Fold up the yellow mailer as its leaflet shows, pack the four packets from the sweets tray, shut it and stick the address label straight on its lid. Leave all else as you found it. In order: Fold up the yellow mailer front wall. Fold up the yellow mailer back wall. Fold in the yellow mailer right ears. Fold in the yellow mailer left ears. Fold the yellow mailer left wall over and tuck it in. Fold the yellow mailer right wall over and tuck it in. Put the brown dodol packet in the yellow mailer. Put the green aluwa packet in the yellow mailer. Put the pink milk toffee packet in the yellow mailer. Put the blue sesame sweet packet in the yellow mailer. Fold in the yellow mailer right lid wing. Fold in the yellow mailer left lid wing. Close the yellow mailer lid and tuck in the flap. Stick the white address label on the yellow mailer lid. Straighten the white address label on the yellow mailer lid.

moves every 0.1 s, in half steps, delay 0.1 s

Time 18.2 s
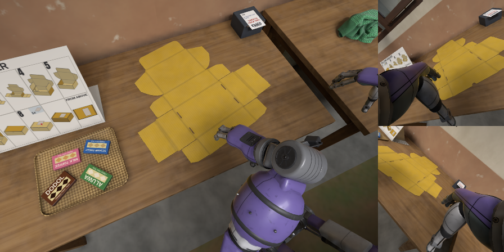C566 R631638339500600500437500578096t515488623i521606624m504606625r487607622e718567311 L536639296500600500563500422096t515512623i521394624m504394625r487393622e524632220

hold
B505500500
B517500500
B533500500
B547500500
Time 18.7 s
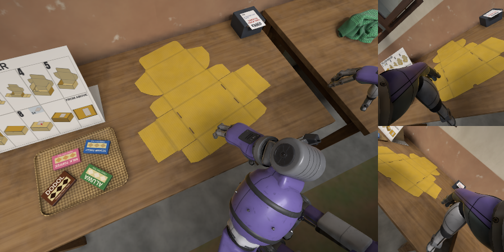C566 R629638341500600500437500578096t515488623i521606624m504606625r487607622e716567313 L534638298500600500563501422096t515512623i521394624m504394625r487393622e522632222

B556500500
B556500500
B550500500
B538500500
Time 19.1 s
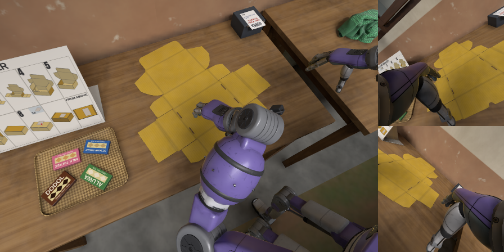C566 R614639359500600500437500578096t515488623i521606624m504606625r487607622e703567329 L519639317500600500563500422096t515512623i521394624m504394625r487393622e509632239

B523500500
hold
hold
hold
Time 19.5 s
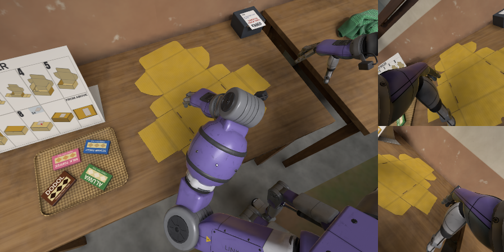C566 R608639366500600499437501578096t515488623i521606624m504606625r487607622e696567338 L514639323500600500563500422096t515512623i521394624m504394625r487393622e502632247

hold
hold
hold
hold
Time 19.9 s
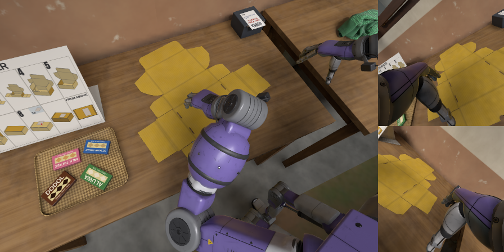C566 R609638365500600500437500578096t515488623i521606624m504606625r487607622e696567337 L515639322500600500563500422096t515512623i521394624m504394625r487393622e502632247

hold
Ri499500500m500495500r500499500
Ri497500500m500471496r500482501
Ri495500500m501447477r501452490
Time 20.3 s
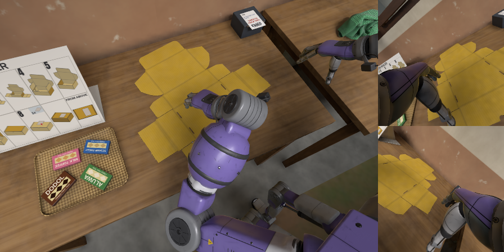C566 R609638365500600500437500578096t515488623i520606624m504602625r487605622e696567337 L515639322500600500563500422096t515512623i521394624m504394625r487393622e502632247

Rm502449460r502438461
Ri497500500m502471456r502458450
Rm501490473r502484463
Rr501498481
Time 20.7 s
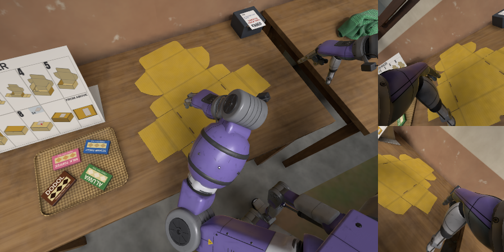C566 R609638365500600500437500578072t515488623i516605624m506545580r489541578e696567337 L515639322500600500563500422096t515512623i521394624m504394625r487393622e502632247

Rm500499497r500500492
Rt500502501i500494502 Lt500498501i500502501m500502500r500502500
R492504499t500507501i500488501 L498506504500506500500t500493501i500507501m500508500r500508500
R489506499t500512501i500486500 L499512508500512500500t500489501i500511501m500512500r500512500
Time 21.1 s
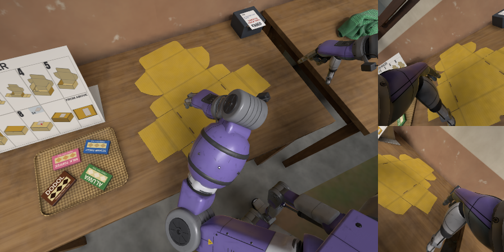C566 R609638365500600500437500578069t515489623i515602625m506543575r490540567e696567337 L515639322500600500563500422096t515511624i521396625m504395625r487395622e502632247

Rt500514501i500489496 L498510507500510500500t500487500i500513500m500512500r500512500
Ri500490488 L500504503t500488500i500511500m500512500r500512500
Ri501488484 Lt500488500i500511500m500512500r500512500
Rt500501497i501490487 Lt500486500i500512500m500512500r500512500
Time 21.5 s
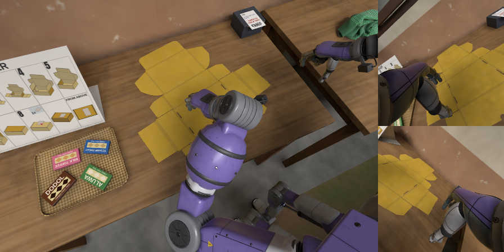C566 R608639365500600500437500578043t515504625i515583617m506543575r490540567e696570339 L514640323500600500558500419068t515495624i521412625m504411625r488411622e502632246

Rt500505493i501491494 Lt500487500i500511500m500512500r500512500
Rt500510485i500498499 Lt500499500i500503500m500504500r500506500
Rt500510484i500497500 Lt500491499i500505499m500503499r500506500
Rt500509489 Lt500501500i500503500m500502500r500502500
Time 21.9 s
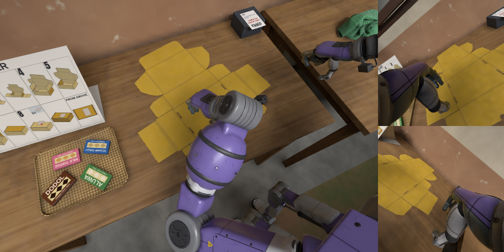C566 R608639365500600500437500578030t516513614i516574608m506543575r490540567e696570339 L514640323500600500558500419047t515484624i521422625m504423625r488423622e502632246

Rt500503499 Lt500497500i500505500m500505500r500503500
Rt500504501i501493498m500500498r500500498 Lt500499500i500501500m500500501
Rt501501499i500499500m500501500r500500499 Lt501481496i500509498m500504499
Rt501500497i500501500m500500501 Lt500499500i500501500m500502500
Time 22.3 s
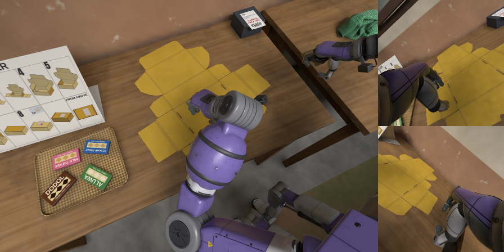C566 R608639365500600500437500578022t516519609i517569607m506543573r490540565e696570339 L514640323500600500558500419038t515480624i521427625m504425625r488427622e502632246

Rt500499498m500500501r500500501 Lt500494499i500504500m500504499
Rt500501499i500499500 Lt499508502i500496501m500500501
Rt500508498i501492497m500500497r500500498e504514499
Rt501503500i500501500m500500499r501500500e510530500 Lt500505501
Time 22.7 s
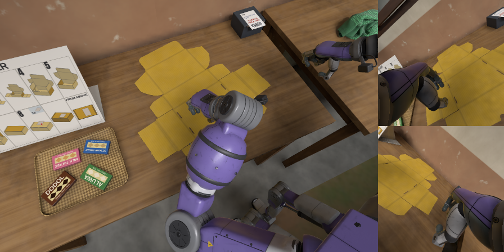C566 R608639365500600500437500578022t516520606i517570607m506544574r490540566e696570339 L514640323500600500558500419032t515475624i521429625m504428625r488427622e502632246

Rm500500501r500500501e511538501 Li500499500
R494504499 L500502503500504500500
R484514499t500499500m500500501e497574520 L498512507500512500500
R474526499500498500500 L494520512500520500500e498500481
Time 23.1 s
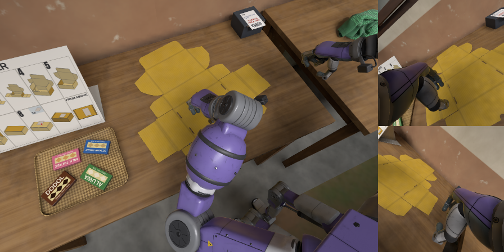C566 R607640365500600500437500577020t517522606i517571607m506543574r490540566e697576340 L515641324500600500557500418036t515478624i521428625m504428626r488427622e502633246

R467534500e475674524 L491524514500524500500
R463538501 L489524519500526500500
R452546496500498500500 L491536517500530500500
R448542497502496499500 L491530522502534499500
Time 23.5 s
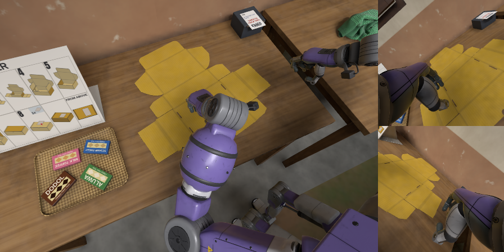C566 R600647365499600499436500577020t517522606i517572607m506543574r490540566e692607344 L513646327500600499541500409036t515479624i521428625m504428626r488427622e502633242

R448544497 L491534522502536499500
R448544495503498500500 L491536522500534500500
R450540478502500503500 L493536523500534500500
R454534462505502504500 L491534524502536499500
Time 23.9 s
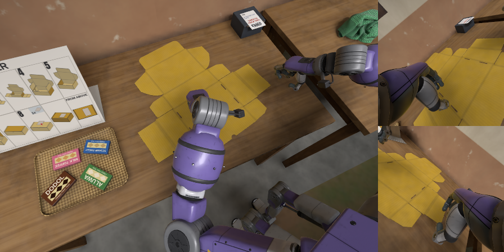C566 R589656364500600500435500576020t517522606i517572607m506543574r490540566e680625346 L511653332500600499517499401036t515479624i521428625m504428626r488427622e502634240

R457530457506504505500 L490532523503534500500
R459532456506504505500 L491534522501534502500
R459532456505502504500 L493536523500534500500
R457532457505502504500 L493536523500534500500
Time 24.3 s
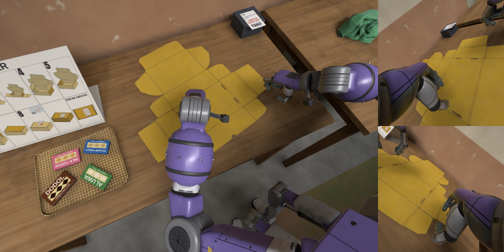C566 R580663355497600504437495577020t517522606i517572607m506543574r490540566e670637344 L509660337500600500492500400036t515479624i521428625m504428626r488427622e502634242

R457530457505504504500 L493536523502534499500
R458528454504504505500 L493534523502534499500
R458528454504502505500 L493532523500536500500
R456530456505502504500 L493532523501536502500
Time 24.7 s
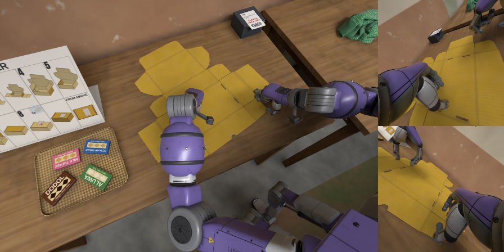C566 R571669346494600507438490578020t517522606i517572607m506543574r490540566e660647339 L508668342501600500467500405036t515479624i521428625m504428626r488427622e503634247

R456530458505504504500e454530472 L493534523501534502500
R454530457505504504500 L490534523500534500500
R456530458505502504500 L488532524500534500500
R460530460504502505500 L490530523500532500500
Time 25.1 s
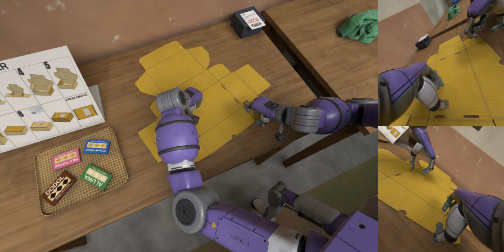C566 R561675337492599512441486579020t517522606i517572607m506543574r490540566e650654333 L506675346501600500445500417036t515479624i521428625m504428626r488427622e506632256

R467524467504502505500 L493526520501528502500
R477518477 L497520512501520502500
R489508489501500502500 L499510506
L500502503498504501500
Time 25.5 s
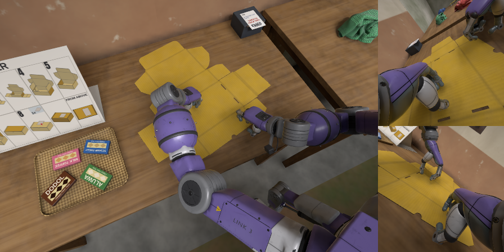C566 R555679331490599514442483580020t517522606i517572607m506543574r490540566e644658327 L504680350501600500431501428036t515479624i521428625m504428626r488427622e509629266

R499500498
L500500500500500500500
R500502500
R501504502499500498500 L499502498
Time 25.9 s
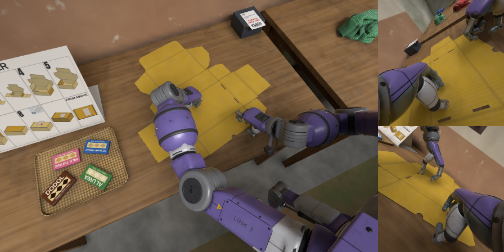C566 R555680331489598514442482579020t517522606i517572607m506543574r490540566e644658327 L505680350500600500430500428036t515479624i521428625m504428626r488427622e510629267

R500508503498500497500 L500504500
R498512504495500496500 L500508500
R496514505495500496500 L500508500
R496514505494500495500 L499508498
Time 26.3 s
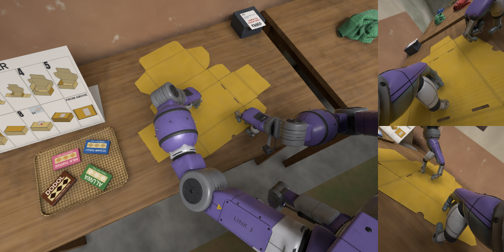C566 R555681331491599511442486580020t517522606i517572607m506543574r490540566e643658327 L504681350500600500430500428036t515479624i521428625m504428626r488427622e510629267

R498514504494500495500e495496506 L500508497
R498516504494500495500 L502508499
R498518504492500496500 L500508500
R498512504495500496500 L500508500
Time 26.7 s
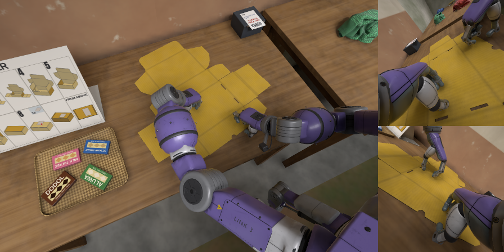C566 R554685332495600507441491580020t517522606i517572607m506543574r490540566e643658328 L505682350500600500430500428036t515479624i521428625m504428626r488427622e510630266

R500508503496500498500
R498504501
hold
Lm500500499
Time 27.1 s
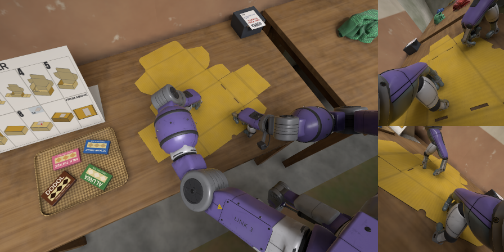C566 R554686332496600504441494581020t517522606i517572607m506543574r490540566e642658328 L505683350500600500430500428036t515479624i521428625m504428626r488427622e511630267

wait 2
R500502500
R500506500 Lm500500501
R500508503
R500506503
hold
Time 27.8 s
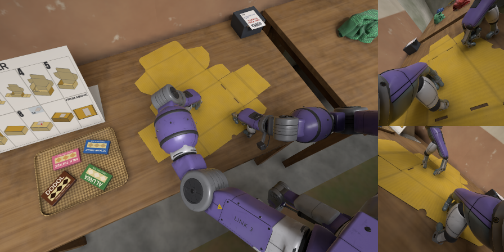C566 R554687333496600504441494581020t517522606i517572607m506543574r490540566e643658327 L505683350500600500430500428036t515478624i521428625m504428625r488427622e511630267

hold
R498500501
R497500502
R496500505
R496500505 Lm500499500
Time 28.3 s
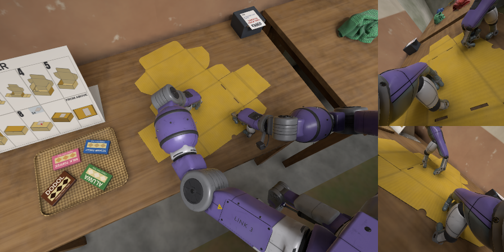C566 R554688333496600504441494581020t517522606i517572607m506543574r490540566e643658327 L505683350500600500430500428036t515479624i521428625m504428625r488427622e511630267

R496500505 Lt500501500
R496500505
R496500505 L498504501
Rt500501500
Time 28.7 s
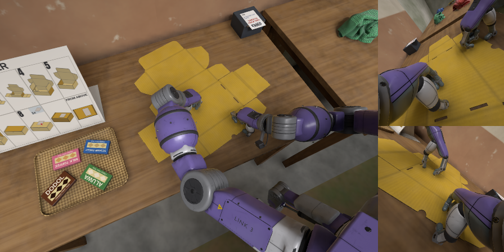C566 R553688334496600504441494581021t517521606i517572607m506543574r490540566e642658328 L505683350500600500430500428036t515479624i521428625m504427625r488427622e511630267

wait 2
R498500501
R498498501t500502499
R498496501503500500500
R498494501
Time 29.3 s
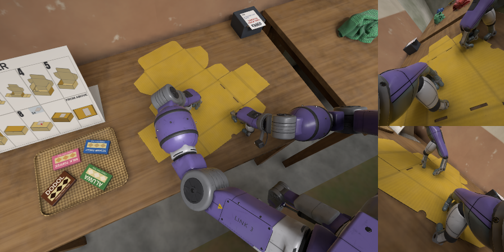C566 R553687334496600504441494581021t517522607i517572607m506543574r490540566e642658328 L504683350500600500430500428037t515479624i521428625m504427625r488427622e511629267

R498490501504500502500
R498488501 Lt500500501m499500500
R498488501502500503500
R498488501504500505500t500499500
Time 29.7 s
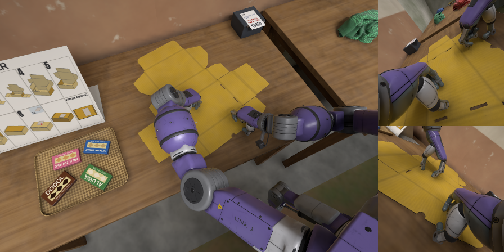C566 R553685334495600507441491580019t517523606i517572607m506543574r490540566e642658328 L504683350500600500430500428036t515479625i521428625m504427625r488427622e511629267

R498486501505500504500 Lm501500500
R498486501504500502500 Lm501500500
R497486502504500502500 Lt500500499
R498488504505500504500
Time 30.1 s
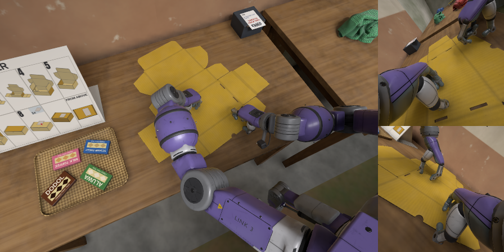C566 R552682335492599510441487580020t517522606i517572607m506543574r490540566e642658328 L504683350500600500430500428036t515478625i521428625m504427625r488427622e511629267

R500492503
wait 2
Lt501500500
hold
R500504500
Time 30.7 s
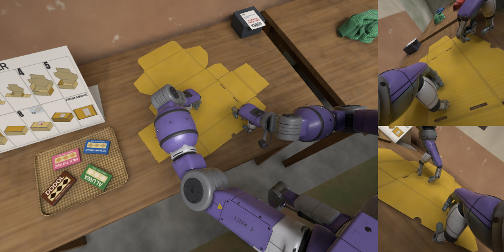C566 R552681335491599512442485580020t517522606i517572607m506543574r490540566e642658328 L504683350500600500430500428036t515479624i521428625m504428625r488427622e511629267

R500506497
R500510493499500498500 L502506499
R497514490499498498500e498500501 Lt501500501i500500501
R499516488499498498500 L502508499
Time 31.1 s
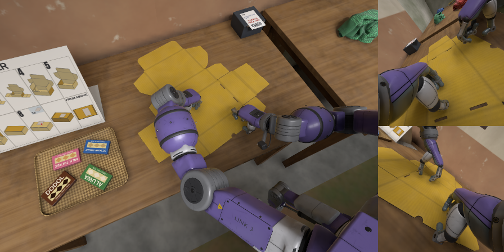C566 R552682334492599511441486580020t517522606i517572607m506543574r490540566e642658328 L504683350500600500430500428036t515479624i521428625m504428625r488427622e511629267

R500514490497498500500
R498512491497498500500
R498510494 L500510497
R499512496
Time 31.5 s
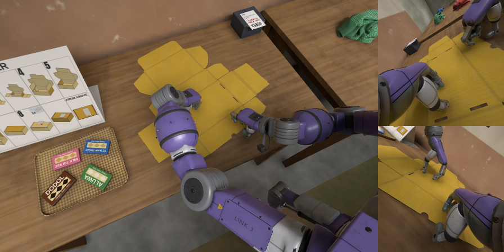C566 R552685332492599510440487579020t517522606i517572607m506543574r490540566e642658327 L504683350500600500430500428036t515479625i521429626m504428625r488427622e511630267

R499514498 Lt501499500
R497512500 Li501499500
R497508500
Li501498499
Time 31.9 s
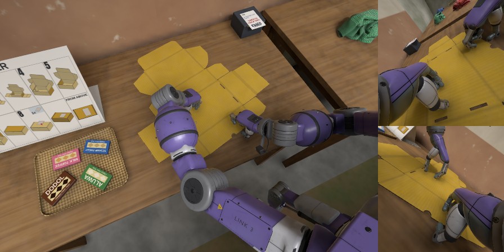C566 R552687332492599510440487579020t517522606i517572607m506543574r490540566e642659327 L504683350500600500430500428036t515479625i521428626m504428625r488427622e511630267

Rt500500501
hold
Lt502500499i499501500
hold
R498504504
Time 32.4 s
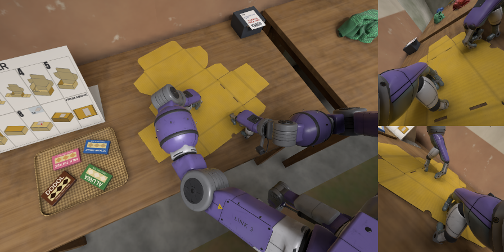C566 R552688332492599510440487579020t516523606i517572607m506543574r490540566e642659326 L504683350500600500430500428036t515479624i521427625m504428625r488427622e511630267

R495504506 Lt501499500i500499500
R496504508 Lt501493500i500503500m500502500
R496504508t501499501 Lt501486498i500507499m500504499
R496504508 Lt501481496i500510499m500505499
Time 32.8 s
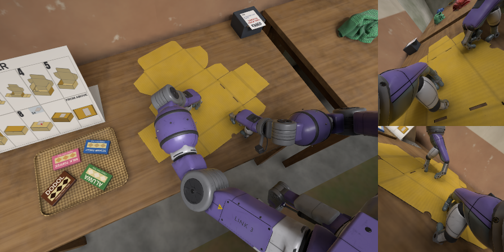C566 R551688332492599510440487579020t516522606i517572607m506543574r490540566e642659327 L504683350500600500430500428034t515478624i521429625m504429625r488427622e511630267

R496504508 Lt501486497i500506499m500502499
Lt500499500i500501500m500499500
Lt499516503i500491501m500495501
Li500489502
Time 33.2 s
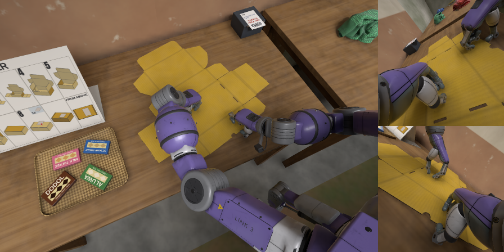C566 R551687333492599510440488579021t517521607i517572607m506543574r490540566e642658327 L505683350500600500430501428017t516465622i521435624m504431624r488427622e511630267

Rt500501500 Lt499512502i500489502
Lt499509502i500492502m500497501
Rt500502500 Li500492501m500499500
Lt500506501
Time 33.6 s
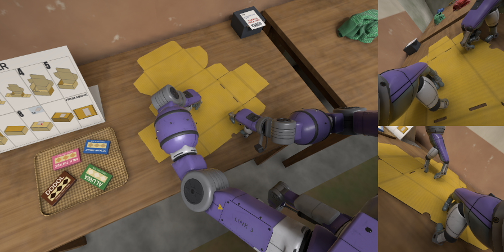C566 R551687333492599510440487579021t517521607i517572607m506543574r490540566e642658327 L505683350500600500430501428035t515477624i521428625m504427625r488427622e511630267

R498502507 Lt500506501m500501500
R498500507
R496498505t500503500 Li501499500
R497494502503500500500 Lt500505500i501501500
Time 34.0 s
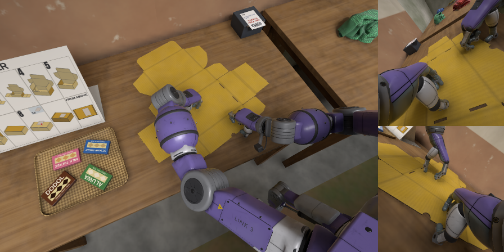C566 R550687333492599510440487579021t517521607i517572607m506543574r490540566e641658327 L505683350500600500430500428039t515479625i521423626m504428625r488427622e511630267

R498490501505500504500 Li501502500
R498488501505500504500 Li500503500
R500486503505500504500 Li500503500
R497486502506500505500t500504499 Li500504500
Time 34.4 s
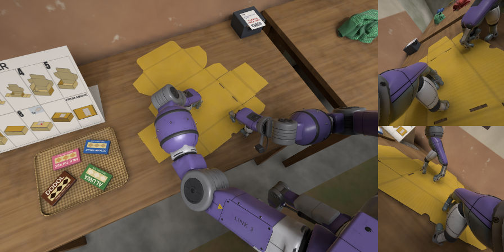C566 R550685334490599513440484579021t517522607i517572607m506543574r490540566e642658327 L505683350500600500430501428040t515481624i521424626m504428625r488427622e511630267

R498486501506500505500t500501499 Lt500502501i500504500
R498486501506500505500t500499499 Li500505500
R498482504509500506500t500498500 Lt500501501
R498482504509500506500 Li499504500
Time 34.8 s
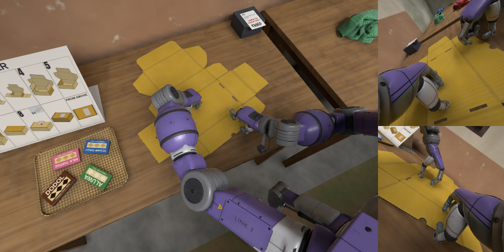C566 R550682334486598517441478578019t517524606i517572607m506543574r490540566e642658327 L505683350500600500430500428038t515480625i521427626m504428625r488427622e511630267

R498488504 Lt500501500
R498496501501500502500
Li500501499
hold
R500500503t500497500i500503500 Lt500502500i500498499m500498500r500498500
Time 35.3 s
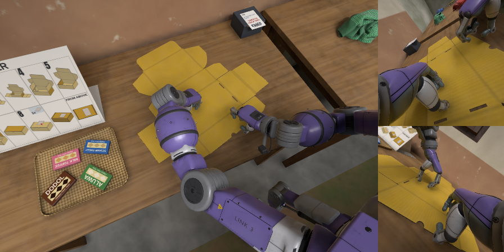C566 R549680335484597521442474577020t517523606i517572607m506543574r490540566e642658327 L505683350500600500430500428036t515480625i521430625m504428625r488427622e511630267

R499498508499494498500t499491502i499508502e505490519 L499502498t500509500i500491500m500492500r500493500
R498496517498486497500t498487510i498513511 L499494498t500517499i500485500m500487500r500487500
R496494528496476495500t499486515i499513517 L499486498t500525498i500482500m500485500r500484500
R497490535495468494500t500483514i500515513 L500480500t500519499i500483500m500482500r500484500
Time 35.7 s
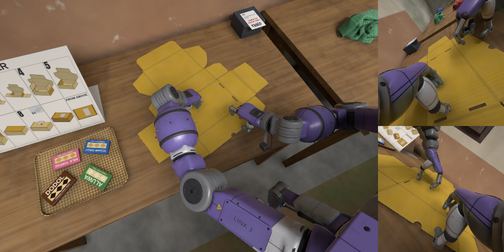C566 R549679337484597519436476573036t516512613i515583616m506543574r490540566e643657330 L504682350500600500430500428059t515491624i521418625m504417625r488417622e510630266

R498488540494464492500t502483508i500516505 L502486499t500508500m500488500r500489500
R498488540494464492500t500484502i500514500 Lt500500501m500494500
R498488540494464492500i500509499 L499502498
R496488538494466492500 L496502498500498500500
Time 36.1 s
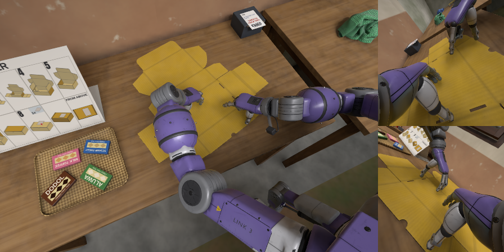C566 R549677345486598511419482555068t516491624i515604624m506543574r490540566e648649340 L504680349500600500430500428085t515504624i521404625m504403625r487403622e510629266

R498488540493466490500 L496500498
R496490541494466492500 L496500498
R493492540495466494500 L496500498
R488496537495464494500 L496500498
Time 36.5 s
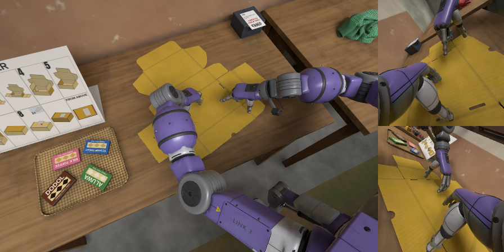C566 R548675353490599505407489534070t516488623i515604624m506543574r490540566e650639349 L504680349500600500431500427084t515503624i521404625m504403625r487403622e509629265

R484500535498464494500 L496500498500498500500
R482506532499464496500
R480508530500464497500 L498500497
R483508531500464497500e471474517 L496500495
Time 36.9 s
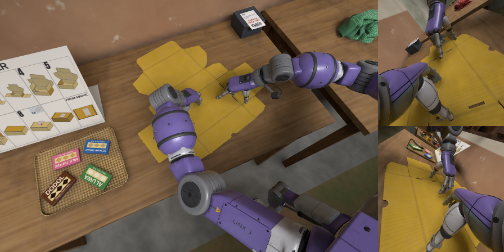C566 R545675360494600501401494509070t516488623i515604624m506543574r490540566e647633354 L503680349500600500432500427084t515503624i521404625m504403625r487403622e509629265

R483508531500464497500
R482506532499464496500 L498502497500498500500
R482506532501464494500 L498500497
R482506532502464496500 L495500496
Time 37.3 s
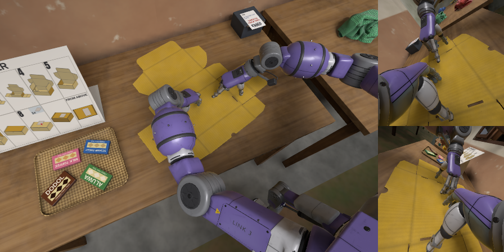C566 R541677366496600500401496484070t516488623i515604624m506543574r490540566e640628357 L502680348500600500432500426084t515503624i521404625m504403625r487403622e509630264

R483506531502464496500
R483506531500466497500 L498500497
R485504527500472497500 L498500497
R489504519500478497500 L498500497500498500500
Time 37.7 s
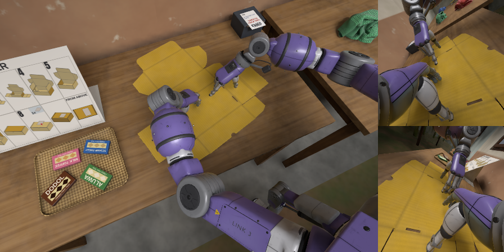C566 R538678372499600500408499460070t516488623i515604624m506543574r490540566e628626357 L502680347500600500432500426084t515503624i521404625m504403625r487403622e508630264

R493500508502488499500
hold
R501500502
hold
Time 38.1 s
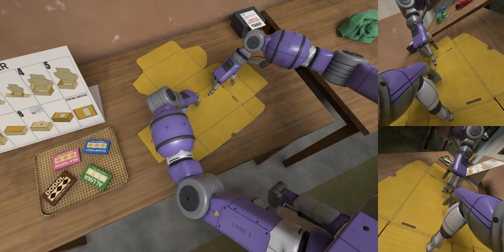C566 R536678374499600500412500453070t516488623i515604624m506543574r490540566e622625356 L502680347500600500433500426084t515503624i521404625m504403625r487403622e508630263

hold
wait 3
R500512500 L500506500
R500522500 L500514500
R500524500 L500518500
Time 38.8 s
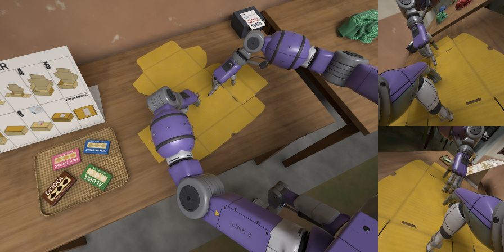C566 R537680374500600500412500453070t516488623i515604624m506543574r490540566e622625356 L502681347500600500433500426084t515503624i521404625m504403625r487403622e508630263

R498520501 L501514502
R499514498 L500510500
R500510500 L500506500
hold
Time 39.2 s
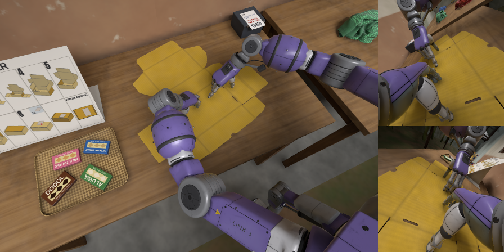C566 R536683374500600500412500453070t516488623i515604624m506543574r490540566e621627355 L502683347500600500433500426084t515503624i521404625m504404625r487403622e509631264

hold
R500502500t499499500i500502499
hold
Ri500503499
hold
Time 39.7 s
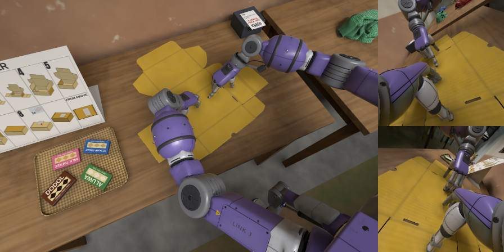C566 R536684374499600500412500453071t515487623i515603625m506543574r490540566e621627355 L502683347500600501433501426084t515503624i521404625m504404625r487403622e509631263

R503502498i500504498 L500506497
R506502491 L503506490498502501500
R511504479500502500500i500501500 L508506481497504500500
R517504467500504500500 L514506469497504500500
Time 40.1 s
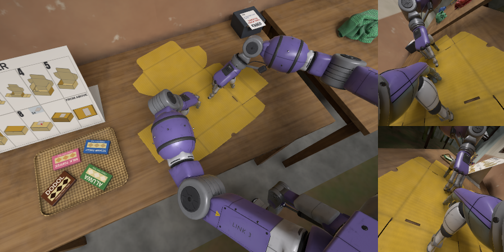C566 R537684373499600500411500454072t514487623i515605624m506543574r490540566e622627355 L502683346500600501432501426084t515503624i521404625m503403625r487403622e509631263

R524504459499506498500 L519506463498506501500e487512460
R526502455500506500500t502501501 L518504461498506501500
R525502453498506501500e549504505 L518504461497506500500m501502501
R524502456498506501500i501499501 L518504461497506500500
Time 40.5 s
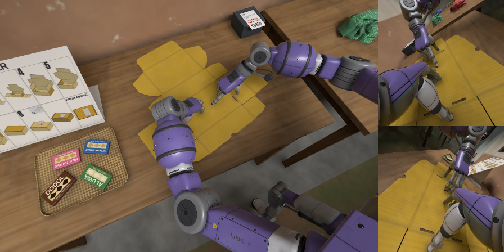C566 R542684365500600501410500457073t514487623i515607623m506543574r490540566e631629355 L505683340500600501430501429085t515503624i521404625m503402625r487403622e507634255

R524502456497506500500t503501501 L519504463497508500500
R523502455499506498500i500498501 L519506463497508500500m501503500
R522502456499506498500 L519506463497506500500
R522504456498506501500 L521506461497506500500
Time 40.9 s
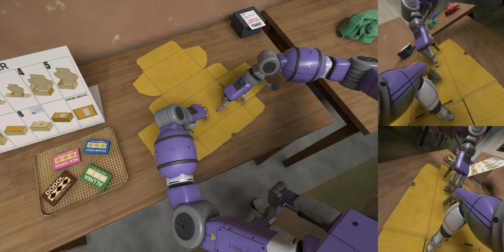C566 R547684356500600501408500461072t516487623i515605624m506543574r490540566e639630356 L509683333500600501427501432084t515503624i521404625m504403625r487403622e505636248

R523502457498506501500 L518506461497506500500
R524502456499506498500 L518506461497506500500
R524502456499506498500 L518504461498506501500
R524502456500506500500i501500500 L520504460498508501500m501501501
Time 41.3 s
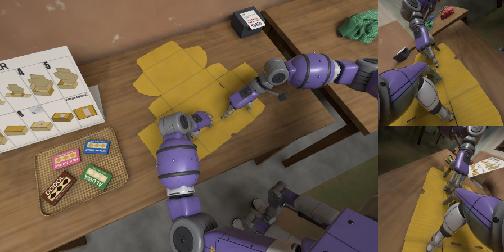C566 R551684347500600501406500465072t515488623i515606624m506543574r490540566e646631355 L513683325501600501424501435084t515503624i521404625m504404625r487403622e504638241

R524500459498506501500t501502500 L521502461497508500500
R526500458 L521504461497506500500m501501501
R523500457500506500500t502501500 L519504463497506500500
R522502456500506500500t499501500 L519506463497506500500
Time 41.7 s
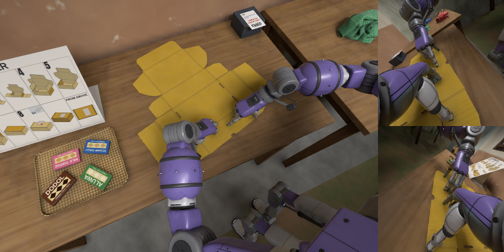C566 R556684338499600500405500469070t516489623i516606624m506543574r490540566e652632353 L517683318500600501422501438084t515503624i521404625m504404626r487403622e504638233

R521502459500506500500t500499500 L519506463497508500500
R522500460500506500500i499500500 L519506463
R523500457499506498500t500498500 L520506460497506502500
R523502457499504498500 L520506460497508502500m501500500
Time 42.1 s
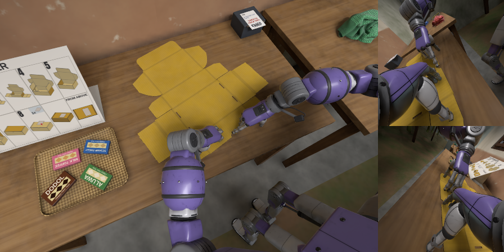C566 R561684330499600501404499473071t516488623i515606623m506543574r490540566e656634351 L521683311501600501419501441084t515503624i521404625m504404626r487403622e504638227

R519502463500504500500t499500500 L516506465
R513502475500504500500 L511506474497504500500
R509500486 L505506484497504500500
R504500495 L504506492
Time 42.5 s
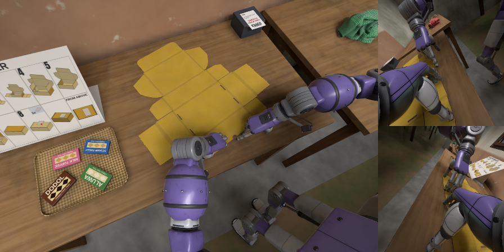C566 R565684323500600500403500476071t515488623i515606624m506543574r490540566e659636349 L524683305501600501417501444084t515503624i521404625m504403625r487403622e504638221

hold
hold
R499486498 L500488497t500505500i500494500m502495501r500495500
R498472501 L499472498498498501500t500509499i500491500m502489501r500490500
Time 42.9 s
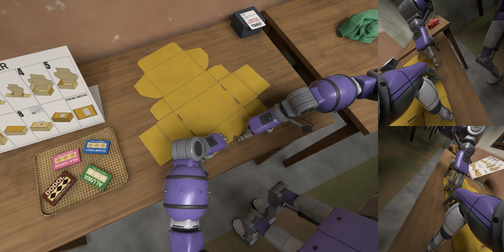C566 R565684322500600500403500476071t515488623i515606624m506543574r490540566e660636349 L524683305501600501417501444085t515503624i521404625m504403625r487403622e504638221

R501470522500506500500 L484468505498488501500i500492499m500490500r500492500
R505476546499514498500e511474514 L470478507496476501500m499495499
R505484566500520497500 L460488510496470501500m499500499
R506490574500522497500 L459492512498468501500e493486490
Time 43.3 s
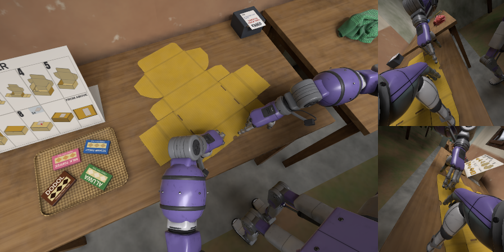C566 R565678329500600500402500483071t515488623i515606624m506543574r490540566e661633351 L520678305500600499424499435096t515512623i521394624m505393625r487394622e502636220

R506492576500520497500 L459494512498466501500
R507492578500520497500 L456494511497466502500
R508494577499522496500 L456496511497466502500
R509494574500522497500 L456494511498466501500
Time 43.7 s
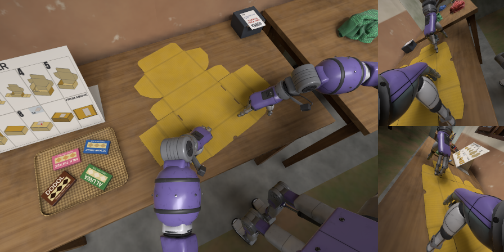C566 R567676344503600500400503497071t515488623i515606624m506543574r490540566e663628353 L511676308500600497441497419096t515512623i521394624m504394625r487394622e501634219

R509492574500522497500 L454494512498464501500
R508490572500522497500 L456494511498466501500
R508492572500522497500 L456492511497466502500
R507492575500522497500 L456492511497466502500
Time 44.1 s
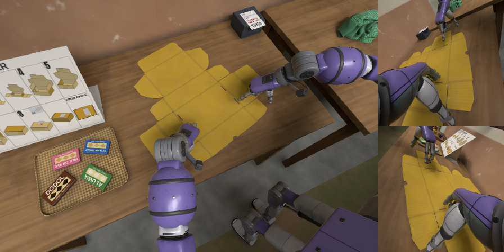C566 R568675360505600499401505514071t515488623i515606624m506543574r490540566e665625354 L502675310500600495464496407096t515512623i521394624m504394625r487394622e500633219

R508494572500520497500 L459492512498466501500
R506494574500522497500 L459494512498466501500
R506494574500522497500 L459492512497466502500
R506494571500522497500 L460492510497468502500
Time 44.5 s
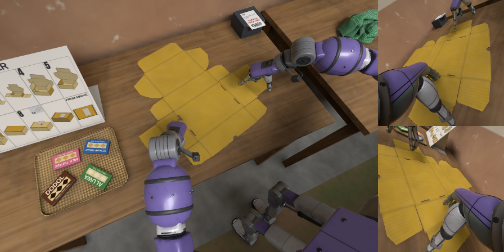C566 R570673375506600497404507529071t515488623i515606624m506543574r490540566e663623355 L493673312501600493488493401096t515512623i521394624m504394625r487394622e500632220

R505498559499522496500 L460492510498468501500
R499502548499524496500 L460494510498466501500
R495506539498526494500 L463498514496466501500
R491506534496528495500 L465504520494466499500
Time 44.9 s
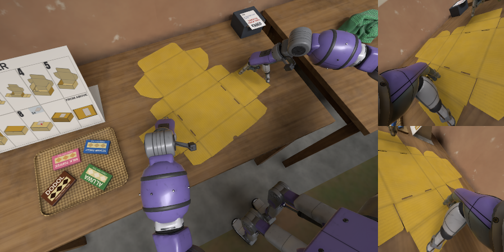C566 R571673387509599495411510544071t515488623i515606624m506543574r490540566e660623356 L484672315502600491512491401096t515512623i521394624m504394625r487394622e499632222

R490508530496528495500e472500506 L467508523493468498500
R492508532496528495500 L467510523492468499500
R490508533498528494500 L468510524492468499500
R490510530498528494500 L470510523493466498500
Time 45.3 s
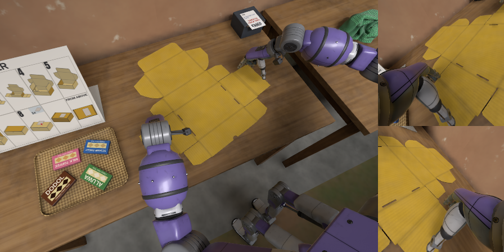C566 R569675393511599490422515561071t515488623i515606624m506543574r490540566e654624358 L478674319506599487535485407096t515512623i521394624m504394625r487394622e500632230

R492508532496526495500 L468510524493466498500
R493508530496526495500 L467512523493468498500
R494506525498522497500 L472508519494474499500
R495506516500516497500 L480508513496482501500
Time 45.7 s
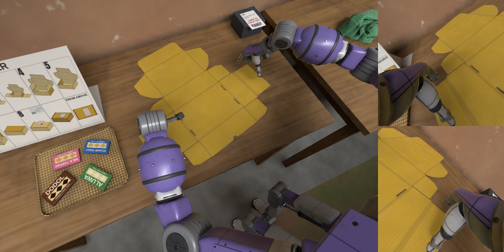C566 R567677400512598485436520574071t515488623i515606624m506543574r490540566e647624358 L471676324512598484555480419096t515512623i521394624m504394625r487394622e501632240

R499512506500508497500 L492514503498490501500
R504520499 L502522499
R505522494 L504522495
R504516495 L504516495
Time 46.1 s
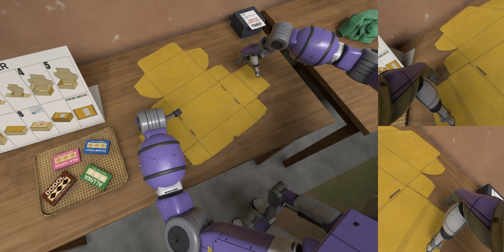C566 R567679401513598484440521577071t515488623i515606624m506543574r490540566e644625358 L470679324513598484560479423096t515512623i521394624m504394625r487394622e502633243

R500508497 L502508496
hold
hold
hold
R502500496 L502500496
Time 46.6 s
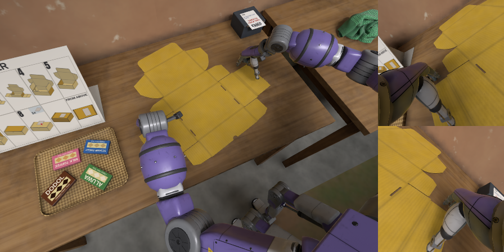C566 R567681400513598484440521577071t515488623i515606624m506543574r490540566e645626357 L470680324513598484560479423096t515512623i521394624m504394625r487394622e502634242

R507500492 L505500494
R510500490 L509502488
R512500486 L512502486
R512500483 L512500483
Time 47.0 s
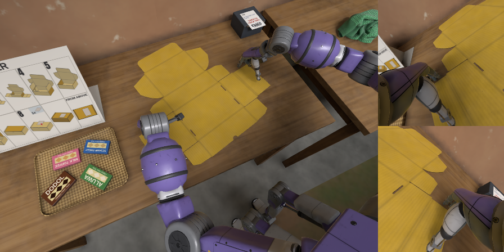C566 R569681398513598484440521577071t515488623i515606624m506543574r490540566e646626357 L471681322513598484560480423096t515512623i521394624m504394625r487394622e502634240

R515502481 L514500482
R519502478 L514500479m499500501
R520502477i501499500 L517502477
R516502478 L516502478m499501501
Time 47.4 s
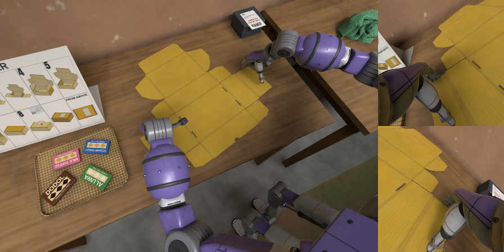C566 R572681394513598484440520577072t515488623i515607623m506543574r490540566e651627357 L474680318512598484560480423096t515512623i521394624m504392625r487394622e502635235

R512502483 L512502483
R506500491i500499501 L507502490m500503500
hold
Lm501503500
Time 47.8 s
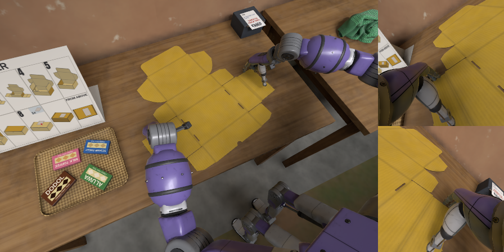C566 R574681391513598484440520577071t515488623i515606623m506543574r490540566e654627356 L476680315512598484560480423096t515512623i521394624m503393625r487394622e502636231

hold
R500502497
R504500492500502500500 L503502498
R511500484 L507502492499502498500
R521500474500504500500e526492498 L511502484499504498500m501502501e494494482
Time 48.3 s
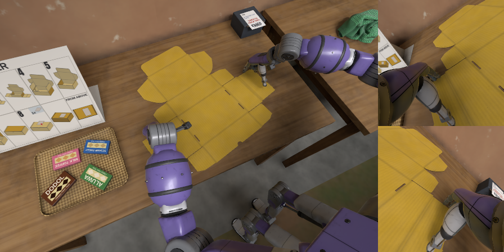C566 R574681391513598484440520577071t515488623i515606624m506543574r490540566e655627356 L477680315512598484560480423096t515512623i521394624m504394625r487394622e502636231

R525498463500506500500i500498500 L511502479499506498500
R528498458498506501500 L513502477499506498500
R529498455498506501500 L515502476499506498500
R527500457499506498500 L515502476499506498500
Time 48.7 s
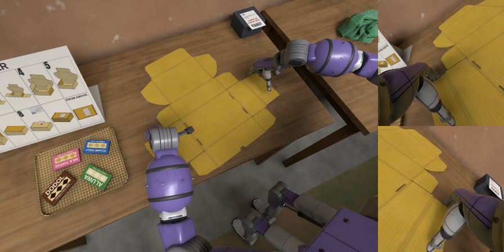C566 R579681384511598484443520580071t515488623i515604624m506543574r490540566e661626355 L479680312512598484557480421096t515512623i521394624m505394625r487394622e501635227

R526500455499506498500 L513502477499506498500
R528500454499506498500i500497501 L513502477499506498500m499501501
R529500453500506500500i500498501 L515502476499508498500
R529502455500506500500i500499501 L515502476499508498500
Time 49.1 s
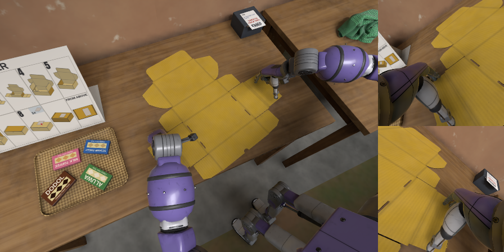C566 R585681375511598483446520582070t515488623i515604624m506543574r490540566e668625353 L482680307511598483554480418096t515512623i521394624m504394625r487394622e501634221

R527502457497506500500i500501500 L515502476499506498500
R527502457497506500500i500501500 L515504476499506498500m500503500
R529502455499506498500i500501499 L515504476499506498500
R529502455499506498500 L515504476497506500500
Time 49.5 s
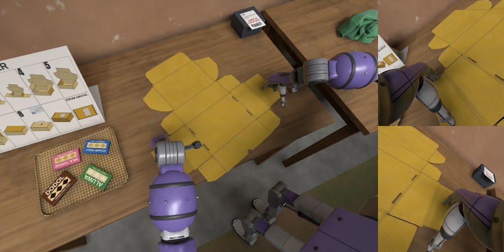C566 R591681365510598482450520584071t515488623i515605624m506543574r490540566e674624350 L484680303510598483550480416096t515512623i521394624m503393625r487394622e501633216

R529502455499506498500 L515502476497506500500
R527502457499506498500e521486494 L515502476499506498500m501502501
R528502454499506498500 L517502477499506498500
R526502455500506500500i500504498 L517502477499506498500
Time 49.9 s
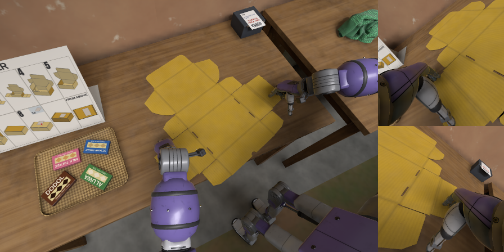C566 R597681356509598482454520586070t515488623i515603625m506543574r490540566e679622348 L487680298509598482546480414096t515512623i521394624m504394625r487394622e501632211

R529504453498506501500 L517504477499506498500
R529502453497506500500i500505498 L517504477499506498500m501501500
R529502455499506498500i500505498 L516504478499506498500
R522502466499504498500 L512504483499506498500
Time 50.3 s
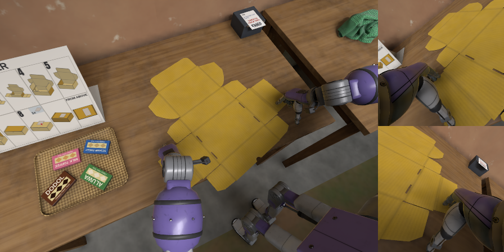C566 R602681347508598482458520588070t515488623i515604624m506543574r490540566e684620346 L491680293508598482542480412096t515512623i521394624m504394625r487394622e502630206

R513502477499504498500 L509502488
R506504488i501503499 L505502494m500502501
hold
hold
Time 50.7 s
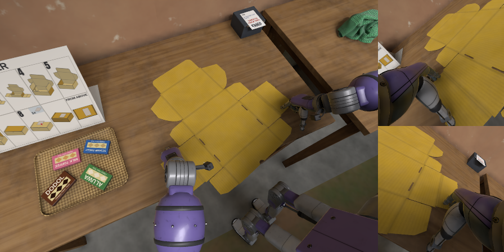C566 R606681341508598482460520590072t515488623i515607623m506543574r490540566e685620345 L492680291508598482540480411096t515512623i521394624m504393625r487394622e502628203

hold
R498502501i500499500
R497502502 L500504503 B498500500
R495502506 L496504505m500503501 B496500500
R492502509i501500500 L493504508 B494500500
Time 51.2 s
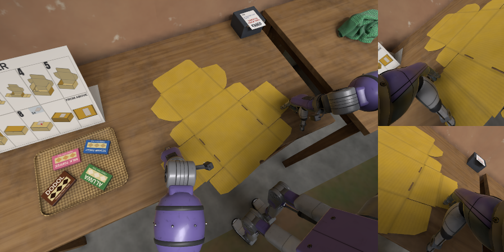C566 R606681341508598482460520590071t515488623i515606623m506543574r490540566e685620345 L493680291508598482540480411096t515512623i521394624m504394625r487394622e502628203

R488502514 L490504513 B491500500
R486502518 L485504517 B489500500
R485502519 L486504518 B487500500
R481502522i500501500 L483504521 B486500500
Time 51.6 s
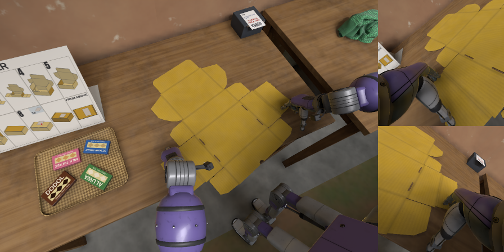C566 R606681341508598482460520590071t515488623i516605624m506543574r490540566e686621343 L493680291508598482540480410096t515512623i521394624m504394625r487394622e504630203

R480502523 L481504522 B485500500
R478504524 L480504523 B485500500
R478504527 L479504526 B484500500
R479504526 L481504525 B484500499
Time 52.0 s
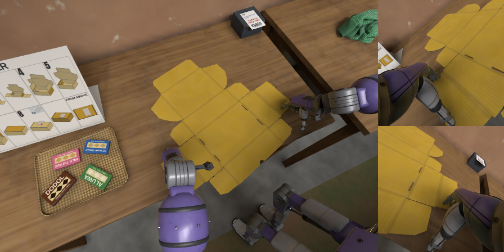C566 R606681341508598482460520590071t515488623i515606623m506543574r490540566e687623339 L493680291508598482540480411096t515512623i521394624m504394625r487394622e507632204

R479504526 L481504522m501502500 B485500499
R483504523 L483504521 B486500500
R484504522i500498501 L485504519 B488500500
R486504518 L488502517 B490500500
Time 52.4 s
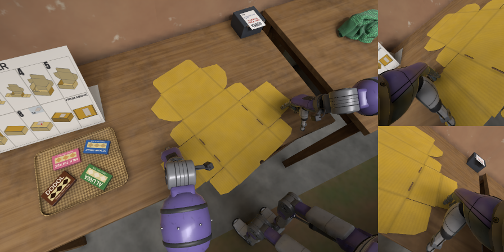C566 R606681341508598482460520590072t515488623i515607623m506543574r490540566e688625335 L493680291508598482540480411096t515512623i521394624m504394625r487394622e511633204

R488502514 L491502514 B492500500
R490502510 L493502510m501502501 B494500500
R495504506 L496502505 B496500500
Ri500498501
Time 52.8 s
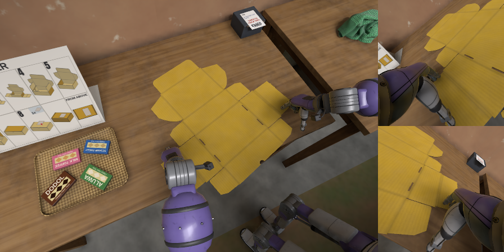C566 R606681341508598482461520590071t515488623i515606624m506543574r490540566e688626333 L493680291508598482540480411096t515512623i521394624m504394625r487394622e513633205

Lm501502501
hold
Ri500498501
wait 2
R498484501500500500500 L500484500500500500500t500496501i500505501m501500500r500504500
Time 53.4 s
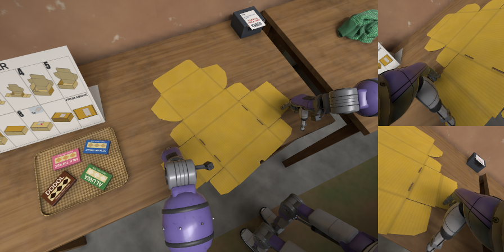C566 R606681341508598482461520590071t515488623i515606624m506543574r490540566e688626333 L493680291508598482540480411096t515512623i521394624m504394626r487394622e513633205

R498466501500498500500 L500468497t500490501i500510501m500499500r500510500
R490460503501490502500i500501500 L508454497504500502500t500488501i500512501r500511500
R480468503502482503500 L520456493508502504500t500487500i500512500r500511499
R470484503504474505500i500502499 L536472488515504506500t500489500i500512500r500511500
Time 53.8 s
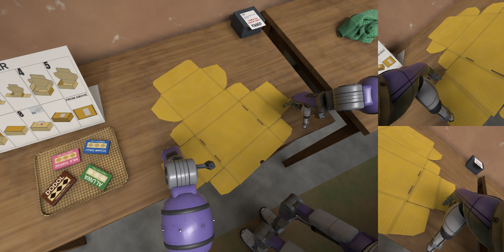C566 R605676342508598483458519589070t515488623i515604624m506543574r490540566e688624334 L493675291508598483540482410088t515502624i521404625m504394626r487403622e512631204

R465494504504468505500 L548486481523504507500t500488500i500511500r500512500
R465500504505468506500 L557494476526504508500t500488500i500511500r500512500
R465502504505468506500 L561496474524504509500t501490500i500504500m500506500r500496500
R466500506505466506500 L563496474524504509500t501500500i500501500m500503500r500501500
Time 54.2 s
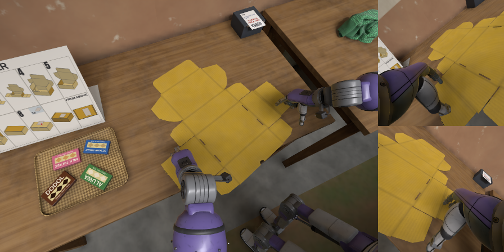C566 R598674343508599487440515579071t515488623i515605624m506543574r490540566e686624335 L502671288502600497539497408066t515488624i521419626m504393626r488418622e514630192

R465500507505466506500 L562498473527506509500t500499500i500502500m500507500r500505500
R465500507505468506500 L559498472527506509500m500510500r500505500
R465500507505468506500 L558498473524504509500m500511500r500504500
R465500507505468506500 L560498477524504509500m500511500
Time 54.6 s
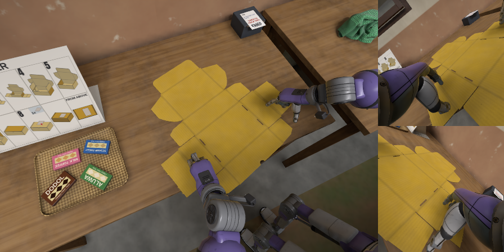C566 R591674344506600492422509562071t515488623i515606623m506543574r490540566e683625336 L515670283494599516535517408057t515484624i521422626m504402626r488421622e519628177

R464502505505466506500 L563498477524506509500m500512500
R465502504505466506500 L562498475526506511500m500512500
R466500506505468506500 L559498478527504509500t500495499i500504499m500501499
R466500506505468506500e482494509 L559506488526504508500t501478496i500512498m500502499
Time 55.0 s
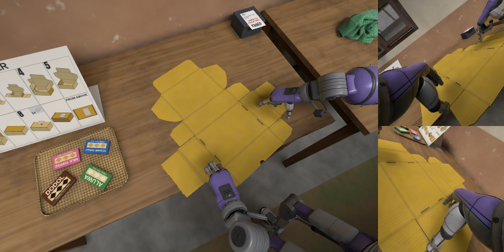C566 R584674345503600497410504542071t515488623i515606623m506543574r490540566e680626337 L527669279489593534530536411048t515483624i521423626m504417626r488422622e527629166

R465502504504466505500 L557512502526502508500t500501500i500499500m500505500
R466506501502466503500 L556516507526502508500
R466508498500466503500 L554516509526502508500
R464506500500466503500 L556514510526504508500m500501500
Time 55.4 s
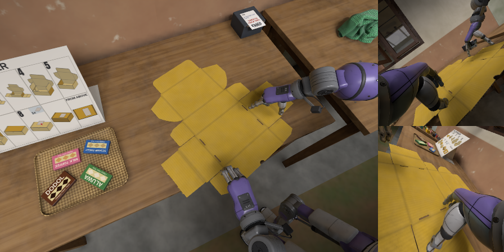C566 R576675346501600500402501520071t515488623i515606623m506543574r490540566e675625339 L539670279484584551525554419040t515479624i521425625m504422625r488422622e546639159

R464508500500468500500 L557514512526502508500
R463506501500466500500 L556516510526502508500
R464506500500466500500 L553516510526502508500
R465506497500466500500 L554518511528504507500
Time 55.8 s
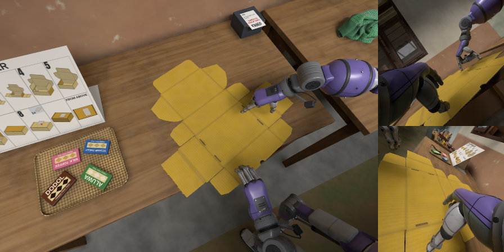C566 R569676346500600500400500495071t515488623i515606623m506543574r490540566e666626341 L550672281480572566520569431045t515483624i521423625m504423625r488422622e573648159

R465508497500466500500 L554520511528504507500
R466508498500466500500 L543528513522502506500
R464510500500466500500 L527536515516502505500e575514551
R462524499500464500500 L501538524510502503500
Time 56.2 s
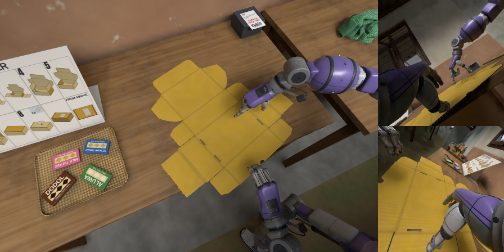C566 R562677345500600499404500471071t515488623i515606623m506543574r490540566e656627341 L561676284478558579515582444045t515483624i521423625m504423625r488422622e600650166

R463538498501466502500 L481534535
R476536498501476502500 L471522537
R492522499 L476510528
L487502515
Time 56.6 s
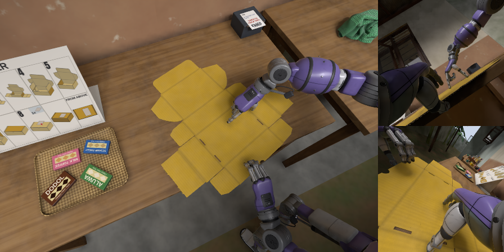C566 R555684345500600499413499450071t515488623i515606623m506543574r490540566e645629340 L558683291478554581514584448045t515483624i521423625m504423625r488422622e601656175

hold
hold
hold
hold
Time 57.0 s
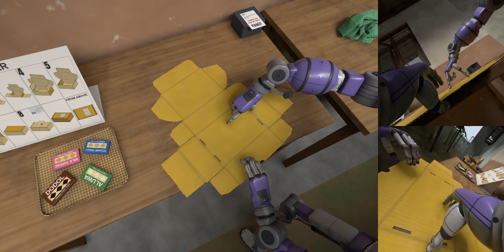C566 R554684345500600500414500450072t515487623i515606623m506543574r490540566e644629340 L557683292478554581514584447045t515483624i521423625m504423625r488422622e599658177

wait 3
Rt499502500i500499500
Ri501498500
Ri501497501
Rt499503501i501496502
Ri500494502
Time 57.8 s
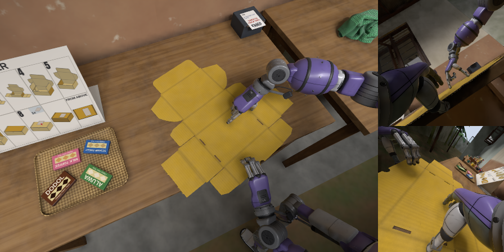C566 R554684345500600500414500450072t515487622i516605623m506543574r490540566e644629340 L557683292478554581514584447045t515483624i521423625m504423625r488422622e599658177

Rt499504501i500493502
Ri500492502
Rt499505501
Ri500492502
hold
Ri501492502
Rt500503500i501492502
hold
R504508502
Rt500503501i500493502
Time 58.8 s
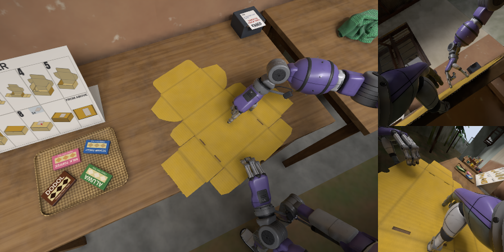C566 R554683345499600500414499450066t515490623i516599625m506543574r490540566e644629340 L557683292478554581514584448045t515483624i521423625m504423625r488422622e599657177

hold
Ri500493501
Rt501502501 L500498503
Rt501502500i501496500 L498494504
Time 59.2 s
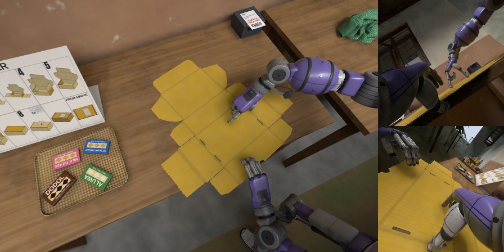C566 R554683345499600499414499450065t515490623i515598626m506543574r490540566e644629340 L557683292478554581514584448045t515483624i521423625m504423625r488422622e599658177

L498490504499500498500
Ri500496501 L498486501498498497500
Ri500495502 L498482504494496495500
Rt501502501i500494502 L496478505490496493500
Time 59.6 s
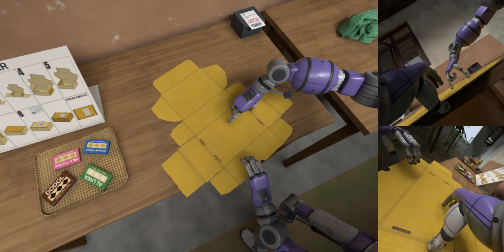C566 R554683345499600500414499450065t515491623i516599625m506543574r490540566e644629340 L556681293478556580516583446046t515485624i521423625m504423625r488422622e597657176

L495474506488496491500t500498500
Ri500495501 L493470508487494490500t500497500
Rt501502500 L491468512486494488500t500496500
Ri500497500 L488468517482494486500
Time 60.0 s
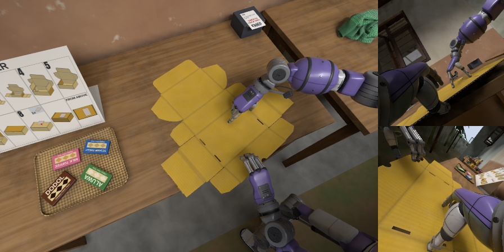C566 R554683345499600500414499450065t515490623i515597626m506543574r490540566e644629340 L555676294480564574523577440048t515486624i521423625m504423625r488422622e589657172

Ri500498500 L485472519478494484500t500494500
Rt502502501i501498500 L481474522477494483500e392508530
L479476526475494481500t501493500
Rt502502501 L478478527474494482500t501492500
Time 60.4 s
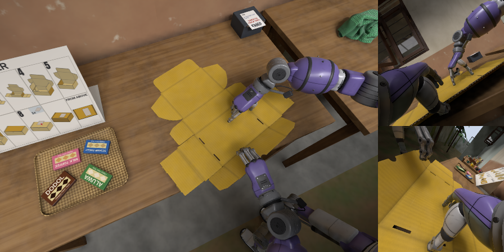C566 R554683345499600500414499450065t515490623i514598625m506543574r490540566e644629340 L552671297485576563534563431049t514487624i521423625m504423625r488422622e568659174

Rt502501500i502497501 L477478530474494482500t502491500
R506514501499500498500 L479482531475494484500t502491499
Ri502496501 L477486533475494484500t502490499
Ri502495501 L474490535472494483500e453504586
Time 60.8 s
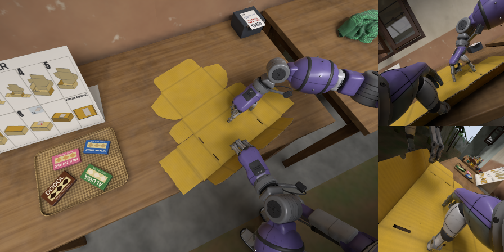C566 R554683345499600500413499450065t516491623i515599625m506543574r490540566e644629340 L548668302493588547544545422048t514486625i521423625m504423625r488422622e555661187

Rt501501500 L474492535474496482500t503490499
Ri502494502 L472496536475496484500t503489499
Rt501502501 L474502532477496487500
R506512498i503493502 L474502532477494487500
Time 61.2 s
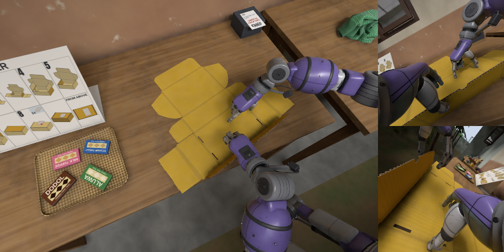C566 R554683345499600500413499450065t515491623i515598626m506543574r490540566e644629340 L544667307502596529551524417046t514484624i521423625m504423625r488422622e546661204

L476504528480496487500t503490499
Rt502501500i503495501 L482504526484496489500
L486504521490498493500
L492502516494498495500
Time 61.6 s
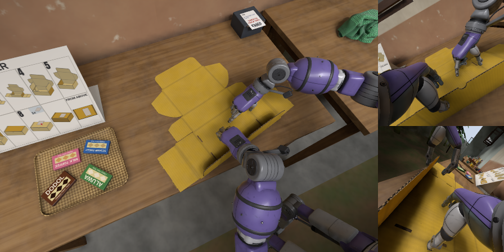C566 R554683345499600499413498450063t516492623i516597626m506543574r490540566e644629340 L540668311509598517555509417043t515482624i521423625m504423625r488422622e543660216

L494502512495498496500t502493499
L496502508t502494499
Ri501496501
Lt502495499
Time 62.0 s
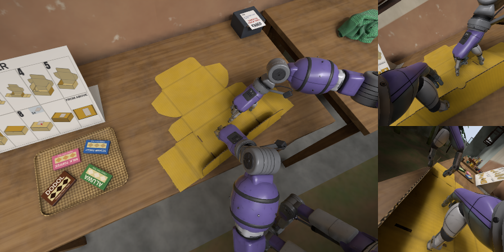C566 R554683345499600499414499450063t516492623i516597626m506543574r490540566e644629340 L539669312511599513555505417043t516481624i521423625m504423625r488422622e542659220

Rt501500500
Lt501496499
hold
Lt501497500
hold
Lt500497500
Rt500501500
hold
Rt501501500
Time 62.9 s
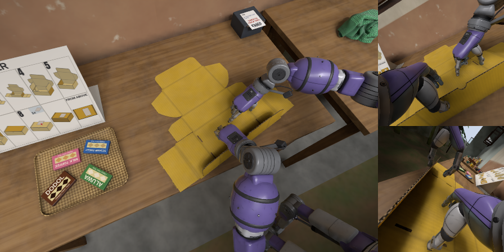C566 R554683345499600499413499450063t516492623i516597626m506543574r490540566e644629340 L539669312511599513555505417044t515482624i521423625m504423625r488422622e542659220

Rt501500500
Ri501496501 Lt500497500
Rt502500500
Ri501497501
hold
Rt502500500
Ri501498500
hold
Rt502500500i501499500
hold
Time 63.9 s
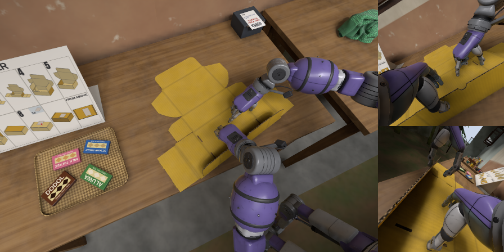C566 R554683345499600499414499450064t517491623i516598626m506543574r490540566e644629340 L539669312511599513555505417045t515483625i521423625m504423625r488422622e542659220

hold
Ri501498501
hold
Ri501497501
Ri501498500 L502500499
L505500494
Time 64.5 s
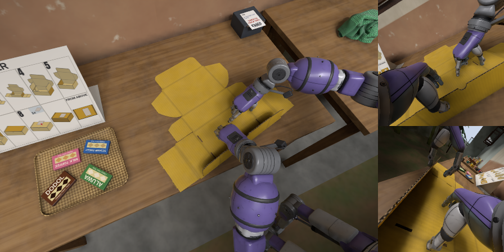C566 R554683345499600499414499450064t517491623i515597626m506543574r490540566e644629340 L539669312511599513555505417045t515483624i521423625m504423625r488422622e542659220

Ri501499500 L509500488
L511498484
Ri501498501 L514498482
Ri501497501 L515498483
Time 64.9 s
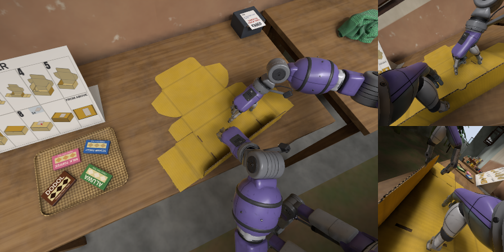C566 R554683345499600499414499450064t517491623i516598625m506543574r490540566e644629340 L541668309511598514555505417044t515482625i521423625m504423625r488422622e543660218

L513500485
L510500487t500499499
hold
L500500497
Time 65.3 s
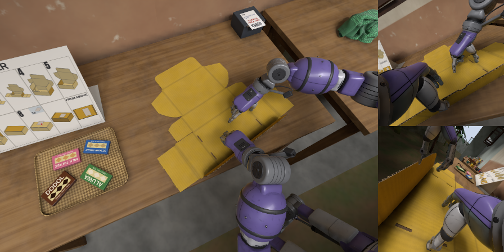C566 R554683345499600499414499450064t517491623i516598626m506543574r490540566e644629340 L544668306511598514555506417043t515481624i521423625m504423625r488422622e544660215

Lt500501500
L500500500
hold
hold
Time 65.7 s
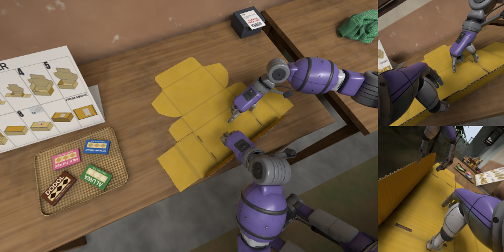C566 R554683345499600499414499450064t517491623i516598626m506543574r490540566e644629340 L544668306511598514555505417044t515482624i521423625m504423625r488422622e544660215

Lt499501501
hold
hold
hold
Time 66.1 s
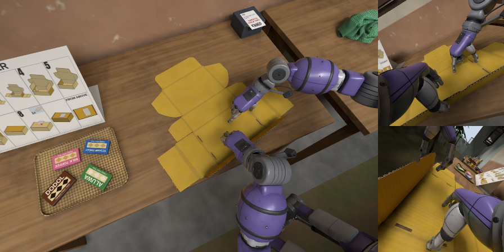C566 R554683345499600499414499450064t517491623i516598626m506543574r490540566e644629340 L544668306511598514555505417046t515484625i521423625m504423625r488422622e544660215

hold
hold
Lt500499499
Ri500498500 Lt501499499
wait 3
Ri501497501
Ri501496501
hold
Lt500499501
Ri501495501
hold
Lt500499500
Ri501494502
hold
hold
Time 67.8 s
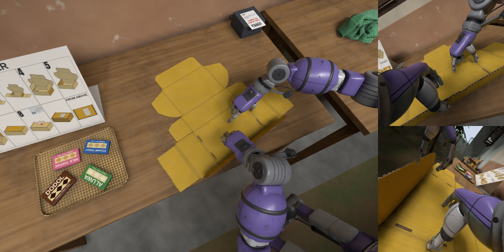C566 R554683345499600499414498450064t517491623i515597626m506543574r490540566e644629340 L544668306511598514555505417045t515483625i521423625m504423625r488422622e544660215

Ri501495501
Ri501496501 Lt500499499
Ri501497500
Ri501498500
Ri501499500
hold
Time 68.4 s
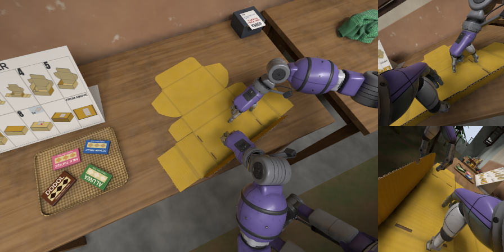C566 R554683345499600499414498450064t517491623i515597626m506543574r490540566e644629340 L544668306511598514555505417045t515483624i521423625m504423625r488422622e544660215

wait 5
Lt499498500
hold
hold
Lt500499501
hold
L500502497
Ri501497501 L505502494
L509504488
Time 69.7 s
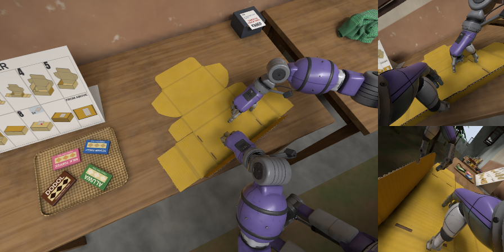C566 R554683345499600499414499450064t517491623i515598626m506543574r490540566e644629340 L544668306511598514555505417045t515483625i521423625m504423625r488422622e544660215

L512506486t500500499
L509506486t500501499
Ri501498500 L507504490
L505502494
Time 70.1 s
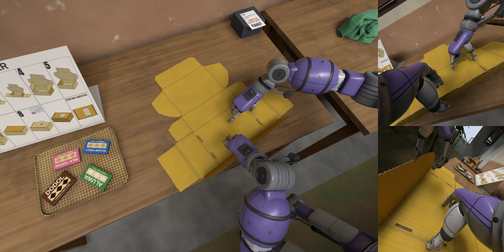C566 R554683345499600499414499450064t517491623i515597626m506543574r490540566e644629340 L546669303511598514555505417045t515483624i521423625m504423625r488422622e545661212

Ri501499500
hold
hold
Ri501498501
Ri501497501
L500500500
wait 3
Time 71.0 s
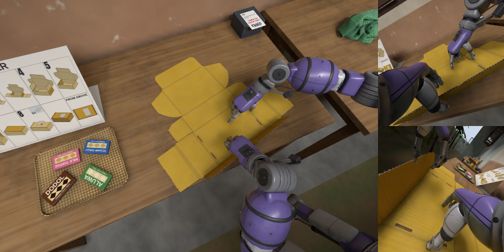C566 R554683345499600499414499450064t517491623i515597626m506543574r490540566e644629340 L547669302511598514555505417045t515483624i521423625m504423625r488422622e545661211

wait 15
Ri501498501
hold
hold
Ri501499500
Ri501500500
Ri501501499
hold
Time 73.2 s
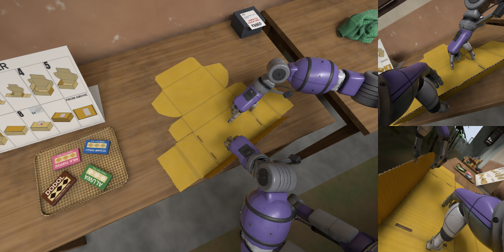C566 R554683345499600499414499450064t518491623i515597626m506543574r490540566e644629340 L547669302511598514555505417045t515483624i521423625m504423625r488422622e545661211

Ri501502500
hold
Ri501500500
Ri501500500
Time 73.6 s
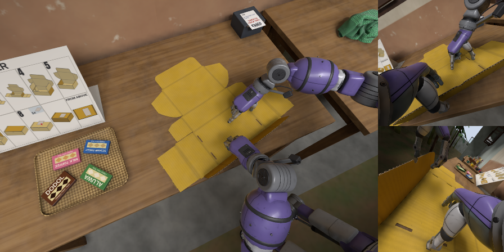C566 R554683345499600500414499450065t517491623i516599626m506543574r490540566e644629340 L547669302511598514555505417045t515483624i521423625m504423625r488422622e545661211

Ri501501499
hold
hold
hold
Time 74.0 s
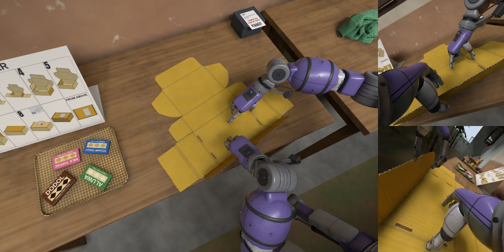C566 R554683345499600500414499450065t517491623i516600625m506543574r490540566e644629340 L547669302511598514555505417045t515483624i521423625m504423625r488422622e545661211

Ri500499501
Ri500498501
Ri500497501
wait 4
Ri500497501
hold
hold
R503510500i500497500 L495502506
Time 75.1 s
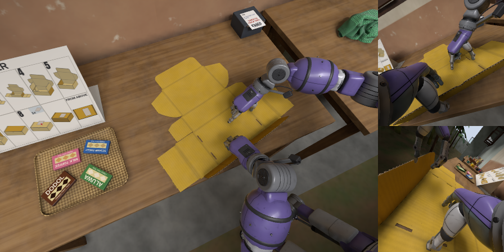C566 R554683345499600499414499450065t517491623i516599626m506543574r490540566e644629340 L547669302511598514555505417045t515483624i521423625m504423625r488422622e545661211

Ri500498500 L490500513
R503512500 L486498518
L484496522499500498500
L484496525495500496500
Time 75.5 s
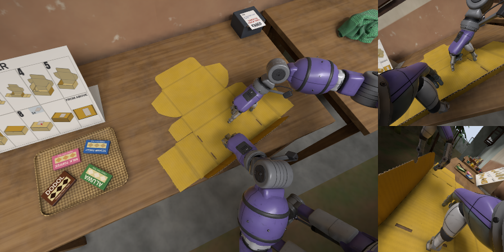C566 R554683345499600499414499449065t517491623i516599625m506543574r490540566e644629340 L545669305511598513555505417045t515483624i521423625m504423625r488422622e545661213

Ri500497501 L484496525495500496500
L482500526495500496500t501499500
Ri500496501 L481502525495500496500t501498500
L483506523495500496500
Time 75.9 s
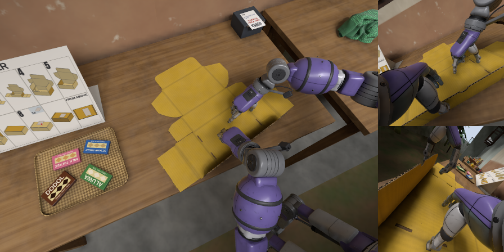C566 R554683345499600499414499449065t517491623i515599626m506543574r490540566e644629340 L542668310514599509555500417047t515486624i521423625m504423625r488422622e543660219

L483508521496500498500t501496500
L485510519498500497500
L485510519498500497500t500495500
L488512517495500496500
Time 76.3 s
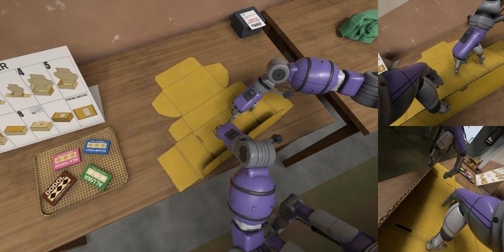C566 R554683345499600499414499449065t517491623i515599626m506543574r490540566e644629340 L539670314516598507555497417048t516486624i521423625m504423625r488422622e542658224

L488514514t500494500
L491512512499500498500
L494512509499500498500t500494500
L495510506t499494500
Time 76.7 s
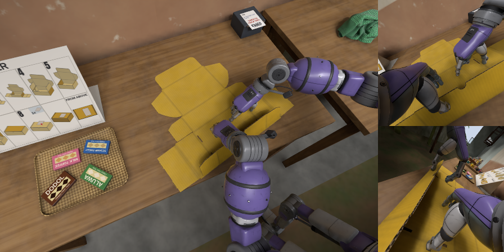C566 R554683345499600499414499449065t517491623i515599626m506543574r490540566e644629340 L537672316518598504555493417046t516484624i521423625m504423625r488422622e541657227

L496508505
hold
hold
hold
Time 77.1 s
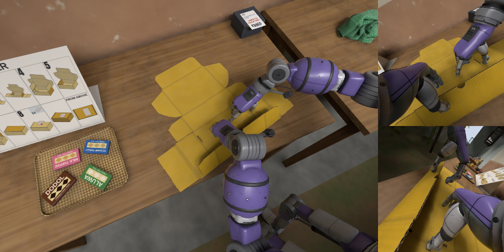C566 R554683345499600499414499449065t517491623i515599626m506543574r490540566e644629340 L536672317518598504555493417045t515483625i521423625m504423625r488422622e541657227

hold
hold
hold
Lt499495499
hold
hold
hold
L498504501
hold
hold
hold
Lt499496500
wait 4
Lt499497500
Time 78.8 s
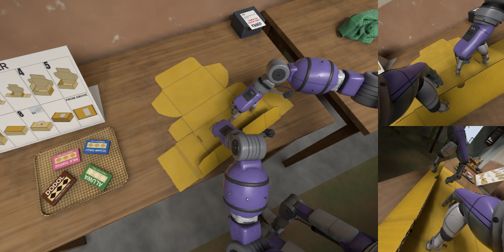C566 R554683345499600499414499449065t517491623i515599626m506543574r490540566e644629340 L536672317518598504555493417045t515483625i521423625m504423625r488422622e541657227

hold
hold
L498504501
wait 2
L497506502497500500500
L496508505t500497499
L496510505
L498508504500500500500
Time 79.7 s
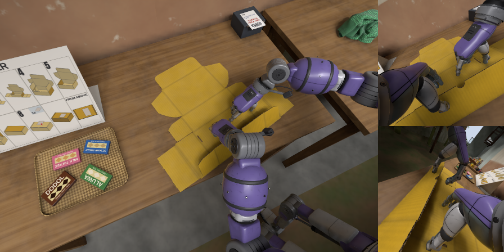C566 R554683345499600499414499449065t517491623i515599626m506543574r490540566e644629340 L536673317519598502555491417045t515483624i521423625m504423625r488422622e541657228

hold
L500504500t499497500
L504498495501500502500
L507490490504500502500
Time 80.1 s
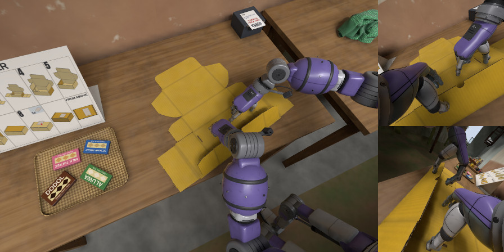C566 R554683345499600499414499449065t517490623i515599626m506543574r490540566e644629340 L536673317519598502555491417045t515483624i521423625m504423625r488422622e541657228

L514484482506500505500
L519484475506500505500
L524490469506500505500t500497500
L523496470506500505500
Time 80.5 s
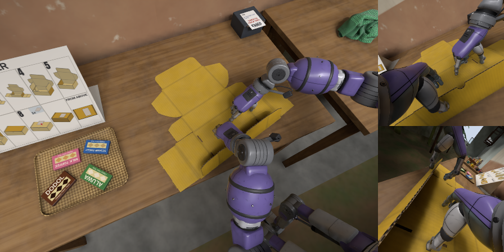C566 R554683345499600499414499449065t518490623i516599626m506543574r490540566e644629340 L539670313516598507555497417044t514482624i521423625m504423625r488422622e542658225

L520500480502500506500
L516502491498498507500t501501500
L518506497494496509500t501502500
Ri499497500 L523508497491496512500e504502515
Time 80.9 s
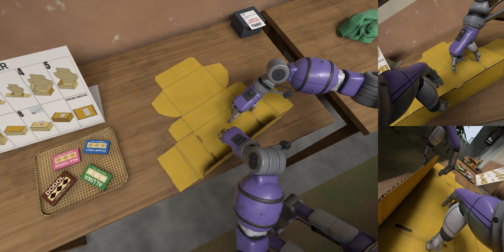C566 R554683345499600499414499449065t518490623i516599626m506543574r490540566e644629340 L543670309511599508556500417043t515481624i521423625m504423625r488422622e544660220

L528506497491496512500
L526504498491496512500t500501500
Ri500496501 L522504499493496510500
Ri500495501 L514504499493498508500
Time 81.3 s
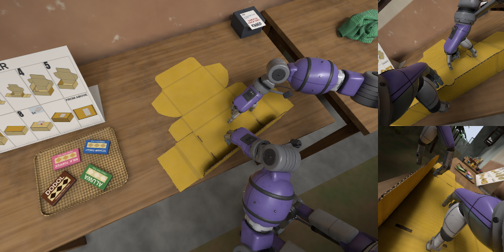C566 R554683345499600499414499449066t517490623i515599625m506543574r490540566e644629340 L548671308502600502559500419045t515483624i521423625m504423625r488422622e545660223

L507502500
Ri500494501 L502500499498500501500
Ri500494502 L500500500
Ri500493502
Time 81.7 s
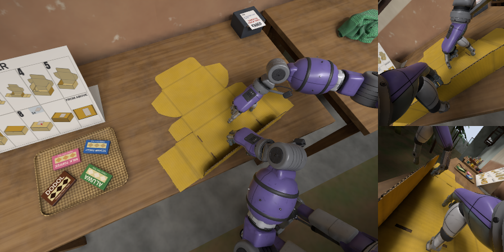C566 R554683345499600499414499449066t517490623i515598625m506543574r490540566e644629340 L549671308500600500559500419045t515483624i521423625m504423625r488422622e546661225

hold
hold
L498502501
Ri500494501
Ri500495501 L498502501
hold
hold
Ri500496501
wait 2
Ri500497500
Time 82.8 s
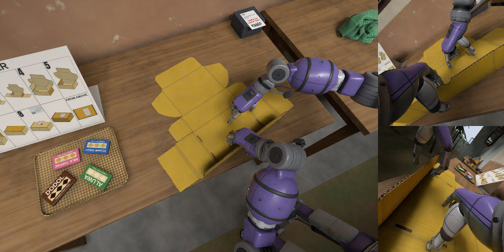C566 R554683345499600499414499449065t517490623i515598626m506543574r490540566e644629340 L549672308500600500559500419045t515483624i521423625m504423625r488422622e546661225

hold
Ri500498500
hold
Ri500497501
Ri500496501
hold
hold
Ri500495501
hold
hold
Ri501495501
hold
Ri501494501
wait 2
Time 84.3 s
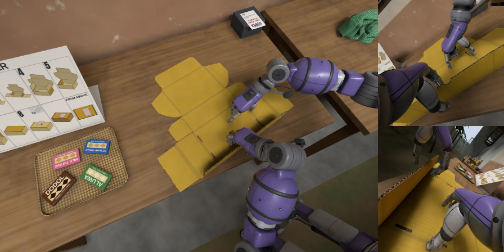C566 R554683345499600499414499450065t518490623i516598625m506543574r490540566e644629340 L549672308500600500559500419045t515483624i521423625m504423625r488422622e546661225

Ri500493502
hold
hold
R507494502 L500502503504500495500
R508476504500502497500i500494501 L500502503507500490500
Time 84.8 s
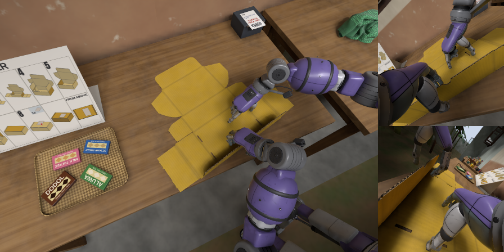C566 R554683345499600499414498449065t518490623i515598626m506543574r490540566e644629340 L549672308500600500559500419045t515483624i521423625m504423625r488422622e546661225

R514456512499508498500t499499500i500497500e521476514 L498502501512500483500
R523446517494516499500t498497501i500509498 L499500498516500478500
R535450526490522500500t497497500i500513497 L502502499519500475500
R542456528487526503500 L502504499519500475500
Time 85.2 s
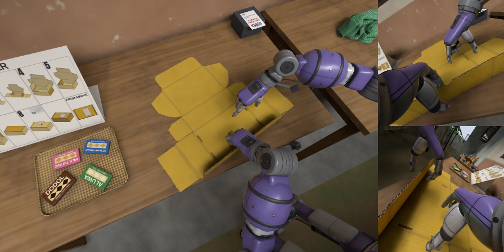C566 R558675348500600497410498456067t517489623i515598626m506543574r490540566e648626342 L549672309513599510559500419045t515483624i521423625m504423625r488422622e547662220

R544458532487528503500i500505498 L500504500517500477500
R546456533487528503500 L500502500517500477500
R544458532486528501500 L500502500515498481500
R546460530486526501500i500501500 L500502500512498486500
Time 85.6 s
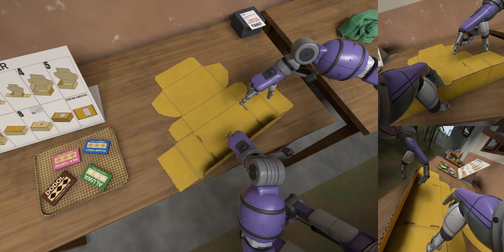C566 R567665354496599488403493475071t515488623i515605623m506543574r490540566e659622343 L550672309529593522559500419045t515483624i521423625m504423625r488422622e549663213

R538466526488522501500 L500502500
R527474519493516500500 L500502500500500497500
R513488507496508501500
hold
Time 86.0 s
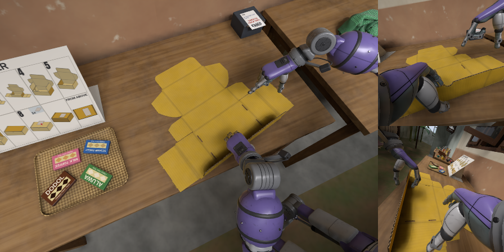C566 R574659358493598482401491490072t515488623i515606624m506543574r490540566e668619344 L551672309534591525560500420045t515483624i521423625m504423625r488422622e550663210

hold
R500500500
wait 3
L502500499
hold
hold
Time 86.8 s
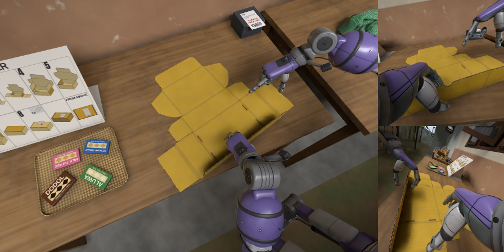C566 R574659358493598481401491490072t515488623i515606624m506543574r490540566e669619343 L551672309534591525560500420045t515483624i521423625m504423625r488422622e550663210

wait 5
Lt500497500i500502500m500503500r500503500
Lt500495500i500505500m500505500r500505500
Lm500505500r500506500
Lt500496500i500505500m500505500r500506500
Lt500497500i500505500m500505500r500506500
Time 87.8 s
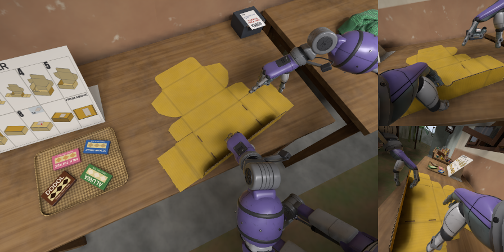C566 R574659358493598481401491490072t515488623i515606624m506543574r490540566e669619343 L551672309534591525560500420036t515479624i521428625m504428625r488428622e550663210

Lt500497500i500505500m500505500r500506500
Lt500496500i500505500m500505500r500506500
Lt500496500i500505500m500505500r500506500
Lt500496500i500505500m500505500r500506500
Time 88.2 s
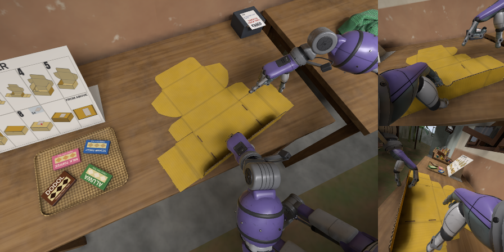C566 R574659358493598481401491490072t515488623i515606624m506543574r490540566e669619343 L551672309534591525560500420025t515475624i521434625m504435625r488436622e550663210

Lt499496500i500505500m500505500r500506500
Lt499496500i500505500m500505500r500506500
Lt500496500i500505500m500505500r500506500
Lt500495500i500505500m500505500r500506500
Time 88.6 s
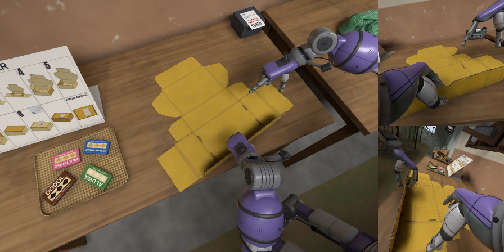C566 R574659358493598481401491490072t515488623i515606624m506543574r490540566e669619343 L551672309534591525560500420014t515470624i521440625m504441625r488443622e550663210

Lt500495500i500505500m500505500r500505499
Lt500495500i500505500m500505500r500502499
Lt500495500i500506500m500505500
Lt500497500
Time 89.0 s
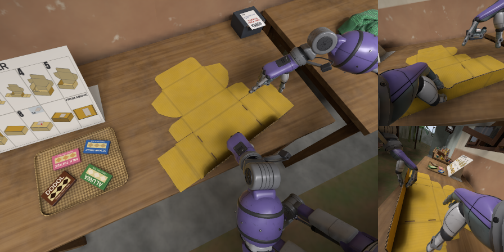C566 R574659358493598481401491490072t515488623i515606624m506543574r490540566e669619343 L551672309534591525560500420003t515465625i521446626m504447626r487447622e550663210

Lt501486495i500508496m500504497r500502499
Lt503472487i499514492m501508495r501504498
Lt505462478i498520488m501511493r501505498
Lt505464480
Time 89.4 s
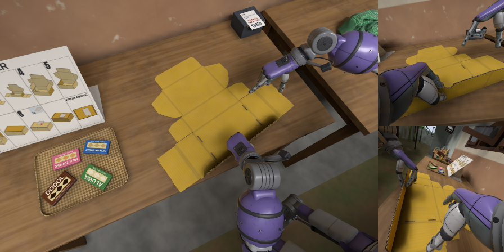C566 R574659358493598481401491490072t515488623i515606624m506543574r490540566e669619343 L551672309534591525559500420000t515461624i522449625m505448625r488448621e550663210

Li497521489m500513493
hold
Lr501505498
hold
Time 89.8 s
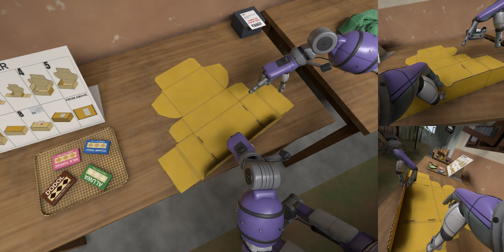C566 R574659358493598481401491490072t515488623i515606624m506543574r490540566e669619343 L551672309534591525559500420000t515461623i521449625m505449625r488448621e550663210

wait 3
Ri501500500m500500504
Ri503500500m499501520r500498513
Ri504500500m498522541r499508537
Ri504500500m498555543r498545553
Rm499553527r498562539
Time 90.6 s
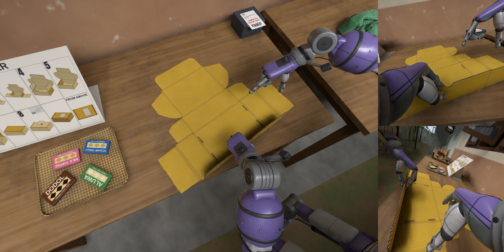C566 R574659358493598481401491490073t515488623i518606624m505546598r490538584e669619343 L551672309534591525559500420000t515461623i521449625m505449625r488448621e550663210

Rm500537508
Rm500517500r500523500
Rr500512498
hold
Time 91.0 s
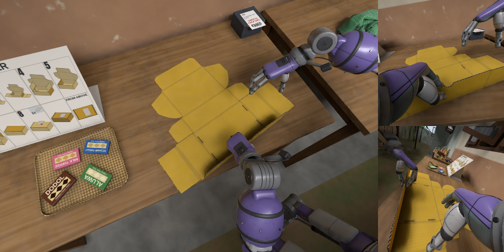C566 R574659358493598481401491490096t515488623i521606624m504603626r488600623e669619343 L551672309534591525559500420000t515461623i521449625m505449625r488448621e550663210

hold
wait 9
Lt505465481r500506497
hold
hold
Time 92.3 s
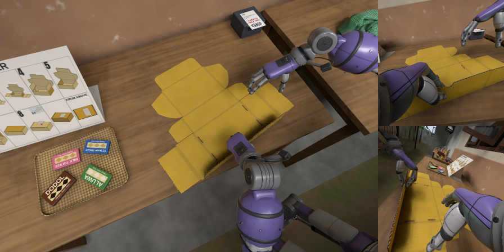C566 R574659358493598481401491490096t515488623i521606624m504606625r488607621e669619343 L551672309534591525559500420000t515461624i521449625m505449625r488448621e550663210

hold
hold
L500500500500500500500
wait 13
Li498520490r502507497
hold
hold
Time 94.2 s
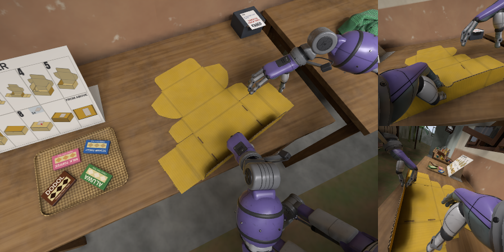C566 R574659358493598481401491490096t515488623i521606624m504606625r488607621e669619343 L551672309534591525559500419000t515461624i521449625m505449625r487449621e550663210

hold
hold
hold
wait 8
R504498502493504498500 L500500497500500500500
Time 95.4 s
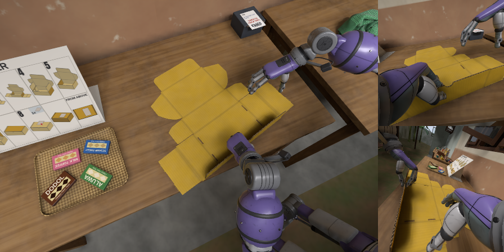C566 R574659358493598481401491490096t515488623i521606624m504606625r488607621e669619343 L551672309534591525559500419000t515461624i520449625m505449625r488449621e550663210

R508496501486508495500 L501500494
R514494502479512496500 L500500490500502500500
R517494502475516494500e507492502 L503500488500504500500
R518494504471518492500 L502498486500504500500
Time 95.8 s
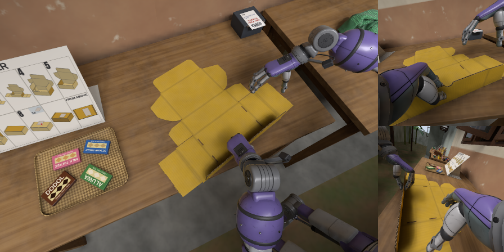C566 R576658358494596471400493497096t515488623i521606624m504606625r488607621e669619343 L551672308534591525558501419000t516461624i520449625m505449625r488450621e550663209

R518494504468518492500 L502498486500504500500
R516494505470518493500 L502498486499504498500
R518496504470518493500 L502498486499504498500
R517494502470518493500 L501498484500504500500
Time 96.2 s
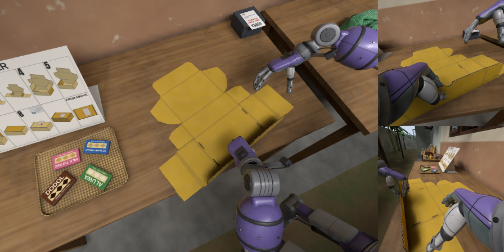C566 R580656358494587452401500512096t515488623i521606624m504606625r488607621e670618344 L551672305535590524555500417000t516461624i520449625m505449625r488451620e549663206

R518496501470518493500 L501500484498504501500
R520494503470518493500 L501500484498506501500
R521496504468518492500 L502500486
R518494504468518492500 L501500484500504500500i499522489r500504498
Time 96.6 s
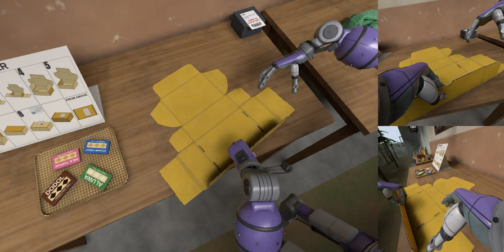C566 R584655358491575435403509524096t515488623i521606624m504606625r488607621e672618343 L552672302536591522552500415000t516461624i520448625m505450625r488451620e548662203

R518496504471518492500 L501500484500504500500
R520496503471518492500 L502498486500506500500
R520496503470518493500 L503500485
R520496503470518493500 L503500485499504498500
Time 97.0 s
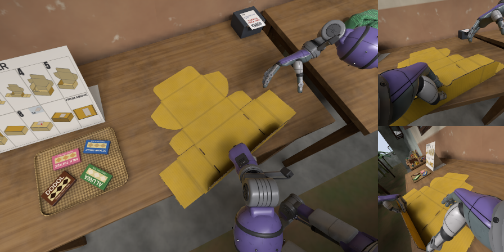C566 R587653358485560421408521533096t515488623i521606624m504606625r488607621e674619342 L552672299536591522550501413000t516460624i520448625m505450625r488452620e547661199

R521496501470516493500 L502500486497506500500
R521496501470518493500e518494497 L500500487498506501500
R518496501470518493500 L500500487500504500500
R518496501470518493500 L501500484500504500500t503466481i499523488
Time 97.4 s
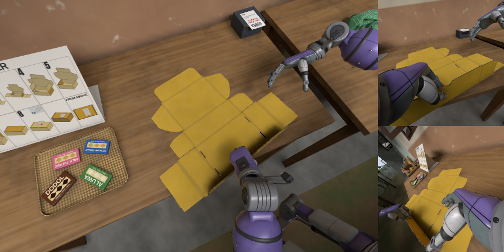C566 R591651358477542412414533539096t515488623i521606624m504606625r488607621e677619341 L552672296537591520547500411000t516460624i520448625m505450625r488452620e546660197

R520498500468518492500 L502500483500504500500
R522496499470518493500 L501500484500506500500
R522496499470518493500 L502500486
R522496499470518493500 L502502486500504500500
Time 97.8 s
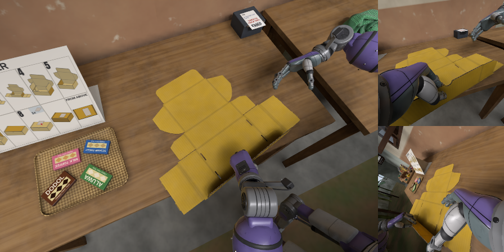C566 R595650358467524409421546541096t515488623i521606624m504606625r488607621e681618340 L553672293538591519544501410000t516461624i521448625m505450625r488453620e546659193

R522496499470518493500 L503502485499506498500
R520496497470518493500 L502502486498506501500
R519496498470516493500 L502502486498506501500
R517498499475514494500 L501502489
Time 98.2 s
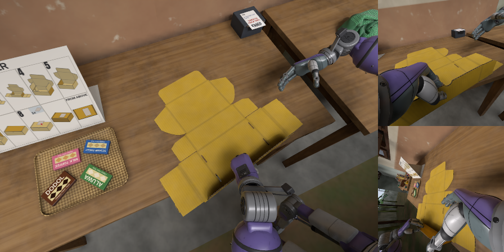C566 R599648358456506410429559539096t515488623i521606624m504606625r488607621e687618337 L553672290538591517541500409000t516461624i521448625m505450625r488453619e545657190

R513498500481510495500 L500502493
Lt502465481r501501500
hold
R500500500500500500500
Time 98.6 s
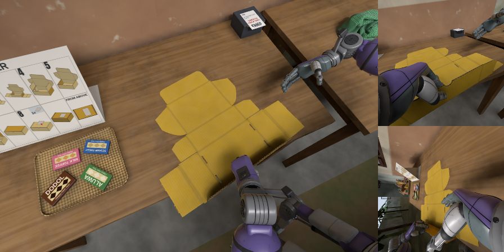C566 R601648358451498413433565536096t515488623i521606624m504606625r488607621e690617336 L553672288538591517540500408000t516461624i521448625m505450625r488452620e544657188

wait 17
Lt501466481m500510494
hold
hold
hold
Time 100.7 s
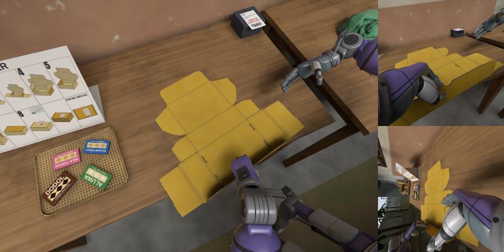C566 R601648358451498413433565536096t515488623i521606624m504606625r488607621e690617336 L553672288538591517540500408000t516461624i521448625m502451624r488453620e544657188

L499500498
hold
hold
L499498498500502500500
L496496498500506500500
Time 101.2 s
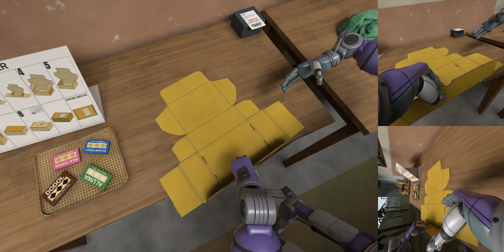C566 R601648358451498413433565536096t515488623i521606624m504606625r488607621e690617336 L553672288538591517540500408000t516461624i521448625m502451624r488453620e544657188

L490494497500508500500
L485492494500510500500
L482492493500512500500
L481496492500512500500
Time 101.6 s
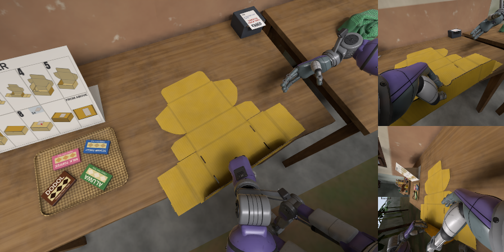C566 R601648358451498413433565536096t515488623i521606624m504606625r488607621e690617336 L551671287539591514534500406000t516461624i521448626m502451624r489453620e541655187

L481498492500512500500t500466481i498524487r499500500
L480500493500510500500
L480500493500510500500
L480500493500510500500
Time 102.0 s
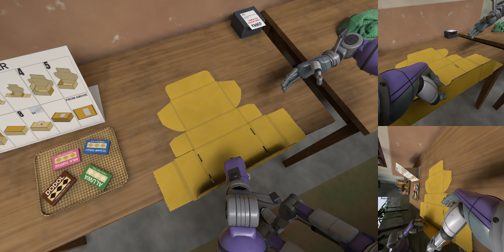C566 R601648358451498413433565536096t515488623i521606624m504606625r488607621e690617336 L547671285540591511527500404000t516461624i521448625m502451624r488452620e537651186

L480500493500510500500
L480504493500508500500
L484506495500506500500
L488506494
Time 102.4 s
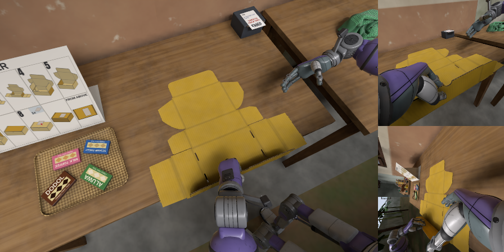C566 R601648358451498413433565536096t515488623i521606624m504606625r488607621e690617336 L543671284541591509521500402000t515461624i521448625m502451624r487452620e534649184

L493504498500502500500
hold
hold
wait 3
Lt499466481m503511494
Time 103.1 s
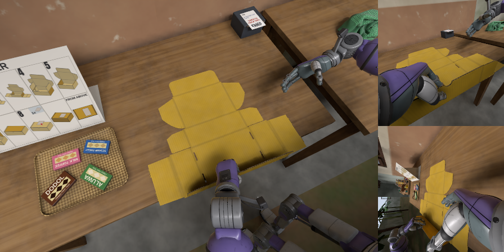C566 R601648358451498413433565536096t515488623i521606624m504606625r488607621e690617336 L542672283541591509520500402000t515461624i521448625m502451624r487452620e533648184

hold
hold
Lm500509495
hold
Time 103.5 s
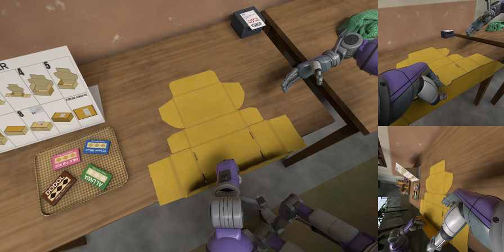C566 R601648358451498413433565536096t515488623i521606624m504606625r488607621e690617336 L542672283541591509520500402000t515461624i521448625m506450625r487452620e533648184

hold
Lm498508496
hold
hold
Lm500510494
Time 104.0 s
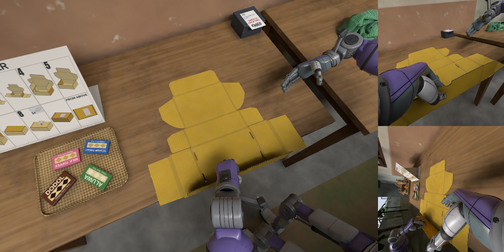C566 R601648358451498413433565536096t515488623i521606624m504606625r488607621e690617336 L542672283541591509520500402000t515461624i521448625m504450625r487452620e533648184

hold
hold
hold
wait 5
Li498524486m503511494
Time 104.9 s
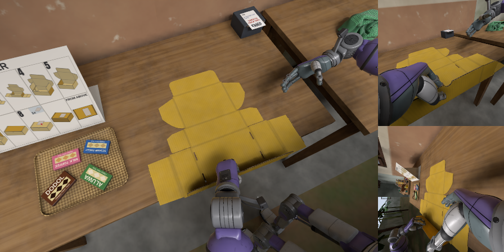C566 R601648358451498413433565536096t515488623i521606624m504606625r488607621e690617336 L542672283541591509520500402000t515461623i521448625m502451624r487452620e533648184

hold
L500500497m502510494
L502502496504500502500i498524487m499508496
L505504494508502504500
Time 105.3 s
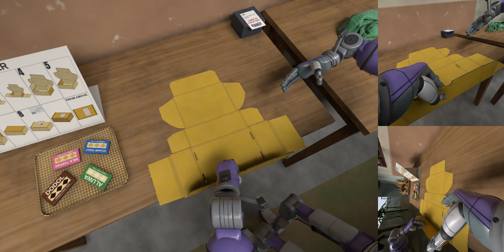C566 R601648358451498413433565536096t515488623i521606624m504606625r488607621e690617336 L542672283541591509520501402000t515461624i521448625m506450625r487452620e533648184

L506504491512502506500
L504506489515500506500m501510494
L506508488518500507500
L506512488519500508500
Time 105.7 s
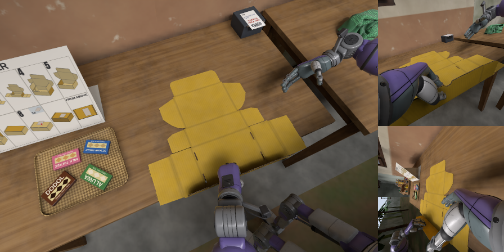C566 R601648358451498413433565536096t515488623i521606624m504606625r488607621e690617336 L542673282537591517519511402000t515461623i521448625m503450624r487452620e537648179

L506514488519500508500
L506514488516500508500
L504512489512500506500
L502512493511500504500
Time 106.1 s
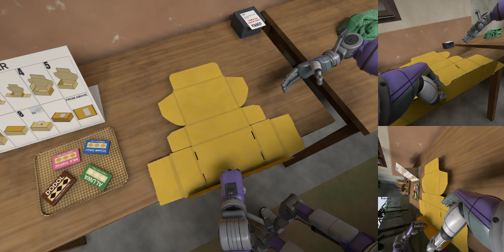C566 R601648358451498413433565536096t515488623i521606624m504606625r488607621e690617336 L543674280532590529518524405000t515461623i521448625m503450624r487452620e543647171

L504512495510500503500
L502510496505500504500
hold
hold
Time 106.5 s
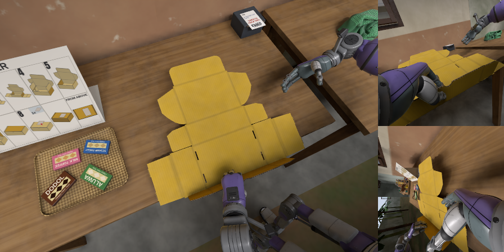C566 R601648358451498413433565536096t515488623i521606624m504606625r488607621e690617336 L544676279530589534518530406000t515461623i521448625m503450624r487452620e546646167

hold
hold
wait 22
R497506500496502501500 L500506500503502500500
R493512498490504500500 L500506497
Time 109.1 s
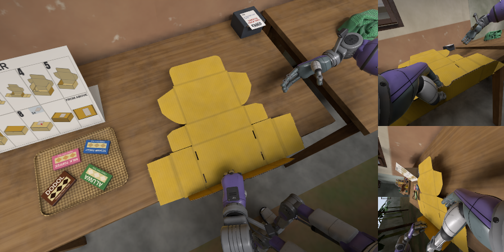C566 R601648358451497413433565536096t515488623i521606624m504606625r488607621e690617336 L544676279529589534518530406000t515461623i521448625m503450624r487452620e546646167

R486522495480506500500 L502508496504500502500
R482528493476506501500 L502508496507500502500
R482530493476508501500 L502508496507500502500
R482530493473508501500 L502508496504500502500
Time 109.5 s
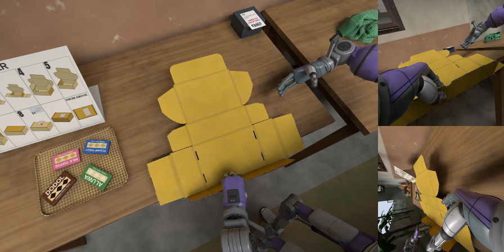C566 R598652357447485416434569529096t515488623i521606624m504606625r488607621e687621336 L544676278528588539517535408000t515461623i521448625m503450624r487452620e547645165

R484530492473508501500e485540487 Li498525486m502510495
R484530492474508499500 L502506499501500502500
R483530491474508499500e484544479
R481526495474508502500 Lm500508496
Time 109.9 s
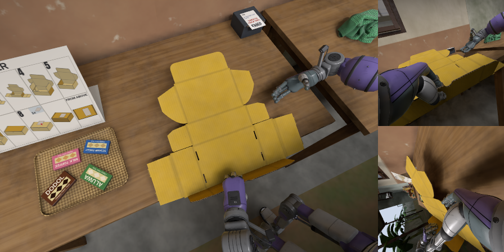C566 R594657356443470424435574519096t515488623i521606624m504606625r488607621e684628333 L544677278527587541517537409000t515461623i521448625m505450625r487452621e548645164

R482528493474508502500e479546476
R485526494476508501500
R487522493480506500500e486534478
R489514496486506501500
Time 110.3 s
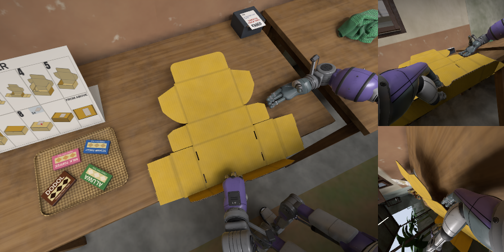C566 R591662355439456434435576509096t515488623i521606624m504606625r488607621e680637329 L544677278527587541517537409000t515461623i521448625m505450625r487452621e549645164

R493510498492504499500
hold
hold
hold
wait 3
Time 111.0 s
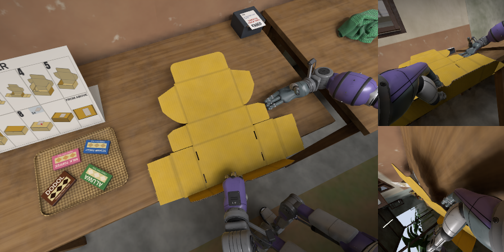C566 R589664354438453437436576507096t515488623i521606624m504606625r488607621e679640327 L544677278527587541517537409000t515461624i521448625m505450625r488452621e549645164

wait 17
Lt500466482r501502499
hold
hold
hold
hold
hold
hold
hold
hold
hold
hold
hold
hold
hold
Lt501466481
hold
R496500498
R488502494e490512493
R477504487
R469504483498500501500
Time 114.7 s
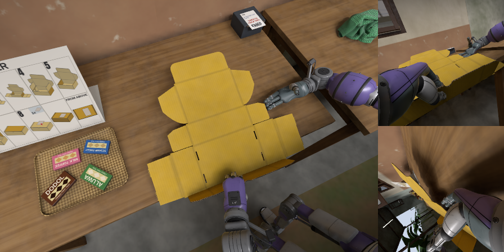C566 R588664354438453437436576507096t515488623i521606624m504606625r488607621e678641327 L544677278527587541516537409000t515461623i521448625m505450625r488452621e548645164

R464502482
R462502484
R465500487
R465500487
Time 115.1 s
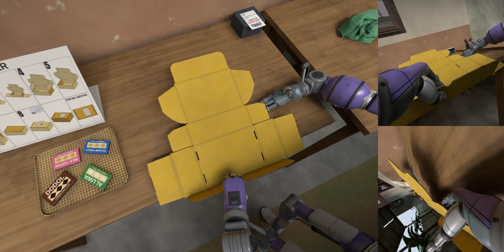C566 R582664350438453438435576506096t515488623i521606624m504606625r488607621e675643325 L544677278527587541516537409000t515461623i521448625m505450625r488452620e549644164

R465500487
R462502486
R465502487
R467500487
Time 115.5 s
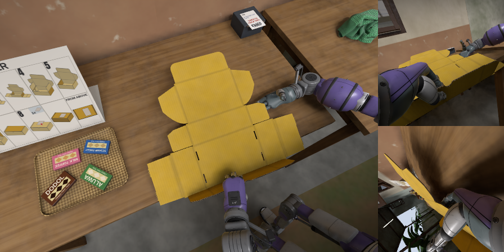C566 R574665347438453437435576506096t515488623i521606624m504606625r488607621e671645325 L544677278527587541516537409000t515461623i521448625m505450625r488452620e549644164

R466500486
R465500487
R470498490
R478494494
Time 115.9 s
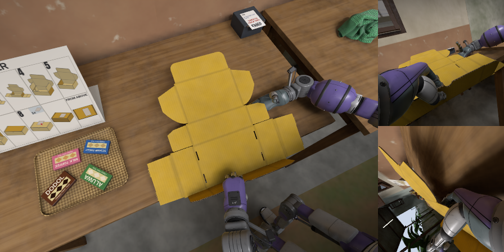C566 R567665345438453437435576506096t515488623i521606624m504606625r488607621e667647325 L544677278527587541516537409000t515461623i521448625m505450625r488452620e549644164

R488494497
hold
Lt502466482
hold
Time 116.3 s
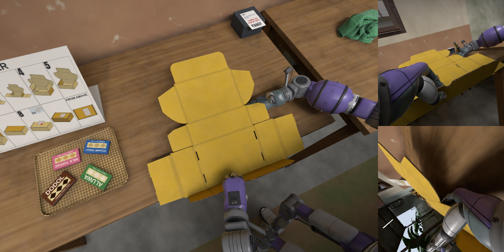C566 R564664344438453438435576506096t515488623i521606624m504606625r488607621e665647325 L544677278527587541516537409000t515461624i521448625m505450625r488452620e549644164

hold
hold
hold
hold
R500500500
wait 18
L500502503496500498500t501475488i498518491m500505497
L498500504494500495500t500492497i500505498m500502499r500501500
L500500503495500496500t500501500i499499500m500499500r500499500
L500502503t499501500i499498500m500498500r500498500
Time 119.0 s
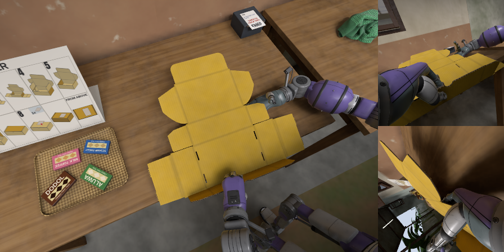C566 R564664344438453438436576506096t515488623i521606624m504606625r488607621e665647325 L544677278528588538517535408000t516462624i522448625m505450625r488452621e548645165

Lt499501500i499498500m500498500r500497500
Lt499501500i500498500m500497500r500497500
Lt499505500i500493500m500492501r500491500
Ri501499501 Lt500512500i500488500m500487501r500486501
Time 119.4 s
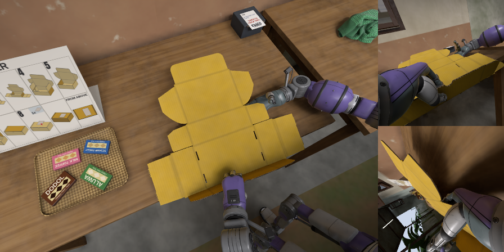C566 R564664344438453438436576506096t515488623i521606623m504606625r488607621e665647325 L544677278528588538517534408004t515464624i521445625m505446625r488448620e548645165

Lt500515500i500484500m499483500r500482501
Lt500512500i500486500m499486500r500488501
Ri500497500 Lr500490500
hold
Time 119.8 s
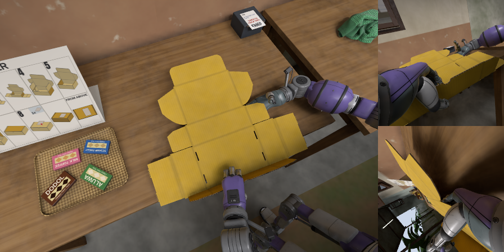C566 R564664344438453438436576506096t515488623i521607624m504606625r488607621e665647325 L544677278528588538517534408037t515479624i521428625m504428625r488430622e548645165

hold
Ri500498501
Ri500497501
Ri500495502
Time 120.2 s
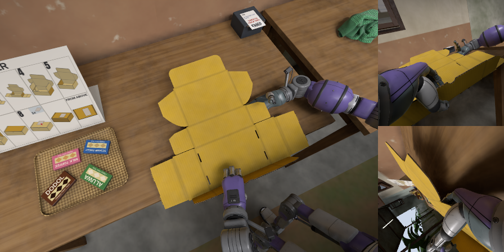C566 R564664344438453438436576506096t515488623i521605624m504606625r488607621e665647325 L544677278528588538517534408040t515481624i521426625m504426625r488425621e548645165

Ri500493502
Ri500493502
hold
Ri500496501
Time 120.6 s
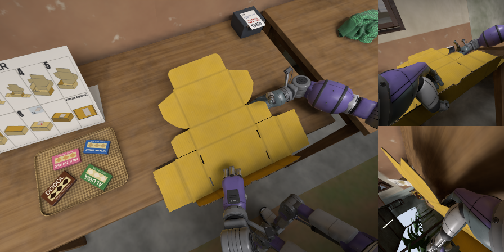C566 R564664344438453438436576506096t515488623i521598626m504606625r488607621e665647325 L544677278528588538517534408040t515481624i521426625m504426625r488425621e548645165

Ri500496501
hold
Ri500498500
hold
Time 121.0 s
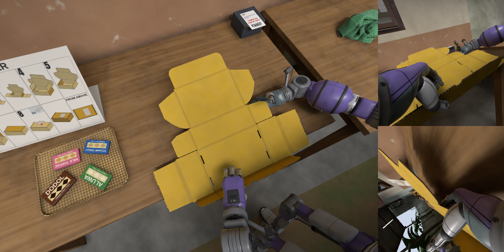C566 R564664344438453438436576506096t515488623i521595627m504606625r488607621e665647325 L544677278528588538517534408040t515481624i521426625m504426625r488425621e548645165

hold
Ri500501500
hold
Ri500499500
Ri500497501
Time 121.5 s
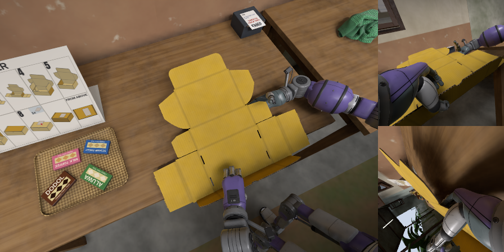C566 R564664344438453438436576506096t515488623i521597626m504606625r488607621e665647325 L544677278528588538517534408040t515481624i521426625m504426625r488425621e548645165

Ri500498500
hold
Ri500499500
Ri501500500
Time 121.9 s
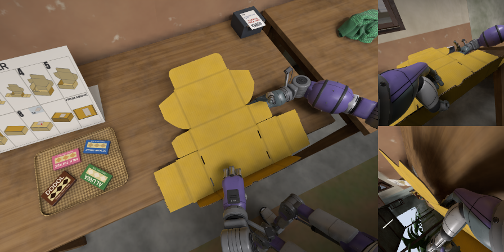C566 R564664344438453438436576506096t515488623i520595626m504606625r488607621e665647325 L544677278528588538517534408040t515481624i521426625m504426625r488425621e548645165

hold
hold
Ri500498501
hold
hold
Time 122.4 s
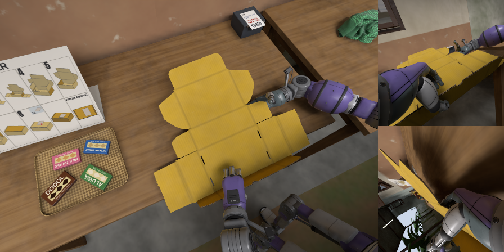C566 R564664344438453438436576506096t515488623i521596626m504606625r488607621e665647325 L544677278528588538517534408040t515481624i521426625m504426625r488425621e548645165

hold
hold
Ri499500500
hold
Ri500501499
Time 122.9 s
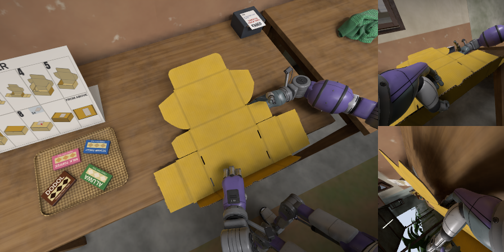C566 R564664344438453438436576506096t515488623i521595627m504606625r488607621e665647325 L544677278528588538517534408040t515481624i521426625m504426625r488425621e548645165

hold
Ri501501499
hold
Ri500499501
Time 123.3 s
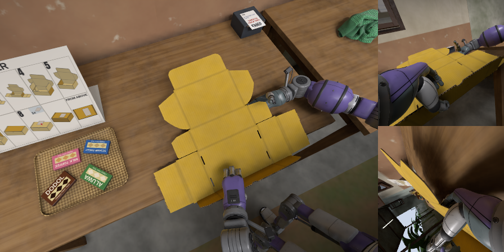C566 R564664344438453438436576506096t515488623i521597626m504606625r488607621e665647325 L544677278528588538517534408040t515481624i521426625m504426625r488425621e548645165

Ri500498501
Ri500497501
Ri500497501
Ri500497501
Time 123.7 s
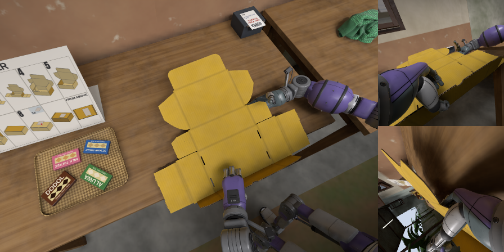C566 R564664344438453438436576506096t515488623i521597626m504606625r488607621e665647325 L544677278528588538517534408040t515481624i521426625m504426625r488425621e548645165

hold
Ri500499500
hold
Ri500501499
hold
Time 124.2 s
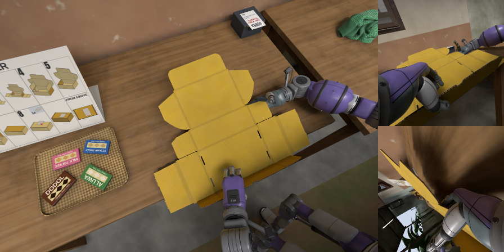C566 R564664344438453438436576506096t515488623i521596627m504606625r488607621e665647325 L544677278528588538517534408040t515481624i521426625m504426625r488425621e548645165

hold
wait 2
Ri500498501
Ri500497501
Ri501496501
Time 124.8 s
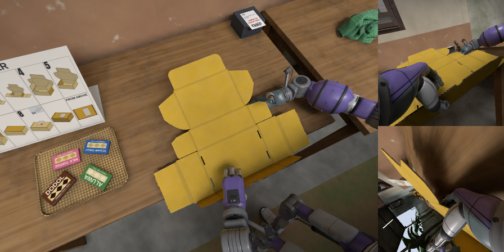C566 R564664344438453438436576506096t515488623i520597626m504606625r488607621e665647325 L544677278528588538517534408040t515481624i521426625m504426625r488425621e548645165

Ri501496501
hold
Ri500499500
hold
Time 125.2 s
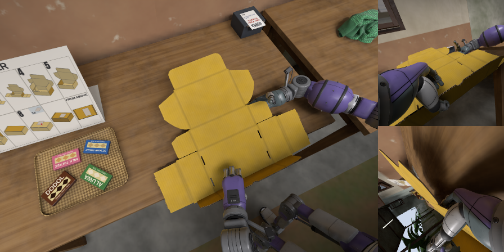C566 R564664344438453438436576506096t515488623i521594627m504606625r488607621e665647325 L544677278528588538517534408040t515481624i521426625m504426625r488425621e548645165

hold
Ri500498501
hold
Ri499499500
Ri499501499
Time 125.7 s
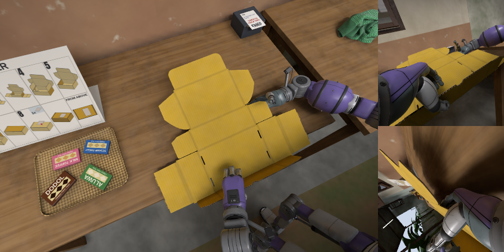C566 R564664344438453438436576506096t515488623i521595627m504606625r488607621e665647325 L544677278528588538517534408040t515481624i521426625m504426625r488425621e548645165

Ri500502499
Ri500501500
Ri500501500
hold
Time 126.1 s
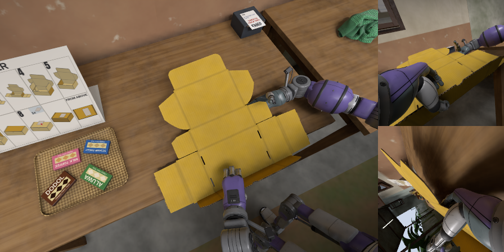C566 R564664344438453438436576506096t515488623i520597626m504606625r488607621e665647325 L544677278528588538517534408040t515481624i521426625m504426625r488425621e548645165

Ri500499500
hold
Ri501498501
hold
hold
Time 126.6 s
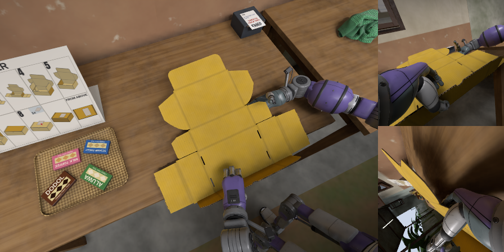C566 R564664344438453438436576506096t515488623i520598626m504606625r488607621e665647325 L544677278528588538517534408040t515481624i521426625m504426625r488425621e548645165

hold
Ri500499500
Ri500500499
Ri500501499
hold
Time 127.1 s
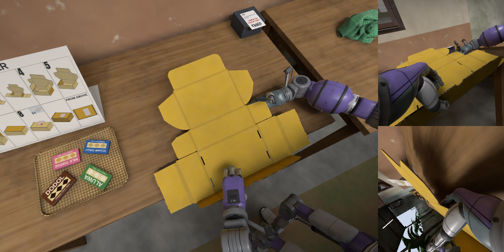C566 R564664344438453438436576506096t515488623i521597626m504606625r488607621e665647325 L544677278528588538517534408040t515481624i521426625m504426625r488425621e548645165

Ri500498501
Ri500496501
Ri500497501
Ri500499500
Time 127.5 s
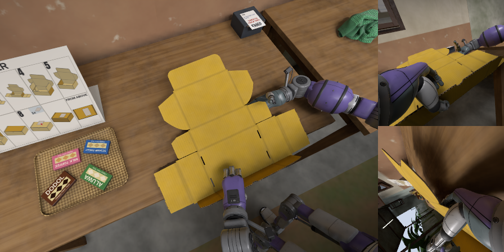C566 R564664344438453438436576506096t515488623i521597626m504606625r488607621e665647325 L544677278528588538517534408040t515481624i521426625m504426625r488425621e548645165

Ri500499500
hold
Ri500498501
Ri500497501
Ri500498500
Ri499500500
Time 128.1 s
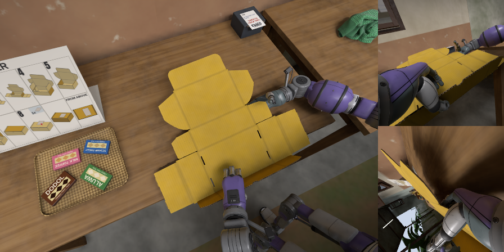C566 R564664344438453438436576506096t515488623i521596627m504606625r488607621e665647325 L544677278528588538517534408040t515481624i521426625m504426625r488425621e548645165

hold
hold
Ri501500500
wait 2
Ri500500499
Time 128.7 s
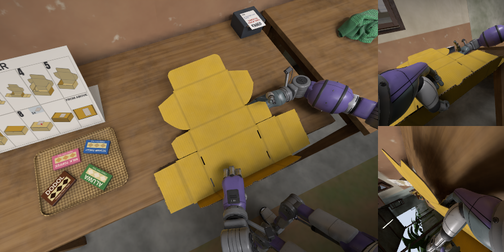C566 R564664344438453438436576506096t515488623i521598626m504606625r488607621e665647325 L544677278528588538517534408040t515481624i521426625m504426625r488425621e548645165

hold
Ri500499500
Ri500497501
Ri500495502
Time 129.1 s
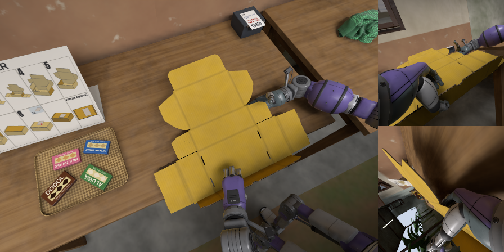C566 R564664344438453438436576506096t515488623i521599625m504606625r488607621e665647325 L544677278528588538517534408040t515481624i521426625m504426625r488425621e548645165

hold
Ri500498501
hold
Ri500501499
Ri500501499
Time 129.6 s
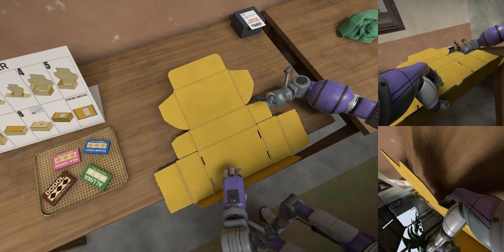C566 R564664344438453438436576506096t515488623i521596627m504606625r488607621e665647325 L544677278528588538517534408040t515481624i521426625m504426625r488425621e548645165

Ri500502499
Ri501500500
hold
Ri500498501
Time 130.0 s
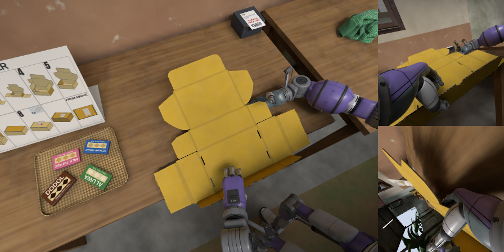C566 R564664344438453438436576506096t515488623i521598626m504606625r488607621e665647325 L544677278528588538517534408040t515481624i521426625m504426625r488425621e548645165

Ri500497501
Ri500498500
Ri500499500
hold
Ri500498501
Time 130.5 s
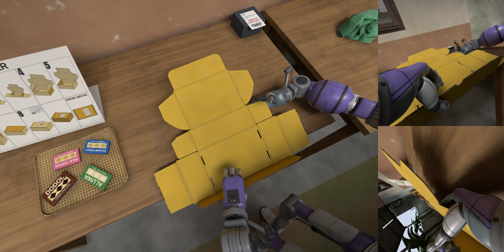C566 R564664344438453438436576506096t515488623i521597626m504606625r488607621e665647325 L544677278528588538517534408040t515481624i521426625m504426625r488425621e548645165

hold
Ri500499500
hold
Ri500501499
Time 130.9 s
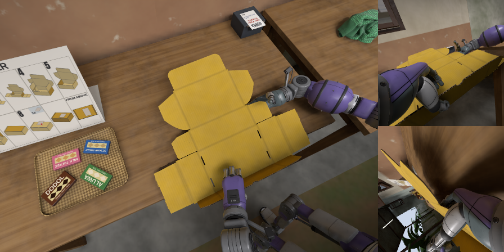C566 R564664344438453438436576506096t515488623i521597627m504606625r488607621e665647325 L544677278528588538517534408040t515481624i521426625m504426625r488425621e548645165

hold
Ri500498501
Ri500496501
hold
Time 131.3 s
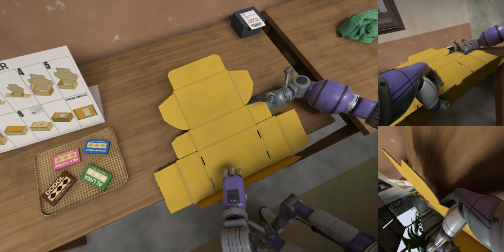C566 R564664344438453438436576506096t515488623i521598626m504606625r488607621e665647325 L544677278528588538517534408040t515481624i521426625m504426625r488425621e548645165

Ri500499500
Ri500499500 L501498502494502502500t500505500i500495500m500494500r500495500
Ri500498501 L500496507485502507500t500510500i500489500m500489500r500489500
L498496514479500511500t500515500i500485500m500485500r500485500
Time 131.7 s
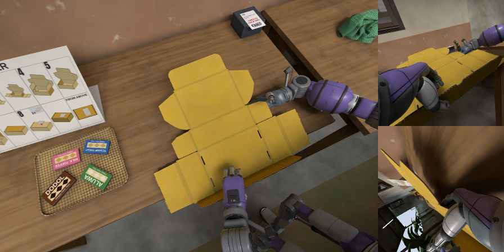C566 R564664344438453438436576506096t515488623i521596626m504606625r488607621e665647325 L544677278528589537517533407043t515482624i521425625m504425625r488424621e547645166

Ri500499500 L498496517475498514500t500517500i500483500m500483500r500483500
Ri500501499 L498494514475500514500t500518500i500483500m500483500r500484500
Ri500502499 L498494514475500514500t501517499i500485499m500484500r500487500
L497494515474500512500t501513497r500492500
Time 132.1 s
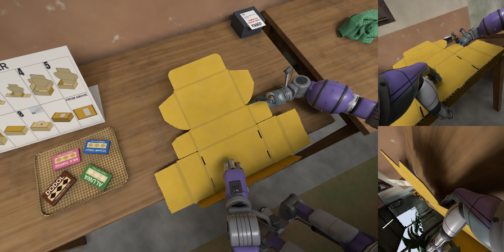C566 R564664344438453438436576506096t515488623i521596626m504606625r488607621e665647325 L543676281520596521515519403085t515503625i521403626m504404626r488403622e544649174

L497494515474500512500t501509497r500494500
Ri500499500 L497494515475500514500
Ri500498501 L498496517475500514500t500502499
Ri500497501 L497496515475500514500t499499500
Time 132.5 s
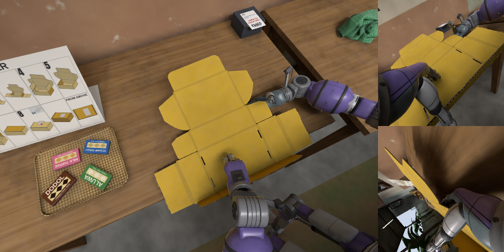C566 R564664344438453438436576506096t515488623i521598626m504606625r488607621e665647325 L542675283511599504514502401096t516517621i521396625m504394626r488393622e538652187

Ri500496501 L497496515474500512500t500498500
L499496511479500511500t501497501
Lt502496501
Ri500497501 L498500501t501495502
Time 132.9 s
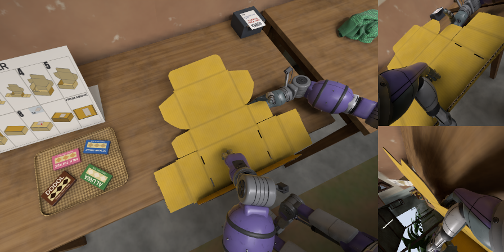C566 R564664344438453438436576506096t515488623i521596626m504606625r488607621e665647325 L542675285502599487515487402096t516517621i521396625m504394626r488393622e534654200

hold
Ri500499500 L500500500t500496501
Lt501496501
Ri500501499 Lt501496501
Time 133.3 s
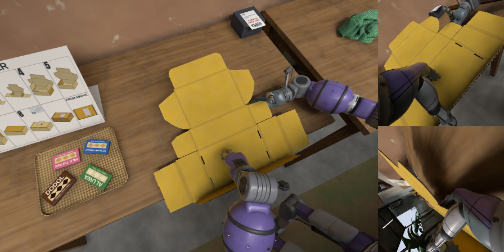C566 R564664344438453438436576506096t515488623i521595627m504606625r488607621e665647325 L541675285501599486515486402096t517513622i521396625m504394626r488393622e534653201

hold
Ri499499501 Lt499497500
Ri499497501 Lt498498500
Ri500498500 Lt497498500
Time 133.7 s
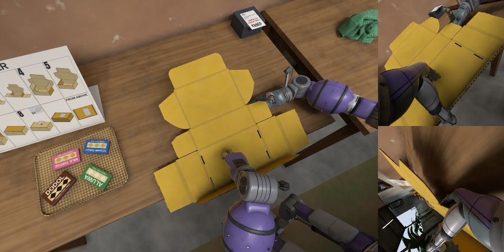C566 R564664344438453438436576506096t515488623i521597626m504606625r488607621e665647325 L541675285501599486515486402096t518510623i521396625m504394626r488393622e534653201

Ri500500499 Lt498498500
Ri500501500
Ri500501500
Ri500499500
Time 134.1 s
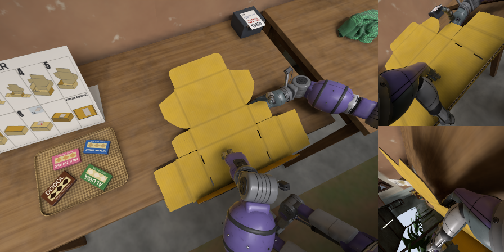C566 R564664344438453438436576506096t515488623i520597626m504606625r488607621e665647325 L541675285501599486515486402096t515508623i521396625m504394626r488393622e534654201

Ri500498500
Ri500497501
Ri500496501
Lt501499500
Ri501498500
Ri501500500
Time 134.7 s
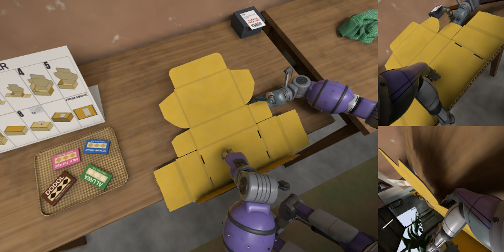C566 R564664344438453438436576506096t515488623i520595627m504606625r488607621e665647325 L541675285501599486515486402096t515508623i521396625m504394626r488393622e534654201

hold
hold
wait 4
Ri499498500
hold
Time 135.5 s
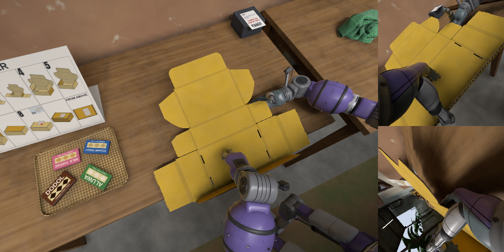C566 R564664344438453438436576506096t515488623i521596626m504606625r488607621e665647325 L541675285501599486515486402096t516507622i521396625m504394626r488393622e534654201

R502500499503498500500 L501504504496498501500
R502500496508496501500i500499501 L503512513488494501500
R502500496514494502500 L502514516484494502500
R502500496515494503500i500498501 L500508513484496499500
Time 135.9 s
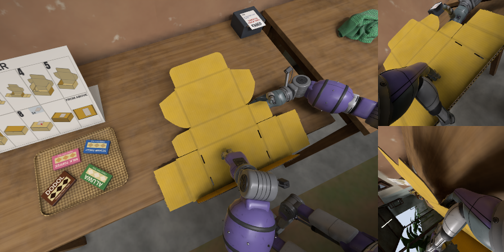C566 R564664343439454436435576508096t515488623i520596626m504606625r488607621e665647325 L542676286501598482516482403096t516508622i521396625m504394626r488393622e534654204

R502500496514494502500 L498504507486498495500
R504500495514496502500 L496506505488500494500m500497500
R504500495514496502500i500497500 L496506505488500494500
R504500495514494502500 L496508505485500494500m500495499
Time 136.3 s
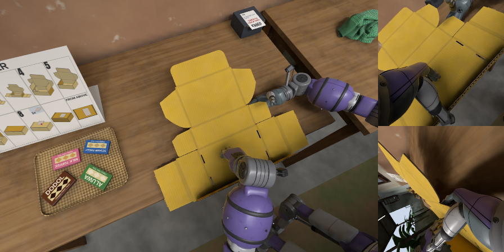C566 R565664342442461429434574513096t515488623i520598626m504606625r488607621e665646326 L542676288503597474518474405096t516508622i521396625m504397626r488393622e533654211

R501500494514494502500 L496508505484500492500m499493499
R501500494512494503500 L496508505484500492500e489492526
R501498494514494505500i500493502 L498510504484500492500m499491499e484488522
R501498494515494503500i500491502 L496510505484500492500r500498499
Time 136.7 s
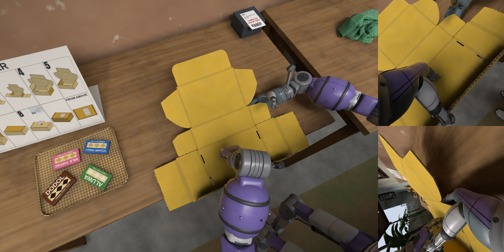C566 R566665341444468423433572519096t515488623i520602625m504606625r488607621e666645327 L541676289506594466516466407096t516508622i521396625m504398626r488394622e532653216

R501498494514494502500 L495512504484500492500m500489499e484486522
R500498493512494503500i501489502 L495512504484500492500
R500498493514494505500 L495514504484500492500m500487498r499496499e485484519
R501496494514494505500i501490502 L495514504483500491500m499486498
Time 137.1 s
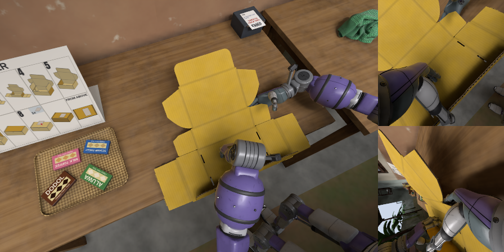C566 R567666340447475419431569524096t515488623i520601625m504606625r488607621e666644327 L541675290509591459515458410095t516507622i521396625m504399626r488395622e529650221

R500496497510494503500i501490503 L494514502m499484497r499495499e488488514
R499498498 L497514500491498494500m499483497
R499498498501498502500i502491502 Lm499482497r499494499
R499498498 Lm499481497
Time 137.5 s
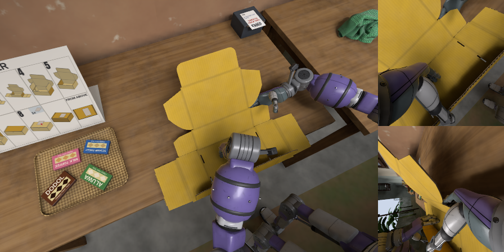C566 R567666340450481415430566526096t515488623i520600626m504606625r488607621e666644328 L541675291512588454514453413095t516507623i521396625m504399626r488395622e526648223

Ri502493501 Lm499481496r499494499
Lm499480496
Lm499480496r498494499
Ri502491502 Lm499479495
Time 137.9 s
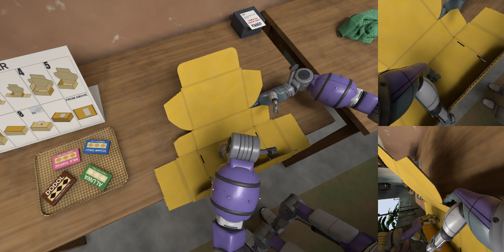C566 R567666339451481415429566526096t515488623i521601625m504606625r488607621e666644328 L541675291512588454514452413096t516507623i521396625m504397626r488394622e526648224

L497514500m499479495
Lm499478495r499494498
Ri501490502
L497514500m500478494
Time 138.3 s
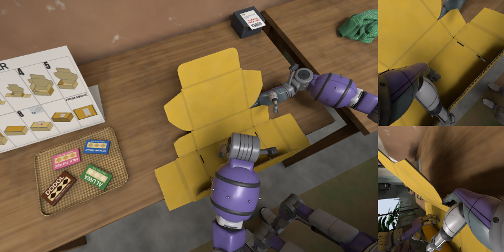C566 R567666339451481415429566526096t515488623i521601625m504606625r488607621e666644328 L541675291512588454514452413096t516507623i521396625m504396626r487393622e526648224

Lm500477494
Lr499496498
Lm499476494
Lm499476493
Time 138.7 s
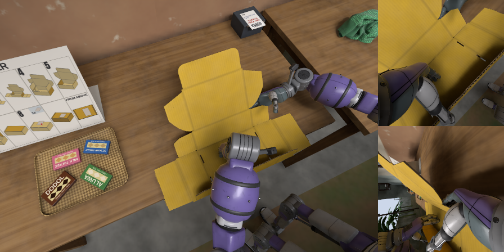C566 R567666339451481415429566526096t515488623i521600625m504606625r488607621e666644328 L541675291513588453514452413096t516507622i521396625m504396626r487391621e526648224

Lm499475493r500499499
hold
Lm499474493r500501500
Lm499474492r501503501
Lr501503502
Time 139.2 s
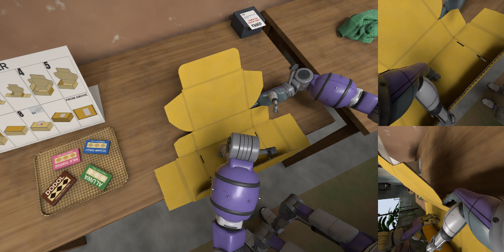C566 R567666339451481415429566526096t515488623i521600625m504606625r488607621e666644328 L540675291513588453514452413096t516508622i521396625m504396626r487390620e526648224

Ri500491502 Lm499473492
Lr500501501
Lm499474492r500501500
hold
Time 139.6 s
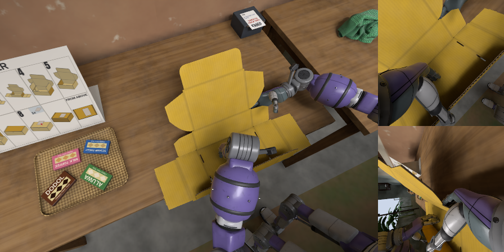C566 R567666339451481415429566526096t515488623i520600626m504606625r488607621e666644328 L540675291513588453514452413096t516508622i521396625m504394625r488393622e526648224

Lt517513497i500499500m500501500
Lt516520493r500499500
Lt516519491i500501500m500499500
Ri501494501 Lt514510492
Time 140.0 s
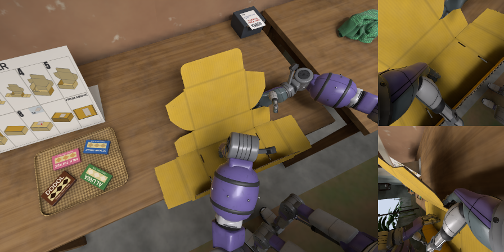C566 R567666340451481415429566526096t515488623i520597626m504606625r488607621e666644328 L540676291513588453514452413096t531524618i521395625m505398625r488395622e526648224

Lt512503496i500500501m499495500r499497499
Lt510501498
Ri501494501 Lt510500498
L499510496496500498500t512500496
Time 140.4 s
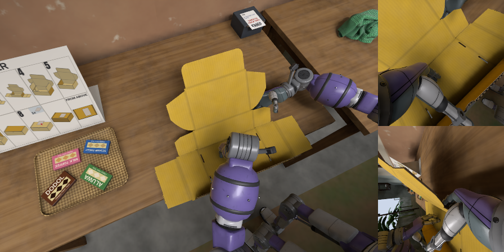C566 R567666340451481415429566526096t515488623i521596626m504606625r488607621e666644328 L540676291513588453514452413096t546527614i521397625m505398625r488395622e526648224

Lt516503492
Lt516502491
Lt515501491
Lt514501490
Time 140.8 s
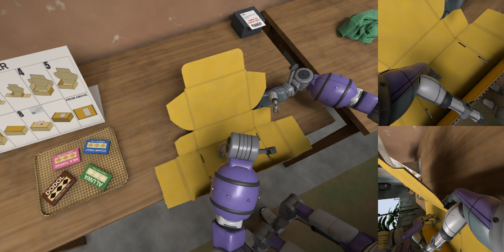C566 R567666340451481415429566526096t515488623i521596626m504606625r488607621e666644328 L541676291513588454513452413096t566525606i521398625m504399625r488395622e526648224

Lt511499492
Lt510498493
Lt508498495m500494500
Lt506498496
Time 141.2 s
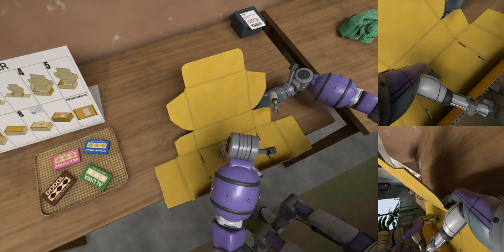C566 R567666340451481415429566526096t515488623i521596626m504606625r488607621e666644328 L541676291513588454513452413096t581525596i521398625m504399625r488395622e526648224

Lt507498494
Lt509497493
Lt507498494
Lt507498494
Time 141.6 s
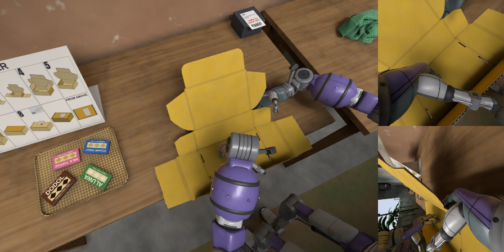C566 R567666340451481415429566526096t515488623i521596626m504606625r488607621e666644328 L541676291513588454513452413096t591522588i521398625m505399625r488395622e526648224

Lt508497492
Lt509496491
Lt509495489
Lt509495488
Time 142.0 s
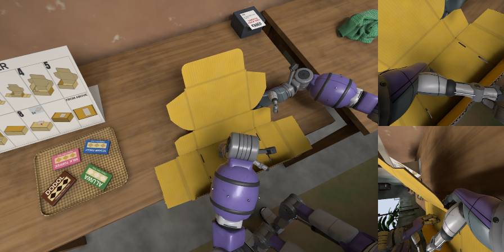C566 R567666340451481415429566526096t515488623i521596626m504606625r488607621e666644328 L541676291513588454513452413096t601517579i521398625m505399625r488395622e526648224

Lt508495488r499497500
Lt506496491
Lt506496490
Lt505495490
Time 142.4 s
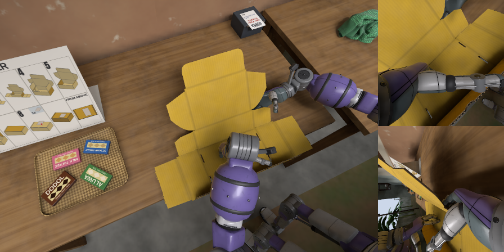C566 R567666340451481415429566526096t515488623i521596626m504606625r488607621e666644328 L541676291513588454513452413096t611511565i521398625m505398626r488395622e526648224

Lt506494488
Lt505494488
Lt503496491
hold
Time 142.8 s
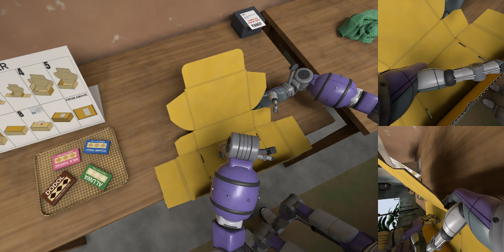C566 R567666340451481415429566526096t515488623i521596626m504606625r488607621e666644328 L541676291512588454513452413091t618504550i521398625m505398626r488395622e526648224

hold
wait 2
R504500495502502503500 L498512497e496496498
R508502491503504508500 Lm500494499
R515502486507506512500i501495501 L496512495
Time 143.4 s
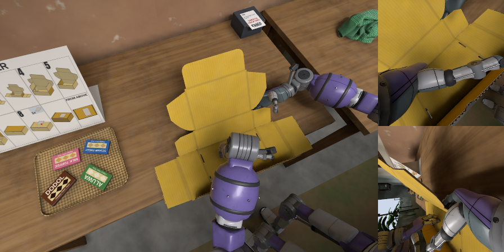C566 R567666339450481415429565527096t515488623i521596626m504606625r488607621e667644328 L540676291512588453513452413090t619503547i521398625m505399626r488395623e526648224

R519502483507506515500 Lm499493499
R520504480508508517500 L498510497
R520504480511508517500 Lr498496499
R515502481513504517500
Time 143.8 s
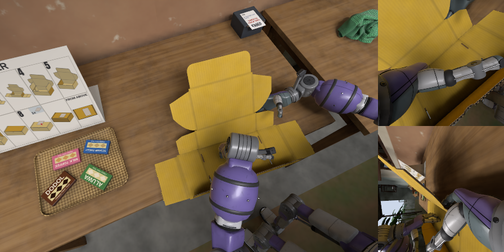C566 R571667336448480417425557533096t515488623i521597626m504606625r488607621e673647323 L540676291512588453513452413090t619503547i521398625m505399625r489396623e526647223

R511502481518500517500
R508502481522498516500
R507502482524498515500 Lr498495498
R505502481524498515500
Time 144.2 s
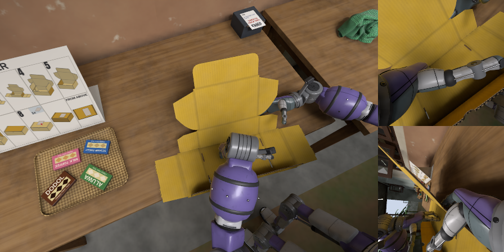C566 R574667332448485416420543541096t515488623i521597626m504606625r488607621e677649318 L540676291513587453513452413090t619503547i521398625m505399625r489396623e526647223

R504502482525498513500
R502500483521498511500 Lr498495499
R500500487515498506500
hold
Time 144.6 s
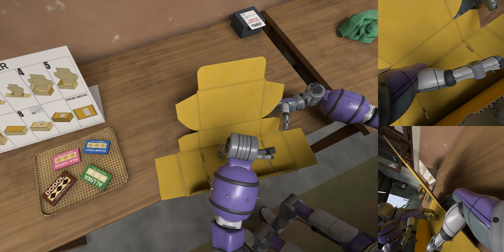C566 R575668329450495414416528547096t515488623i521596626m504606625r488607621e678651316 L540676291513587453513452414089t619503547i521398625m504400625r488396622e526647223

R499502496503500500500 Lm500492499
hold
hold
R499500498498498501500i500496501
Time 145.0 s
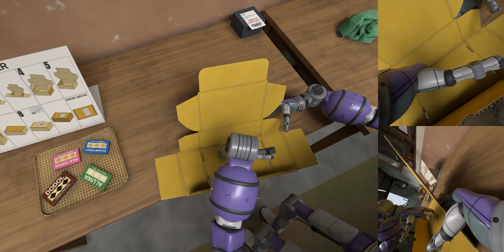C566 R576668329449498414416525549096t515488623i521595627m504606625r488607621e679651315 L540676291513587453513452414089t619503547i521398625m504400625r488396622e526647223

hold
Ri500497501
hold
Ri500498500
hold
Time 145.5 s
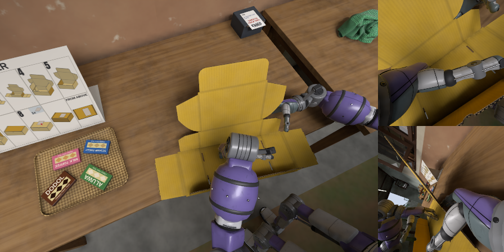C566 R576668329450497414416525548096t515488623i521596627m504606625r488607621e679651315 L540676291513587453513452414089t619503547i521398625m504400625r488396622e526647223

Ri500499500
Ri500499500
hold
hold
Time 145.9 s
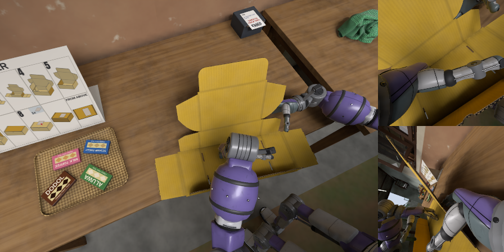C566 R576668328450497414416525548096t515488623i520597626m504606625r488607621e679651315 L540676291513587453513452414089t619503547i521398625m504400625r488396622e526647223

Ri501497501
hold
Lm501493499
hold
Ri501498500
Lm501493500
hold
Ri501496501
Ri500495501
hold
Ri500495501
hold
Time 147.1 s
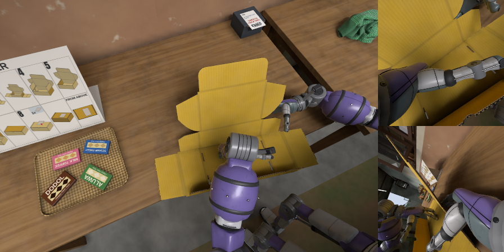C566 R576668329450497414416525548096t515488623i521597626m504606625r488607621e679651315 L540676291513587453514452414090t619503547i521398625m505400625r488396622e526647223

R499502498498500497500
R498502501492500493500i501495501
R498502504487502490500
R499500508481504485500i500495501e508486517
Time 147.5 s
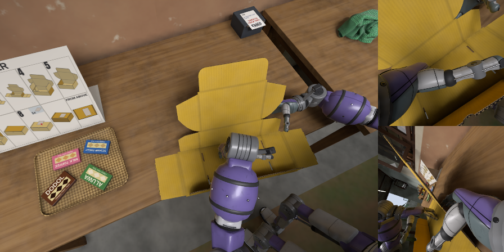C566 R576668329449496414417528548096t515488623i521596626m504606625r488607621e679650315 L540676291513587453514452414090t619503547i521398625m505399625r488396622e526647223

R499498511475504481500 Le496496498
R500498513474504479500
R500498513474506479500i499496501
R501500512475506481500i499497501 Lm500493499
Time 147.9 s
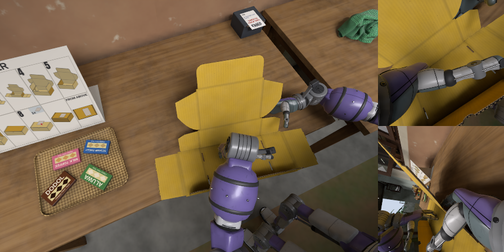C566 R575667331446489417423545545096t515488623i521595627m504606625r488607621e681647318 L540676291513587453514452413090t619503547i521398625m505399625r488396622e525646223

R500498513475506481500i499498500
R498498514474506479500i500498500
R498498514474506479500i500499500
R500498513477506480500
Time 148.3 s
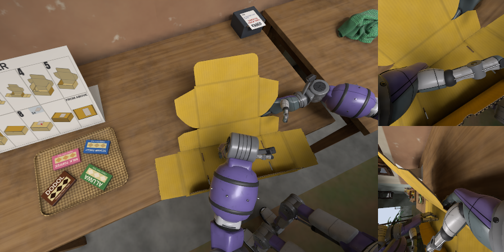C566 R575667333440483422432563538096t515488623i520595627m504606625r488607621e682644321 L540676291513587453514452413090t619503547i521398625m505399625r488396622e525646223

R500498513477506480500
R500498513474506479500i500499500 Lm500493500
R501498514477504483500
R502498519483504488500
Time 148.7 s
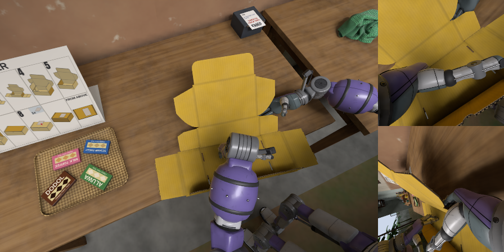C566 R575666336434479428444578528096t515488623i520596626m504606625r488607621e683641324 L540676291512588453514452413090t619503547i521398625m505399625r487396622e525646223

R501498522492502493500
R503500520i500498501
R501500514499500498500
Ri500501500
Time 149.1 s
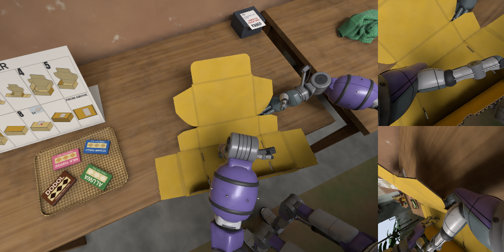C566 R575666340432477431449583523096t515488623i520596627m504606625r488607621e682639326 L540676291513588453514452413090t619503547i521398625m505399625r487396622e525646223

R500500503500500500500i501508498
R500502500i501510497
hold
hold
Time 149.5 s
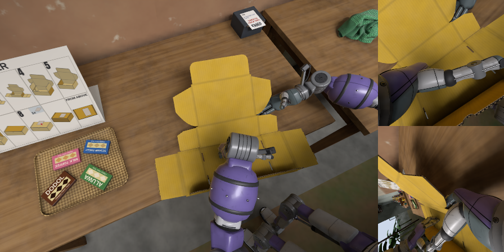C566 R575665341432477431449583523096t515488623i521602625m504606625r488607621e682639326 L540676291513588453514452413090t619503547i521398625m505399625r487396622e525646223

Lr500496499
hold
hold
R498500501
hold
hold
hold
hold
hold
Lm499493499
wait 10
L499500498
L502490499e487488503
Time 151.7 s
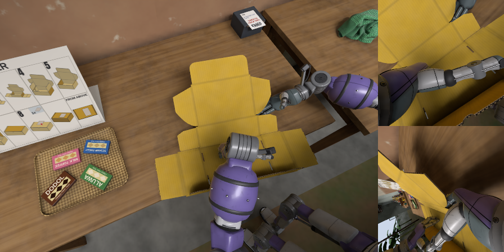C566 R575665341432477431449583523096t515488623i521605624m504606625r488607621e682639326 L540676291513587453514452413090t619503547i521398625m505399625r487395622e525646223

L509474498503502500500m499495500r500498500e477478500
L520464497511502504500t500501500m500500501e474474492
L530458497516504505500t501500500e474476489
L533460497519504505500m500501500e477476490
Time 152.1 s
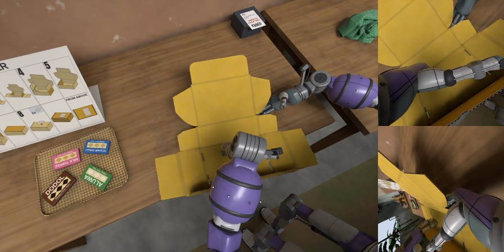C566 R575665341432477431449583523096t515488623i521606624m504606625r488607621e682639326 L543671290510590457514456411093t619504547i521398625m504393625r487392622e521643223

L533460497519504505500e478476491
L532462496518504507500
L526470495514502505500
L518478497511502504500
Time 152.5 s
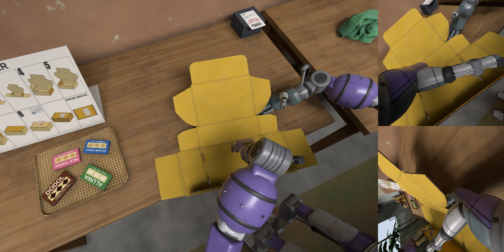C566 R575665341432477431449583523096t515488623i521606624m504606625r488607621e682639327 L549663290504595469513469406088t620499549i521398625m504394625r487392622e517639221

L509488498
hold
hold
hold
hold
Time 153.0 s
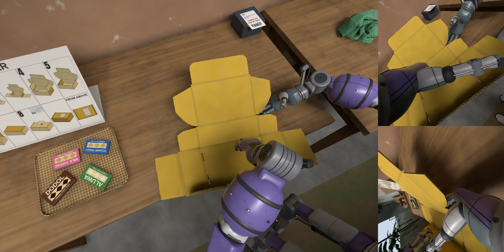C566 R575666341432477431449583523096t515488623i521606624m504606625r488607621e682639326 L551661290503596472512472405090t620501548i521398625m504394625r487392622e517639221

hold
Lt500497501i500495498m500499500
Lt500473509i501488495m500491499r500497499
Lt486438520i503472485m500477495r499485493
Lt460417523i505466478m500461483r497477489
Lt440425518i505472478m501465480r496473483
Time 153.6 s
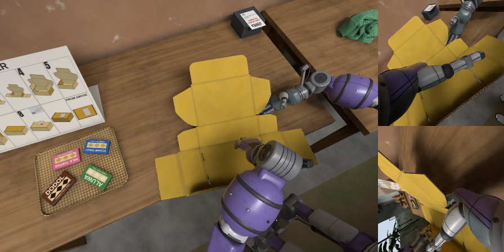C566 R575666341432477431449583523096t515488623i521606624m504606625r488607621e682639326 L551661290503596472512472405065t615458562i523379617m504376622r487383618e517639221

Lt451455508i503487487m501480484r497482486
Lm500492492r498490491
Lt488494500i500496495r499493492
Lt494497500
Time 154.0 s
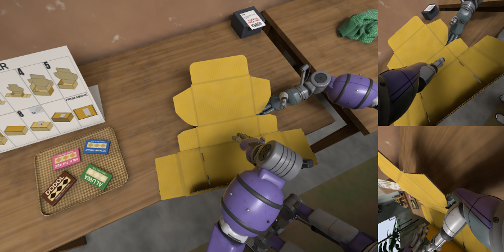C566 R575666341432477431449583523096t515488623i521606624m504606625r488607621e682639326 L551661290503596472512472405029t561398575i526361603m504347603r483359602e517639221

Lt496498500
Lr500499499
Lt501500500
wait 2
Lt499500500
Lt498499500
hold
Lt499500500
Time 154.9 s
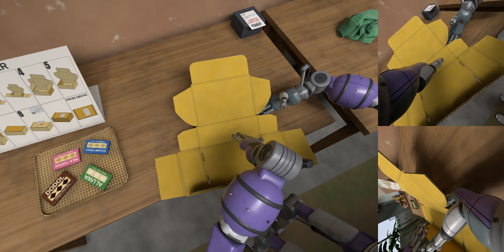C566 R575666341432477431449583523096t515488623i521606624m504606625r488607621e682639326 L551661290503596472512472405029t558397574i526360602m504346602r482355597e517639221

hold
Lt499500500
hold
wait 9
L508506501503498500500
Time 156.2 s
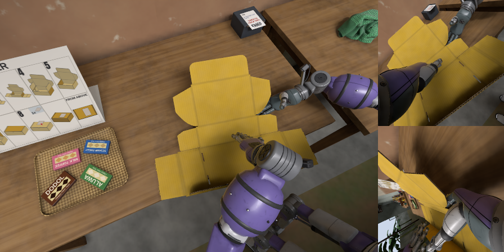C566 R575666341432477431449583523096t515488623i521606624m504606625r488607621e682639326 L551661290503596472512472405028t555396574i526360602m504346602r482355597e517639221

L517512502504496499500
L527520502506494501500
L532526503506494501500
L540530502507492502500i501497496
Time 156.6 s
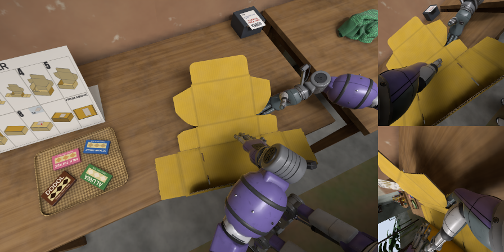C566 R575666341432477431449583523096t515488623i521606624m504606625r488607621e682639326 L555664291504597476516475404028t555396574i526360601m504346602r482355597e519641221

L541530501507492502500
L541530501507492502500
L540530502508492501500
L540530502508492501500
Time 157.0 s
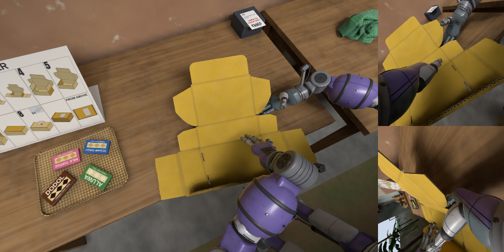C566 R575666341432477431449583523096t515488623i521606624m504606625r488607621e682639326 L563670291504598480521480404028t555396574i527360601m504346602r483355597e524646221

L542530503508492501500
L541530504506492501500
L537532509506494501500
L528536514
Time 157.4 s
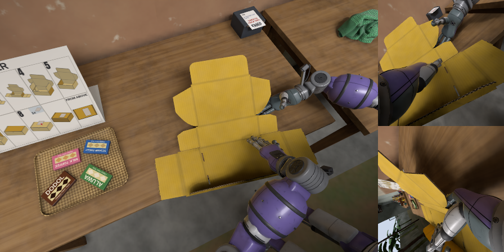C566 R575666341432477431449583523096t515488623i521606624m504606625r488607621e682639326 L572676292504599485527485405028t555396574i527360601m504346602r483355597e530652221

L522538519e514510509
L513532517
L509522516
R498500504 L505512514500498500500
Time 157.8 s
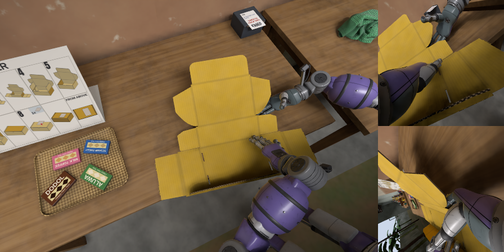C566 R575666341432477431449583523096t515488623i521606624m504606625r488607621e682639327 L576683296504599487528486405028t555396574i527360601m504346602r483355597e534654223

R494500509500498500500 L501504517500496500500
R491500514500494500500 L497500520500494500500
R489500521500494500500 L499498521500494500500
R487500525500494500500 L497498522500494500500
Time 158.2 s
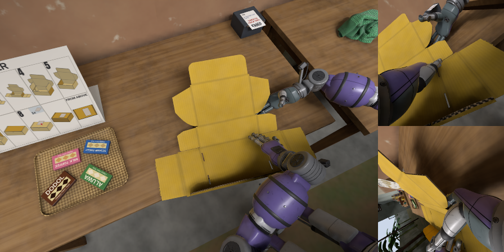C566 R574665343433477429449583521096t515488623i521606624m504606625r488607621e679640327 L576684299504599487530486406028t555396574i527360601m504347602r483355597e536655226

R487502525500492500500 L497500525500494500500
R484502525500492500500 L497502525500494500500
R485502524500492500500 L497500525500494500500
R487500523500494500500 L497500522502494499500m500500499
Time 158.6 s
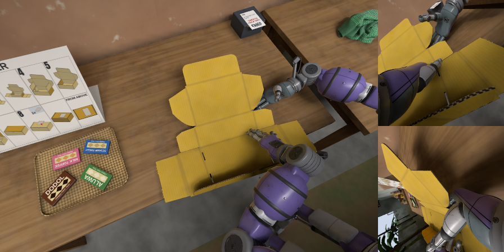C566 R571666348437477426448583519096t515488623i521606624m504606625r488607621e671640330 L575684304505599487534486407028t555396574i527360601m504346602r483355597e538655230

R490500520500494500500 L497500522502494499500
R491500517 L496500521500494500500i500497496m501500499
R493500513500496500500 L497500520500494500500
R496500508 L499500511
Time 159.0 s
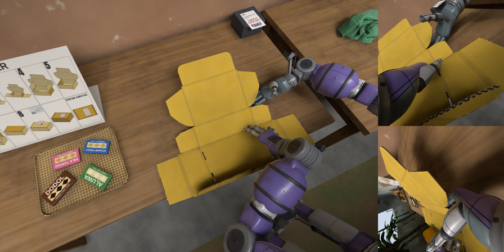C566 R569666352440477424447583516096t515488623i521606624m504606625r488607621e664640332 L575684309506599487538486409028t555396574i527360601m505347601r483355597e539655233

Lm500499500
hold
Lm500501501
Lm499500500
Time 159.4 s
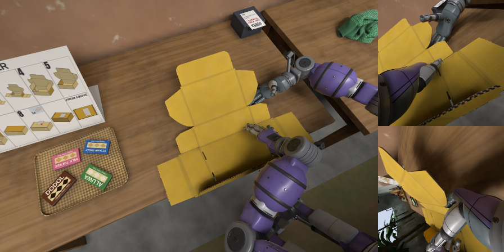C566 R569666353441477423447583516096t515488623i521606624m504606625r488607621e662639333 L575684310506599488539486409028t555396574i526360601m505346601r483355597e540655234

Lm499500500
Lm500500501
Lm500501501
Lm500499499
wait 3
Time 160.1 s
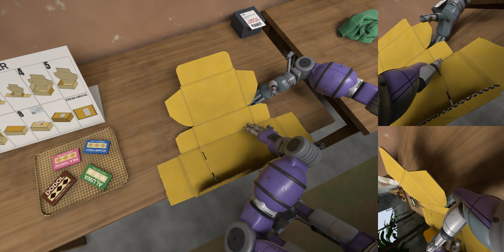C566 R569666353440477423447583516096t515488623i521606624m504606625r488607621e662639333 L575684310506599488539486409029t555396574i526360601m504345600r483355597e540655234

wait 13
R497500500 L497500487500502500500
R494500499 L497500472
R490500497 L488500461500502500500
R489500496 L482504461
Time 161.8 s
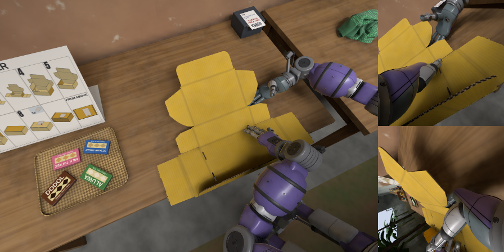C566 R568666353441477423447583516096t515488623i521606624m504606625r488607621e662639333 L574684306506599488538486409029t555396574i526360601m504345600r483355597e539655232

R489500496 L484508472e481494469
R492498496 L492514486
L499514496
L502514499
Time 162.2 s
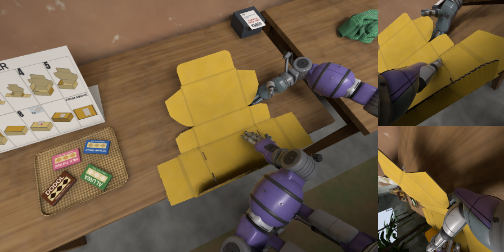C566 R566666352440477423447583516096t515488623i521606624m504606625r488607621e661639333 L571686301506599488538487408029t555396574i526360601m504344600r483355597e536655225

L500510500m500502502
hold
Li501497496m501502502
Lm501503504
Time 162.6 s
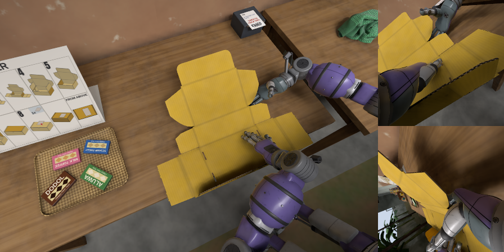C566 R566666352440477423447583516096t515488623i521606624m504606625r488607621e661639333 L572687301505599489538488408030t555396574i526359600m504344598r483355597e536655224

Li501497495m501505505
Li501497495
Li501497495m500506506
Li500497494m500504505
Li500497494m500507508
R502500496503498500500
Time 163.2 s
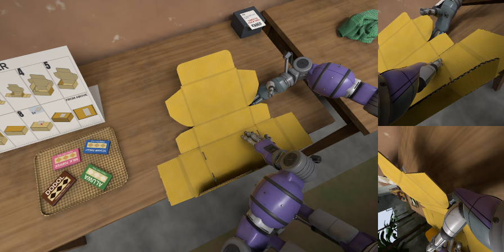C566 R566666352440477423447583516096t515488623i521606624m504606625r488607621e661639333 L571687302505599489538488408030t555396574i527357598m504344598r483355597e536655224

R504500489505498504500 Li500498497m500505506
R505498481506496505500e519500498 Lm500506507
R509498476509496508500 Li500498498
R509498476511496511500 Li500498498
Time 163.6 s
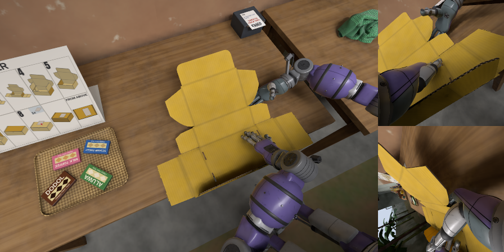C566 R567665349443478421444581518096t515488623i521606624m504606625r488607621e663640332 L571687302505599489538488408030t555396574i527357598m504344599r483355597e536655224

R512498476513496513500
R513498477513498517500 Li500498498m500507508
R513502477515502523500i499499500
R513504477516502528500 Lm500507508
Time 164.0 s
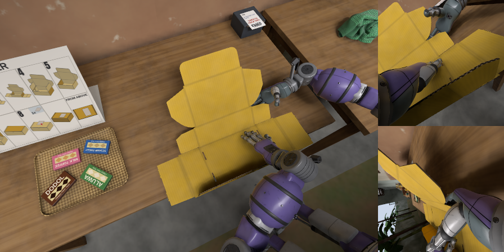C566 R570665344446480418436572525096t515488623i522607624m504607625r488607621e668641330 L571687302505599489538488408031t555396574i527355596m504345599r483355597e536655224

R511504479516500528500 Lm500508509
R510506477516500528500m500498501 Lm500508509
R510506480518500527500i500497501 Lm500508509
R510504477521498524500i500495502
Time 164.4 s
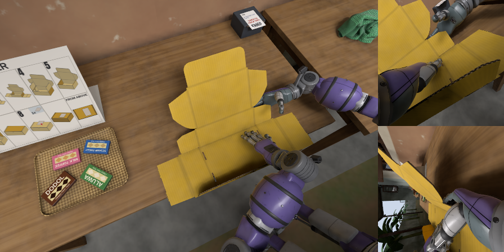C566 R573666340449480416423555534096t515488623i521607623m504608625r488607621e671646325 L571687302505599490538489408031t555396574i527355596m504346601r483355597e536655224

R510500477524496522500i499493502
R510500477526496518500i499491502m500497500 Lm501508508
R510500477528498514500i499491502e517500489 Lm501508508
R509500478530498513500i499490503 L500508497
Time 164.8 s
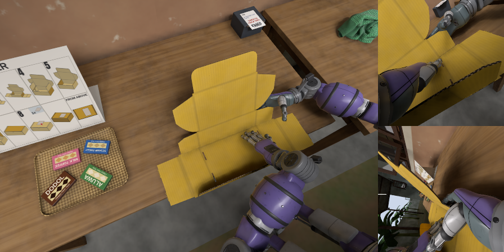C566 R575667336452489413416536541096t515488623i521604624m504606625r488607621e673649320 L571686302504599490538489408030t555396574i527355596m504347602r483355597e536655224

R509502478531498514500i500490503 L500508497493500498500
R509506478530498513500i500488503m500501500 Lm500506507
R507506477530498513500
R507506480523498510500 Lm499506507
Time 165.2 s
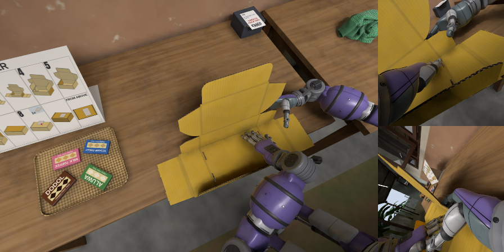C566 R576668332453504412414519547096t515488623i521601625m504605625r488607621e677649318 L571686302504599490538489408030t555396574i527355596m505347603r483355597e536655224

R505504486516498508500m500501500 Lm499506506
R501504492510498503500 Lm499507507
hold
Lm499506506
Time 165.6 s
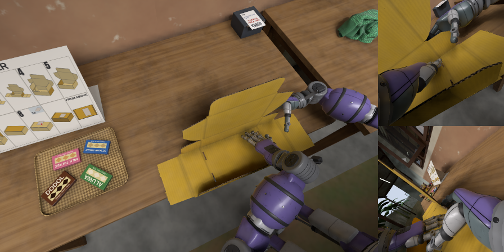C566 R577669330453511413413509548096t515488623i521598626m504606625r488607621e679650315 L572686302504599490538490408030t555396574i527355596m505347603r483355597e536655224

hold
hold
Lm499505506
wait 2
Lm499507506
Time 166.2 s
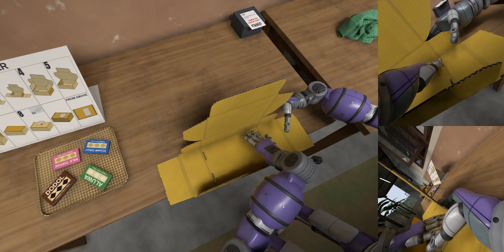C566 R577669329453511413413509548096t515488623i521598626m504606625r488607621e679650315 L572686301504599490538489408030t555396574i527355596m504347602r483355597e536655224

Lm499507507
Lm499506505
R502502499 Lm499505505
hold
Lm499506506
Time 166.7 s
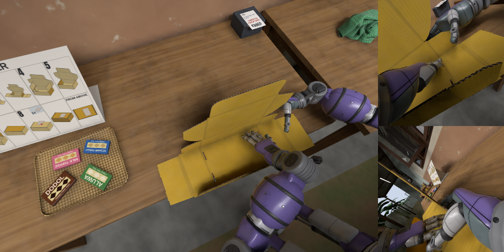C566 R577669330453511413413509548096t515488623i521597626m504606625r488607621e679650315 L572687302504599490538489408030t555396574i527355596m504347602r483355597e536655224

hold
Lm499506507
Lm499506506
Lm499506507
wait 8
R501504494504500502500 L500510500m500506506
R503506490508500504500i499495501
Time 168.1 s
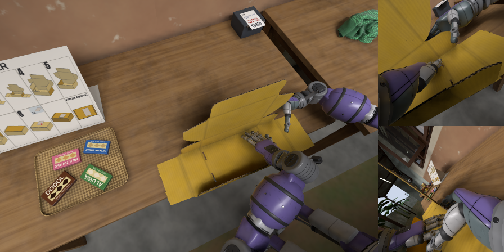C566 R577669330453511412413509548096t515488623i521597626m504606625r488607621e679650315 L572687302504599490538489408030t555396574i527355596m504347602r483355597e536655224

R506506485512500506500 L499510498
R508506481515502506500 Lm500505506
R509506478514502505500
R510504480512500503500i500495501
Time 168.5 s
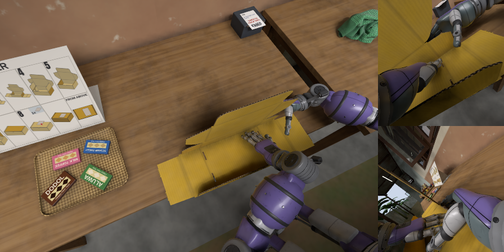C566 R578670327451516414413501550096t515488623i520598626m504606625r488607621e681651313 L572687302504599490538490408030t555396574i527355596m505347602r483355597e536655224

R508502481514498505500
R508502481515498503500e518496494 Lm499505505
R508506481519498505500
R507510482523498507500
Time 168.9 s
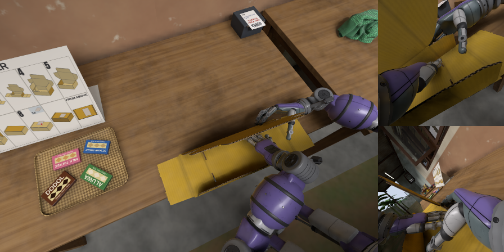C566 R580670323450523416413493550096t515488623i520598626m504606625r488607621e684651310 L572687302504599491538490408030t555396574i527355596m504346602r483355597e536655224

R501508482516498508500i501495501
R498504481506500505500 Lm499506506
R497502482500502503500i501496501
R496502485
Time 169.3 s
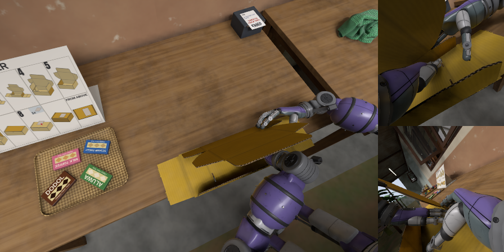C566 R580672320449530420414483548096t515488623i521597626m504606625r488607621e686652307 L572687302504599490538490408030t555396574i527355596m504346601r483355597e536655224

R497502490497500500500 Lm499506507
hold
hold
Ri500497500
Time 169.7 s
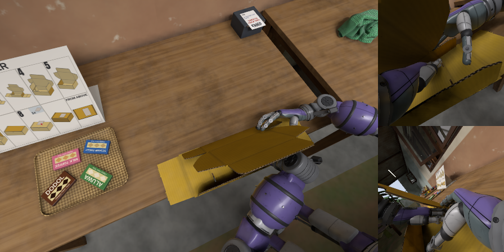C566 R580672319447529420415483550096t515488623i521597626m504606625r488607621e687652306 L572687302504599490538490408030t555396574i527355596m504346602r483355597e536655224

hold
Ri500498500
Ri500496501
Ri500495502
hold
Ri500496501
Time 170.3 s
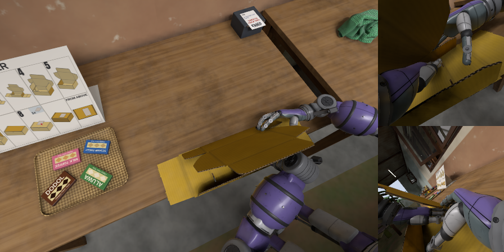C566 R580672318447529420415483550096t515488623i521598627m504606625r488607621e687652306 L572687302504599491538490408030t555396574i527355596m504347602r483355597e536655224

Ri500497500 Lm500506506
Ri500499499
Ri500500499
Ri500499500
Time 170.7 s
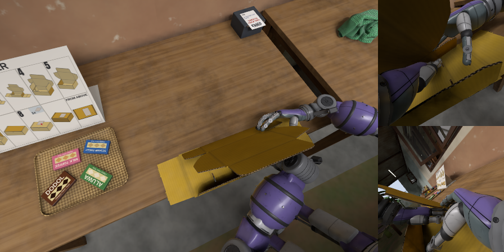C566 R580672318448529420415483550096t515488623i521598626m504606625r488607621e687653306 L572687302504599491538490408030t555396574i527355596m504347602r483355597e536655224

Ri500496502
Ri499495502
Ri499496501r500499500 Lm499506507
Ri500498500
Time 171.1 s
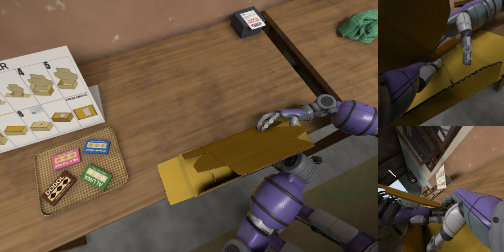C566 R580672318448529420415483550096t515488623i521598627m504606625r488607621e687652306 L572687302504599490538490408030t555396574i527355596m504347602r483355597e536655224

Ri500499500
Ri500500499
hold
Ri500499500
Ri500496502r500499501
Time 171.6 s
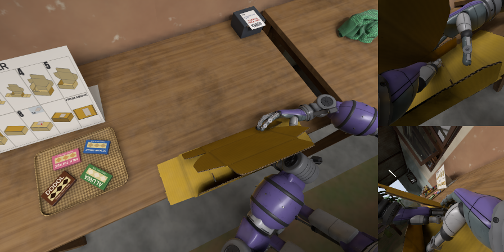C566 R580672318448529420415484550096t515488623i521599625m504607625r488607621e687653306 L572687302504599491538490408030t555396574i527355596m504346602r483355597e536655224

Ri499494502
Ri499496501
hold
Ri500499500
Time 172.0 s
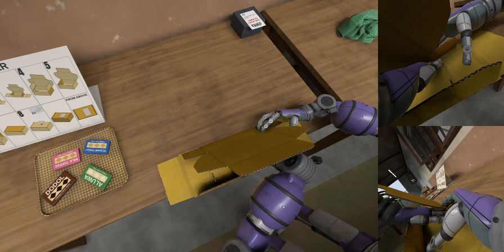C566 R580672318448529420415484550096t515488623i521598626m504607625r488607622e687653306 L572687302504599491538490408030t555396574i527355596m504346602r483355597e536655224

hold
R502506496503500500500i500499500
R502508493 Lm500507507
R502510493503500500500r499499500
R502508496r499498500
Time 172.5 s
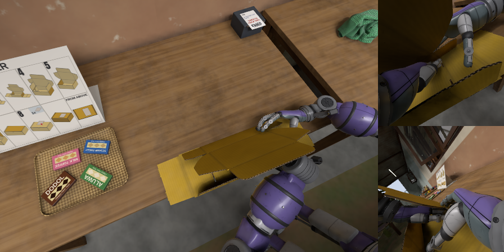C566 R580672317447530420415482550096t515488623i521599626m504607625r488608621e687653305 L572687302504599491538490408030t555396574i527355596m504347602r483355597e536655224

Lm500506506
R500504500r499497501
R499504506500498497500i499497501m500499500
R500500513499496496500i499496501r499496501
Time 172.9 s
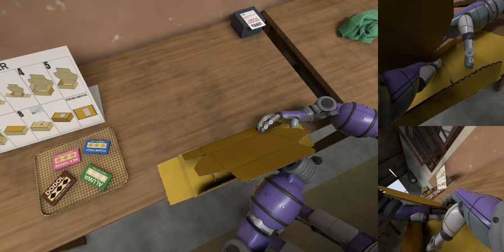C566 R580673317447530421415481549096t515488623i521599626m504607625r488608621e687653305 L572687301504599491538490408030t555396574i527355596m505347602r483355597e536655224

R500496520495496494500
R498492524490496493500r499497501
R497490522481498492500
R494490522476502491500r500501500
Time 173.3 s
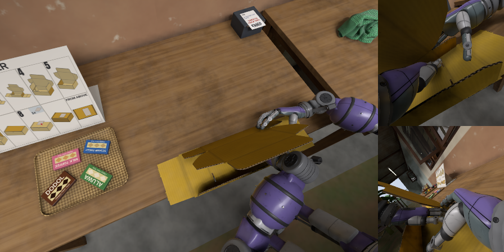C566 R580672321451528418413487548096t515488623i521598626m504606625r487605622e686652308 L572687302504599490538490408030t555396574i527355596m505347602r483355597e536655224

R493498523478502491500 Lm499507507
R491500527481500492500i499499500
R489500529478498491500
R489496529478498491500 Lm499507508
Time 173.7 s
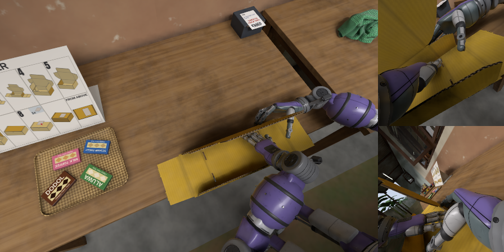C566 R579670326452518414413500549096t515488623i520596626m504606625r487606622e682651312 L572687302504599490538490408030t555396574i527355596m504347602r483355597e536655224

R487492530482498493500i501504499 Lm499508508
R487490530489500496500i501508498 Lm499507508
R489492529495500496500i501508498
R491494524i501505499
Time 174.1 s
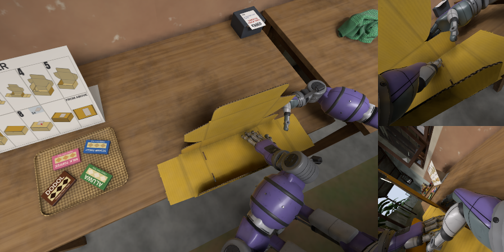C566 R577668332453510412413509548096t515488623i521602625m504606625r487606622e677651316 L572687302504599490538490408030t555396574i527355596m504347602r483355597e536655224

R490494520
R491496512i500501500
R495498506
hold
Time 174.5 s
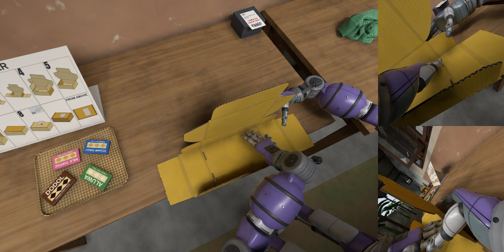C566 R575667335453511412413510548096t515488623i521606624m504606625r487606622e674650318 L572687302504599491538490408030t555396574i527355596m504347602r483355597e536655224

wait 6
Lm499507507
hold
hold
hold
Lm500506507
hold
hold
Lm500506506
hold
hold
hold
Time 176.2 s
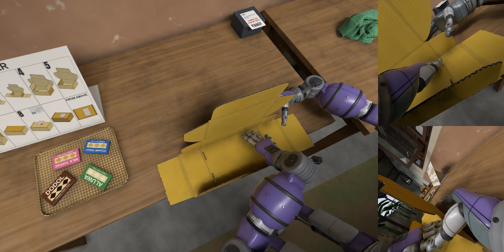C566 R575667335453511412413510548096t515488623i521606624m504606625r487606622e674650319 L572687302504599490538490408030t555396574i527355596m505346602r483355597e536655224

hold
hold
Lm499507507
hold
hold
hold
hold
hold
Lm499507508
hold
hold
hold
hold
hold
hold
hold
Lm499507507
hold
hold
hold
hold
hold
Lm500507507
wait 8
Rt500499500i500502499m500501500r500501500 Lm499507508
Rt500492497i500509495m500505497r500503499
Rt498485492i500517490m500513492r500510495
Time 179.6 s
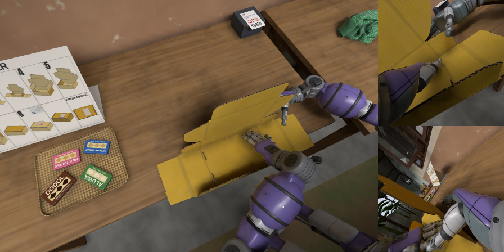C566 R575667335453511412413510548096t515487623i521606624m504607625r487607622e674650319 L572687302504599490538490408030t555396574i527355596m504347602r483355597e536655224

Rt499482488i500521485m500518488r501516490
Rt499484487i500514488m500517487r501516488
Rt501491492i500510490m500512491
Rt501496495m500506495r500508493
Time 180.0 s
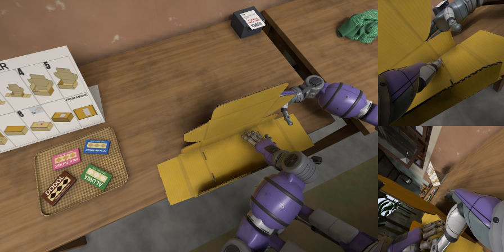C566 R575667335453511412413510548096t514466609i521625611m504627611r488624611e674650319 L572687302504599491538490408030t555396574i527355596m504347602r483355597e536655224

Ri500503497r500506495 Lm499507507
hold
R503504500502502499500 L500502500
R507506500503504500500e516496498 L500490500
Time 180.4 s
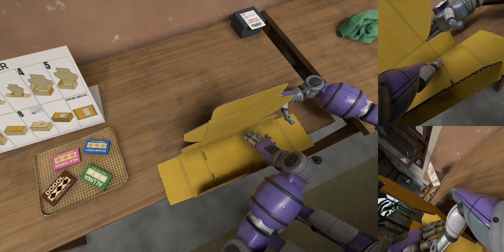C566 R575667335453511412413510548096t515464606i521629607m504630608r488631605e674650319 L572687302504599491538490408030t555396574i527355596m504347602r483355597e536655224

R515508496506506501500 L492482496
R522510493507508500500 L483476491m500505505
R525512493509510498500 L465480484m500503503
R525514493509510498500 L449486476m501495496
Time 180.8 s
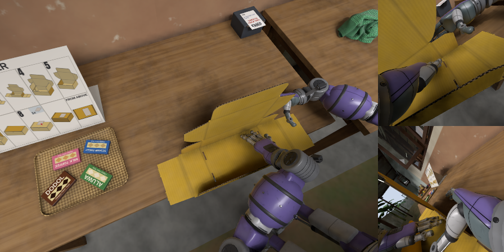C566 R578669334449514415415508553096t515464606i521629607m504630608r488631605e679649317 L569683300505599488538487408027t555396574i527355596m504353609r483355597e535654225

R525514493509510498500 L435496471m501494494
R525512493509510498500 L431502469m500495494e457470444
R526512495509512498500 L439510473m500498497
R525512493508512501500 L454518480
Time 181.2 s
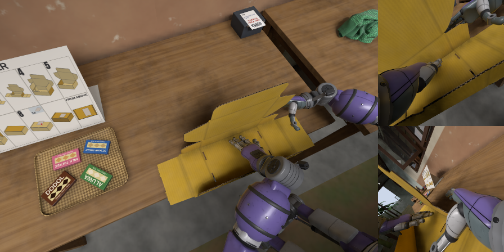C566 R583672334443521421420505559096t515464606i521629607m504630608r488631605e686648313 L556682294505599487538486408029t555396574i527355596m504350606r483355597e527650215

R527514492508510501500 L472524486
R525512493509510498500 L489520496m500497496
R521510494506508498500 L497518500
R516508495504506499500 L500518500m499498497
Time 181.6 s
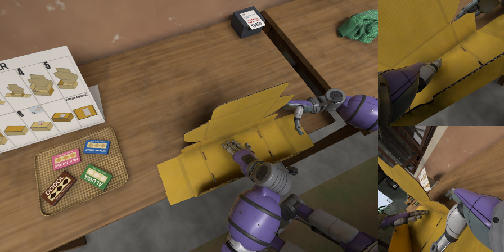C566 R588675332437526427425501566096t515464606i521629607m504630608r488631605e693648308 L552686292505599488538487408030t555396574i527355596m505348604r483355597e525647209

R510506497503504500500 L499516498
Lm499499498
Lm499499498
R498502501500500500500 Lm498500499
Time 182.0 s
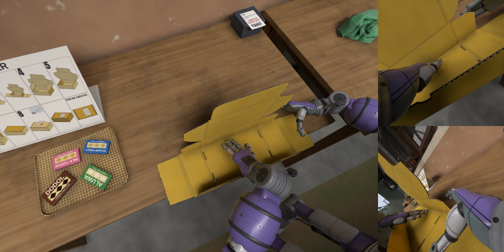C566 R590676332435527429426500568096t515464606i521629607m504630608r488631605e696647305 L551687292504599490538489408031t555396574i527355596m505346601r483355597e525647208

Lm498500498
R501500494 Lm498500499
R504500489502502499500 Lm498500498
R508502481502506499500 Lm498500497
R512504473502510499500 Lm498499496
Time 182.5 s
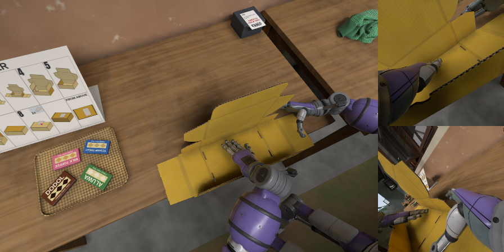C566 R591676331435528430427500568096t515464606i521629607m504630608r488631605e697647304 L551687292504599490538489408031t555396574i527355596m505345601r483355597e525647207

R516504468503510498500 Lm499498495
R519502465503510498500 Lm499500498
R515500463502510496500e533480477 Lm499502501
R509500463502510496500 Li500501500
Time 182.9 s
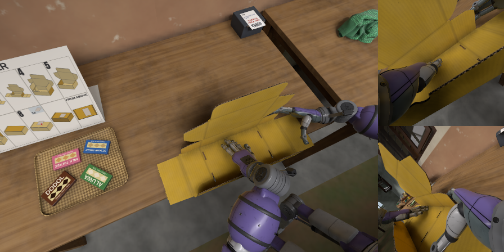C566 R594676325430530435432500573096t515464606i521629607m504630608r488631604e703645298 L551687292505599489538488408032t555396574i527355596m504342594r483355597e525647208

R502500463502512496500 Lm500503504
R499500466503514498500 Lm500503504r499501501
R495500471503514498500 Lm500503505
R489500483502516499500 Lm500503505r500501501
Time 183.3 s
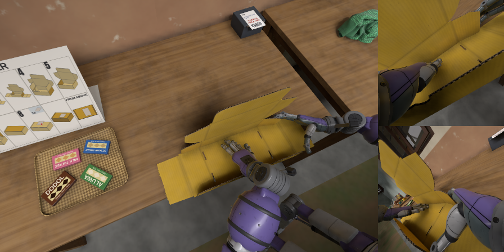C566 R595677318426533442439500579096t515464606i521630606m504631608r488631604e709641294 L551687292505599489538488408031t555396574i526357598m504344596r482355597e525647208

R487500490500518500500i501499501 Lm500503505r500501501
R487500493500518500500i501499502 Li501499497r500500501
R484500492500518500500 Li501499497m501503505r500499500
R482500493500518500500i500498502 Li501499496
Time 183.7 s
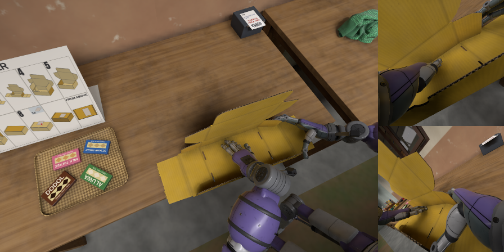C566 R592677315419534452449500586096t515464606i521631606m504631608r488631604e710639294 L551687292505599489538488408030t555396574i526358599m504345598r482355598e525647208

R485500494498514501500 Li501498495m501504505r500499499
R489500496500512500500i500498501 Li501497494m501504505r500499498
R492502496500508500500 Li499500500m501504506
Li499500502m502505506
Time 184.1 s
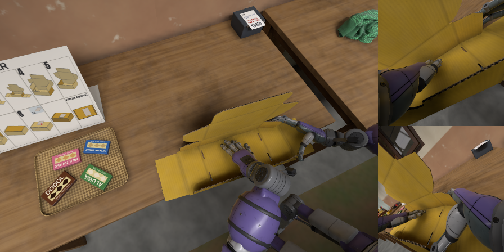C566 R589676314414534461459500591096t514463606i521629608m504631608r488631604e709636302 L551687292504599489538488408031t555396574i527356594m503344598r482354597e525647208

Lm502507509r500499499
Rt501501501 Li500501502m503507508
Ri500500499 Li500501501m503508509r500499498
R497498500500504500500 Lm503509510r500498497
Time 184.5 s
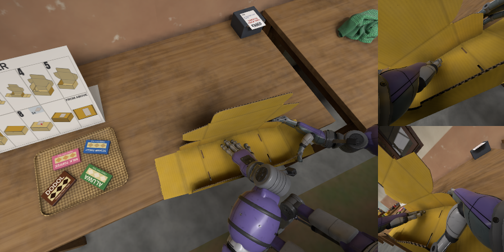C566 R589677314414534462460500592096t515463605i521629608m504631608r488631604e709636302 L551687293504599489539489408031t555396574i527356596m503344599r482355598e525647208

R495498496500508500500i500501499 L503508498492502496500m503508509
R491498494500512500500t501501501 Lm503508510r500499498
R488496491500518500500 L503510500489502496500
R488496491499518498500t502501501 L503510500488502494500m504510511r500500499
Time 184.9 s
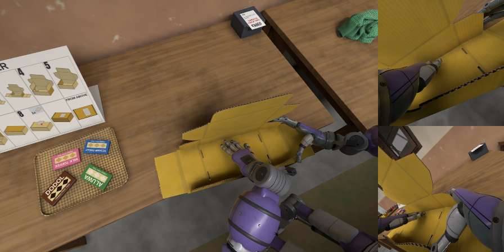C566 R588676314412534466464500593096t514463606i521630607m504631608r488631604e708636303 L551687293504599489538488408031t555396574i527357597m503344599r482356599e525647208

R490498493499516498500 L504512499488502494500m504511512r500498498
R492500496499510498500 L505514496488502494500
R495500496500506500500t503501501 L505514496m504511511r500498497
R496502498 Lr500497496
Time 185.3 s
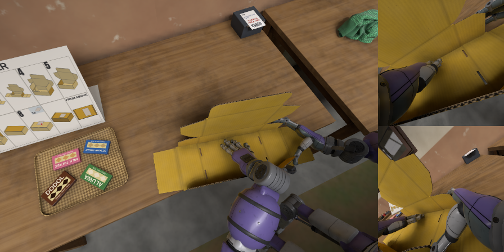C566 R586675313409534475473500596096t515464606i521630607m504631608r488631604e707639302 L551687293505599487538486409031t555396574i527357597m503344599r482355598e525647209

Lm505512512r500498497
Lm505512512r500499498
Rt501501501i500500501m500499501r500499501 Lr500498497
R496500501t499500500i500494505m500494505r500494506 Lr500500499
R497500502i500488510m500488510r500488510 Lr500499498
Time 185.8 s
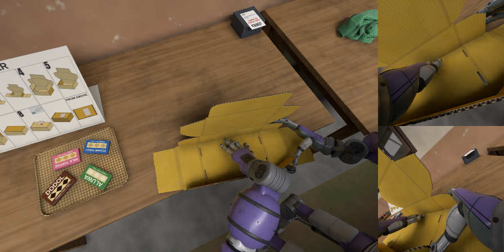C566 R586676313409534475474500597096t516464606i521630607m504630608r488631605e707639302 L551687293505599487538486409031t555396574i527357597m504344599r482356599e525647210

R496498505i500487510m500488510r500487510 Lm505512513
R496498508500500500500i500496504m500488509r500486509 Lr500499497
R494500509i500505496m500487508r500487508 Lm505513513r500499496
R496500508m500486505r500487505 Lm505515515
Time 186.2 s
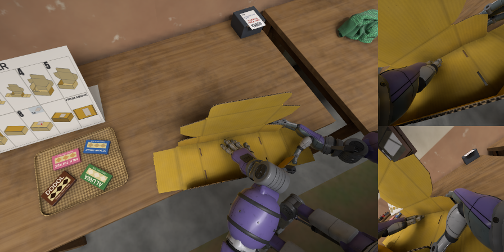C566 R586675314409534475474500597096t514464606i521618617m504617620r488616616e706639303 L551686293505599487538486409031t555396574i527357597m504344599r483356599e525647210

R496500505i500502498m500495501r500492502 Lr500499497
Rt501506504i500491505m500502498r500502499 Lm505515515r500500501
R497502500m500505498 Lm505516516r500500501
R496502498t501504503m500501500 Lr500501502
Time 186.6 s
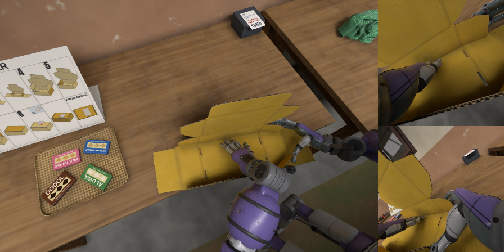C566 R585675315409534475474500597096t515464607i521621614m504608623r488606621e706639303 L551686293505599487539486409031t555396574i527357597m504345600r483355596e525647210

Lm505517516
R496500498r500499500 Lm505517516
R493500498m500499500
L505516494488502494500m505517516
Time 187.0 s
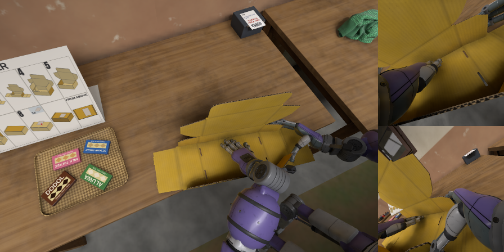C566 R585675315409534475474500596096t515468609i521615618m504610623r488610620e706639303 L551686293505599488539487409030t555396574i527357597m504346601r483356598e525647210

R492502499r500501500
R489502499t500501501m500499500
R485502497t500502502i500499501 Lm505518516
R481500495t500503502i500498501m500498500r500499500
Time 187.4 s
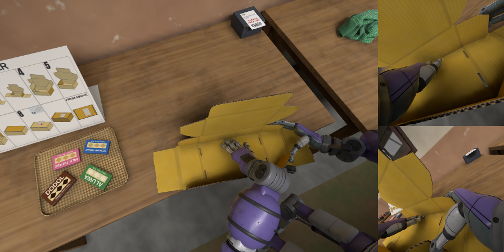C566 R584675314409534475474500596096t515468609i521615618m504610623r488610620e705640304 L551686293505599488539487409030t555396574i527357597m504346601r483356598e525647210

R480500493t500500499i499500500m500499500 L506516495
R478500494t501500500i500499501m500497501
R477502493
R475500494r499500500
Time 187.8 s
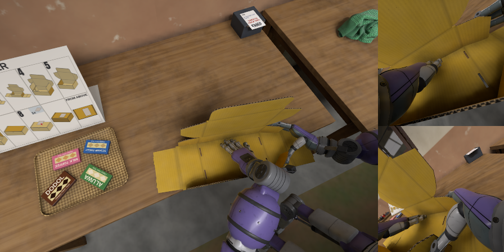C566 R580675313409534476474500597096t515469610i521614618m504610622r488610620e702643304 L551686293505599488539487409030t555396574i527357597m505347602r483356598e525647210

R477500493t500501501 Lm504517516
R475500494m500498501
R474502492r501500500
R473502491t501502501 Lm505516514
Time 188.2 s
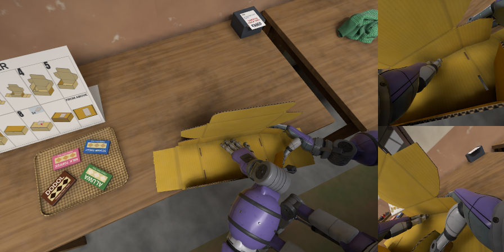C566 R576675312409534476474500597096t514468611i521613619m504609623r487610620e698646304 L551686293504599488539487409029t555396574i527357597m504348603r483356598e525647210

R475502494i500499501m500498501
R478500494 Lm509516514
Rt501503502m500497501
Rt501504503i500498501m500497501 Lm510516514
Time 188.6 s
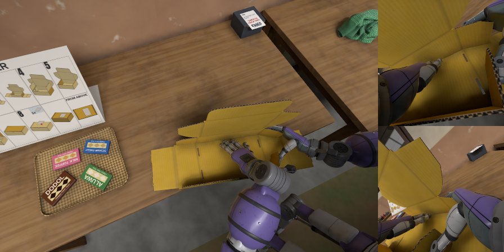C566 R572675311409534476475500597096t514469610i521612620m504609624r488610620e695648304 L550686293504599488540487409029t555396574i527357597m501347602r483356598e525647210

R490502497t501505504i500498501m500496501
Rt501505504i500497501m500495501 Lm511516514
Rt501506504i500497501m500494502 Lm512516514
Rt501509504i500495502m501492502
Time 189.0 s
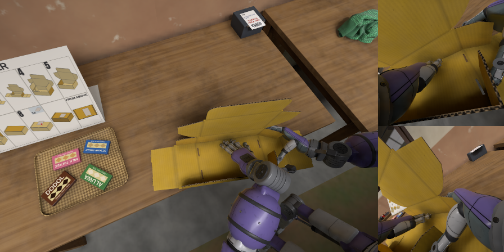C566 R572675311409534476475500597096t514472614i521610621m504609624r488610620e694649304 L550686293504599488540487409029t555396574i527357597m501347602r483356598e525647210

Rt501509504i500493503m501490502r500499500 Lm513516514
Rt501510504i500492503m500489501
Rt501509503i500491503m500488501 Lm513516514
Rt501509503i500491503 Lm514516514
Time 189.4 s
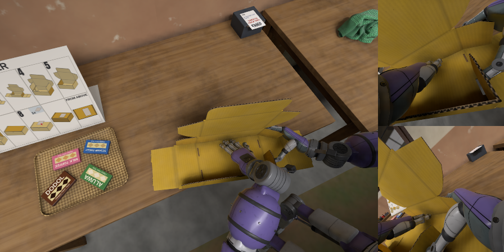C566 R572675311409534477475500597096t515482619i521607623m504607625r488609620e694649304 L550686293504599488540487409029t555396574i527357597m502347602r483356598e525647210

Rt501508502i500490503m501488501
Rt501507502i500490503
Rt501506502i500489503m500488501 Lm514516514
Rt501506502
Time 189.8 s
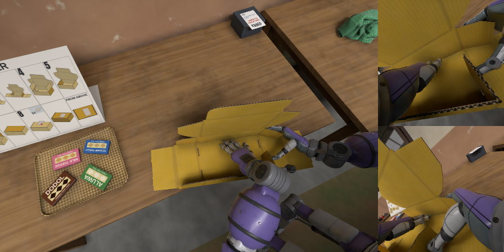C566 R572675311409534478476499597096t515492622i521605624m504605625r488609620e694649304 L550686293504599488541487410029t555396574i527357597m503347602r483356598e525648210

Rt500512502i500486503m500486500
Rt500514502i500486503m501486500r500499500 Lm512515513
Rt500513502i499486503m501486500 Lm512514512
Rt501515503i499480499m500479499
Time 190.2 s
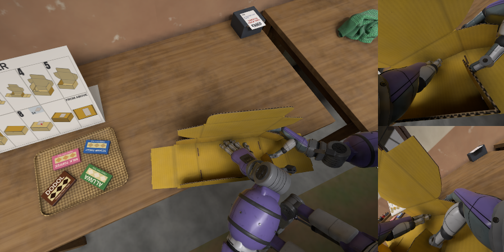C566 R571675311409534477475499597078t515502624i521595627m504597625r488608620e694649304 L550686293504599488541488410029t555396574i527357597m505348603r483356598e525647209

Rt501518503i500481498m500482499
R502502496t501513502i500486498m500486499 Lm510513511
R509502498t500495500i500501500m500502501r500500501 Lm508512511
R517502502t499474498i500517500m500517502 Lm508511510
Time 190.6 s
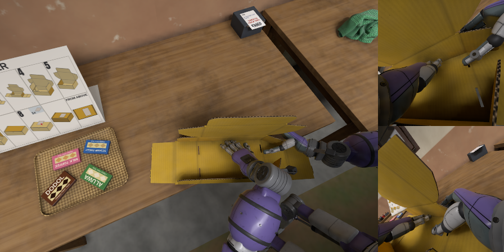C566 R571675311409534477475499597046t516521628i521582626m504583625r488608620e694649305 L551686293504599489540488409028t555396574i526358598m508349604r483356598e525648209

R526502511t499468495i500521498m500520500r499499502 Lm507511510
R533500517i500515498m500518499
R535502519i500508498m500509499 Lm506511510
R535500519m500503499 Lm505510509
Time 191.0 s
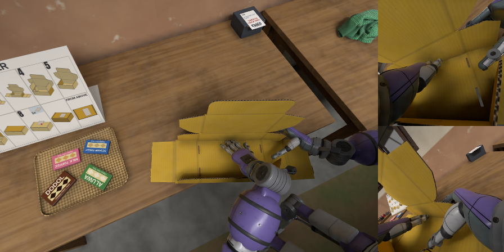C566 R576675313409534476474500597096t515491624i521603625m504604626r487607622e698645305 L551686293504599489540488409029t555396574i527357597m508348604r483356598e525647209

R536502518
R537504515 Lm504509509
R535504513 Lm503509509
R533502513 Lm503509509
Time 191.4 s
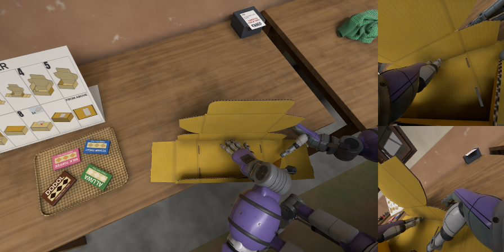C566 R583675316409534475474500597096t515488623i521606624m504607625r487607622e704640305 L551686293505599489540488409029t555396574i527357597m507348603r483356598e525647209

R527502512 Lm502510510
R517502509
Lm502510510
R501502502
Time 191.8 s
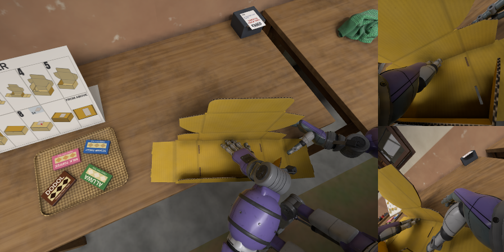C566 R589675318409534476474500597096t515488623i521606624m504607625r487607622e709636304 L551686293505599488539487409030t555396574i527357597m507346602r483356598e525647209

Lm502510510
Lm501510510
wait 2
R498502504
Lm501511510
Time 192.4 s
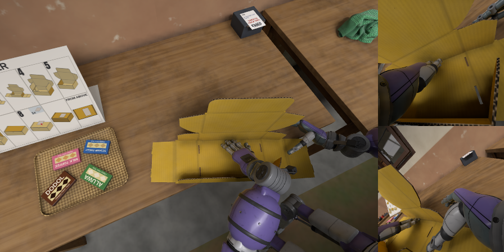C566 R589675318409534476474500597096t515488623i521606624m504607625r487607622e709636303 L551686293505599488538487409030t555396574i527357597m505346602r483356598e525647209

hold
hold
R499502506 L502504496m501512511
R497502510500502500500 L502494496m501510510
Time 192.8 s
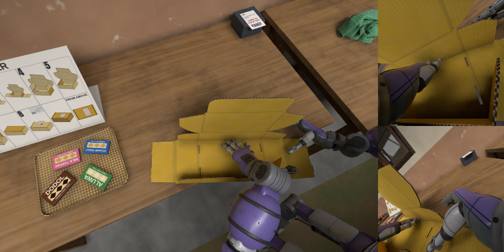C566 R589676318409534476474500597096t515488623i521606624m504607625r487607622e709636304 L551686293505599488538487409030t555396574i527357597m505347601r483356598e525647209

R495500516500504500500 L501486492m501510510
R493498518500504500500 L502482483m500509509
R495498519500504500500 L499482476488502494500m500506507
R495500519500506500500 L496482475484502492500m499503503
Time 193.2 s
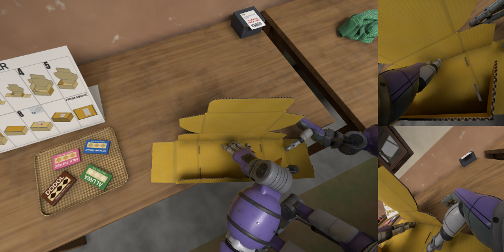C566 R588675322409534478476500597096t515488623i521606624m504607625r487607622e708636304 L551683291507598483538482409026t555396574i527357597m506355610r483356598e524646210

R495500519500506500500 L493482478481502492500m499503503
R495502519500506500500 L493486478482502493500m499502501
R495502519500506500500 L496496485m499496496
R493500518500506500500 L498508494m499494495
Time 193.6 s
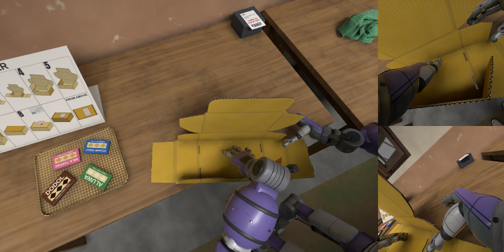C566 R587676326408534481480500598096t515488623i521606624m504607625r487607622e706637306 L550679285511595472535470411025t555396574i527357597m505356612r483356598e521644211

R495498514 L500514500m499495495
R497500512500502500500 L498516501m499495494
R497500515500504500500 Lm499495495
R496500521 Lm500497497
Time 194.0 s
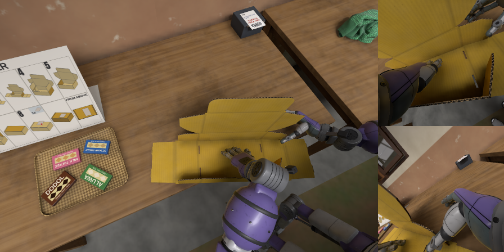C566 R586675329407534484483500598096t515488623i521606624m504607625r487607622e705638307 L550681285511596473535471411029t555396574i527357597m504349604r483356598e522644210

R492502526500498500500 Lm500498498
R489502531500490500500
R485500537500486500500
R485498537500484500500
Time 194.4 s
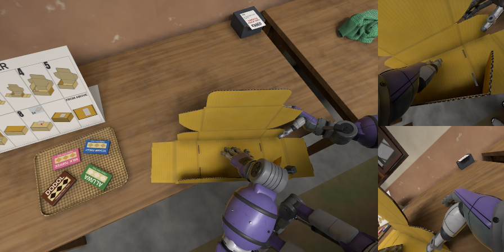C566 R584675335408533481479500598096t515487623i521606624m504607625r487607622e703638309 L550682285511596472535470411031t555396574i527357597m504344599r483356598e522644210

R483498533502482499500 Lm500501501
R480500533500482497500
R480500533499484498500t501501500 Lm500503503
R480498533500484500500 Lm501504505
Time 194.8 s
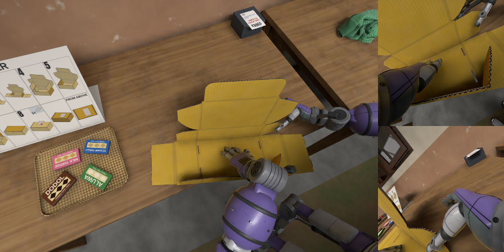C566 R581675341411534469467500595096t515487622i521606624m504607625r487607622e700637315 L550682285511595472535470411031t555396574i527357597m504343598r483356598e522644210

R479500529500484500500 Lm501504505
R478500527500482500500t501502500 L502502499m501504505
R478500524500482500500 Lm500505506
R478502524500484500500t500503501 Lm500506506
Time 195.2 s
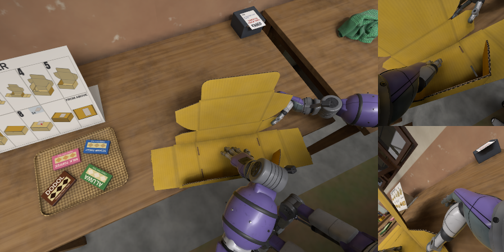C566 R576675347416534458456500590096t516489622i521606624m504607625r487607622e694638319 L550682285511596472535470411031t555396574i527357597m504344599r483356598e522644210

R480502520500488500500t500504501 Lm500506507
R485500517502492499500
R493500508502496499500 Lm501505506
R497500502500498500500 Lm501506506
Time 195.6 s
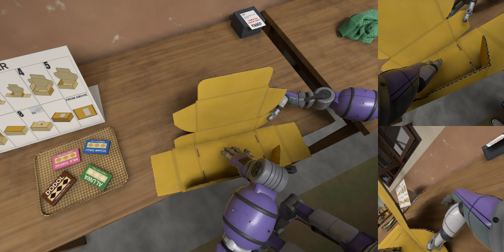C566 R573675350419534452449500586096t516491623i521606624m504607625r487607622e689640321 L550682285511596473535471411030t555396574i527357597m504346601r483356598e522644210

Lm501506506
hold
L500504497496500498500m501505506
Lm501506506
Lm501506506
hold
Lm501506507
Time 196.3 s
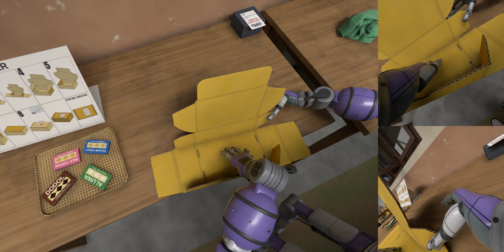C566 R573675350420534451448500585096t516492623i521606624m504607625r487607622e688640321 L550681285511596473535471411029t555396574i527357597m504347602r483356598e522644210

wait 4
Lm500505506
R502500499t499501500
R508502491502502499500 L502508499m500505505
R517502479502504496500 L502510499
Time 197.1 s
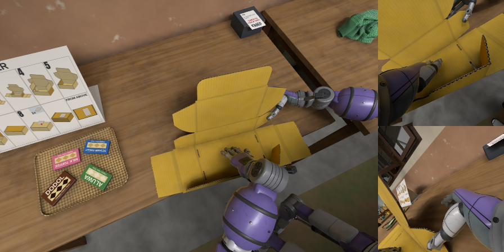C566 R573675350420534451448500585096t516492623i521606624m504607625r487607622e688640321 L550681285511596473535471411030t555396574i527357597m504347602r483356598e522644210

R526502465502508493500 L502516499m501504504
R533500457504510492500t500497500 L500520497m501505505
R531502461504508495500t500496500 L500520497
R522502473502504496500t500496500 L500520500
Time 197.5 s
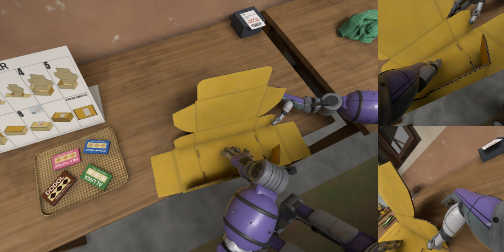C566 R578676344419538456453500588096t515492623i521606624m504607625r487607622e695634322 L550682286510596475536473411030t555396574i527357597m504346601r483356598e522645209

R510502487500502497500 L500518500
R503500498 Lm501506507
hold
Lm502506507
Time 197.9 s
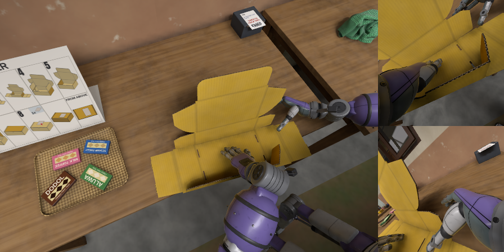C566 R581676340418540459455500589096t515488623i521606624m504607625r487607622e698631322 L550683286509597476536475410030t555396574i527357597m504346601r483356598e522645208

R498502501t500502501i500497501m500498501r500497500
R500502497502500499500t500508501i500492501m500492500r500491500
R504502492502502496500t500512501i500489501m500488500r500489500
R506500485502504496500t500513501i500489500m500488500r500489500
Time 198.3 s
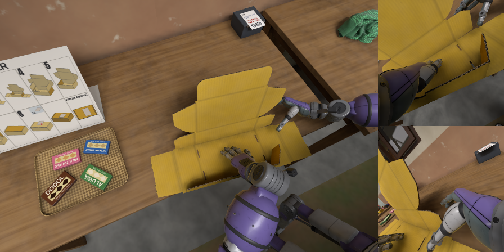C566 R582676339419541459455500589093t515492624i521599626m504601625r487600622e699631322 L550683286509597477536475410030t555396574i527357597m504347602r483356598e522645208

R508500481502504493500i500489500m500488500r500489500e507478510
R509502478502504493500i500488500m500488500r500489500
R509502478502504493500t500503498i500490500m500489500r500489500 Lm503506506
R510502480502504493500t500508499i500496500m500495500r500495500
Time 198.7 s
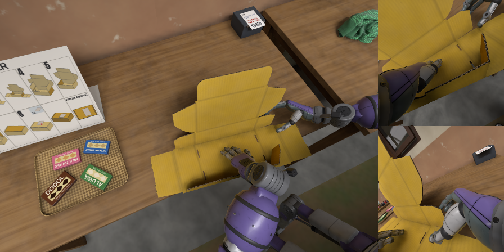C566 R584676335419545462458500591066t515504625i521584626m504585625r487586622e700626324 L550683286509597477536475410030t555396574i527357597m504346602r483356598e522645208

R511502481502504493500t500499500m500499500r500497500
R508504484502504496500t500510500i500493499m500496499 Lm503506507
R504504489502504496500t500502500i500498500m500498500 Lm502507507
R501504494t500504500 Lm502506507
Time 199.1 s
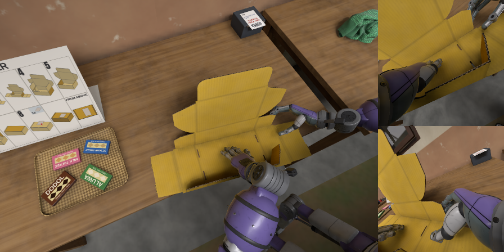C566 R586677331420549466461500592053t515511625i521578625m504580625r487582622e701623325 L550683286509597477536475410030t555396574i527357597m504346601r483356598e522645208

Rt500501500
Ri500501500 Lm502507508
hold
hold
R500502497
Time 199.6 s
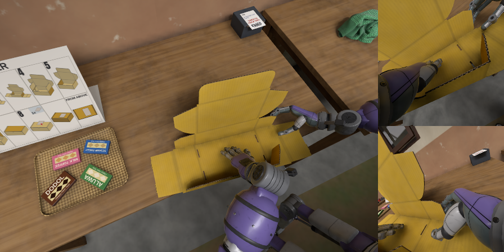C566 R586677331420550466461500592052t515513625i521580625m504580625r487581622e701623325 L550683286509597477536475410030t555396574i527357597m504347602r483356598e522645208

R502502493
R502502486 Lm503506507
R503500480
R503500475500502500500
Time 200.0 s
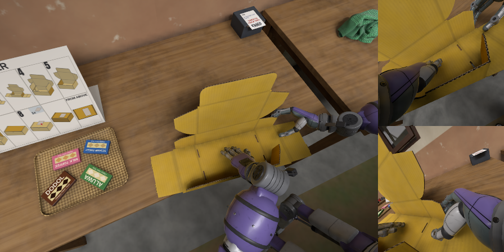C566 R586677329420550467461500592052t515513625i521581625m504580625r487581622e702623324 L550683286509597477536475410030t555396574i527357597m504346602r483356598e522645208

R503502475 Lm503505505
R499502476500502500500
R496502478500502500500
R495500476500504500500 Lm502507507
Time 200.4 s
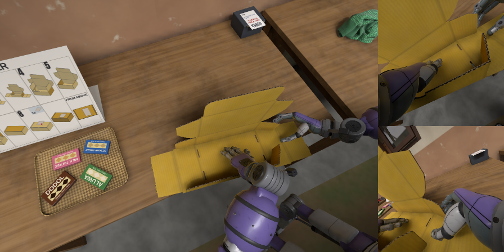C566 R587677324419550468463500593053t515513625i521581625m504580625r487581622e702624323 L550683286509597477536475410030t555396574i527357597m505346601r483356598e522645208

R492500476500504500500i500498500
R490500477500504500500
R487502477497506500500e487516500
R484502479499506498500
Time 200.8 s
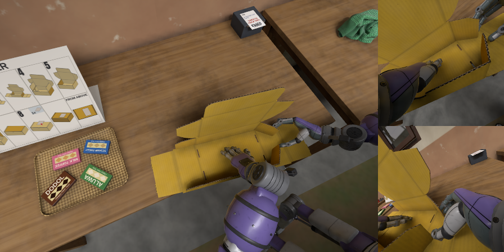C566 R586677319418550471466500594052t515513625i521581625m504580625r487581622e701627322 L550683286509597477536475410030t555396574i527357597m504347602r483356598e522645208

R481500482500506500500
R478500481500506500500
R479500483500508500500 Lm502507508
R477500487500510500500i501499500
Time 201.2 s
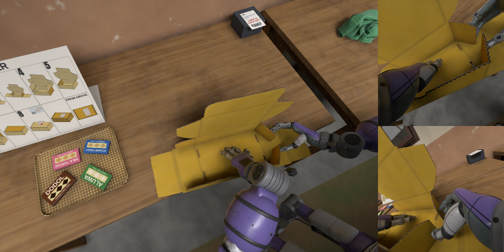C566 R582677315417550475471500596052t515513625i521580625m504580625r487581622e698632321 L550683286509597477536475410030t555396574i527357597m504347602r483356598e522645208

R477502487500510500500
R480502490500506500500
R485502494500504500500
R492502499 Lm502507507
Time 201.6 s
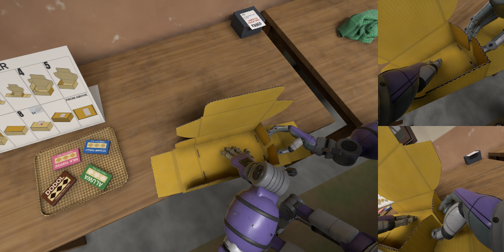C566 R578677312416550480477500597051t515513625i521579625m504580625r487581622e694638319 L550683286509597477536475410030t555396574i527357597m504347602r483356598e522645208

R494502499500502500500i500501500
Rt500501500
hold
hold
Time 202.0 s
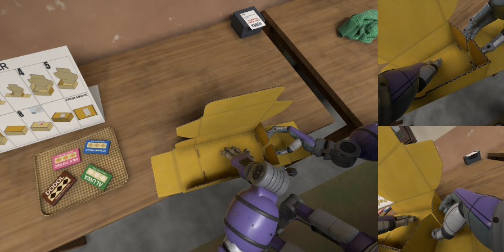C566 R578677312415550481478500598051t515513625i521580625m504580625r487581622e693639318 L550683286509597477536475410030t555396574i527357597m504347602r483356598e522645208

R496500501i500501500
R490500500
R483500498
R481502495i500501500
R479502496
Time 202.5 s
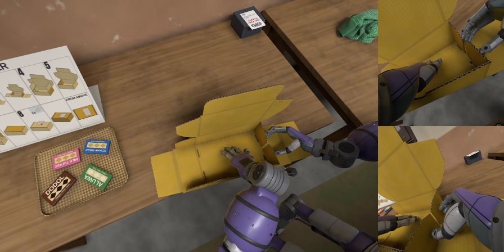C566 R576677311415550481478500597051t514514624i521580625m504580625r487581622e692640318 L550683286509597477536475410030t555396574i527357597m504347602r483356598e522645208

R480504497500502500500t501499499
R479502496
R478502494
R478500494t502500500 Lm503507508
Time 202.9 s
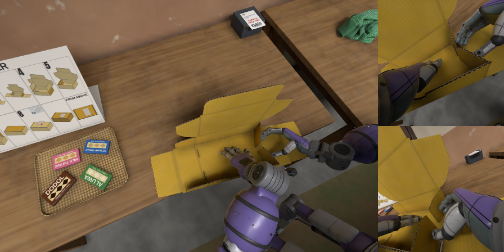C566 R572677310415550482479500598052t514513624i521581625m504580625r487581622e689644317 L550683286509597477536475410030t555396574i527357597m504347602r483356598e522645208

R481502495
R481502495t502500501
R481502495499502498500
R483502498
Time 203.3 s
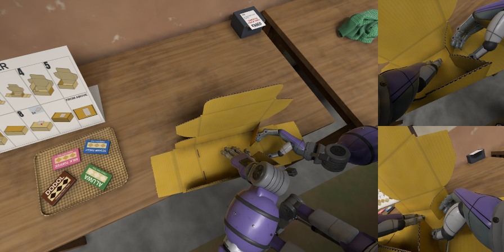C566 R568677309415550482479500598051t515514624i521581625m504580625r487581622e685646317 L550683286509597477536475410030t555396574i527357597m504346602r483356598e522645208

R486500498
Lm502507508
Rt500499500
Lm502506507
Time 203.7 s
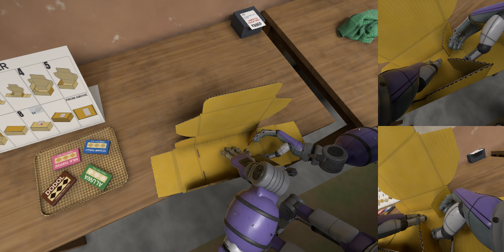C566 R566677308415550482480500598051t516514624i521580625m504580625r487581622e682648316 L550683286509597477536475410030t555396574i527357597m504346602r483356598e522645208

Rt500498501i500500501
Lm502507507
R502502503t500498500 Lm502506507
R509500506 Lm502507507
R520500507 Lm502506506
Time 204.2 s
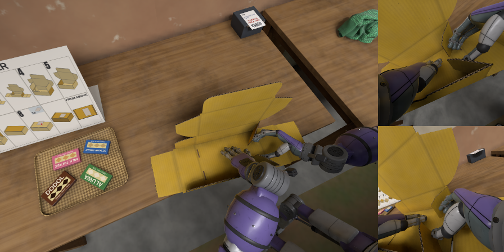C566 R567677308415550482480500598051t516514625i521580626m504580625r487581622e683648316 L550683286509597477536475410030t555396574i527357597m504346602r483356598e522645208

R527500509500500497500
R530498510i500501499 Lm502507507
R530498510500500497500t499498500
R531498511500500497500i500501499
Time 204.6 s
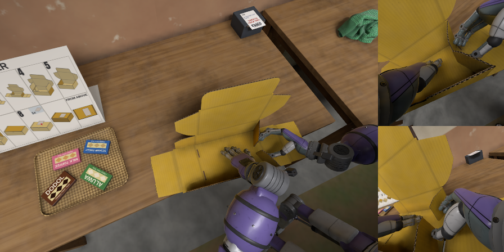C566 R572676310416551482479500598052t515513624i521580626m504580625r487581622e688644317 L550683286509597477536475410030t555396574i527357597m504346601r483356598e522645208

R530496510500500497500t499500500
R523498507t500501500
R516500505 L500516497
R508500504 Lm502507508
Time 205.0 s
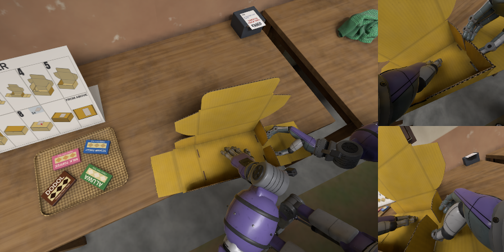C566 R578676311417553482479500598053t515512625i521581625m504580625r487581622e693640318 L550683286509597477536475410030t555396574i527357597m504346601r483356598e522645208

hold
Lm502508508
hold
hold
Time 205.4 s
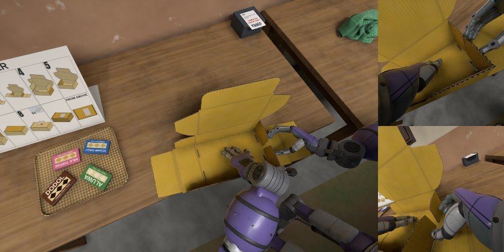C566 R579675312417552482479500598052t515513625i521581625m504580625r487581622e694638318 L550683286509597477536475410030t555396574i527357597m504346601r483356598e522645208

R501496502502498499500 L500506497
R505492504500494497500 L500494497m502509509
R509488506500490497500 L499478496
R512484509500486497500 L497464490m501508509
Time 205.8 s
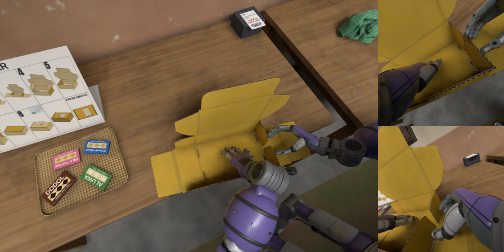C566 R580675312418554480477500597052t515513625i521581625m504580625r487581622e695637319 L550681286510596474536473411028t555396574i527357597m506349604r483356598e522645209

R512482506500486497500 L495456486m500505505
R512482506500486497500 L492456486m499494495e479480506
R511486504500488497500 L493464488m498492492
R508490504502492499500 L494474489
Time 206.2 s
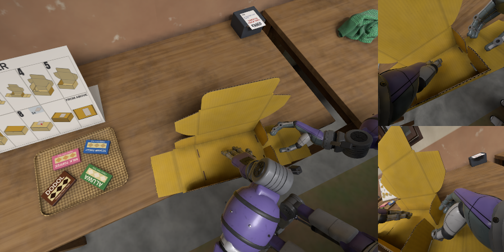C566 R583671313421555473467500595052t515513625i521581625m504580625r487581622e698630323 L549673283511595472535470411027t555396574i527357597m506351607r483356598e519642210

R504494502502496499500 L499486496m499497496
R500498500500498500500 L499496498
hold
hold
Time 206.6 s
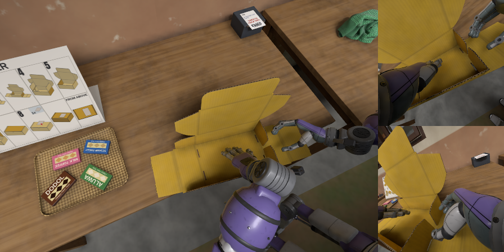C566 R583670313422556471465500594052t515513625i521581625m504580625r487581622e699627325 L548670282511595471535469412030t555396574i527357597m504347602r483356598e518640210

hold
hold
hold
R502500499
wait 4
R501502502 B500501499
B501503498
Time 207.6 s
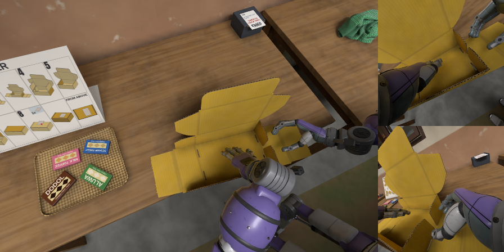C566 R583670313422556471465500594052t515513625i521581625m504580625r487581622e699627325 L548670282511595471535469412030t555396574i527357597m504346602r483356598e518640210

R504500502500498500500 B501504497
R504500502 B501505496
R505500504500498500500 B501506495
R505500504500498500500 B501508494
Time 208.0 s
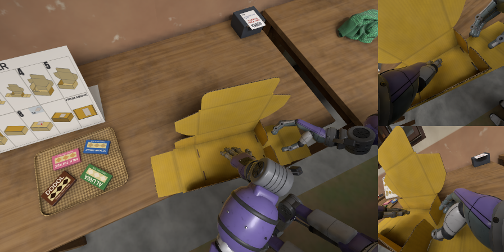C566 R583670313422556471465500594052t515513625i521581625m504580625r487581622e699626323 L547670282511595471534469411030t555396574i527357597m504346602r483356598e516640210

R506500505500496500500 B501509493
R506500505 B501510493
R509500506500496500500 B502511492
R510500507 B502512491
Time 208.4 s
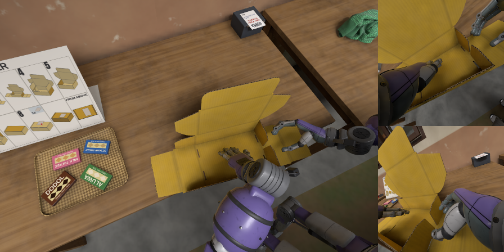C566 R583670313422556470465500593052t515513625i521581625m504580625r487581622e699623320 L545670281510595471532469411030t555396574i527357597m504346602r483356598e513640211

R510500510500496500500 B502513489
R509500508500496500500 B502514489
R512500509500496500500 B503514489
R512500509500496500500 B503515488
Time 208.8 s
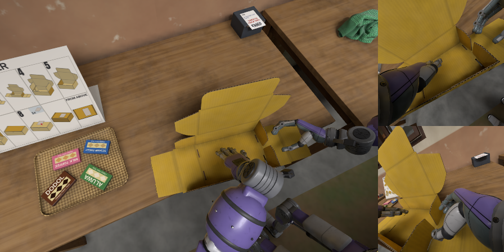C566 R583670313422556471465500594052t515513625i521581625m504580625r487581622e699620316 L542670281510595471530469410030t555396574i527357597m504346602r483356598e508640211

R513500510500494500500 B503516487
R513500507500494500500 B503517487
R513500507500494500500 B503517488
R513502510500494500500 B503517487
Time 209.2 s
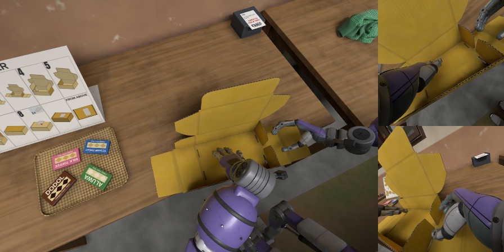C566 R583670313422556470464500593052t515513625i521581625m504580625r487581622e698616310 L538670281509595470526469409030t555396574i527357597m504346602r483356598e501640212

R513500510500494500500 B503517486
R513500510500496500500 B503517486
R514500512500496500500 B503518486
R513500510500494500500 B503518487
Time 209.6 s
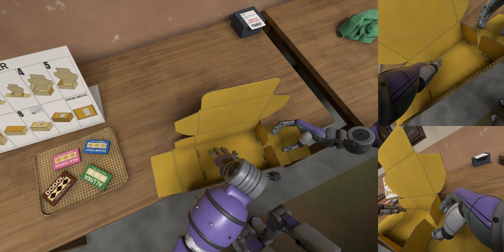C566 R583670313422556471465500594052t515513625i521581625m504580625r487581622e696613304 L534670281507595470523469408030t555396574i527357597m504346602r483356598e495640214

R514500509500494500500 B502517487
R514500509500494500500 B502517487
R514500509500496500500 B503517487
R512500509500496500500 B503516487
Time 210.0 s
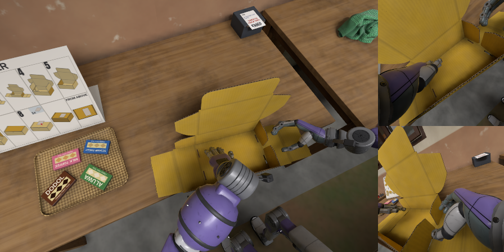C566 R583670313422556470464500593052t515513625i521581625m504580625r487581622e694609297 L529670280506595470519469407030t555396574i527357597m504346602r483356598e488640215

R511500511500496500500 B503516487
R513500510500494500500 B503515488
R510500507 B502514489
R510500507500496500500 B502513490
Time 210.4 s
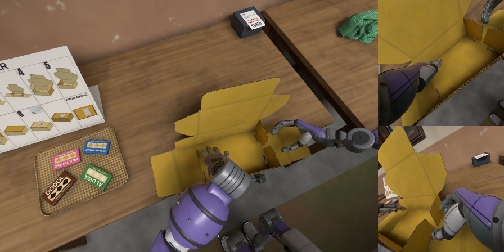C566 R583670313422556470464500593052t515513625i521581625m504580625r487581622e692607291 L525670281505595470516469406030t555396574i527357597m504346602r483356598e481640217

R510500507500496500500 B502513490
R510500507500496500500 B502512491
R508500507 B502511492
R506500505500498500500 B502509493
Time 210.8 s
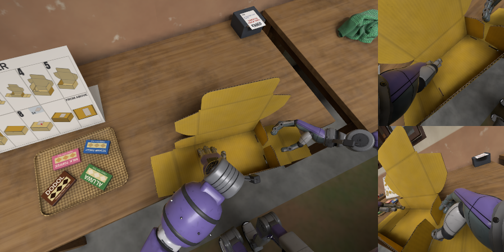C566 R583670313422556470464500593052t515513625i521581625m504580625r487581622e689606285 L522670281504595469513469406030t555396574i527357597m504346602r483356598e476640219

R506502505500496500500 B501508493
R506502505 B501507494
R507500502 B501506496
B501505497
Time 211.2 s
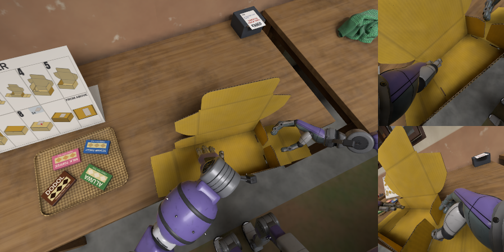C566 R583670313422556470465500594052t515513625i521581625m504580625r487581622e688606281 L521670281504595469512469406030t555396574i527357597m504346602r483356598e473640220

R502500503500498500500 B500503497
R501500502 B500502498
hold
hold
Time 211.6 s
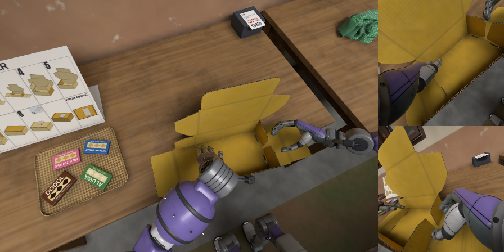C566 R583670313422556470464500593052t515513625i521581625m504580625r487581622e687606280 L520670281504595469511469405030t555396574i527357597m504346602r483356598e472640220

hold
hold
R492486496502490496500e501506494 L490500497502500496500
R484470495505480494500e502520483 L478498494503500490500
R485464494506474491500e503520485 L464498490505498484500
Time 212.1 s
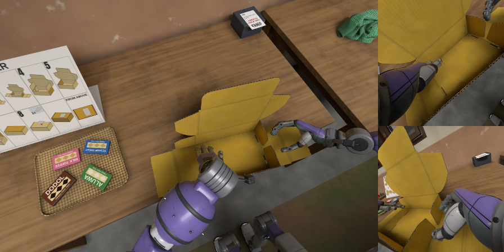C566 R582669312424557469462500593052t515513625i521581625m504580625r487581622e687607279 L519670281504595470510470405030t555396574i527357597m504346602r483356598e471640219

R489468496507476490500 L456498486507498480500
R490468500509478488500 L452496484507500477500
R490470503512480486500 L451494485507500477500
R491476502511482484500 L449496486507498477500
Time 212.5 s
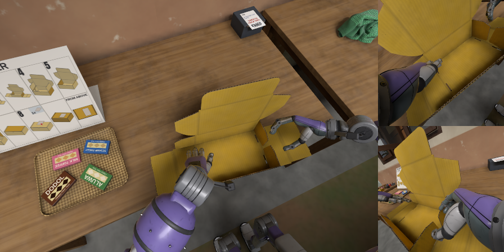C566 R580662311434564460447499585052t515513625i521581625m504580625r487581622e687608279 L512670279517595474507472404030t555396574i527357597m504346602r483356598e465634206

R490482503511484481500 L453496488509498478500
R489484506513486480500 L460500493510494477500
R489484506513488480500 L466502498510492477500
R486490501511492484500 L470504503510492480500
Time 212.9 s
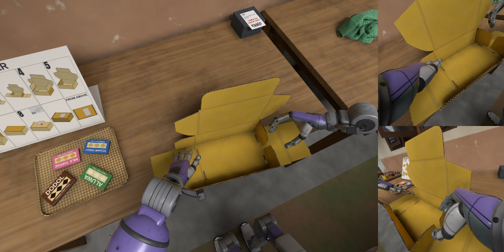C566 R578659312448575459437499578052t515513625i521581625m504580625r487581622e685610281 L503669277533592480504478403030t555396574i527357597m504346602r483356598e461624192

R478496497510494487500 L472504503511490481500
R464500492516494485500 L474506502510490480500
R453498491518494481500 L474506502510490480500
R446498489520494480500 L472506503510490480500
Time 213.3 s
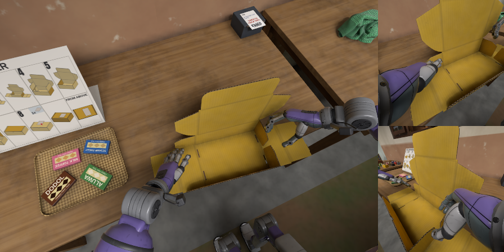C566 R574658312459584463433500574052t515513625i521581625m504580625r487581622e680619284 L497669278547588489508484402030t555396574i527357597m504346602r483356598e460618186

R446500486521494479500 L472506503510490480500
R451510485521494479500 L475506504511490481500
R455522487519496478500 L477506503513490480500
R456536488520498480500 L477506503511490479500
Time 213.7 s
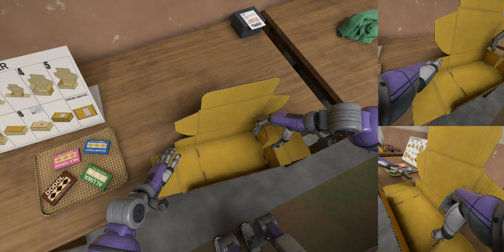C566 R564659310474593475430500571052t515513625i521581625m504580625r487581622e666633291 L492670279559580499513490401030t555396574i527357597m504346602r483356598e461616182

R459546489520500480500 L475504504510490480500
R460552488520500480500 L474504502510490480500
R463554488518500481500 L474506502510490480500
R474558492518500484500 L477508503510490480500
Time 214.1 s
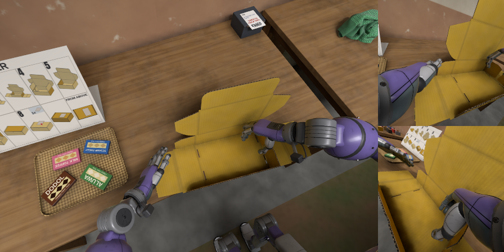C566 R556668308488599488430500571052t515513625i521581625m504580625r487581622e651643294 L488671280570571510519495402030t555396574i527357597m504346602r483356598e463619179

R485558497515500486500 L478508504511492481500
R494552499511500489500 L482506503509494486500
R497538500507500492500 L486504505506494488500
R499522498505500496500 L492502503
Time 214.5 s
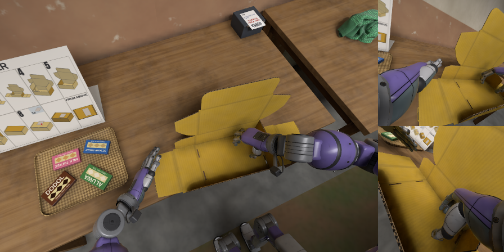C566 R552679307498600498430500571052t515513625i521581625m504580625r487581622e644649291 L483672281578560519524500403030t555396574i527357597m504346602r483356598e467627178

hold
hold
hold
Lt501500500
Lt511508505i499505506m500502503
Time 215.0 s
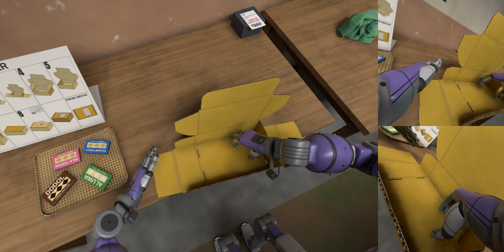C566 R552682307500600500430500571052t515513625i521581625m504580625r487581622e644650290 L482672281579557521526500403030t555396574i527357597m504346602r483356598e468629178

Lt523533520i498511512m500512511r501505505
Lt513562538i496526521m500530519r503516514
Lt479584543i496527519m500536518r503522517
Lt442584529m500532511r503524515
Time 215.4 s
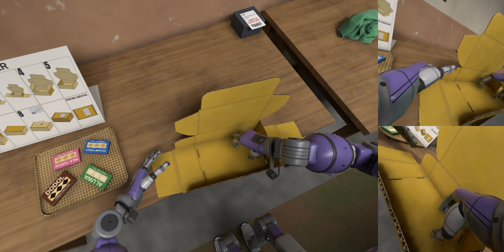C566 R552682307500600500430500571052t515513625i521581625m504580625r487581622e644650290 L482672281579557521526500403054t576441604i523375614m504369618r485366608e468629178

Lt451555511i498514506r502517509
Lt468528498r502515506
Lt488510497i500505502
Lt493504499i500501501m500501500
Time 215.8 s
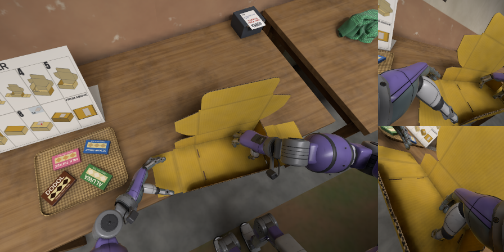C566 R552682307500600500430500571052t515513625i521581625m504580625r487581622e644650290 L482672281579557521526500403096t520510624i521394623m504393625r487391621e468629178

Lr500501500
Lt499500500
L498500501t500497501i500508501m500504500r500503500
L499502508502502499500t500491501i500513501m500509500r500509500
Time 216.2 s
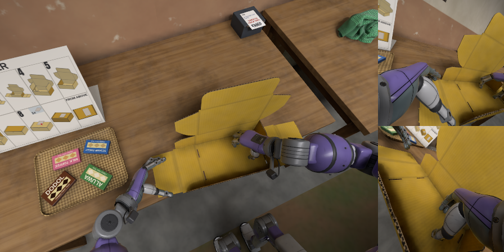C566 R552682307500600500430500571052t515513625i521581625m504580625r487581622e644650290 L482672281579557521526500403096t515512623i521395624m504394625r488393622e468629178

L499504518t500486501i500514501m500512500r500512500
L499504531500504497500t500487500i500512500m500512500r500512500
L496504538500506497500t500488500i500512500m500512500r500512500
L497506542500508497500t500488500i500504500m500512500r500512500
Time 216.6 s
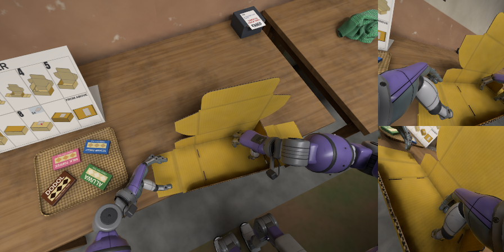C566 R552682307500600500430500571052t515513625i521581625m504580625r487581622e644650290 L482673286581556519523500403072t515497624i521413625m504408625r488408622e468632182

L499508541500506497500t500494500i500505500m500506500r500505500
L500508543500506497500t500496500m500505500r500505500
L500508543500506497500t500496500m500501500
L501508544500508497500t501482498i500510499m500506499
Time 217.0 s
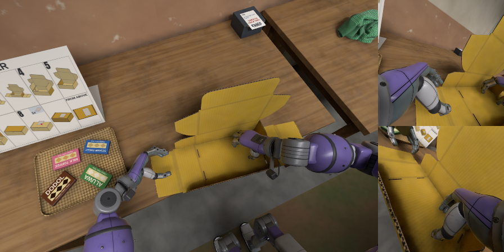C566 R552682307500600500430500571052t515513625i521581625m504580625r487581622e644650290 L482674294583554515518500402055t515488624i521419625m504417625r488417622e469637193

L503508540500506497500t500497500i500503500m500502500
L508508540502506496500t500504500i500498500
L515508536501506494500
L526506528e506506528
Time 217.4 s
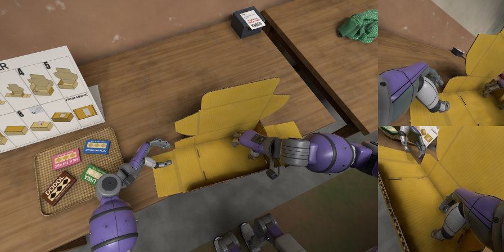C566 R552682307500600500430500571052t515513625i521581625m504580625r487581622e644650290 L483676303585551511513500401048t515484624i521421625m504420625r488419622e471641204

L531506517
L529504508502500499500
L524504505
L513502497
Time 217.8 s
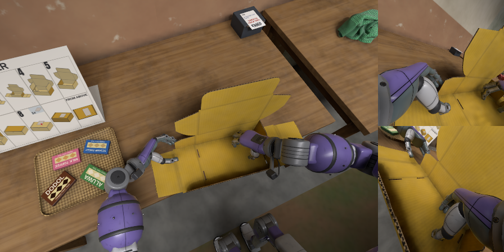C566 R552682307500600500430500571052t515513625i521581625m504580625r487581622e644649290 L489677306586550510512500401052t515487624i521420625m504420625r488419622e472643208

L507500490
L505500481
L507500477500502500500
L508500474
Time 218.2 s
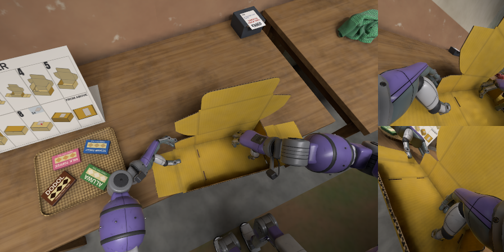C566 R552682307500600500430500571052t515513625i521581625m504580625r487581622e644649290 L491677303586550510512500401052t515487624i521420625m504420625r488419622e472643205

L508500474
L508500474
L509500476
L510500477500502500500
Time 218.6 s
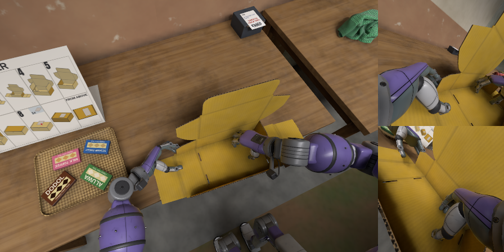C566 R552682307500600500430500571052t515513625i521581625m504580625r487581622e644649290 L492677298586550510511500401052t515487624i521419625m504420625r488419622e472642200

L510502477
L505502481
L505500486
L502500493
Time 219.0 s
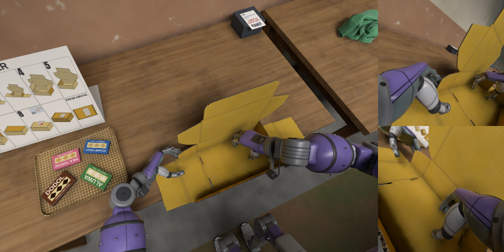C566 R552682307500600500430500571052t515513625i521581625m504580625r487581622e644649290 L494677294586550509511500401052t515487624i521419625m504420625r488419622e472642195

hold
hold
R500502500
R500506500
R500510500
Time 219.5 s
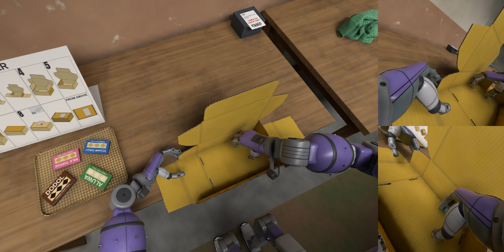C566 R552682307500600500430500571052t515513625i521581625m504580625r487581622e644650290 L494677293586550509510500401052t515487624i521419625m504420625r488419622e472641194

R500514500r500499499
R500512500
R500516500
Rt501502500
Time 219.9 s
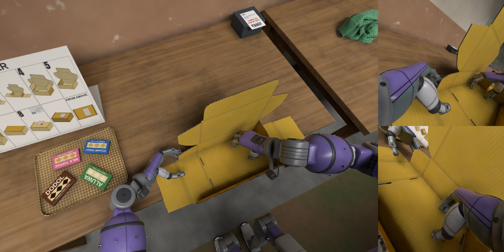C566 R552683307500600500430499571053t514512624i521581625m504580625r487580621e644650290 L494677293586550509510500401052t515487624i521419625m504420625r488419622e472641195

Rm500501500r501501500
hold
Ri500500501r500501501
Rt501503501 L500500500i500501500
Rt502504501m500502501 L502500496500496500500
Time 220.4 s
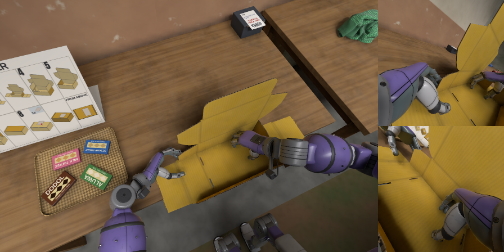C566 R552683307500600500430500571053t514511624i521580625m504580625r488581622e644650290 L494677293586550509510500401052t515487624i521419625m504420625r488419622e472641195

Rm500501500 L504500489500492500500
Rt502505500 L507502482500488500500e498486464
Rm500499500 L511500479500484500500
Rm500499500 L516500478500484500500
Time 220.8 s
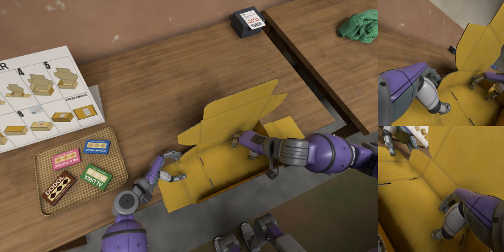C566 R552683307500600500429500571054t514512625i521580626m504581625r488581622e644650290 L495677291585550515517500401052t515487624i521419625m504420625r488419622e472640190

L519500478500486500500i500502500
Rt502506499r500500499 L519500483499488498500
L522500483499492498500i500503500
L525502486500492500500
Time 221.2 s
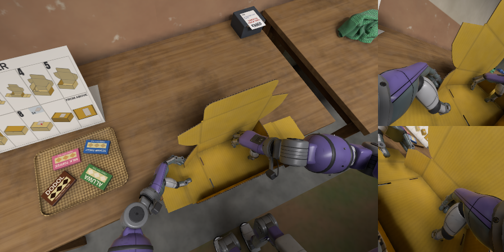C566 R552683307499600500429499571053t514512624i521580626m504580625r488580621e644650290 L499677287583550523527500404053t515487624i521418625m504420625r488419622e472637182

Rt503506500i501500500 L526502491500492500500i500503500
Rt503506500 L527502492500490500500i500503500
Rr500501500 L528502494500490500500
L530502497500490500500
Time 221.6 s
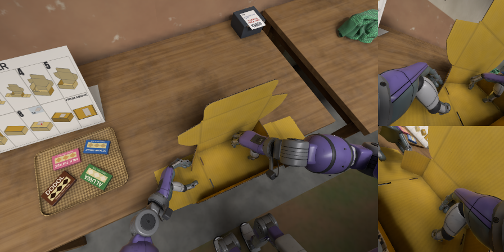C566 R552683307499600501430499571053t515512624i521581625m504580625r488580621e644650290 L504677285581550529533500406052t515487624i521420625m504420625r488419622e473635177

Rt503507500r499501501 L530502503500490500500
Ri501499500r499502501 L529502505500488500500
Rt503507501 L528500507500490500500
L528498507499494498500i500499500
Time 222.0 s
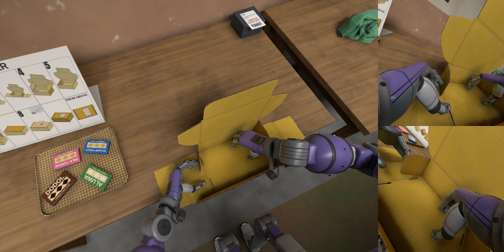C566 R552683307499600501430499571053t515512624i521581625m504580625r487582622e644650290 L511677285579550535541500409051t515487624i521422625m504420625r488419622e471632176

Ri500499500r500500499 L527498509
Rr501499500 L529498511502498499500i501499500
L527500512i501499500e529538495
Rt503507500 L520500510500498500500i501499500
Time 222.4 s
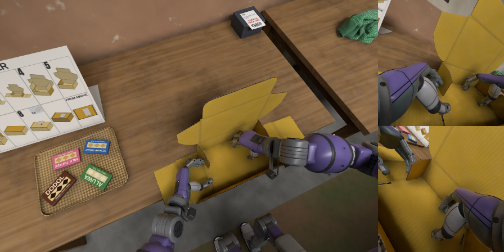C566 R552683307500600500429500571052t515513625i522580625m504580625r487581622e644650290 L516677287578550537543500410051t515487624i521421625m504420625r488419622e471632178

L513500507i500499500
hold
Rt503507499
hold
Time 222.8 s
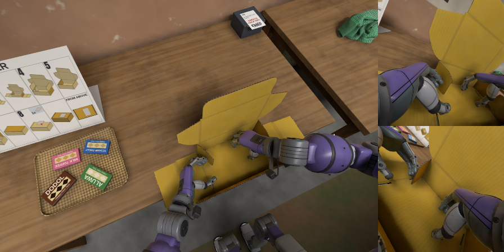C566 R552683307500600500429500571052t515513625i521581625m504580625r488581622e644649290 L519677288578550538543500410052t515487624i521420625m504420625r488419622e475637177

Ri499499499
Ri499499500m500501501
hold
Li500499501
Rt503508500 L500502503
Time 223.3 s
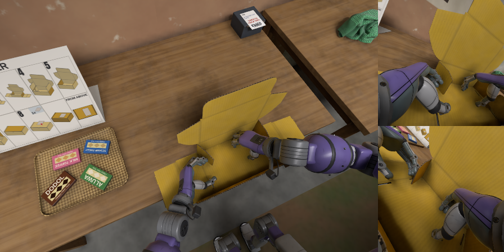C566 R552683307500600500429500571051t515513624i521579625m504580625r488581622e644650290 L519677288578550538543500410052t515487624i521420625m504420625r488419622e475637177

Ri500501500
Li500499500
L500500503
Li500499499
L494500499
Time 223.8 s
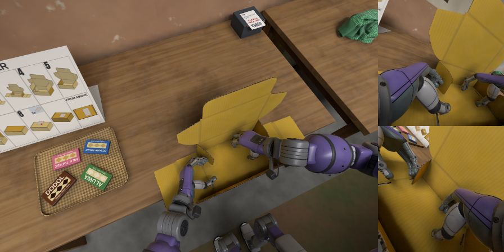C566 R552683307500600500429500571051t515514624i521580625m504580625r488581622e644650290 L519677288578550538543500410052t515487624i521420626m504420625r488419622e475638177

L484500492
Rt503507500i501501501m500501501 L476500488
L473500485e458446507
L479500489e445430527
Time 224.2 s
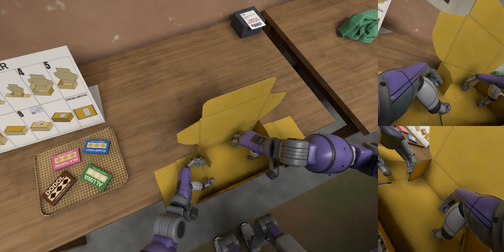C566 R552683307500600500429500571051t515514624i521580625m504580625r488581622e644650290 L516677287578550538543500410052t515487624i521419625m504420625r488419622e472633177

L472502486e438412540
Rt502506500i501501500 L459500479500498500500i500501500
Rm500502500 L446502469
L452500461499498498500
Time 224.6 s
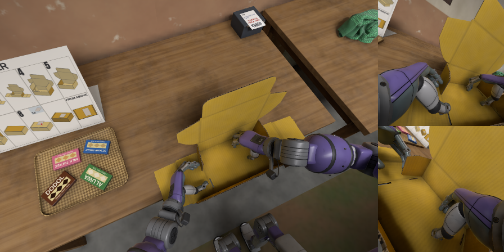C566 R552683307499600501429499571050t516514624i521580626m504580626r488581622e644650290 L510677283578550539544501410052t515487624i521419625m504420625r488419622e461617183

Rt502505500i500501499 L457500460499496498500
L461502459
Rt501505500 L463502458500496500500
L475502454500496500500
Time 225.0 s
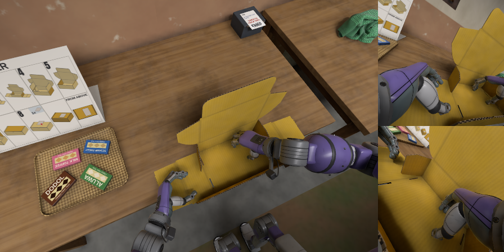C566 R552683307500600500429500571051t516514624i521581625m504581625r488581622e644650290 L500676275577550540546500411052t515487624i521420625m504420625r488419622e458606181

L491502449500494500500
Rt501504500 L507502447500494500500
Ri500499501 L514502449500492500500
L528502474
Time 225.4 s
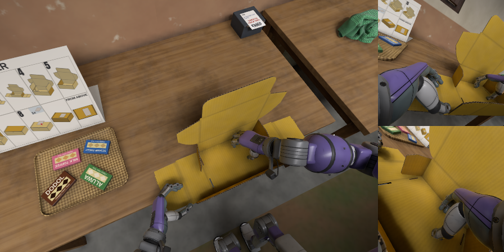C566 R552683307500600500430500571051t515514624i521581625m504581625r488581622e644650290 L498677264575550543550501413052t515487624i521420625m504420625r488419622e458599178

L544502502
Rt501504500 L545500516
L534500514
L515502513
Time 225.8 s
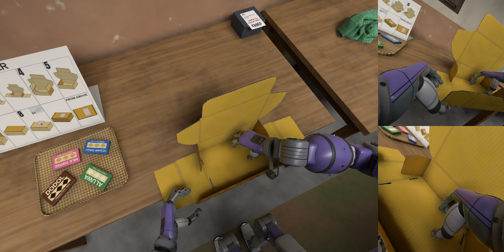C566 R552683307500600500430500571051t515514624i521580626m504581625r488581622e644650290 L505677262574550545552501415052t515487624i521420625m504420625r488419622e458600177

Rt501503500m500500501 L502502516
L494502525
Ri499500500 L493502530
Ri499500499 L491502534
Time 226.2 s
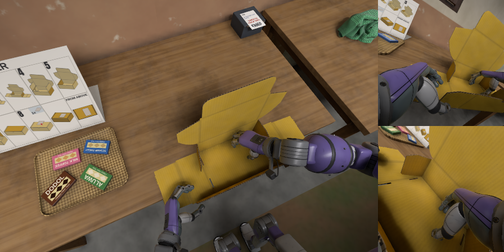C566 R552683307499600500430499571051t515514624i521580626m504581625r488581622e644650290 L507677266574550545552501414052t515487624i521420625m504420625r488419622e458603178

L491502534
Ri500501500 L496502534498502501500
L501500534498504501500
Rm500501500 L504500535500506500500t500499500e499516518
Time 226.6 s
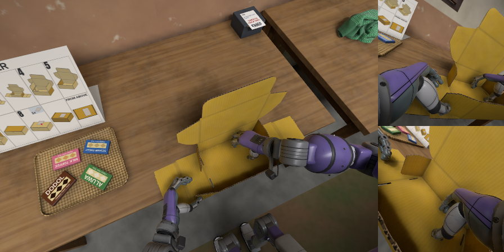C566 R552683307500600501430499571051t515514624i520580625m504580626r488581622e644650290 L505677272574550544551500414053t515488624i521420625m504420625r488419622e459607180

L504500532500506500500
L509500531500506500500t500498500
L515502529t501498501
Ri501499500 L521500527500506500500
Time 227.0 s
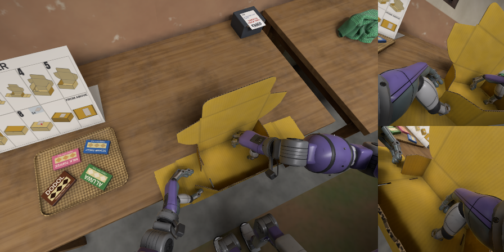C566 R552683307500600500430500571052t515514624i521581625m504581625r488581622e644649289 L507677279576550541547500412053t514488624i521420625m504420625r488419622e459610184

Rm499500500 L524498525500508500500
L520500520500506500500t501499500
L517500515e499512511
L512502509500502500500
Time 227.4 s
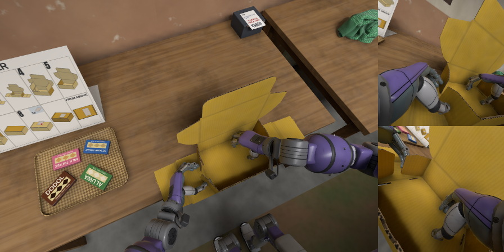C566 R552683307500600500430500571052t515514624i521581625m504581625r488581622e644649289 L511677283578550537543500410051t514486625i521420625m504420625r488419622e459615186

Rm500500501 L510500507t502500500
Rt500503500 L514500509
Rm501500501 L520500513
L521502514
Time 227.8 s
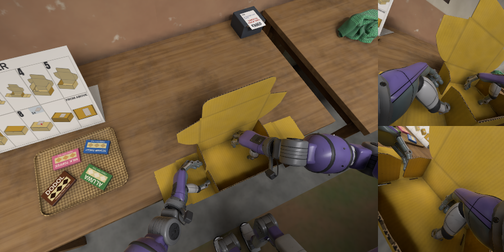C566 R552683307500600500430500571052t515513624i521580625m503580625r488581622e644650290 L514677285578550537542500409051t514486625i521420625m504420625r488419622e459617188

L521504514
Rt500503500 L521502514i500499501
L521502514
Ri499500500 L520500513t501501499
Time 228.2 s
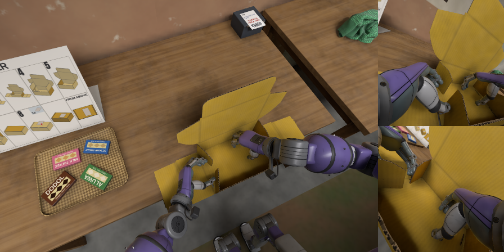C566 R552683307500600500430499571052t515513624i522580625m504580625r488581622e644650290 L519677288578550537542500409051t515486625i521420625m504420625r488419622e459618192

L521500511
L517500509
Rm501501500 L513502507i500500499
hold
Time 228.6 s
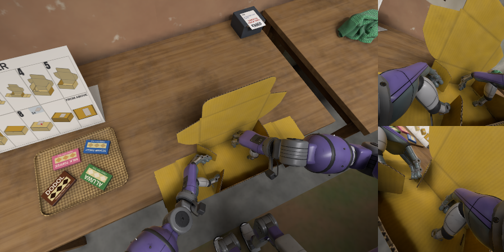C566 R552683307500600501430499571052t515513624i521580625m504580625r488581622e644650290 L522677290578550537542500409051t515486624i521420626m504420625r488419622e458619196

L502502503
Lt501501501
Ri501500500
L501500502t501502501
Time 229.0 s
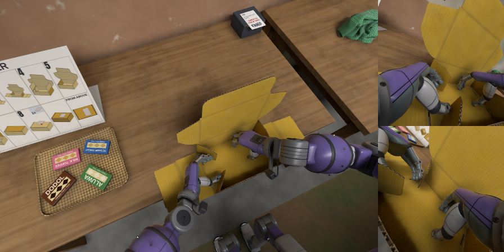C566 R552683307500600500430500571052t515514624i520580625m504581625r488581622e644650290 L523677290578550537542500409051t516486624i521421625m504420625r488419622e459619197

L504500505i501498500
Rt500502500m500500501 L504500509i501498501
L495500504t500501500
L480500493
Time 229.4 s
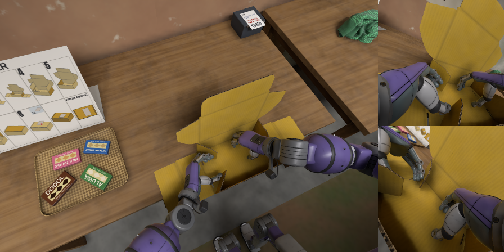C566 R552683307500600500430500571052t515513624i521580625m505580625r488581622e644650290 L524677291578550537542500409053t516487625i521420625m504420625r488419622e458620198

Rm499500501 L463498481500498500500i500498500
L455496477
L454496480e508494451
Rt500503500 L461498485t499500500i499500500
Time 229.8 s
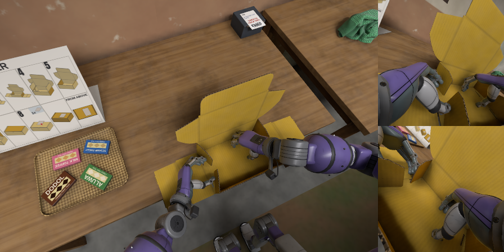C566 R552683307499600500430499571052t515513624i521580625m504580625r488581622e644650290 L516676287578550537543501410053t516487625i521419626m504420625r488419622e459618192

Rm500501500 L463500485500498500500i500501500
L467500487500498500500t500499500
L470500487t500499500i500501500
L476498485502500503500
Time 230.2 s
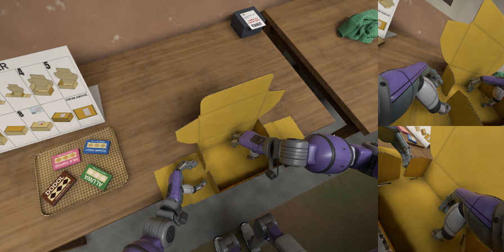C566 R552683307500600500429499571052t515514624i521580625m504581625r488581622e644650290 L509676284578550538544501410053t515487625i521419626m504420625r488419622e459615186

Ri499500500 L481498482508502507500
L480498470515504513500
Rt501502501 L472496461522504519500
Rm500500501 L470496450523504523500
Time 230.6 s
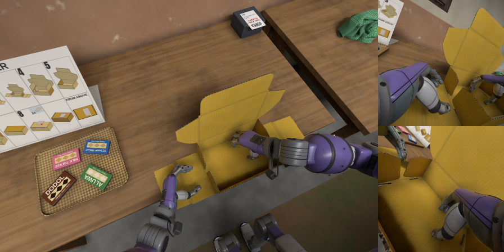C566 R552683307499600500429500571052t515514624i521580625m504581625r488581622e644650290 L504675279575553541542511410052t515487625i521419626m504420625r488419622e458610184

L471494452524506525500
L469494453525506523500
L469496453524506522500
L469498453524506522500
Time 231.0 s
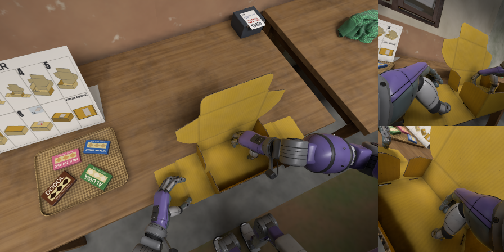C566 R552683307500600500429500571051t515514625i520580625m504580625r488581622e644650290 L497674269567557548535533412052t515487625i521419626m504420625r488419622e458603180

L469500453524506522500
L472504453525506523500
Rt501502500 L476510453525506523500
L482520456525506523500
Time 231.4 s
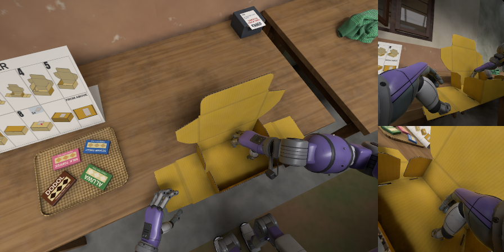C566 R552683307500600500429500571051t515514625i520580625m504580625r488581622e644650290 L491674259559558556524554419052t515487625i521419626m504420625r488419622e458599177

L484528459524506522500
Rm500501500 L486532458524506522500
L486532458523506523500
L486532458524506525500
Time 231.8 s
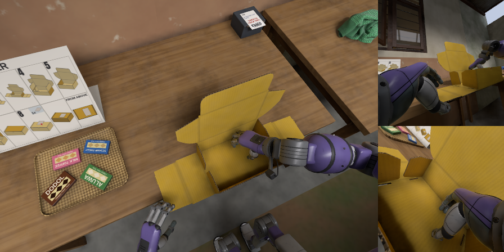C566 R552683307500600500429500571052t515514625i520580625m504580625r488581622e644650290 L487680250552557564511570429052t515487625i521419626m504420625r488419622e459603177

Rt501501500 L487534457525506523500
Ri501500500 L489538463524506522500
L491544469523506523500
Rt501501500 L493554485521504521500
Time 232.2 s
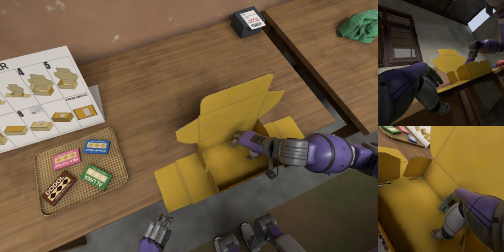C566 R552683307500600500429500571052t515514624i521580625m504580625r488581622e644650290 L484687242546553572495582443052t515487625i521419626m504420625r488419622e461611177

Rm500501501 L497568500519504518500
L501570514517504515500
Rt501501500 L504566522515504516500
L512548539510502513500
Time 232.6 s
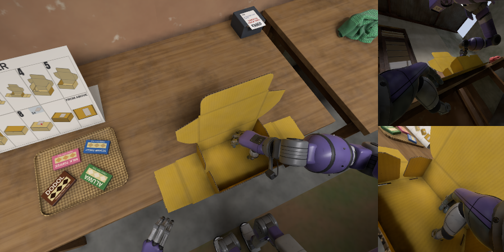C566 R552683307500600500430500571052t515513624i521580625m504580625r488581622e644650290 L484700242542548578482588456052t515487625i521419626m504420625r488419622e466627181

L520526555
L521512557
L518506547
L509504528
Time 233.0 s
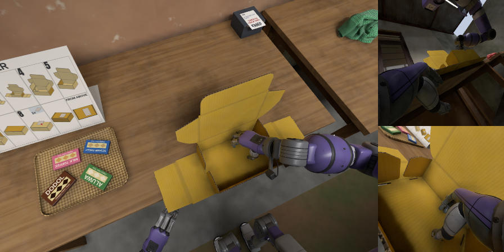C566 R552683307499600500429499571052t515513624i521580625m504580625r488581622e644650290 L488705253540547579478588459052t515487625i521420626m504420625r488419622e470636186

Ri499500500
hold
hold
Ri500500501 L500488500
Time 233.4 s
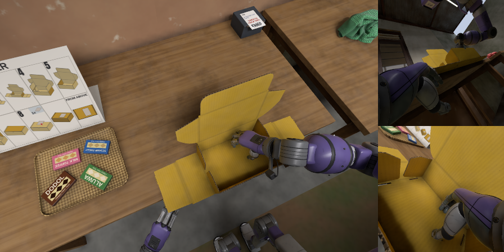C566 R552683307499600500429499571052t515513624i521580625m504580625r488581622e644650290 L489705255540547579478588458052t515487625i521420626m504420625r488419622e470637187

L501476502
L500462503
Rt501502501 L500454503
L498448501
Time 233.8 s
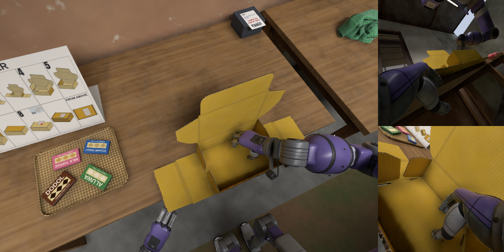C566 R552683307499600501429499571052t515513624i521580626m504580626r488581622e644650290 L489699255540547579478588458052t515487625i521419626m504420625r488419622e468633185

Ri501500500 L500448500m499500500
Ri501500499 L502448503502502499500
L506448505502504499500m499499500
Rt501501500 L509450508500506500500m500499500
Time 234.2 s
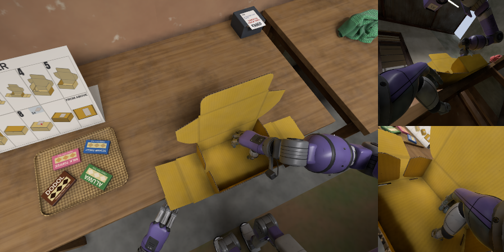C566 R552683307500600500430499571051t515514625i521580625m504580626r488581622e644650290 L489689255540547578478588458052t515487625i521420626m504420625r488419622e464623182

L510450510500508500500
L514454515500510500500
L517454519498514501500
L518456524497516502500m500499500
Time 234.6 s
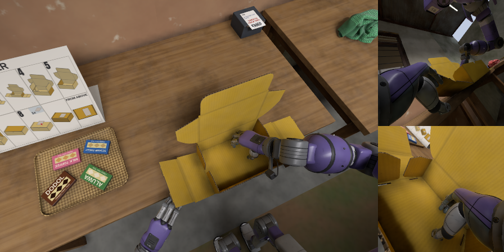C566 R552683307500600500430500571052t515513625i522580625m504580625r488581622e644650290 L492679258545547576475588459052t515487625i521420626m504420625r488419622e461614180

Rm500502500 L518460527496518501500
L519464528496520501500
L519468531497524502500
L518470537498526504500
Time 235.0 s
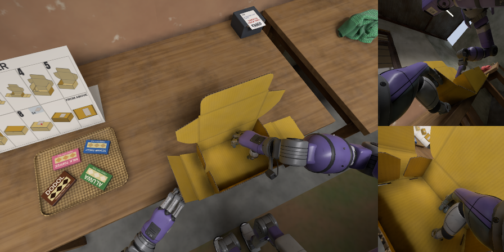C566 R552683307500600500430500571051t515514624i522580625m504581625r488581622e644650290 L496671263554550568469586461052t515487625i521421626m504419625r488419622e459609181

Ri499500500 L519472541497526502500
Rm499501501 L520474540497528502500i500498500
L522476541497528502500
Rt501500500 L524482542497526502500i500497499
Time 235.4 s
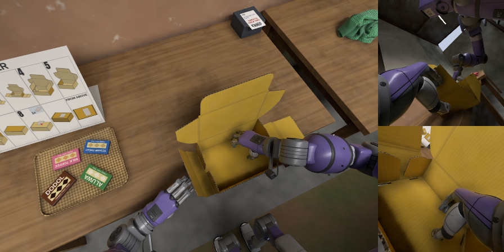C566 R552683307500600500429500571051t515514624i521580625m504581625r488581622e644650290 L501665270565553555459585467052t515487625i521421626m504419625r488419622e458611185

L528484544496526505500e494518545
L531486544496526505500
L531486544496524505500
L535492539495520506500i500498501
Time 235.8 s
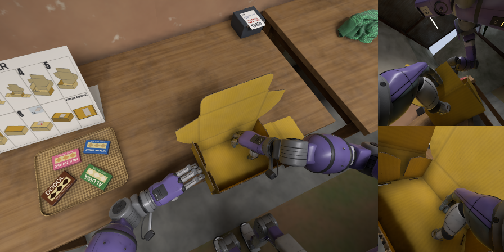C566 R552683307500600500429500571052t515513624i521580625m504580625r488581622e644650290 L507662278572556541451583473052t515487625i521420625m504419625r488419622e457615194

Rm500502501 L538496534496514508500
L535498526496510508500
L525500519498506507500
L514500512
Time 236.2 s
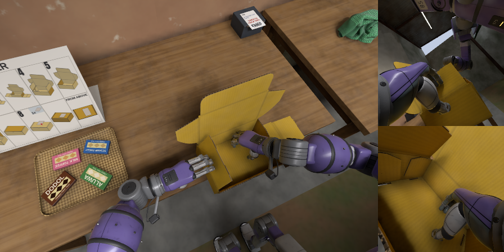C566 R552683307500600500429499571052t515513624i521580625m504580625r488581622e644650290 L514661284573561532444579476052t515487625i521420625m504419625r488419622e457618202

Rm500502501
Li500498500
hold
L501502502
L505504504498500501500
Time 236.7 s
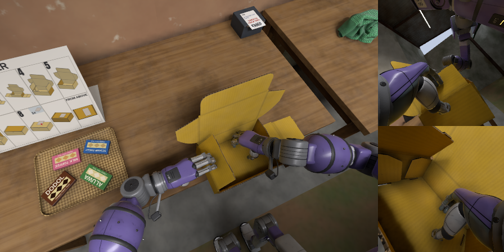C566 R552683307500600500429499571052t515513624i521580625m504580625r488581622e644650290 L515661285572561531443579476052t515487625i521420625m504419625r488419622e457618203

L509506506496500505500
L513510507496500508500m500501500
L517512509496500511500
Rt501501501 L519514508494500515500
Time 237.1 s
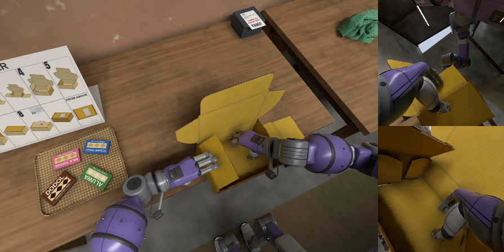C566 R552683307500600500429499571052t515513624i521580625m504580625r488581622e644650290 L517662285570565530440576475053t515487625i521419625m504419625r488419622e457618204

L519514508492500516500i500501500
L515514506492500519500m501499501
L512514506492500519500
L511512504492500519500i500501500
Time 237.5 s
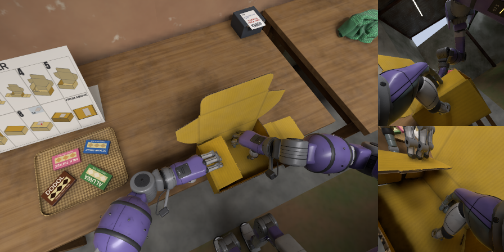C566 R552683307500600500429500571051t515514625i521580625m504580625r488581622e644650290 L520665287562574526432567471052t515487625i521419625m504420625r488419622e457617205

L509510506492500519500
L508508504492500519500
Rt501500500 L505506504492500519500m499500500
L505506504490500520500
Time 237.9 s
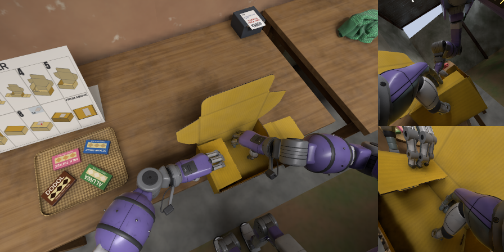C566 R552683307500600500429500571051t515514625i521580625m504580625r488581622e644650290 L521667287552583522424556468052t515487625i521420625m505419625r488419622e456614207

L505506504490500520500
Rm501502501 L505506506492500519500
L506506505492500519500m500501500
L505506504492500519500
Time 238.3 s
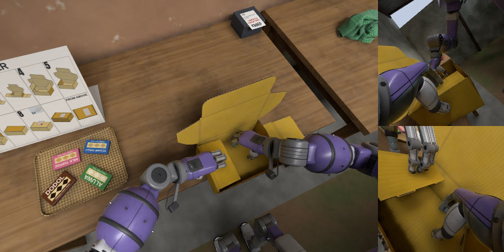C566 R552683307500600500430500571052t515513625i521580625m504580625r488581622e644650290 L522668288540590517417543465053t515487625i521420625m504419625r488419622e455610210

Rt501500500 L505508504493500520500
Rm500502500 L505510504493500520500
L505510504490500520500
L505512504490500520500
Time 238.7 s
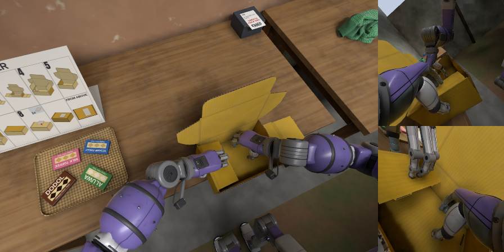C566 R552683307500600500430500571052t515513624i521580625m505580625r488581622e644650290 L522670288527596512412529463052t515487625i521420625m504419625r488419622e454607214

Rm499502501 L505512504492500519500m500501501
L504510502492500519500e503476533
Ri501500500 L502510503492500519500m500502500
L502508503492500516500
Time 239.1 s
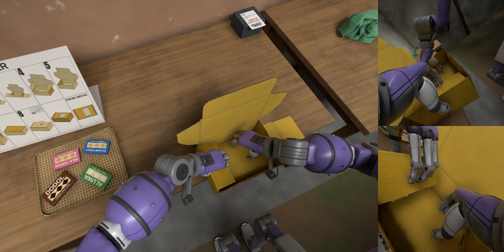C566 R552683307500600500429500571052t515513624i521580625m504581625r488581622e644650290 L523672288513599506409514461053t515487625i521420625m504419626r488419622e455603221

L502508503494500512500
hold
hold
Rm500502501
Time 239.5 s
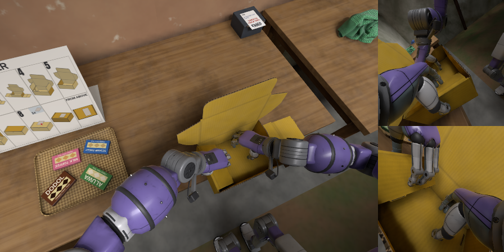C566 R552683307500600500429500571052t515513624i521580625m504580625r488581622e644650290 L523673288506600503408507461052t515487625i521420625m504420625r488419622e455600225

hold
Li500503500r500503500
L498504501i500505500r500505500
L497506500i500505500r500505500
L497506500498500501500t500492499m500502499r500504500
L494508499i500502500m500502500
Rt501500500 L494508499500500503500t501491499i500503500m500503500r500503500
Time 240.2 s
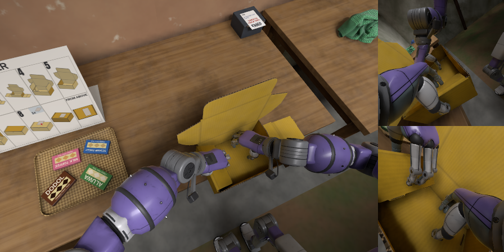C566 R552683307500600500429500571052t515513624i521580625m504580625r488581622e644650290 L523673288506600503408507461049t515486624i521423625m504421625r488424622e455600225

L494508499500500503500t501492499i500505499m500503500r500503500
L494508499t500493499i500506499m500504499r500503500
L493508498498500501500t500492499i500507499m500504499r500503500
L492506496497500502500t500491499i499507499m500504499
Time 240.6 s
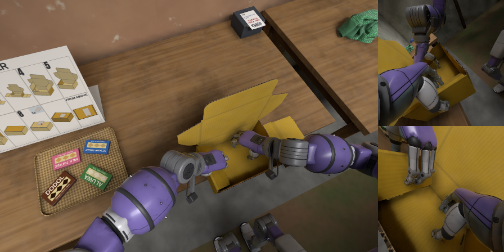C566 R552683307500600501429499571052t515513624i521580625m504580625r488581622e644650290 L522674288505600503408505461042t515481624i521425625m504424625r488427622e455601225

Rt500500501 L490506497t501491499i499507499m500504500r500503499
L490506497500500503500t501492499i500508499m500505500r500504499
L490504497t501492499i500509499m500505500
L492504499t501492499i500509499m500506499r500501500
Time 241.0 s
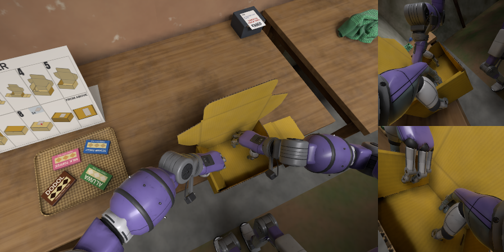C566 R552683307500600500430499571052t515513624i521580625m504580625r488581622e644650290 L520676287503600501408503461030t515473623i521429625m504428625r488430621e455601224

L492504499498500501500t501492499i500510498m500506499r500501500
L493504498t500491498i500510497m500506498r500501500
L493502498498500501500t500491498i500511497m500506499
Lt500491497i499512497m500507498r500501500
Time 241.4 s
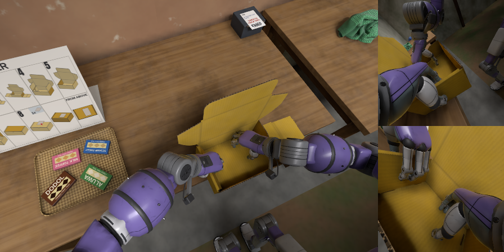C566 R552683307500600500430500571051t515514625i521580625m504581625r488581622e644650290 L519676286502600501408503461019t515467622i521433625m504433624r488432621e455601223

Rt500499500 Lt501490497i499513497m501508498r500502500
Rm499501501 Lt501490497i499514496
Lt501488496i500515495m501509497r500502500
Lt501487496i500516495m500509497r500503499
Rr499500499 Lt501486495
Lt501485495i499516495m500509497
Lt501484495i499517495m500510497
Lt501483494i499518494m500510496
Lt501482493
Rm500502500r500502500
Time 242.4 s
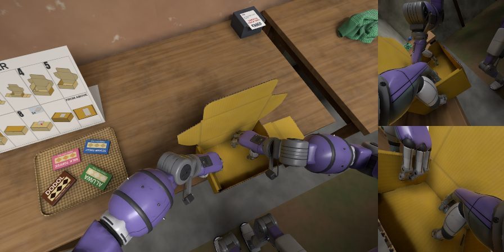C566 R552683307499600500429499571052t515513624i521580625m504580626r487580621e644650290 L519676286502600501408503461018t515466623i521434625m504433625r488434621e455600223

Lt502480492i499519493m501511496r500503499
hold
Rr500501501 Lt502479492i499520493
Rt501498500 Lt502478491i500521493m501512496
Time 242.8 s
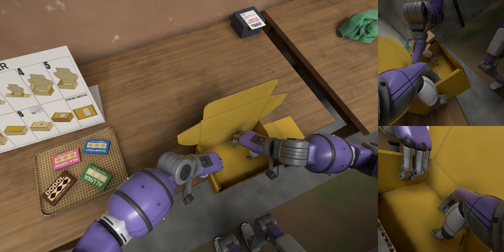C566 R552683307500600500429500571051t515514624i521580625m504581625r488581621e644650290 L519676286502600501408503461017t515466623i520434625m504434624r487434621e455600223

Lt502477490i500521492m501512495r500504499
Rm500501501
Rt500498501 Lt502475489i499522491m500512495
Ri499500501m500501501
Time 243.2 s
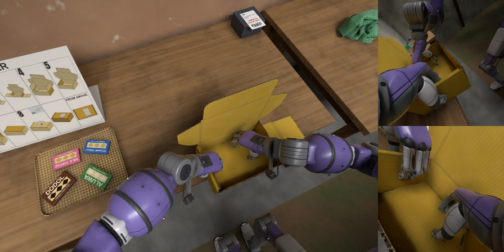C566 R552683307499600500429499571052t515513624i522580625m504581625r488581622e644650290 L519676286502600501408502461016t515466623i521435625m505434624r487434621e455600223

Ri499500500r500500499 Lt503472488i499524491m500514495r501504499
hold
hold
Lt503472487i499522491m501512495r500502500
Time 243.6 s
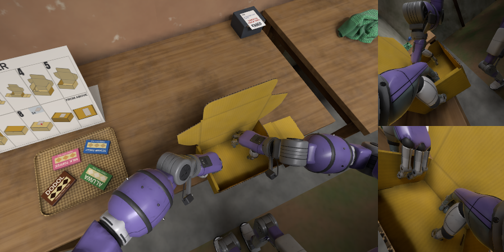C566 R552683307500600500430500571051t515513625i521580625m504580625r488580621e644650290 L518676286502600501408502461010t515464622i521439624m504438623r488437620e455600223

Lt503473487m500507498
Rr500501500 Lr500501500
Li501519492m500508498r500502500
Lt504472487i501520492m501509497
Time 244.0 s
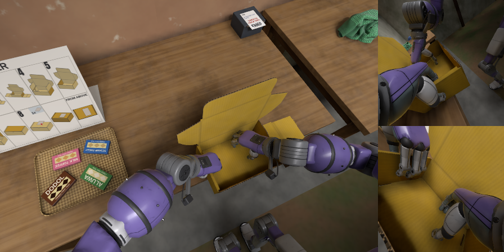C566 R552683307500600500430500571052t515513625i521580625m504580625r488581621e644650290 L518676286502600501408502461004t515461622i519443623m504442623r488439620e455600223

Lt502478491i498515494m501507498r500501500
R502510499 Lt500492497i495505498m500502499r500499500
R502504499t501498500 L500502500t500500499i499499499m499499499r500498500
R502494499 L497502500t500501499i498498499m499498499r500497500
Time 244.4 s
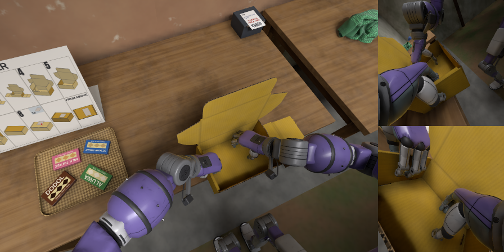C566 R552683307500600500430500571051t515514625i521580625m504581625r488581621e644650290 L518676286502600501408502461004t514462623i522443624m504442624r488440620e455600223

R503482498 L497500500t500501500i499498500m500498500r500497500
R506468498496498505500t500501500e511484514 Lt500502500i499498500m500497500r500497500
R510458497492496509500m500499499 Lt500507501i500494501m500494501r500494501
R514454499489494509500 Lt500514501i500485501m500488501r500488501
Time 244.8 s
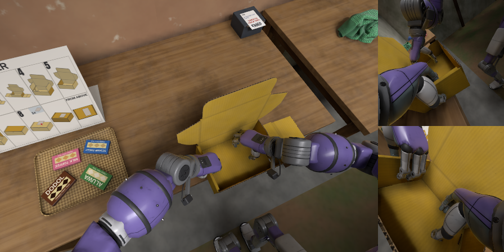C566 R553679307499600499429500571054t516512625i521580625m504581626r488581621e644649291 L518676286502600501408502461010t514464622i520440624m504439623r488437620e455600223

R513454500489494509500t499501500 Lt501519501i501481501m500483501r500486501
R507470500 Lt501516501r500487501
Li501494501m501493501r500494501
R500500500
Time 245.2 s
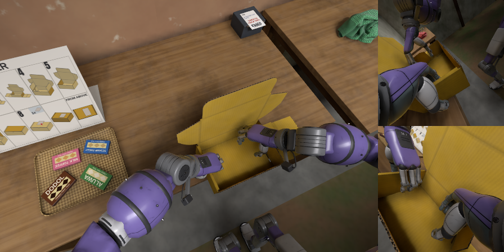C566 R555671306493600493427500568052t515513625i521580625m504580625r488581621e649644294 L518676286502600501408502461046t515482624i520421625m503422625r488422621e455600222

Lm500499500
hold
R500500500 Lr499499500
Li500500499
L502500499
hold
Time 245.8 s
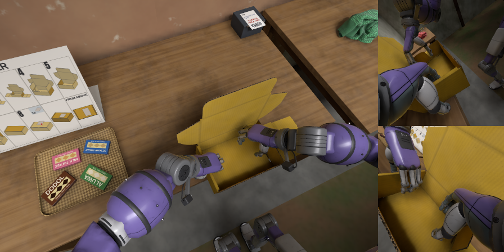C566 R555671306493600493427500568052t515513625i521580625m504580625r488581621e649644294 L518676286502600501408502461052t515487624i521420625m504420625r487419622e455600222

hold
hold
Re499510488
Re491530469
Re482544453
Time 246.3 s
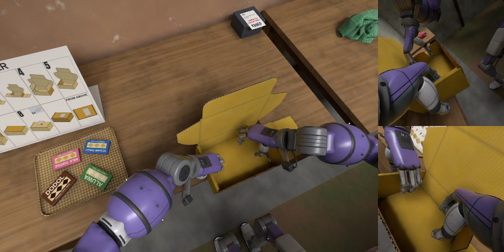C566 R555671306493599493427500568052t515513625i521580625m504580625r488581621e648645293 L518676285502600501408502461052t515487624i521420625m504420625r487419622e455600222

R500502500500500500500e474552447
Re470550445
R503498500500498500500e472540451 L500496500
R507486502501490502500 L500486500
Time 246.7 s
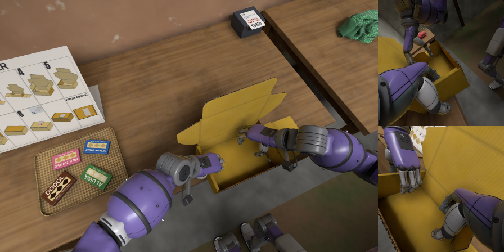C566 R555671306493599492427500568052t515513625i521580625m504580625r488581621e644655283 L518676285502600501408502461052t515487624i521420625m504420625r487419622e455600222

R514474505502482503500 L500476500
R524460505505472506500 L500464500500498503500
R532452506505466506500 L500454500500496503500
R536452508506464508500 L500450500
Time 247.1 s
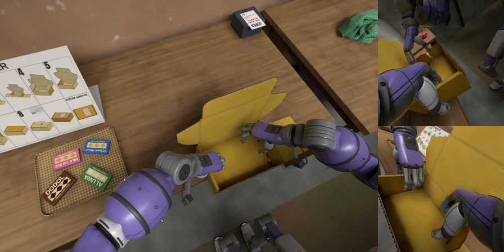C566 R558666307491599493419497559052t515513625i521580625m504580625r488581621e646654282 L518671285501600501408501461052t515487624i521420625m504420625r487419622e454598222

R543460510509464511500e564460504 L502450503498496501500
R554476511509468516500 L508456507
R563488513511470517500 L519468511
R568496513513470520500 L532482518500498500500
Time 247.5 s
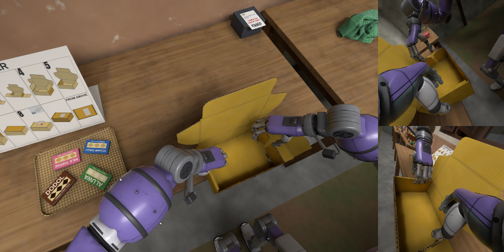C566 R566658309485599496408487536052t515513625i521580625m504580625r488581621e660645283 L518661286500600500409500458052t515487624i521420625m504420625r487419622e454594221

R569500515513470520500e584446448 L539494525500496500500e511490547
R571500517513470520500 L543500527
R570500512511474521500 L542500528500498500500
R574512504508482527500e527502417 L542498528500498500500
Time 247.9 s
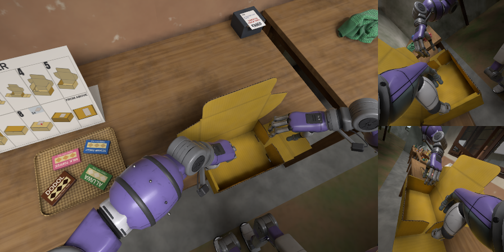C566 R580657312471596501405471514052t515513625i521580625m504580625r488581621e678634273 L526659291500600500410500456052t515487624i521420625m504420625r487419622e456592229

R580526496504490532500 L539504528500496500500
R587534489504496535500 L530520523
R591536484501496534500 L522536519
R591536484501496534500 L515544516502498499500
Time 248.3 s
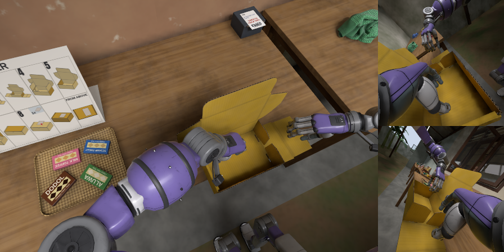C566 R596660312450587502413450504052t515513625i521580625m504580625r488581621e681638253 L534660296500600499411500455052t515486624i521420625m504420625r487419622e459593238

R589540488501496534500 L512546516
R582548485500502533500 L509548511
R573556480500506530500 L505550504501498502500
R571562474502508526500 L502552499e507522510
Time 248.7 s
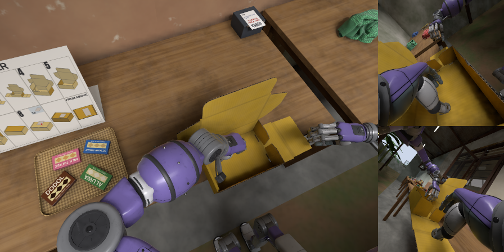C566 R614667310431572504428430503052t515513625i521580625m504580625r488581621e675645239 L536670299500600500411500454052t515486624i521420625m504420625r487419622e462598243

R567564472501510524500 L500548500500500500500
R562566473500512523500 L500538503
R550570477501512522500 L500526500
R526582485501514517500 L500518500
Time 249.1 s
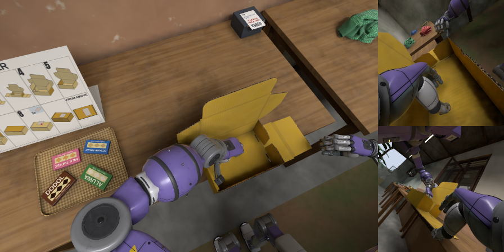C566 R628679305419558511442419507052t515513625i521580625m504580625r488581621e670649234 L537679299500600500411500454052t515486624i521420625m504420625r487419622e464603245

R498590494500516513500 L500512500
R483594498500516510500e458530527 L500512500
R474582502502514506500 L500514500
R451558515501508504500 L500514500
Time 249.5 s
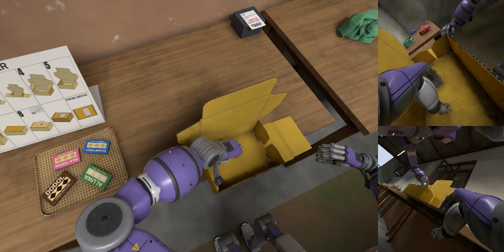C566 R631696304415548522453412512052t515513625i521580625m504580625r488581621e662656238 L537683299500600500411500454052t515486624i521420625m504420625r487419622e464605245

R435528527500504500500 L499514498m500499501
R439512526 L499516498i500499501
R456506518499500498500 Lt499499501
R477502510 Li500498501
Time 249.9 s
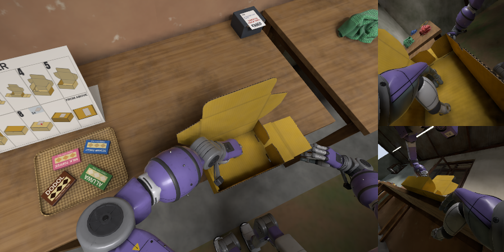C566 R620704308416547527455412514052t515513625i521580625m504580625r488581621e654660241 L537683299500600500411500454052t515488624i521421625m504421625r487419622e464605245

Lt499498501m501498501
hold
Li500497500
R501498502 Lt499498500m500498500
R501488502
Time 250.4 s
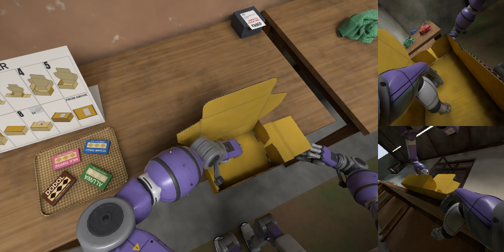C566 R617704309416547526455412514052t515513625i521580625m504580625r488581621e653661242 L537683300500600500412500453052t516487625i521421625m504420625r487419622e464605245

R501476502 Li499496501m500497501
R500464503
R500454503
R501450502 Li500496500
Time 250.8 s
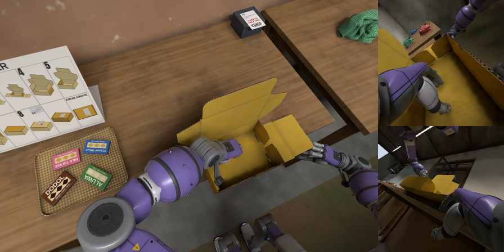C566 R617700309416547526455412514052t515513625i521580625m504580625r488581621e654660239 L537683299500600500411500453052t515487625i521421626m504420625r487419622e464605245

R500448503e519488475
R494450502501498502500m500500501 Lt499498499i500495499
R490450500501496502500
R489450499500494500500 L499516498i500496500
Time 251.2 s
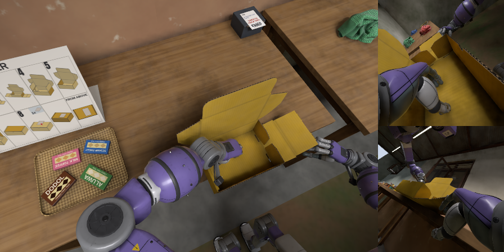C566 R617689309416547526455412513051t515513625i521580625m504580625r488581621e657658233 L537683299500600500411500453053t515487624i521420625m504419625r487419622e464605245

R484452499500492500500m500501500 Lt498497500m499498501
R478452501499488498500 Li500499501
R472454503499486498500 Lt498496500i500500501
R471456505500484497500
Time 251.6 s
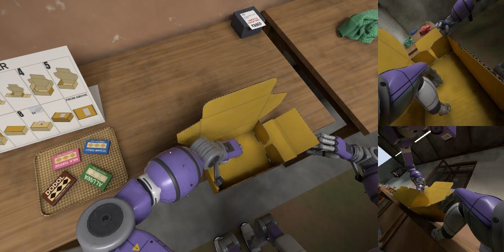C566 R614679309415548521453412511051t515513625i521580625m504580626r488581621e659656232 L537683299500600501411501453054t515488624i521417625m504420625r487419622e464605245

R470460503500482497500m500501499 Lt499496500i500501500
R466464506499480496500
R463468508499476496500i501502501 Li501501500
R460472513499474496500 Lt499495501i501502500
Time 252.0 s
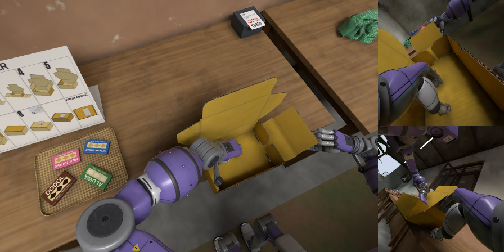C566 R607671309414550509450414505051t515513625i521579625m504581625r488581621e662655236 L537683299501600501412501453054t515488624i520418626m504420625r487419622e464605245

R457472516500472497500
R457474516500472497500i500502500e505494566 Li501503500
R455476514499472496500 Lt499495500
R454482512501474494500 Li500503500
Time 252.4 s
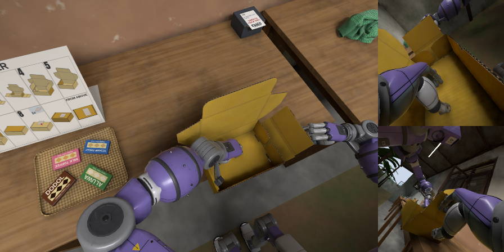C566 R599665311415552493448415495052t515513625i521579626m504581625r488581621e664654248 L537683299500600500412500453054t515487625i521418626m504419625r487419622e464605245

R450486510501476494500i500503500
R450486510501476494500 Li500503500
R448488507502476493500 Li500504500
R447492503503480490500 Lt499494499
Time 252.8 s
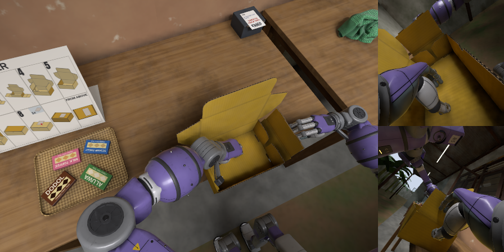C566 R589662312420556477447417485052t515513625i521581626m504581625r488581621e661654261 L537683299500600500412500453054t515487625i521418626m504419625r487419622e464605245

R452496496503488490500
R461500495502492493500i499501499m500499500 Li500505500
R474502495502494496500
R486502498i499501500 Lm500498501
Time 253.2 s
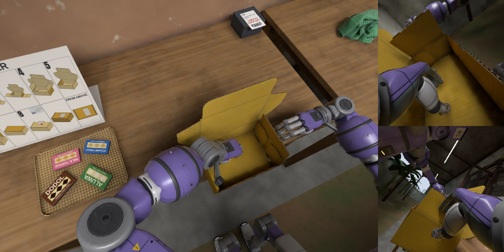C566 R580661311426561470444421477052t515513625i521581625m504581625r488581621e657654269 L537683299500600500412500453053t515487624i521418626m504420625r487419622e464605245

hold
R497500502
Ri500502500 Li499505500
R496502501 Li499505499
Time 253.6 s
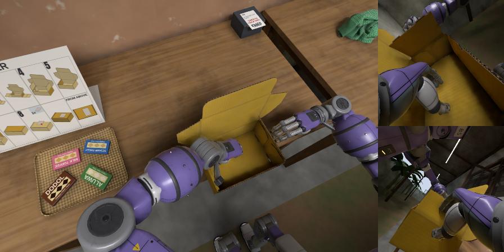C566 R579661311427561469444421476051t515513625i521580625m504580625r488581621e656654270 L537683300500600501412501453052t514486624i521419626m504420625r487419622e464605245

R493504498502502496500
R488506497502500493500 Lt500496500i500505499
R484508495503500490500 Li500499500m500498501
R481510495504500489500 Li500497501
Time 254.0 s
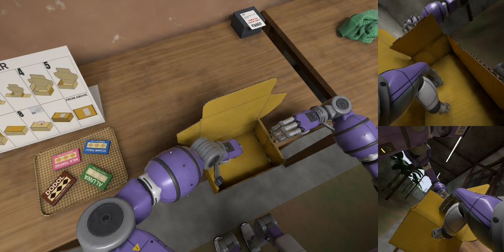C566 R578661311429563470442423475052t515513625i521580625m504580625r488581621e656654270 L537683299500600501412500453049t514485624i520424625m504419625r487419622e464605245

R481512492507502487500i500502501m500501501 Lt500497500i500496501
R482514493508500484500
R484514495507500482500i500499500 Lt500498500i501497500
R485514497507500480500 Li501496500
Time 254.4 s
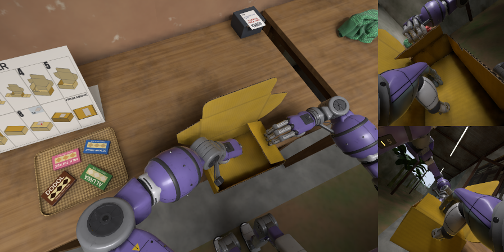C566 R574663309435571473435429472052t515513625i521582626m504579625r488581621e657654271 L537683299500600501411500454049t515485624i521422625m504419625r487419622e464605245

R486514495507500480500m500502501
R489512496508500481500i500499500m500502501e511488514 Lt500499501
R492510499508500481500 Li500498501
R492506499508500481500
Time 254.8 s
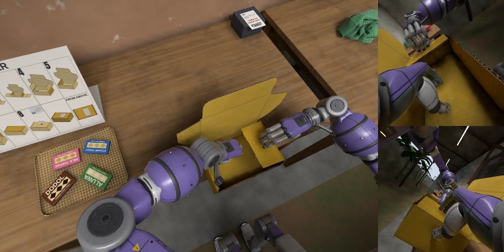C566 R572666308445580477426440469052t515513625i521581625m504581625r488581621e658652273 L537683300500600501411500453051t515485624i521419625m504419625r487419622e464605245

R493506500508500481500
R493506498508500481500 Lt501500500i499500500
R494506499508500481500
R494508499507500480500m499499500
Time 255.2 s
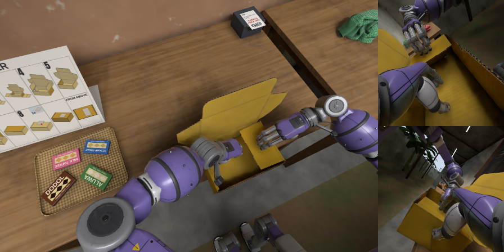C566 R571667308456588482419453465052t515513625i521580625m504582626r488581621e660650276 L537683300500600500411500454051t515485625i521419626m504420625r487419622e464605245

R493508500507500480500 Lt501501500
R494508499508500481500
R494508499508500481500i501500500m500498500
R494510499508500481500 Lt501501500
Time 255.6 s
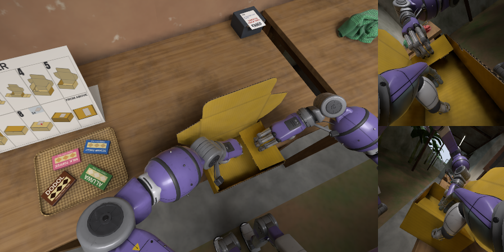C566 R570669308469594487413467463052t515513625i521580625m503581626r488581621e659648280 L537683300500600500411500454051t515486624i521419626m504420625r487419622e464605245

R494510499508500481500
R494512499508500481500m501499500 Li500500499
R494510499507500480500 Lt501501500
R494510499507500482500 Li500501500
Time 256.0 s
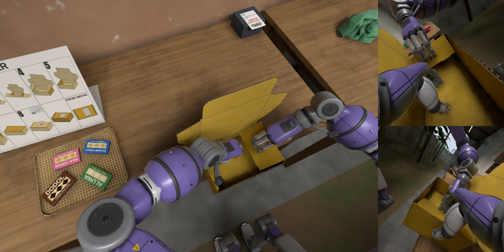C566 R570671308482598493410481461052t515513625i522580625m504581626r488581621e658646284 L537683300500600501411501454051t515486624i521419625m504420625r487419622e464605245

R496508501506500485500i499500500 Lt501502501
R497506500504500489500
R498504501
hold
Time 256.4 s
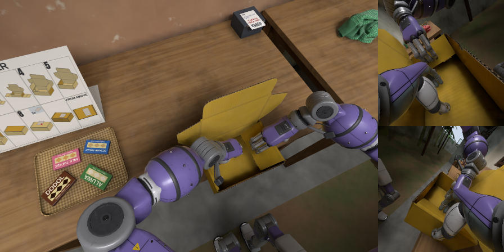C566 R570672308493600497408492461052t515513625i521580625m504580625r488581621e655646287 L537683300500600501411500454051t515486624i521420625m504420625r487419622e464605245

Rm500499499
Lm499497501
Rt500504500r500496500 Lt501503500
R501504502t500505500m500500501r500495500
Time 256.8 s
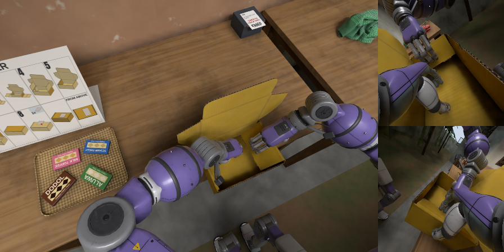C566 R570672308493600497408493461052t515513625i521580625m504581625r488581621e655646287 L537683300500600500411500454051t515486625i521420625m504420625r487419622e464605245

R501506502t500500499
R503508500500500497500t501506499i500495500m500498500r500497500
R504510502
R504510502500500497500t501507500m500497500r500498500
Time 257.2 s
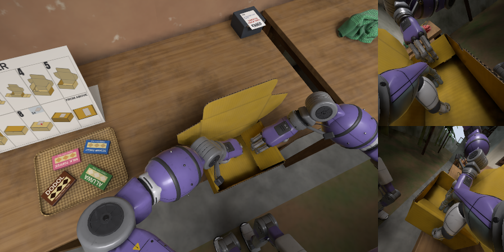C566 R570673308494600497408493461050t515516624i521580625m504581626r488576621e655646287 L537683300500600501411500454051t515486624i521420625m504420625r487419622e464605245

R504508502t500506500i500495500m500497500r500498500
R505508504502500499500i500494500m500497500r500497500 Lt502503500m500496501
R506506505500500497500t500505499i500494499m500497499r500496500
R506504505500500497500t500505499i500494499m500496499r500496500 Lt502504500
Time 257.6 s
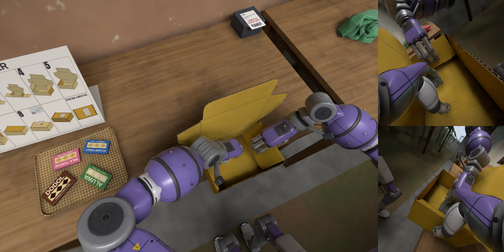C566 R571675308495600498408494461042t515520624i521577626m504578625r488574621e656646287 L537683300500600501411500454051t515486624i521420625m504420625r487419622e464605245

R506502505i500494499r500499500
R509504506502500499500r500498500 Lm499496501
R509504506t500503500m500498500r500499500 Lt501504501
R506504505500500497500t500503500
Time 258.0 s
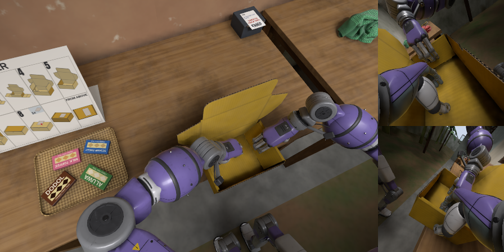C566 R572675309496600498408496461035t515525623i521574625m504575625r487572622e657645286 L537683300500600501411501454051t515486624i521420625m504420625r487419622e464605245

R506504505i500496500m500498500
R508504507500500497500t500502500i500495500m500498500
R509504506t500502500m500497500
R508504504502502499500t500503500i500494499r500499500 Li500500501
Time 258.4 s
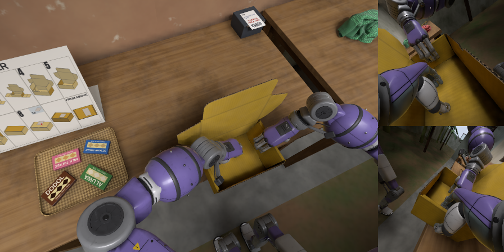C566 R574676309498600498408497461030t515528623i521573625m504574625r487572622e657645287 L537683300500600500411500454051t515486624i521420625m504420625r487419622e464605245

R505502504t500504499i500493499m500496500r500499500
R504502505502500499500t500505499i500492499 Lt501505500m500496501
Rt500506498i500491498m500495499r500498500
Rt500505499i500491498m500495499 Lm500498500
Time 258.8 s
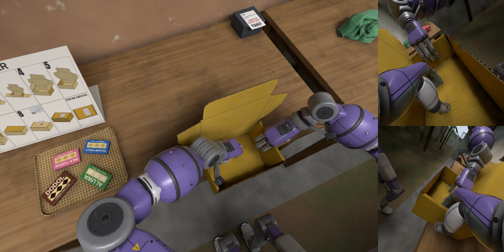C566 R575676309498600499408498461025t516532623i521572626m504572625r487572622e658644286 L537683300501600501411501454052t515486625i521420626m503418626r487419622e464605245

Rt500505499i500490498m500495499r500498499 Li499499499
Rt501505499i500490498m500495499r500498499
Rt501505499i499489498m500494499
Rt501506498 Lm501500501
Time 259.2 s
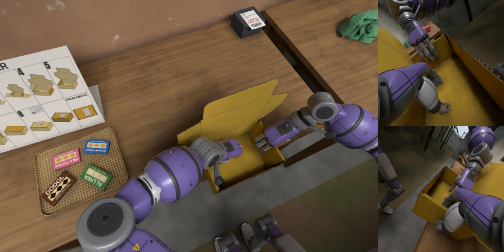C566 R575676310498600499408498461020t516536622i521571625m504571625r487570621e658644286 L537683300500600501411501454053t515486624i521420625m504417625r487419622e464605245

Rt501507497i499488497m500494498
Rt501508497 Lt501505501m500501501
Rt501509497i500487497m500493498 Li501500501m500501501
Rt501510497r500498500 Lm500502501
Rt501511496i500486496 Li501501500
Rt501512496i499485496 Lt500505500m500502500
Rt501513495m500492498r500497500
Rt501514495i499484496 Lm500502500
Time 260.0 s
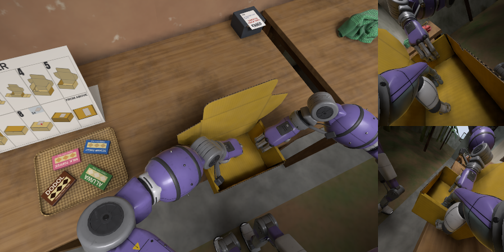C566 R574676310498600499408498461018t516537622i521570625m504570625r487569622e658644286 L537683300500600501411500454053t515487625i521420625m504418625r487419622e464605245

Rt501515494m500492497
Rt502516493i500483495m500491497r501496499 Lm500503500
Rt502517493i500482495
Rt502518492
Rt502519492i499481494m500491497r500496499 Lt500504500
Lm500504500
Rt502521491i499480494m500490497 Li499499500
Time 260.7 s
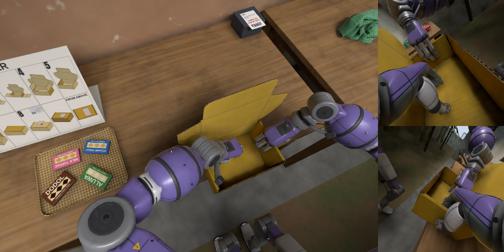C566 R574676310498600499408498461018t516537622i521569625m504570625r488569621e658644286 L537683300500600501411500454053t515487624i521420625m504418625r487419622e465605245

hold
Rt503525489i499477493m500487496 Lt499504500
Rt503526488i499476492
hold
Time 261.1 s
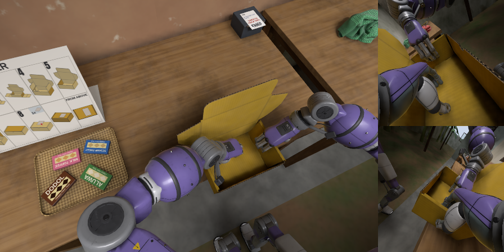C566 R575676310498600499408498461017t516537622i521569625m504569625r488569621e658644286 L537683300500600501411501454053t515487624i521420625m504419625r487419622e465605245

Rt503527486i499476492m501487496r500495499
Rt503528486
Li501499500
Lt500503500
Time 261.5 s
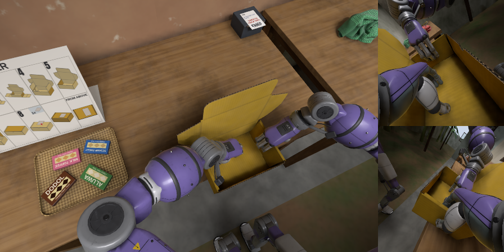C566 R575676310498600499408498461013t516538622i521566625m504566625r487566621e658644286 L537683300500600501411501454053t515487624i520420625m504420625r487419622e464605245

hold
Lt500503501m501503500
Rt504529484i499477491m500488496r500497500
hold
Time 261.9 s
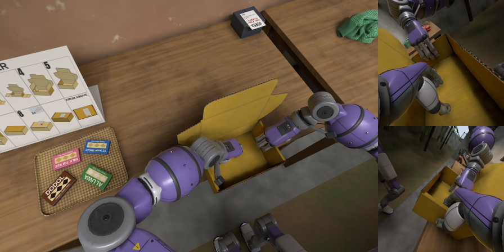C566 R575676310498600499408498461010t516539622i521565625m504565625r487565621e658644286 L537683300500600501412500453052t515487624i521419625m504420625r487419622e464605245

hold
Rt503527486i499482493m500491497r501496499 Lt500502500
Ri499481493r501496499
Lm499500500
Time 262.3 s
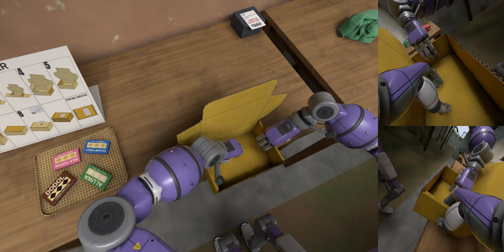C566 R575676310498600500408498461003t516543621i521561624m504561624r488562621e658644286 L537683300500600500412500453052t515488625i521419625m505422625r487419622e465605245

Rt503527485i499480492 Lm499499500
Li500500501
Lt500501500m500498501
Li499501501
hold
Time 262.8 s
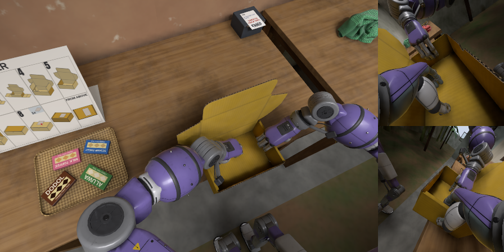C566 R575676310498600499408498461003t516542621i521560625m504561624r488562621e658644286 L537683300500600501411501453052t515488624i521419626m504421625r487419622e464605245

Lm500498500
hold
Lt500500501
hold
Li500500499
Rm501490496r500497499
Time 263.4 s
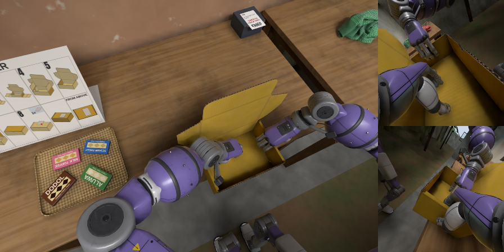C566 R575676310498600500408498461003t516542621i521560625m504561624r488562621e658644286 L537683300501600500411501454053t514488625i521420626m504419625r487419622e464605245

Lt501500500
Lm500501500
L496508498
L495496496
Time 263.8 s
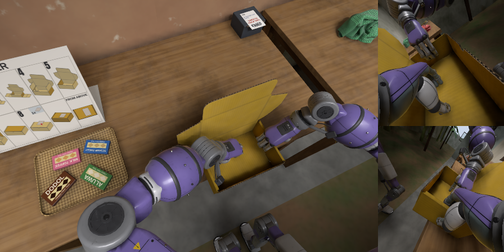C566 R575676310498600499408498461003t516542621i521560625m504561624r488561621e658644286 L537683300500600500411500454053t515487625i521420625m504419625r487419622e465605245

L495480496t501500499
L499464498
L500448497e491466494
L498430497
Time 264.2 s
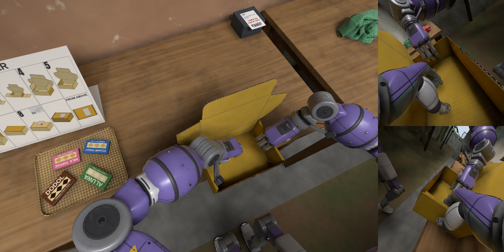C566 R575676310498600499408498461003t516542621i521560625m504561624r488561621e658644286 L536679299500600500411500453052t515487624i521420625m504420625r487419622e463603244

R498500501 L490420490t499500500
R496500505 L479420486500502500500
R494500512 L466434478500502497500
R493500518 L454448472502500496500
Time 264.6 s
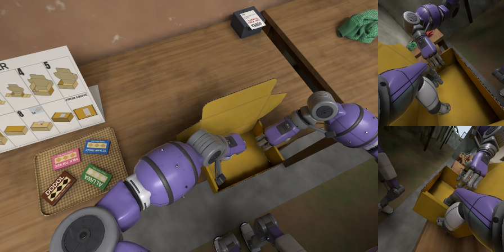C566 R575676310498600499408498461003t516542621i521560625m504561624r488562621e658644287 L534664297500600500411500454052t515487624i521420625m504420625r487419622e460595240

R490500520 L440466465502496493500
R490500520 L430480461504492489500
R490500520 L426490459506492488500e478502396
R492500519 L422490461507492487500
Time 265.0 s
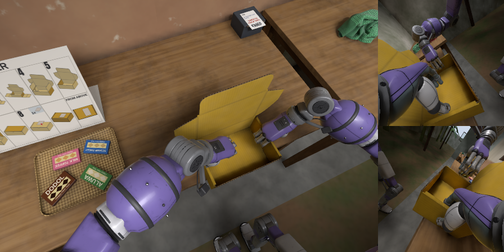C566 R573676314498600499408498461003t516542621i521560625m504561624r488562621e655645289 L523656291505600503413506452052t515487624i521420625m504420625r487419622e454593223

R490500520t503527485i499481492m500490494 L425490462507492487500
R490498520 L427490458507490487500
R490498520 L429488456511488484500
R493498520 L428486455513484480500
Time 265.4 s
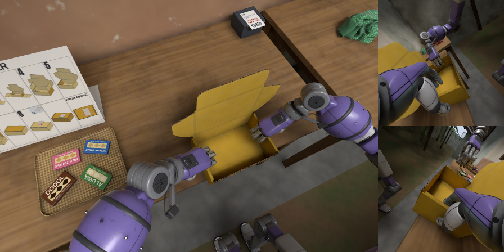C566 R571676318498600499408498461003t516542621i522560625m504561624r488562621e652645291 L508653282514599510417517447052t515487624i521420625m504420625r487419622e453594201

R493500520 L426486453514482479500
R493498520 L429484453517482479500
R493500518 L440488461514486482500
R493500513 L454490470510488487500
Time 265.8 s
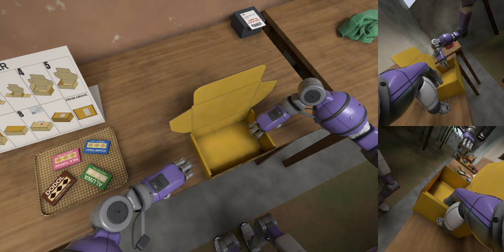C566 R569676323498600499408498461003t516542621i522560625m504561624r488562621e649644294 L493650273526594523428534440052t515487624i521420625m504420625r487419622e457593180

L472496483506494491500
L490498493502498496500
hold
L501500502
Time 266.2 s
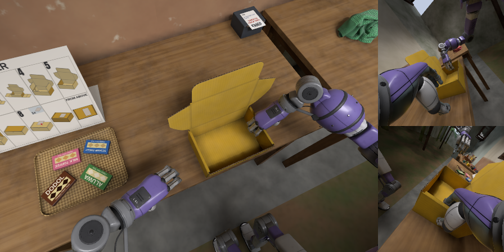C566 R568676324498600499408498461003t516542621i522560625m504561624r488562621e647644295 L487648269531590529434543439052t515487624i521420625m504420625r487419622e459592174

hold
B501502500
B503508500
R498500501 B506516500
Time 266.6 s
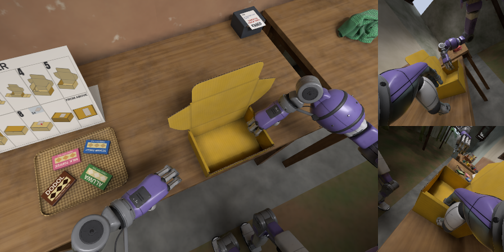C566 R568676324498600499408498461003t516542621i522560625m504561624r488562621e647644295 L487648269531591529434542438052t515487624i521420625m504420625r487419622e459592174

B508524500
B510529500
B512533500
B513534500
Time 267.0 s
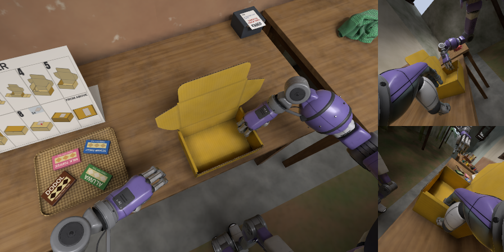C566 R557676324498600499408498461003t516542621i522560625m504561624r488561621e638644294 L476648268531591529434542438052t515487624i521420625m504420625r487419622e450592173

B513534500
B512532500
B510528500
B508523499
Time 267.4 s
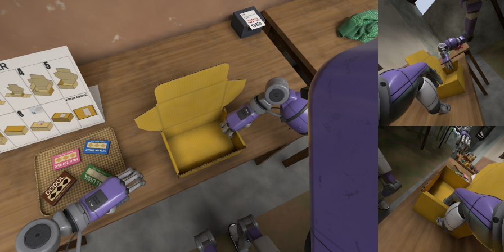C566 R542676323498600499408498461003t516542621i522560625m504561624r488561621e623644293 L461648268531591529434542438052t515487624i521420625m504420625r487419622e435592172

B506517499
B504509500
hold
hold
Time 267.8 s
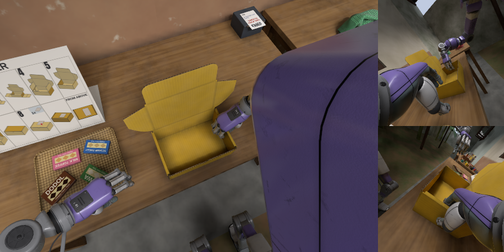C566 R536676322499600499408498461003t516542621i522560625m504561624r488561621e615644292 L454648267531591529434543439052t515487624i521420625m504420625r487419622e427592172

hold
hold
Rt504526486m501489495r500496499
hold
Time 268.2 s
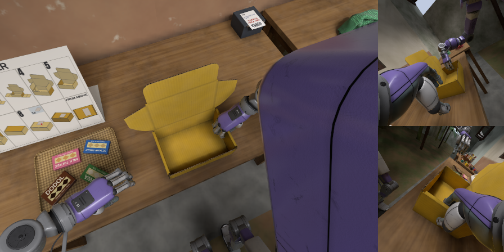C566 R536676322498600499408498461003t516542621i522560625m504561624r488561621e615644293 L455648267531591529434542438052t515487624i521420625m504420625r487419622e427592172

hold
R500502500t501514494i498490497m500495498r500498499 L486488531509486498500t500505500i500494500m500494500r500495500
Rt499500500i499500500m499500500r500501500 L471476560516474498500t500511500i500489500m500489500r500489500
Rt500499500i500501500m500501500 L461468570518468497500t500511500i500489500m500489500r500489500
Rt500499500i501501500m500502500r500502500 L457468566518466497500
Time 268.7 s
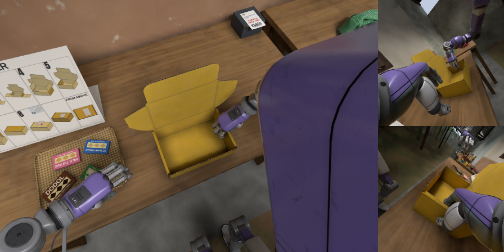C566 R536676322498600499408498461005t516541622i521561625m504561624r488561621e615644293 L452646273529589536439546435063t515492624i521414625m504414625r487414622e426592173

Rt500499500i501502500m500502500r500503500 L452470559518464497500
R500498500t500498500i501502500m500503500r500503500 L449474555516464498500
R501480502497502500500t499487501i500509500m500509500r500509500 L445478550513464497500
R500456503494506499500t499479502i499514500m500514501r500512501 L441480545510462497500
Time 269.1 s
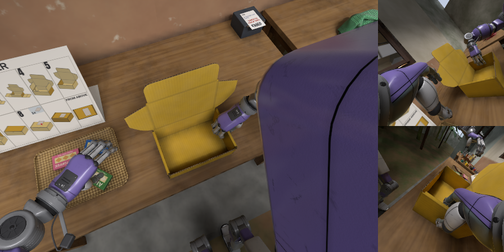C566 R536676322498600500408498461010t516539622i522564625m504564624r488564621e615644293 L442640287520583552458555428076t515498624i521408625m504408625r487407622e425592176

R502426503492510499500t499477502i499517500m500518501r500514501 L440482541510462497500
R504412502489512499500t500479501i499518500m500518500r500516501 L440484536508462497500
R512428509484514502500t500482500i499516500m500517500r500517500 L442488529505464496500
R515458513479518506500t500488500i500509500m500509500 L442488527505466496500
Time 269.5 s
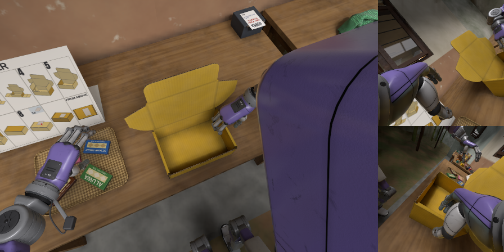C566 R537663323499600494406497467054t515514624i522583625m504584625r488581622e615641297 L429636296507579561479561424076t515499624i521408625m504408625r487407622e425593178

R517480515482516506500m500503500 L456492518503474498500
R510492510488510504500i500501500 L472496509502484499500
R506496505492506503500t500499500 L482498503500490500500
R505498504494506502500 L487500503500492500500
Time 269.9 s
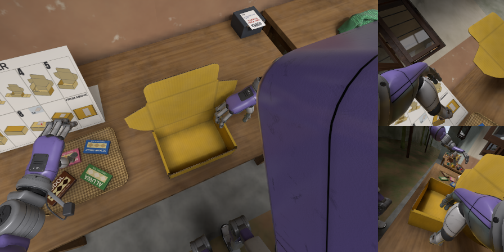C566 R539657325494598483403490478075t515502624i521592625m504593625r488593622e616639297 L420634300497578562495562422076t515499624i521408625m504408625r487407622e424593180

R506498505494506502500 L490500503502492499500e500512500
R505498506494504502500e502500499 L490500503502492499500
R504498505494504502500 L487500503502492499500e502514499
R505494506496506501500e504492495 L485496504499492498500
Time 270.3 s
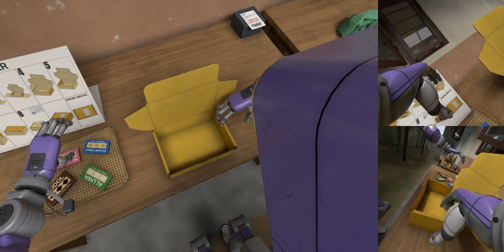C566 R541656326492597479402488482076t515501624i521592625m504593625r488593622e617640297 L417635300494578562500562422076t515499624i521408625m504408625r487407622e424594180

R507502502493506500500 L487504503498492497500e501516502
R509492508494508505500e505488494 L481492505499488498500e503514500
R514502509482514506500 L466514501495480496500e501528502
R521486521479522509500e513490487 L446502501495470494500e502528503
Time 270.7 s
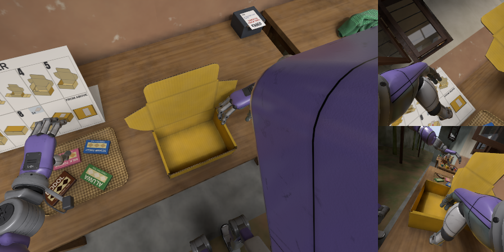C566 R542656326489596474402485487076t515501624i521592625m504593625r488593622e618641297 L414635301492578562506562422076t515499624i521407625m504408625r487407622e424595180

R526498521472524509500 L442520497490466490500
R529486525473526511500 L428516492490458490500
R527498519470524510500 L439544483485460487500
R527488522473526511500 L449522483487464490500
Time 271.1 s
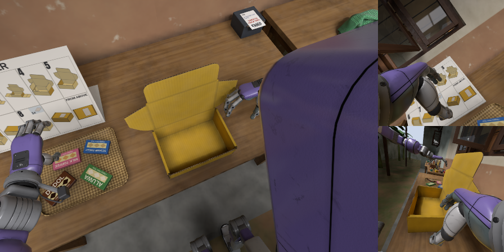C566 R546653330477589461403478506076t515501624i521592625m504593625r488593622e621639294 L402638300483582554527557422076t515499624i521407625m504408625r487407622e424600182

R529488521473526511500 L455532477486466488500
R526490521473524511500 L458536474483466488500
R519494521470526510500 L463540468481468485500
R511500521472526509500 L472538466481472485500
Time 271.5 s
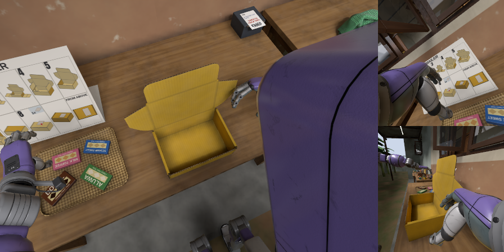C566 R551650334462578450408474528076t515501624i521592625m504593625r488593622e624640291 L392644295479589540550545426076t515499624i521407625m504408625r487407622e424603183

R509502518472524509500 L481532469483478488500
R509500521472526509500 L491526474486482491500
R509502521472526509500 L495522476488486491500
R509502521472526509500 L496524475487486490500
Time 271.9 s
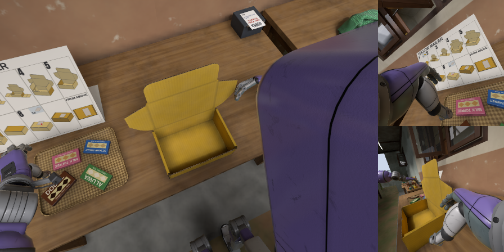C566 R553649338448564443417476550076t515501624i521592625m504593625r488593622e624642289 L388651288482595526566531432076t515499624i521407625m504408625r487407622e424604184

R509502521472524509500 L496524475487486490500
R507502522472526509500 L496524475487488490500
R507502522472526509500 L496524475487488490500
R507502520472526509500 L499522476487488490500
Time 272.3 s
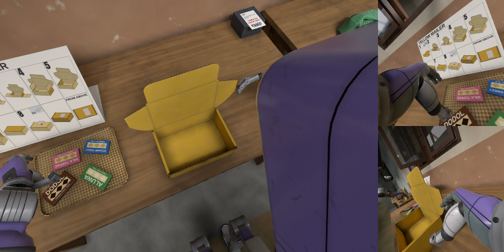C566 R554649343433548443429483569076t515501624i521592625m504593625r488593622e625644286 L387656283487598516574520436076t515499624i521407625m504408625r487407622e424605185

R509502518472526509500 L503522475486490488500
R508502517472524509500 L505522474487490487500
R507502512478518507500 L505524471487490487500
R504500509484514505500 L505522474487490490500
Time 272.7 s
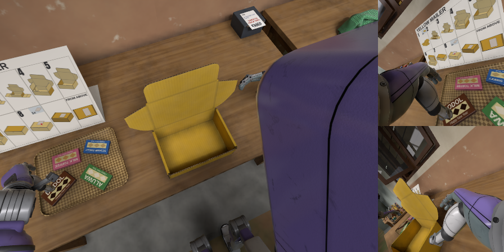C566 R555649347421532448444495582076t515501624i521592625m504593625r488593622e626646282 L388661277495600506580508441076t515499624i521407625m504408625r487407622e424605185

R502500506 L504514482492494493500
L502504496498498497500
L500500500
hold
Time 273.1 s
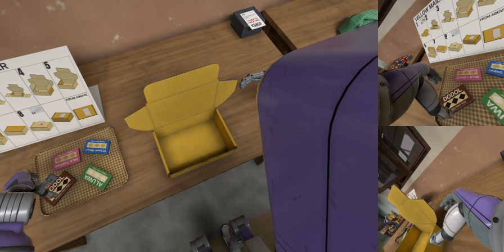C566 R556649349417526451449500586076t515501624i521592625m504593625r488593622e627646281 L389664273500600501583500444076t515499624i521407625m504408625r487407622e424605185

L500502500
L500510500
L501520502
L501530502
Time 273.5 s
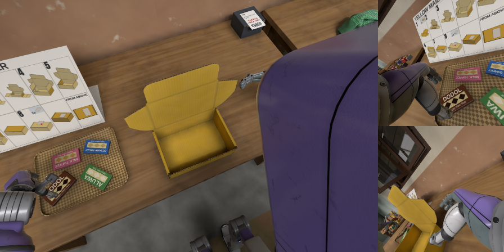C566 R556649349417526451449500586076t515501624i521592625m504593625r488593622e627646281 L389665273500600500583500444076t515499624i521407625m504408625r487407622e424606185

L500538503
L502542503
L504540505
L502532503
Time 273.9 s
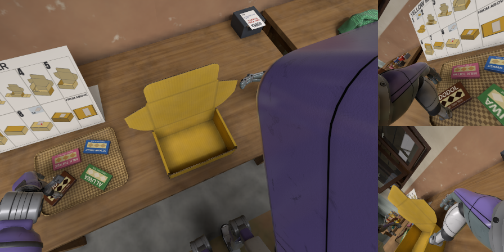C566 R556649349417526451449500586076t515501624i521592625m504593625r488593622e627646281 L389672274500600500583500444076t515499624i521407625m504408625r487407622e424610186

L500524503
hold
hold
L500500500
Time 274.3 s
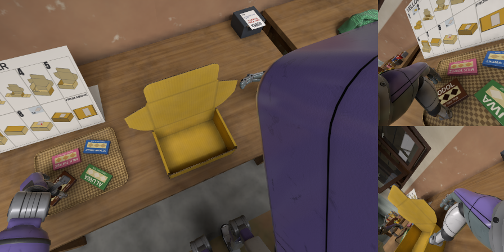C566 R556649349417526451449500586076t515501624i521592625m504593625r488593622e627646281 L389677274500600500583500444076t515499624i521407625m504408625r487407622e425613188

hold
hold
L500506500
L501510502
L501518502
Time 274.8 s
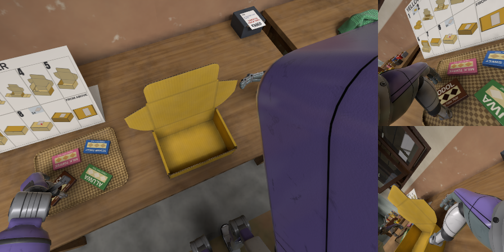C566 R556649349417526451449500586076t515501624i521592625m504593625r488593622e627646281 L389678274500600500583500444076t515499624i521407625m504408625r487407622e425613188

L500520500
L500518500
L498512501
hold
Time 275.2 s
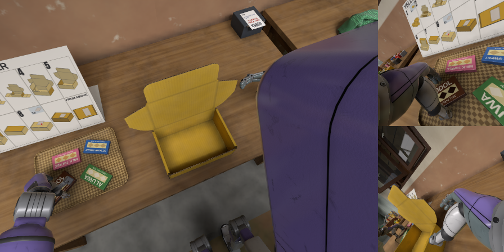C566 R556649349417526451449500586076t515501624i521592625m504593625r488593622e627646281 L389681274500600500583500444076t515499624i521407625m504408625r487407622e426615188

L500502500
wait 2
Lt500494500i500505500m500503500r500502500
Lt500492500i500506500m500505500r500504500
Li500506500m500505500
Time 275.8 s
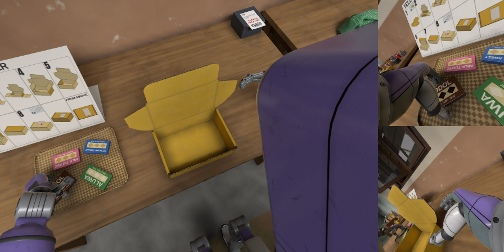C566 R556649349417526451449500586076t515501624i521592625m504593625r488593622e627646281 L389682274500600500583500444074t515498624i521409625m504408625r487407622e426615188

Lt500494500i500506500m500505500r500504500
Lt500494500i500506500m500505500r500504500
Li500506500m500505500r500504500
Lt500500501i500505500m500505500r500505500
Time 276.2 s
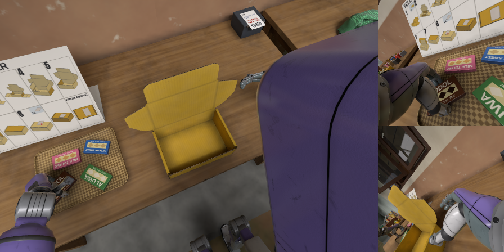C566 R556649349417526451449500586076t515501624i521592625m504593625r488593622e627646281 L389682274500600500583500444058t515489624i521417625m504415625r487412622e426615188

Li501500500m500505500r500505500
Lt500499500i501500500m500500499r500505500
Lt501489499i500504500m500500499r500506500
Lt501480497i499510499m500503499
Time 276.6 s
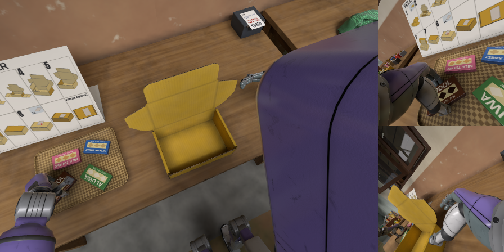C566 R556649349417526451449500586076t515501624i521592625m504593625r488593622e627646281 L389682274500600500583500444057t515490625i521418625m504419625r487418622e426615188

Lt501477497i499512499m500506500r501503499
Li500512499r501504499
Lt501477496i500514498m500507499
L500494500
L503488500t500477496
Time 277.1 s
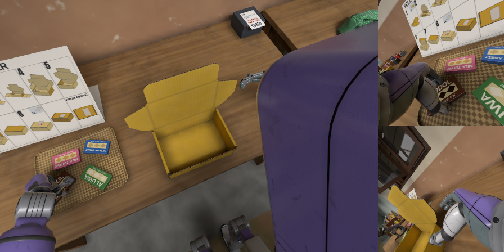C566 R556649349417526451449500586076t515501624i521592625m504593625r488593622e627646281 L389682274500600501583500444053t515487624i521419625m504419625r487419622e426615188

L501476502
L500468500
L499454498
L500450497
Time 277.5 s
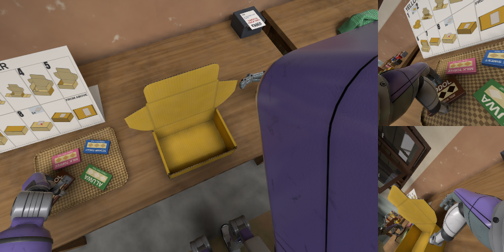C566 R556649349417526451449500586076t515501624i521592625m504593625r488593622e627646281 L390678275500600501583500444053t515487624i521420625m504419625r487420622e425613188

L502464499
hold
hold
L501500502500502500500
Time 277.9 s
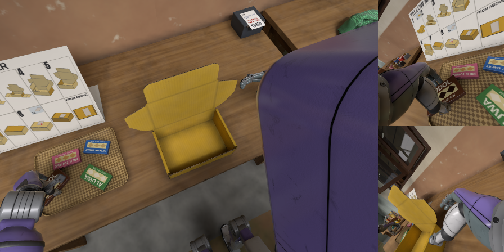C566 R556649349417526451449500586076t515501624i521592625m504593625r488593622e627646281 L390671274500600500583500444053t515487624i521420625m504419625r487420622e424610186

L511496504500508500500
L523490507500516500500
L537484509500524500500
L550480512500532500500
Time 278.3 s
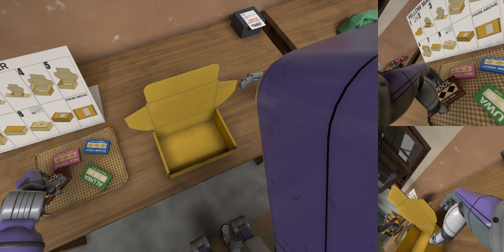C566 R556649349417526451449500586076t515501624i521592625m504593625r488593622e627646281 L392670275500600500580500440053t515487624i521420625m504419625r487420622e424609186

L555478513500536500500
L557476515500536500500
L554478514499536498500
L554478514499538498500t499477496r500503500
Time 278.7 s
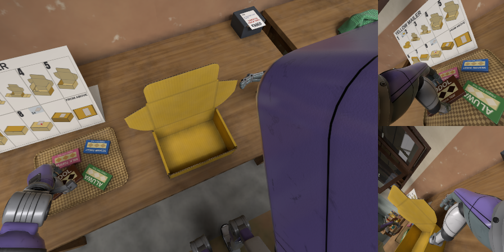C566 R556649349417526451449500586076t515501624i521592625m504593625r488593622e627646281 L403666278499600500563501422053t515487624i521420625m504419625r488420622e424605184

L554480514500538500500
L557482515500536500500
L561484514500536500500
L564488514499538498500e498498507
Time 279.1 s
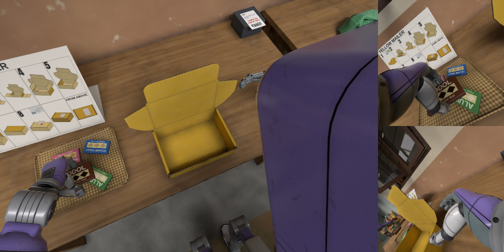C566 R556649349417526451449500586076t515501624i521592625m504593625r488593622e627646281 L414662280499600500541500409053t514487624i521420625m504419625r487419622e424603183

L562492515500536497500
L559494515502536499500
L561492514500538500500
L557490515500536500500
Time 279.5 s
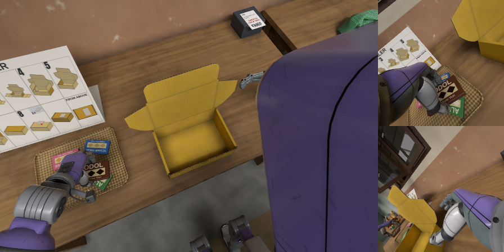C566 R556649349417526451449500586076t515501624i521592625m504593625r488593622e627646281 L427660284500600500515500401053t514487624i521420625m504419625r487419622e424604185

L558490516499536498500
L559490515500536500500
L560490512500536500500
L561490514500536500500
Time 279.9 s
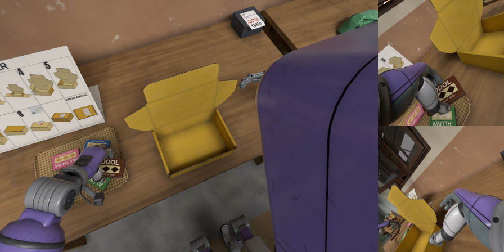C566 R556649349417526451449500586076t515501624i521592625m504593625r488593622e627646281 L439658287499600500489500401053t514487624i521420625m504419625r487419622e424608189

L561492514499536498500
L562492515499536498500
L567494519500536500500
L574494524500536500500
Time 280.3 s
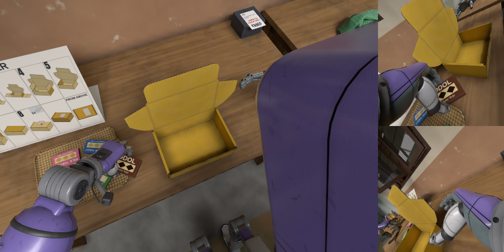C566 R556649349417526451449500586076t515501624i521592625m504593625r488593622e627646281 L452656289500600500463500407053t514487624i521420625m504419625r487419622e424614196

L582496531500536500500
L588498539499534498500
L588500543500534497500
L590500542502534499500
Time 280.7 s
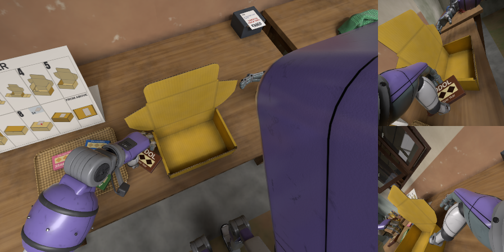C566 R556649349417526451449500586076t515501624i521592625m504593625r488593622e627646281 L468655296500600500441500419053t514487624i521420625m504419625r487419622e427622210

L589500540500534500500
L590498542500532500500e536514590
L594500544500534500500
L594502544500534500500
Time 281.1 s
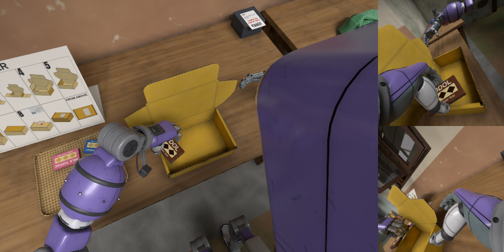C566 R556649349417526451449500586076t515501624i521592625m504593625r488593622e627646281 L487655304500600500423500436053t514487624i521420625m504419625r487419622e434628229

L592508541500532500500
L588514539502526499500
L582534535502520499500
L573554530502516499500
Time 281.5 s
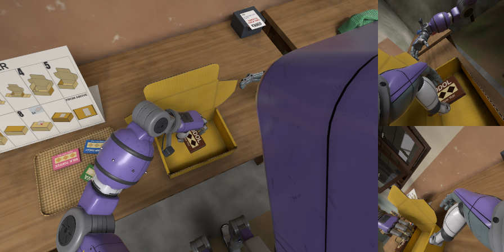C566 R556649349417526451449500586076t515501624i521592625m504593625r488593622e627646281 L506657313500600499411500455053t514487624i521420625m504419625r487419622e445630246

L546574520
L523584510
L505578504501500502500
L500558500
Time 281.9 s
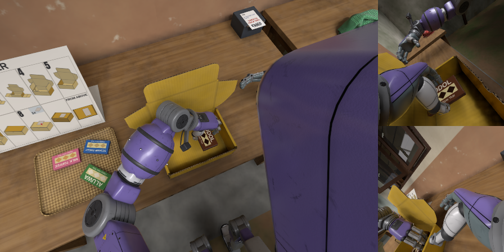C566 R556649349417526451449500586076t515501624i521592625m504593625r488593622e627646281 L516671318500600500408500461053t514487624i521420625m504419625r487419622e454635251

L497540500
L499528498
L497518500
L499512498
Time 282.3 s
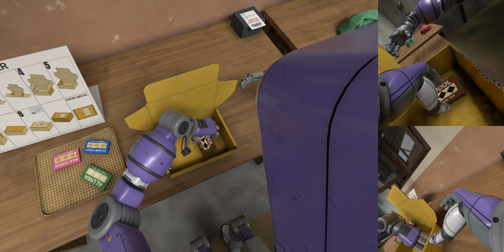C566 R556649349417526451449500586076t515501624i521592625m504593625r488593622e627646281 L516681318499600500408500462053t514487624i521420625m504419625r487419622e456639249

L500506500
hold
L500502500
hold
Lt501483498i500509500m500504500r500503500
Lt500494500i500503500m500501500r500501500
Lt500501500i500499500m500499500r500499500
Lt500501500m500499500r500498500
Lt500501500i500498500m500498500r500498500
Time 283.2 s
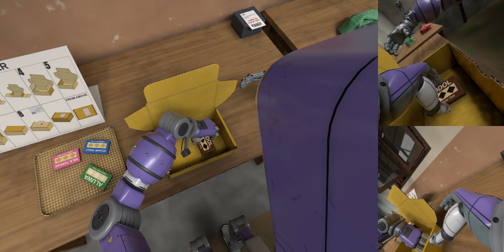C566 R556649349417526451449500586076t515501624i521592625m504593625r488593622e627646281 L516682318500600500408500462055t514489625i521419625m504419625r487419622e456640248

L500502500t500502500i500498500m500498500r500497500
Lt500506500i500494500m500495500r500494500
Lt500506500i500494500m500494500r500493500
Lt501504500
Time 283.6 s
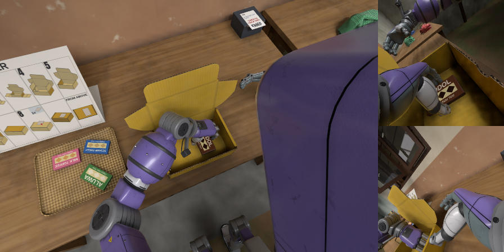C566 R556649349417526451449500586076t515501624i521592625m504593625r488593622e627646281 L516683318499600500408500462061t514492625i521415625m504415625r487415622e456640248

hold
hold
hold
L500480500t500502500i500497500m500498500r500498500
L499456498
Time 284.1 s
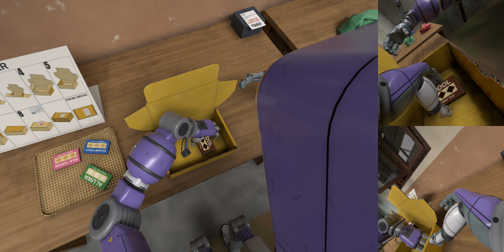C566 R556649349417526451449500586076t515501624i521592625m504593625r488593622e627646281 L516683318499600500408500462069t515495625i521411625m504411625r487410622e456640248

L495428496t500502500i500498500
L488414494e476462511
L468414484
L446426476
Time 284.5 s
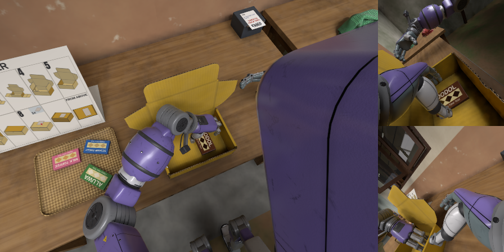C566 R556649349417526451449500586076t515501624i521592625m504593625r488593622e627646281 L515669317499600500408500461074t515497625i521409625m504409625r487408622e453635250

L426448466499496498500
L419470464499492498500
L412486461500488500500
L408494459498486501500
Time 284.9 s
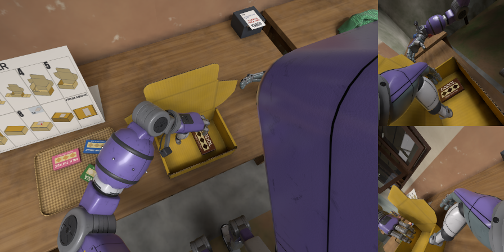C566 R556649349417526451449500586076t515501624i521592625m504593625r488593622e627646281 L502658311500600501409500459074t515498625i521409625m504409625r487408622e443630242

L407498461497486500500
L404502460497486500500
L405502462500486500500
L407502461500486500500
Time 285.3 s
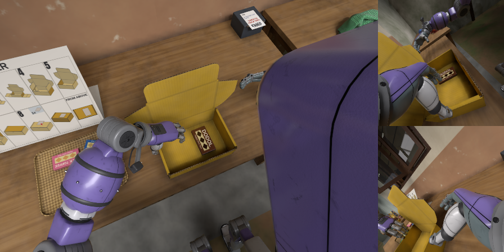C566 R556649349417526451449500586076t515501624i521592625m504593625r488593622e627646281 L482657303500600500413500450074t515498625i521409625m504409625r487408622e433627227

L406500459500486500500e468468426
L400500458498484501500
L403506466500478500500
L404518470500472500500
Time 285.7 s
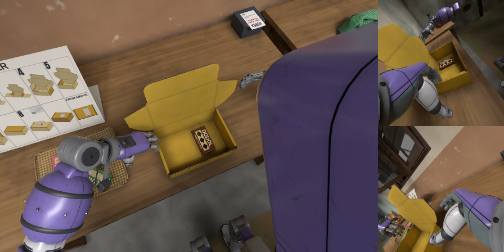C566 R556649349417526451449500586076t515501624i521592625m504593625r488593622e627646281 L462657294500600500419500441074t515498625i521409625m504409625r487408622e427621211

L405524472498468501500
L401528470498466501500
L404528473500468500500
L403528476500468500500
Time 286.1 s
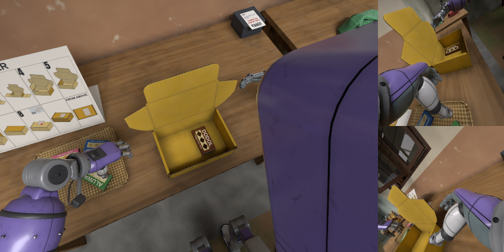C566 R556649349417526451449500586076t515501624i521592625m504593625r488593622e627646281 L443661288500600500434500425074t515498625i521409625m504409625r487408622e425616198

L414538480500470500500
L425552484500472503500
L450554490500480503500
L468550494500486500500
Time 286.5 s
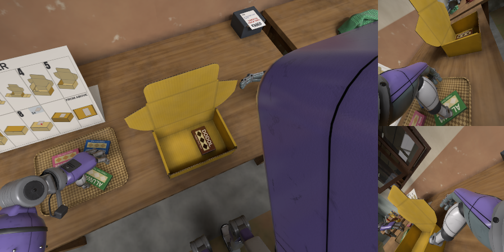C566 R556649349417526451449500586076t515501624i521592625m504593625r488593622e627646281 L425669283500600500452500412074t515498625i521409625m504409625r487408622e425614192

L486546498500492500500e504510502
L497540500
L500528500
L500522500
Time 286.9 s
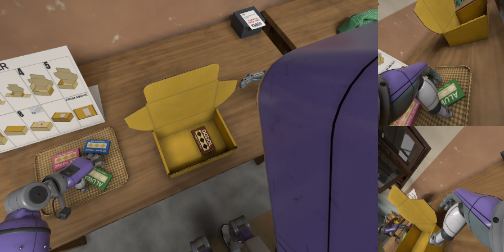C566 R556649349417526451449500586076t515501624i521592625m504593625r488593622e627646281 L420679283500600500458500409074t515498625i521409625m504409625r487408622e425616192

L500514500
L500508500
L500504500
hold
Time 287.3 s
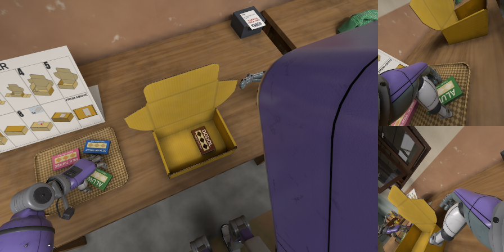C566 R556649349417526451449500586076t515501624i521592625m504593625r488593622e627646281 L420682283500600500458500409074t515498625i521409625m504409625r487408622e426618193

hold
hold
Lt500496500i500505500m500505500r500504500
hold
Lt500496500i500505500m500505500r500504500
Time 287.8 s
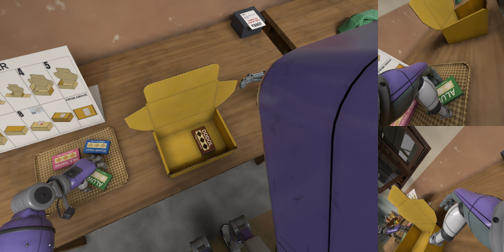C566 R556649349417526451449500586076t515501624i521592625m504593625r488593622e627646281 L420682283500600500458500409069t515496625i521411625m504412625r487410622e426618193

Lt500496500i500505500m500505500r500504500
Lt500496500i500505500m500505500r500505500
Lt500496500i500505500m500505500r500505500
Lt500496500i500505500m500505500r500505500
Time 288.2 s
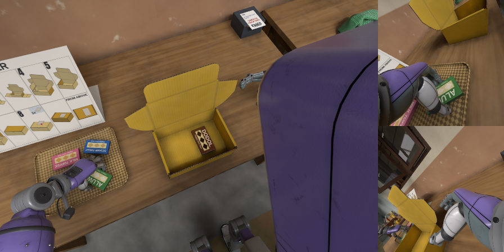C566 R556649349417526451449500586076t515501624i521592625m504593625r488593622e627646281 L420682283500600500458500409058t515491625i521418625m504418625r487416622e426618193

Lt500496500i500505500m500505500r500505500
Lt500501500i500505500m501500500r500505500
Lt500496500i500502500m500501500r500506500
Lt500487499i500505499m500503499
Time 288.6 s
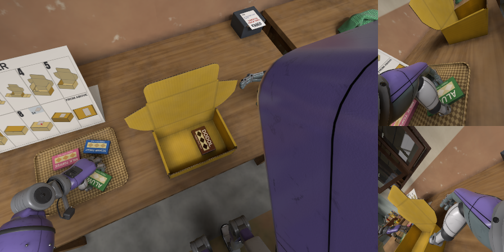C566 R556649349417526451449500586076t515501624i521592625m504593625r488593622e627646281 L420682283500600500458500409054t515491625i521422625m504421625r487422622e426618193

Lt501477497i500509499m500506499r501503499
Lt501476497i500510499r501504499
Lt501476496i500512498m500507499
Lt500477496i499513498r500503499
hold
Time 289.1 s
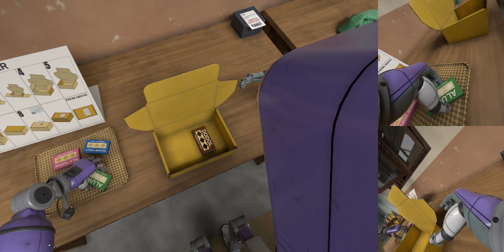C566 R556649349417526451449500586076t515501624i521592625m504593625r488593622e627646281 L420682283500600500458500409051t516488625i521422625m504422625r487422622e426618193

hold
L500492500
L500484500
L498472501
L503466500500502500500
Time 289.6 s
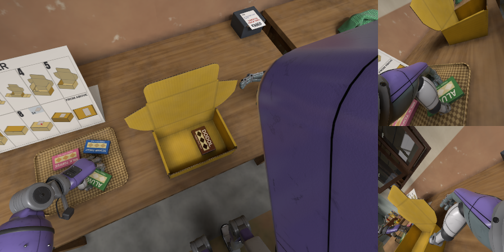C566 R556649349417526451449500586076t515501624i521592625m504593625r488593622e627646281 L420681283500600500458500409051t516488624i521422625m504422625r487422621e426617193

L510458503500506500500
L521454504500510500500
L540442510500518500500
L558434513500526500500
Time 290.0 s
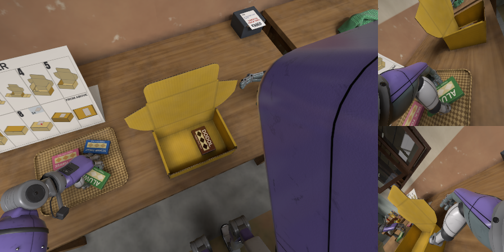C566 R556649349417526451449500586076t515501624i521592625m504593625r488593622e627646281 L422673283499600500454500411051t516488624i521422625m504422625r487422621e425614192

L575444518500532500500t499477496i500513498
L590458522499534498500
L598466523499536498500
L601466523500536500500
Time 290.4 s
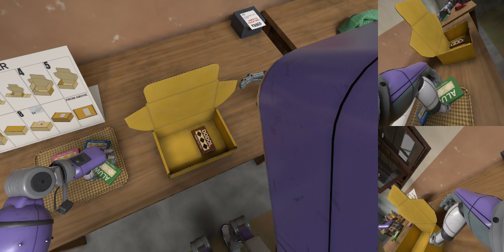C566 R556649349417526451449500586076t515501624i521592625m504593625r488593622e627646281 L437662287499600500437500423051t516488624i521422625m504422625r487422621e424615197

L598468523500536500500e504518558
L598474526499534498500
L597482534499528498500
L594492544502522499500
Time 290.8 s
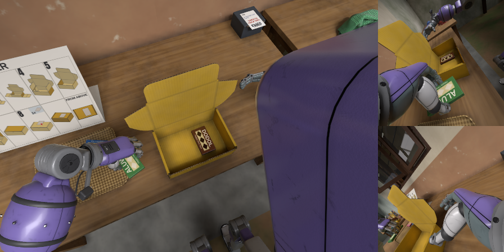C566 R556649349417526451449500586076t515501624i521592625m504593625r488593622e627647281 L457655292499600500419499441051t515487624i521422625m504422625r487422621e425619209

L592500548502520499500
L594504547500518500500
L592508545500516500500
L589514540502514499500
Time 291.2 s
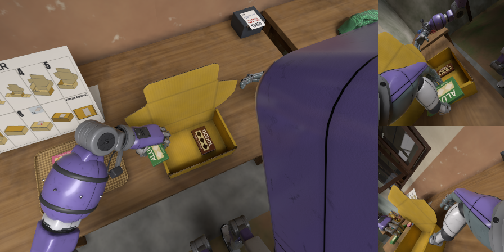C566 R556649349417526451449500586076t515501624i521592625m504593625r488593622e627647281 L477655301499600500411500454051t515487624i521422625m504422625r487422621e431625226

L585532536502512499500
L576552530e540524542
L549576518
L516588505
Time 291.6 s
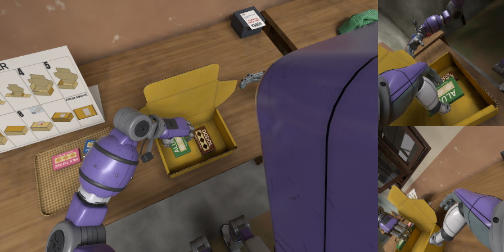C566 R556649349417526451449500586076t515501624i521592625m504593625r488593622e627646281 L495661309500600500408500462051t515487624i521422625m504422625r487422621e440630239

L502586499
L498562501t498477496i500513498m501508498r500503500
L498540501
L497528500500500500500
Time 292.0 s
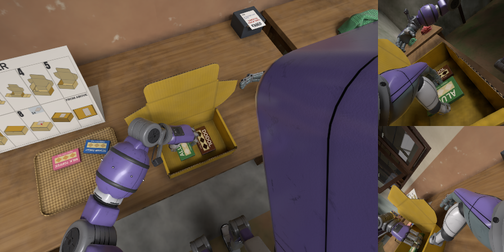C566 R556649349417526451449500586076t515501624i521592625m504593625r488593622e627646281 L497677310500600500408500462051t515487624i521422625m504422625r487422621e444636237

L497520500
L500514500t501477496
L500506500
L500502500
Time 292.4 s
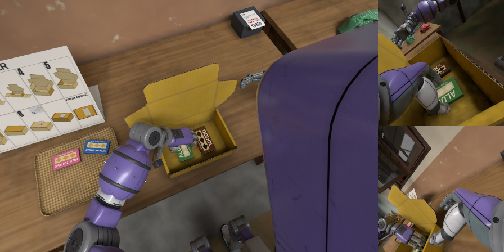C566 R556649349417526451449500586076t515501624i521592625m504593625r488593622e627646281 L497682310500600500408500462051t514488624i521422625m504422625r487421622e445638236

hold
hold
Lt501483498i500509499m500506499r500503500
Lt500494500i500503500m500502500r500501500
Lt500501500i500499500m500499500r500499500
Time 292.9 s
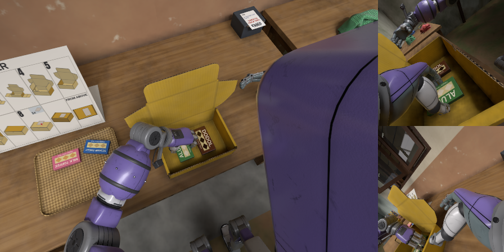C566 R556649349417526451449500586076t515501624i521592625m504593625r488593622e627646281 L497682310500600500408500462051t514488624i521422625m504422625r487421622e445638236

Li500499500m500499500r500498500
Lt500501500i500498500m500498500r500498500
Lt500502500i500498500m500498500r500497500
Lt500505500i500494500m500494500r500494500
Lt500505500i500493500m500493500r500493500
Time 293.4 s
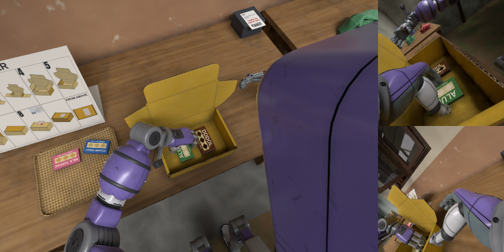C566 R556649349417526451449500586076t515501624i521592625m504593625r488593622e627646281 L497682310500600500408500462057t514491625i521419626m504419626r487418622e445638236

Lt500502500
hold
Lt501499500
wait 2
L502480499t500503500i500497500m500497500r501497500
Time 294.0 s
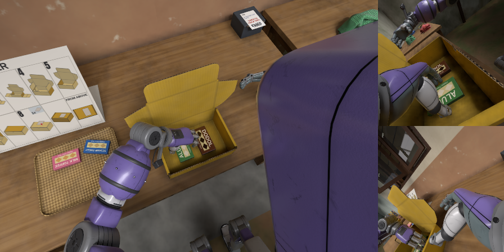C566 R556649349417526451449500586076t515501624i521592625m504593625r488593622e627646281 L497682310500600500408500462066t515494625i521413626m504413626r487412622e445638236

L500458497
L496430498r500498500
L488416494
L468416484
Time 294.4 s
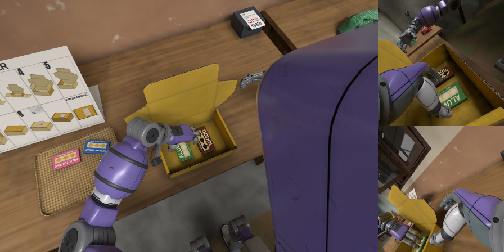C566 R556649349417526451449500586076t515501624i521592625m504593625r488593622e627646281 L496672309500600501408500462072t515496625i521410626m504410626r488410622e443635237

L445426474
L434448470500490500500
L431468469500478500500
L431484469497468500500
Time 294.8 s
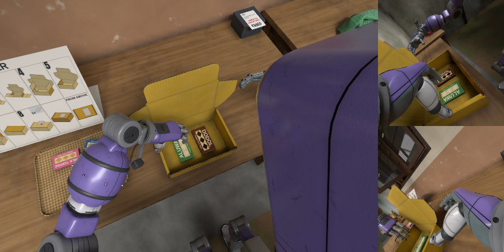C566 R556649349417526451449500586076t515501624i521592625m504593625r488593622e627646281 L485658304500600501410500457072t515497625i521410626m504410626r487410622e436629232

L431494472497464500500e466476433
L431500472500462500500
L431502469500462500500
L433500468500462500500
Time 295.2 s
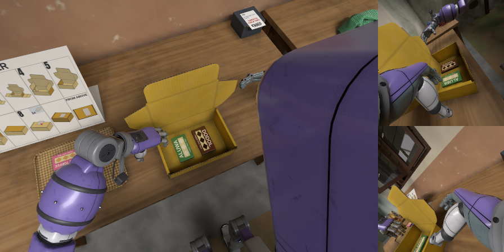C566 R556649349417526451449500586076t515501624i521592625m504593625r488593622e627646281 L471657298500600500424500436072t515497625i521410626m504410626r487410622e429624218

L433498471500462500500
L422502484500462500500
L414508496500462500500
L406514502500462500500
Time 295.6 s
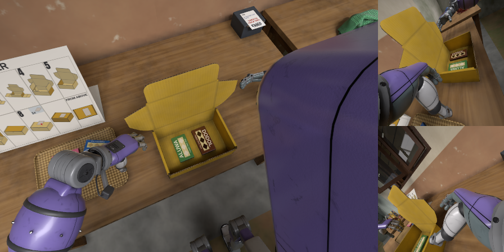C566 R556649349417526451449500586076t515501624i521592625m504593625r488593622e627646281 L456657293500600500444500417072t515497625i521410626m504410626r487410622e425619204

L401518503500462500500
L401518503500462500500
L401516503498462501500
L401514503500462503500
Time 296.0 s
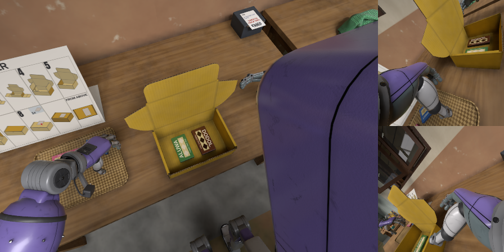C566 R556649349417526451449500586076t515501624i521592625m504593625r488593622e627646281 L435661294501600500469500405072t515497625i521410626m504410626r487410622e425616198

L407514503501462502500
L405514505501462502500
L405512505500462500500
L404514506500462500500
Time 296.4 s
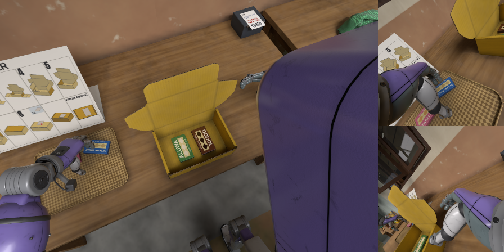C566 R556649349417526451449500586076t515501624i521592625m504593625r488593622e627646281 L415664295500600500496500400072t515497625i521410626m504410626r487410622e424615197

L409518506501462502500e501504517
L417532513500462503500
L425546520500462503500
L447550523500470500500
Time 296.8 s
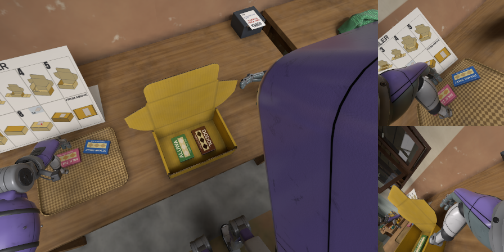C566 R556649349417526451449500586076t515501624i521592625m504593625r488593622e627646281 L397669296500600500523500403072t515497625i521410626m504410626r487410622e425617202

L466542518501478502500
L483538511
L494538505500496503500
L500530500
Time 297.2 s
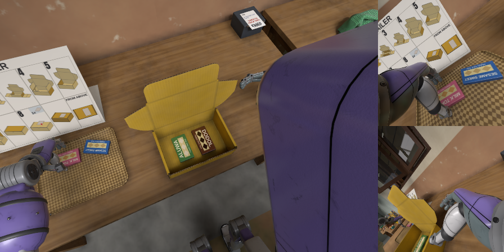C566 R556649349417526451449500586076t515501624i521592625m504593625r488593622e627646281 L390677299500600500536500407072t515497625i521410626m504410626r487410622e427622208

L500522500
L499514498
L500508500
L500504500
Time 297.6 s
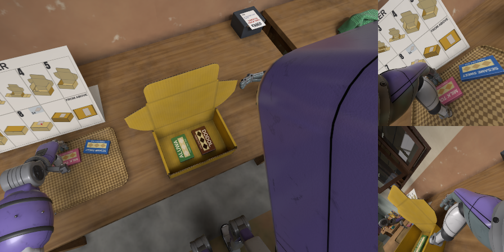C566 R556649349417526451449500586076t515501624i521592625m504593625r488593622e627646281 L390682299500600500536500407072t515497625i521410626m504410626r487410622e428624209

hold
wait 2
Lt500496500i500504500m500505500r500504500
hold
Lt500496500i500504500m500505500r500505500
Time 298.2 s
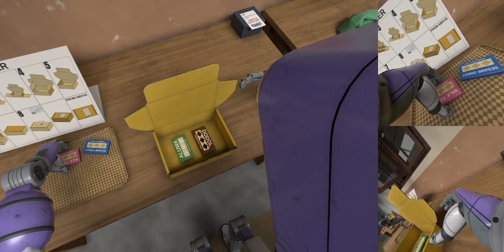C566 R556649349417526451449500586076t515501624i521592625m504593625r488593622e627646281 L390682299500600500536500407070t515496625i521411626m504411626r487410622e428624209

Lt500496500i500505500m500505500r500505500
Lt500496500m500505500r500505500
Lt500496500i500505500m500505500r500505500
Lt500496500i500505500m500505500r500505500
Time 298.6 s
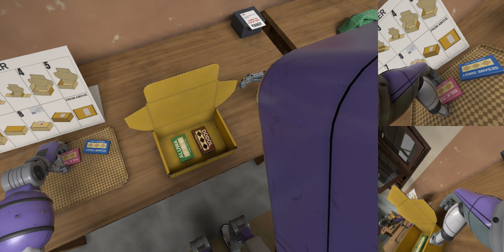C566 R556649349417526451449500586076t515501624i521592625m504593625r488593622e627646281 L390682299500600500536500407058t515491625i521417626m504418626r487417622e428624209

Lt500496500i500505500m500505500r500505500
Lt500496500i500505500m500501500r500505500
Lt499500500i500501500m500501500r500506500
Lt500492499i500504499m500503499r500501500
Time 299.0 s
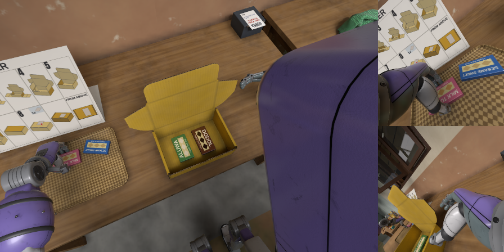C566 R556649349417526451449500586076t515501624i521592625m504593625r488593622e627646281 L390682299500600500536500407052t515489625i521422626m504422626r487422622e428624209

Lt501482498i500508499m500505499r500502499
Lt501476496i500511498m500506498r501503499
hold
Lt500477496i499513498m500508498
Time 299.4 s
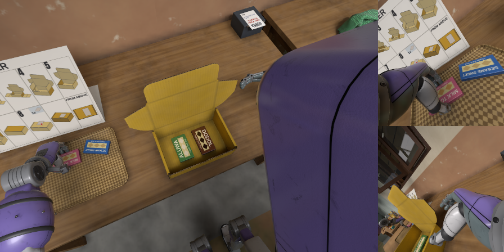C566 R556649349417526451449500586076t515501624i521592625m504593625r488593622e627646281 L390682299500600500536500407049t516487624i521423625m504423625r487423622e428624209

hold
hold
L501494502
L501486502
L500472500
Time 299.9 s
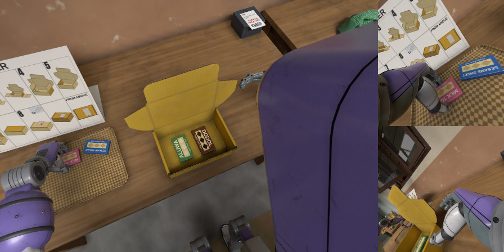C566 R556649349417526451449500586076t515501624i521592625m504593625r488593622e627646281 L390682299500600500536500407049t516487624i521423625m504423625r488423622e428624209

L500464497
L511464491500508500500
L525464486500516500500
L541454478500526500500
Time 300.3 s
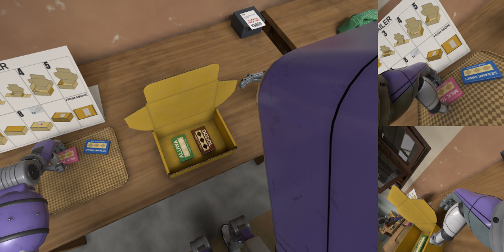C566 R556649349417526451449500586076t515501624i521592625m504593625r488593622e627646281 L391675299499600500534500406049t516487624i521423625m504423625r488423622e427622207

L552444475499532498500
L563450477499536498500
L575462483499538498500
L581476488500538497500
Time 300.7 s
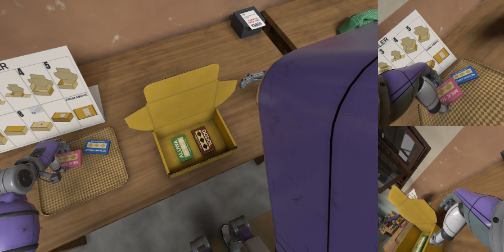C566 R556649349417526451449500586076t515501624i521592625m504593625r488593622e627646281 L401666294499600500514500401049t516487624i521423625m504423625r488423622e425616200

L583480490500538497500e495482481
L581484491500536500500
L581484494500538500500
L581484494499538498500
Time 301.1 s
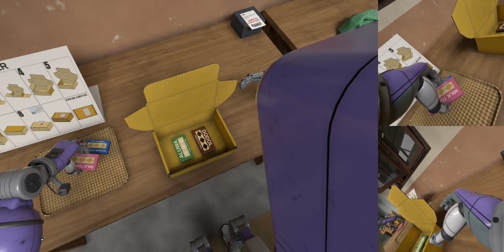C566 R556649349417526451449500586076t515501624i521592625m504593625r488593622e627646281 L418661292499600500487500401049t516487624i521423625m504423625r488423622e424613195

L579482495499538498500t499477496i500513498r500503500
L581482494499538498500
L581482494499536498500
L584482494500536497500
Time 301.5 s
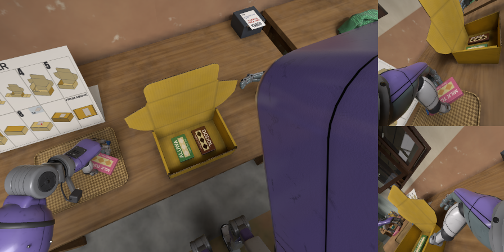C566 R556649349417526451449500586076t515501624i521592625m504593625r488593622e627646281 L434658291499600500461500408049t515487624i521423625m504423625r488423622e424613196

L583484497502536499500
L584490508500532500500
L588494523500530500500
L588500536499526498500
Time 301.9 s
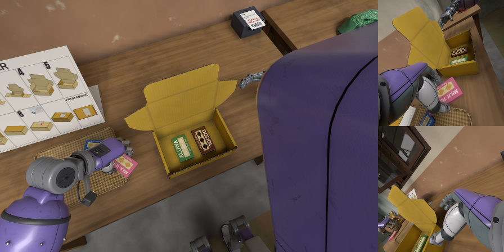C566 R556649349417526451449500586076t515501624i521592625m504593625r488593622e627646281 L452655291499600501439500420049t515487624i521423625m504423625r488423622e424616201

L589502540499524498500
L593504539499522498500
L592502538500522500500e526522576
L592500538500524500500
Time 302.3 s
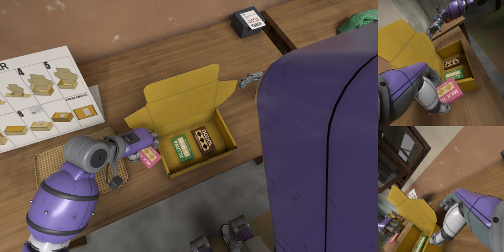C566 R556649349417526451449500586076t515501624i521592625m504593625r488593622e627646281 L470655298500600500426500432049t515487624i521423625m504423625r488423622e429624216

L593500539500524500500
L593500539500522500500
L592500541502522499500
L592500541502524499500
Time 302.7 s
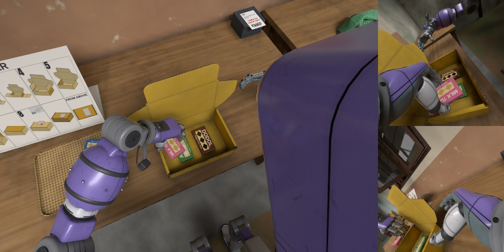C566 R556649349417526451449500586076t515501624i521592625m504593625r488593622e627646281 L489655306500600499416499446049t515487624i521423625m504423625r488423622e436628233

L590504539502522499500
L585522536500516500500
L577546532500510500500
L553568523503506500500
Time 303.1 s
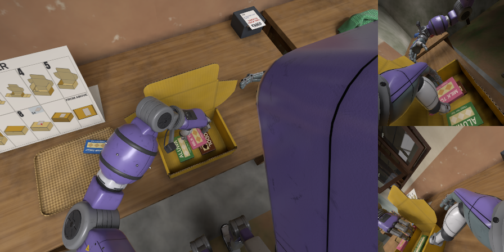C566 R556649349417526451449500586076t515501624i521592625m504593625r488593622e627646281 L508657315500600499409500459049t515487624i521423625m504423625r488423622e447630248

L527578512
L510574503
L503558500
L500540500500500500500
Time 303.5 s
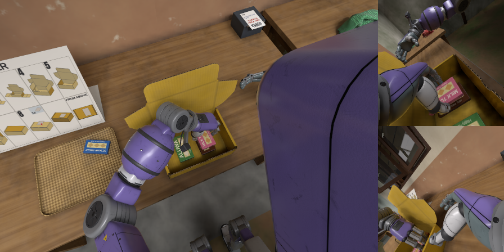C566 R556649349417526451449500586076t515501624i521592625m504593625r488593622e627646281 L516672318500600500408500462049t515487624i521423625m504423625r488423622e454636250

L500526500
L500516503
L500514500
hold
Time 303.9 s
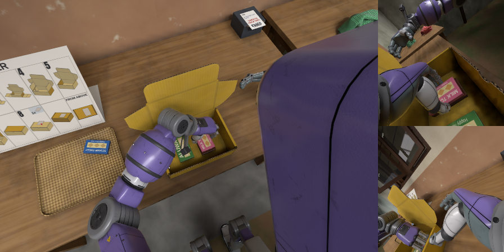C566 R556649349417526451449500586076t515501624i521592625m504593625r488593622e627646281 L516678318500600500408500462049t515487624i521423625m504423625r488423622e456638249

hold
L500502500
hold
Lt500483498i500509499m501506500r500503499
Lt500494500i500503500m500502500r500501500
Lt500501500i500499500m500499500r500499500
Lt500501500i500499500r500498500
Lt500501500i500498500m500498500r500498500
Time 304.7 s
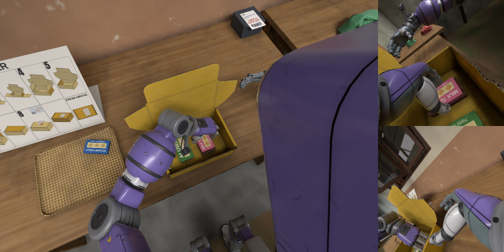C566 R556649349417526451449500586076t515501624i521592625m504593625r488593622e627646281 L516679318500600500408500462052t515489625i521422625m504422626r487422622e456639249

Lt500502500i500498500m500498500r500497500
Lt500505500i500493500m500494500r500493500
Lt500506500i500492500m500492500r500491500
Lt500503500
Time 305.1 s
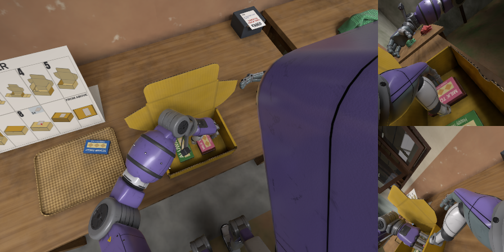C566 R556649349417526451449500586076t515501624i521592625m504593625r488593622e627646281 L516679318500600500408500462060t515492625i521417626m504418626r487417622e456639248

hold
hold
hold
L500480500t500502500i500498500m500498500r500498500
L499456498
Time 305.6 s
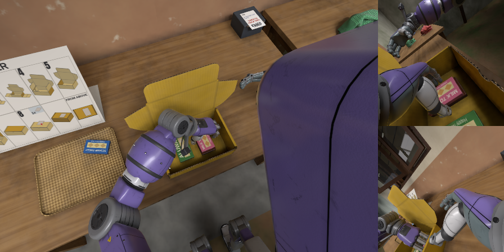C566 R556649349417526451449500586076t515501624i521592625m504593625r488593622e627646281 L516679318500600500408500462066t515494625i521413625m504413625r487412622e456639248

L488430494t500501500e476470508
L473418488
L455420477
L438428469500498500500
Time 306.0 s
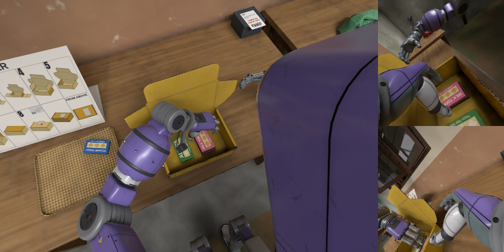C566 R556649349417526451449500586076t515501624i521592625m504593625r488593622e627646281 L513664316500600501408500462070t515496625i521411625m504411625r487410622e451634250

L421456462500490500500
L408484459497482500500
L402500457497478500500
L398500459500478500500
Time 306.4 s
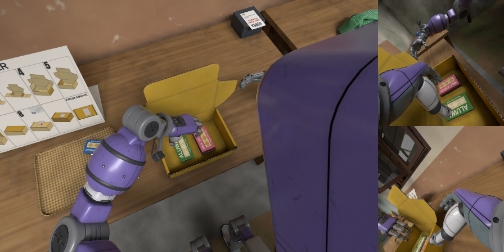C566 R556649349417526451449500586076t515501624i521592625m504593625r488593622e627646281 L496657308500600500411500454070t515496625i521411625m504411625r487410622e441629240

L401500460500478500500
L405500462497478500500
L405500462498476501500e464470420
L404500460500476500500
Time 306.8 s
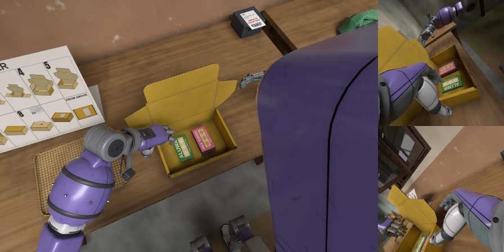C566 R556649349417526451449500586076t515501624i521592625m504593625r488593622e627646281 L475657300500600500420500440070t515496625i521411625m504411625r487410622e431626223

L406500466500476500500
L409504476500474500500
L414512500500468500500
L419520519498464501500
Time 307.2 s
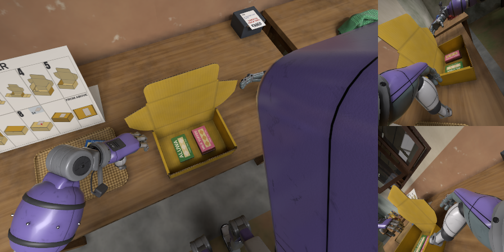C566 R556649349417526451449500586076t515501624i521592625m504593625r488593622e627646281 L456657294500600501433500426070t515496625i521411625m504411625r487410622e426620207

L423522528498464501500
L426522529500464500500
L426520529500462500500
L429518529501462502500
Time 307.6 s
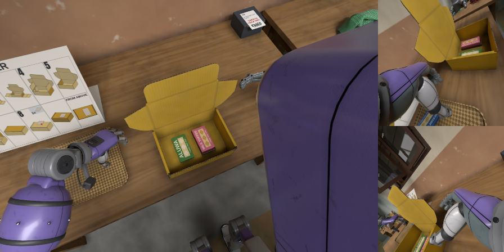C566 R556649349417526451449500586076t515501624i521592625m504593625r488593622e627646281 L440662299501600500454500411070t515496625i521411625m504411625r487410622e426620206

L429516529501462502500
L429518529501462502500
L432534532501464502500
L440550533501468502500
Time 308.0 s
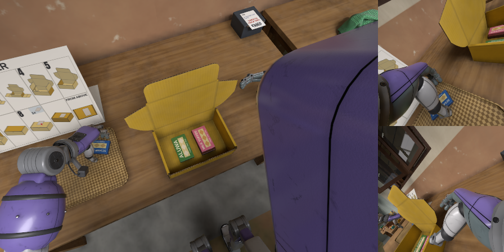C566 R556649349417526451449500586076t515501624i521592625m504593625r488593622e627646281 L425665305500600500480500402070t515496625i521411625m504411625r487410622e426621209

L453554528500476500500
L467546520500484500500
L483544513501492502500
L494540505
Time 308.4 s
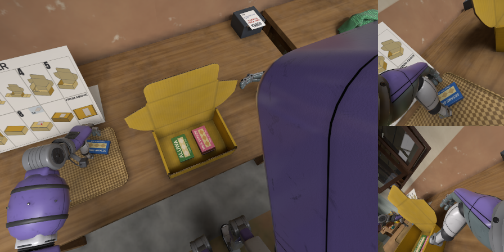C566 R556649349417526451449500586076t515501624i521592625m504593625r488593622e627646281 L416676310501600500496500400070t515496625i521411625m504411625r487410622e429625214

L501532502
L502522499
L503512500
L501508502
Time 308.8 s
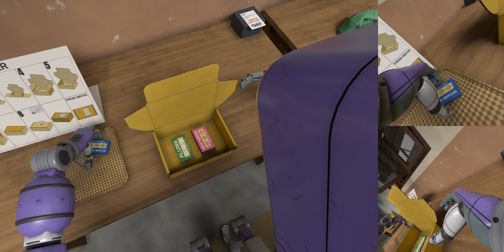C566 R556649349417526451449500586076t515501624i521592625m504593625r488593622e627646281 L416681311500600500496500400070t515496625i521411625m504411625r487410622e431628215

Le498494501
L500502500
hold
hold
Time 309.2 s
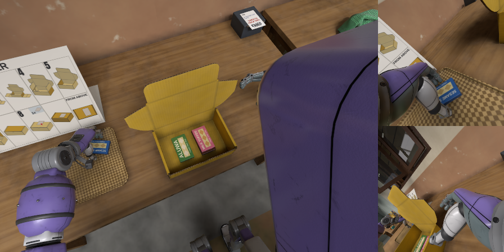C566 R556649349417526451449500586076t515501624i521592625m504593625r488593622e627646281 L416682311500600501496501400070t515496625i521411625m504411625r487410622e430627215

hold
Lt500498500i500502500m500503500r500502500
Lt500496500i500505500m500505500r500504500
Lt500496500m500505500r500504500
Lt500496500i500505500m500505500r500505500
Lt500496500i500505500m500505500r500505500
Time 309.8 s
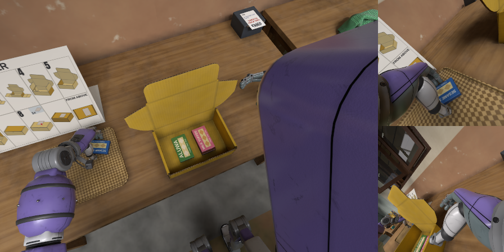C566 R556649349417526451449500586076t515501624i521592625m504593625r488593622e627646281 L416682311500600501496501400062t515492625i521415625m504415625r487413622e430628215

Lt500496500i500505500m500505500r500505500
Lt500496500i500505500m500505500r500505500
Lt500496500i500505500m500505500r500505500
Lt500496500i500505500m500506500r500505500
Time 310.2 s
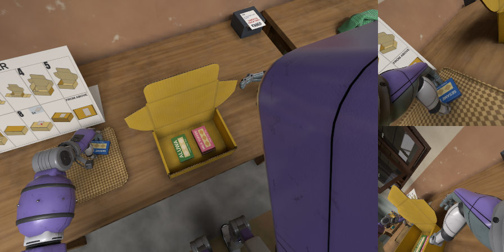C566 R556649349417526451449500586076t515501624i521592625m504593625r488593622e627646281 L416682311500600501496501400052t515488625i521421625m504421626r487420622e430628215

Lt500500499i500501500m500501500r500506500
Lt500491499i500504499m500502499r500506500
Lt501482498i500508499m500503499r500502499
Lt501476496i500511498m500505498r500503499
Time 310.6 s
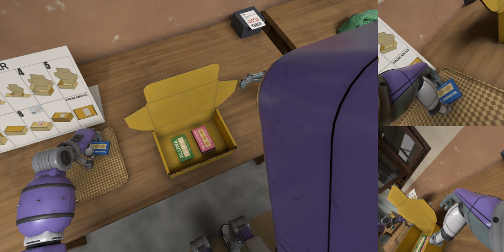C566 R556649349417526451449500586076t515501624i521592625m504593625r488593622e627646281 L416682311500600501496501400049t515488624i521424625m504424626r487425622e430628215

hold
Lt501477496i500513498m501508498
Lt500477496
hold
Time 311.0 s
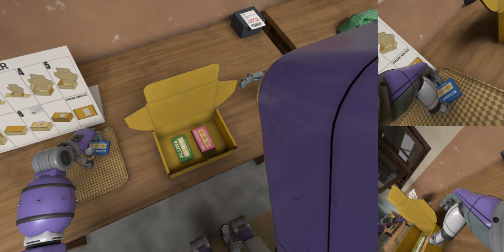C566 R556649349417526451449500586076t515501624i521592625m504593625r488593622e627646281 L416682311500600501496501400047t516486624i521424625m504424625r487425622e430628215

L500498500
L500492500
L499484498
L499472498
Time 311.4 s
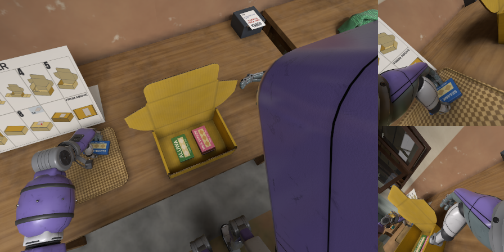C566 R556649349417526451449500586076t515501624i521592625m504593625r488593622e627646281 L416681311500600501496501400047t516486624i521424625m504424625r487425622e430627215

L502464499
L512460493500506500500
L526458485498512501500
L545448476498520501500
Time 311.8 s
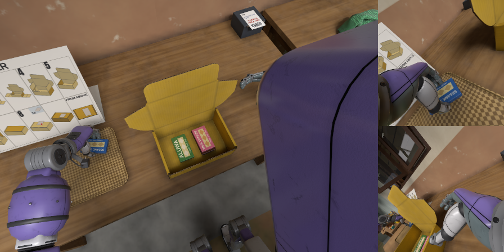C566 R556649349417526451449500586076t515501624i521592625m504593625r488593622e627646281 L418674310500600501493501400047t516486624i521424625m504424625r487425622e429625214

L558438471499528498500
L562448465499534498500
L558466463499536498500
L554478461499538498500
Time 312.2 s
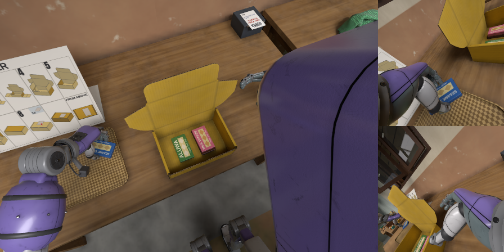C566 R556649349417526451449500586076t515501624i521592625m504593625r488593622e627646281 L429663304499600500473500404047t516486624i521424625m504424625r487425622e426621208

L552476463499538498500
L553476464499538498500
L556478467500538500500
L556480467500538500500
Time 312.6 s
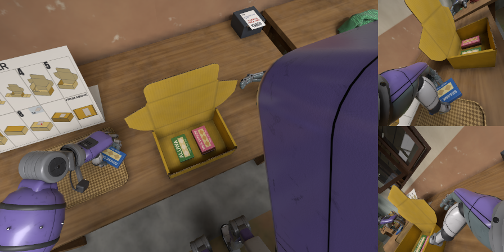C566 R556649349417526451449500586076t515501624i521592625m504593625r488593622e627646281 L440659296499600500449500414047t516486624i521424625m504424625r487425622e425618204

L557480469499538498500
L565486486499534498500
L578490506499532498500t499477496m500507499r501504499
L591498526499530498500
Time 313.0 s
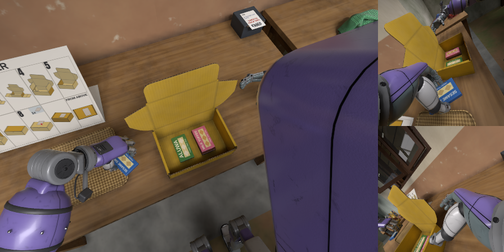C566 R556649349417526451449500586076t515501624i521592625m504593625r488593622e627646281 L453655292499600500428500430047t516486624i521424625m504424625r487425622e425618204

L594500537499528498500e517526575
L593502542500528500500
L593498542500528500500
L592498541502526499500
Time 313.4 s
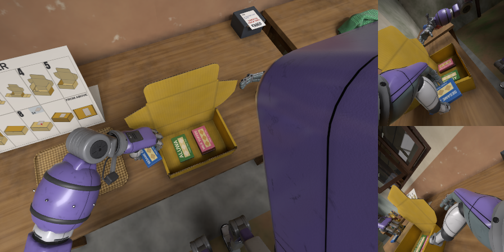C566 R556649349417526451449500586076t515501624i521592625m504593625r488593622e627646281 L472655299499600500415499447047t515486624i521425625m504424626r488425622e429623219

L592504538502524499500
L589522538500518500500
L578544533500512500500
L555568523
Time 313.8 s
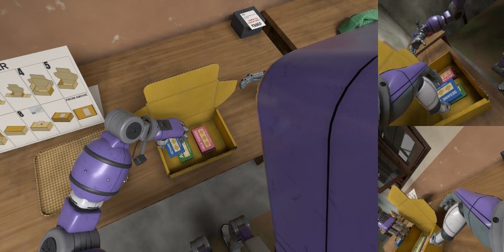C566 R556649349417526451449500586076t515501624i521592625m504593625r488593622e627646281 L491658307499600500408499460047t515486624i521425625m504424626r488425622e437628235

L535582513
L514574505
L503558500
L500540500
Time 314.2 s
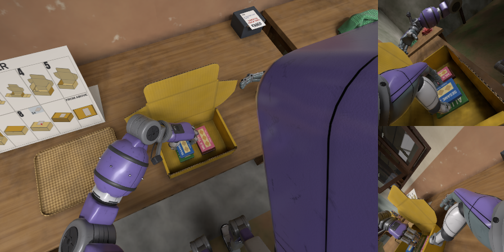C566 R556649349417526451449500586076t515501624i521592625m504593625r488593622e627646281 L497673310500600500408500461047t515486624i521425625m504424626r488425622e443635238

L498526501
L500518500
L500512500
L500506500
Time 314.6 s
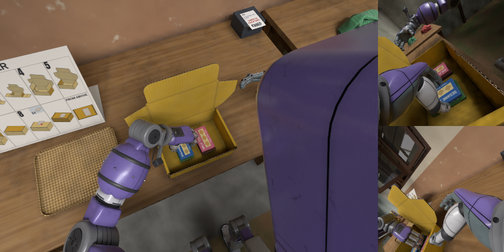C566 R556649349417526451449500586076t515501624i521592625m504593625r488593622e627646281 L497679310500600500408500461047t515486624i521425625m504424626r488425622e444637236

hold
hold
R496500501t500504500i500498500m500497500r500498500 L499500498t500482497i499510498m500505498r500502500
R491502502t500509500i500492500m500491500r500492500 Lt500494500i500503500m500502500r500501500
R485502504t500511500i500488500m500489500r500489500 L497500500t500501500i500499500m500499500r500499500
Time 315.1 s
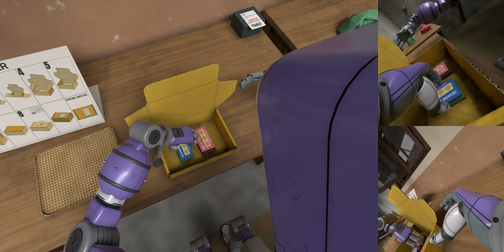C566 R555649349417526451449500586075t515502624i521592625m504592625r488593622e627646281 L497679310500600500408500461047t515486624i521424625m504424626r488424622e445638236

R482502506500502500500t501511500i500495500m500497500r500494500 Lt500501500i500499500m500499500r500499500
R480502507t500501500m500499500r500499500 L497500500t500501500i500498500m500498500r500498500
R480502507t500501500i500498500m500499500r500498500 L499502498t500502500i500498500m500497500r500497500
R478500504t501515498i500489499m500493499r500497500 L499508498t500505500i500493500m500493500r500493500
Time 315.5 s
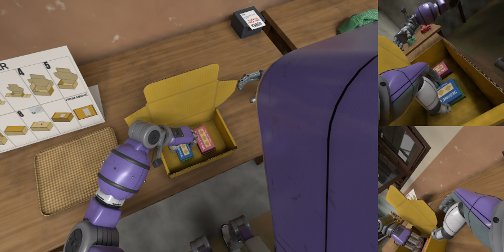C566 R552649350417526451450500586055t515513624i521584625m504584625r488584622e625647282 L496679310500600500408500461051t515489624i521422626m504423626r488423622e444637236

R479500499t500501500i500498500m500498500r500498500 L500516500t500508500i500490500m500490500r500489500
R480500493i500501500m500499500r500499500 L500518500t500505500
R480500490 L502516499
R480500490 L500514500
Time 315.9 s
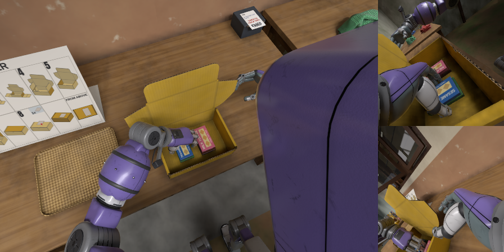C566 R548649350417526451450500586048t515516624i521579625m504580625r488581622e623648283 L496682310500600500408500461067t515495625i521413626m504413626r488413622e445638236

R480500490 L500512500
R484500492 L500510500m500498500
R488500494 L500512500t500499500
R493500498 Lm499497500
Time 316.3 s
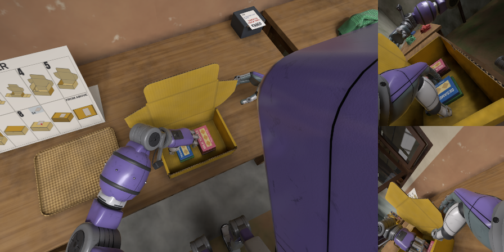C566 R544649348417526451450500586052t515513624i521580625m504580625r488581622e622649282 L496683310500600501408501461068t515496624i521412626m504413625r488411622e445639235

hold
Lt500498500
hold
Li499499500m500497501
Lm500496501
Lt499497500
R500500503
hold
Li500499499
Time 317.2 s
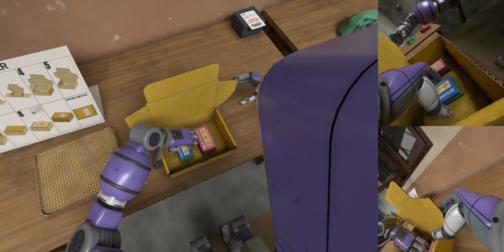C566 R543649348417526451450500586052t515513624i521580625m504580625r488581622e622649282 L496683310500600501408501461069t515496624i521412626m504412625r488411622e445639235

hold
Lt499496501m499496501
L499512498498502501500i500500501m499495501
R503502498 Lt499496500i500501501
R504502489 L500512500
R507500480 Lt499498500m500498501
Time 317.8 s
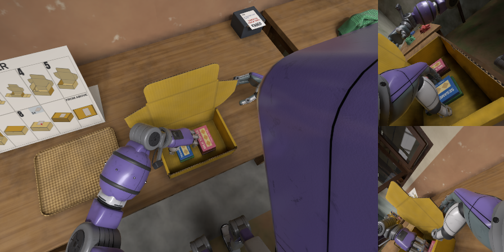C566 R543649347417526451450500586052t515513624i521580625m504580625r488581622e622649281 L496683310500600501408500462068t515495625i521411626m504412625r488411622e445639235

R508498474 Lt500492500i500505500m500501500
R507498470 Lt500488500i500508500m500503500
R501500469 Lt500490500i500505500m500502500
R496500468 Lt500493500i500502500m500501500
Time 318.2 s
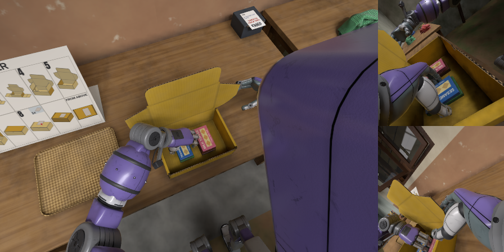C566 R545649341417526452450500586052t515513624i521581625m504580625r488581622e625650277 L497683310500600501407500462064t515493624i521414625m504413625r488411622e445639235

R491500469i500498500 Lt500497500
R488500469 Lt500498500i500499500m500499500
R485500471 Lt500499500
R482500473m500499501 Lt499500500
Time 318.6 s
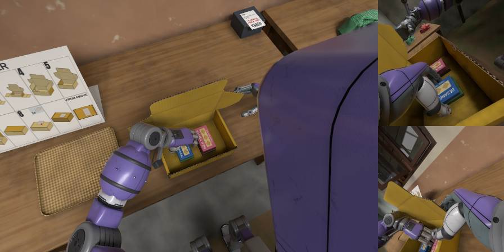C566 R543649335416526452450500587053t515513624i521581625m504581625r488581622e628651272 L497683310500600501407500462063t515492624i521414625m504414625r488411622e445639236

R479500476i500498500e506500491
R477500477 Lt500501500i500498500
R476502478m501498500
R473502481i500498500m501497500
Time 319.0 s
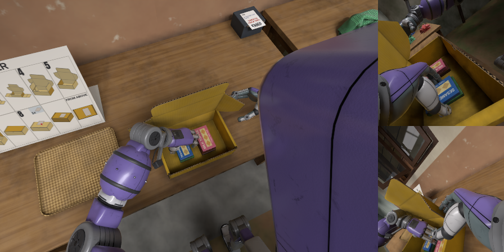C566 R540648331416526452450500587053t515513624i521581625m504582626r488581622e629651270 L497683310500600501407500462063t515492624i521415625m504414625r488411622e445639236

R471500485
R471500485m500500499 Lm500498500
R472500486
R473500491
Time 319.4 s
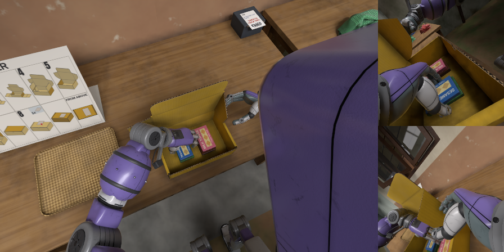C566 R535648328416526452450500587051t515513624i520579625m505579625r488581622e628652269 L497683310500600501407500462063t515492624i521415625m504414625r488411622e445639236

R474500495
R474500495i501501501 Lt500502500
R475502497i501502501
R474500499i501504501
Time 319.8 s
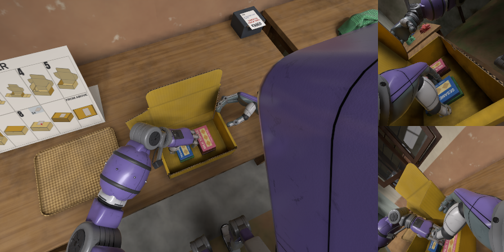C566 R530648326416526452450500587050t515513624i521577626m504579625r488581622e626653270 L497683310500600501407500462063t515492624i521414625m504413625r488411622e445639236

R478500501m500502501
Ri500503500
hold
Ri500501499
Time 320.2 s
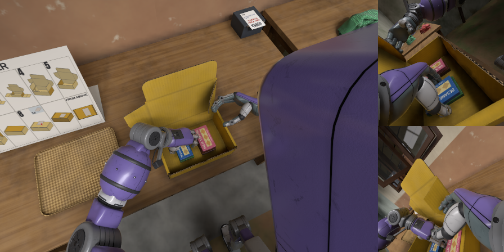C566 R527648327416526452450500587052t515513624i522581626m504580625r488581622e624653271 L497683310500600501408500462064t515492624i521415625m504413625r488411622e445639236

hold
R503502500i499500500m499502501
R512500499i499499500
R521500501
R529500505500498500500
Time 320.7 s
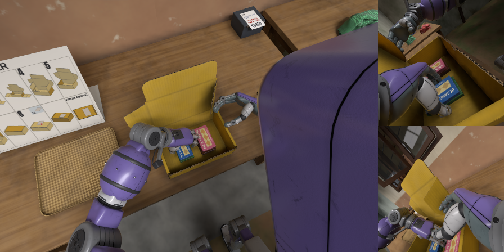C566 R529648326416526452450500587052t515513624i521580625m503581626r488581622e625653270 L496683310500600501408500462064t515492624i521415625m504413625r488411622e445639236

R532500508m501499499
R532502508
R529502508i501502500
R527502509
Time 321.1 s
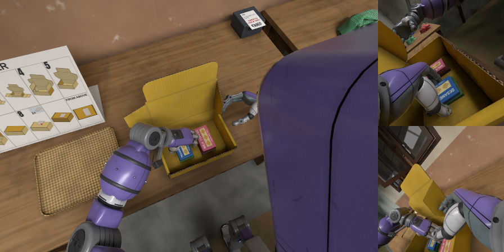C566 R536648327417526451449500586052t515513624i521580625m504580625r488581622e628652269 L496683310500600501408500462064t515492624i521414625m504413625r488411622e445639236

R522500509
R511502504i500499500
hold
hold
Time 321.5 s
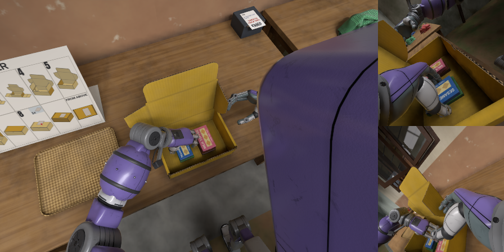C566 R539648329417526451449500586052t515513624i521580625m504580625r488581622e629651269 L496683310500600501408500462064t515492624i521414625m504413625r488411622e445639236

hold
R500502500502500496500t500494500i500506500m500506500r500505500 L499490498
R503504498504502492500t500489500i500512500m500511500r500511500 L498466497
R506506495506504488500t500487500i500513500m500513500r500513500 L496434498498494494500i500498500e480474503
R510510493509506483500m500508500 L491418494493488488500t500501500i500499500
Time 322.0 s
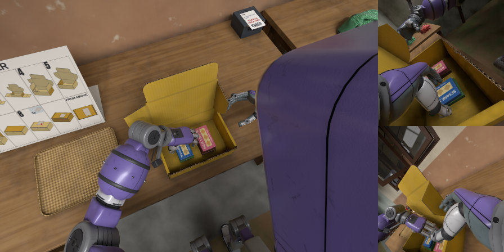C566 R540649328417530452450500587068t515506624i521589625m504589625r488589622e630650269 L496678310500600500408500462066t515494624i521413625m504412625r488411622e445638236

R511510491510506480500 L485412494490482480500
R511512491510506480500 L481420489487478477500
R510510493511506481500 L475432487488474474500
R507512492511506481500 L469446483487474473500
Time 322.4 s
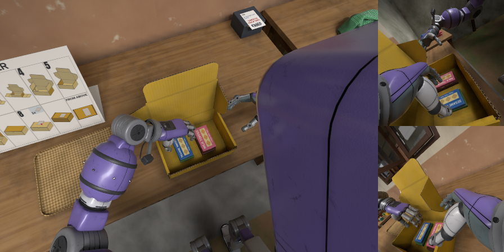C566 R542652327421544458454501589080t515499624i521594625m504594625r488595622e636647267 L494661307514599494414509449067t515494624i521412625m504412625r488411622e440633234

R498512491508506481500 L464468482487474473500
R491514489505506481500 L461484482485476474500
R487514487507506480500 L457488483485476474500
R487514487507506480500 L457488483488476474500
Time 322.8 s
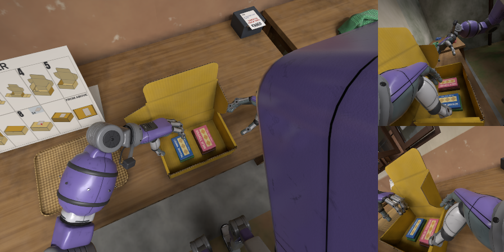C566 R542655325426557465458501591080t515499624i521594625m504594625r488595622e639643267 L487654304535593489428519433067t515494624i521412625m504412625r488411622e436632226

R487514487507508480500 L457488480488476474500
R487514487505508481500 L459488479488476474500
R486514485505506481500 L458486482486476475500
R487512487505506481500 L457488480485474474500
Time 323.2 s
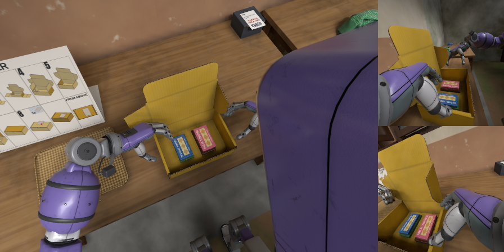C566 R539658323433569472463503593080t515499624i521594625m504594625r488595622e639643268 L479651300554584489446525420067t515494624i521412625m504412625r488411622e433632216

R490510490505506484500 L455492484487474473500
R494508492503504488500 L451496489487474473500
R496504495502502493500 L451498492488476474500e496494468
L452500494488476474500
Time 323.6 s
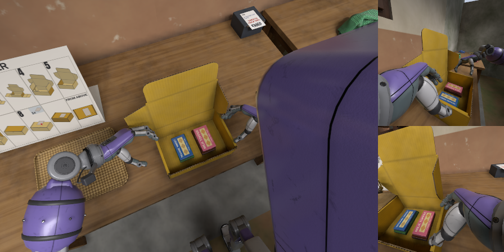C566 R538660321440576476467503594080t515499624i521594625m504594625r488595622e636645270 L470649297570571493467525409067t515494624i521412625m504412625r488411622e431631207

L450502493488476474500
L448504492485476474500
L450502493486476475500
L451502495488474474500
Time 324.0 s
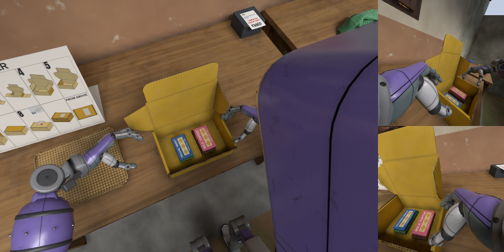C566 R538660321440577476467503594080t515499624i521594625m504594625r488595622e636645270 L459649296583556501487520403067t515494624i521412625m504412625r488411622e431631201

L456500506488474474500
L461500515487476473500
L467504526487476473500
L476506534486476475500
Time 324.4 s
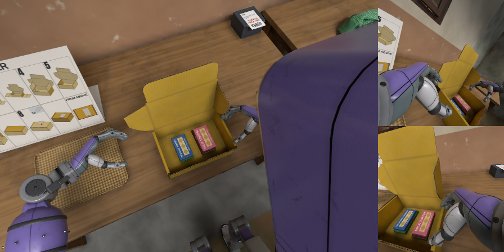C566 R538660321440577476467503594080t515499624i521594625m504594625r488595622e636645270 L451648298591540512508511401068t515494624i521412625m504412625r488411622e432631198

L494506545487476477500
L513508553490480480500e506512521
L533506543493488488500
L539502525
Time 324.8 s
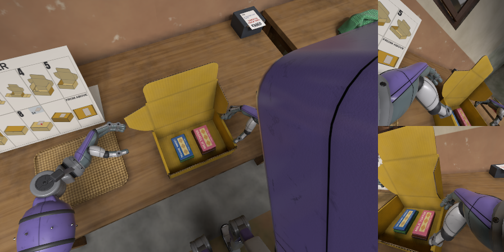C566 R538660321440577476467503594080t515499624i521594625m504594625r488595622e636645270 L451649307594527523524501403068t515494624i521412625m504412625r488411622e433634202

L529500508
R500500500
L501500502
hold
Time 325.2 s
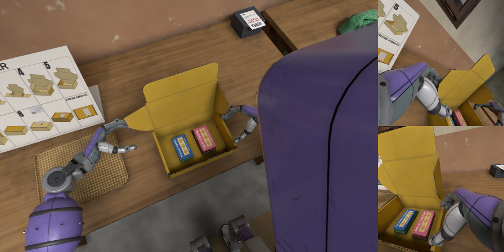C566 R538660321440577476467503594080t515499624i521594625m504594625r488595622e636645270 L455649309593526524525500403068t515494624i521412625m504412625r488411622e434635202

hold
R500506500
R500510500
R500514500
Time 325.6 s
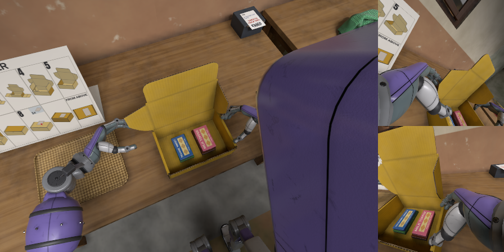C566 R538661321440577476467503594080t515499624i521594625m504594625r488595622e636646270 L456649310593526524525500403068t515494624i521412625m504412625r488411622e434635203

R500512500
R500512500
R499512498
Rt498501500
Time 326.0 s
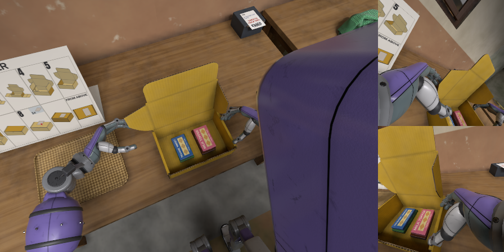C566 R538663321440576476467503594080t517498624i521594625m504594625r488595622e636646269 L456649310593526524525500403068t515494624i521412625m504412625r488411622e434635203

R498510497i499500500
Rt497501500
Rt496502500
L500500500
R496512498 L500502497
Rt495502500 L501502492
Ri499500500 L506500485
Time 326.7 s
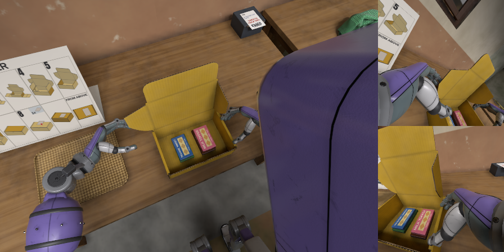C566 R538663321440576476467503594081t517498624i521594625m504594625r488595622e636646269 L456649309593526524525500403068t515494624i521412625m504412625r488411622e434635202

L511498479
Rt494503500 L515498473
R498514497 L518498474
Rt494503501 L523498477
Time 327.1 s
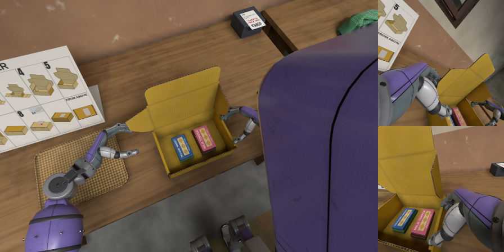C566 R538663321440576476467503594081t517498624i521594625m504594625r488595622e636646269 L458649305593526524525500403068t515494624i521411625m504412625r488411622e433634197

Rt494504501 L527498482
Rt493504500 L529498485m500500501
L530498487i501502500
L531498491i501503500
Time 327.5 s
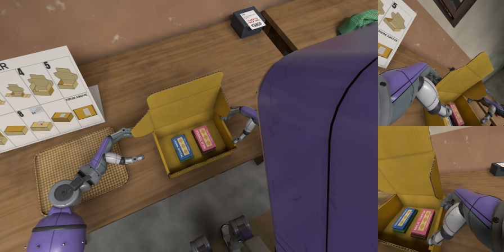C566 R538663321440576476467504594080t516499625i521594625m504594625r488595622e636646269 L463648301593526525526500403069t515494624i521410625m504411625r488411622e433633192

Rt493504500 L531500494m500501500
Rt492504500 L532498498
L531498501i500503501
L534500504
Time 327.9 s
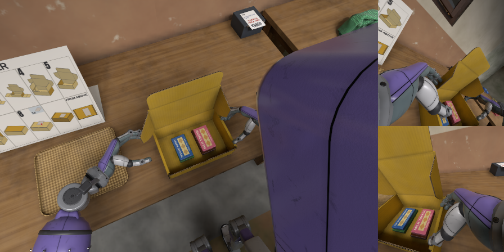C566 R538663321440576476467504594080t516499624i521594625m504594625r488595622e636646269 L468648299593526525526500403068t515495624i521411625m504411626r488411622e433632190

Ri499500501 L530500507e498500507
Rt492504500 L527500509
L524500512i501501500
Rt491504500 L524500512
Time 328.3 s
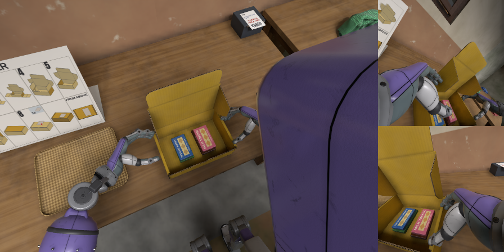C566 R538663321440576476467504594080t516499624i521594626m504594625r488595622e636646269 L474648300593526525526500403067t515495624i521413626m504412626r488411622e433632191

Rt494504500i499502499 L523500513
Rt498508501i500499500m500498500 L521500514
Rt499515501i500495501m500496500 L521500517i500499500
Rt499518501i500493501m500495500 L519502515
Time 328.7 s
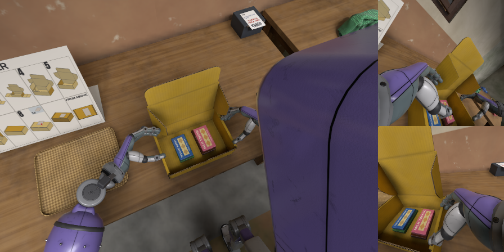C566 R538663321440576476467504594080t516499625i521595626m504594625r488595622e636646269 L479648303593526524525500403067t515495624i521414626m504412626r488411622e433633194

R496514498t499516501i499494501m500497500 L517502515
Rt498514500m500499500 L510502510i500497499
Rt497508500i499497500m500502500
Rt497504500i499498500
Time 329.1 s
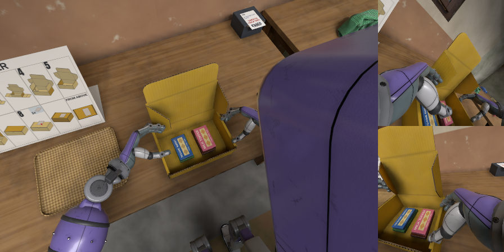C566 R538663321440576476467503594073t519504625i522594626m504589625r488595622e636646269 L482648305593526524525500403067t515495624i521414625m504412626r488411622e434634196

Rt496501500m500503500 Li500497500
Rt496500500i499499500
Rt496499500i499500500m500502500 L500500500t500502500i500495500m500498499r500498500
Rt496498500 L496502485t500507500i500489500m500493500r500493500
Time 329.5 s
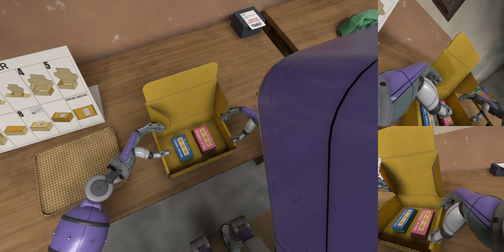C566 R538663321440576476467503594074t519504625i522593626m504592625r488595622e636646269 L482648305593526524525500403067t515495624i521413625m504412626r488411622e434634196

Ri499501500 L491502469t500513500i500482499m500487500r500488500
L486502458t500515498i500481497m500485500r500486500
R498512497t496498499 L480500457t500510499i499487497r500489500e498480458
R498506497 L472500466t500505499i500491496m500495500
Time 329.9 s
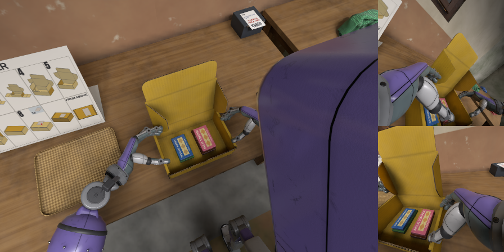C566 R538663321440576476467503594074t519503625i522593626m504593625r488595622e636646269 L481648300593526524525500403095t515507624i521396624m504399625r488399622e433632191

R500498497 L466500478i500497498
R506486501 L465502487i500502501
R510478503 L467500493i500505503
R507482502t499497500i500500499m500501500 L481500495
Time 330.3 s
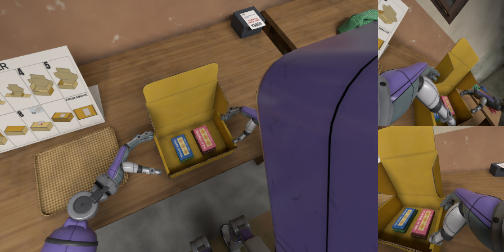C566 R538662321440576476467503594077t516502624i521594626m504593625r488595622e636645269 L474648294593526524525500403096t515512623i521389622m504394625r487393622e433630185

hold
hold
hold
R509486511502500499500t500506500i500494500m500494500r500495500 L491504504501504502500
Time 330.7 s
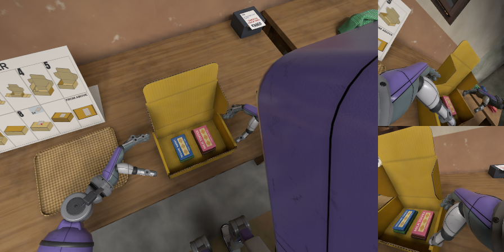C566 R539659321440577476467503594080t515499624i521594625m504594625r488595622e637644270 L472648293593526524525500403096t515512623i521394624m504394625r487393622e433630184

R519468521503500498500t500512500i500489500m500489500r500490500 L480508507500506503500
R529452531505502496500t500512500i500487500m500488500r500489500 L470514513499510506500
R534440537506502495500t500511500i500488500m500488500r500489500 L464518515498512507500
R520428543508502494500t500504500i500495500m500495500r500495500 L458520517499514508500
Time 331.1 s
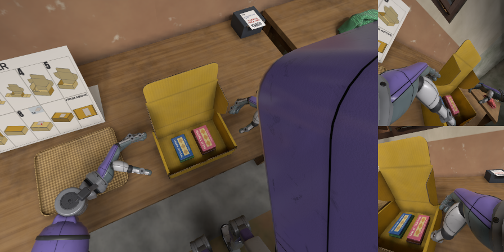C566 R543652326441578479468501595056t515510624i521581625m504582625r488584622e639640273 L467650295594529519520500402096t515512623i521394624m504394625r488393622e434631188

R504422545512500493500t500503500i500497500m500496500r500495500 L459524519499514508500
R491418544516502491500t500503500r500496500 L468526527499516508500
R490418543516502491500t500499500i501500500m500499500 L478528534499516508500
R486418541516502491500t501509499i500494499m500497499 L484530538499518508500
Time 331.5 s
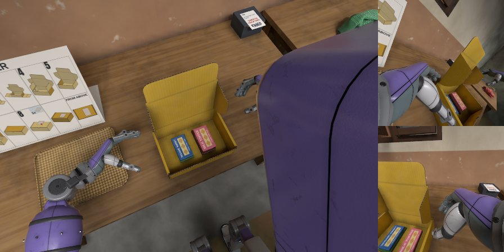C566 R544636335446583487469495595047t515515624i521577625m504577625r488578622e638633284 L460655299594534508509500400096t515512623i521394624m504394625r488393622e434634198

R478422537517502489500t500502500i500499500m500499500 L484532538499518508500
R462424532520504487500t500508499i500496500m500498500 L482530536500518510500
R449428529522504486500t500498500i500502500m500501500 L486528534502518509500
R444430525523504485500i500502500 L500526530502518509500
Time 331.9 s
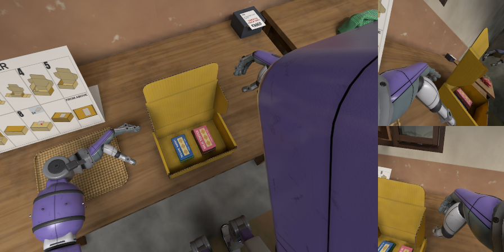C566 R539620343453588499470485594038t515521624i521574625m504575625r488577622e629627298 L456662306592539496496500400096t515512623i521394624m504394625r488393622e436637214

R444436523523504485500 L515524523499516508500
R438454507526504485500 L525522519500516510500
R427472488529504483500 L527522519502518509500
R422490474528504481500 L527522519502518509500
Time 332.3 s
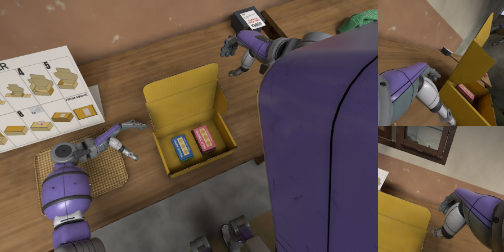C566 R527609347464592516470472591043t515518624i521576625m504576625r488577622e612621311 L459667311588545485483500401096t515512623i521394624m504394625r488393622e439636227

R420498471528504481500 L530520520502518509500
R417502468526502485500 L536516520500516507500
R416504466523502487500 L544512522501516504500
R416508466517502489500 L547508519502516503500
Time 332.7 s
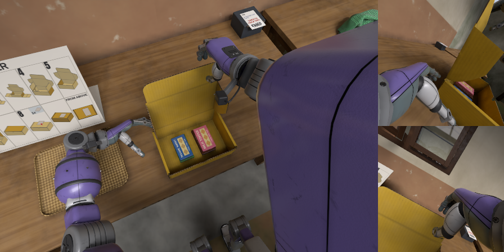C566 R510608341476591535468459585043t515518624i521576625m504576625r488577622e593618316 L466671315583549474471500404096t515512623i521394624m504394625r488393622e443635237

R416510466511502491500e413488501 L547504515502514503500e514496525
R431506472508502494500 L539504505
R449502479508500497500 L527502499
R473502488 L516502495
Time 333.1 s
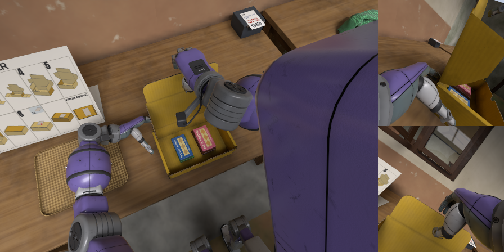C566 R495610336482589543467454582043t515518624i521576625m504576625r488577622e576616317 L475672317580550468463500407096t515512623i521394624m504394625r488393622e446635242

R492500496 L506500498500500500500
R500500500
R500500500
hold
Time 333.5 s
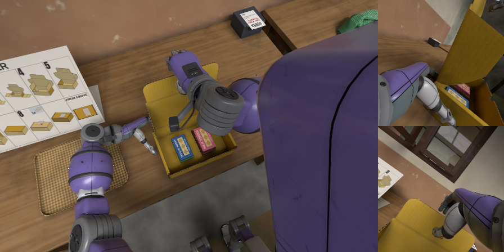C566 R493610335482588544466453581043t515518624i521576625m504576625r488577622e572615316 L476672316580550468463500407096t515512623i521394624m504394625r488393622e446636240

hold
Rt500505500i500496500m500496500r500494500
hold
Ri500496500m500496500r500494500
Rt500503500i500496500m500496500r500494500
Rt500503500i500496500m500496500r500494500
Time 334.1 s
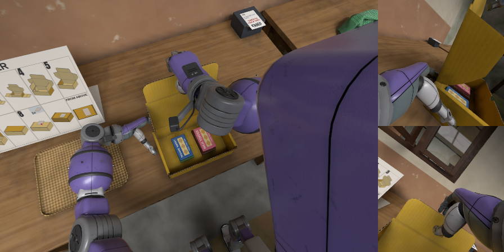C566 R493610335482588544466453581035t515522624i521572625m504572625r488571622e572616316 L476672316580550468463500407096t515512623i521394624m504394625r488393622e446636240

Rt500503500i500496500m500496500r500494500
Rt499503500i500496500m500496500r500494500
Rt499503500i500496500m500496500r500494500
Rt500503500i500496500m500496500r500494500
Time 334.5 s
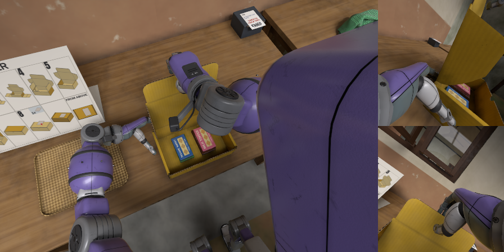C566 R493610335482588544466453581027t515525624i521567625m504567625r488563622e572616316 L476672316580550468463500407096t515512623i521394624m504394625r488393622e446636240

Rt500504500i500496500m500496500r500494500
Rt500504500i500496500m500496500r500494500
Rt500504500i500496500m500496500r500494499
Rt500504500i500496500m500496500r500495499
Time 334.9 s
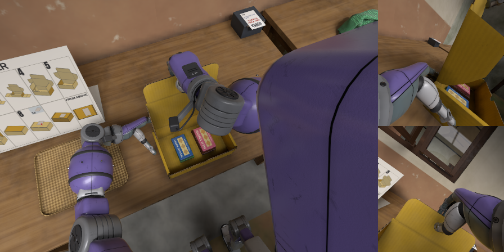C566 R493610335482588544466453581017t515529624i521562625m504562625r488556622e572616316 L476672316580550468463500407096t515512623i521394624m504394625r488393622e446636240

Rt500504500i500496500m500496500
Rt500499500i500496500m500496500r500499500
Rt500499500i500495500m500496500
Ri500495500m500496500
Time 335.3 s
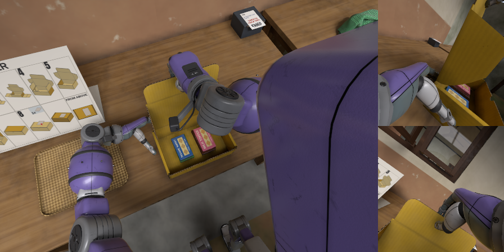C566 R493610334482588544466453581010t515532624i521557625m504557625r487552622e572616316 L476672316580550468463500407096t515512623i521394624m504394625r488393622e446636240

Ri500495500m500495500
Rt500502500i500498500m499500500
Rt501508498i500498498m500500499r500499499
Rt501514496i500495497m500499498r500498499
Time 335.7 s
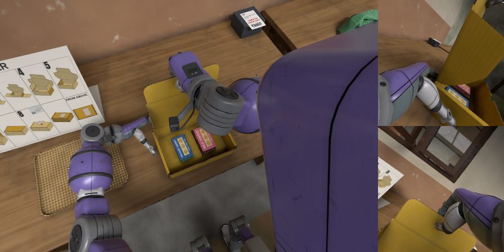C566 R493610335482588544466453581006t515531624i521552626m504552625r487552622e572615316 L476672316580550468463500407096t515512623i521394624m504394625r488393622e446636240

Rt502518494i499493496m500497498
R502500499t501515495i499493497r501497499
R506498485504500502500m500497499r501496498
R511500469508502504500i500492497 L499500498
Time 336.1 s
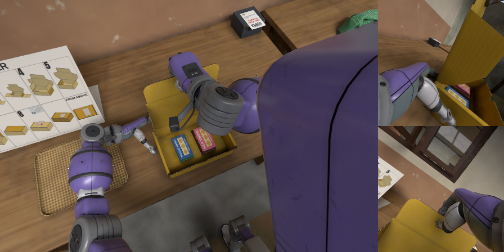C566 R493610334482588543466453581001t515535623i520551624m504552624r487552622e572616316 L476672316580550468463500407096t515512623i521394624m504394625r488393622e446636240

R518504454512502506500t502514495
R520510447516500505500e508512497
R521518446523500507500
R520526444529500511500
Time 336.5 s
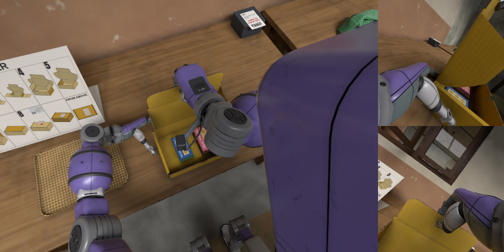C566 R496610326479584551468445577000t515536623i521550624m504552624r487552621e573618315 L476672316580550468463500407096t515512623i521394624m504394625r488393622e446636240

R520536444530500513500t501513496m501497499
R520544447530500513500e511554479
R518548451533502513500t502510497i499490496m500495498e514566469
R516554455534502512500e520572464
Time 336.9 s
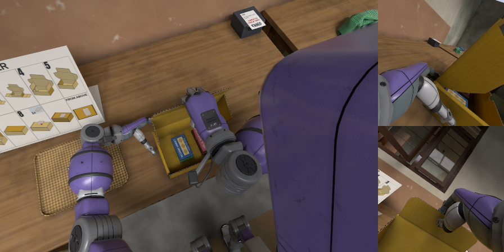C566 R500614316471568567474427563000t515540622i522552625m505553625r487554622e576624313 L476672316580550468463500407096t515512623i521394624m504394625r488393622e446636240

R516558458533500513500t502510497i498490497m500496498r501497499e530574457
R516564462530500510500e538576451
R513560467529502511500e540568450
R512558473527502509500i500488495m500494497r500495498e539556452
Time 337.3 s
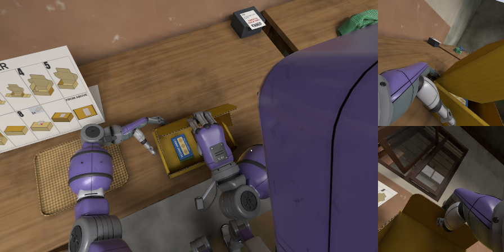C566 R504622306466548581482412544000t515542622i521554626m504554625r488555623e581639305 L476672316580550468463500407096t515512623i521394624m504394625r488393622e446636240

R510556477523500507500e539548455
R508554481518500507500e535540460 Li501503501
R504542492510500503500
Li502505502
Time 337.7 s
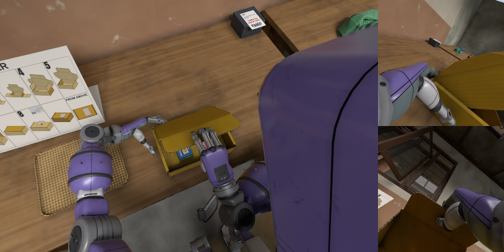C566 R507631300463530588489405528000t515541622i522553626m503554625r487555622e588649296 L476672316581550469464500407096t515512623i520390623m504394625r488393622e446636240

Li502507503
Li502508503
R496510508 Li502509503
R498504501e503508490 Li503510504
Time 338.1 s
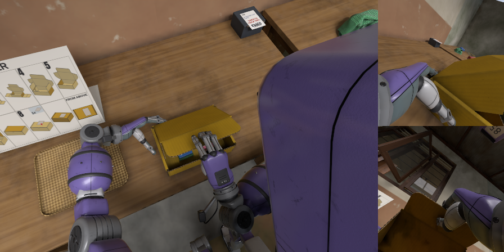C566 R507632299463529588489404527000t515541622i522553626m503554625r487555622e589650295 L476672316581550469464500407096t515512623i520390622m504394625r488393622e446636240

R500498497499502498500t500508497i498489495m501495498e504514482
R496488508503502500500e508512484 Li503510504
R490482523507502502500e510506490 Li502509503
R486482531511500504500e511504494
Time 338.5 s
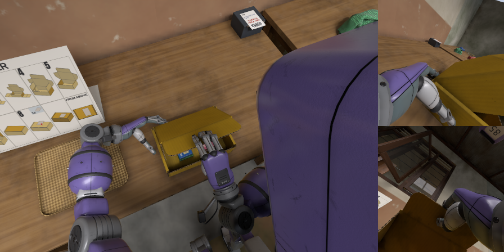C566 R507630299464528589490404526000t515540622i522553625m504554625r487554622e589652292 L476672317581550469464500407096t515512623i522394624m504394625r488393622e446636240

R485484537514500505500
R485490537514500505500
R483492541514500505500 Li501506502
R482496542514500505500
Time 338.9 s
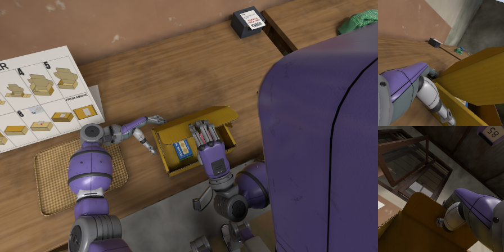C566 R504626306463519591493402518000t515541622i522553625m504554625r487555622e591651293 L476672317581550469464500407096t515512623i522395625m504394625r488393622e446636240

R483498543515500503500
R487502530 Li501506502
hold
R498506507500502500500 Li501505502
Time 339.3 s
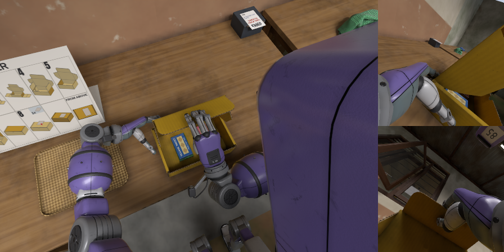C566 R502624312462510592496401510000t515541622i522553625m504554625r487555622e591649296 L476672317581550469464500407096t515512623i521395624m504394625r488393622e446636240

hold
hold
R500514503503500500500
R500520500507498502500
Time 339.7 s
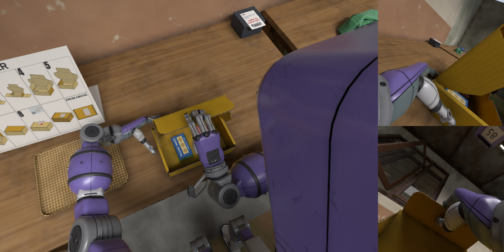C566 R502624312462510592496401509000t515541622i522553625m504554625r487555622e590649296 L476672317581550469464500407096t515512623i521395624m504394625r488393622e446636240

R499522498510500503500
R500524500510500503500
R500526500507500502500 Li501505502
R500528500507500502500
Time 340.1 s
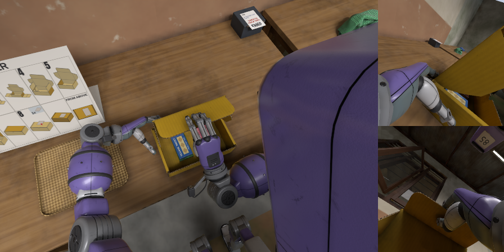C566 R502626310461502592499400502000t515541622i522553625m504554625r487555622e591649295 L476672317581550469464500407096t515512623i521395624m504394625r488393622e446636240

R497526502507500502500e496500501
R496526505508500501500 Li501505502
R498524504508500501500
R498526501507502502500
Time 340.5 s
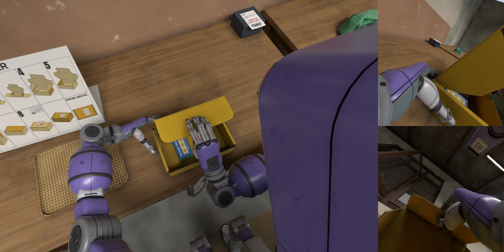C566 R503630310461496592501400496000t515540622i522553625m504554625r487554622e591649295 L476672317581550469464500407096t515512623i521394624m504394625r488393622e446636240

R498524504508502504500
R498520507507500502500t500510496
R496518508506500501500
R498514507504500502500
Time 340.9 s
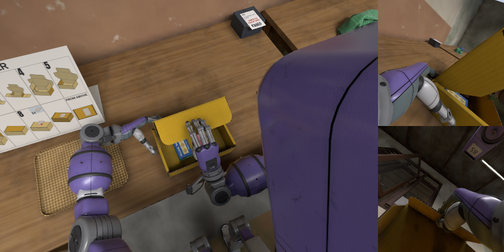C566 R503633310462489592504401490000t515539623i522553625m504554625r487553622e590650294 L476672317581550469464500407096t515512623i521395624m504394625r488393622e446636240

R498512507
hold
hold
hold
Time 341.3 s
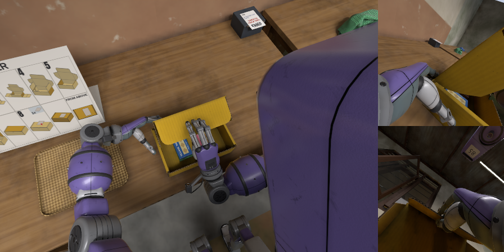C566 R502633311462487592506401488000t514539623i522553625m504554625r487553622e590650294 L476672317581550469464500407096t515512623i521395624m504394625r488393622e446636240

Rt500506498i499495498m500498499r500499500 Li501504501
Rt500501500i500499500m500499500r500499500
Rt500499500i500501500m500501500r500501500
Rt500498500i500501500m500502500r500502500
Rt500498500i500502500m500502500r500502499
Rt500497500i500502499m500502499r500502499
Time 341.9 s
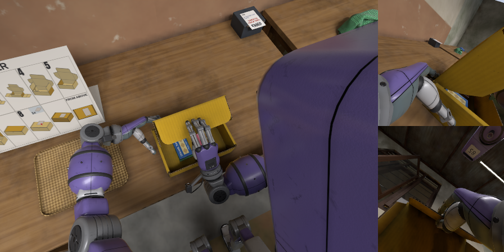C566 R502634311462487592505401488004t514537623i522556626m504557625r487556622e590650294 L476672317581550469464500407096t515512623i521397625m504394625r488393622e446636240

Rt500491500i500511499m500510499r500508499 Li501501500
Rt500485501i500518499m501516499r501518500
Rt501483501i500522498m501521499r501519499 Li501499500
Rt501489501i499515498m501517499r502514498
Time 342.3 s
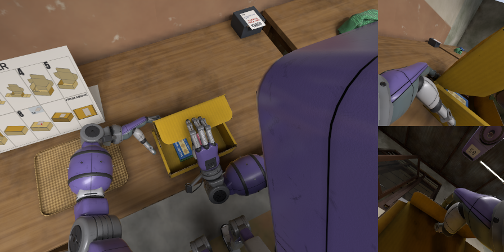C566 R502634311462488592505401489031t514525624i522571625m504571625r487571622e590650294 L476672316581550469464500407096t515512623i521398625m504394625r488393622e446636240

Ri499503500r502512498 Li500497499
Ri499496501m500498501 L502500499i500498499
R500496500498500497500m499494501r499498501 Li500498499
R500492497492500496500i500496501m499494501r499493502
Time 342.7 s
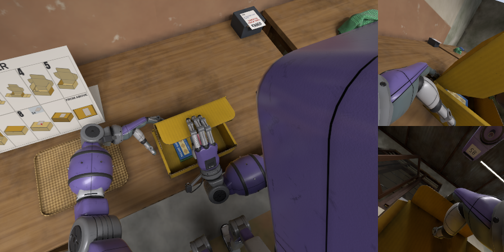C566 R502634311462488592505401489047t515517624i521578625m505581625r489585620e590650294 L476672316580550469463500407096t515512623i521397625m504394625r488393622e446636240

R502486496485500494500 Li500497499
R502478493478500491500 Li500496498
R504474495473500488500i500501500
R504474495471502489500i500501500r500499500e501498502
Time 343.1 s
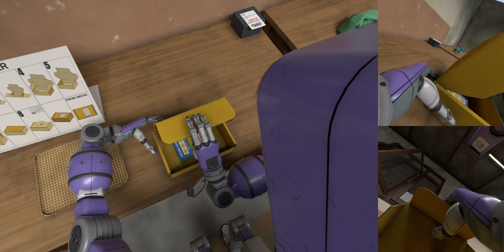C566 R502631310462501592499400501044t515517624i521575625m504577625r488578622e591650294 L476672316580550468463500407096t515512623i521396625m504394625r488393622e446636240

R504476495474502489500 Li500497499
R501480494480500493500
R501488494488500494500
R500494497 Li500499500
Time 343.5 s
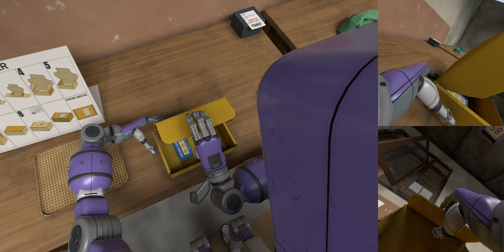C566 R503627309463520591493402518044t515517624i521576625m504577625r488577622e591650293 L476672316580550468463500407096t515512623i521394624m504394625r488393622e446636240

Li500501500
hold
hold
R510514480496498501500
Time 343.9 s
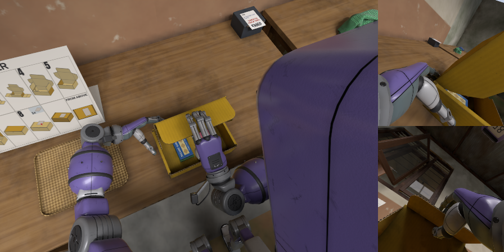C566 R503627309463521591492402519044t515517624i521576625m504577625r488577622e591651293 L476672316580550468463500407096t515512623i521395624m504394625r488393622e446636240

R519526463493498498500
R517524467492498496500
R507516487495500496500
R505526484493500498500e503506490
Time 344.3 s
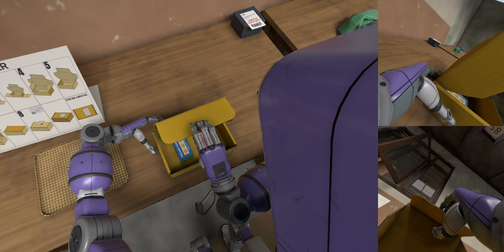C566 R506631303463525589490403523044t515517624i521576625m504577625r488577622e593653290 L476672316580550468463500407096t515512623i521395624m504394625r488393622e446636240

R509540473490500497500
R513544467489500496500
R514546469488500494500
R511546474488500494500i500499500m500499500
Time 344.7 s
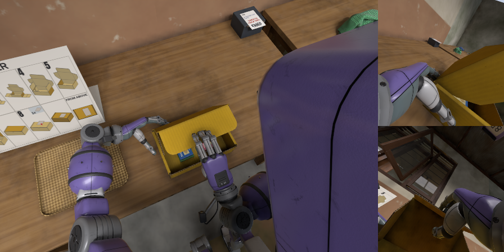C566 R508639298463532587488405529045t515517624i521577626m504577625r488577622e594655286 L476672316580550468463500407096t515512623i521395624m504394625r488393622e446636240

R510546480486500495500e507512482
R508546484485500494500
R506544488481500492500e514514472
R503540490481500492500m501498500e516516462
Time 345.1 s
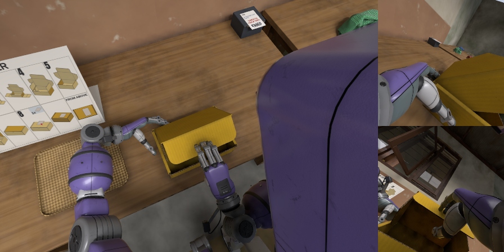C566 R510649293465541584484409538045t515517624i521577626m504578625r488577622e596658282 L476672316580550468463500407096t515512623i521395624m504394625r488393622e446637240

R501536492481500492500
R501534494481500492500m500497500
R500530497481500492500m500498500
R500530497485500494500m499500500
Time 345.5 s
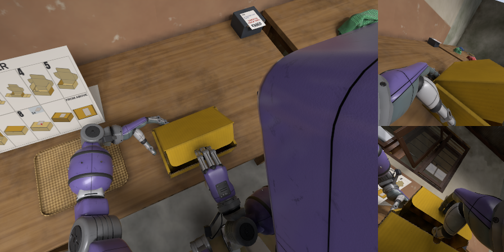C566 R511656291467554577479416550044t515517624i521577626m504575625r488577622e599661276 L476672316580550468463500407096t515512623i521394624m504394625r488393622e446636240

R500526500489500496500m500501500
R501516502493500498500
R500506503i500499500
hold
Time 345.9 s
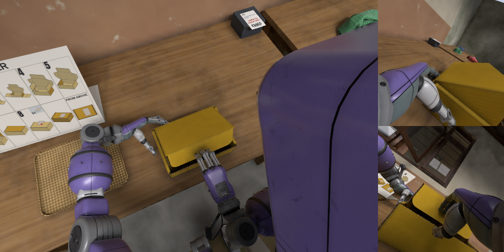C566 R511661290468560574477420555043t515517624i521576625m504576625r488577622e600661274 L476672316580550468463500407096t515512623i521394624m504394625r488393622e446636240

hold
R498510501496500498500 Li500501500
R500518500492500496500 Li500503501
R500522497 Li500504501
R502522496495500496500 Li500506502
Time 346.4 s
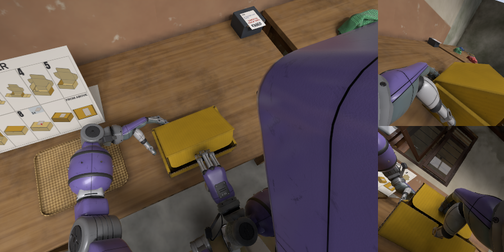C566 R511662290469562572476422557043t515517624i521575625m504576625r488577622e600661274 L476672316580550468463500407096t515512623i521394624m504394625r488393622e446636240

R502522496i500501500 Li500507502
R502520496 Li500508502
R502518496 Li500508502
R502514496i500501500 Li500509503
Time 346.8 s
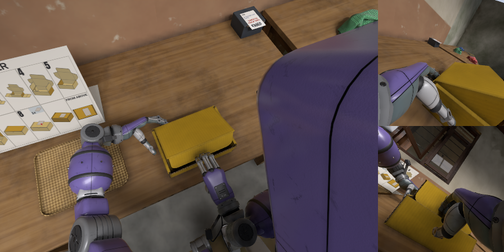C566 R512667289470564571475423559043t515517624i521575625m504576625r488577622e601662272 L476672316580550469464500407096t515512623i521396624m504394625r488393622e446636240

Li500510503
Ri500502500 Li500510502
hold
Ri500502501
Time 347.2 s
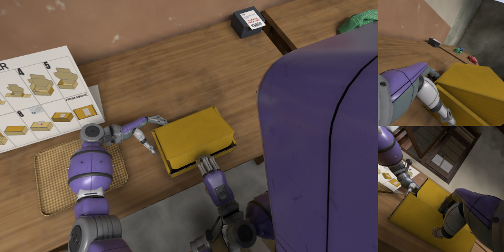C566 R512669288470564571475423559043t515517624i521575625m504576625r488577622e602662271 L476672316581550469464500407096t515512623i521401626m504394625r488393622e446636240

Ri500502501 L500500497497502500500
L500494500486500505500
Ri500502500 L501488502476500508500i500506502
L500482503471502512500
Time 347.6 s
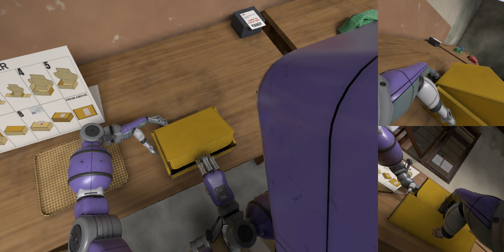C566 R512669288470564571475423559043t515517624i521576626m504576625r488577622e602662271 L476671316580550467464497407096t515512623i521402626m504394625r488393622e446636241

Ri500503500 L501478504470502513500i500505501
L501476504468502514500i500504500
L502476506468504514500i501502500
L503478508470504513500i501501500
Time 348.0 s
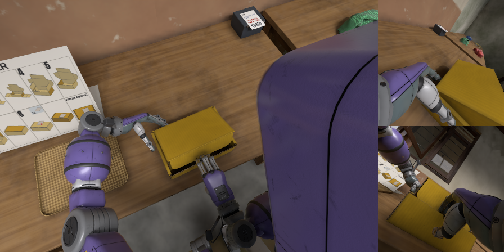C566 R512668288470564571475423559044t515517624i521576625m504576625r488577622e602662271 L476667317576548456465473410096t515512623i520404627m504394625r488393622e445630245

L504478509470504513500i501501500
L506480508471500515500i501501500
L508482507472496516500
L511486504477488520500
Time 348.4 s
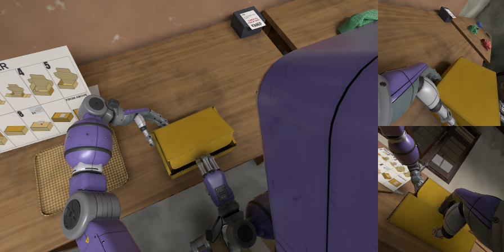C566 R512668288470564571475423559044t515517624i521577625m504576625r488577622e602662271 L476663318570544444467451419096t515512623i520403626m504394625r488393622e447623253

Ri501501501 L514488502487484523500i501502501
L513492497494484522500i501502501
L512494499499488518500i500503501
Ri500501500 L512496499498488517500i500503500e479490483
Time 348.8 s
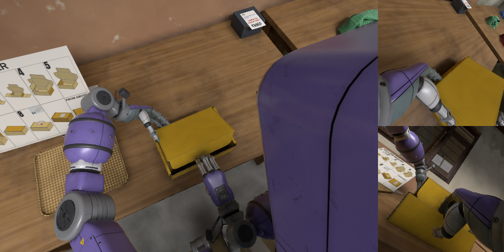C566 R512668288470564571475423559044t515517624i521577626m504576625r488577622e602662271 L479660319569549446483438423096t515512623i521402626m504394625r488393622e444621251

L510496497499488518500i500502500
L512496496501490517500i500501500
L510496497502492519500i500501500
L512496499502492519500i500502501
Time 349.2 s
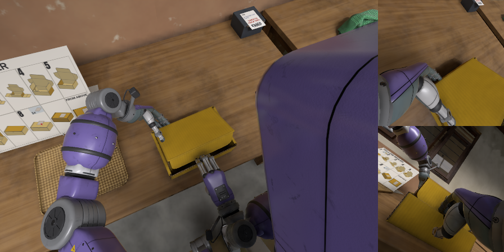C566 R512668288470564571475423559044t515517624i521576626m504576625r488577622e602662272 L481660318566557452498437423096t515512623i521403626m504394625r488393622e440620248

L512498499503492520500i500503501
Ri500501499 L514502495507492522500i500502501
L514502492513492523500i500501500
L510504493516494518500
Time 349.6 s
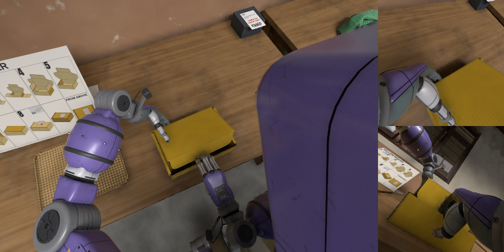C566 R512668288470564571475423559044t515517624i521576625m504576625r488577622e602662272 L483660318559568457512440421096t515512623i521403627m504394625r488393622e438618246

L505506494517498512500i500501500
L502506496519500508500i500501500
Ri500502501 L504506495518502507500
Li500499500
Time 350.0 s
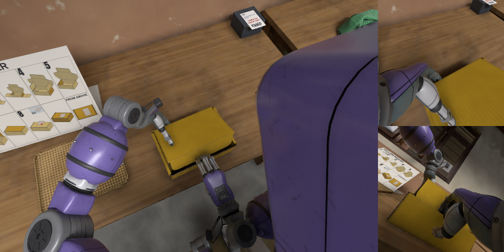C566 R512669288470564571475423559043t515517624i521575624m504576625r488577622e602662272 L484661317552579468521452415096t516513623i521403626m504394625r488393622e436618242

Li500493499
Li500492498
Ri500504501 Lt499499500
R500500500
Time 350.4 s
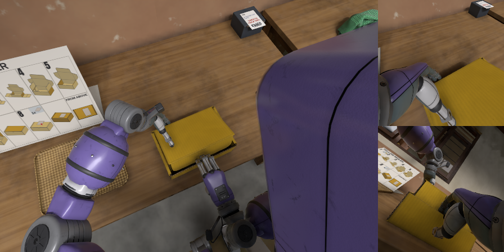C566 R512669288470564570475423559043t515517624i521574625m504576625r488577622e602662272 L484661317551581471521456413096t516513623i521397625m504394625r488393622e435619240

R502500496 L502502499504500502500t498498501
R504496492i500505500e497498500
R506492485 L502504499507500502500
R507488482501500502500 L500506497511498504500
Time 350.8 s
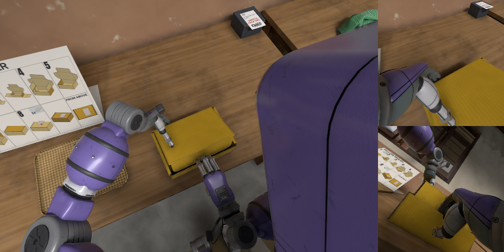C566 R513668287470564570475423559043t515517624i521576626m504576625r488577622e602662271 L484661317550582472521457412096t515513623i521394624m504394625r488393622e435619240

R507484482 L500508497512498506500
R506476488503498500500i500498500 L500506497515500506500
R506472491i500497500 L502506496516500508500
R505474494504498502500 L502506496516500508500
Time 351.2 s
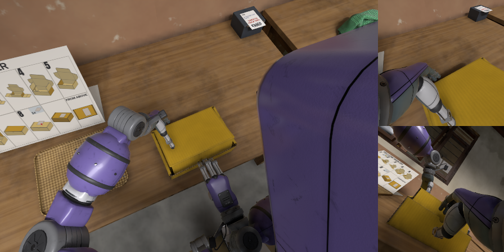C566 R514664284469563571475423558045t515517624i521579626m504576625r488577622e602663270 L484662317548585479523465409096t515513623i521394624m504394625r488393622e434620237

R504474495e498498507 L500506497518500507500t499497501
R502474499504498502500 L499508496518500507500
R500472500 L499510496516500508500
R498472501503500500500e497506490 L500508497516500508500
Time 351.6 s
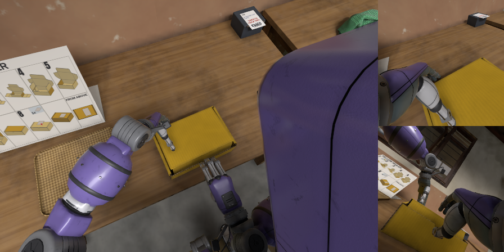C566 R515659283468561572475421556044t515517624i521577626m504576625r488577622e602662271 L484664316543589488524476406096t516513623i521394624m504394625r488393622e432621233

R497472502504500502500 L500506497516500508500
R497474502e501506484 L500506497515500506500
R500476503503500500500 L502506499514500505500t498497501
R501484502503500500500 L502506499511500504500
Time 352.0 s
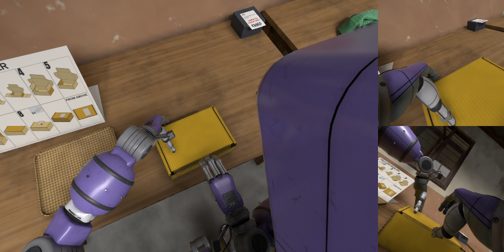C566 R514653283467560573476420554044t515517624i521577626m504576625r488577622e601663269 L484665316539592498525487404096t516512623i521394624m504394625r488393622e431623229

hold
R498498501
Lt498497501
hold
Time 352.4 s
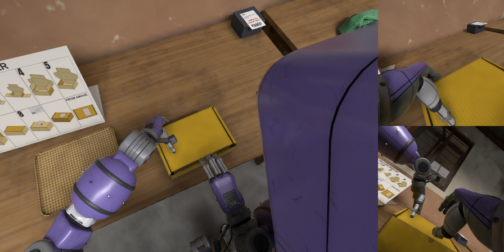C566 R514651284467559574476419553044t515517624i521577626m504576625r488577622e601663269 L485665316537593502525492404096t515512623i521394624m504394625r488393622e431623228

hold
L498500501
L498498501
L500494503
L500490503t498498500
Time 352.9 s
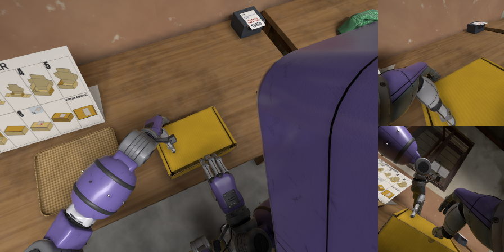C566 R514651284467559574476419553044t515517624i521577626m504576625r488577622e601663269 L485665316537593502525491404096t515512623i521394624m504394625r488393622e431623228

L497480502e494486502
L494472499t501501500
L490464497t502502500
L486460498
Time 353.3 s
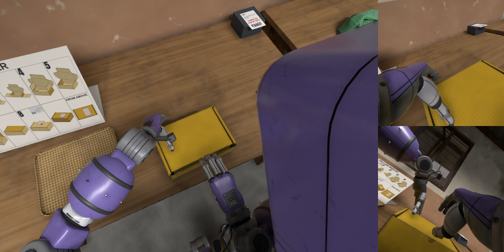C566 R514651284467559574476419553044t515517624i521577626m504576625r488577622e601663269 L484661316537593502525492404096t514510623i521394624m504394625r488393622e430621228

L484462495
L482466493
L488480494
L496492498
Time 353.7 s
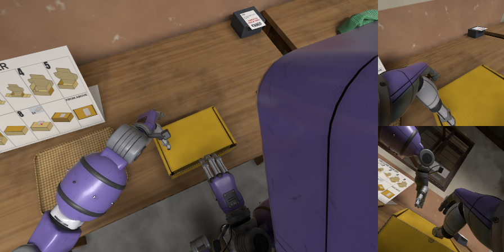C566 R514651284467559574476419553044t515517624i521577626m504576625r488577622e601663269 L481654315537593503525492404096t515512623i521394624m504394625r488393622e428617227

hold
hold
L500500500 B500499500
B501496500
B503492500
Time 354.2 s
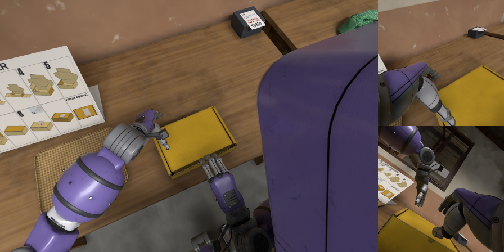C566 R514651284467559574476419553044t515517624i521577626m504576625r488577622e601663269 L480653315537593502525492404096t515512623i521394624m504394625r488393622e428617227

B505487500
B506483500
B508479500
B509475500
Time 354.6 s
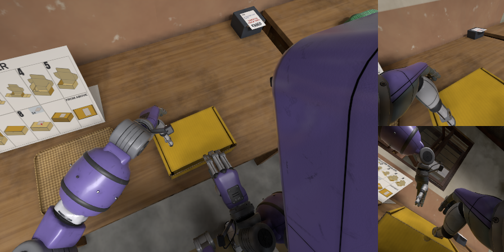C566 R518651287467559574476419553044t515517624i521577626m504576625r488577622e605663272 L484653319537593502525492404096t515512623i521394624m504394625r488393622e432617230

B510472500
B511469500
B513466500
B513464500
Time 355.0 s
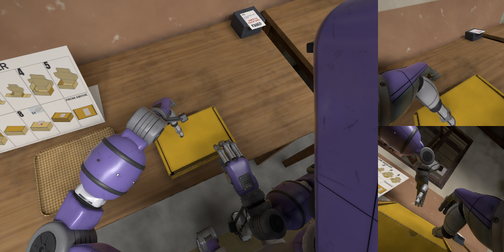C566 R526651295467559574476419553044t515517624i521577626m504576625r488577622e613663280 L493653327537593502525492404096t515512623i521394624m504394625r488393622e440617238

B514463500
B514462501
B514461501
B514460500
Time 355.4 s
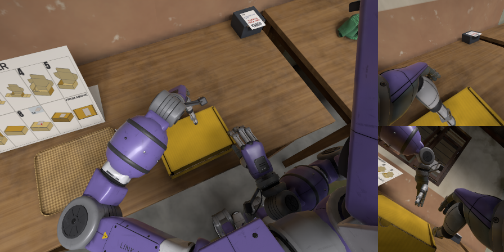C566 R538651307467559574476419553044t515517624i521577626m504576625r488577622e625663292 L504653338537593502525492404096t515512623i521394624m504394625r488393622e452617250

B515460500
B515461500
R500500500 B514463500
B513464500
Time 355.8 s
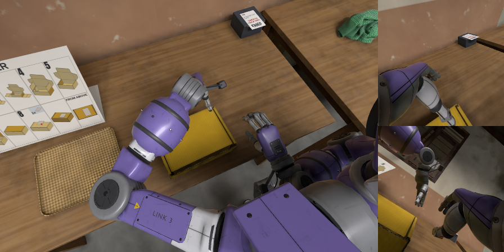C566 R551651319467559574476419553044t515517624i521577626m504576625r488577622e638663304 L517653351537593502526492404096t515512623i521394624m504394625r488393622e465617262

B512466500
B511468500
B511471500
B509475500
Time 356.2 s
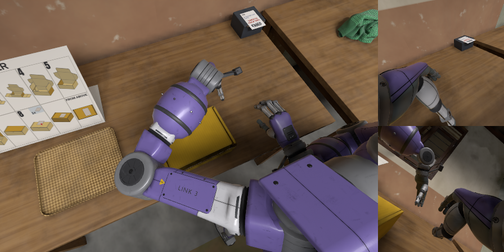C566 R562651330467559574476419553044t515517624i521577626m504576625r488577622e649663315 L528653361537593502525492404096t515512623i521394624m504394625r488393622e476617273

B508479500
B506483500
B505486500
B504490500
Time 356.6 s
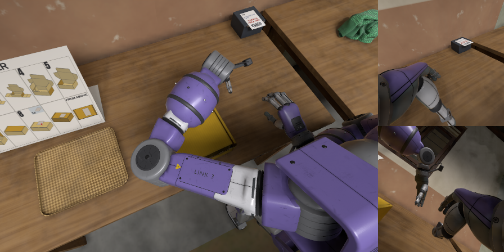C566 R569651337467559574476419553044t515517624i521577626m504576625r488577622e656663322 L535653368537593502525492404096t515512623i521394624m504394625r488393622e483617280

hold
hold
hold
hold
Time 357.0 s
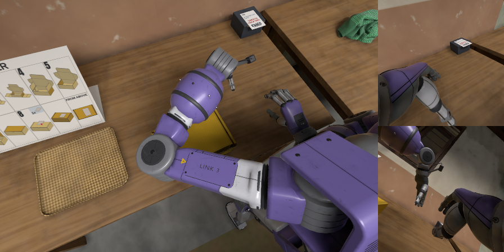C566 R571651339467559574476419553044t515517624i521577626m504576625r488577622e658663324 L537653370537593502525492404096t515512623i521394624m504394625r488393622e485617282

hold
hold
hold
R500500503i500499500r500499500
R503502520t500501500r500496500
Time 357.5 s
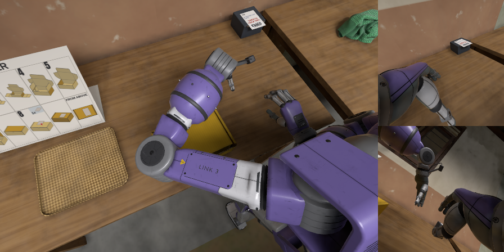C566 R571651339467559574476419553044t515517624i521577626m504576625r488577622e658663324 L537653370537593502525492404096t515512623i521394624m504394625r488393622e485617281

R507504542t500511498i500493499m500497499
R512502569503500500500t500502500i500497500m500498500
R514500587t500507499i500495499m500497500e538464556
R516502596503500500500t502519496i499489498m500493499
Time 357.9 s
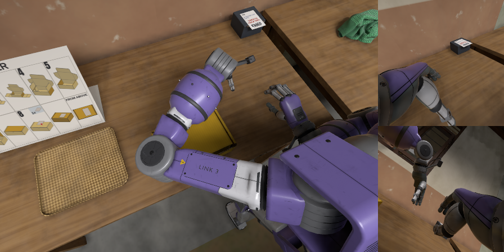C566 R572651347467558574476419553034t515523623i521572625m504574625r488573622e662661329 L537653370537593502526492404096t515512623i521394624m504394625r488393622e485617281

R517504598501500502500t500501500i500499500m500499500
R516504596502500503500t499492502i500504501e538454546
R514502597
R513502596503500500500
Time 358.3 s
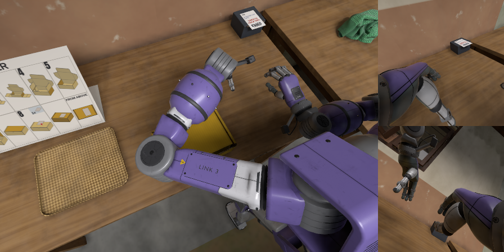C566 R575652367466557575477418552028t515527623i521569625m504571625r488573622e670652340 L537653370537593502526492404096t515512623i521394624m504394625r488393622e485617281

R516502596503500500500i500501500
R517502595e523460530
R520506598503502500500
R521514597504502502500
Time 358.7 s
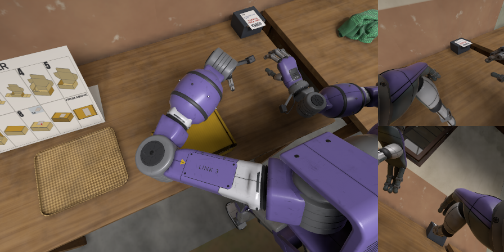C566 R578653387466555576477417550036t515521625i521572625m504572625r488573622e676643346 L537653370537593502526492404096t515512623i521394624m504394625r488393622e485617281

R526522593
R528524589e514474515
R527526588503500500500
R525526592504500502500
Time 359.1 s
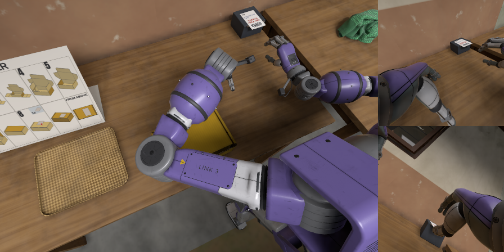C566 R583656407466554577478416549036t515521625i521572625m504572625r488573622e679638350 L537653370537593502526492404096t515512623i521394624m504394625r488393622e485617281

R524526590
R523526593501500502500e485492517
R521528593503500500500
R511528593503500500500
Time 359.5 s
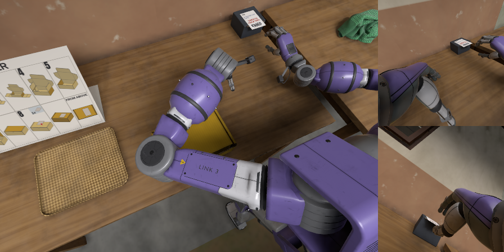C566 R588662426465552578479414547036t515521625i521572625m504572625r488573622e678636352 L537653370537593502526492404096t515512623i521394624m504394625r488393622e485617281

R500526588
R489518571
R485512549e456500518
R488506524
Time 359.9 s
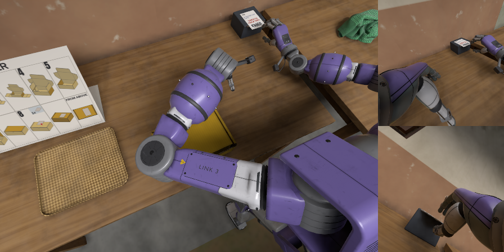C566 R589667444465551579479414546036t515521625i521572625m504572625r488573622e669637356 L537653370537593502526492404096t515512623i521394624m504394625r488393622e485617281

hold
hold
hold
hold
hold
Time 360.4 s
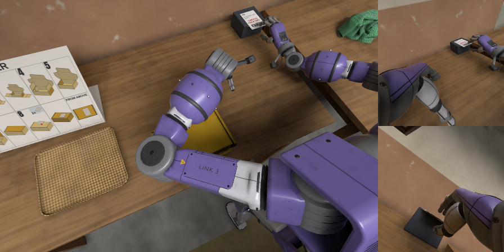C566 R587668447465551579479414546036t515521625i521572625m504572625r488573622e665637358 L537653370537593502525492404096t515512623i521394624m504394625r488393622e485617281

hold
R499500498
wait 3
R496500508
R491500517
R486500528
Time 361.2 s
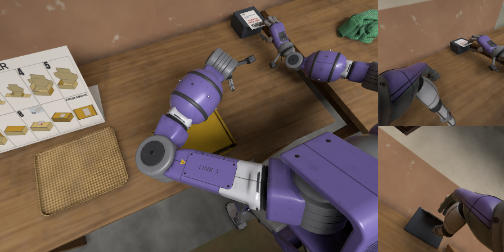C566 R587668448465551579479414546036t515521625i521572625m504572625r488573622e665637358 L537653370537593502526492404096t515512623i521394624m504394625r488393622e485617281

R484500535
R486500531
R489502521
R494500512
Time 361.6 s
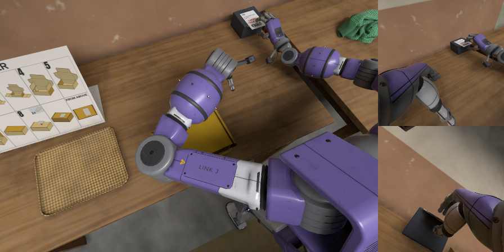C566 R584668454465551579479414546036t515521625i521572625m504572625r488573622e658637360 L537653370537593502526492404096t515512623i521394624m504394625r488393622e485617281

hold
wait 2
Rt500507499i500495500m500496500r500495500
hold
Rt500506500i500495500m500496500r500494500
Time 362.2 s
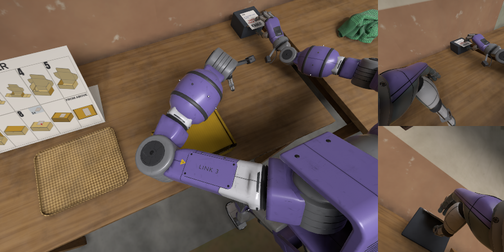C566 R583668455465551579479414546034t515522625i521571625m504572625r488572622e657636360 L537653370537593502525492404096t515512623i521394624m504394625r488393622e485617281

Rt500503500i500495500m500496500r500494500
Rt500503500i500495500m500496500r500494500
Rt500504500i500495500m500496500r500494500
Ri500495500m500496500r500494500
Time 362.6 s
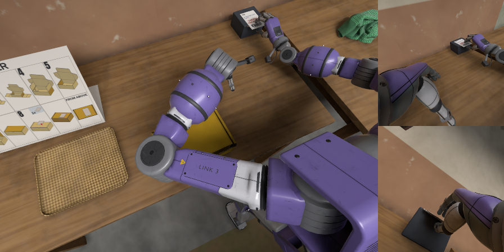C566 R583668455465551579479414546021t515529624i521564625m504566625r488564622e657636360 L537653370537593502525492404096t515512623i521394624m504394625r488393622e485617281

Rt500504500i500495500m500496500r500494500
Rt500504500i500495500m500496500r500494500
Rt500504500i500495500m500496500r500494500
Rt500504500i500495500m500496500r500495500
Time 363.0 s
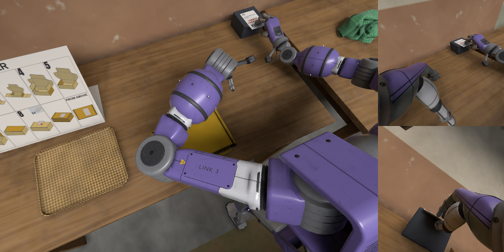C566 R583668455465551579479414546010t515534624i521558626m504561625r488556622e657636360 L537653370537593502526492404096t515512623i521394624m504394625r488393622e485617281

Rt500504500i500499500m500495500
Rt500505500m500495500r500500499
Rt500501500m500495500
Rt500501499i500498499m499500500r500498499
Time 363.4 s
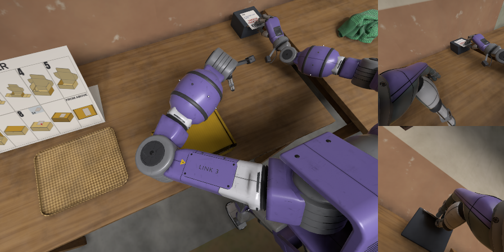C566 R583668455465550579479414546003t515538625i521556626m504555625r488553622e657636360 L537653370537593502526492404096t515512623i521394624m504394625r488393622e485617281

Rt501508497i500494498m500498499r500499499
R500502500t501515495i500491497m500497498r500498499
Rt502517494i499489496m501495497r500498499
Rm501494497
R499500498t501514495
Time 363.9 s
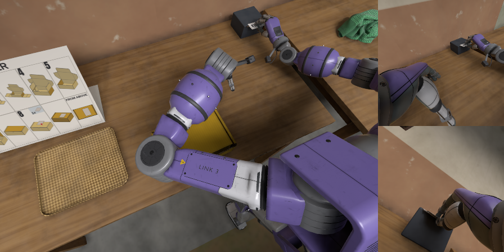C566 R583668455465550579479414546000t515541624i521554625m504555625r488553621e657636360 L537653370537593502526492404096t515512623i521394624m504394625r488393622e485617281

R500498497
R502494496
R504490495
R504486492
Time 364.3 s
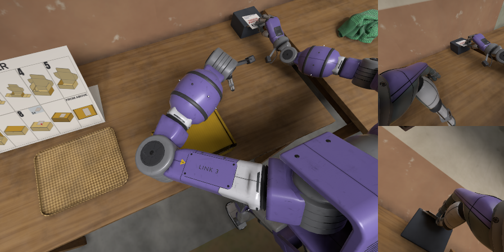C566 R583667455465550579479413546000t515541624i521554625m505555625r487553621e657636360 L537653370537593502525492404096t515512623i521394624m504394625r488393622e485617281

R504484489
R506480488
R506476485
R509472483r501497499
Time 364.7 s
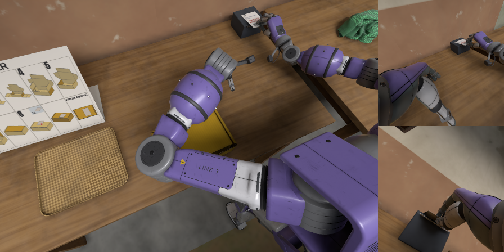C566 R584664453465550579479414546000t515542623i521553625m505554625r487552621e661636360 L537653370537593502525492404096t515512623i521394624m504394625r488393622e485617281

R510470480
R510472480e528486501
R508478481
R505484486
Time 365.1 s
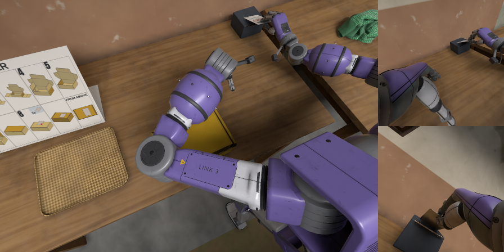C566 R586658449465551579479414546000t515542623i521553625m505553624r488551621e668634359 L537653370537593502525492404096t515512623i521394624m504394625r488393622e485617281

hold
hold
hold
hold
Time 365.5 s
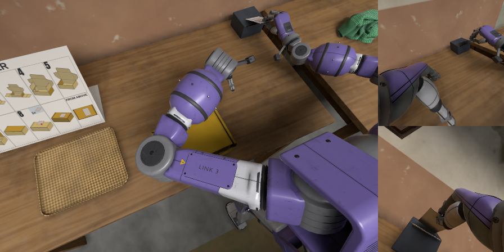C566 R587656447465551579479414546000t515543623i521553625m505553624r488551621e670633359 L537653370537593502526492404096t515512623i521394624m504394625r488393622e485617281

R502488493501500502500 L501498502501506502500t500498501i500502501m500503500r500503500
R506476485504500502500 L501496504502512503500t500492501i500508501m500508500r500509500
R513462475505500504500 L502494506504520505500t500488501i500512501m500512500r500511500
R516458465505500504500 L503492508505526506500t500487501i500509500m500512500r500511500
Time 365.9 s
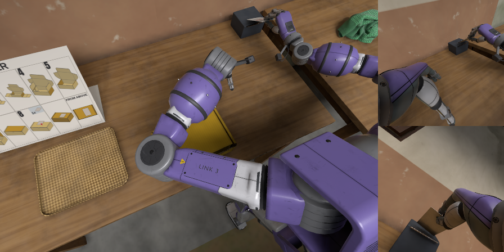C566 R588652445465549580480413545000t515543623i521553625m505553624r488551621e671632359 L537652371536593501520494402093t515508624i521401626m504400625r488399622e485616282

R522456456506500501500 L502490509505530506500i500506499m500512500r500511500
R520462450e544478489 L503492510505530506500i500507499m500512500r500511500
R509474446501500502500 L503492510505530506500t500497498i500510500m500512500r500511500
R495484444501500502500 L503492510506530508500t500492499i500510500m500512500r500511500
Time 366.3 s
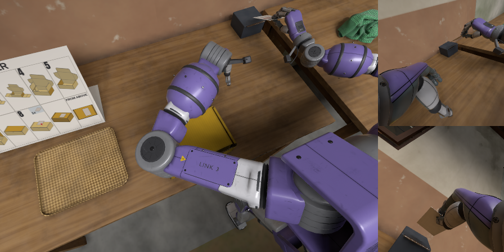C566 R592644435464546581481411542000t515543623i521553625m505553624r488551621e680629356 L537651372531595498499498400067t515496625i521412626m504416625r488414622e485615284

R483492442 L502492509506528508500t500490500i500511500m500507500r500511500
R477494440500498500500 L502494509505528506500t500489500i500510500m500505500r500505500
R473498435e496510495 L503492510505530506500t500489500i500505500m500504500r500504500
R473500435 L503492510505530506500t500498500i500503500m500502500
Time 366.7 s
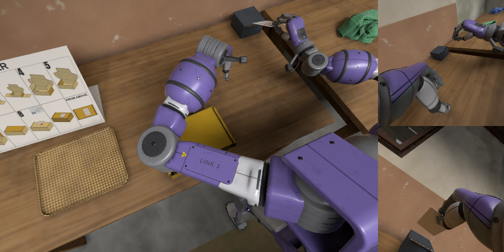C566 R588642423464546581481411542000t515543623i521553625m505553624r488551621e682629354 L537649374525597495479501402044t515485624i521426626m504425625r488425622e486614286

R473500435t501511496i500489496 L502492509506530508500t501486498i500510498m500506499
R476500435 L502492509506528508500t500497500i500502500m500501500
R475498434 L502492509506528508500t500490498i500505499m500503499
R476500435e484518495 L503492508505528506500t499504501i500496501m500498501
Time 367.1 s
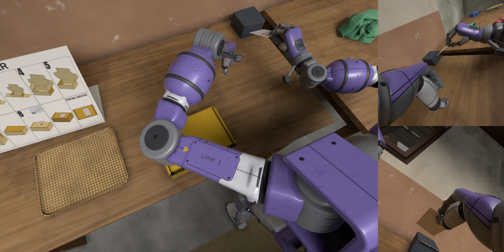C566 R583642409463546581481411542000t516542623i522552625m505552624r488551621e681633353 L538647376519598495458503409030t516475624i521431625m504430625r488427622e487613290

R475500438500498500500 L503494508505530506500m500498500
R475500438 L503492510505530506500
R475500438 L502494509505528506500t500502500
R475496438 L502492509506528508500
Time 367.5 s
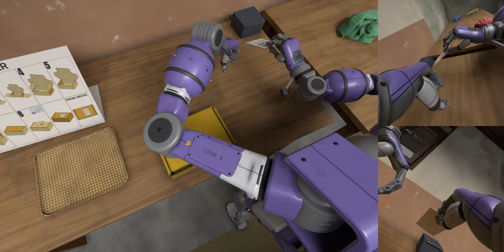C566 R578642396463546581481411542000t516542623i522552625m505552624r488551621e677637351 L538646378513599495440504420035t515478625i521428626m504428625r488427622e489613294

R474496437499500498500 L502492509506530508500
R475496438e470526493 L503490508505530506500
R475496438500498500500 L502492506505530506500
R475496438 L502492509506528508500e510486523
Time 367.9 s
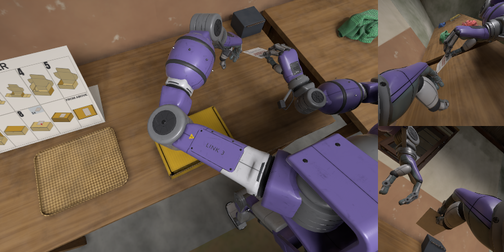C566 R573641383463547580480412542000t516542623i522552625m505552624r488551621e671644349 L538644380507600497424503435036t515479624i521428626m504428625r488427622e491612299

R475500438 L502492509504528509500
R475498438 L502492506503528508500
R480498450 L502494506504524505500
R485498464 L502496506502516503500
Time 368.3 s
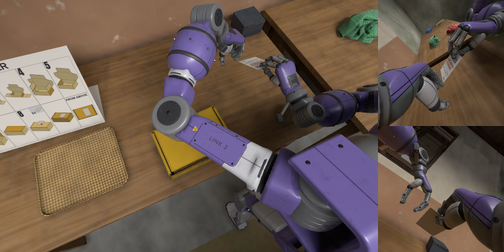C566 R568640370462547580480412542000t516542623i522552625m505552624r488551621e664650345 L538643381501600499412501452036t515479624i521428626m504428625r488427622e494609304

R491500482 L500498503502508503500
Rm499498499r500498499
L500500500500500500500
hold
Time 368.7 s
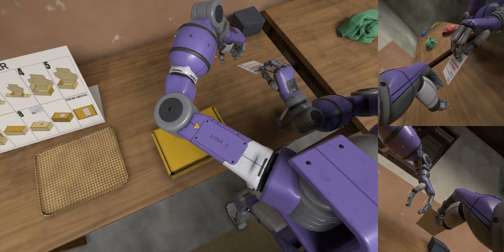C566 R566640367462547580480411542000t516542623i522552625m504552624r488551621e660653343 L538642382500600501410500457036t515479624i521428626m504428625r488427622e495609305

hold
B499502500
B497506500
B495511500
R499500498499500498500 B492515500
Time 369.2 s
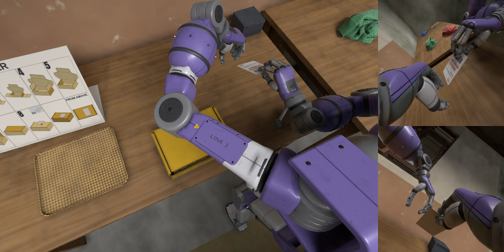C566 R566640366462547580480412542000t516542623i522552625m504552624r488551621e659653342 L538642381500600500410500457036t515479624i521428626m504428625r488427622e494609305

B490519500
B488523499
B487527499
B485530500
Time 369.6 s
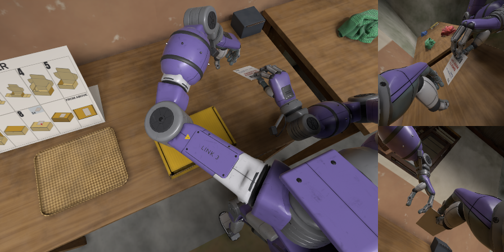C566 R561641360463547580480412543000t516542623i522552625m504552624r488551621e654653335 L533642375500600500410500457036t515479624i521428626m504428625r488427622e489609298

B483533500
B482534499
B481536499
B481538500
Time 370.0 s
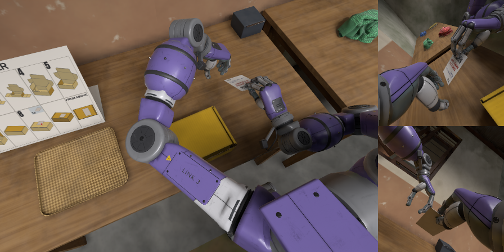C566 R551641348463547580480412543000t516542623i522552625m504552624r488551621e645653323 L523642363500600500410500457036t515479624i521428626m504428625r488427622e480609287

B480539500
B480541499
B480540499
B480539500
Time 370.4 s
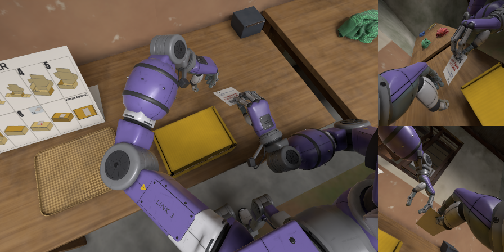C566 R540641334463547580480412543000t516542623i522552625m504552624r488551621e634653309 L512642349500600500410500457036t515479624i521428626m504428625r488427622e468609273

B480538500
B481536499
Ri498489495r500497499 B483535499
B484532500
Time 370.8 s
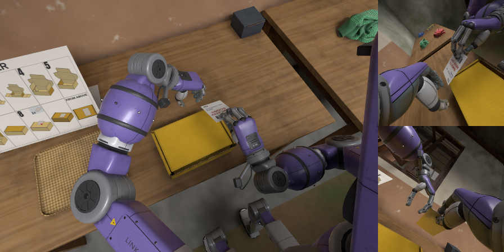C566 R529640320463547580480412543000t516542623i522552625m504552624r488551621e623653295 L501642335500600500409500458036t515479624i521428626m504428625r488427622e457609259

B485530500
B487526499
B489522499
B490518500
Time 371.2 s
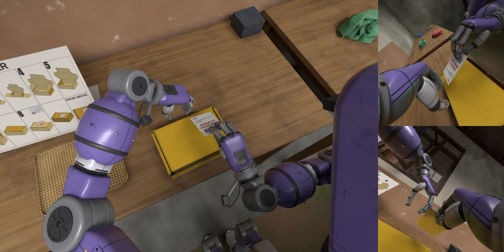C566 R520640309463547580480412543000t516542624i522552625m504552624r488550621e614653284 L492642324500600500409500458036t515479624i521428626m504428625r488427622e448609248

Rt500512495m501499500r501497499 B492514500
B495510500
B497506500
hold
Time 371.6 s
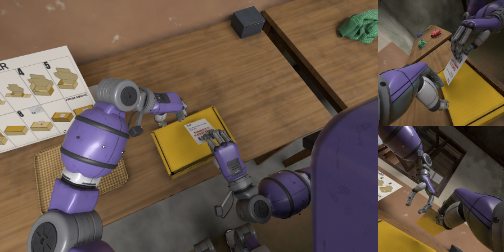C566 R515640303463547580480412543000t515542623i521552625m504552624r488550621e609653279 L488642319500600500409500458036t515479624i521428626m504428625r488427622e444609243

hold
hold
R500506503503500500500 L502504503
R499512506504498499500 L505508504
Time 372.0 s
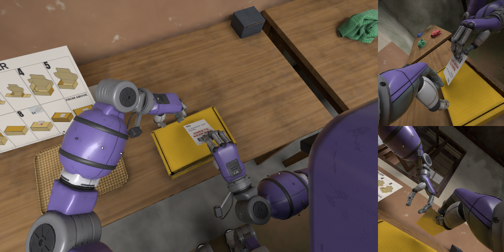C566 R515640303463547580480412543000t515542623i521552625m505552624r488550621e609653278 L488642318500600500409500458036t515479624i521428626m504428625r488427622e443609242

R497520510507496500500 L509512506
R495522514509496498500 L513514507
R497528515509498498500 L516516508
R497528515510496500500 L516518508
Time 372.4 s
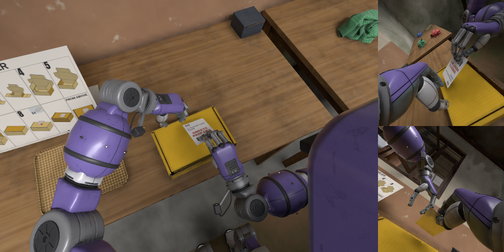C566 R515644305462544582479410538000t515542623i521552625m505552624r488550621e611652278 L489644319500600500409500458036t515479624i521428626m504428625r488427622e444610244

R497530512510496500500 L516518508
R499528508510498500500 L514518509500498500500
R500530503510498503500 L514516509
R502530499508498504500e499502498 L515516506
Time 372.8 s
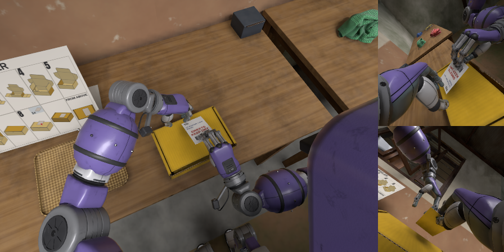C566 R514650308461538584478408531000t515542623i521552625m505552624r488550621e612652278 L493648321500600500410500457036t515479624i521428626m504428625r488427622e446611245

R502526499508500504500 L512512506
R502518499 L508510504
hold
R502504499500500500500 L501502502
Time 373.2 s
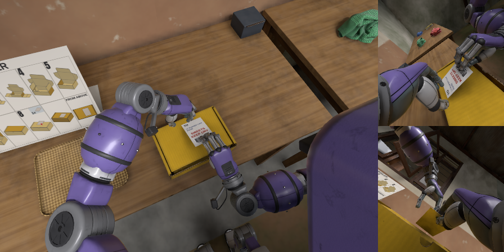C566 R514655308459532586480406526000t515542623i521552625m505552624r488550621e612653278 L495651322500600500410500457036t515479624i521428626m504428625r488427622e448613246

hold
hold
R498504501 L506502501
R497506502 L508504501
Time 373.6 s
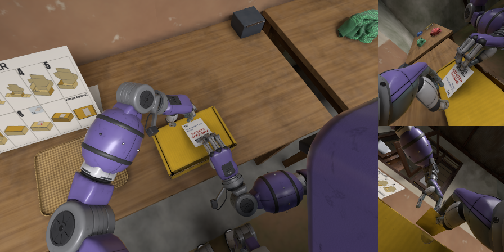C566 R514655307459532586480406526000t515542623i521552625m505552624r488550621e612653277 L495651323500600500410500457036t515479624i521428626m504428625r488427622e448613247

R497508500497500500500 L514508505
R499508498496500498500 L516510508
R499508498491500494500 L518512507
R500508500485500494500 L518512507
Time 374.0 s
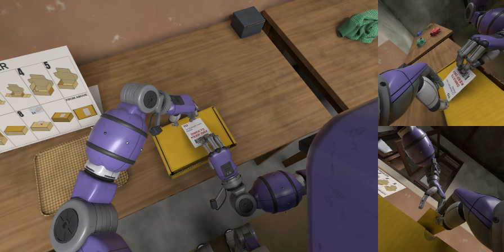C566 R514657307460533585480406527000t515542623i521552625m505552624r488550621e612653277 L498652324500600500410500457036t515479624i521428626m504428625r488427622e450614248

R502508499484500492500 L518512507
R502508499484500492500 L518512507
R500508497484500492500 L515514506
R500506497481500492500 L513516507
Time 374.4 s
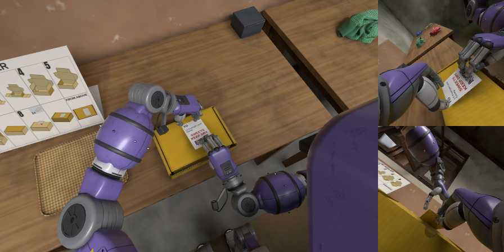C566 R514659307462544581475411537000t515541624i521552625m505552624r488550621e613653277 L501655325500600500410500457036t515479624i521428626m504428625r488427622e452615249

R500506500481500492500 L510518507
R500504500484500492500e499494508 L509518506
R500504500487500493500 L508514504
R498502501488500494500 L508510504
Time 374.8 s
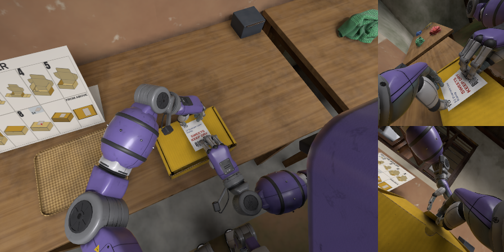C566 R514660307464556575470417548000t515540624i521552625m505552624r488549621e613653277 L504658326500600500410500457036t515479624i521428626m504428625r488427622e454617251

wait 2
R500502500 L500500500
hold
L500502500
L500506500
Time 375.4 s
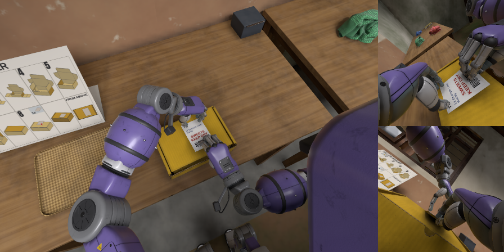C566 R514661307466560572468421552000t515540624i521551625m505552624r488549621e613652278 L505660327500600500410500457036t515479624i521428626m504428625r488427622e455617251

L502512499
L500514497
L500514497
L499514498
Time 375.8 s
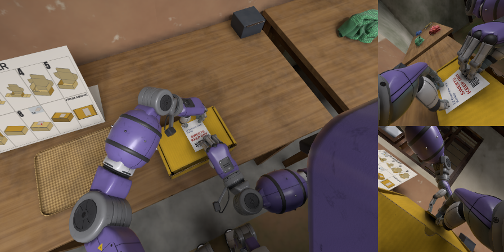C566 R514661307466561572468421552000t515540624i521551625m505552624r488549621e613652278 L505661327500600500410501457036t515479624i521429626m504428625r488427622e455618251

L499514498i501499500
Li501498500
hold
L499514498i501498500
hold
Rt501511496i499493497m499500500 Li500498501
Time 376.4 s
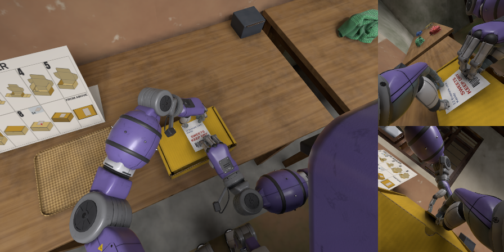C566 R514661307466560572468421552000t515540624i521551625m505552624r488549620e613652278 L505661327501600501410501457036t515479624i521429625m504428625r488427622e455618251

Rt500504499i500498499m499500500r500499500 Li500497501
Rt500499500i500501500m500501500r500501500
Rt500499500i500501500m500502500r500502500
Rt500499500i500502500m501503500r500503500
R500498500t500499499i500503500m501503500r500503500
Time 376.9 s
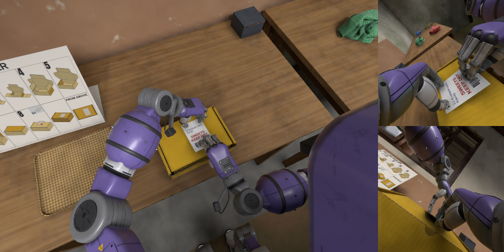C566 R514661306466561572468421552001t515536625i521553625m504553624r488550620e613652278 L505662327501600501410501457036t515479624i521429625m504428625r488427622e455618251

Rt500498499i500504500m501504500r500504500 Li501496501
Rt500498499m500503500
hold
hold
Li500496501
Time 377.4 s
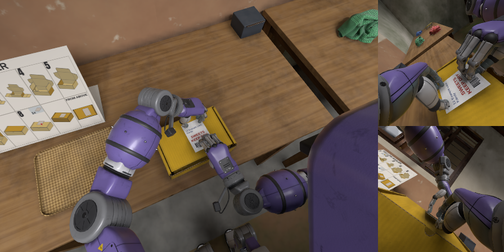C566 R514661306466561572468421552009t515533624i521557625m505558624r488554621e613652278 L505662327501600501410501457035t515479624i521429625m504428625r488427622e455618251

R502500499t500501500
R502498496 Li500495501
R504498492
R507498490t500502500 L500514497t499500501
R507498487
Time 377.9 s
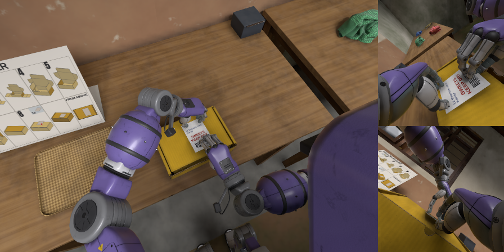C566 R514661305466561572468421552010t515532624i521557625m505558624r488554621e613652277 L505662327501600501410501457035t515479624i521429625m504428625r488427622e455618251

R508498484t500504499 L499514498
R508498484 L499516498i500495501
R508498484 L499516498t500501500i500496501
R506496485t500501500i500502500m500501500r500505501 L499514498i500501500
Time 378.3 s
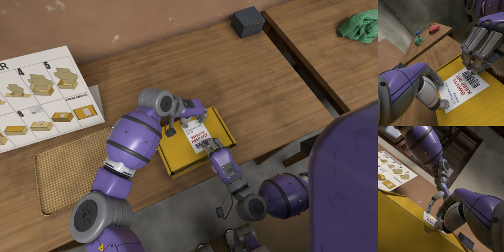C566 R516660302466561572468421552008t515534624i521557625m505558624r488554621e614653276 L505662327500600500410500457037t515478625i521425626m504428625r488427622e455618251

R506492485t500499501i500503501m500502501r499506501
R504490489t500498501 Li500502500
R504488492m499501501 L497514500498500501500
R502490496r500501500 Li500502500
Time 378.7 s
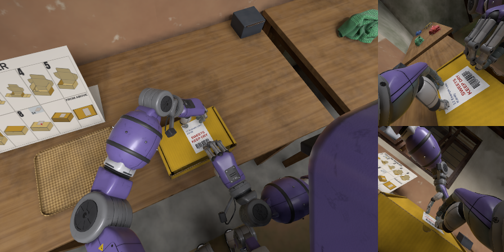C566 R518659299466561572468421552010t515534624i521560626m505560625r488560621e615654274 L505662327500600501410501457038t514479625i521425626m504428625r488427622e455619251

Li500503499
Lt501500499
Lt501499499i500503499
R501500502t500498500i500502500m500502500r500502500e500496507 Li500502500
R510492503502502503500t500492500i500508500m500508500r500508500 L499508498i500501500
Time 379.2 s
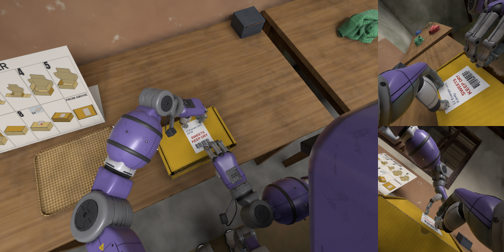C566 R518657299466561572468421552011t515534624i521560626m504560625r488561621e615654274 L505662327500600500410500457037t515479624i521427625m504428625r488427622e456618251

R521482504503504508500t500487500i500513500m500513500r500513500 L499502498t501491499i500505499m500502500
R533474507506506511500t500483500i500516500m500516500r500514500 L500496497t501483497i500509498m500504499e494490499
R543468513507506512500t500482500i500517500m500517500r500516500 L504490492t502481496i500510498m500505499
R548472526507504510500t500482500i500517500m500517500r500518500 L512486476t499507502i500496502m500498501
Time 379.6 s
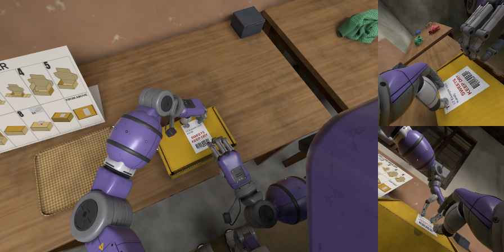C566 R522654299465558574473418551036t515521625i521573626m504573625r488573622e618652275 L505662326500600500410500457026t516471623i521432624m504430625r488427622e455618251

R549480538506502505500t500484500i500516500m500516500r500517500 L521488459t499514503i500492502
R548484544505500504500e555450519 L527494447
R548486544504500502500 L529498440
R547488542504500502500 L528502441
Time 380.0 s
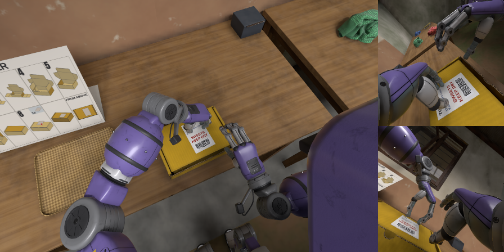C566 R532649306463552577478415547077t515501625i522593626m504593626r487594622e629645277 L509660319500600500410500457034t515477624i521428625m504428625r488427622e451618247

R546488543 L525506448
R544490547 L517510467
R542492548 L509514483
R542492551 L504516492
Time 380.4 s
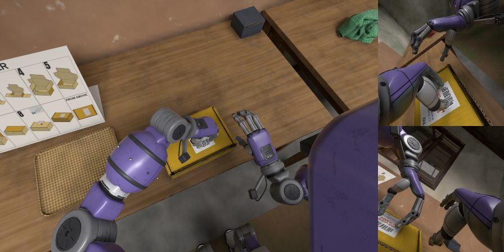C566 R541646316463551578478414546080t515499625i522594626m504594626r487595622e639634278 L514661309500600500410500457036t515478624i521428625m504428625r488427622e448620242

R542492551499500498500e535444506 L500514497
R539494551 L499512498
R539494551499502498500 L499512498
R539494551497502500500 L497514500
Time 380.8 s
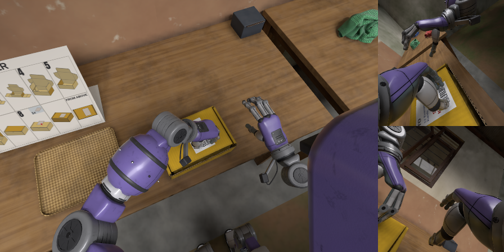C566 R550645326463551577478414546080t515499625i522594626m504594626r488595622e647623279 L515663308500600500410500457036t515479624i521428625m504428625r488427622e448621241

R538494549497500500500
R532496541 L497514500
R523496533499500498500
R512498519 Lm500499501
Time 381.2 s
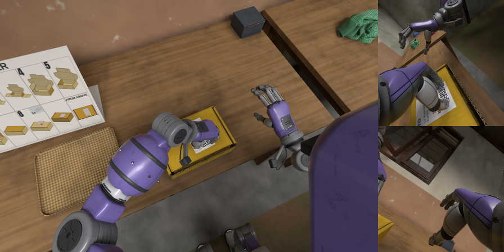C566 R558644336463553577478415548080t515499625i522594626m504594626r488595622e652615278 L515663308500600500410500457036t515479624i521428625m504428625r488427622e448621241

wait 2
Lm500498501
R500502500
L497508500
L497502500
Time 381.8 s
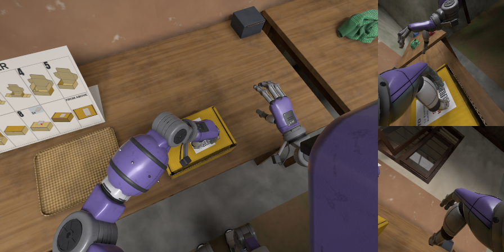C566 R559643338464553577477415548080t515499625i522594626m504594626r488595622e652613278 L515663308500600500410500457036t515479624i521428625m504428625r488427622e448621241

L494496502
L489488506
L477486513
L467488520m500501500
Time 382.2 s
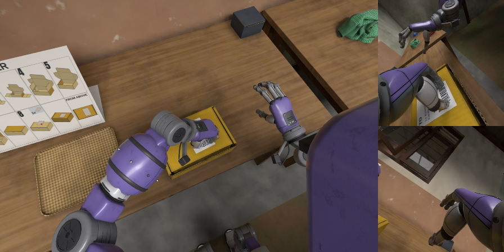C566 R559643338464553577477415548080t515499625i522594626m504594626r488595622e652613278 L514662308500600500410500457037t515479624i521427625m504426626r488427622e447621241

L459496526
L461502528m500501499
L475510519e500494503
L487514510
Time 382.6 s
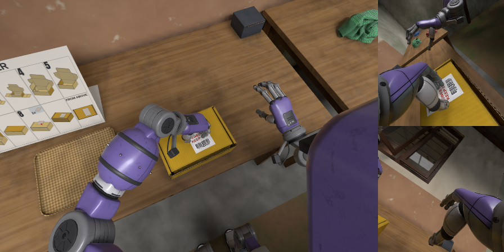C566 R559643338464553577477415548080t515499625i522594626m504594626r488595622e652613278 L506661313500600500410500457036t515479624i521427625m504427626r488427622e447619242

R500500500 L495514504
L498512501
L500512500
L499514498
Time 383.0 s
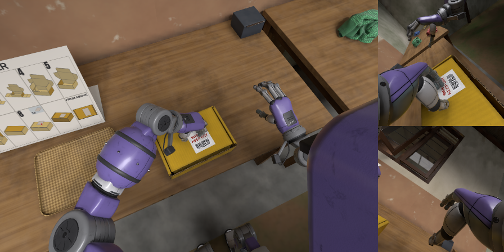C566 R559643338464553577477415548080t515499625i522594626m504594626r488595622e652613278 L505663314500600500410500457036t515479624i521428625m504428625r488427622e447619242

Lm500499501
hold
L499510498
L500508497
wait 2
Lt500497500i500502500m500502501r500503500
Lt501495499m500501500
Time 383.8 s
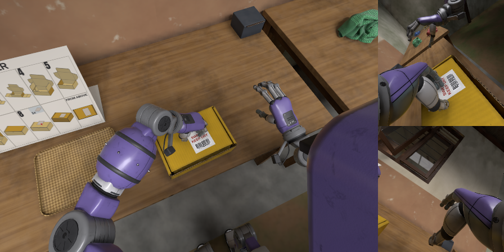C566 R559643338464553577477415548080t515499625i522594626m504594626r488595622e652613278 L505663314500600501410500457036t515479624i521428625m504428625r488427622e447619242

L499508498t502482496i500509498m500504499
Lt503471491i499517496m500509498
Lt502473490i499518495m500509498
Lt498514504i500493502m500498502
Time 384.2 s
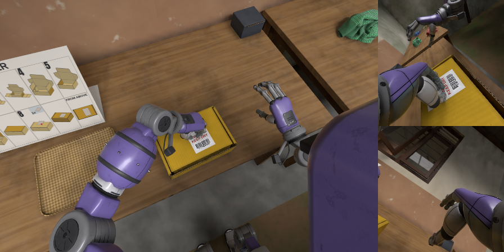C566 R559643338464553577477415548080t515499625i522594626m504594626r488595622e652613278 L505663314500600500410500457003t517456619i520441623m504435623r488430622e447620242

Lm500493503
Lm500491503
Lt500509502i501492502
Lt500506500i501494501m500494502
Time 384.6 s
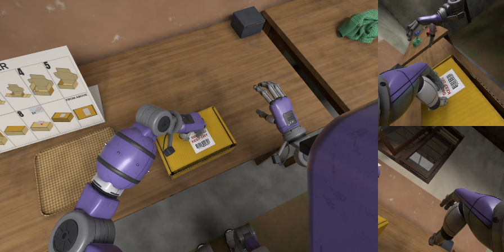C566 R559643338464553577477415548080t515499625i522594626m504594626r488595622e652613278 L504663314500600500410500457024t515472624i521433625m504432625r488430622e447619242

Lt500505500i500494501m500495502
Lt500504500m500495502
Lt500501500i500495501
Lt500499500
Lt500498500
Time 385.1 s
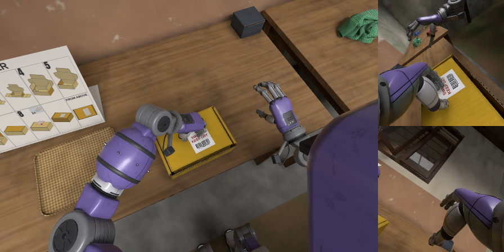C566 R559643338464553577477415548080t515499625i522594626m504594626r488595622e652613278 L504663314500600500410500457031t515477624i521430625m504431625r488430622e447619242

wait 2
L502502499
L502494499i500497501
L500480497
L498470497i500502499
L498476497i500503499m500503499
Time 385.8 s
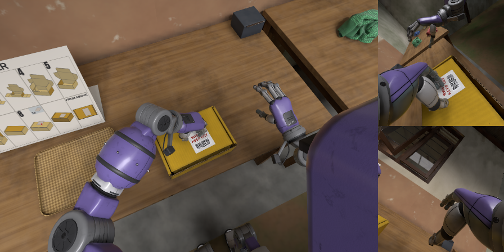C566 R559643338464553577477415548080t515499625i522594626m504594626r488595622e652613278 L505661314500600500410500457034t515476624i521427626m504427627r488430622e447619242

Li500503499
Lm500504499
L500500500i500501500
L499498498t500504500i500497500m500497499r500497500
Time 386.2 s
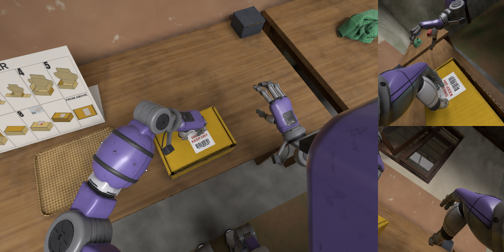C566 R559643338464553577477415548080t515499625i522594626m504594626r488595622e652613278 L504658313500600500410500457030t515476624i521431625m504430626r488430622e446617242

L490490493500498500500t500509500i500491500m500491499r500491500
L478478484500496500500t500514500i500486500m500486500r500487500
L465464474500494500500t500517500i500483500m500484500r500486500
L456454468500492500500t500518500i500483500m500483500r500483499
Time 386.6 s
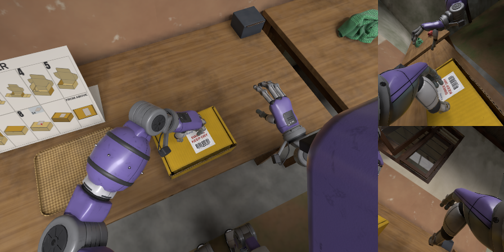C566 R559643338464553577477415548080t515499625i522594626m504594626r488595622e652613278 L501655311500600500411500455053t515487624i521419625m504419625r488419622e444617240

L448448465500490500500t500518500i500483500m500483500r500484499
L446450463500488500500t500517499i500487500m500483500r500485500
L444456460500484500500r500491500e463470445
L443464458499482498500i500495499r500493500
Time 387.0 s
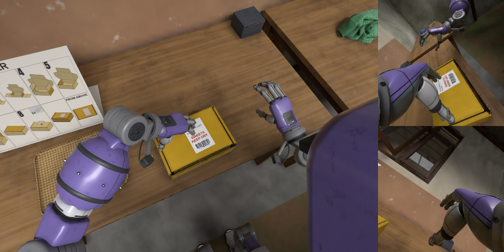C566 R559643338464553577477415548080t515499625i522594626m504594626r488595622e652613278 L491645304500600501414500448096t515510624i521398625m504397625r488398622e437612231

L442466457499480498500
L442466457497480500500
L441466459498480501500
L441466462500480500500
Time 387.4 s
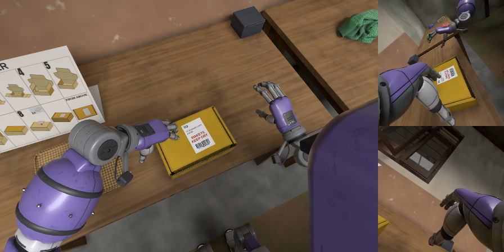C566 R559643338464553577477415548080t515499625i522594626m504594626r488595622e652613278 L479637295500600500423500437096t515512623i521395625m504394625r488393622e430607218

L452472466500484500500
L466482476498490501500
L482490486498494501500
hold
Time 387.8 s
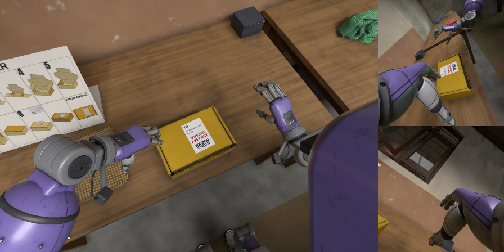C566 R559643338464553577477415548080t515499625i522594626m504594626r488595622e652613278 L470632288500600500430500429096t515512623i521395625m504394625r488393622e427603207

hold
hold
hold
hold
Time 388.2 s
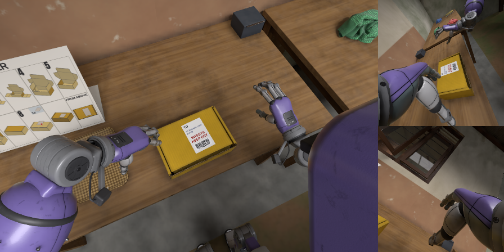C566 R559643338464553577477415548080t515499625i522594626m504594626r488595622e652613278 L469632288499600500430500429096t515512623i521395625m504394625r488393622e427603206

hold
hold
hold
hold
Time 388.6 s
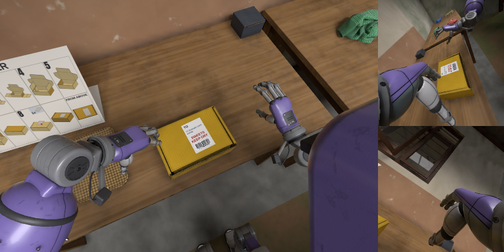C566 R559643338464553577477415548080t515499625i522594626m504594626r488595622e652613278 L469632288499600500430500429096t515512623i521395625m504394625r488393622e427603206

hold
hold
hold
hold
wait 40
done
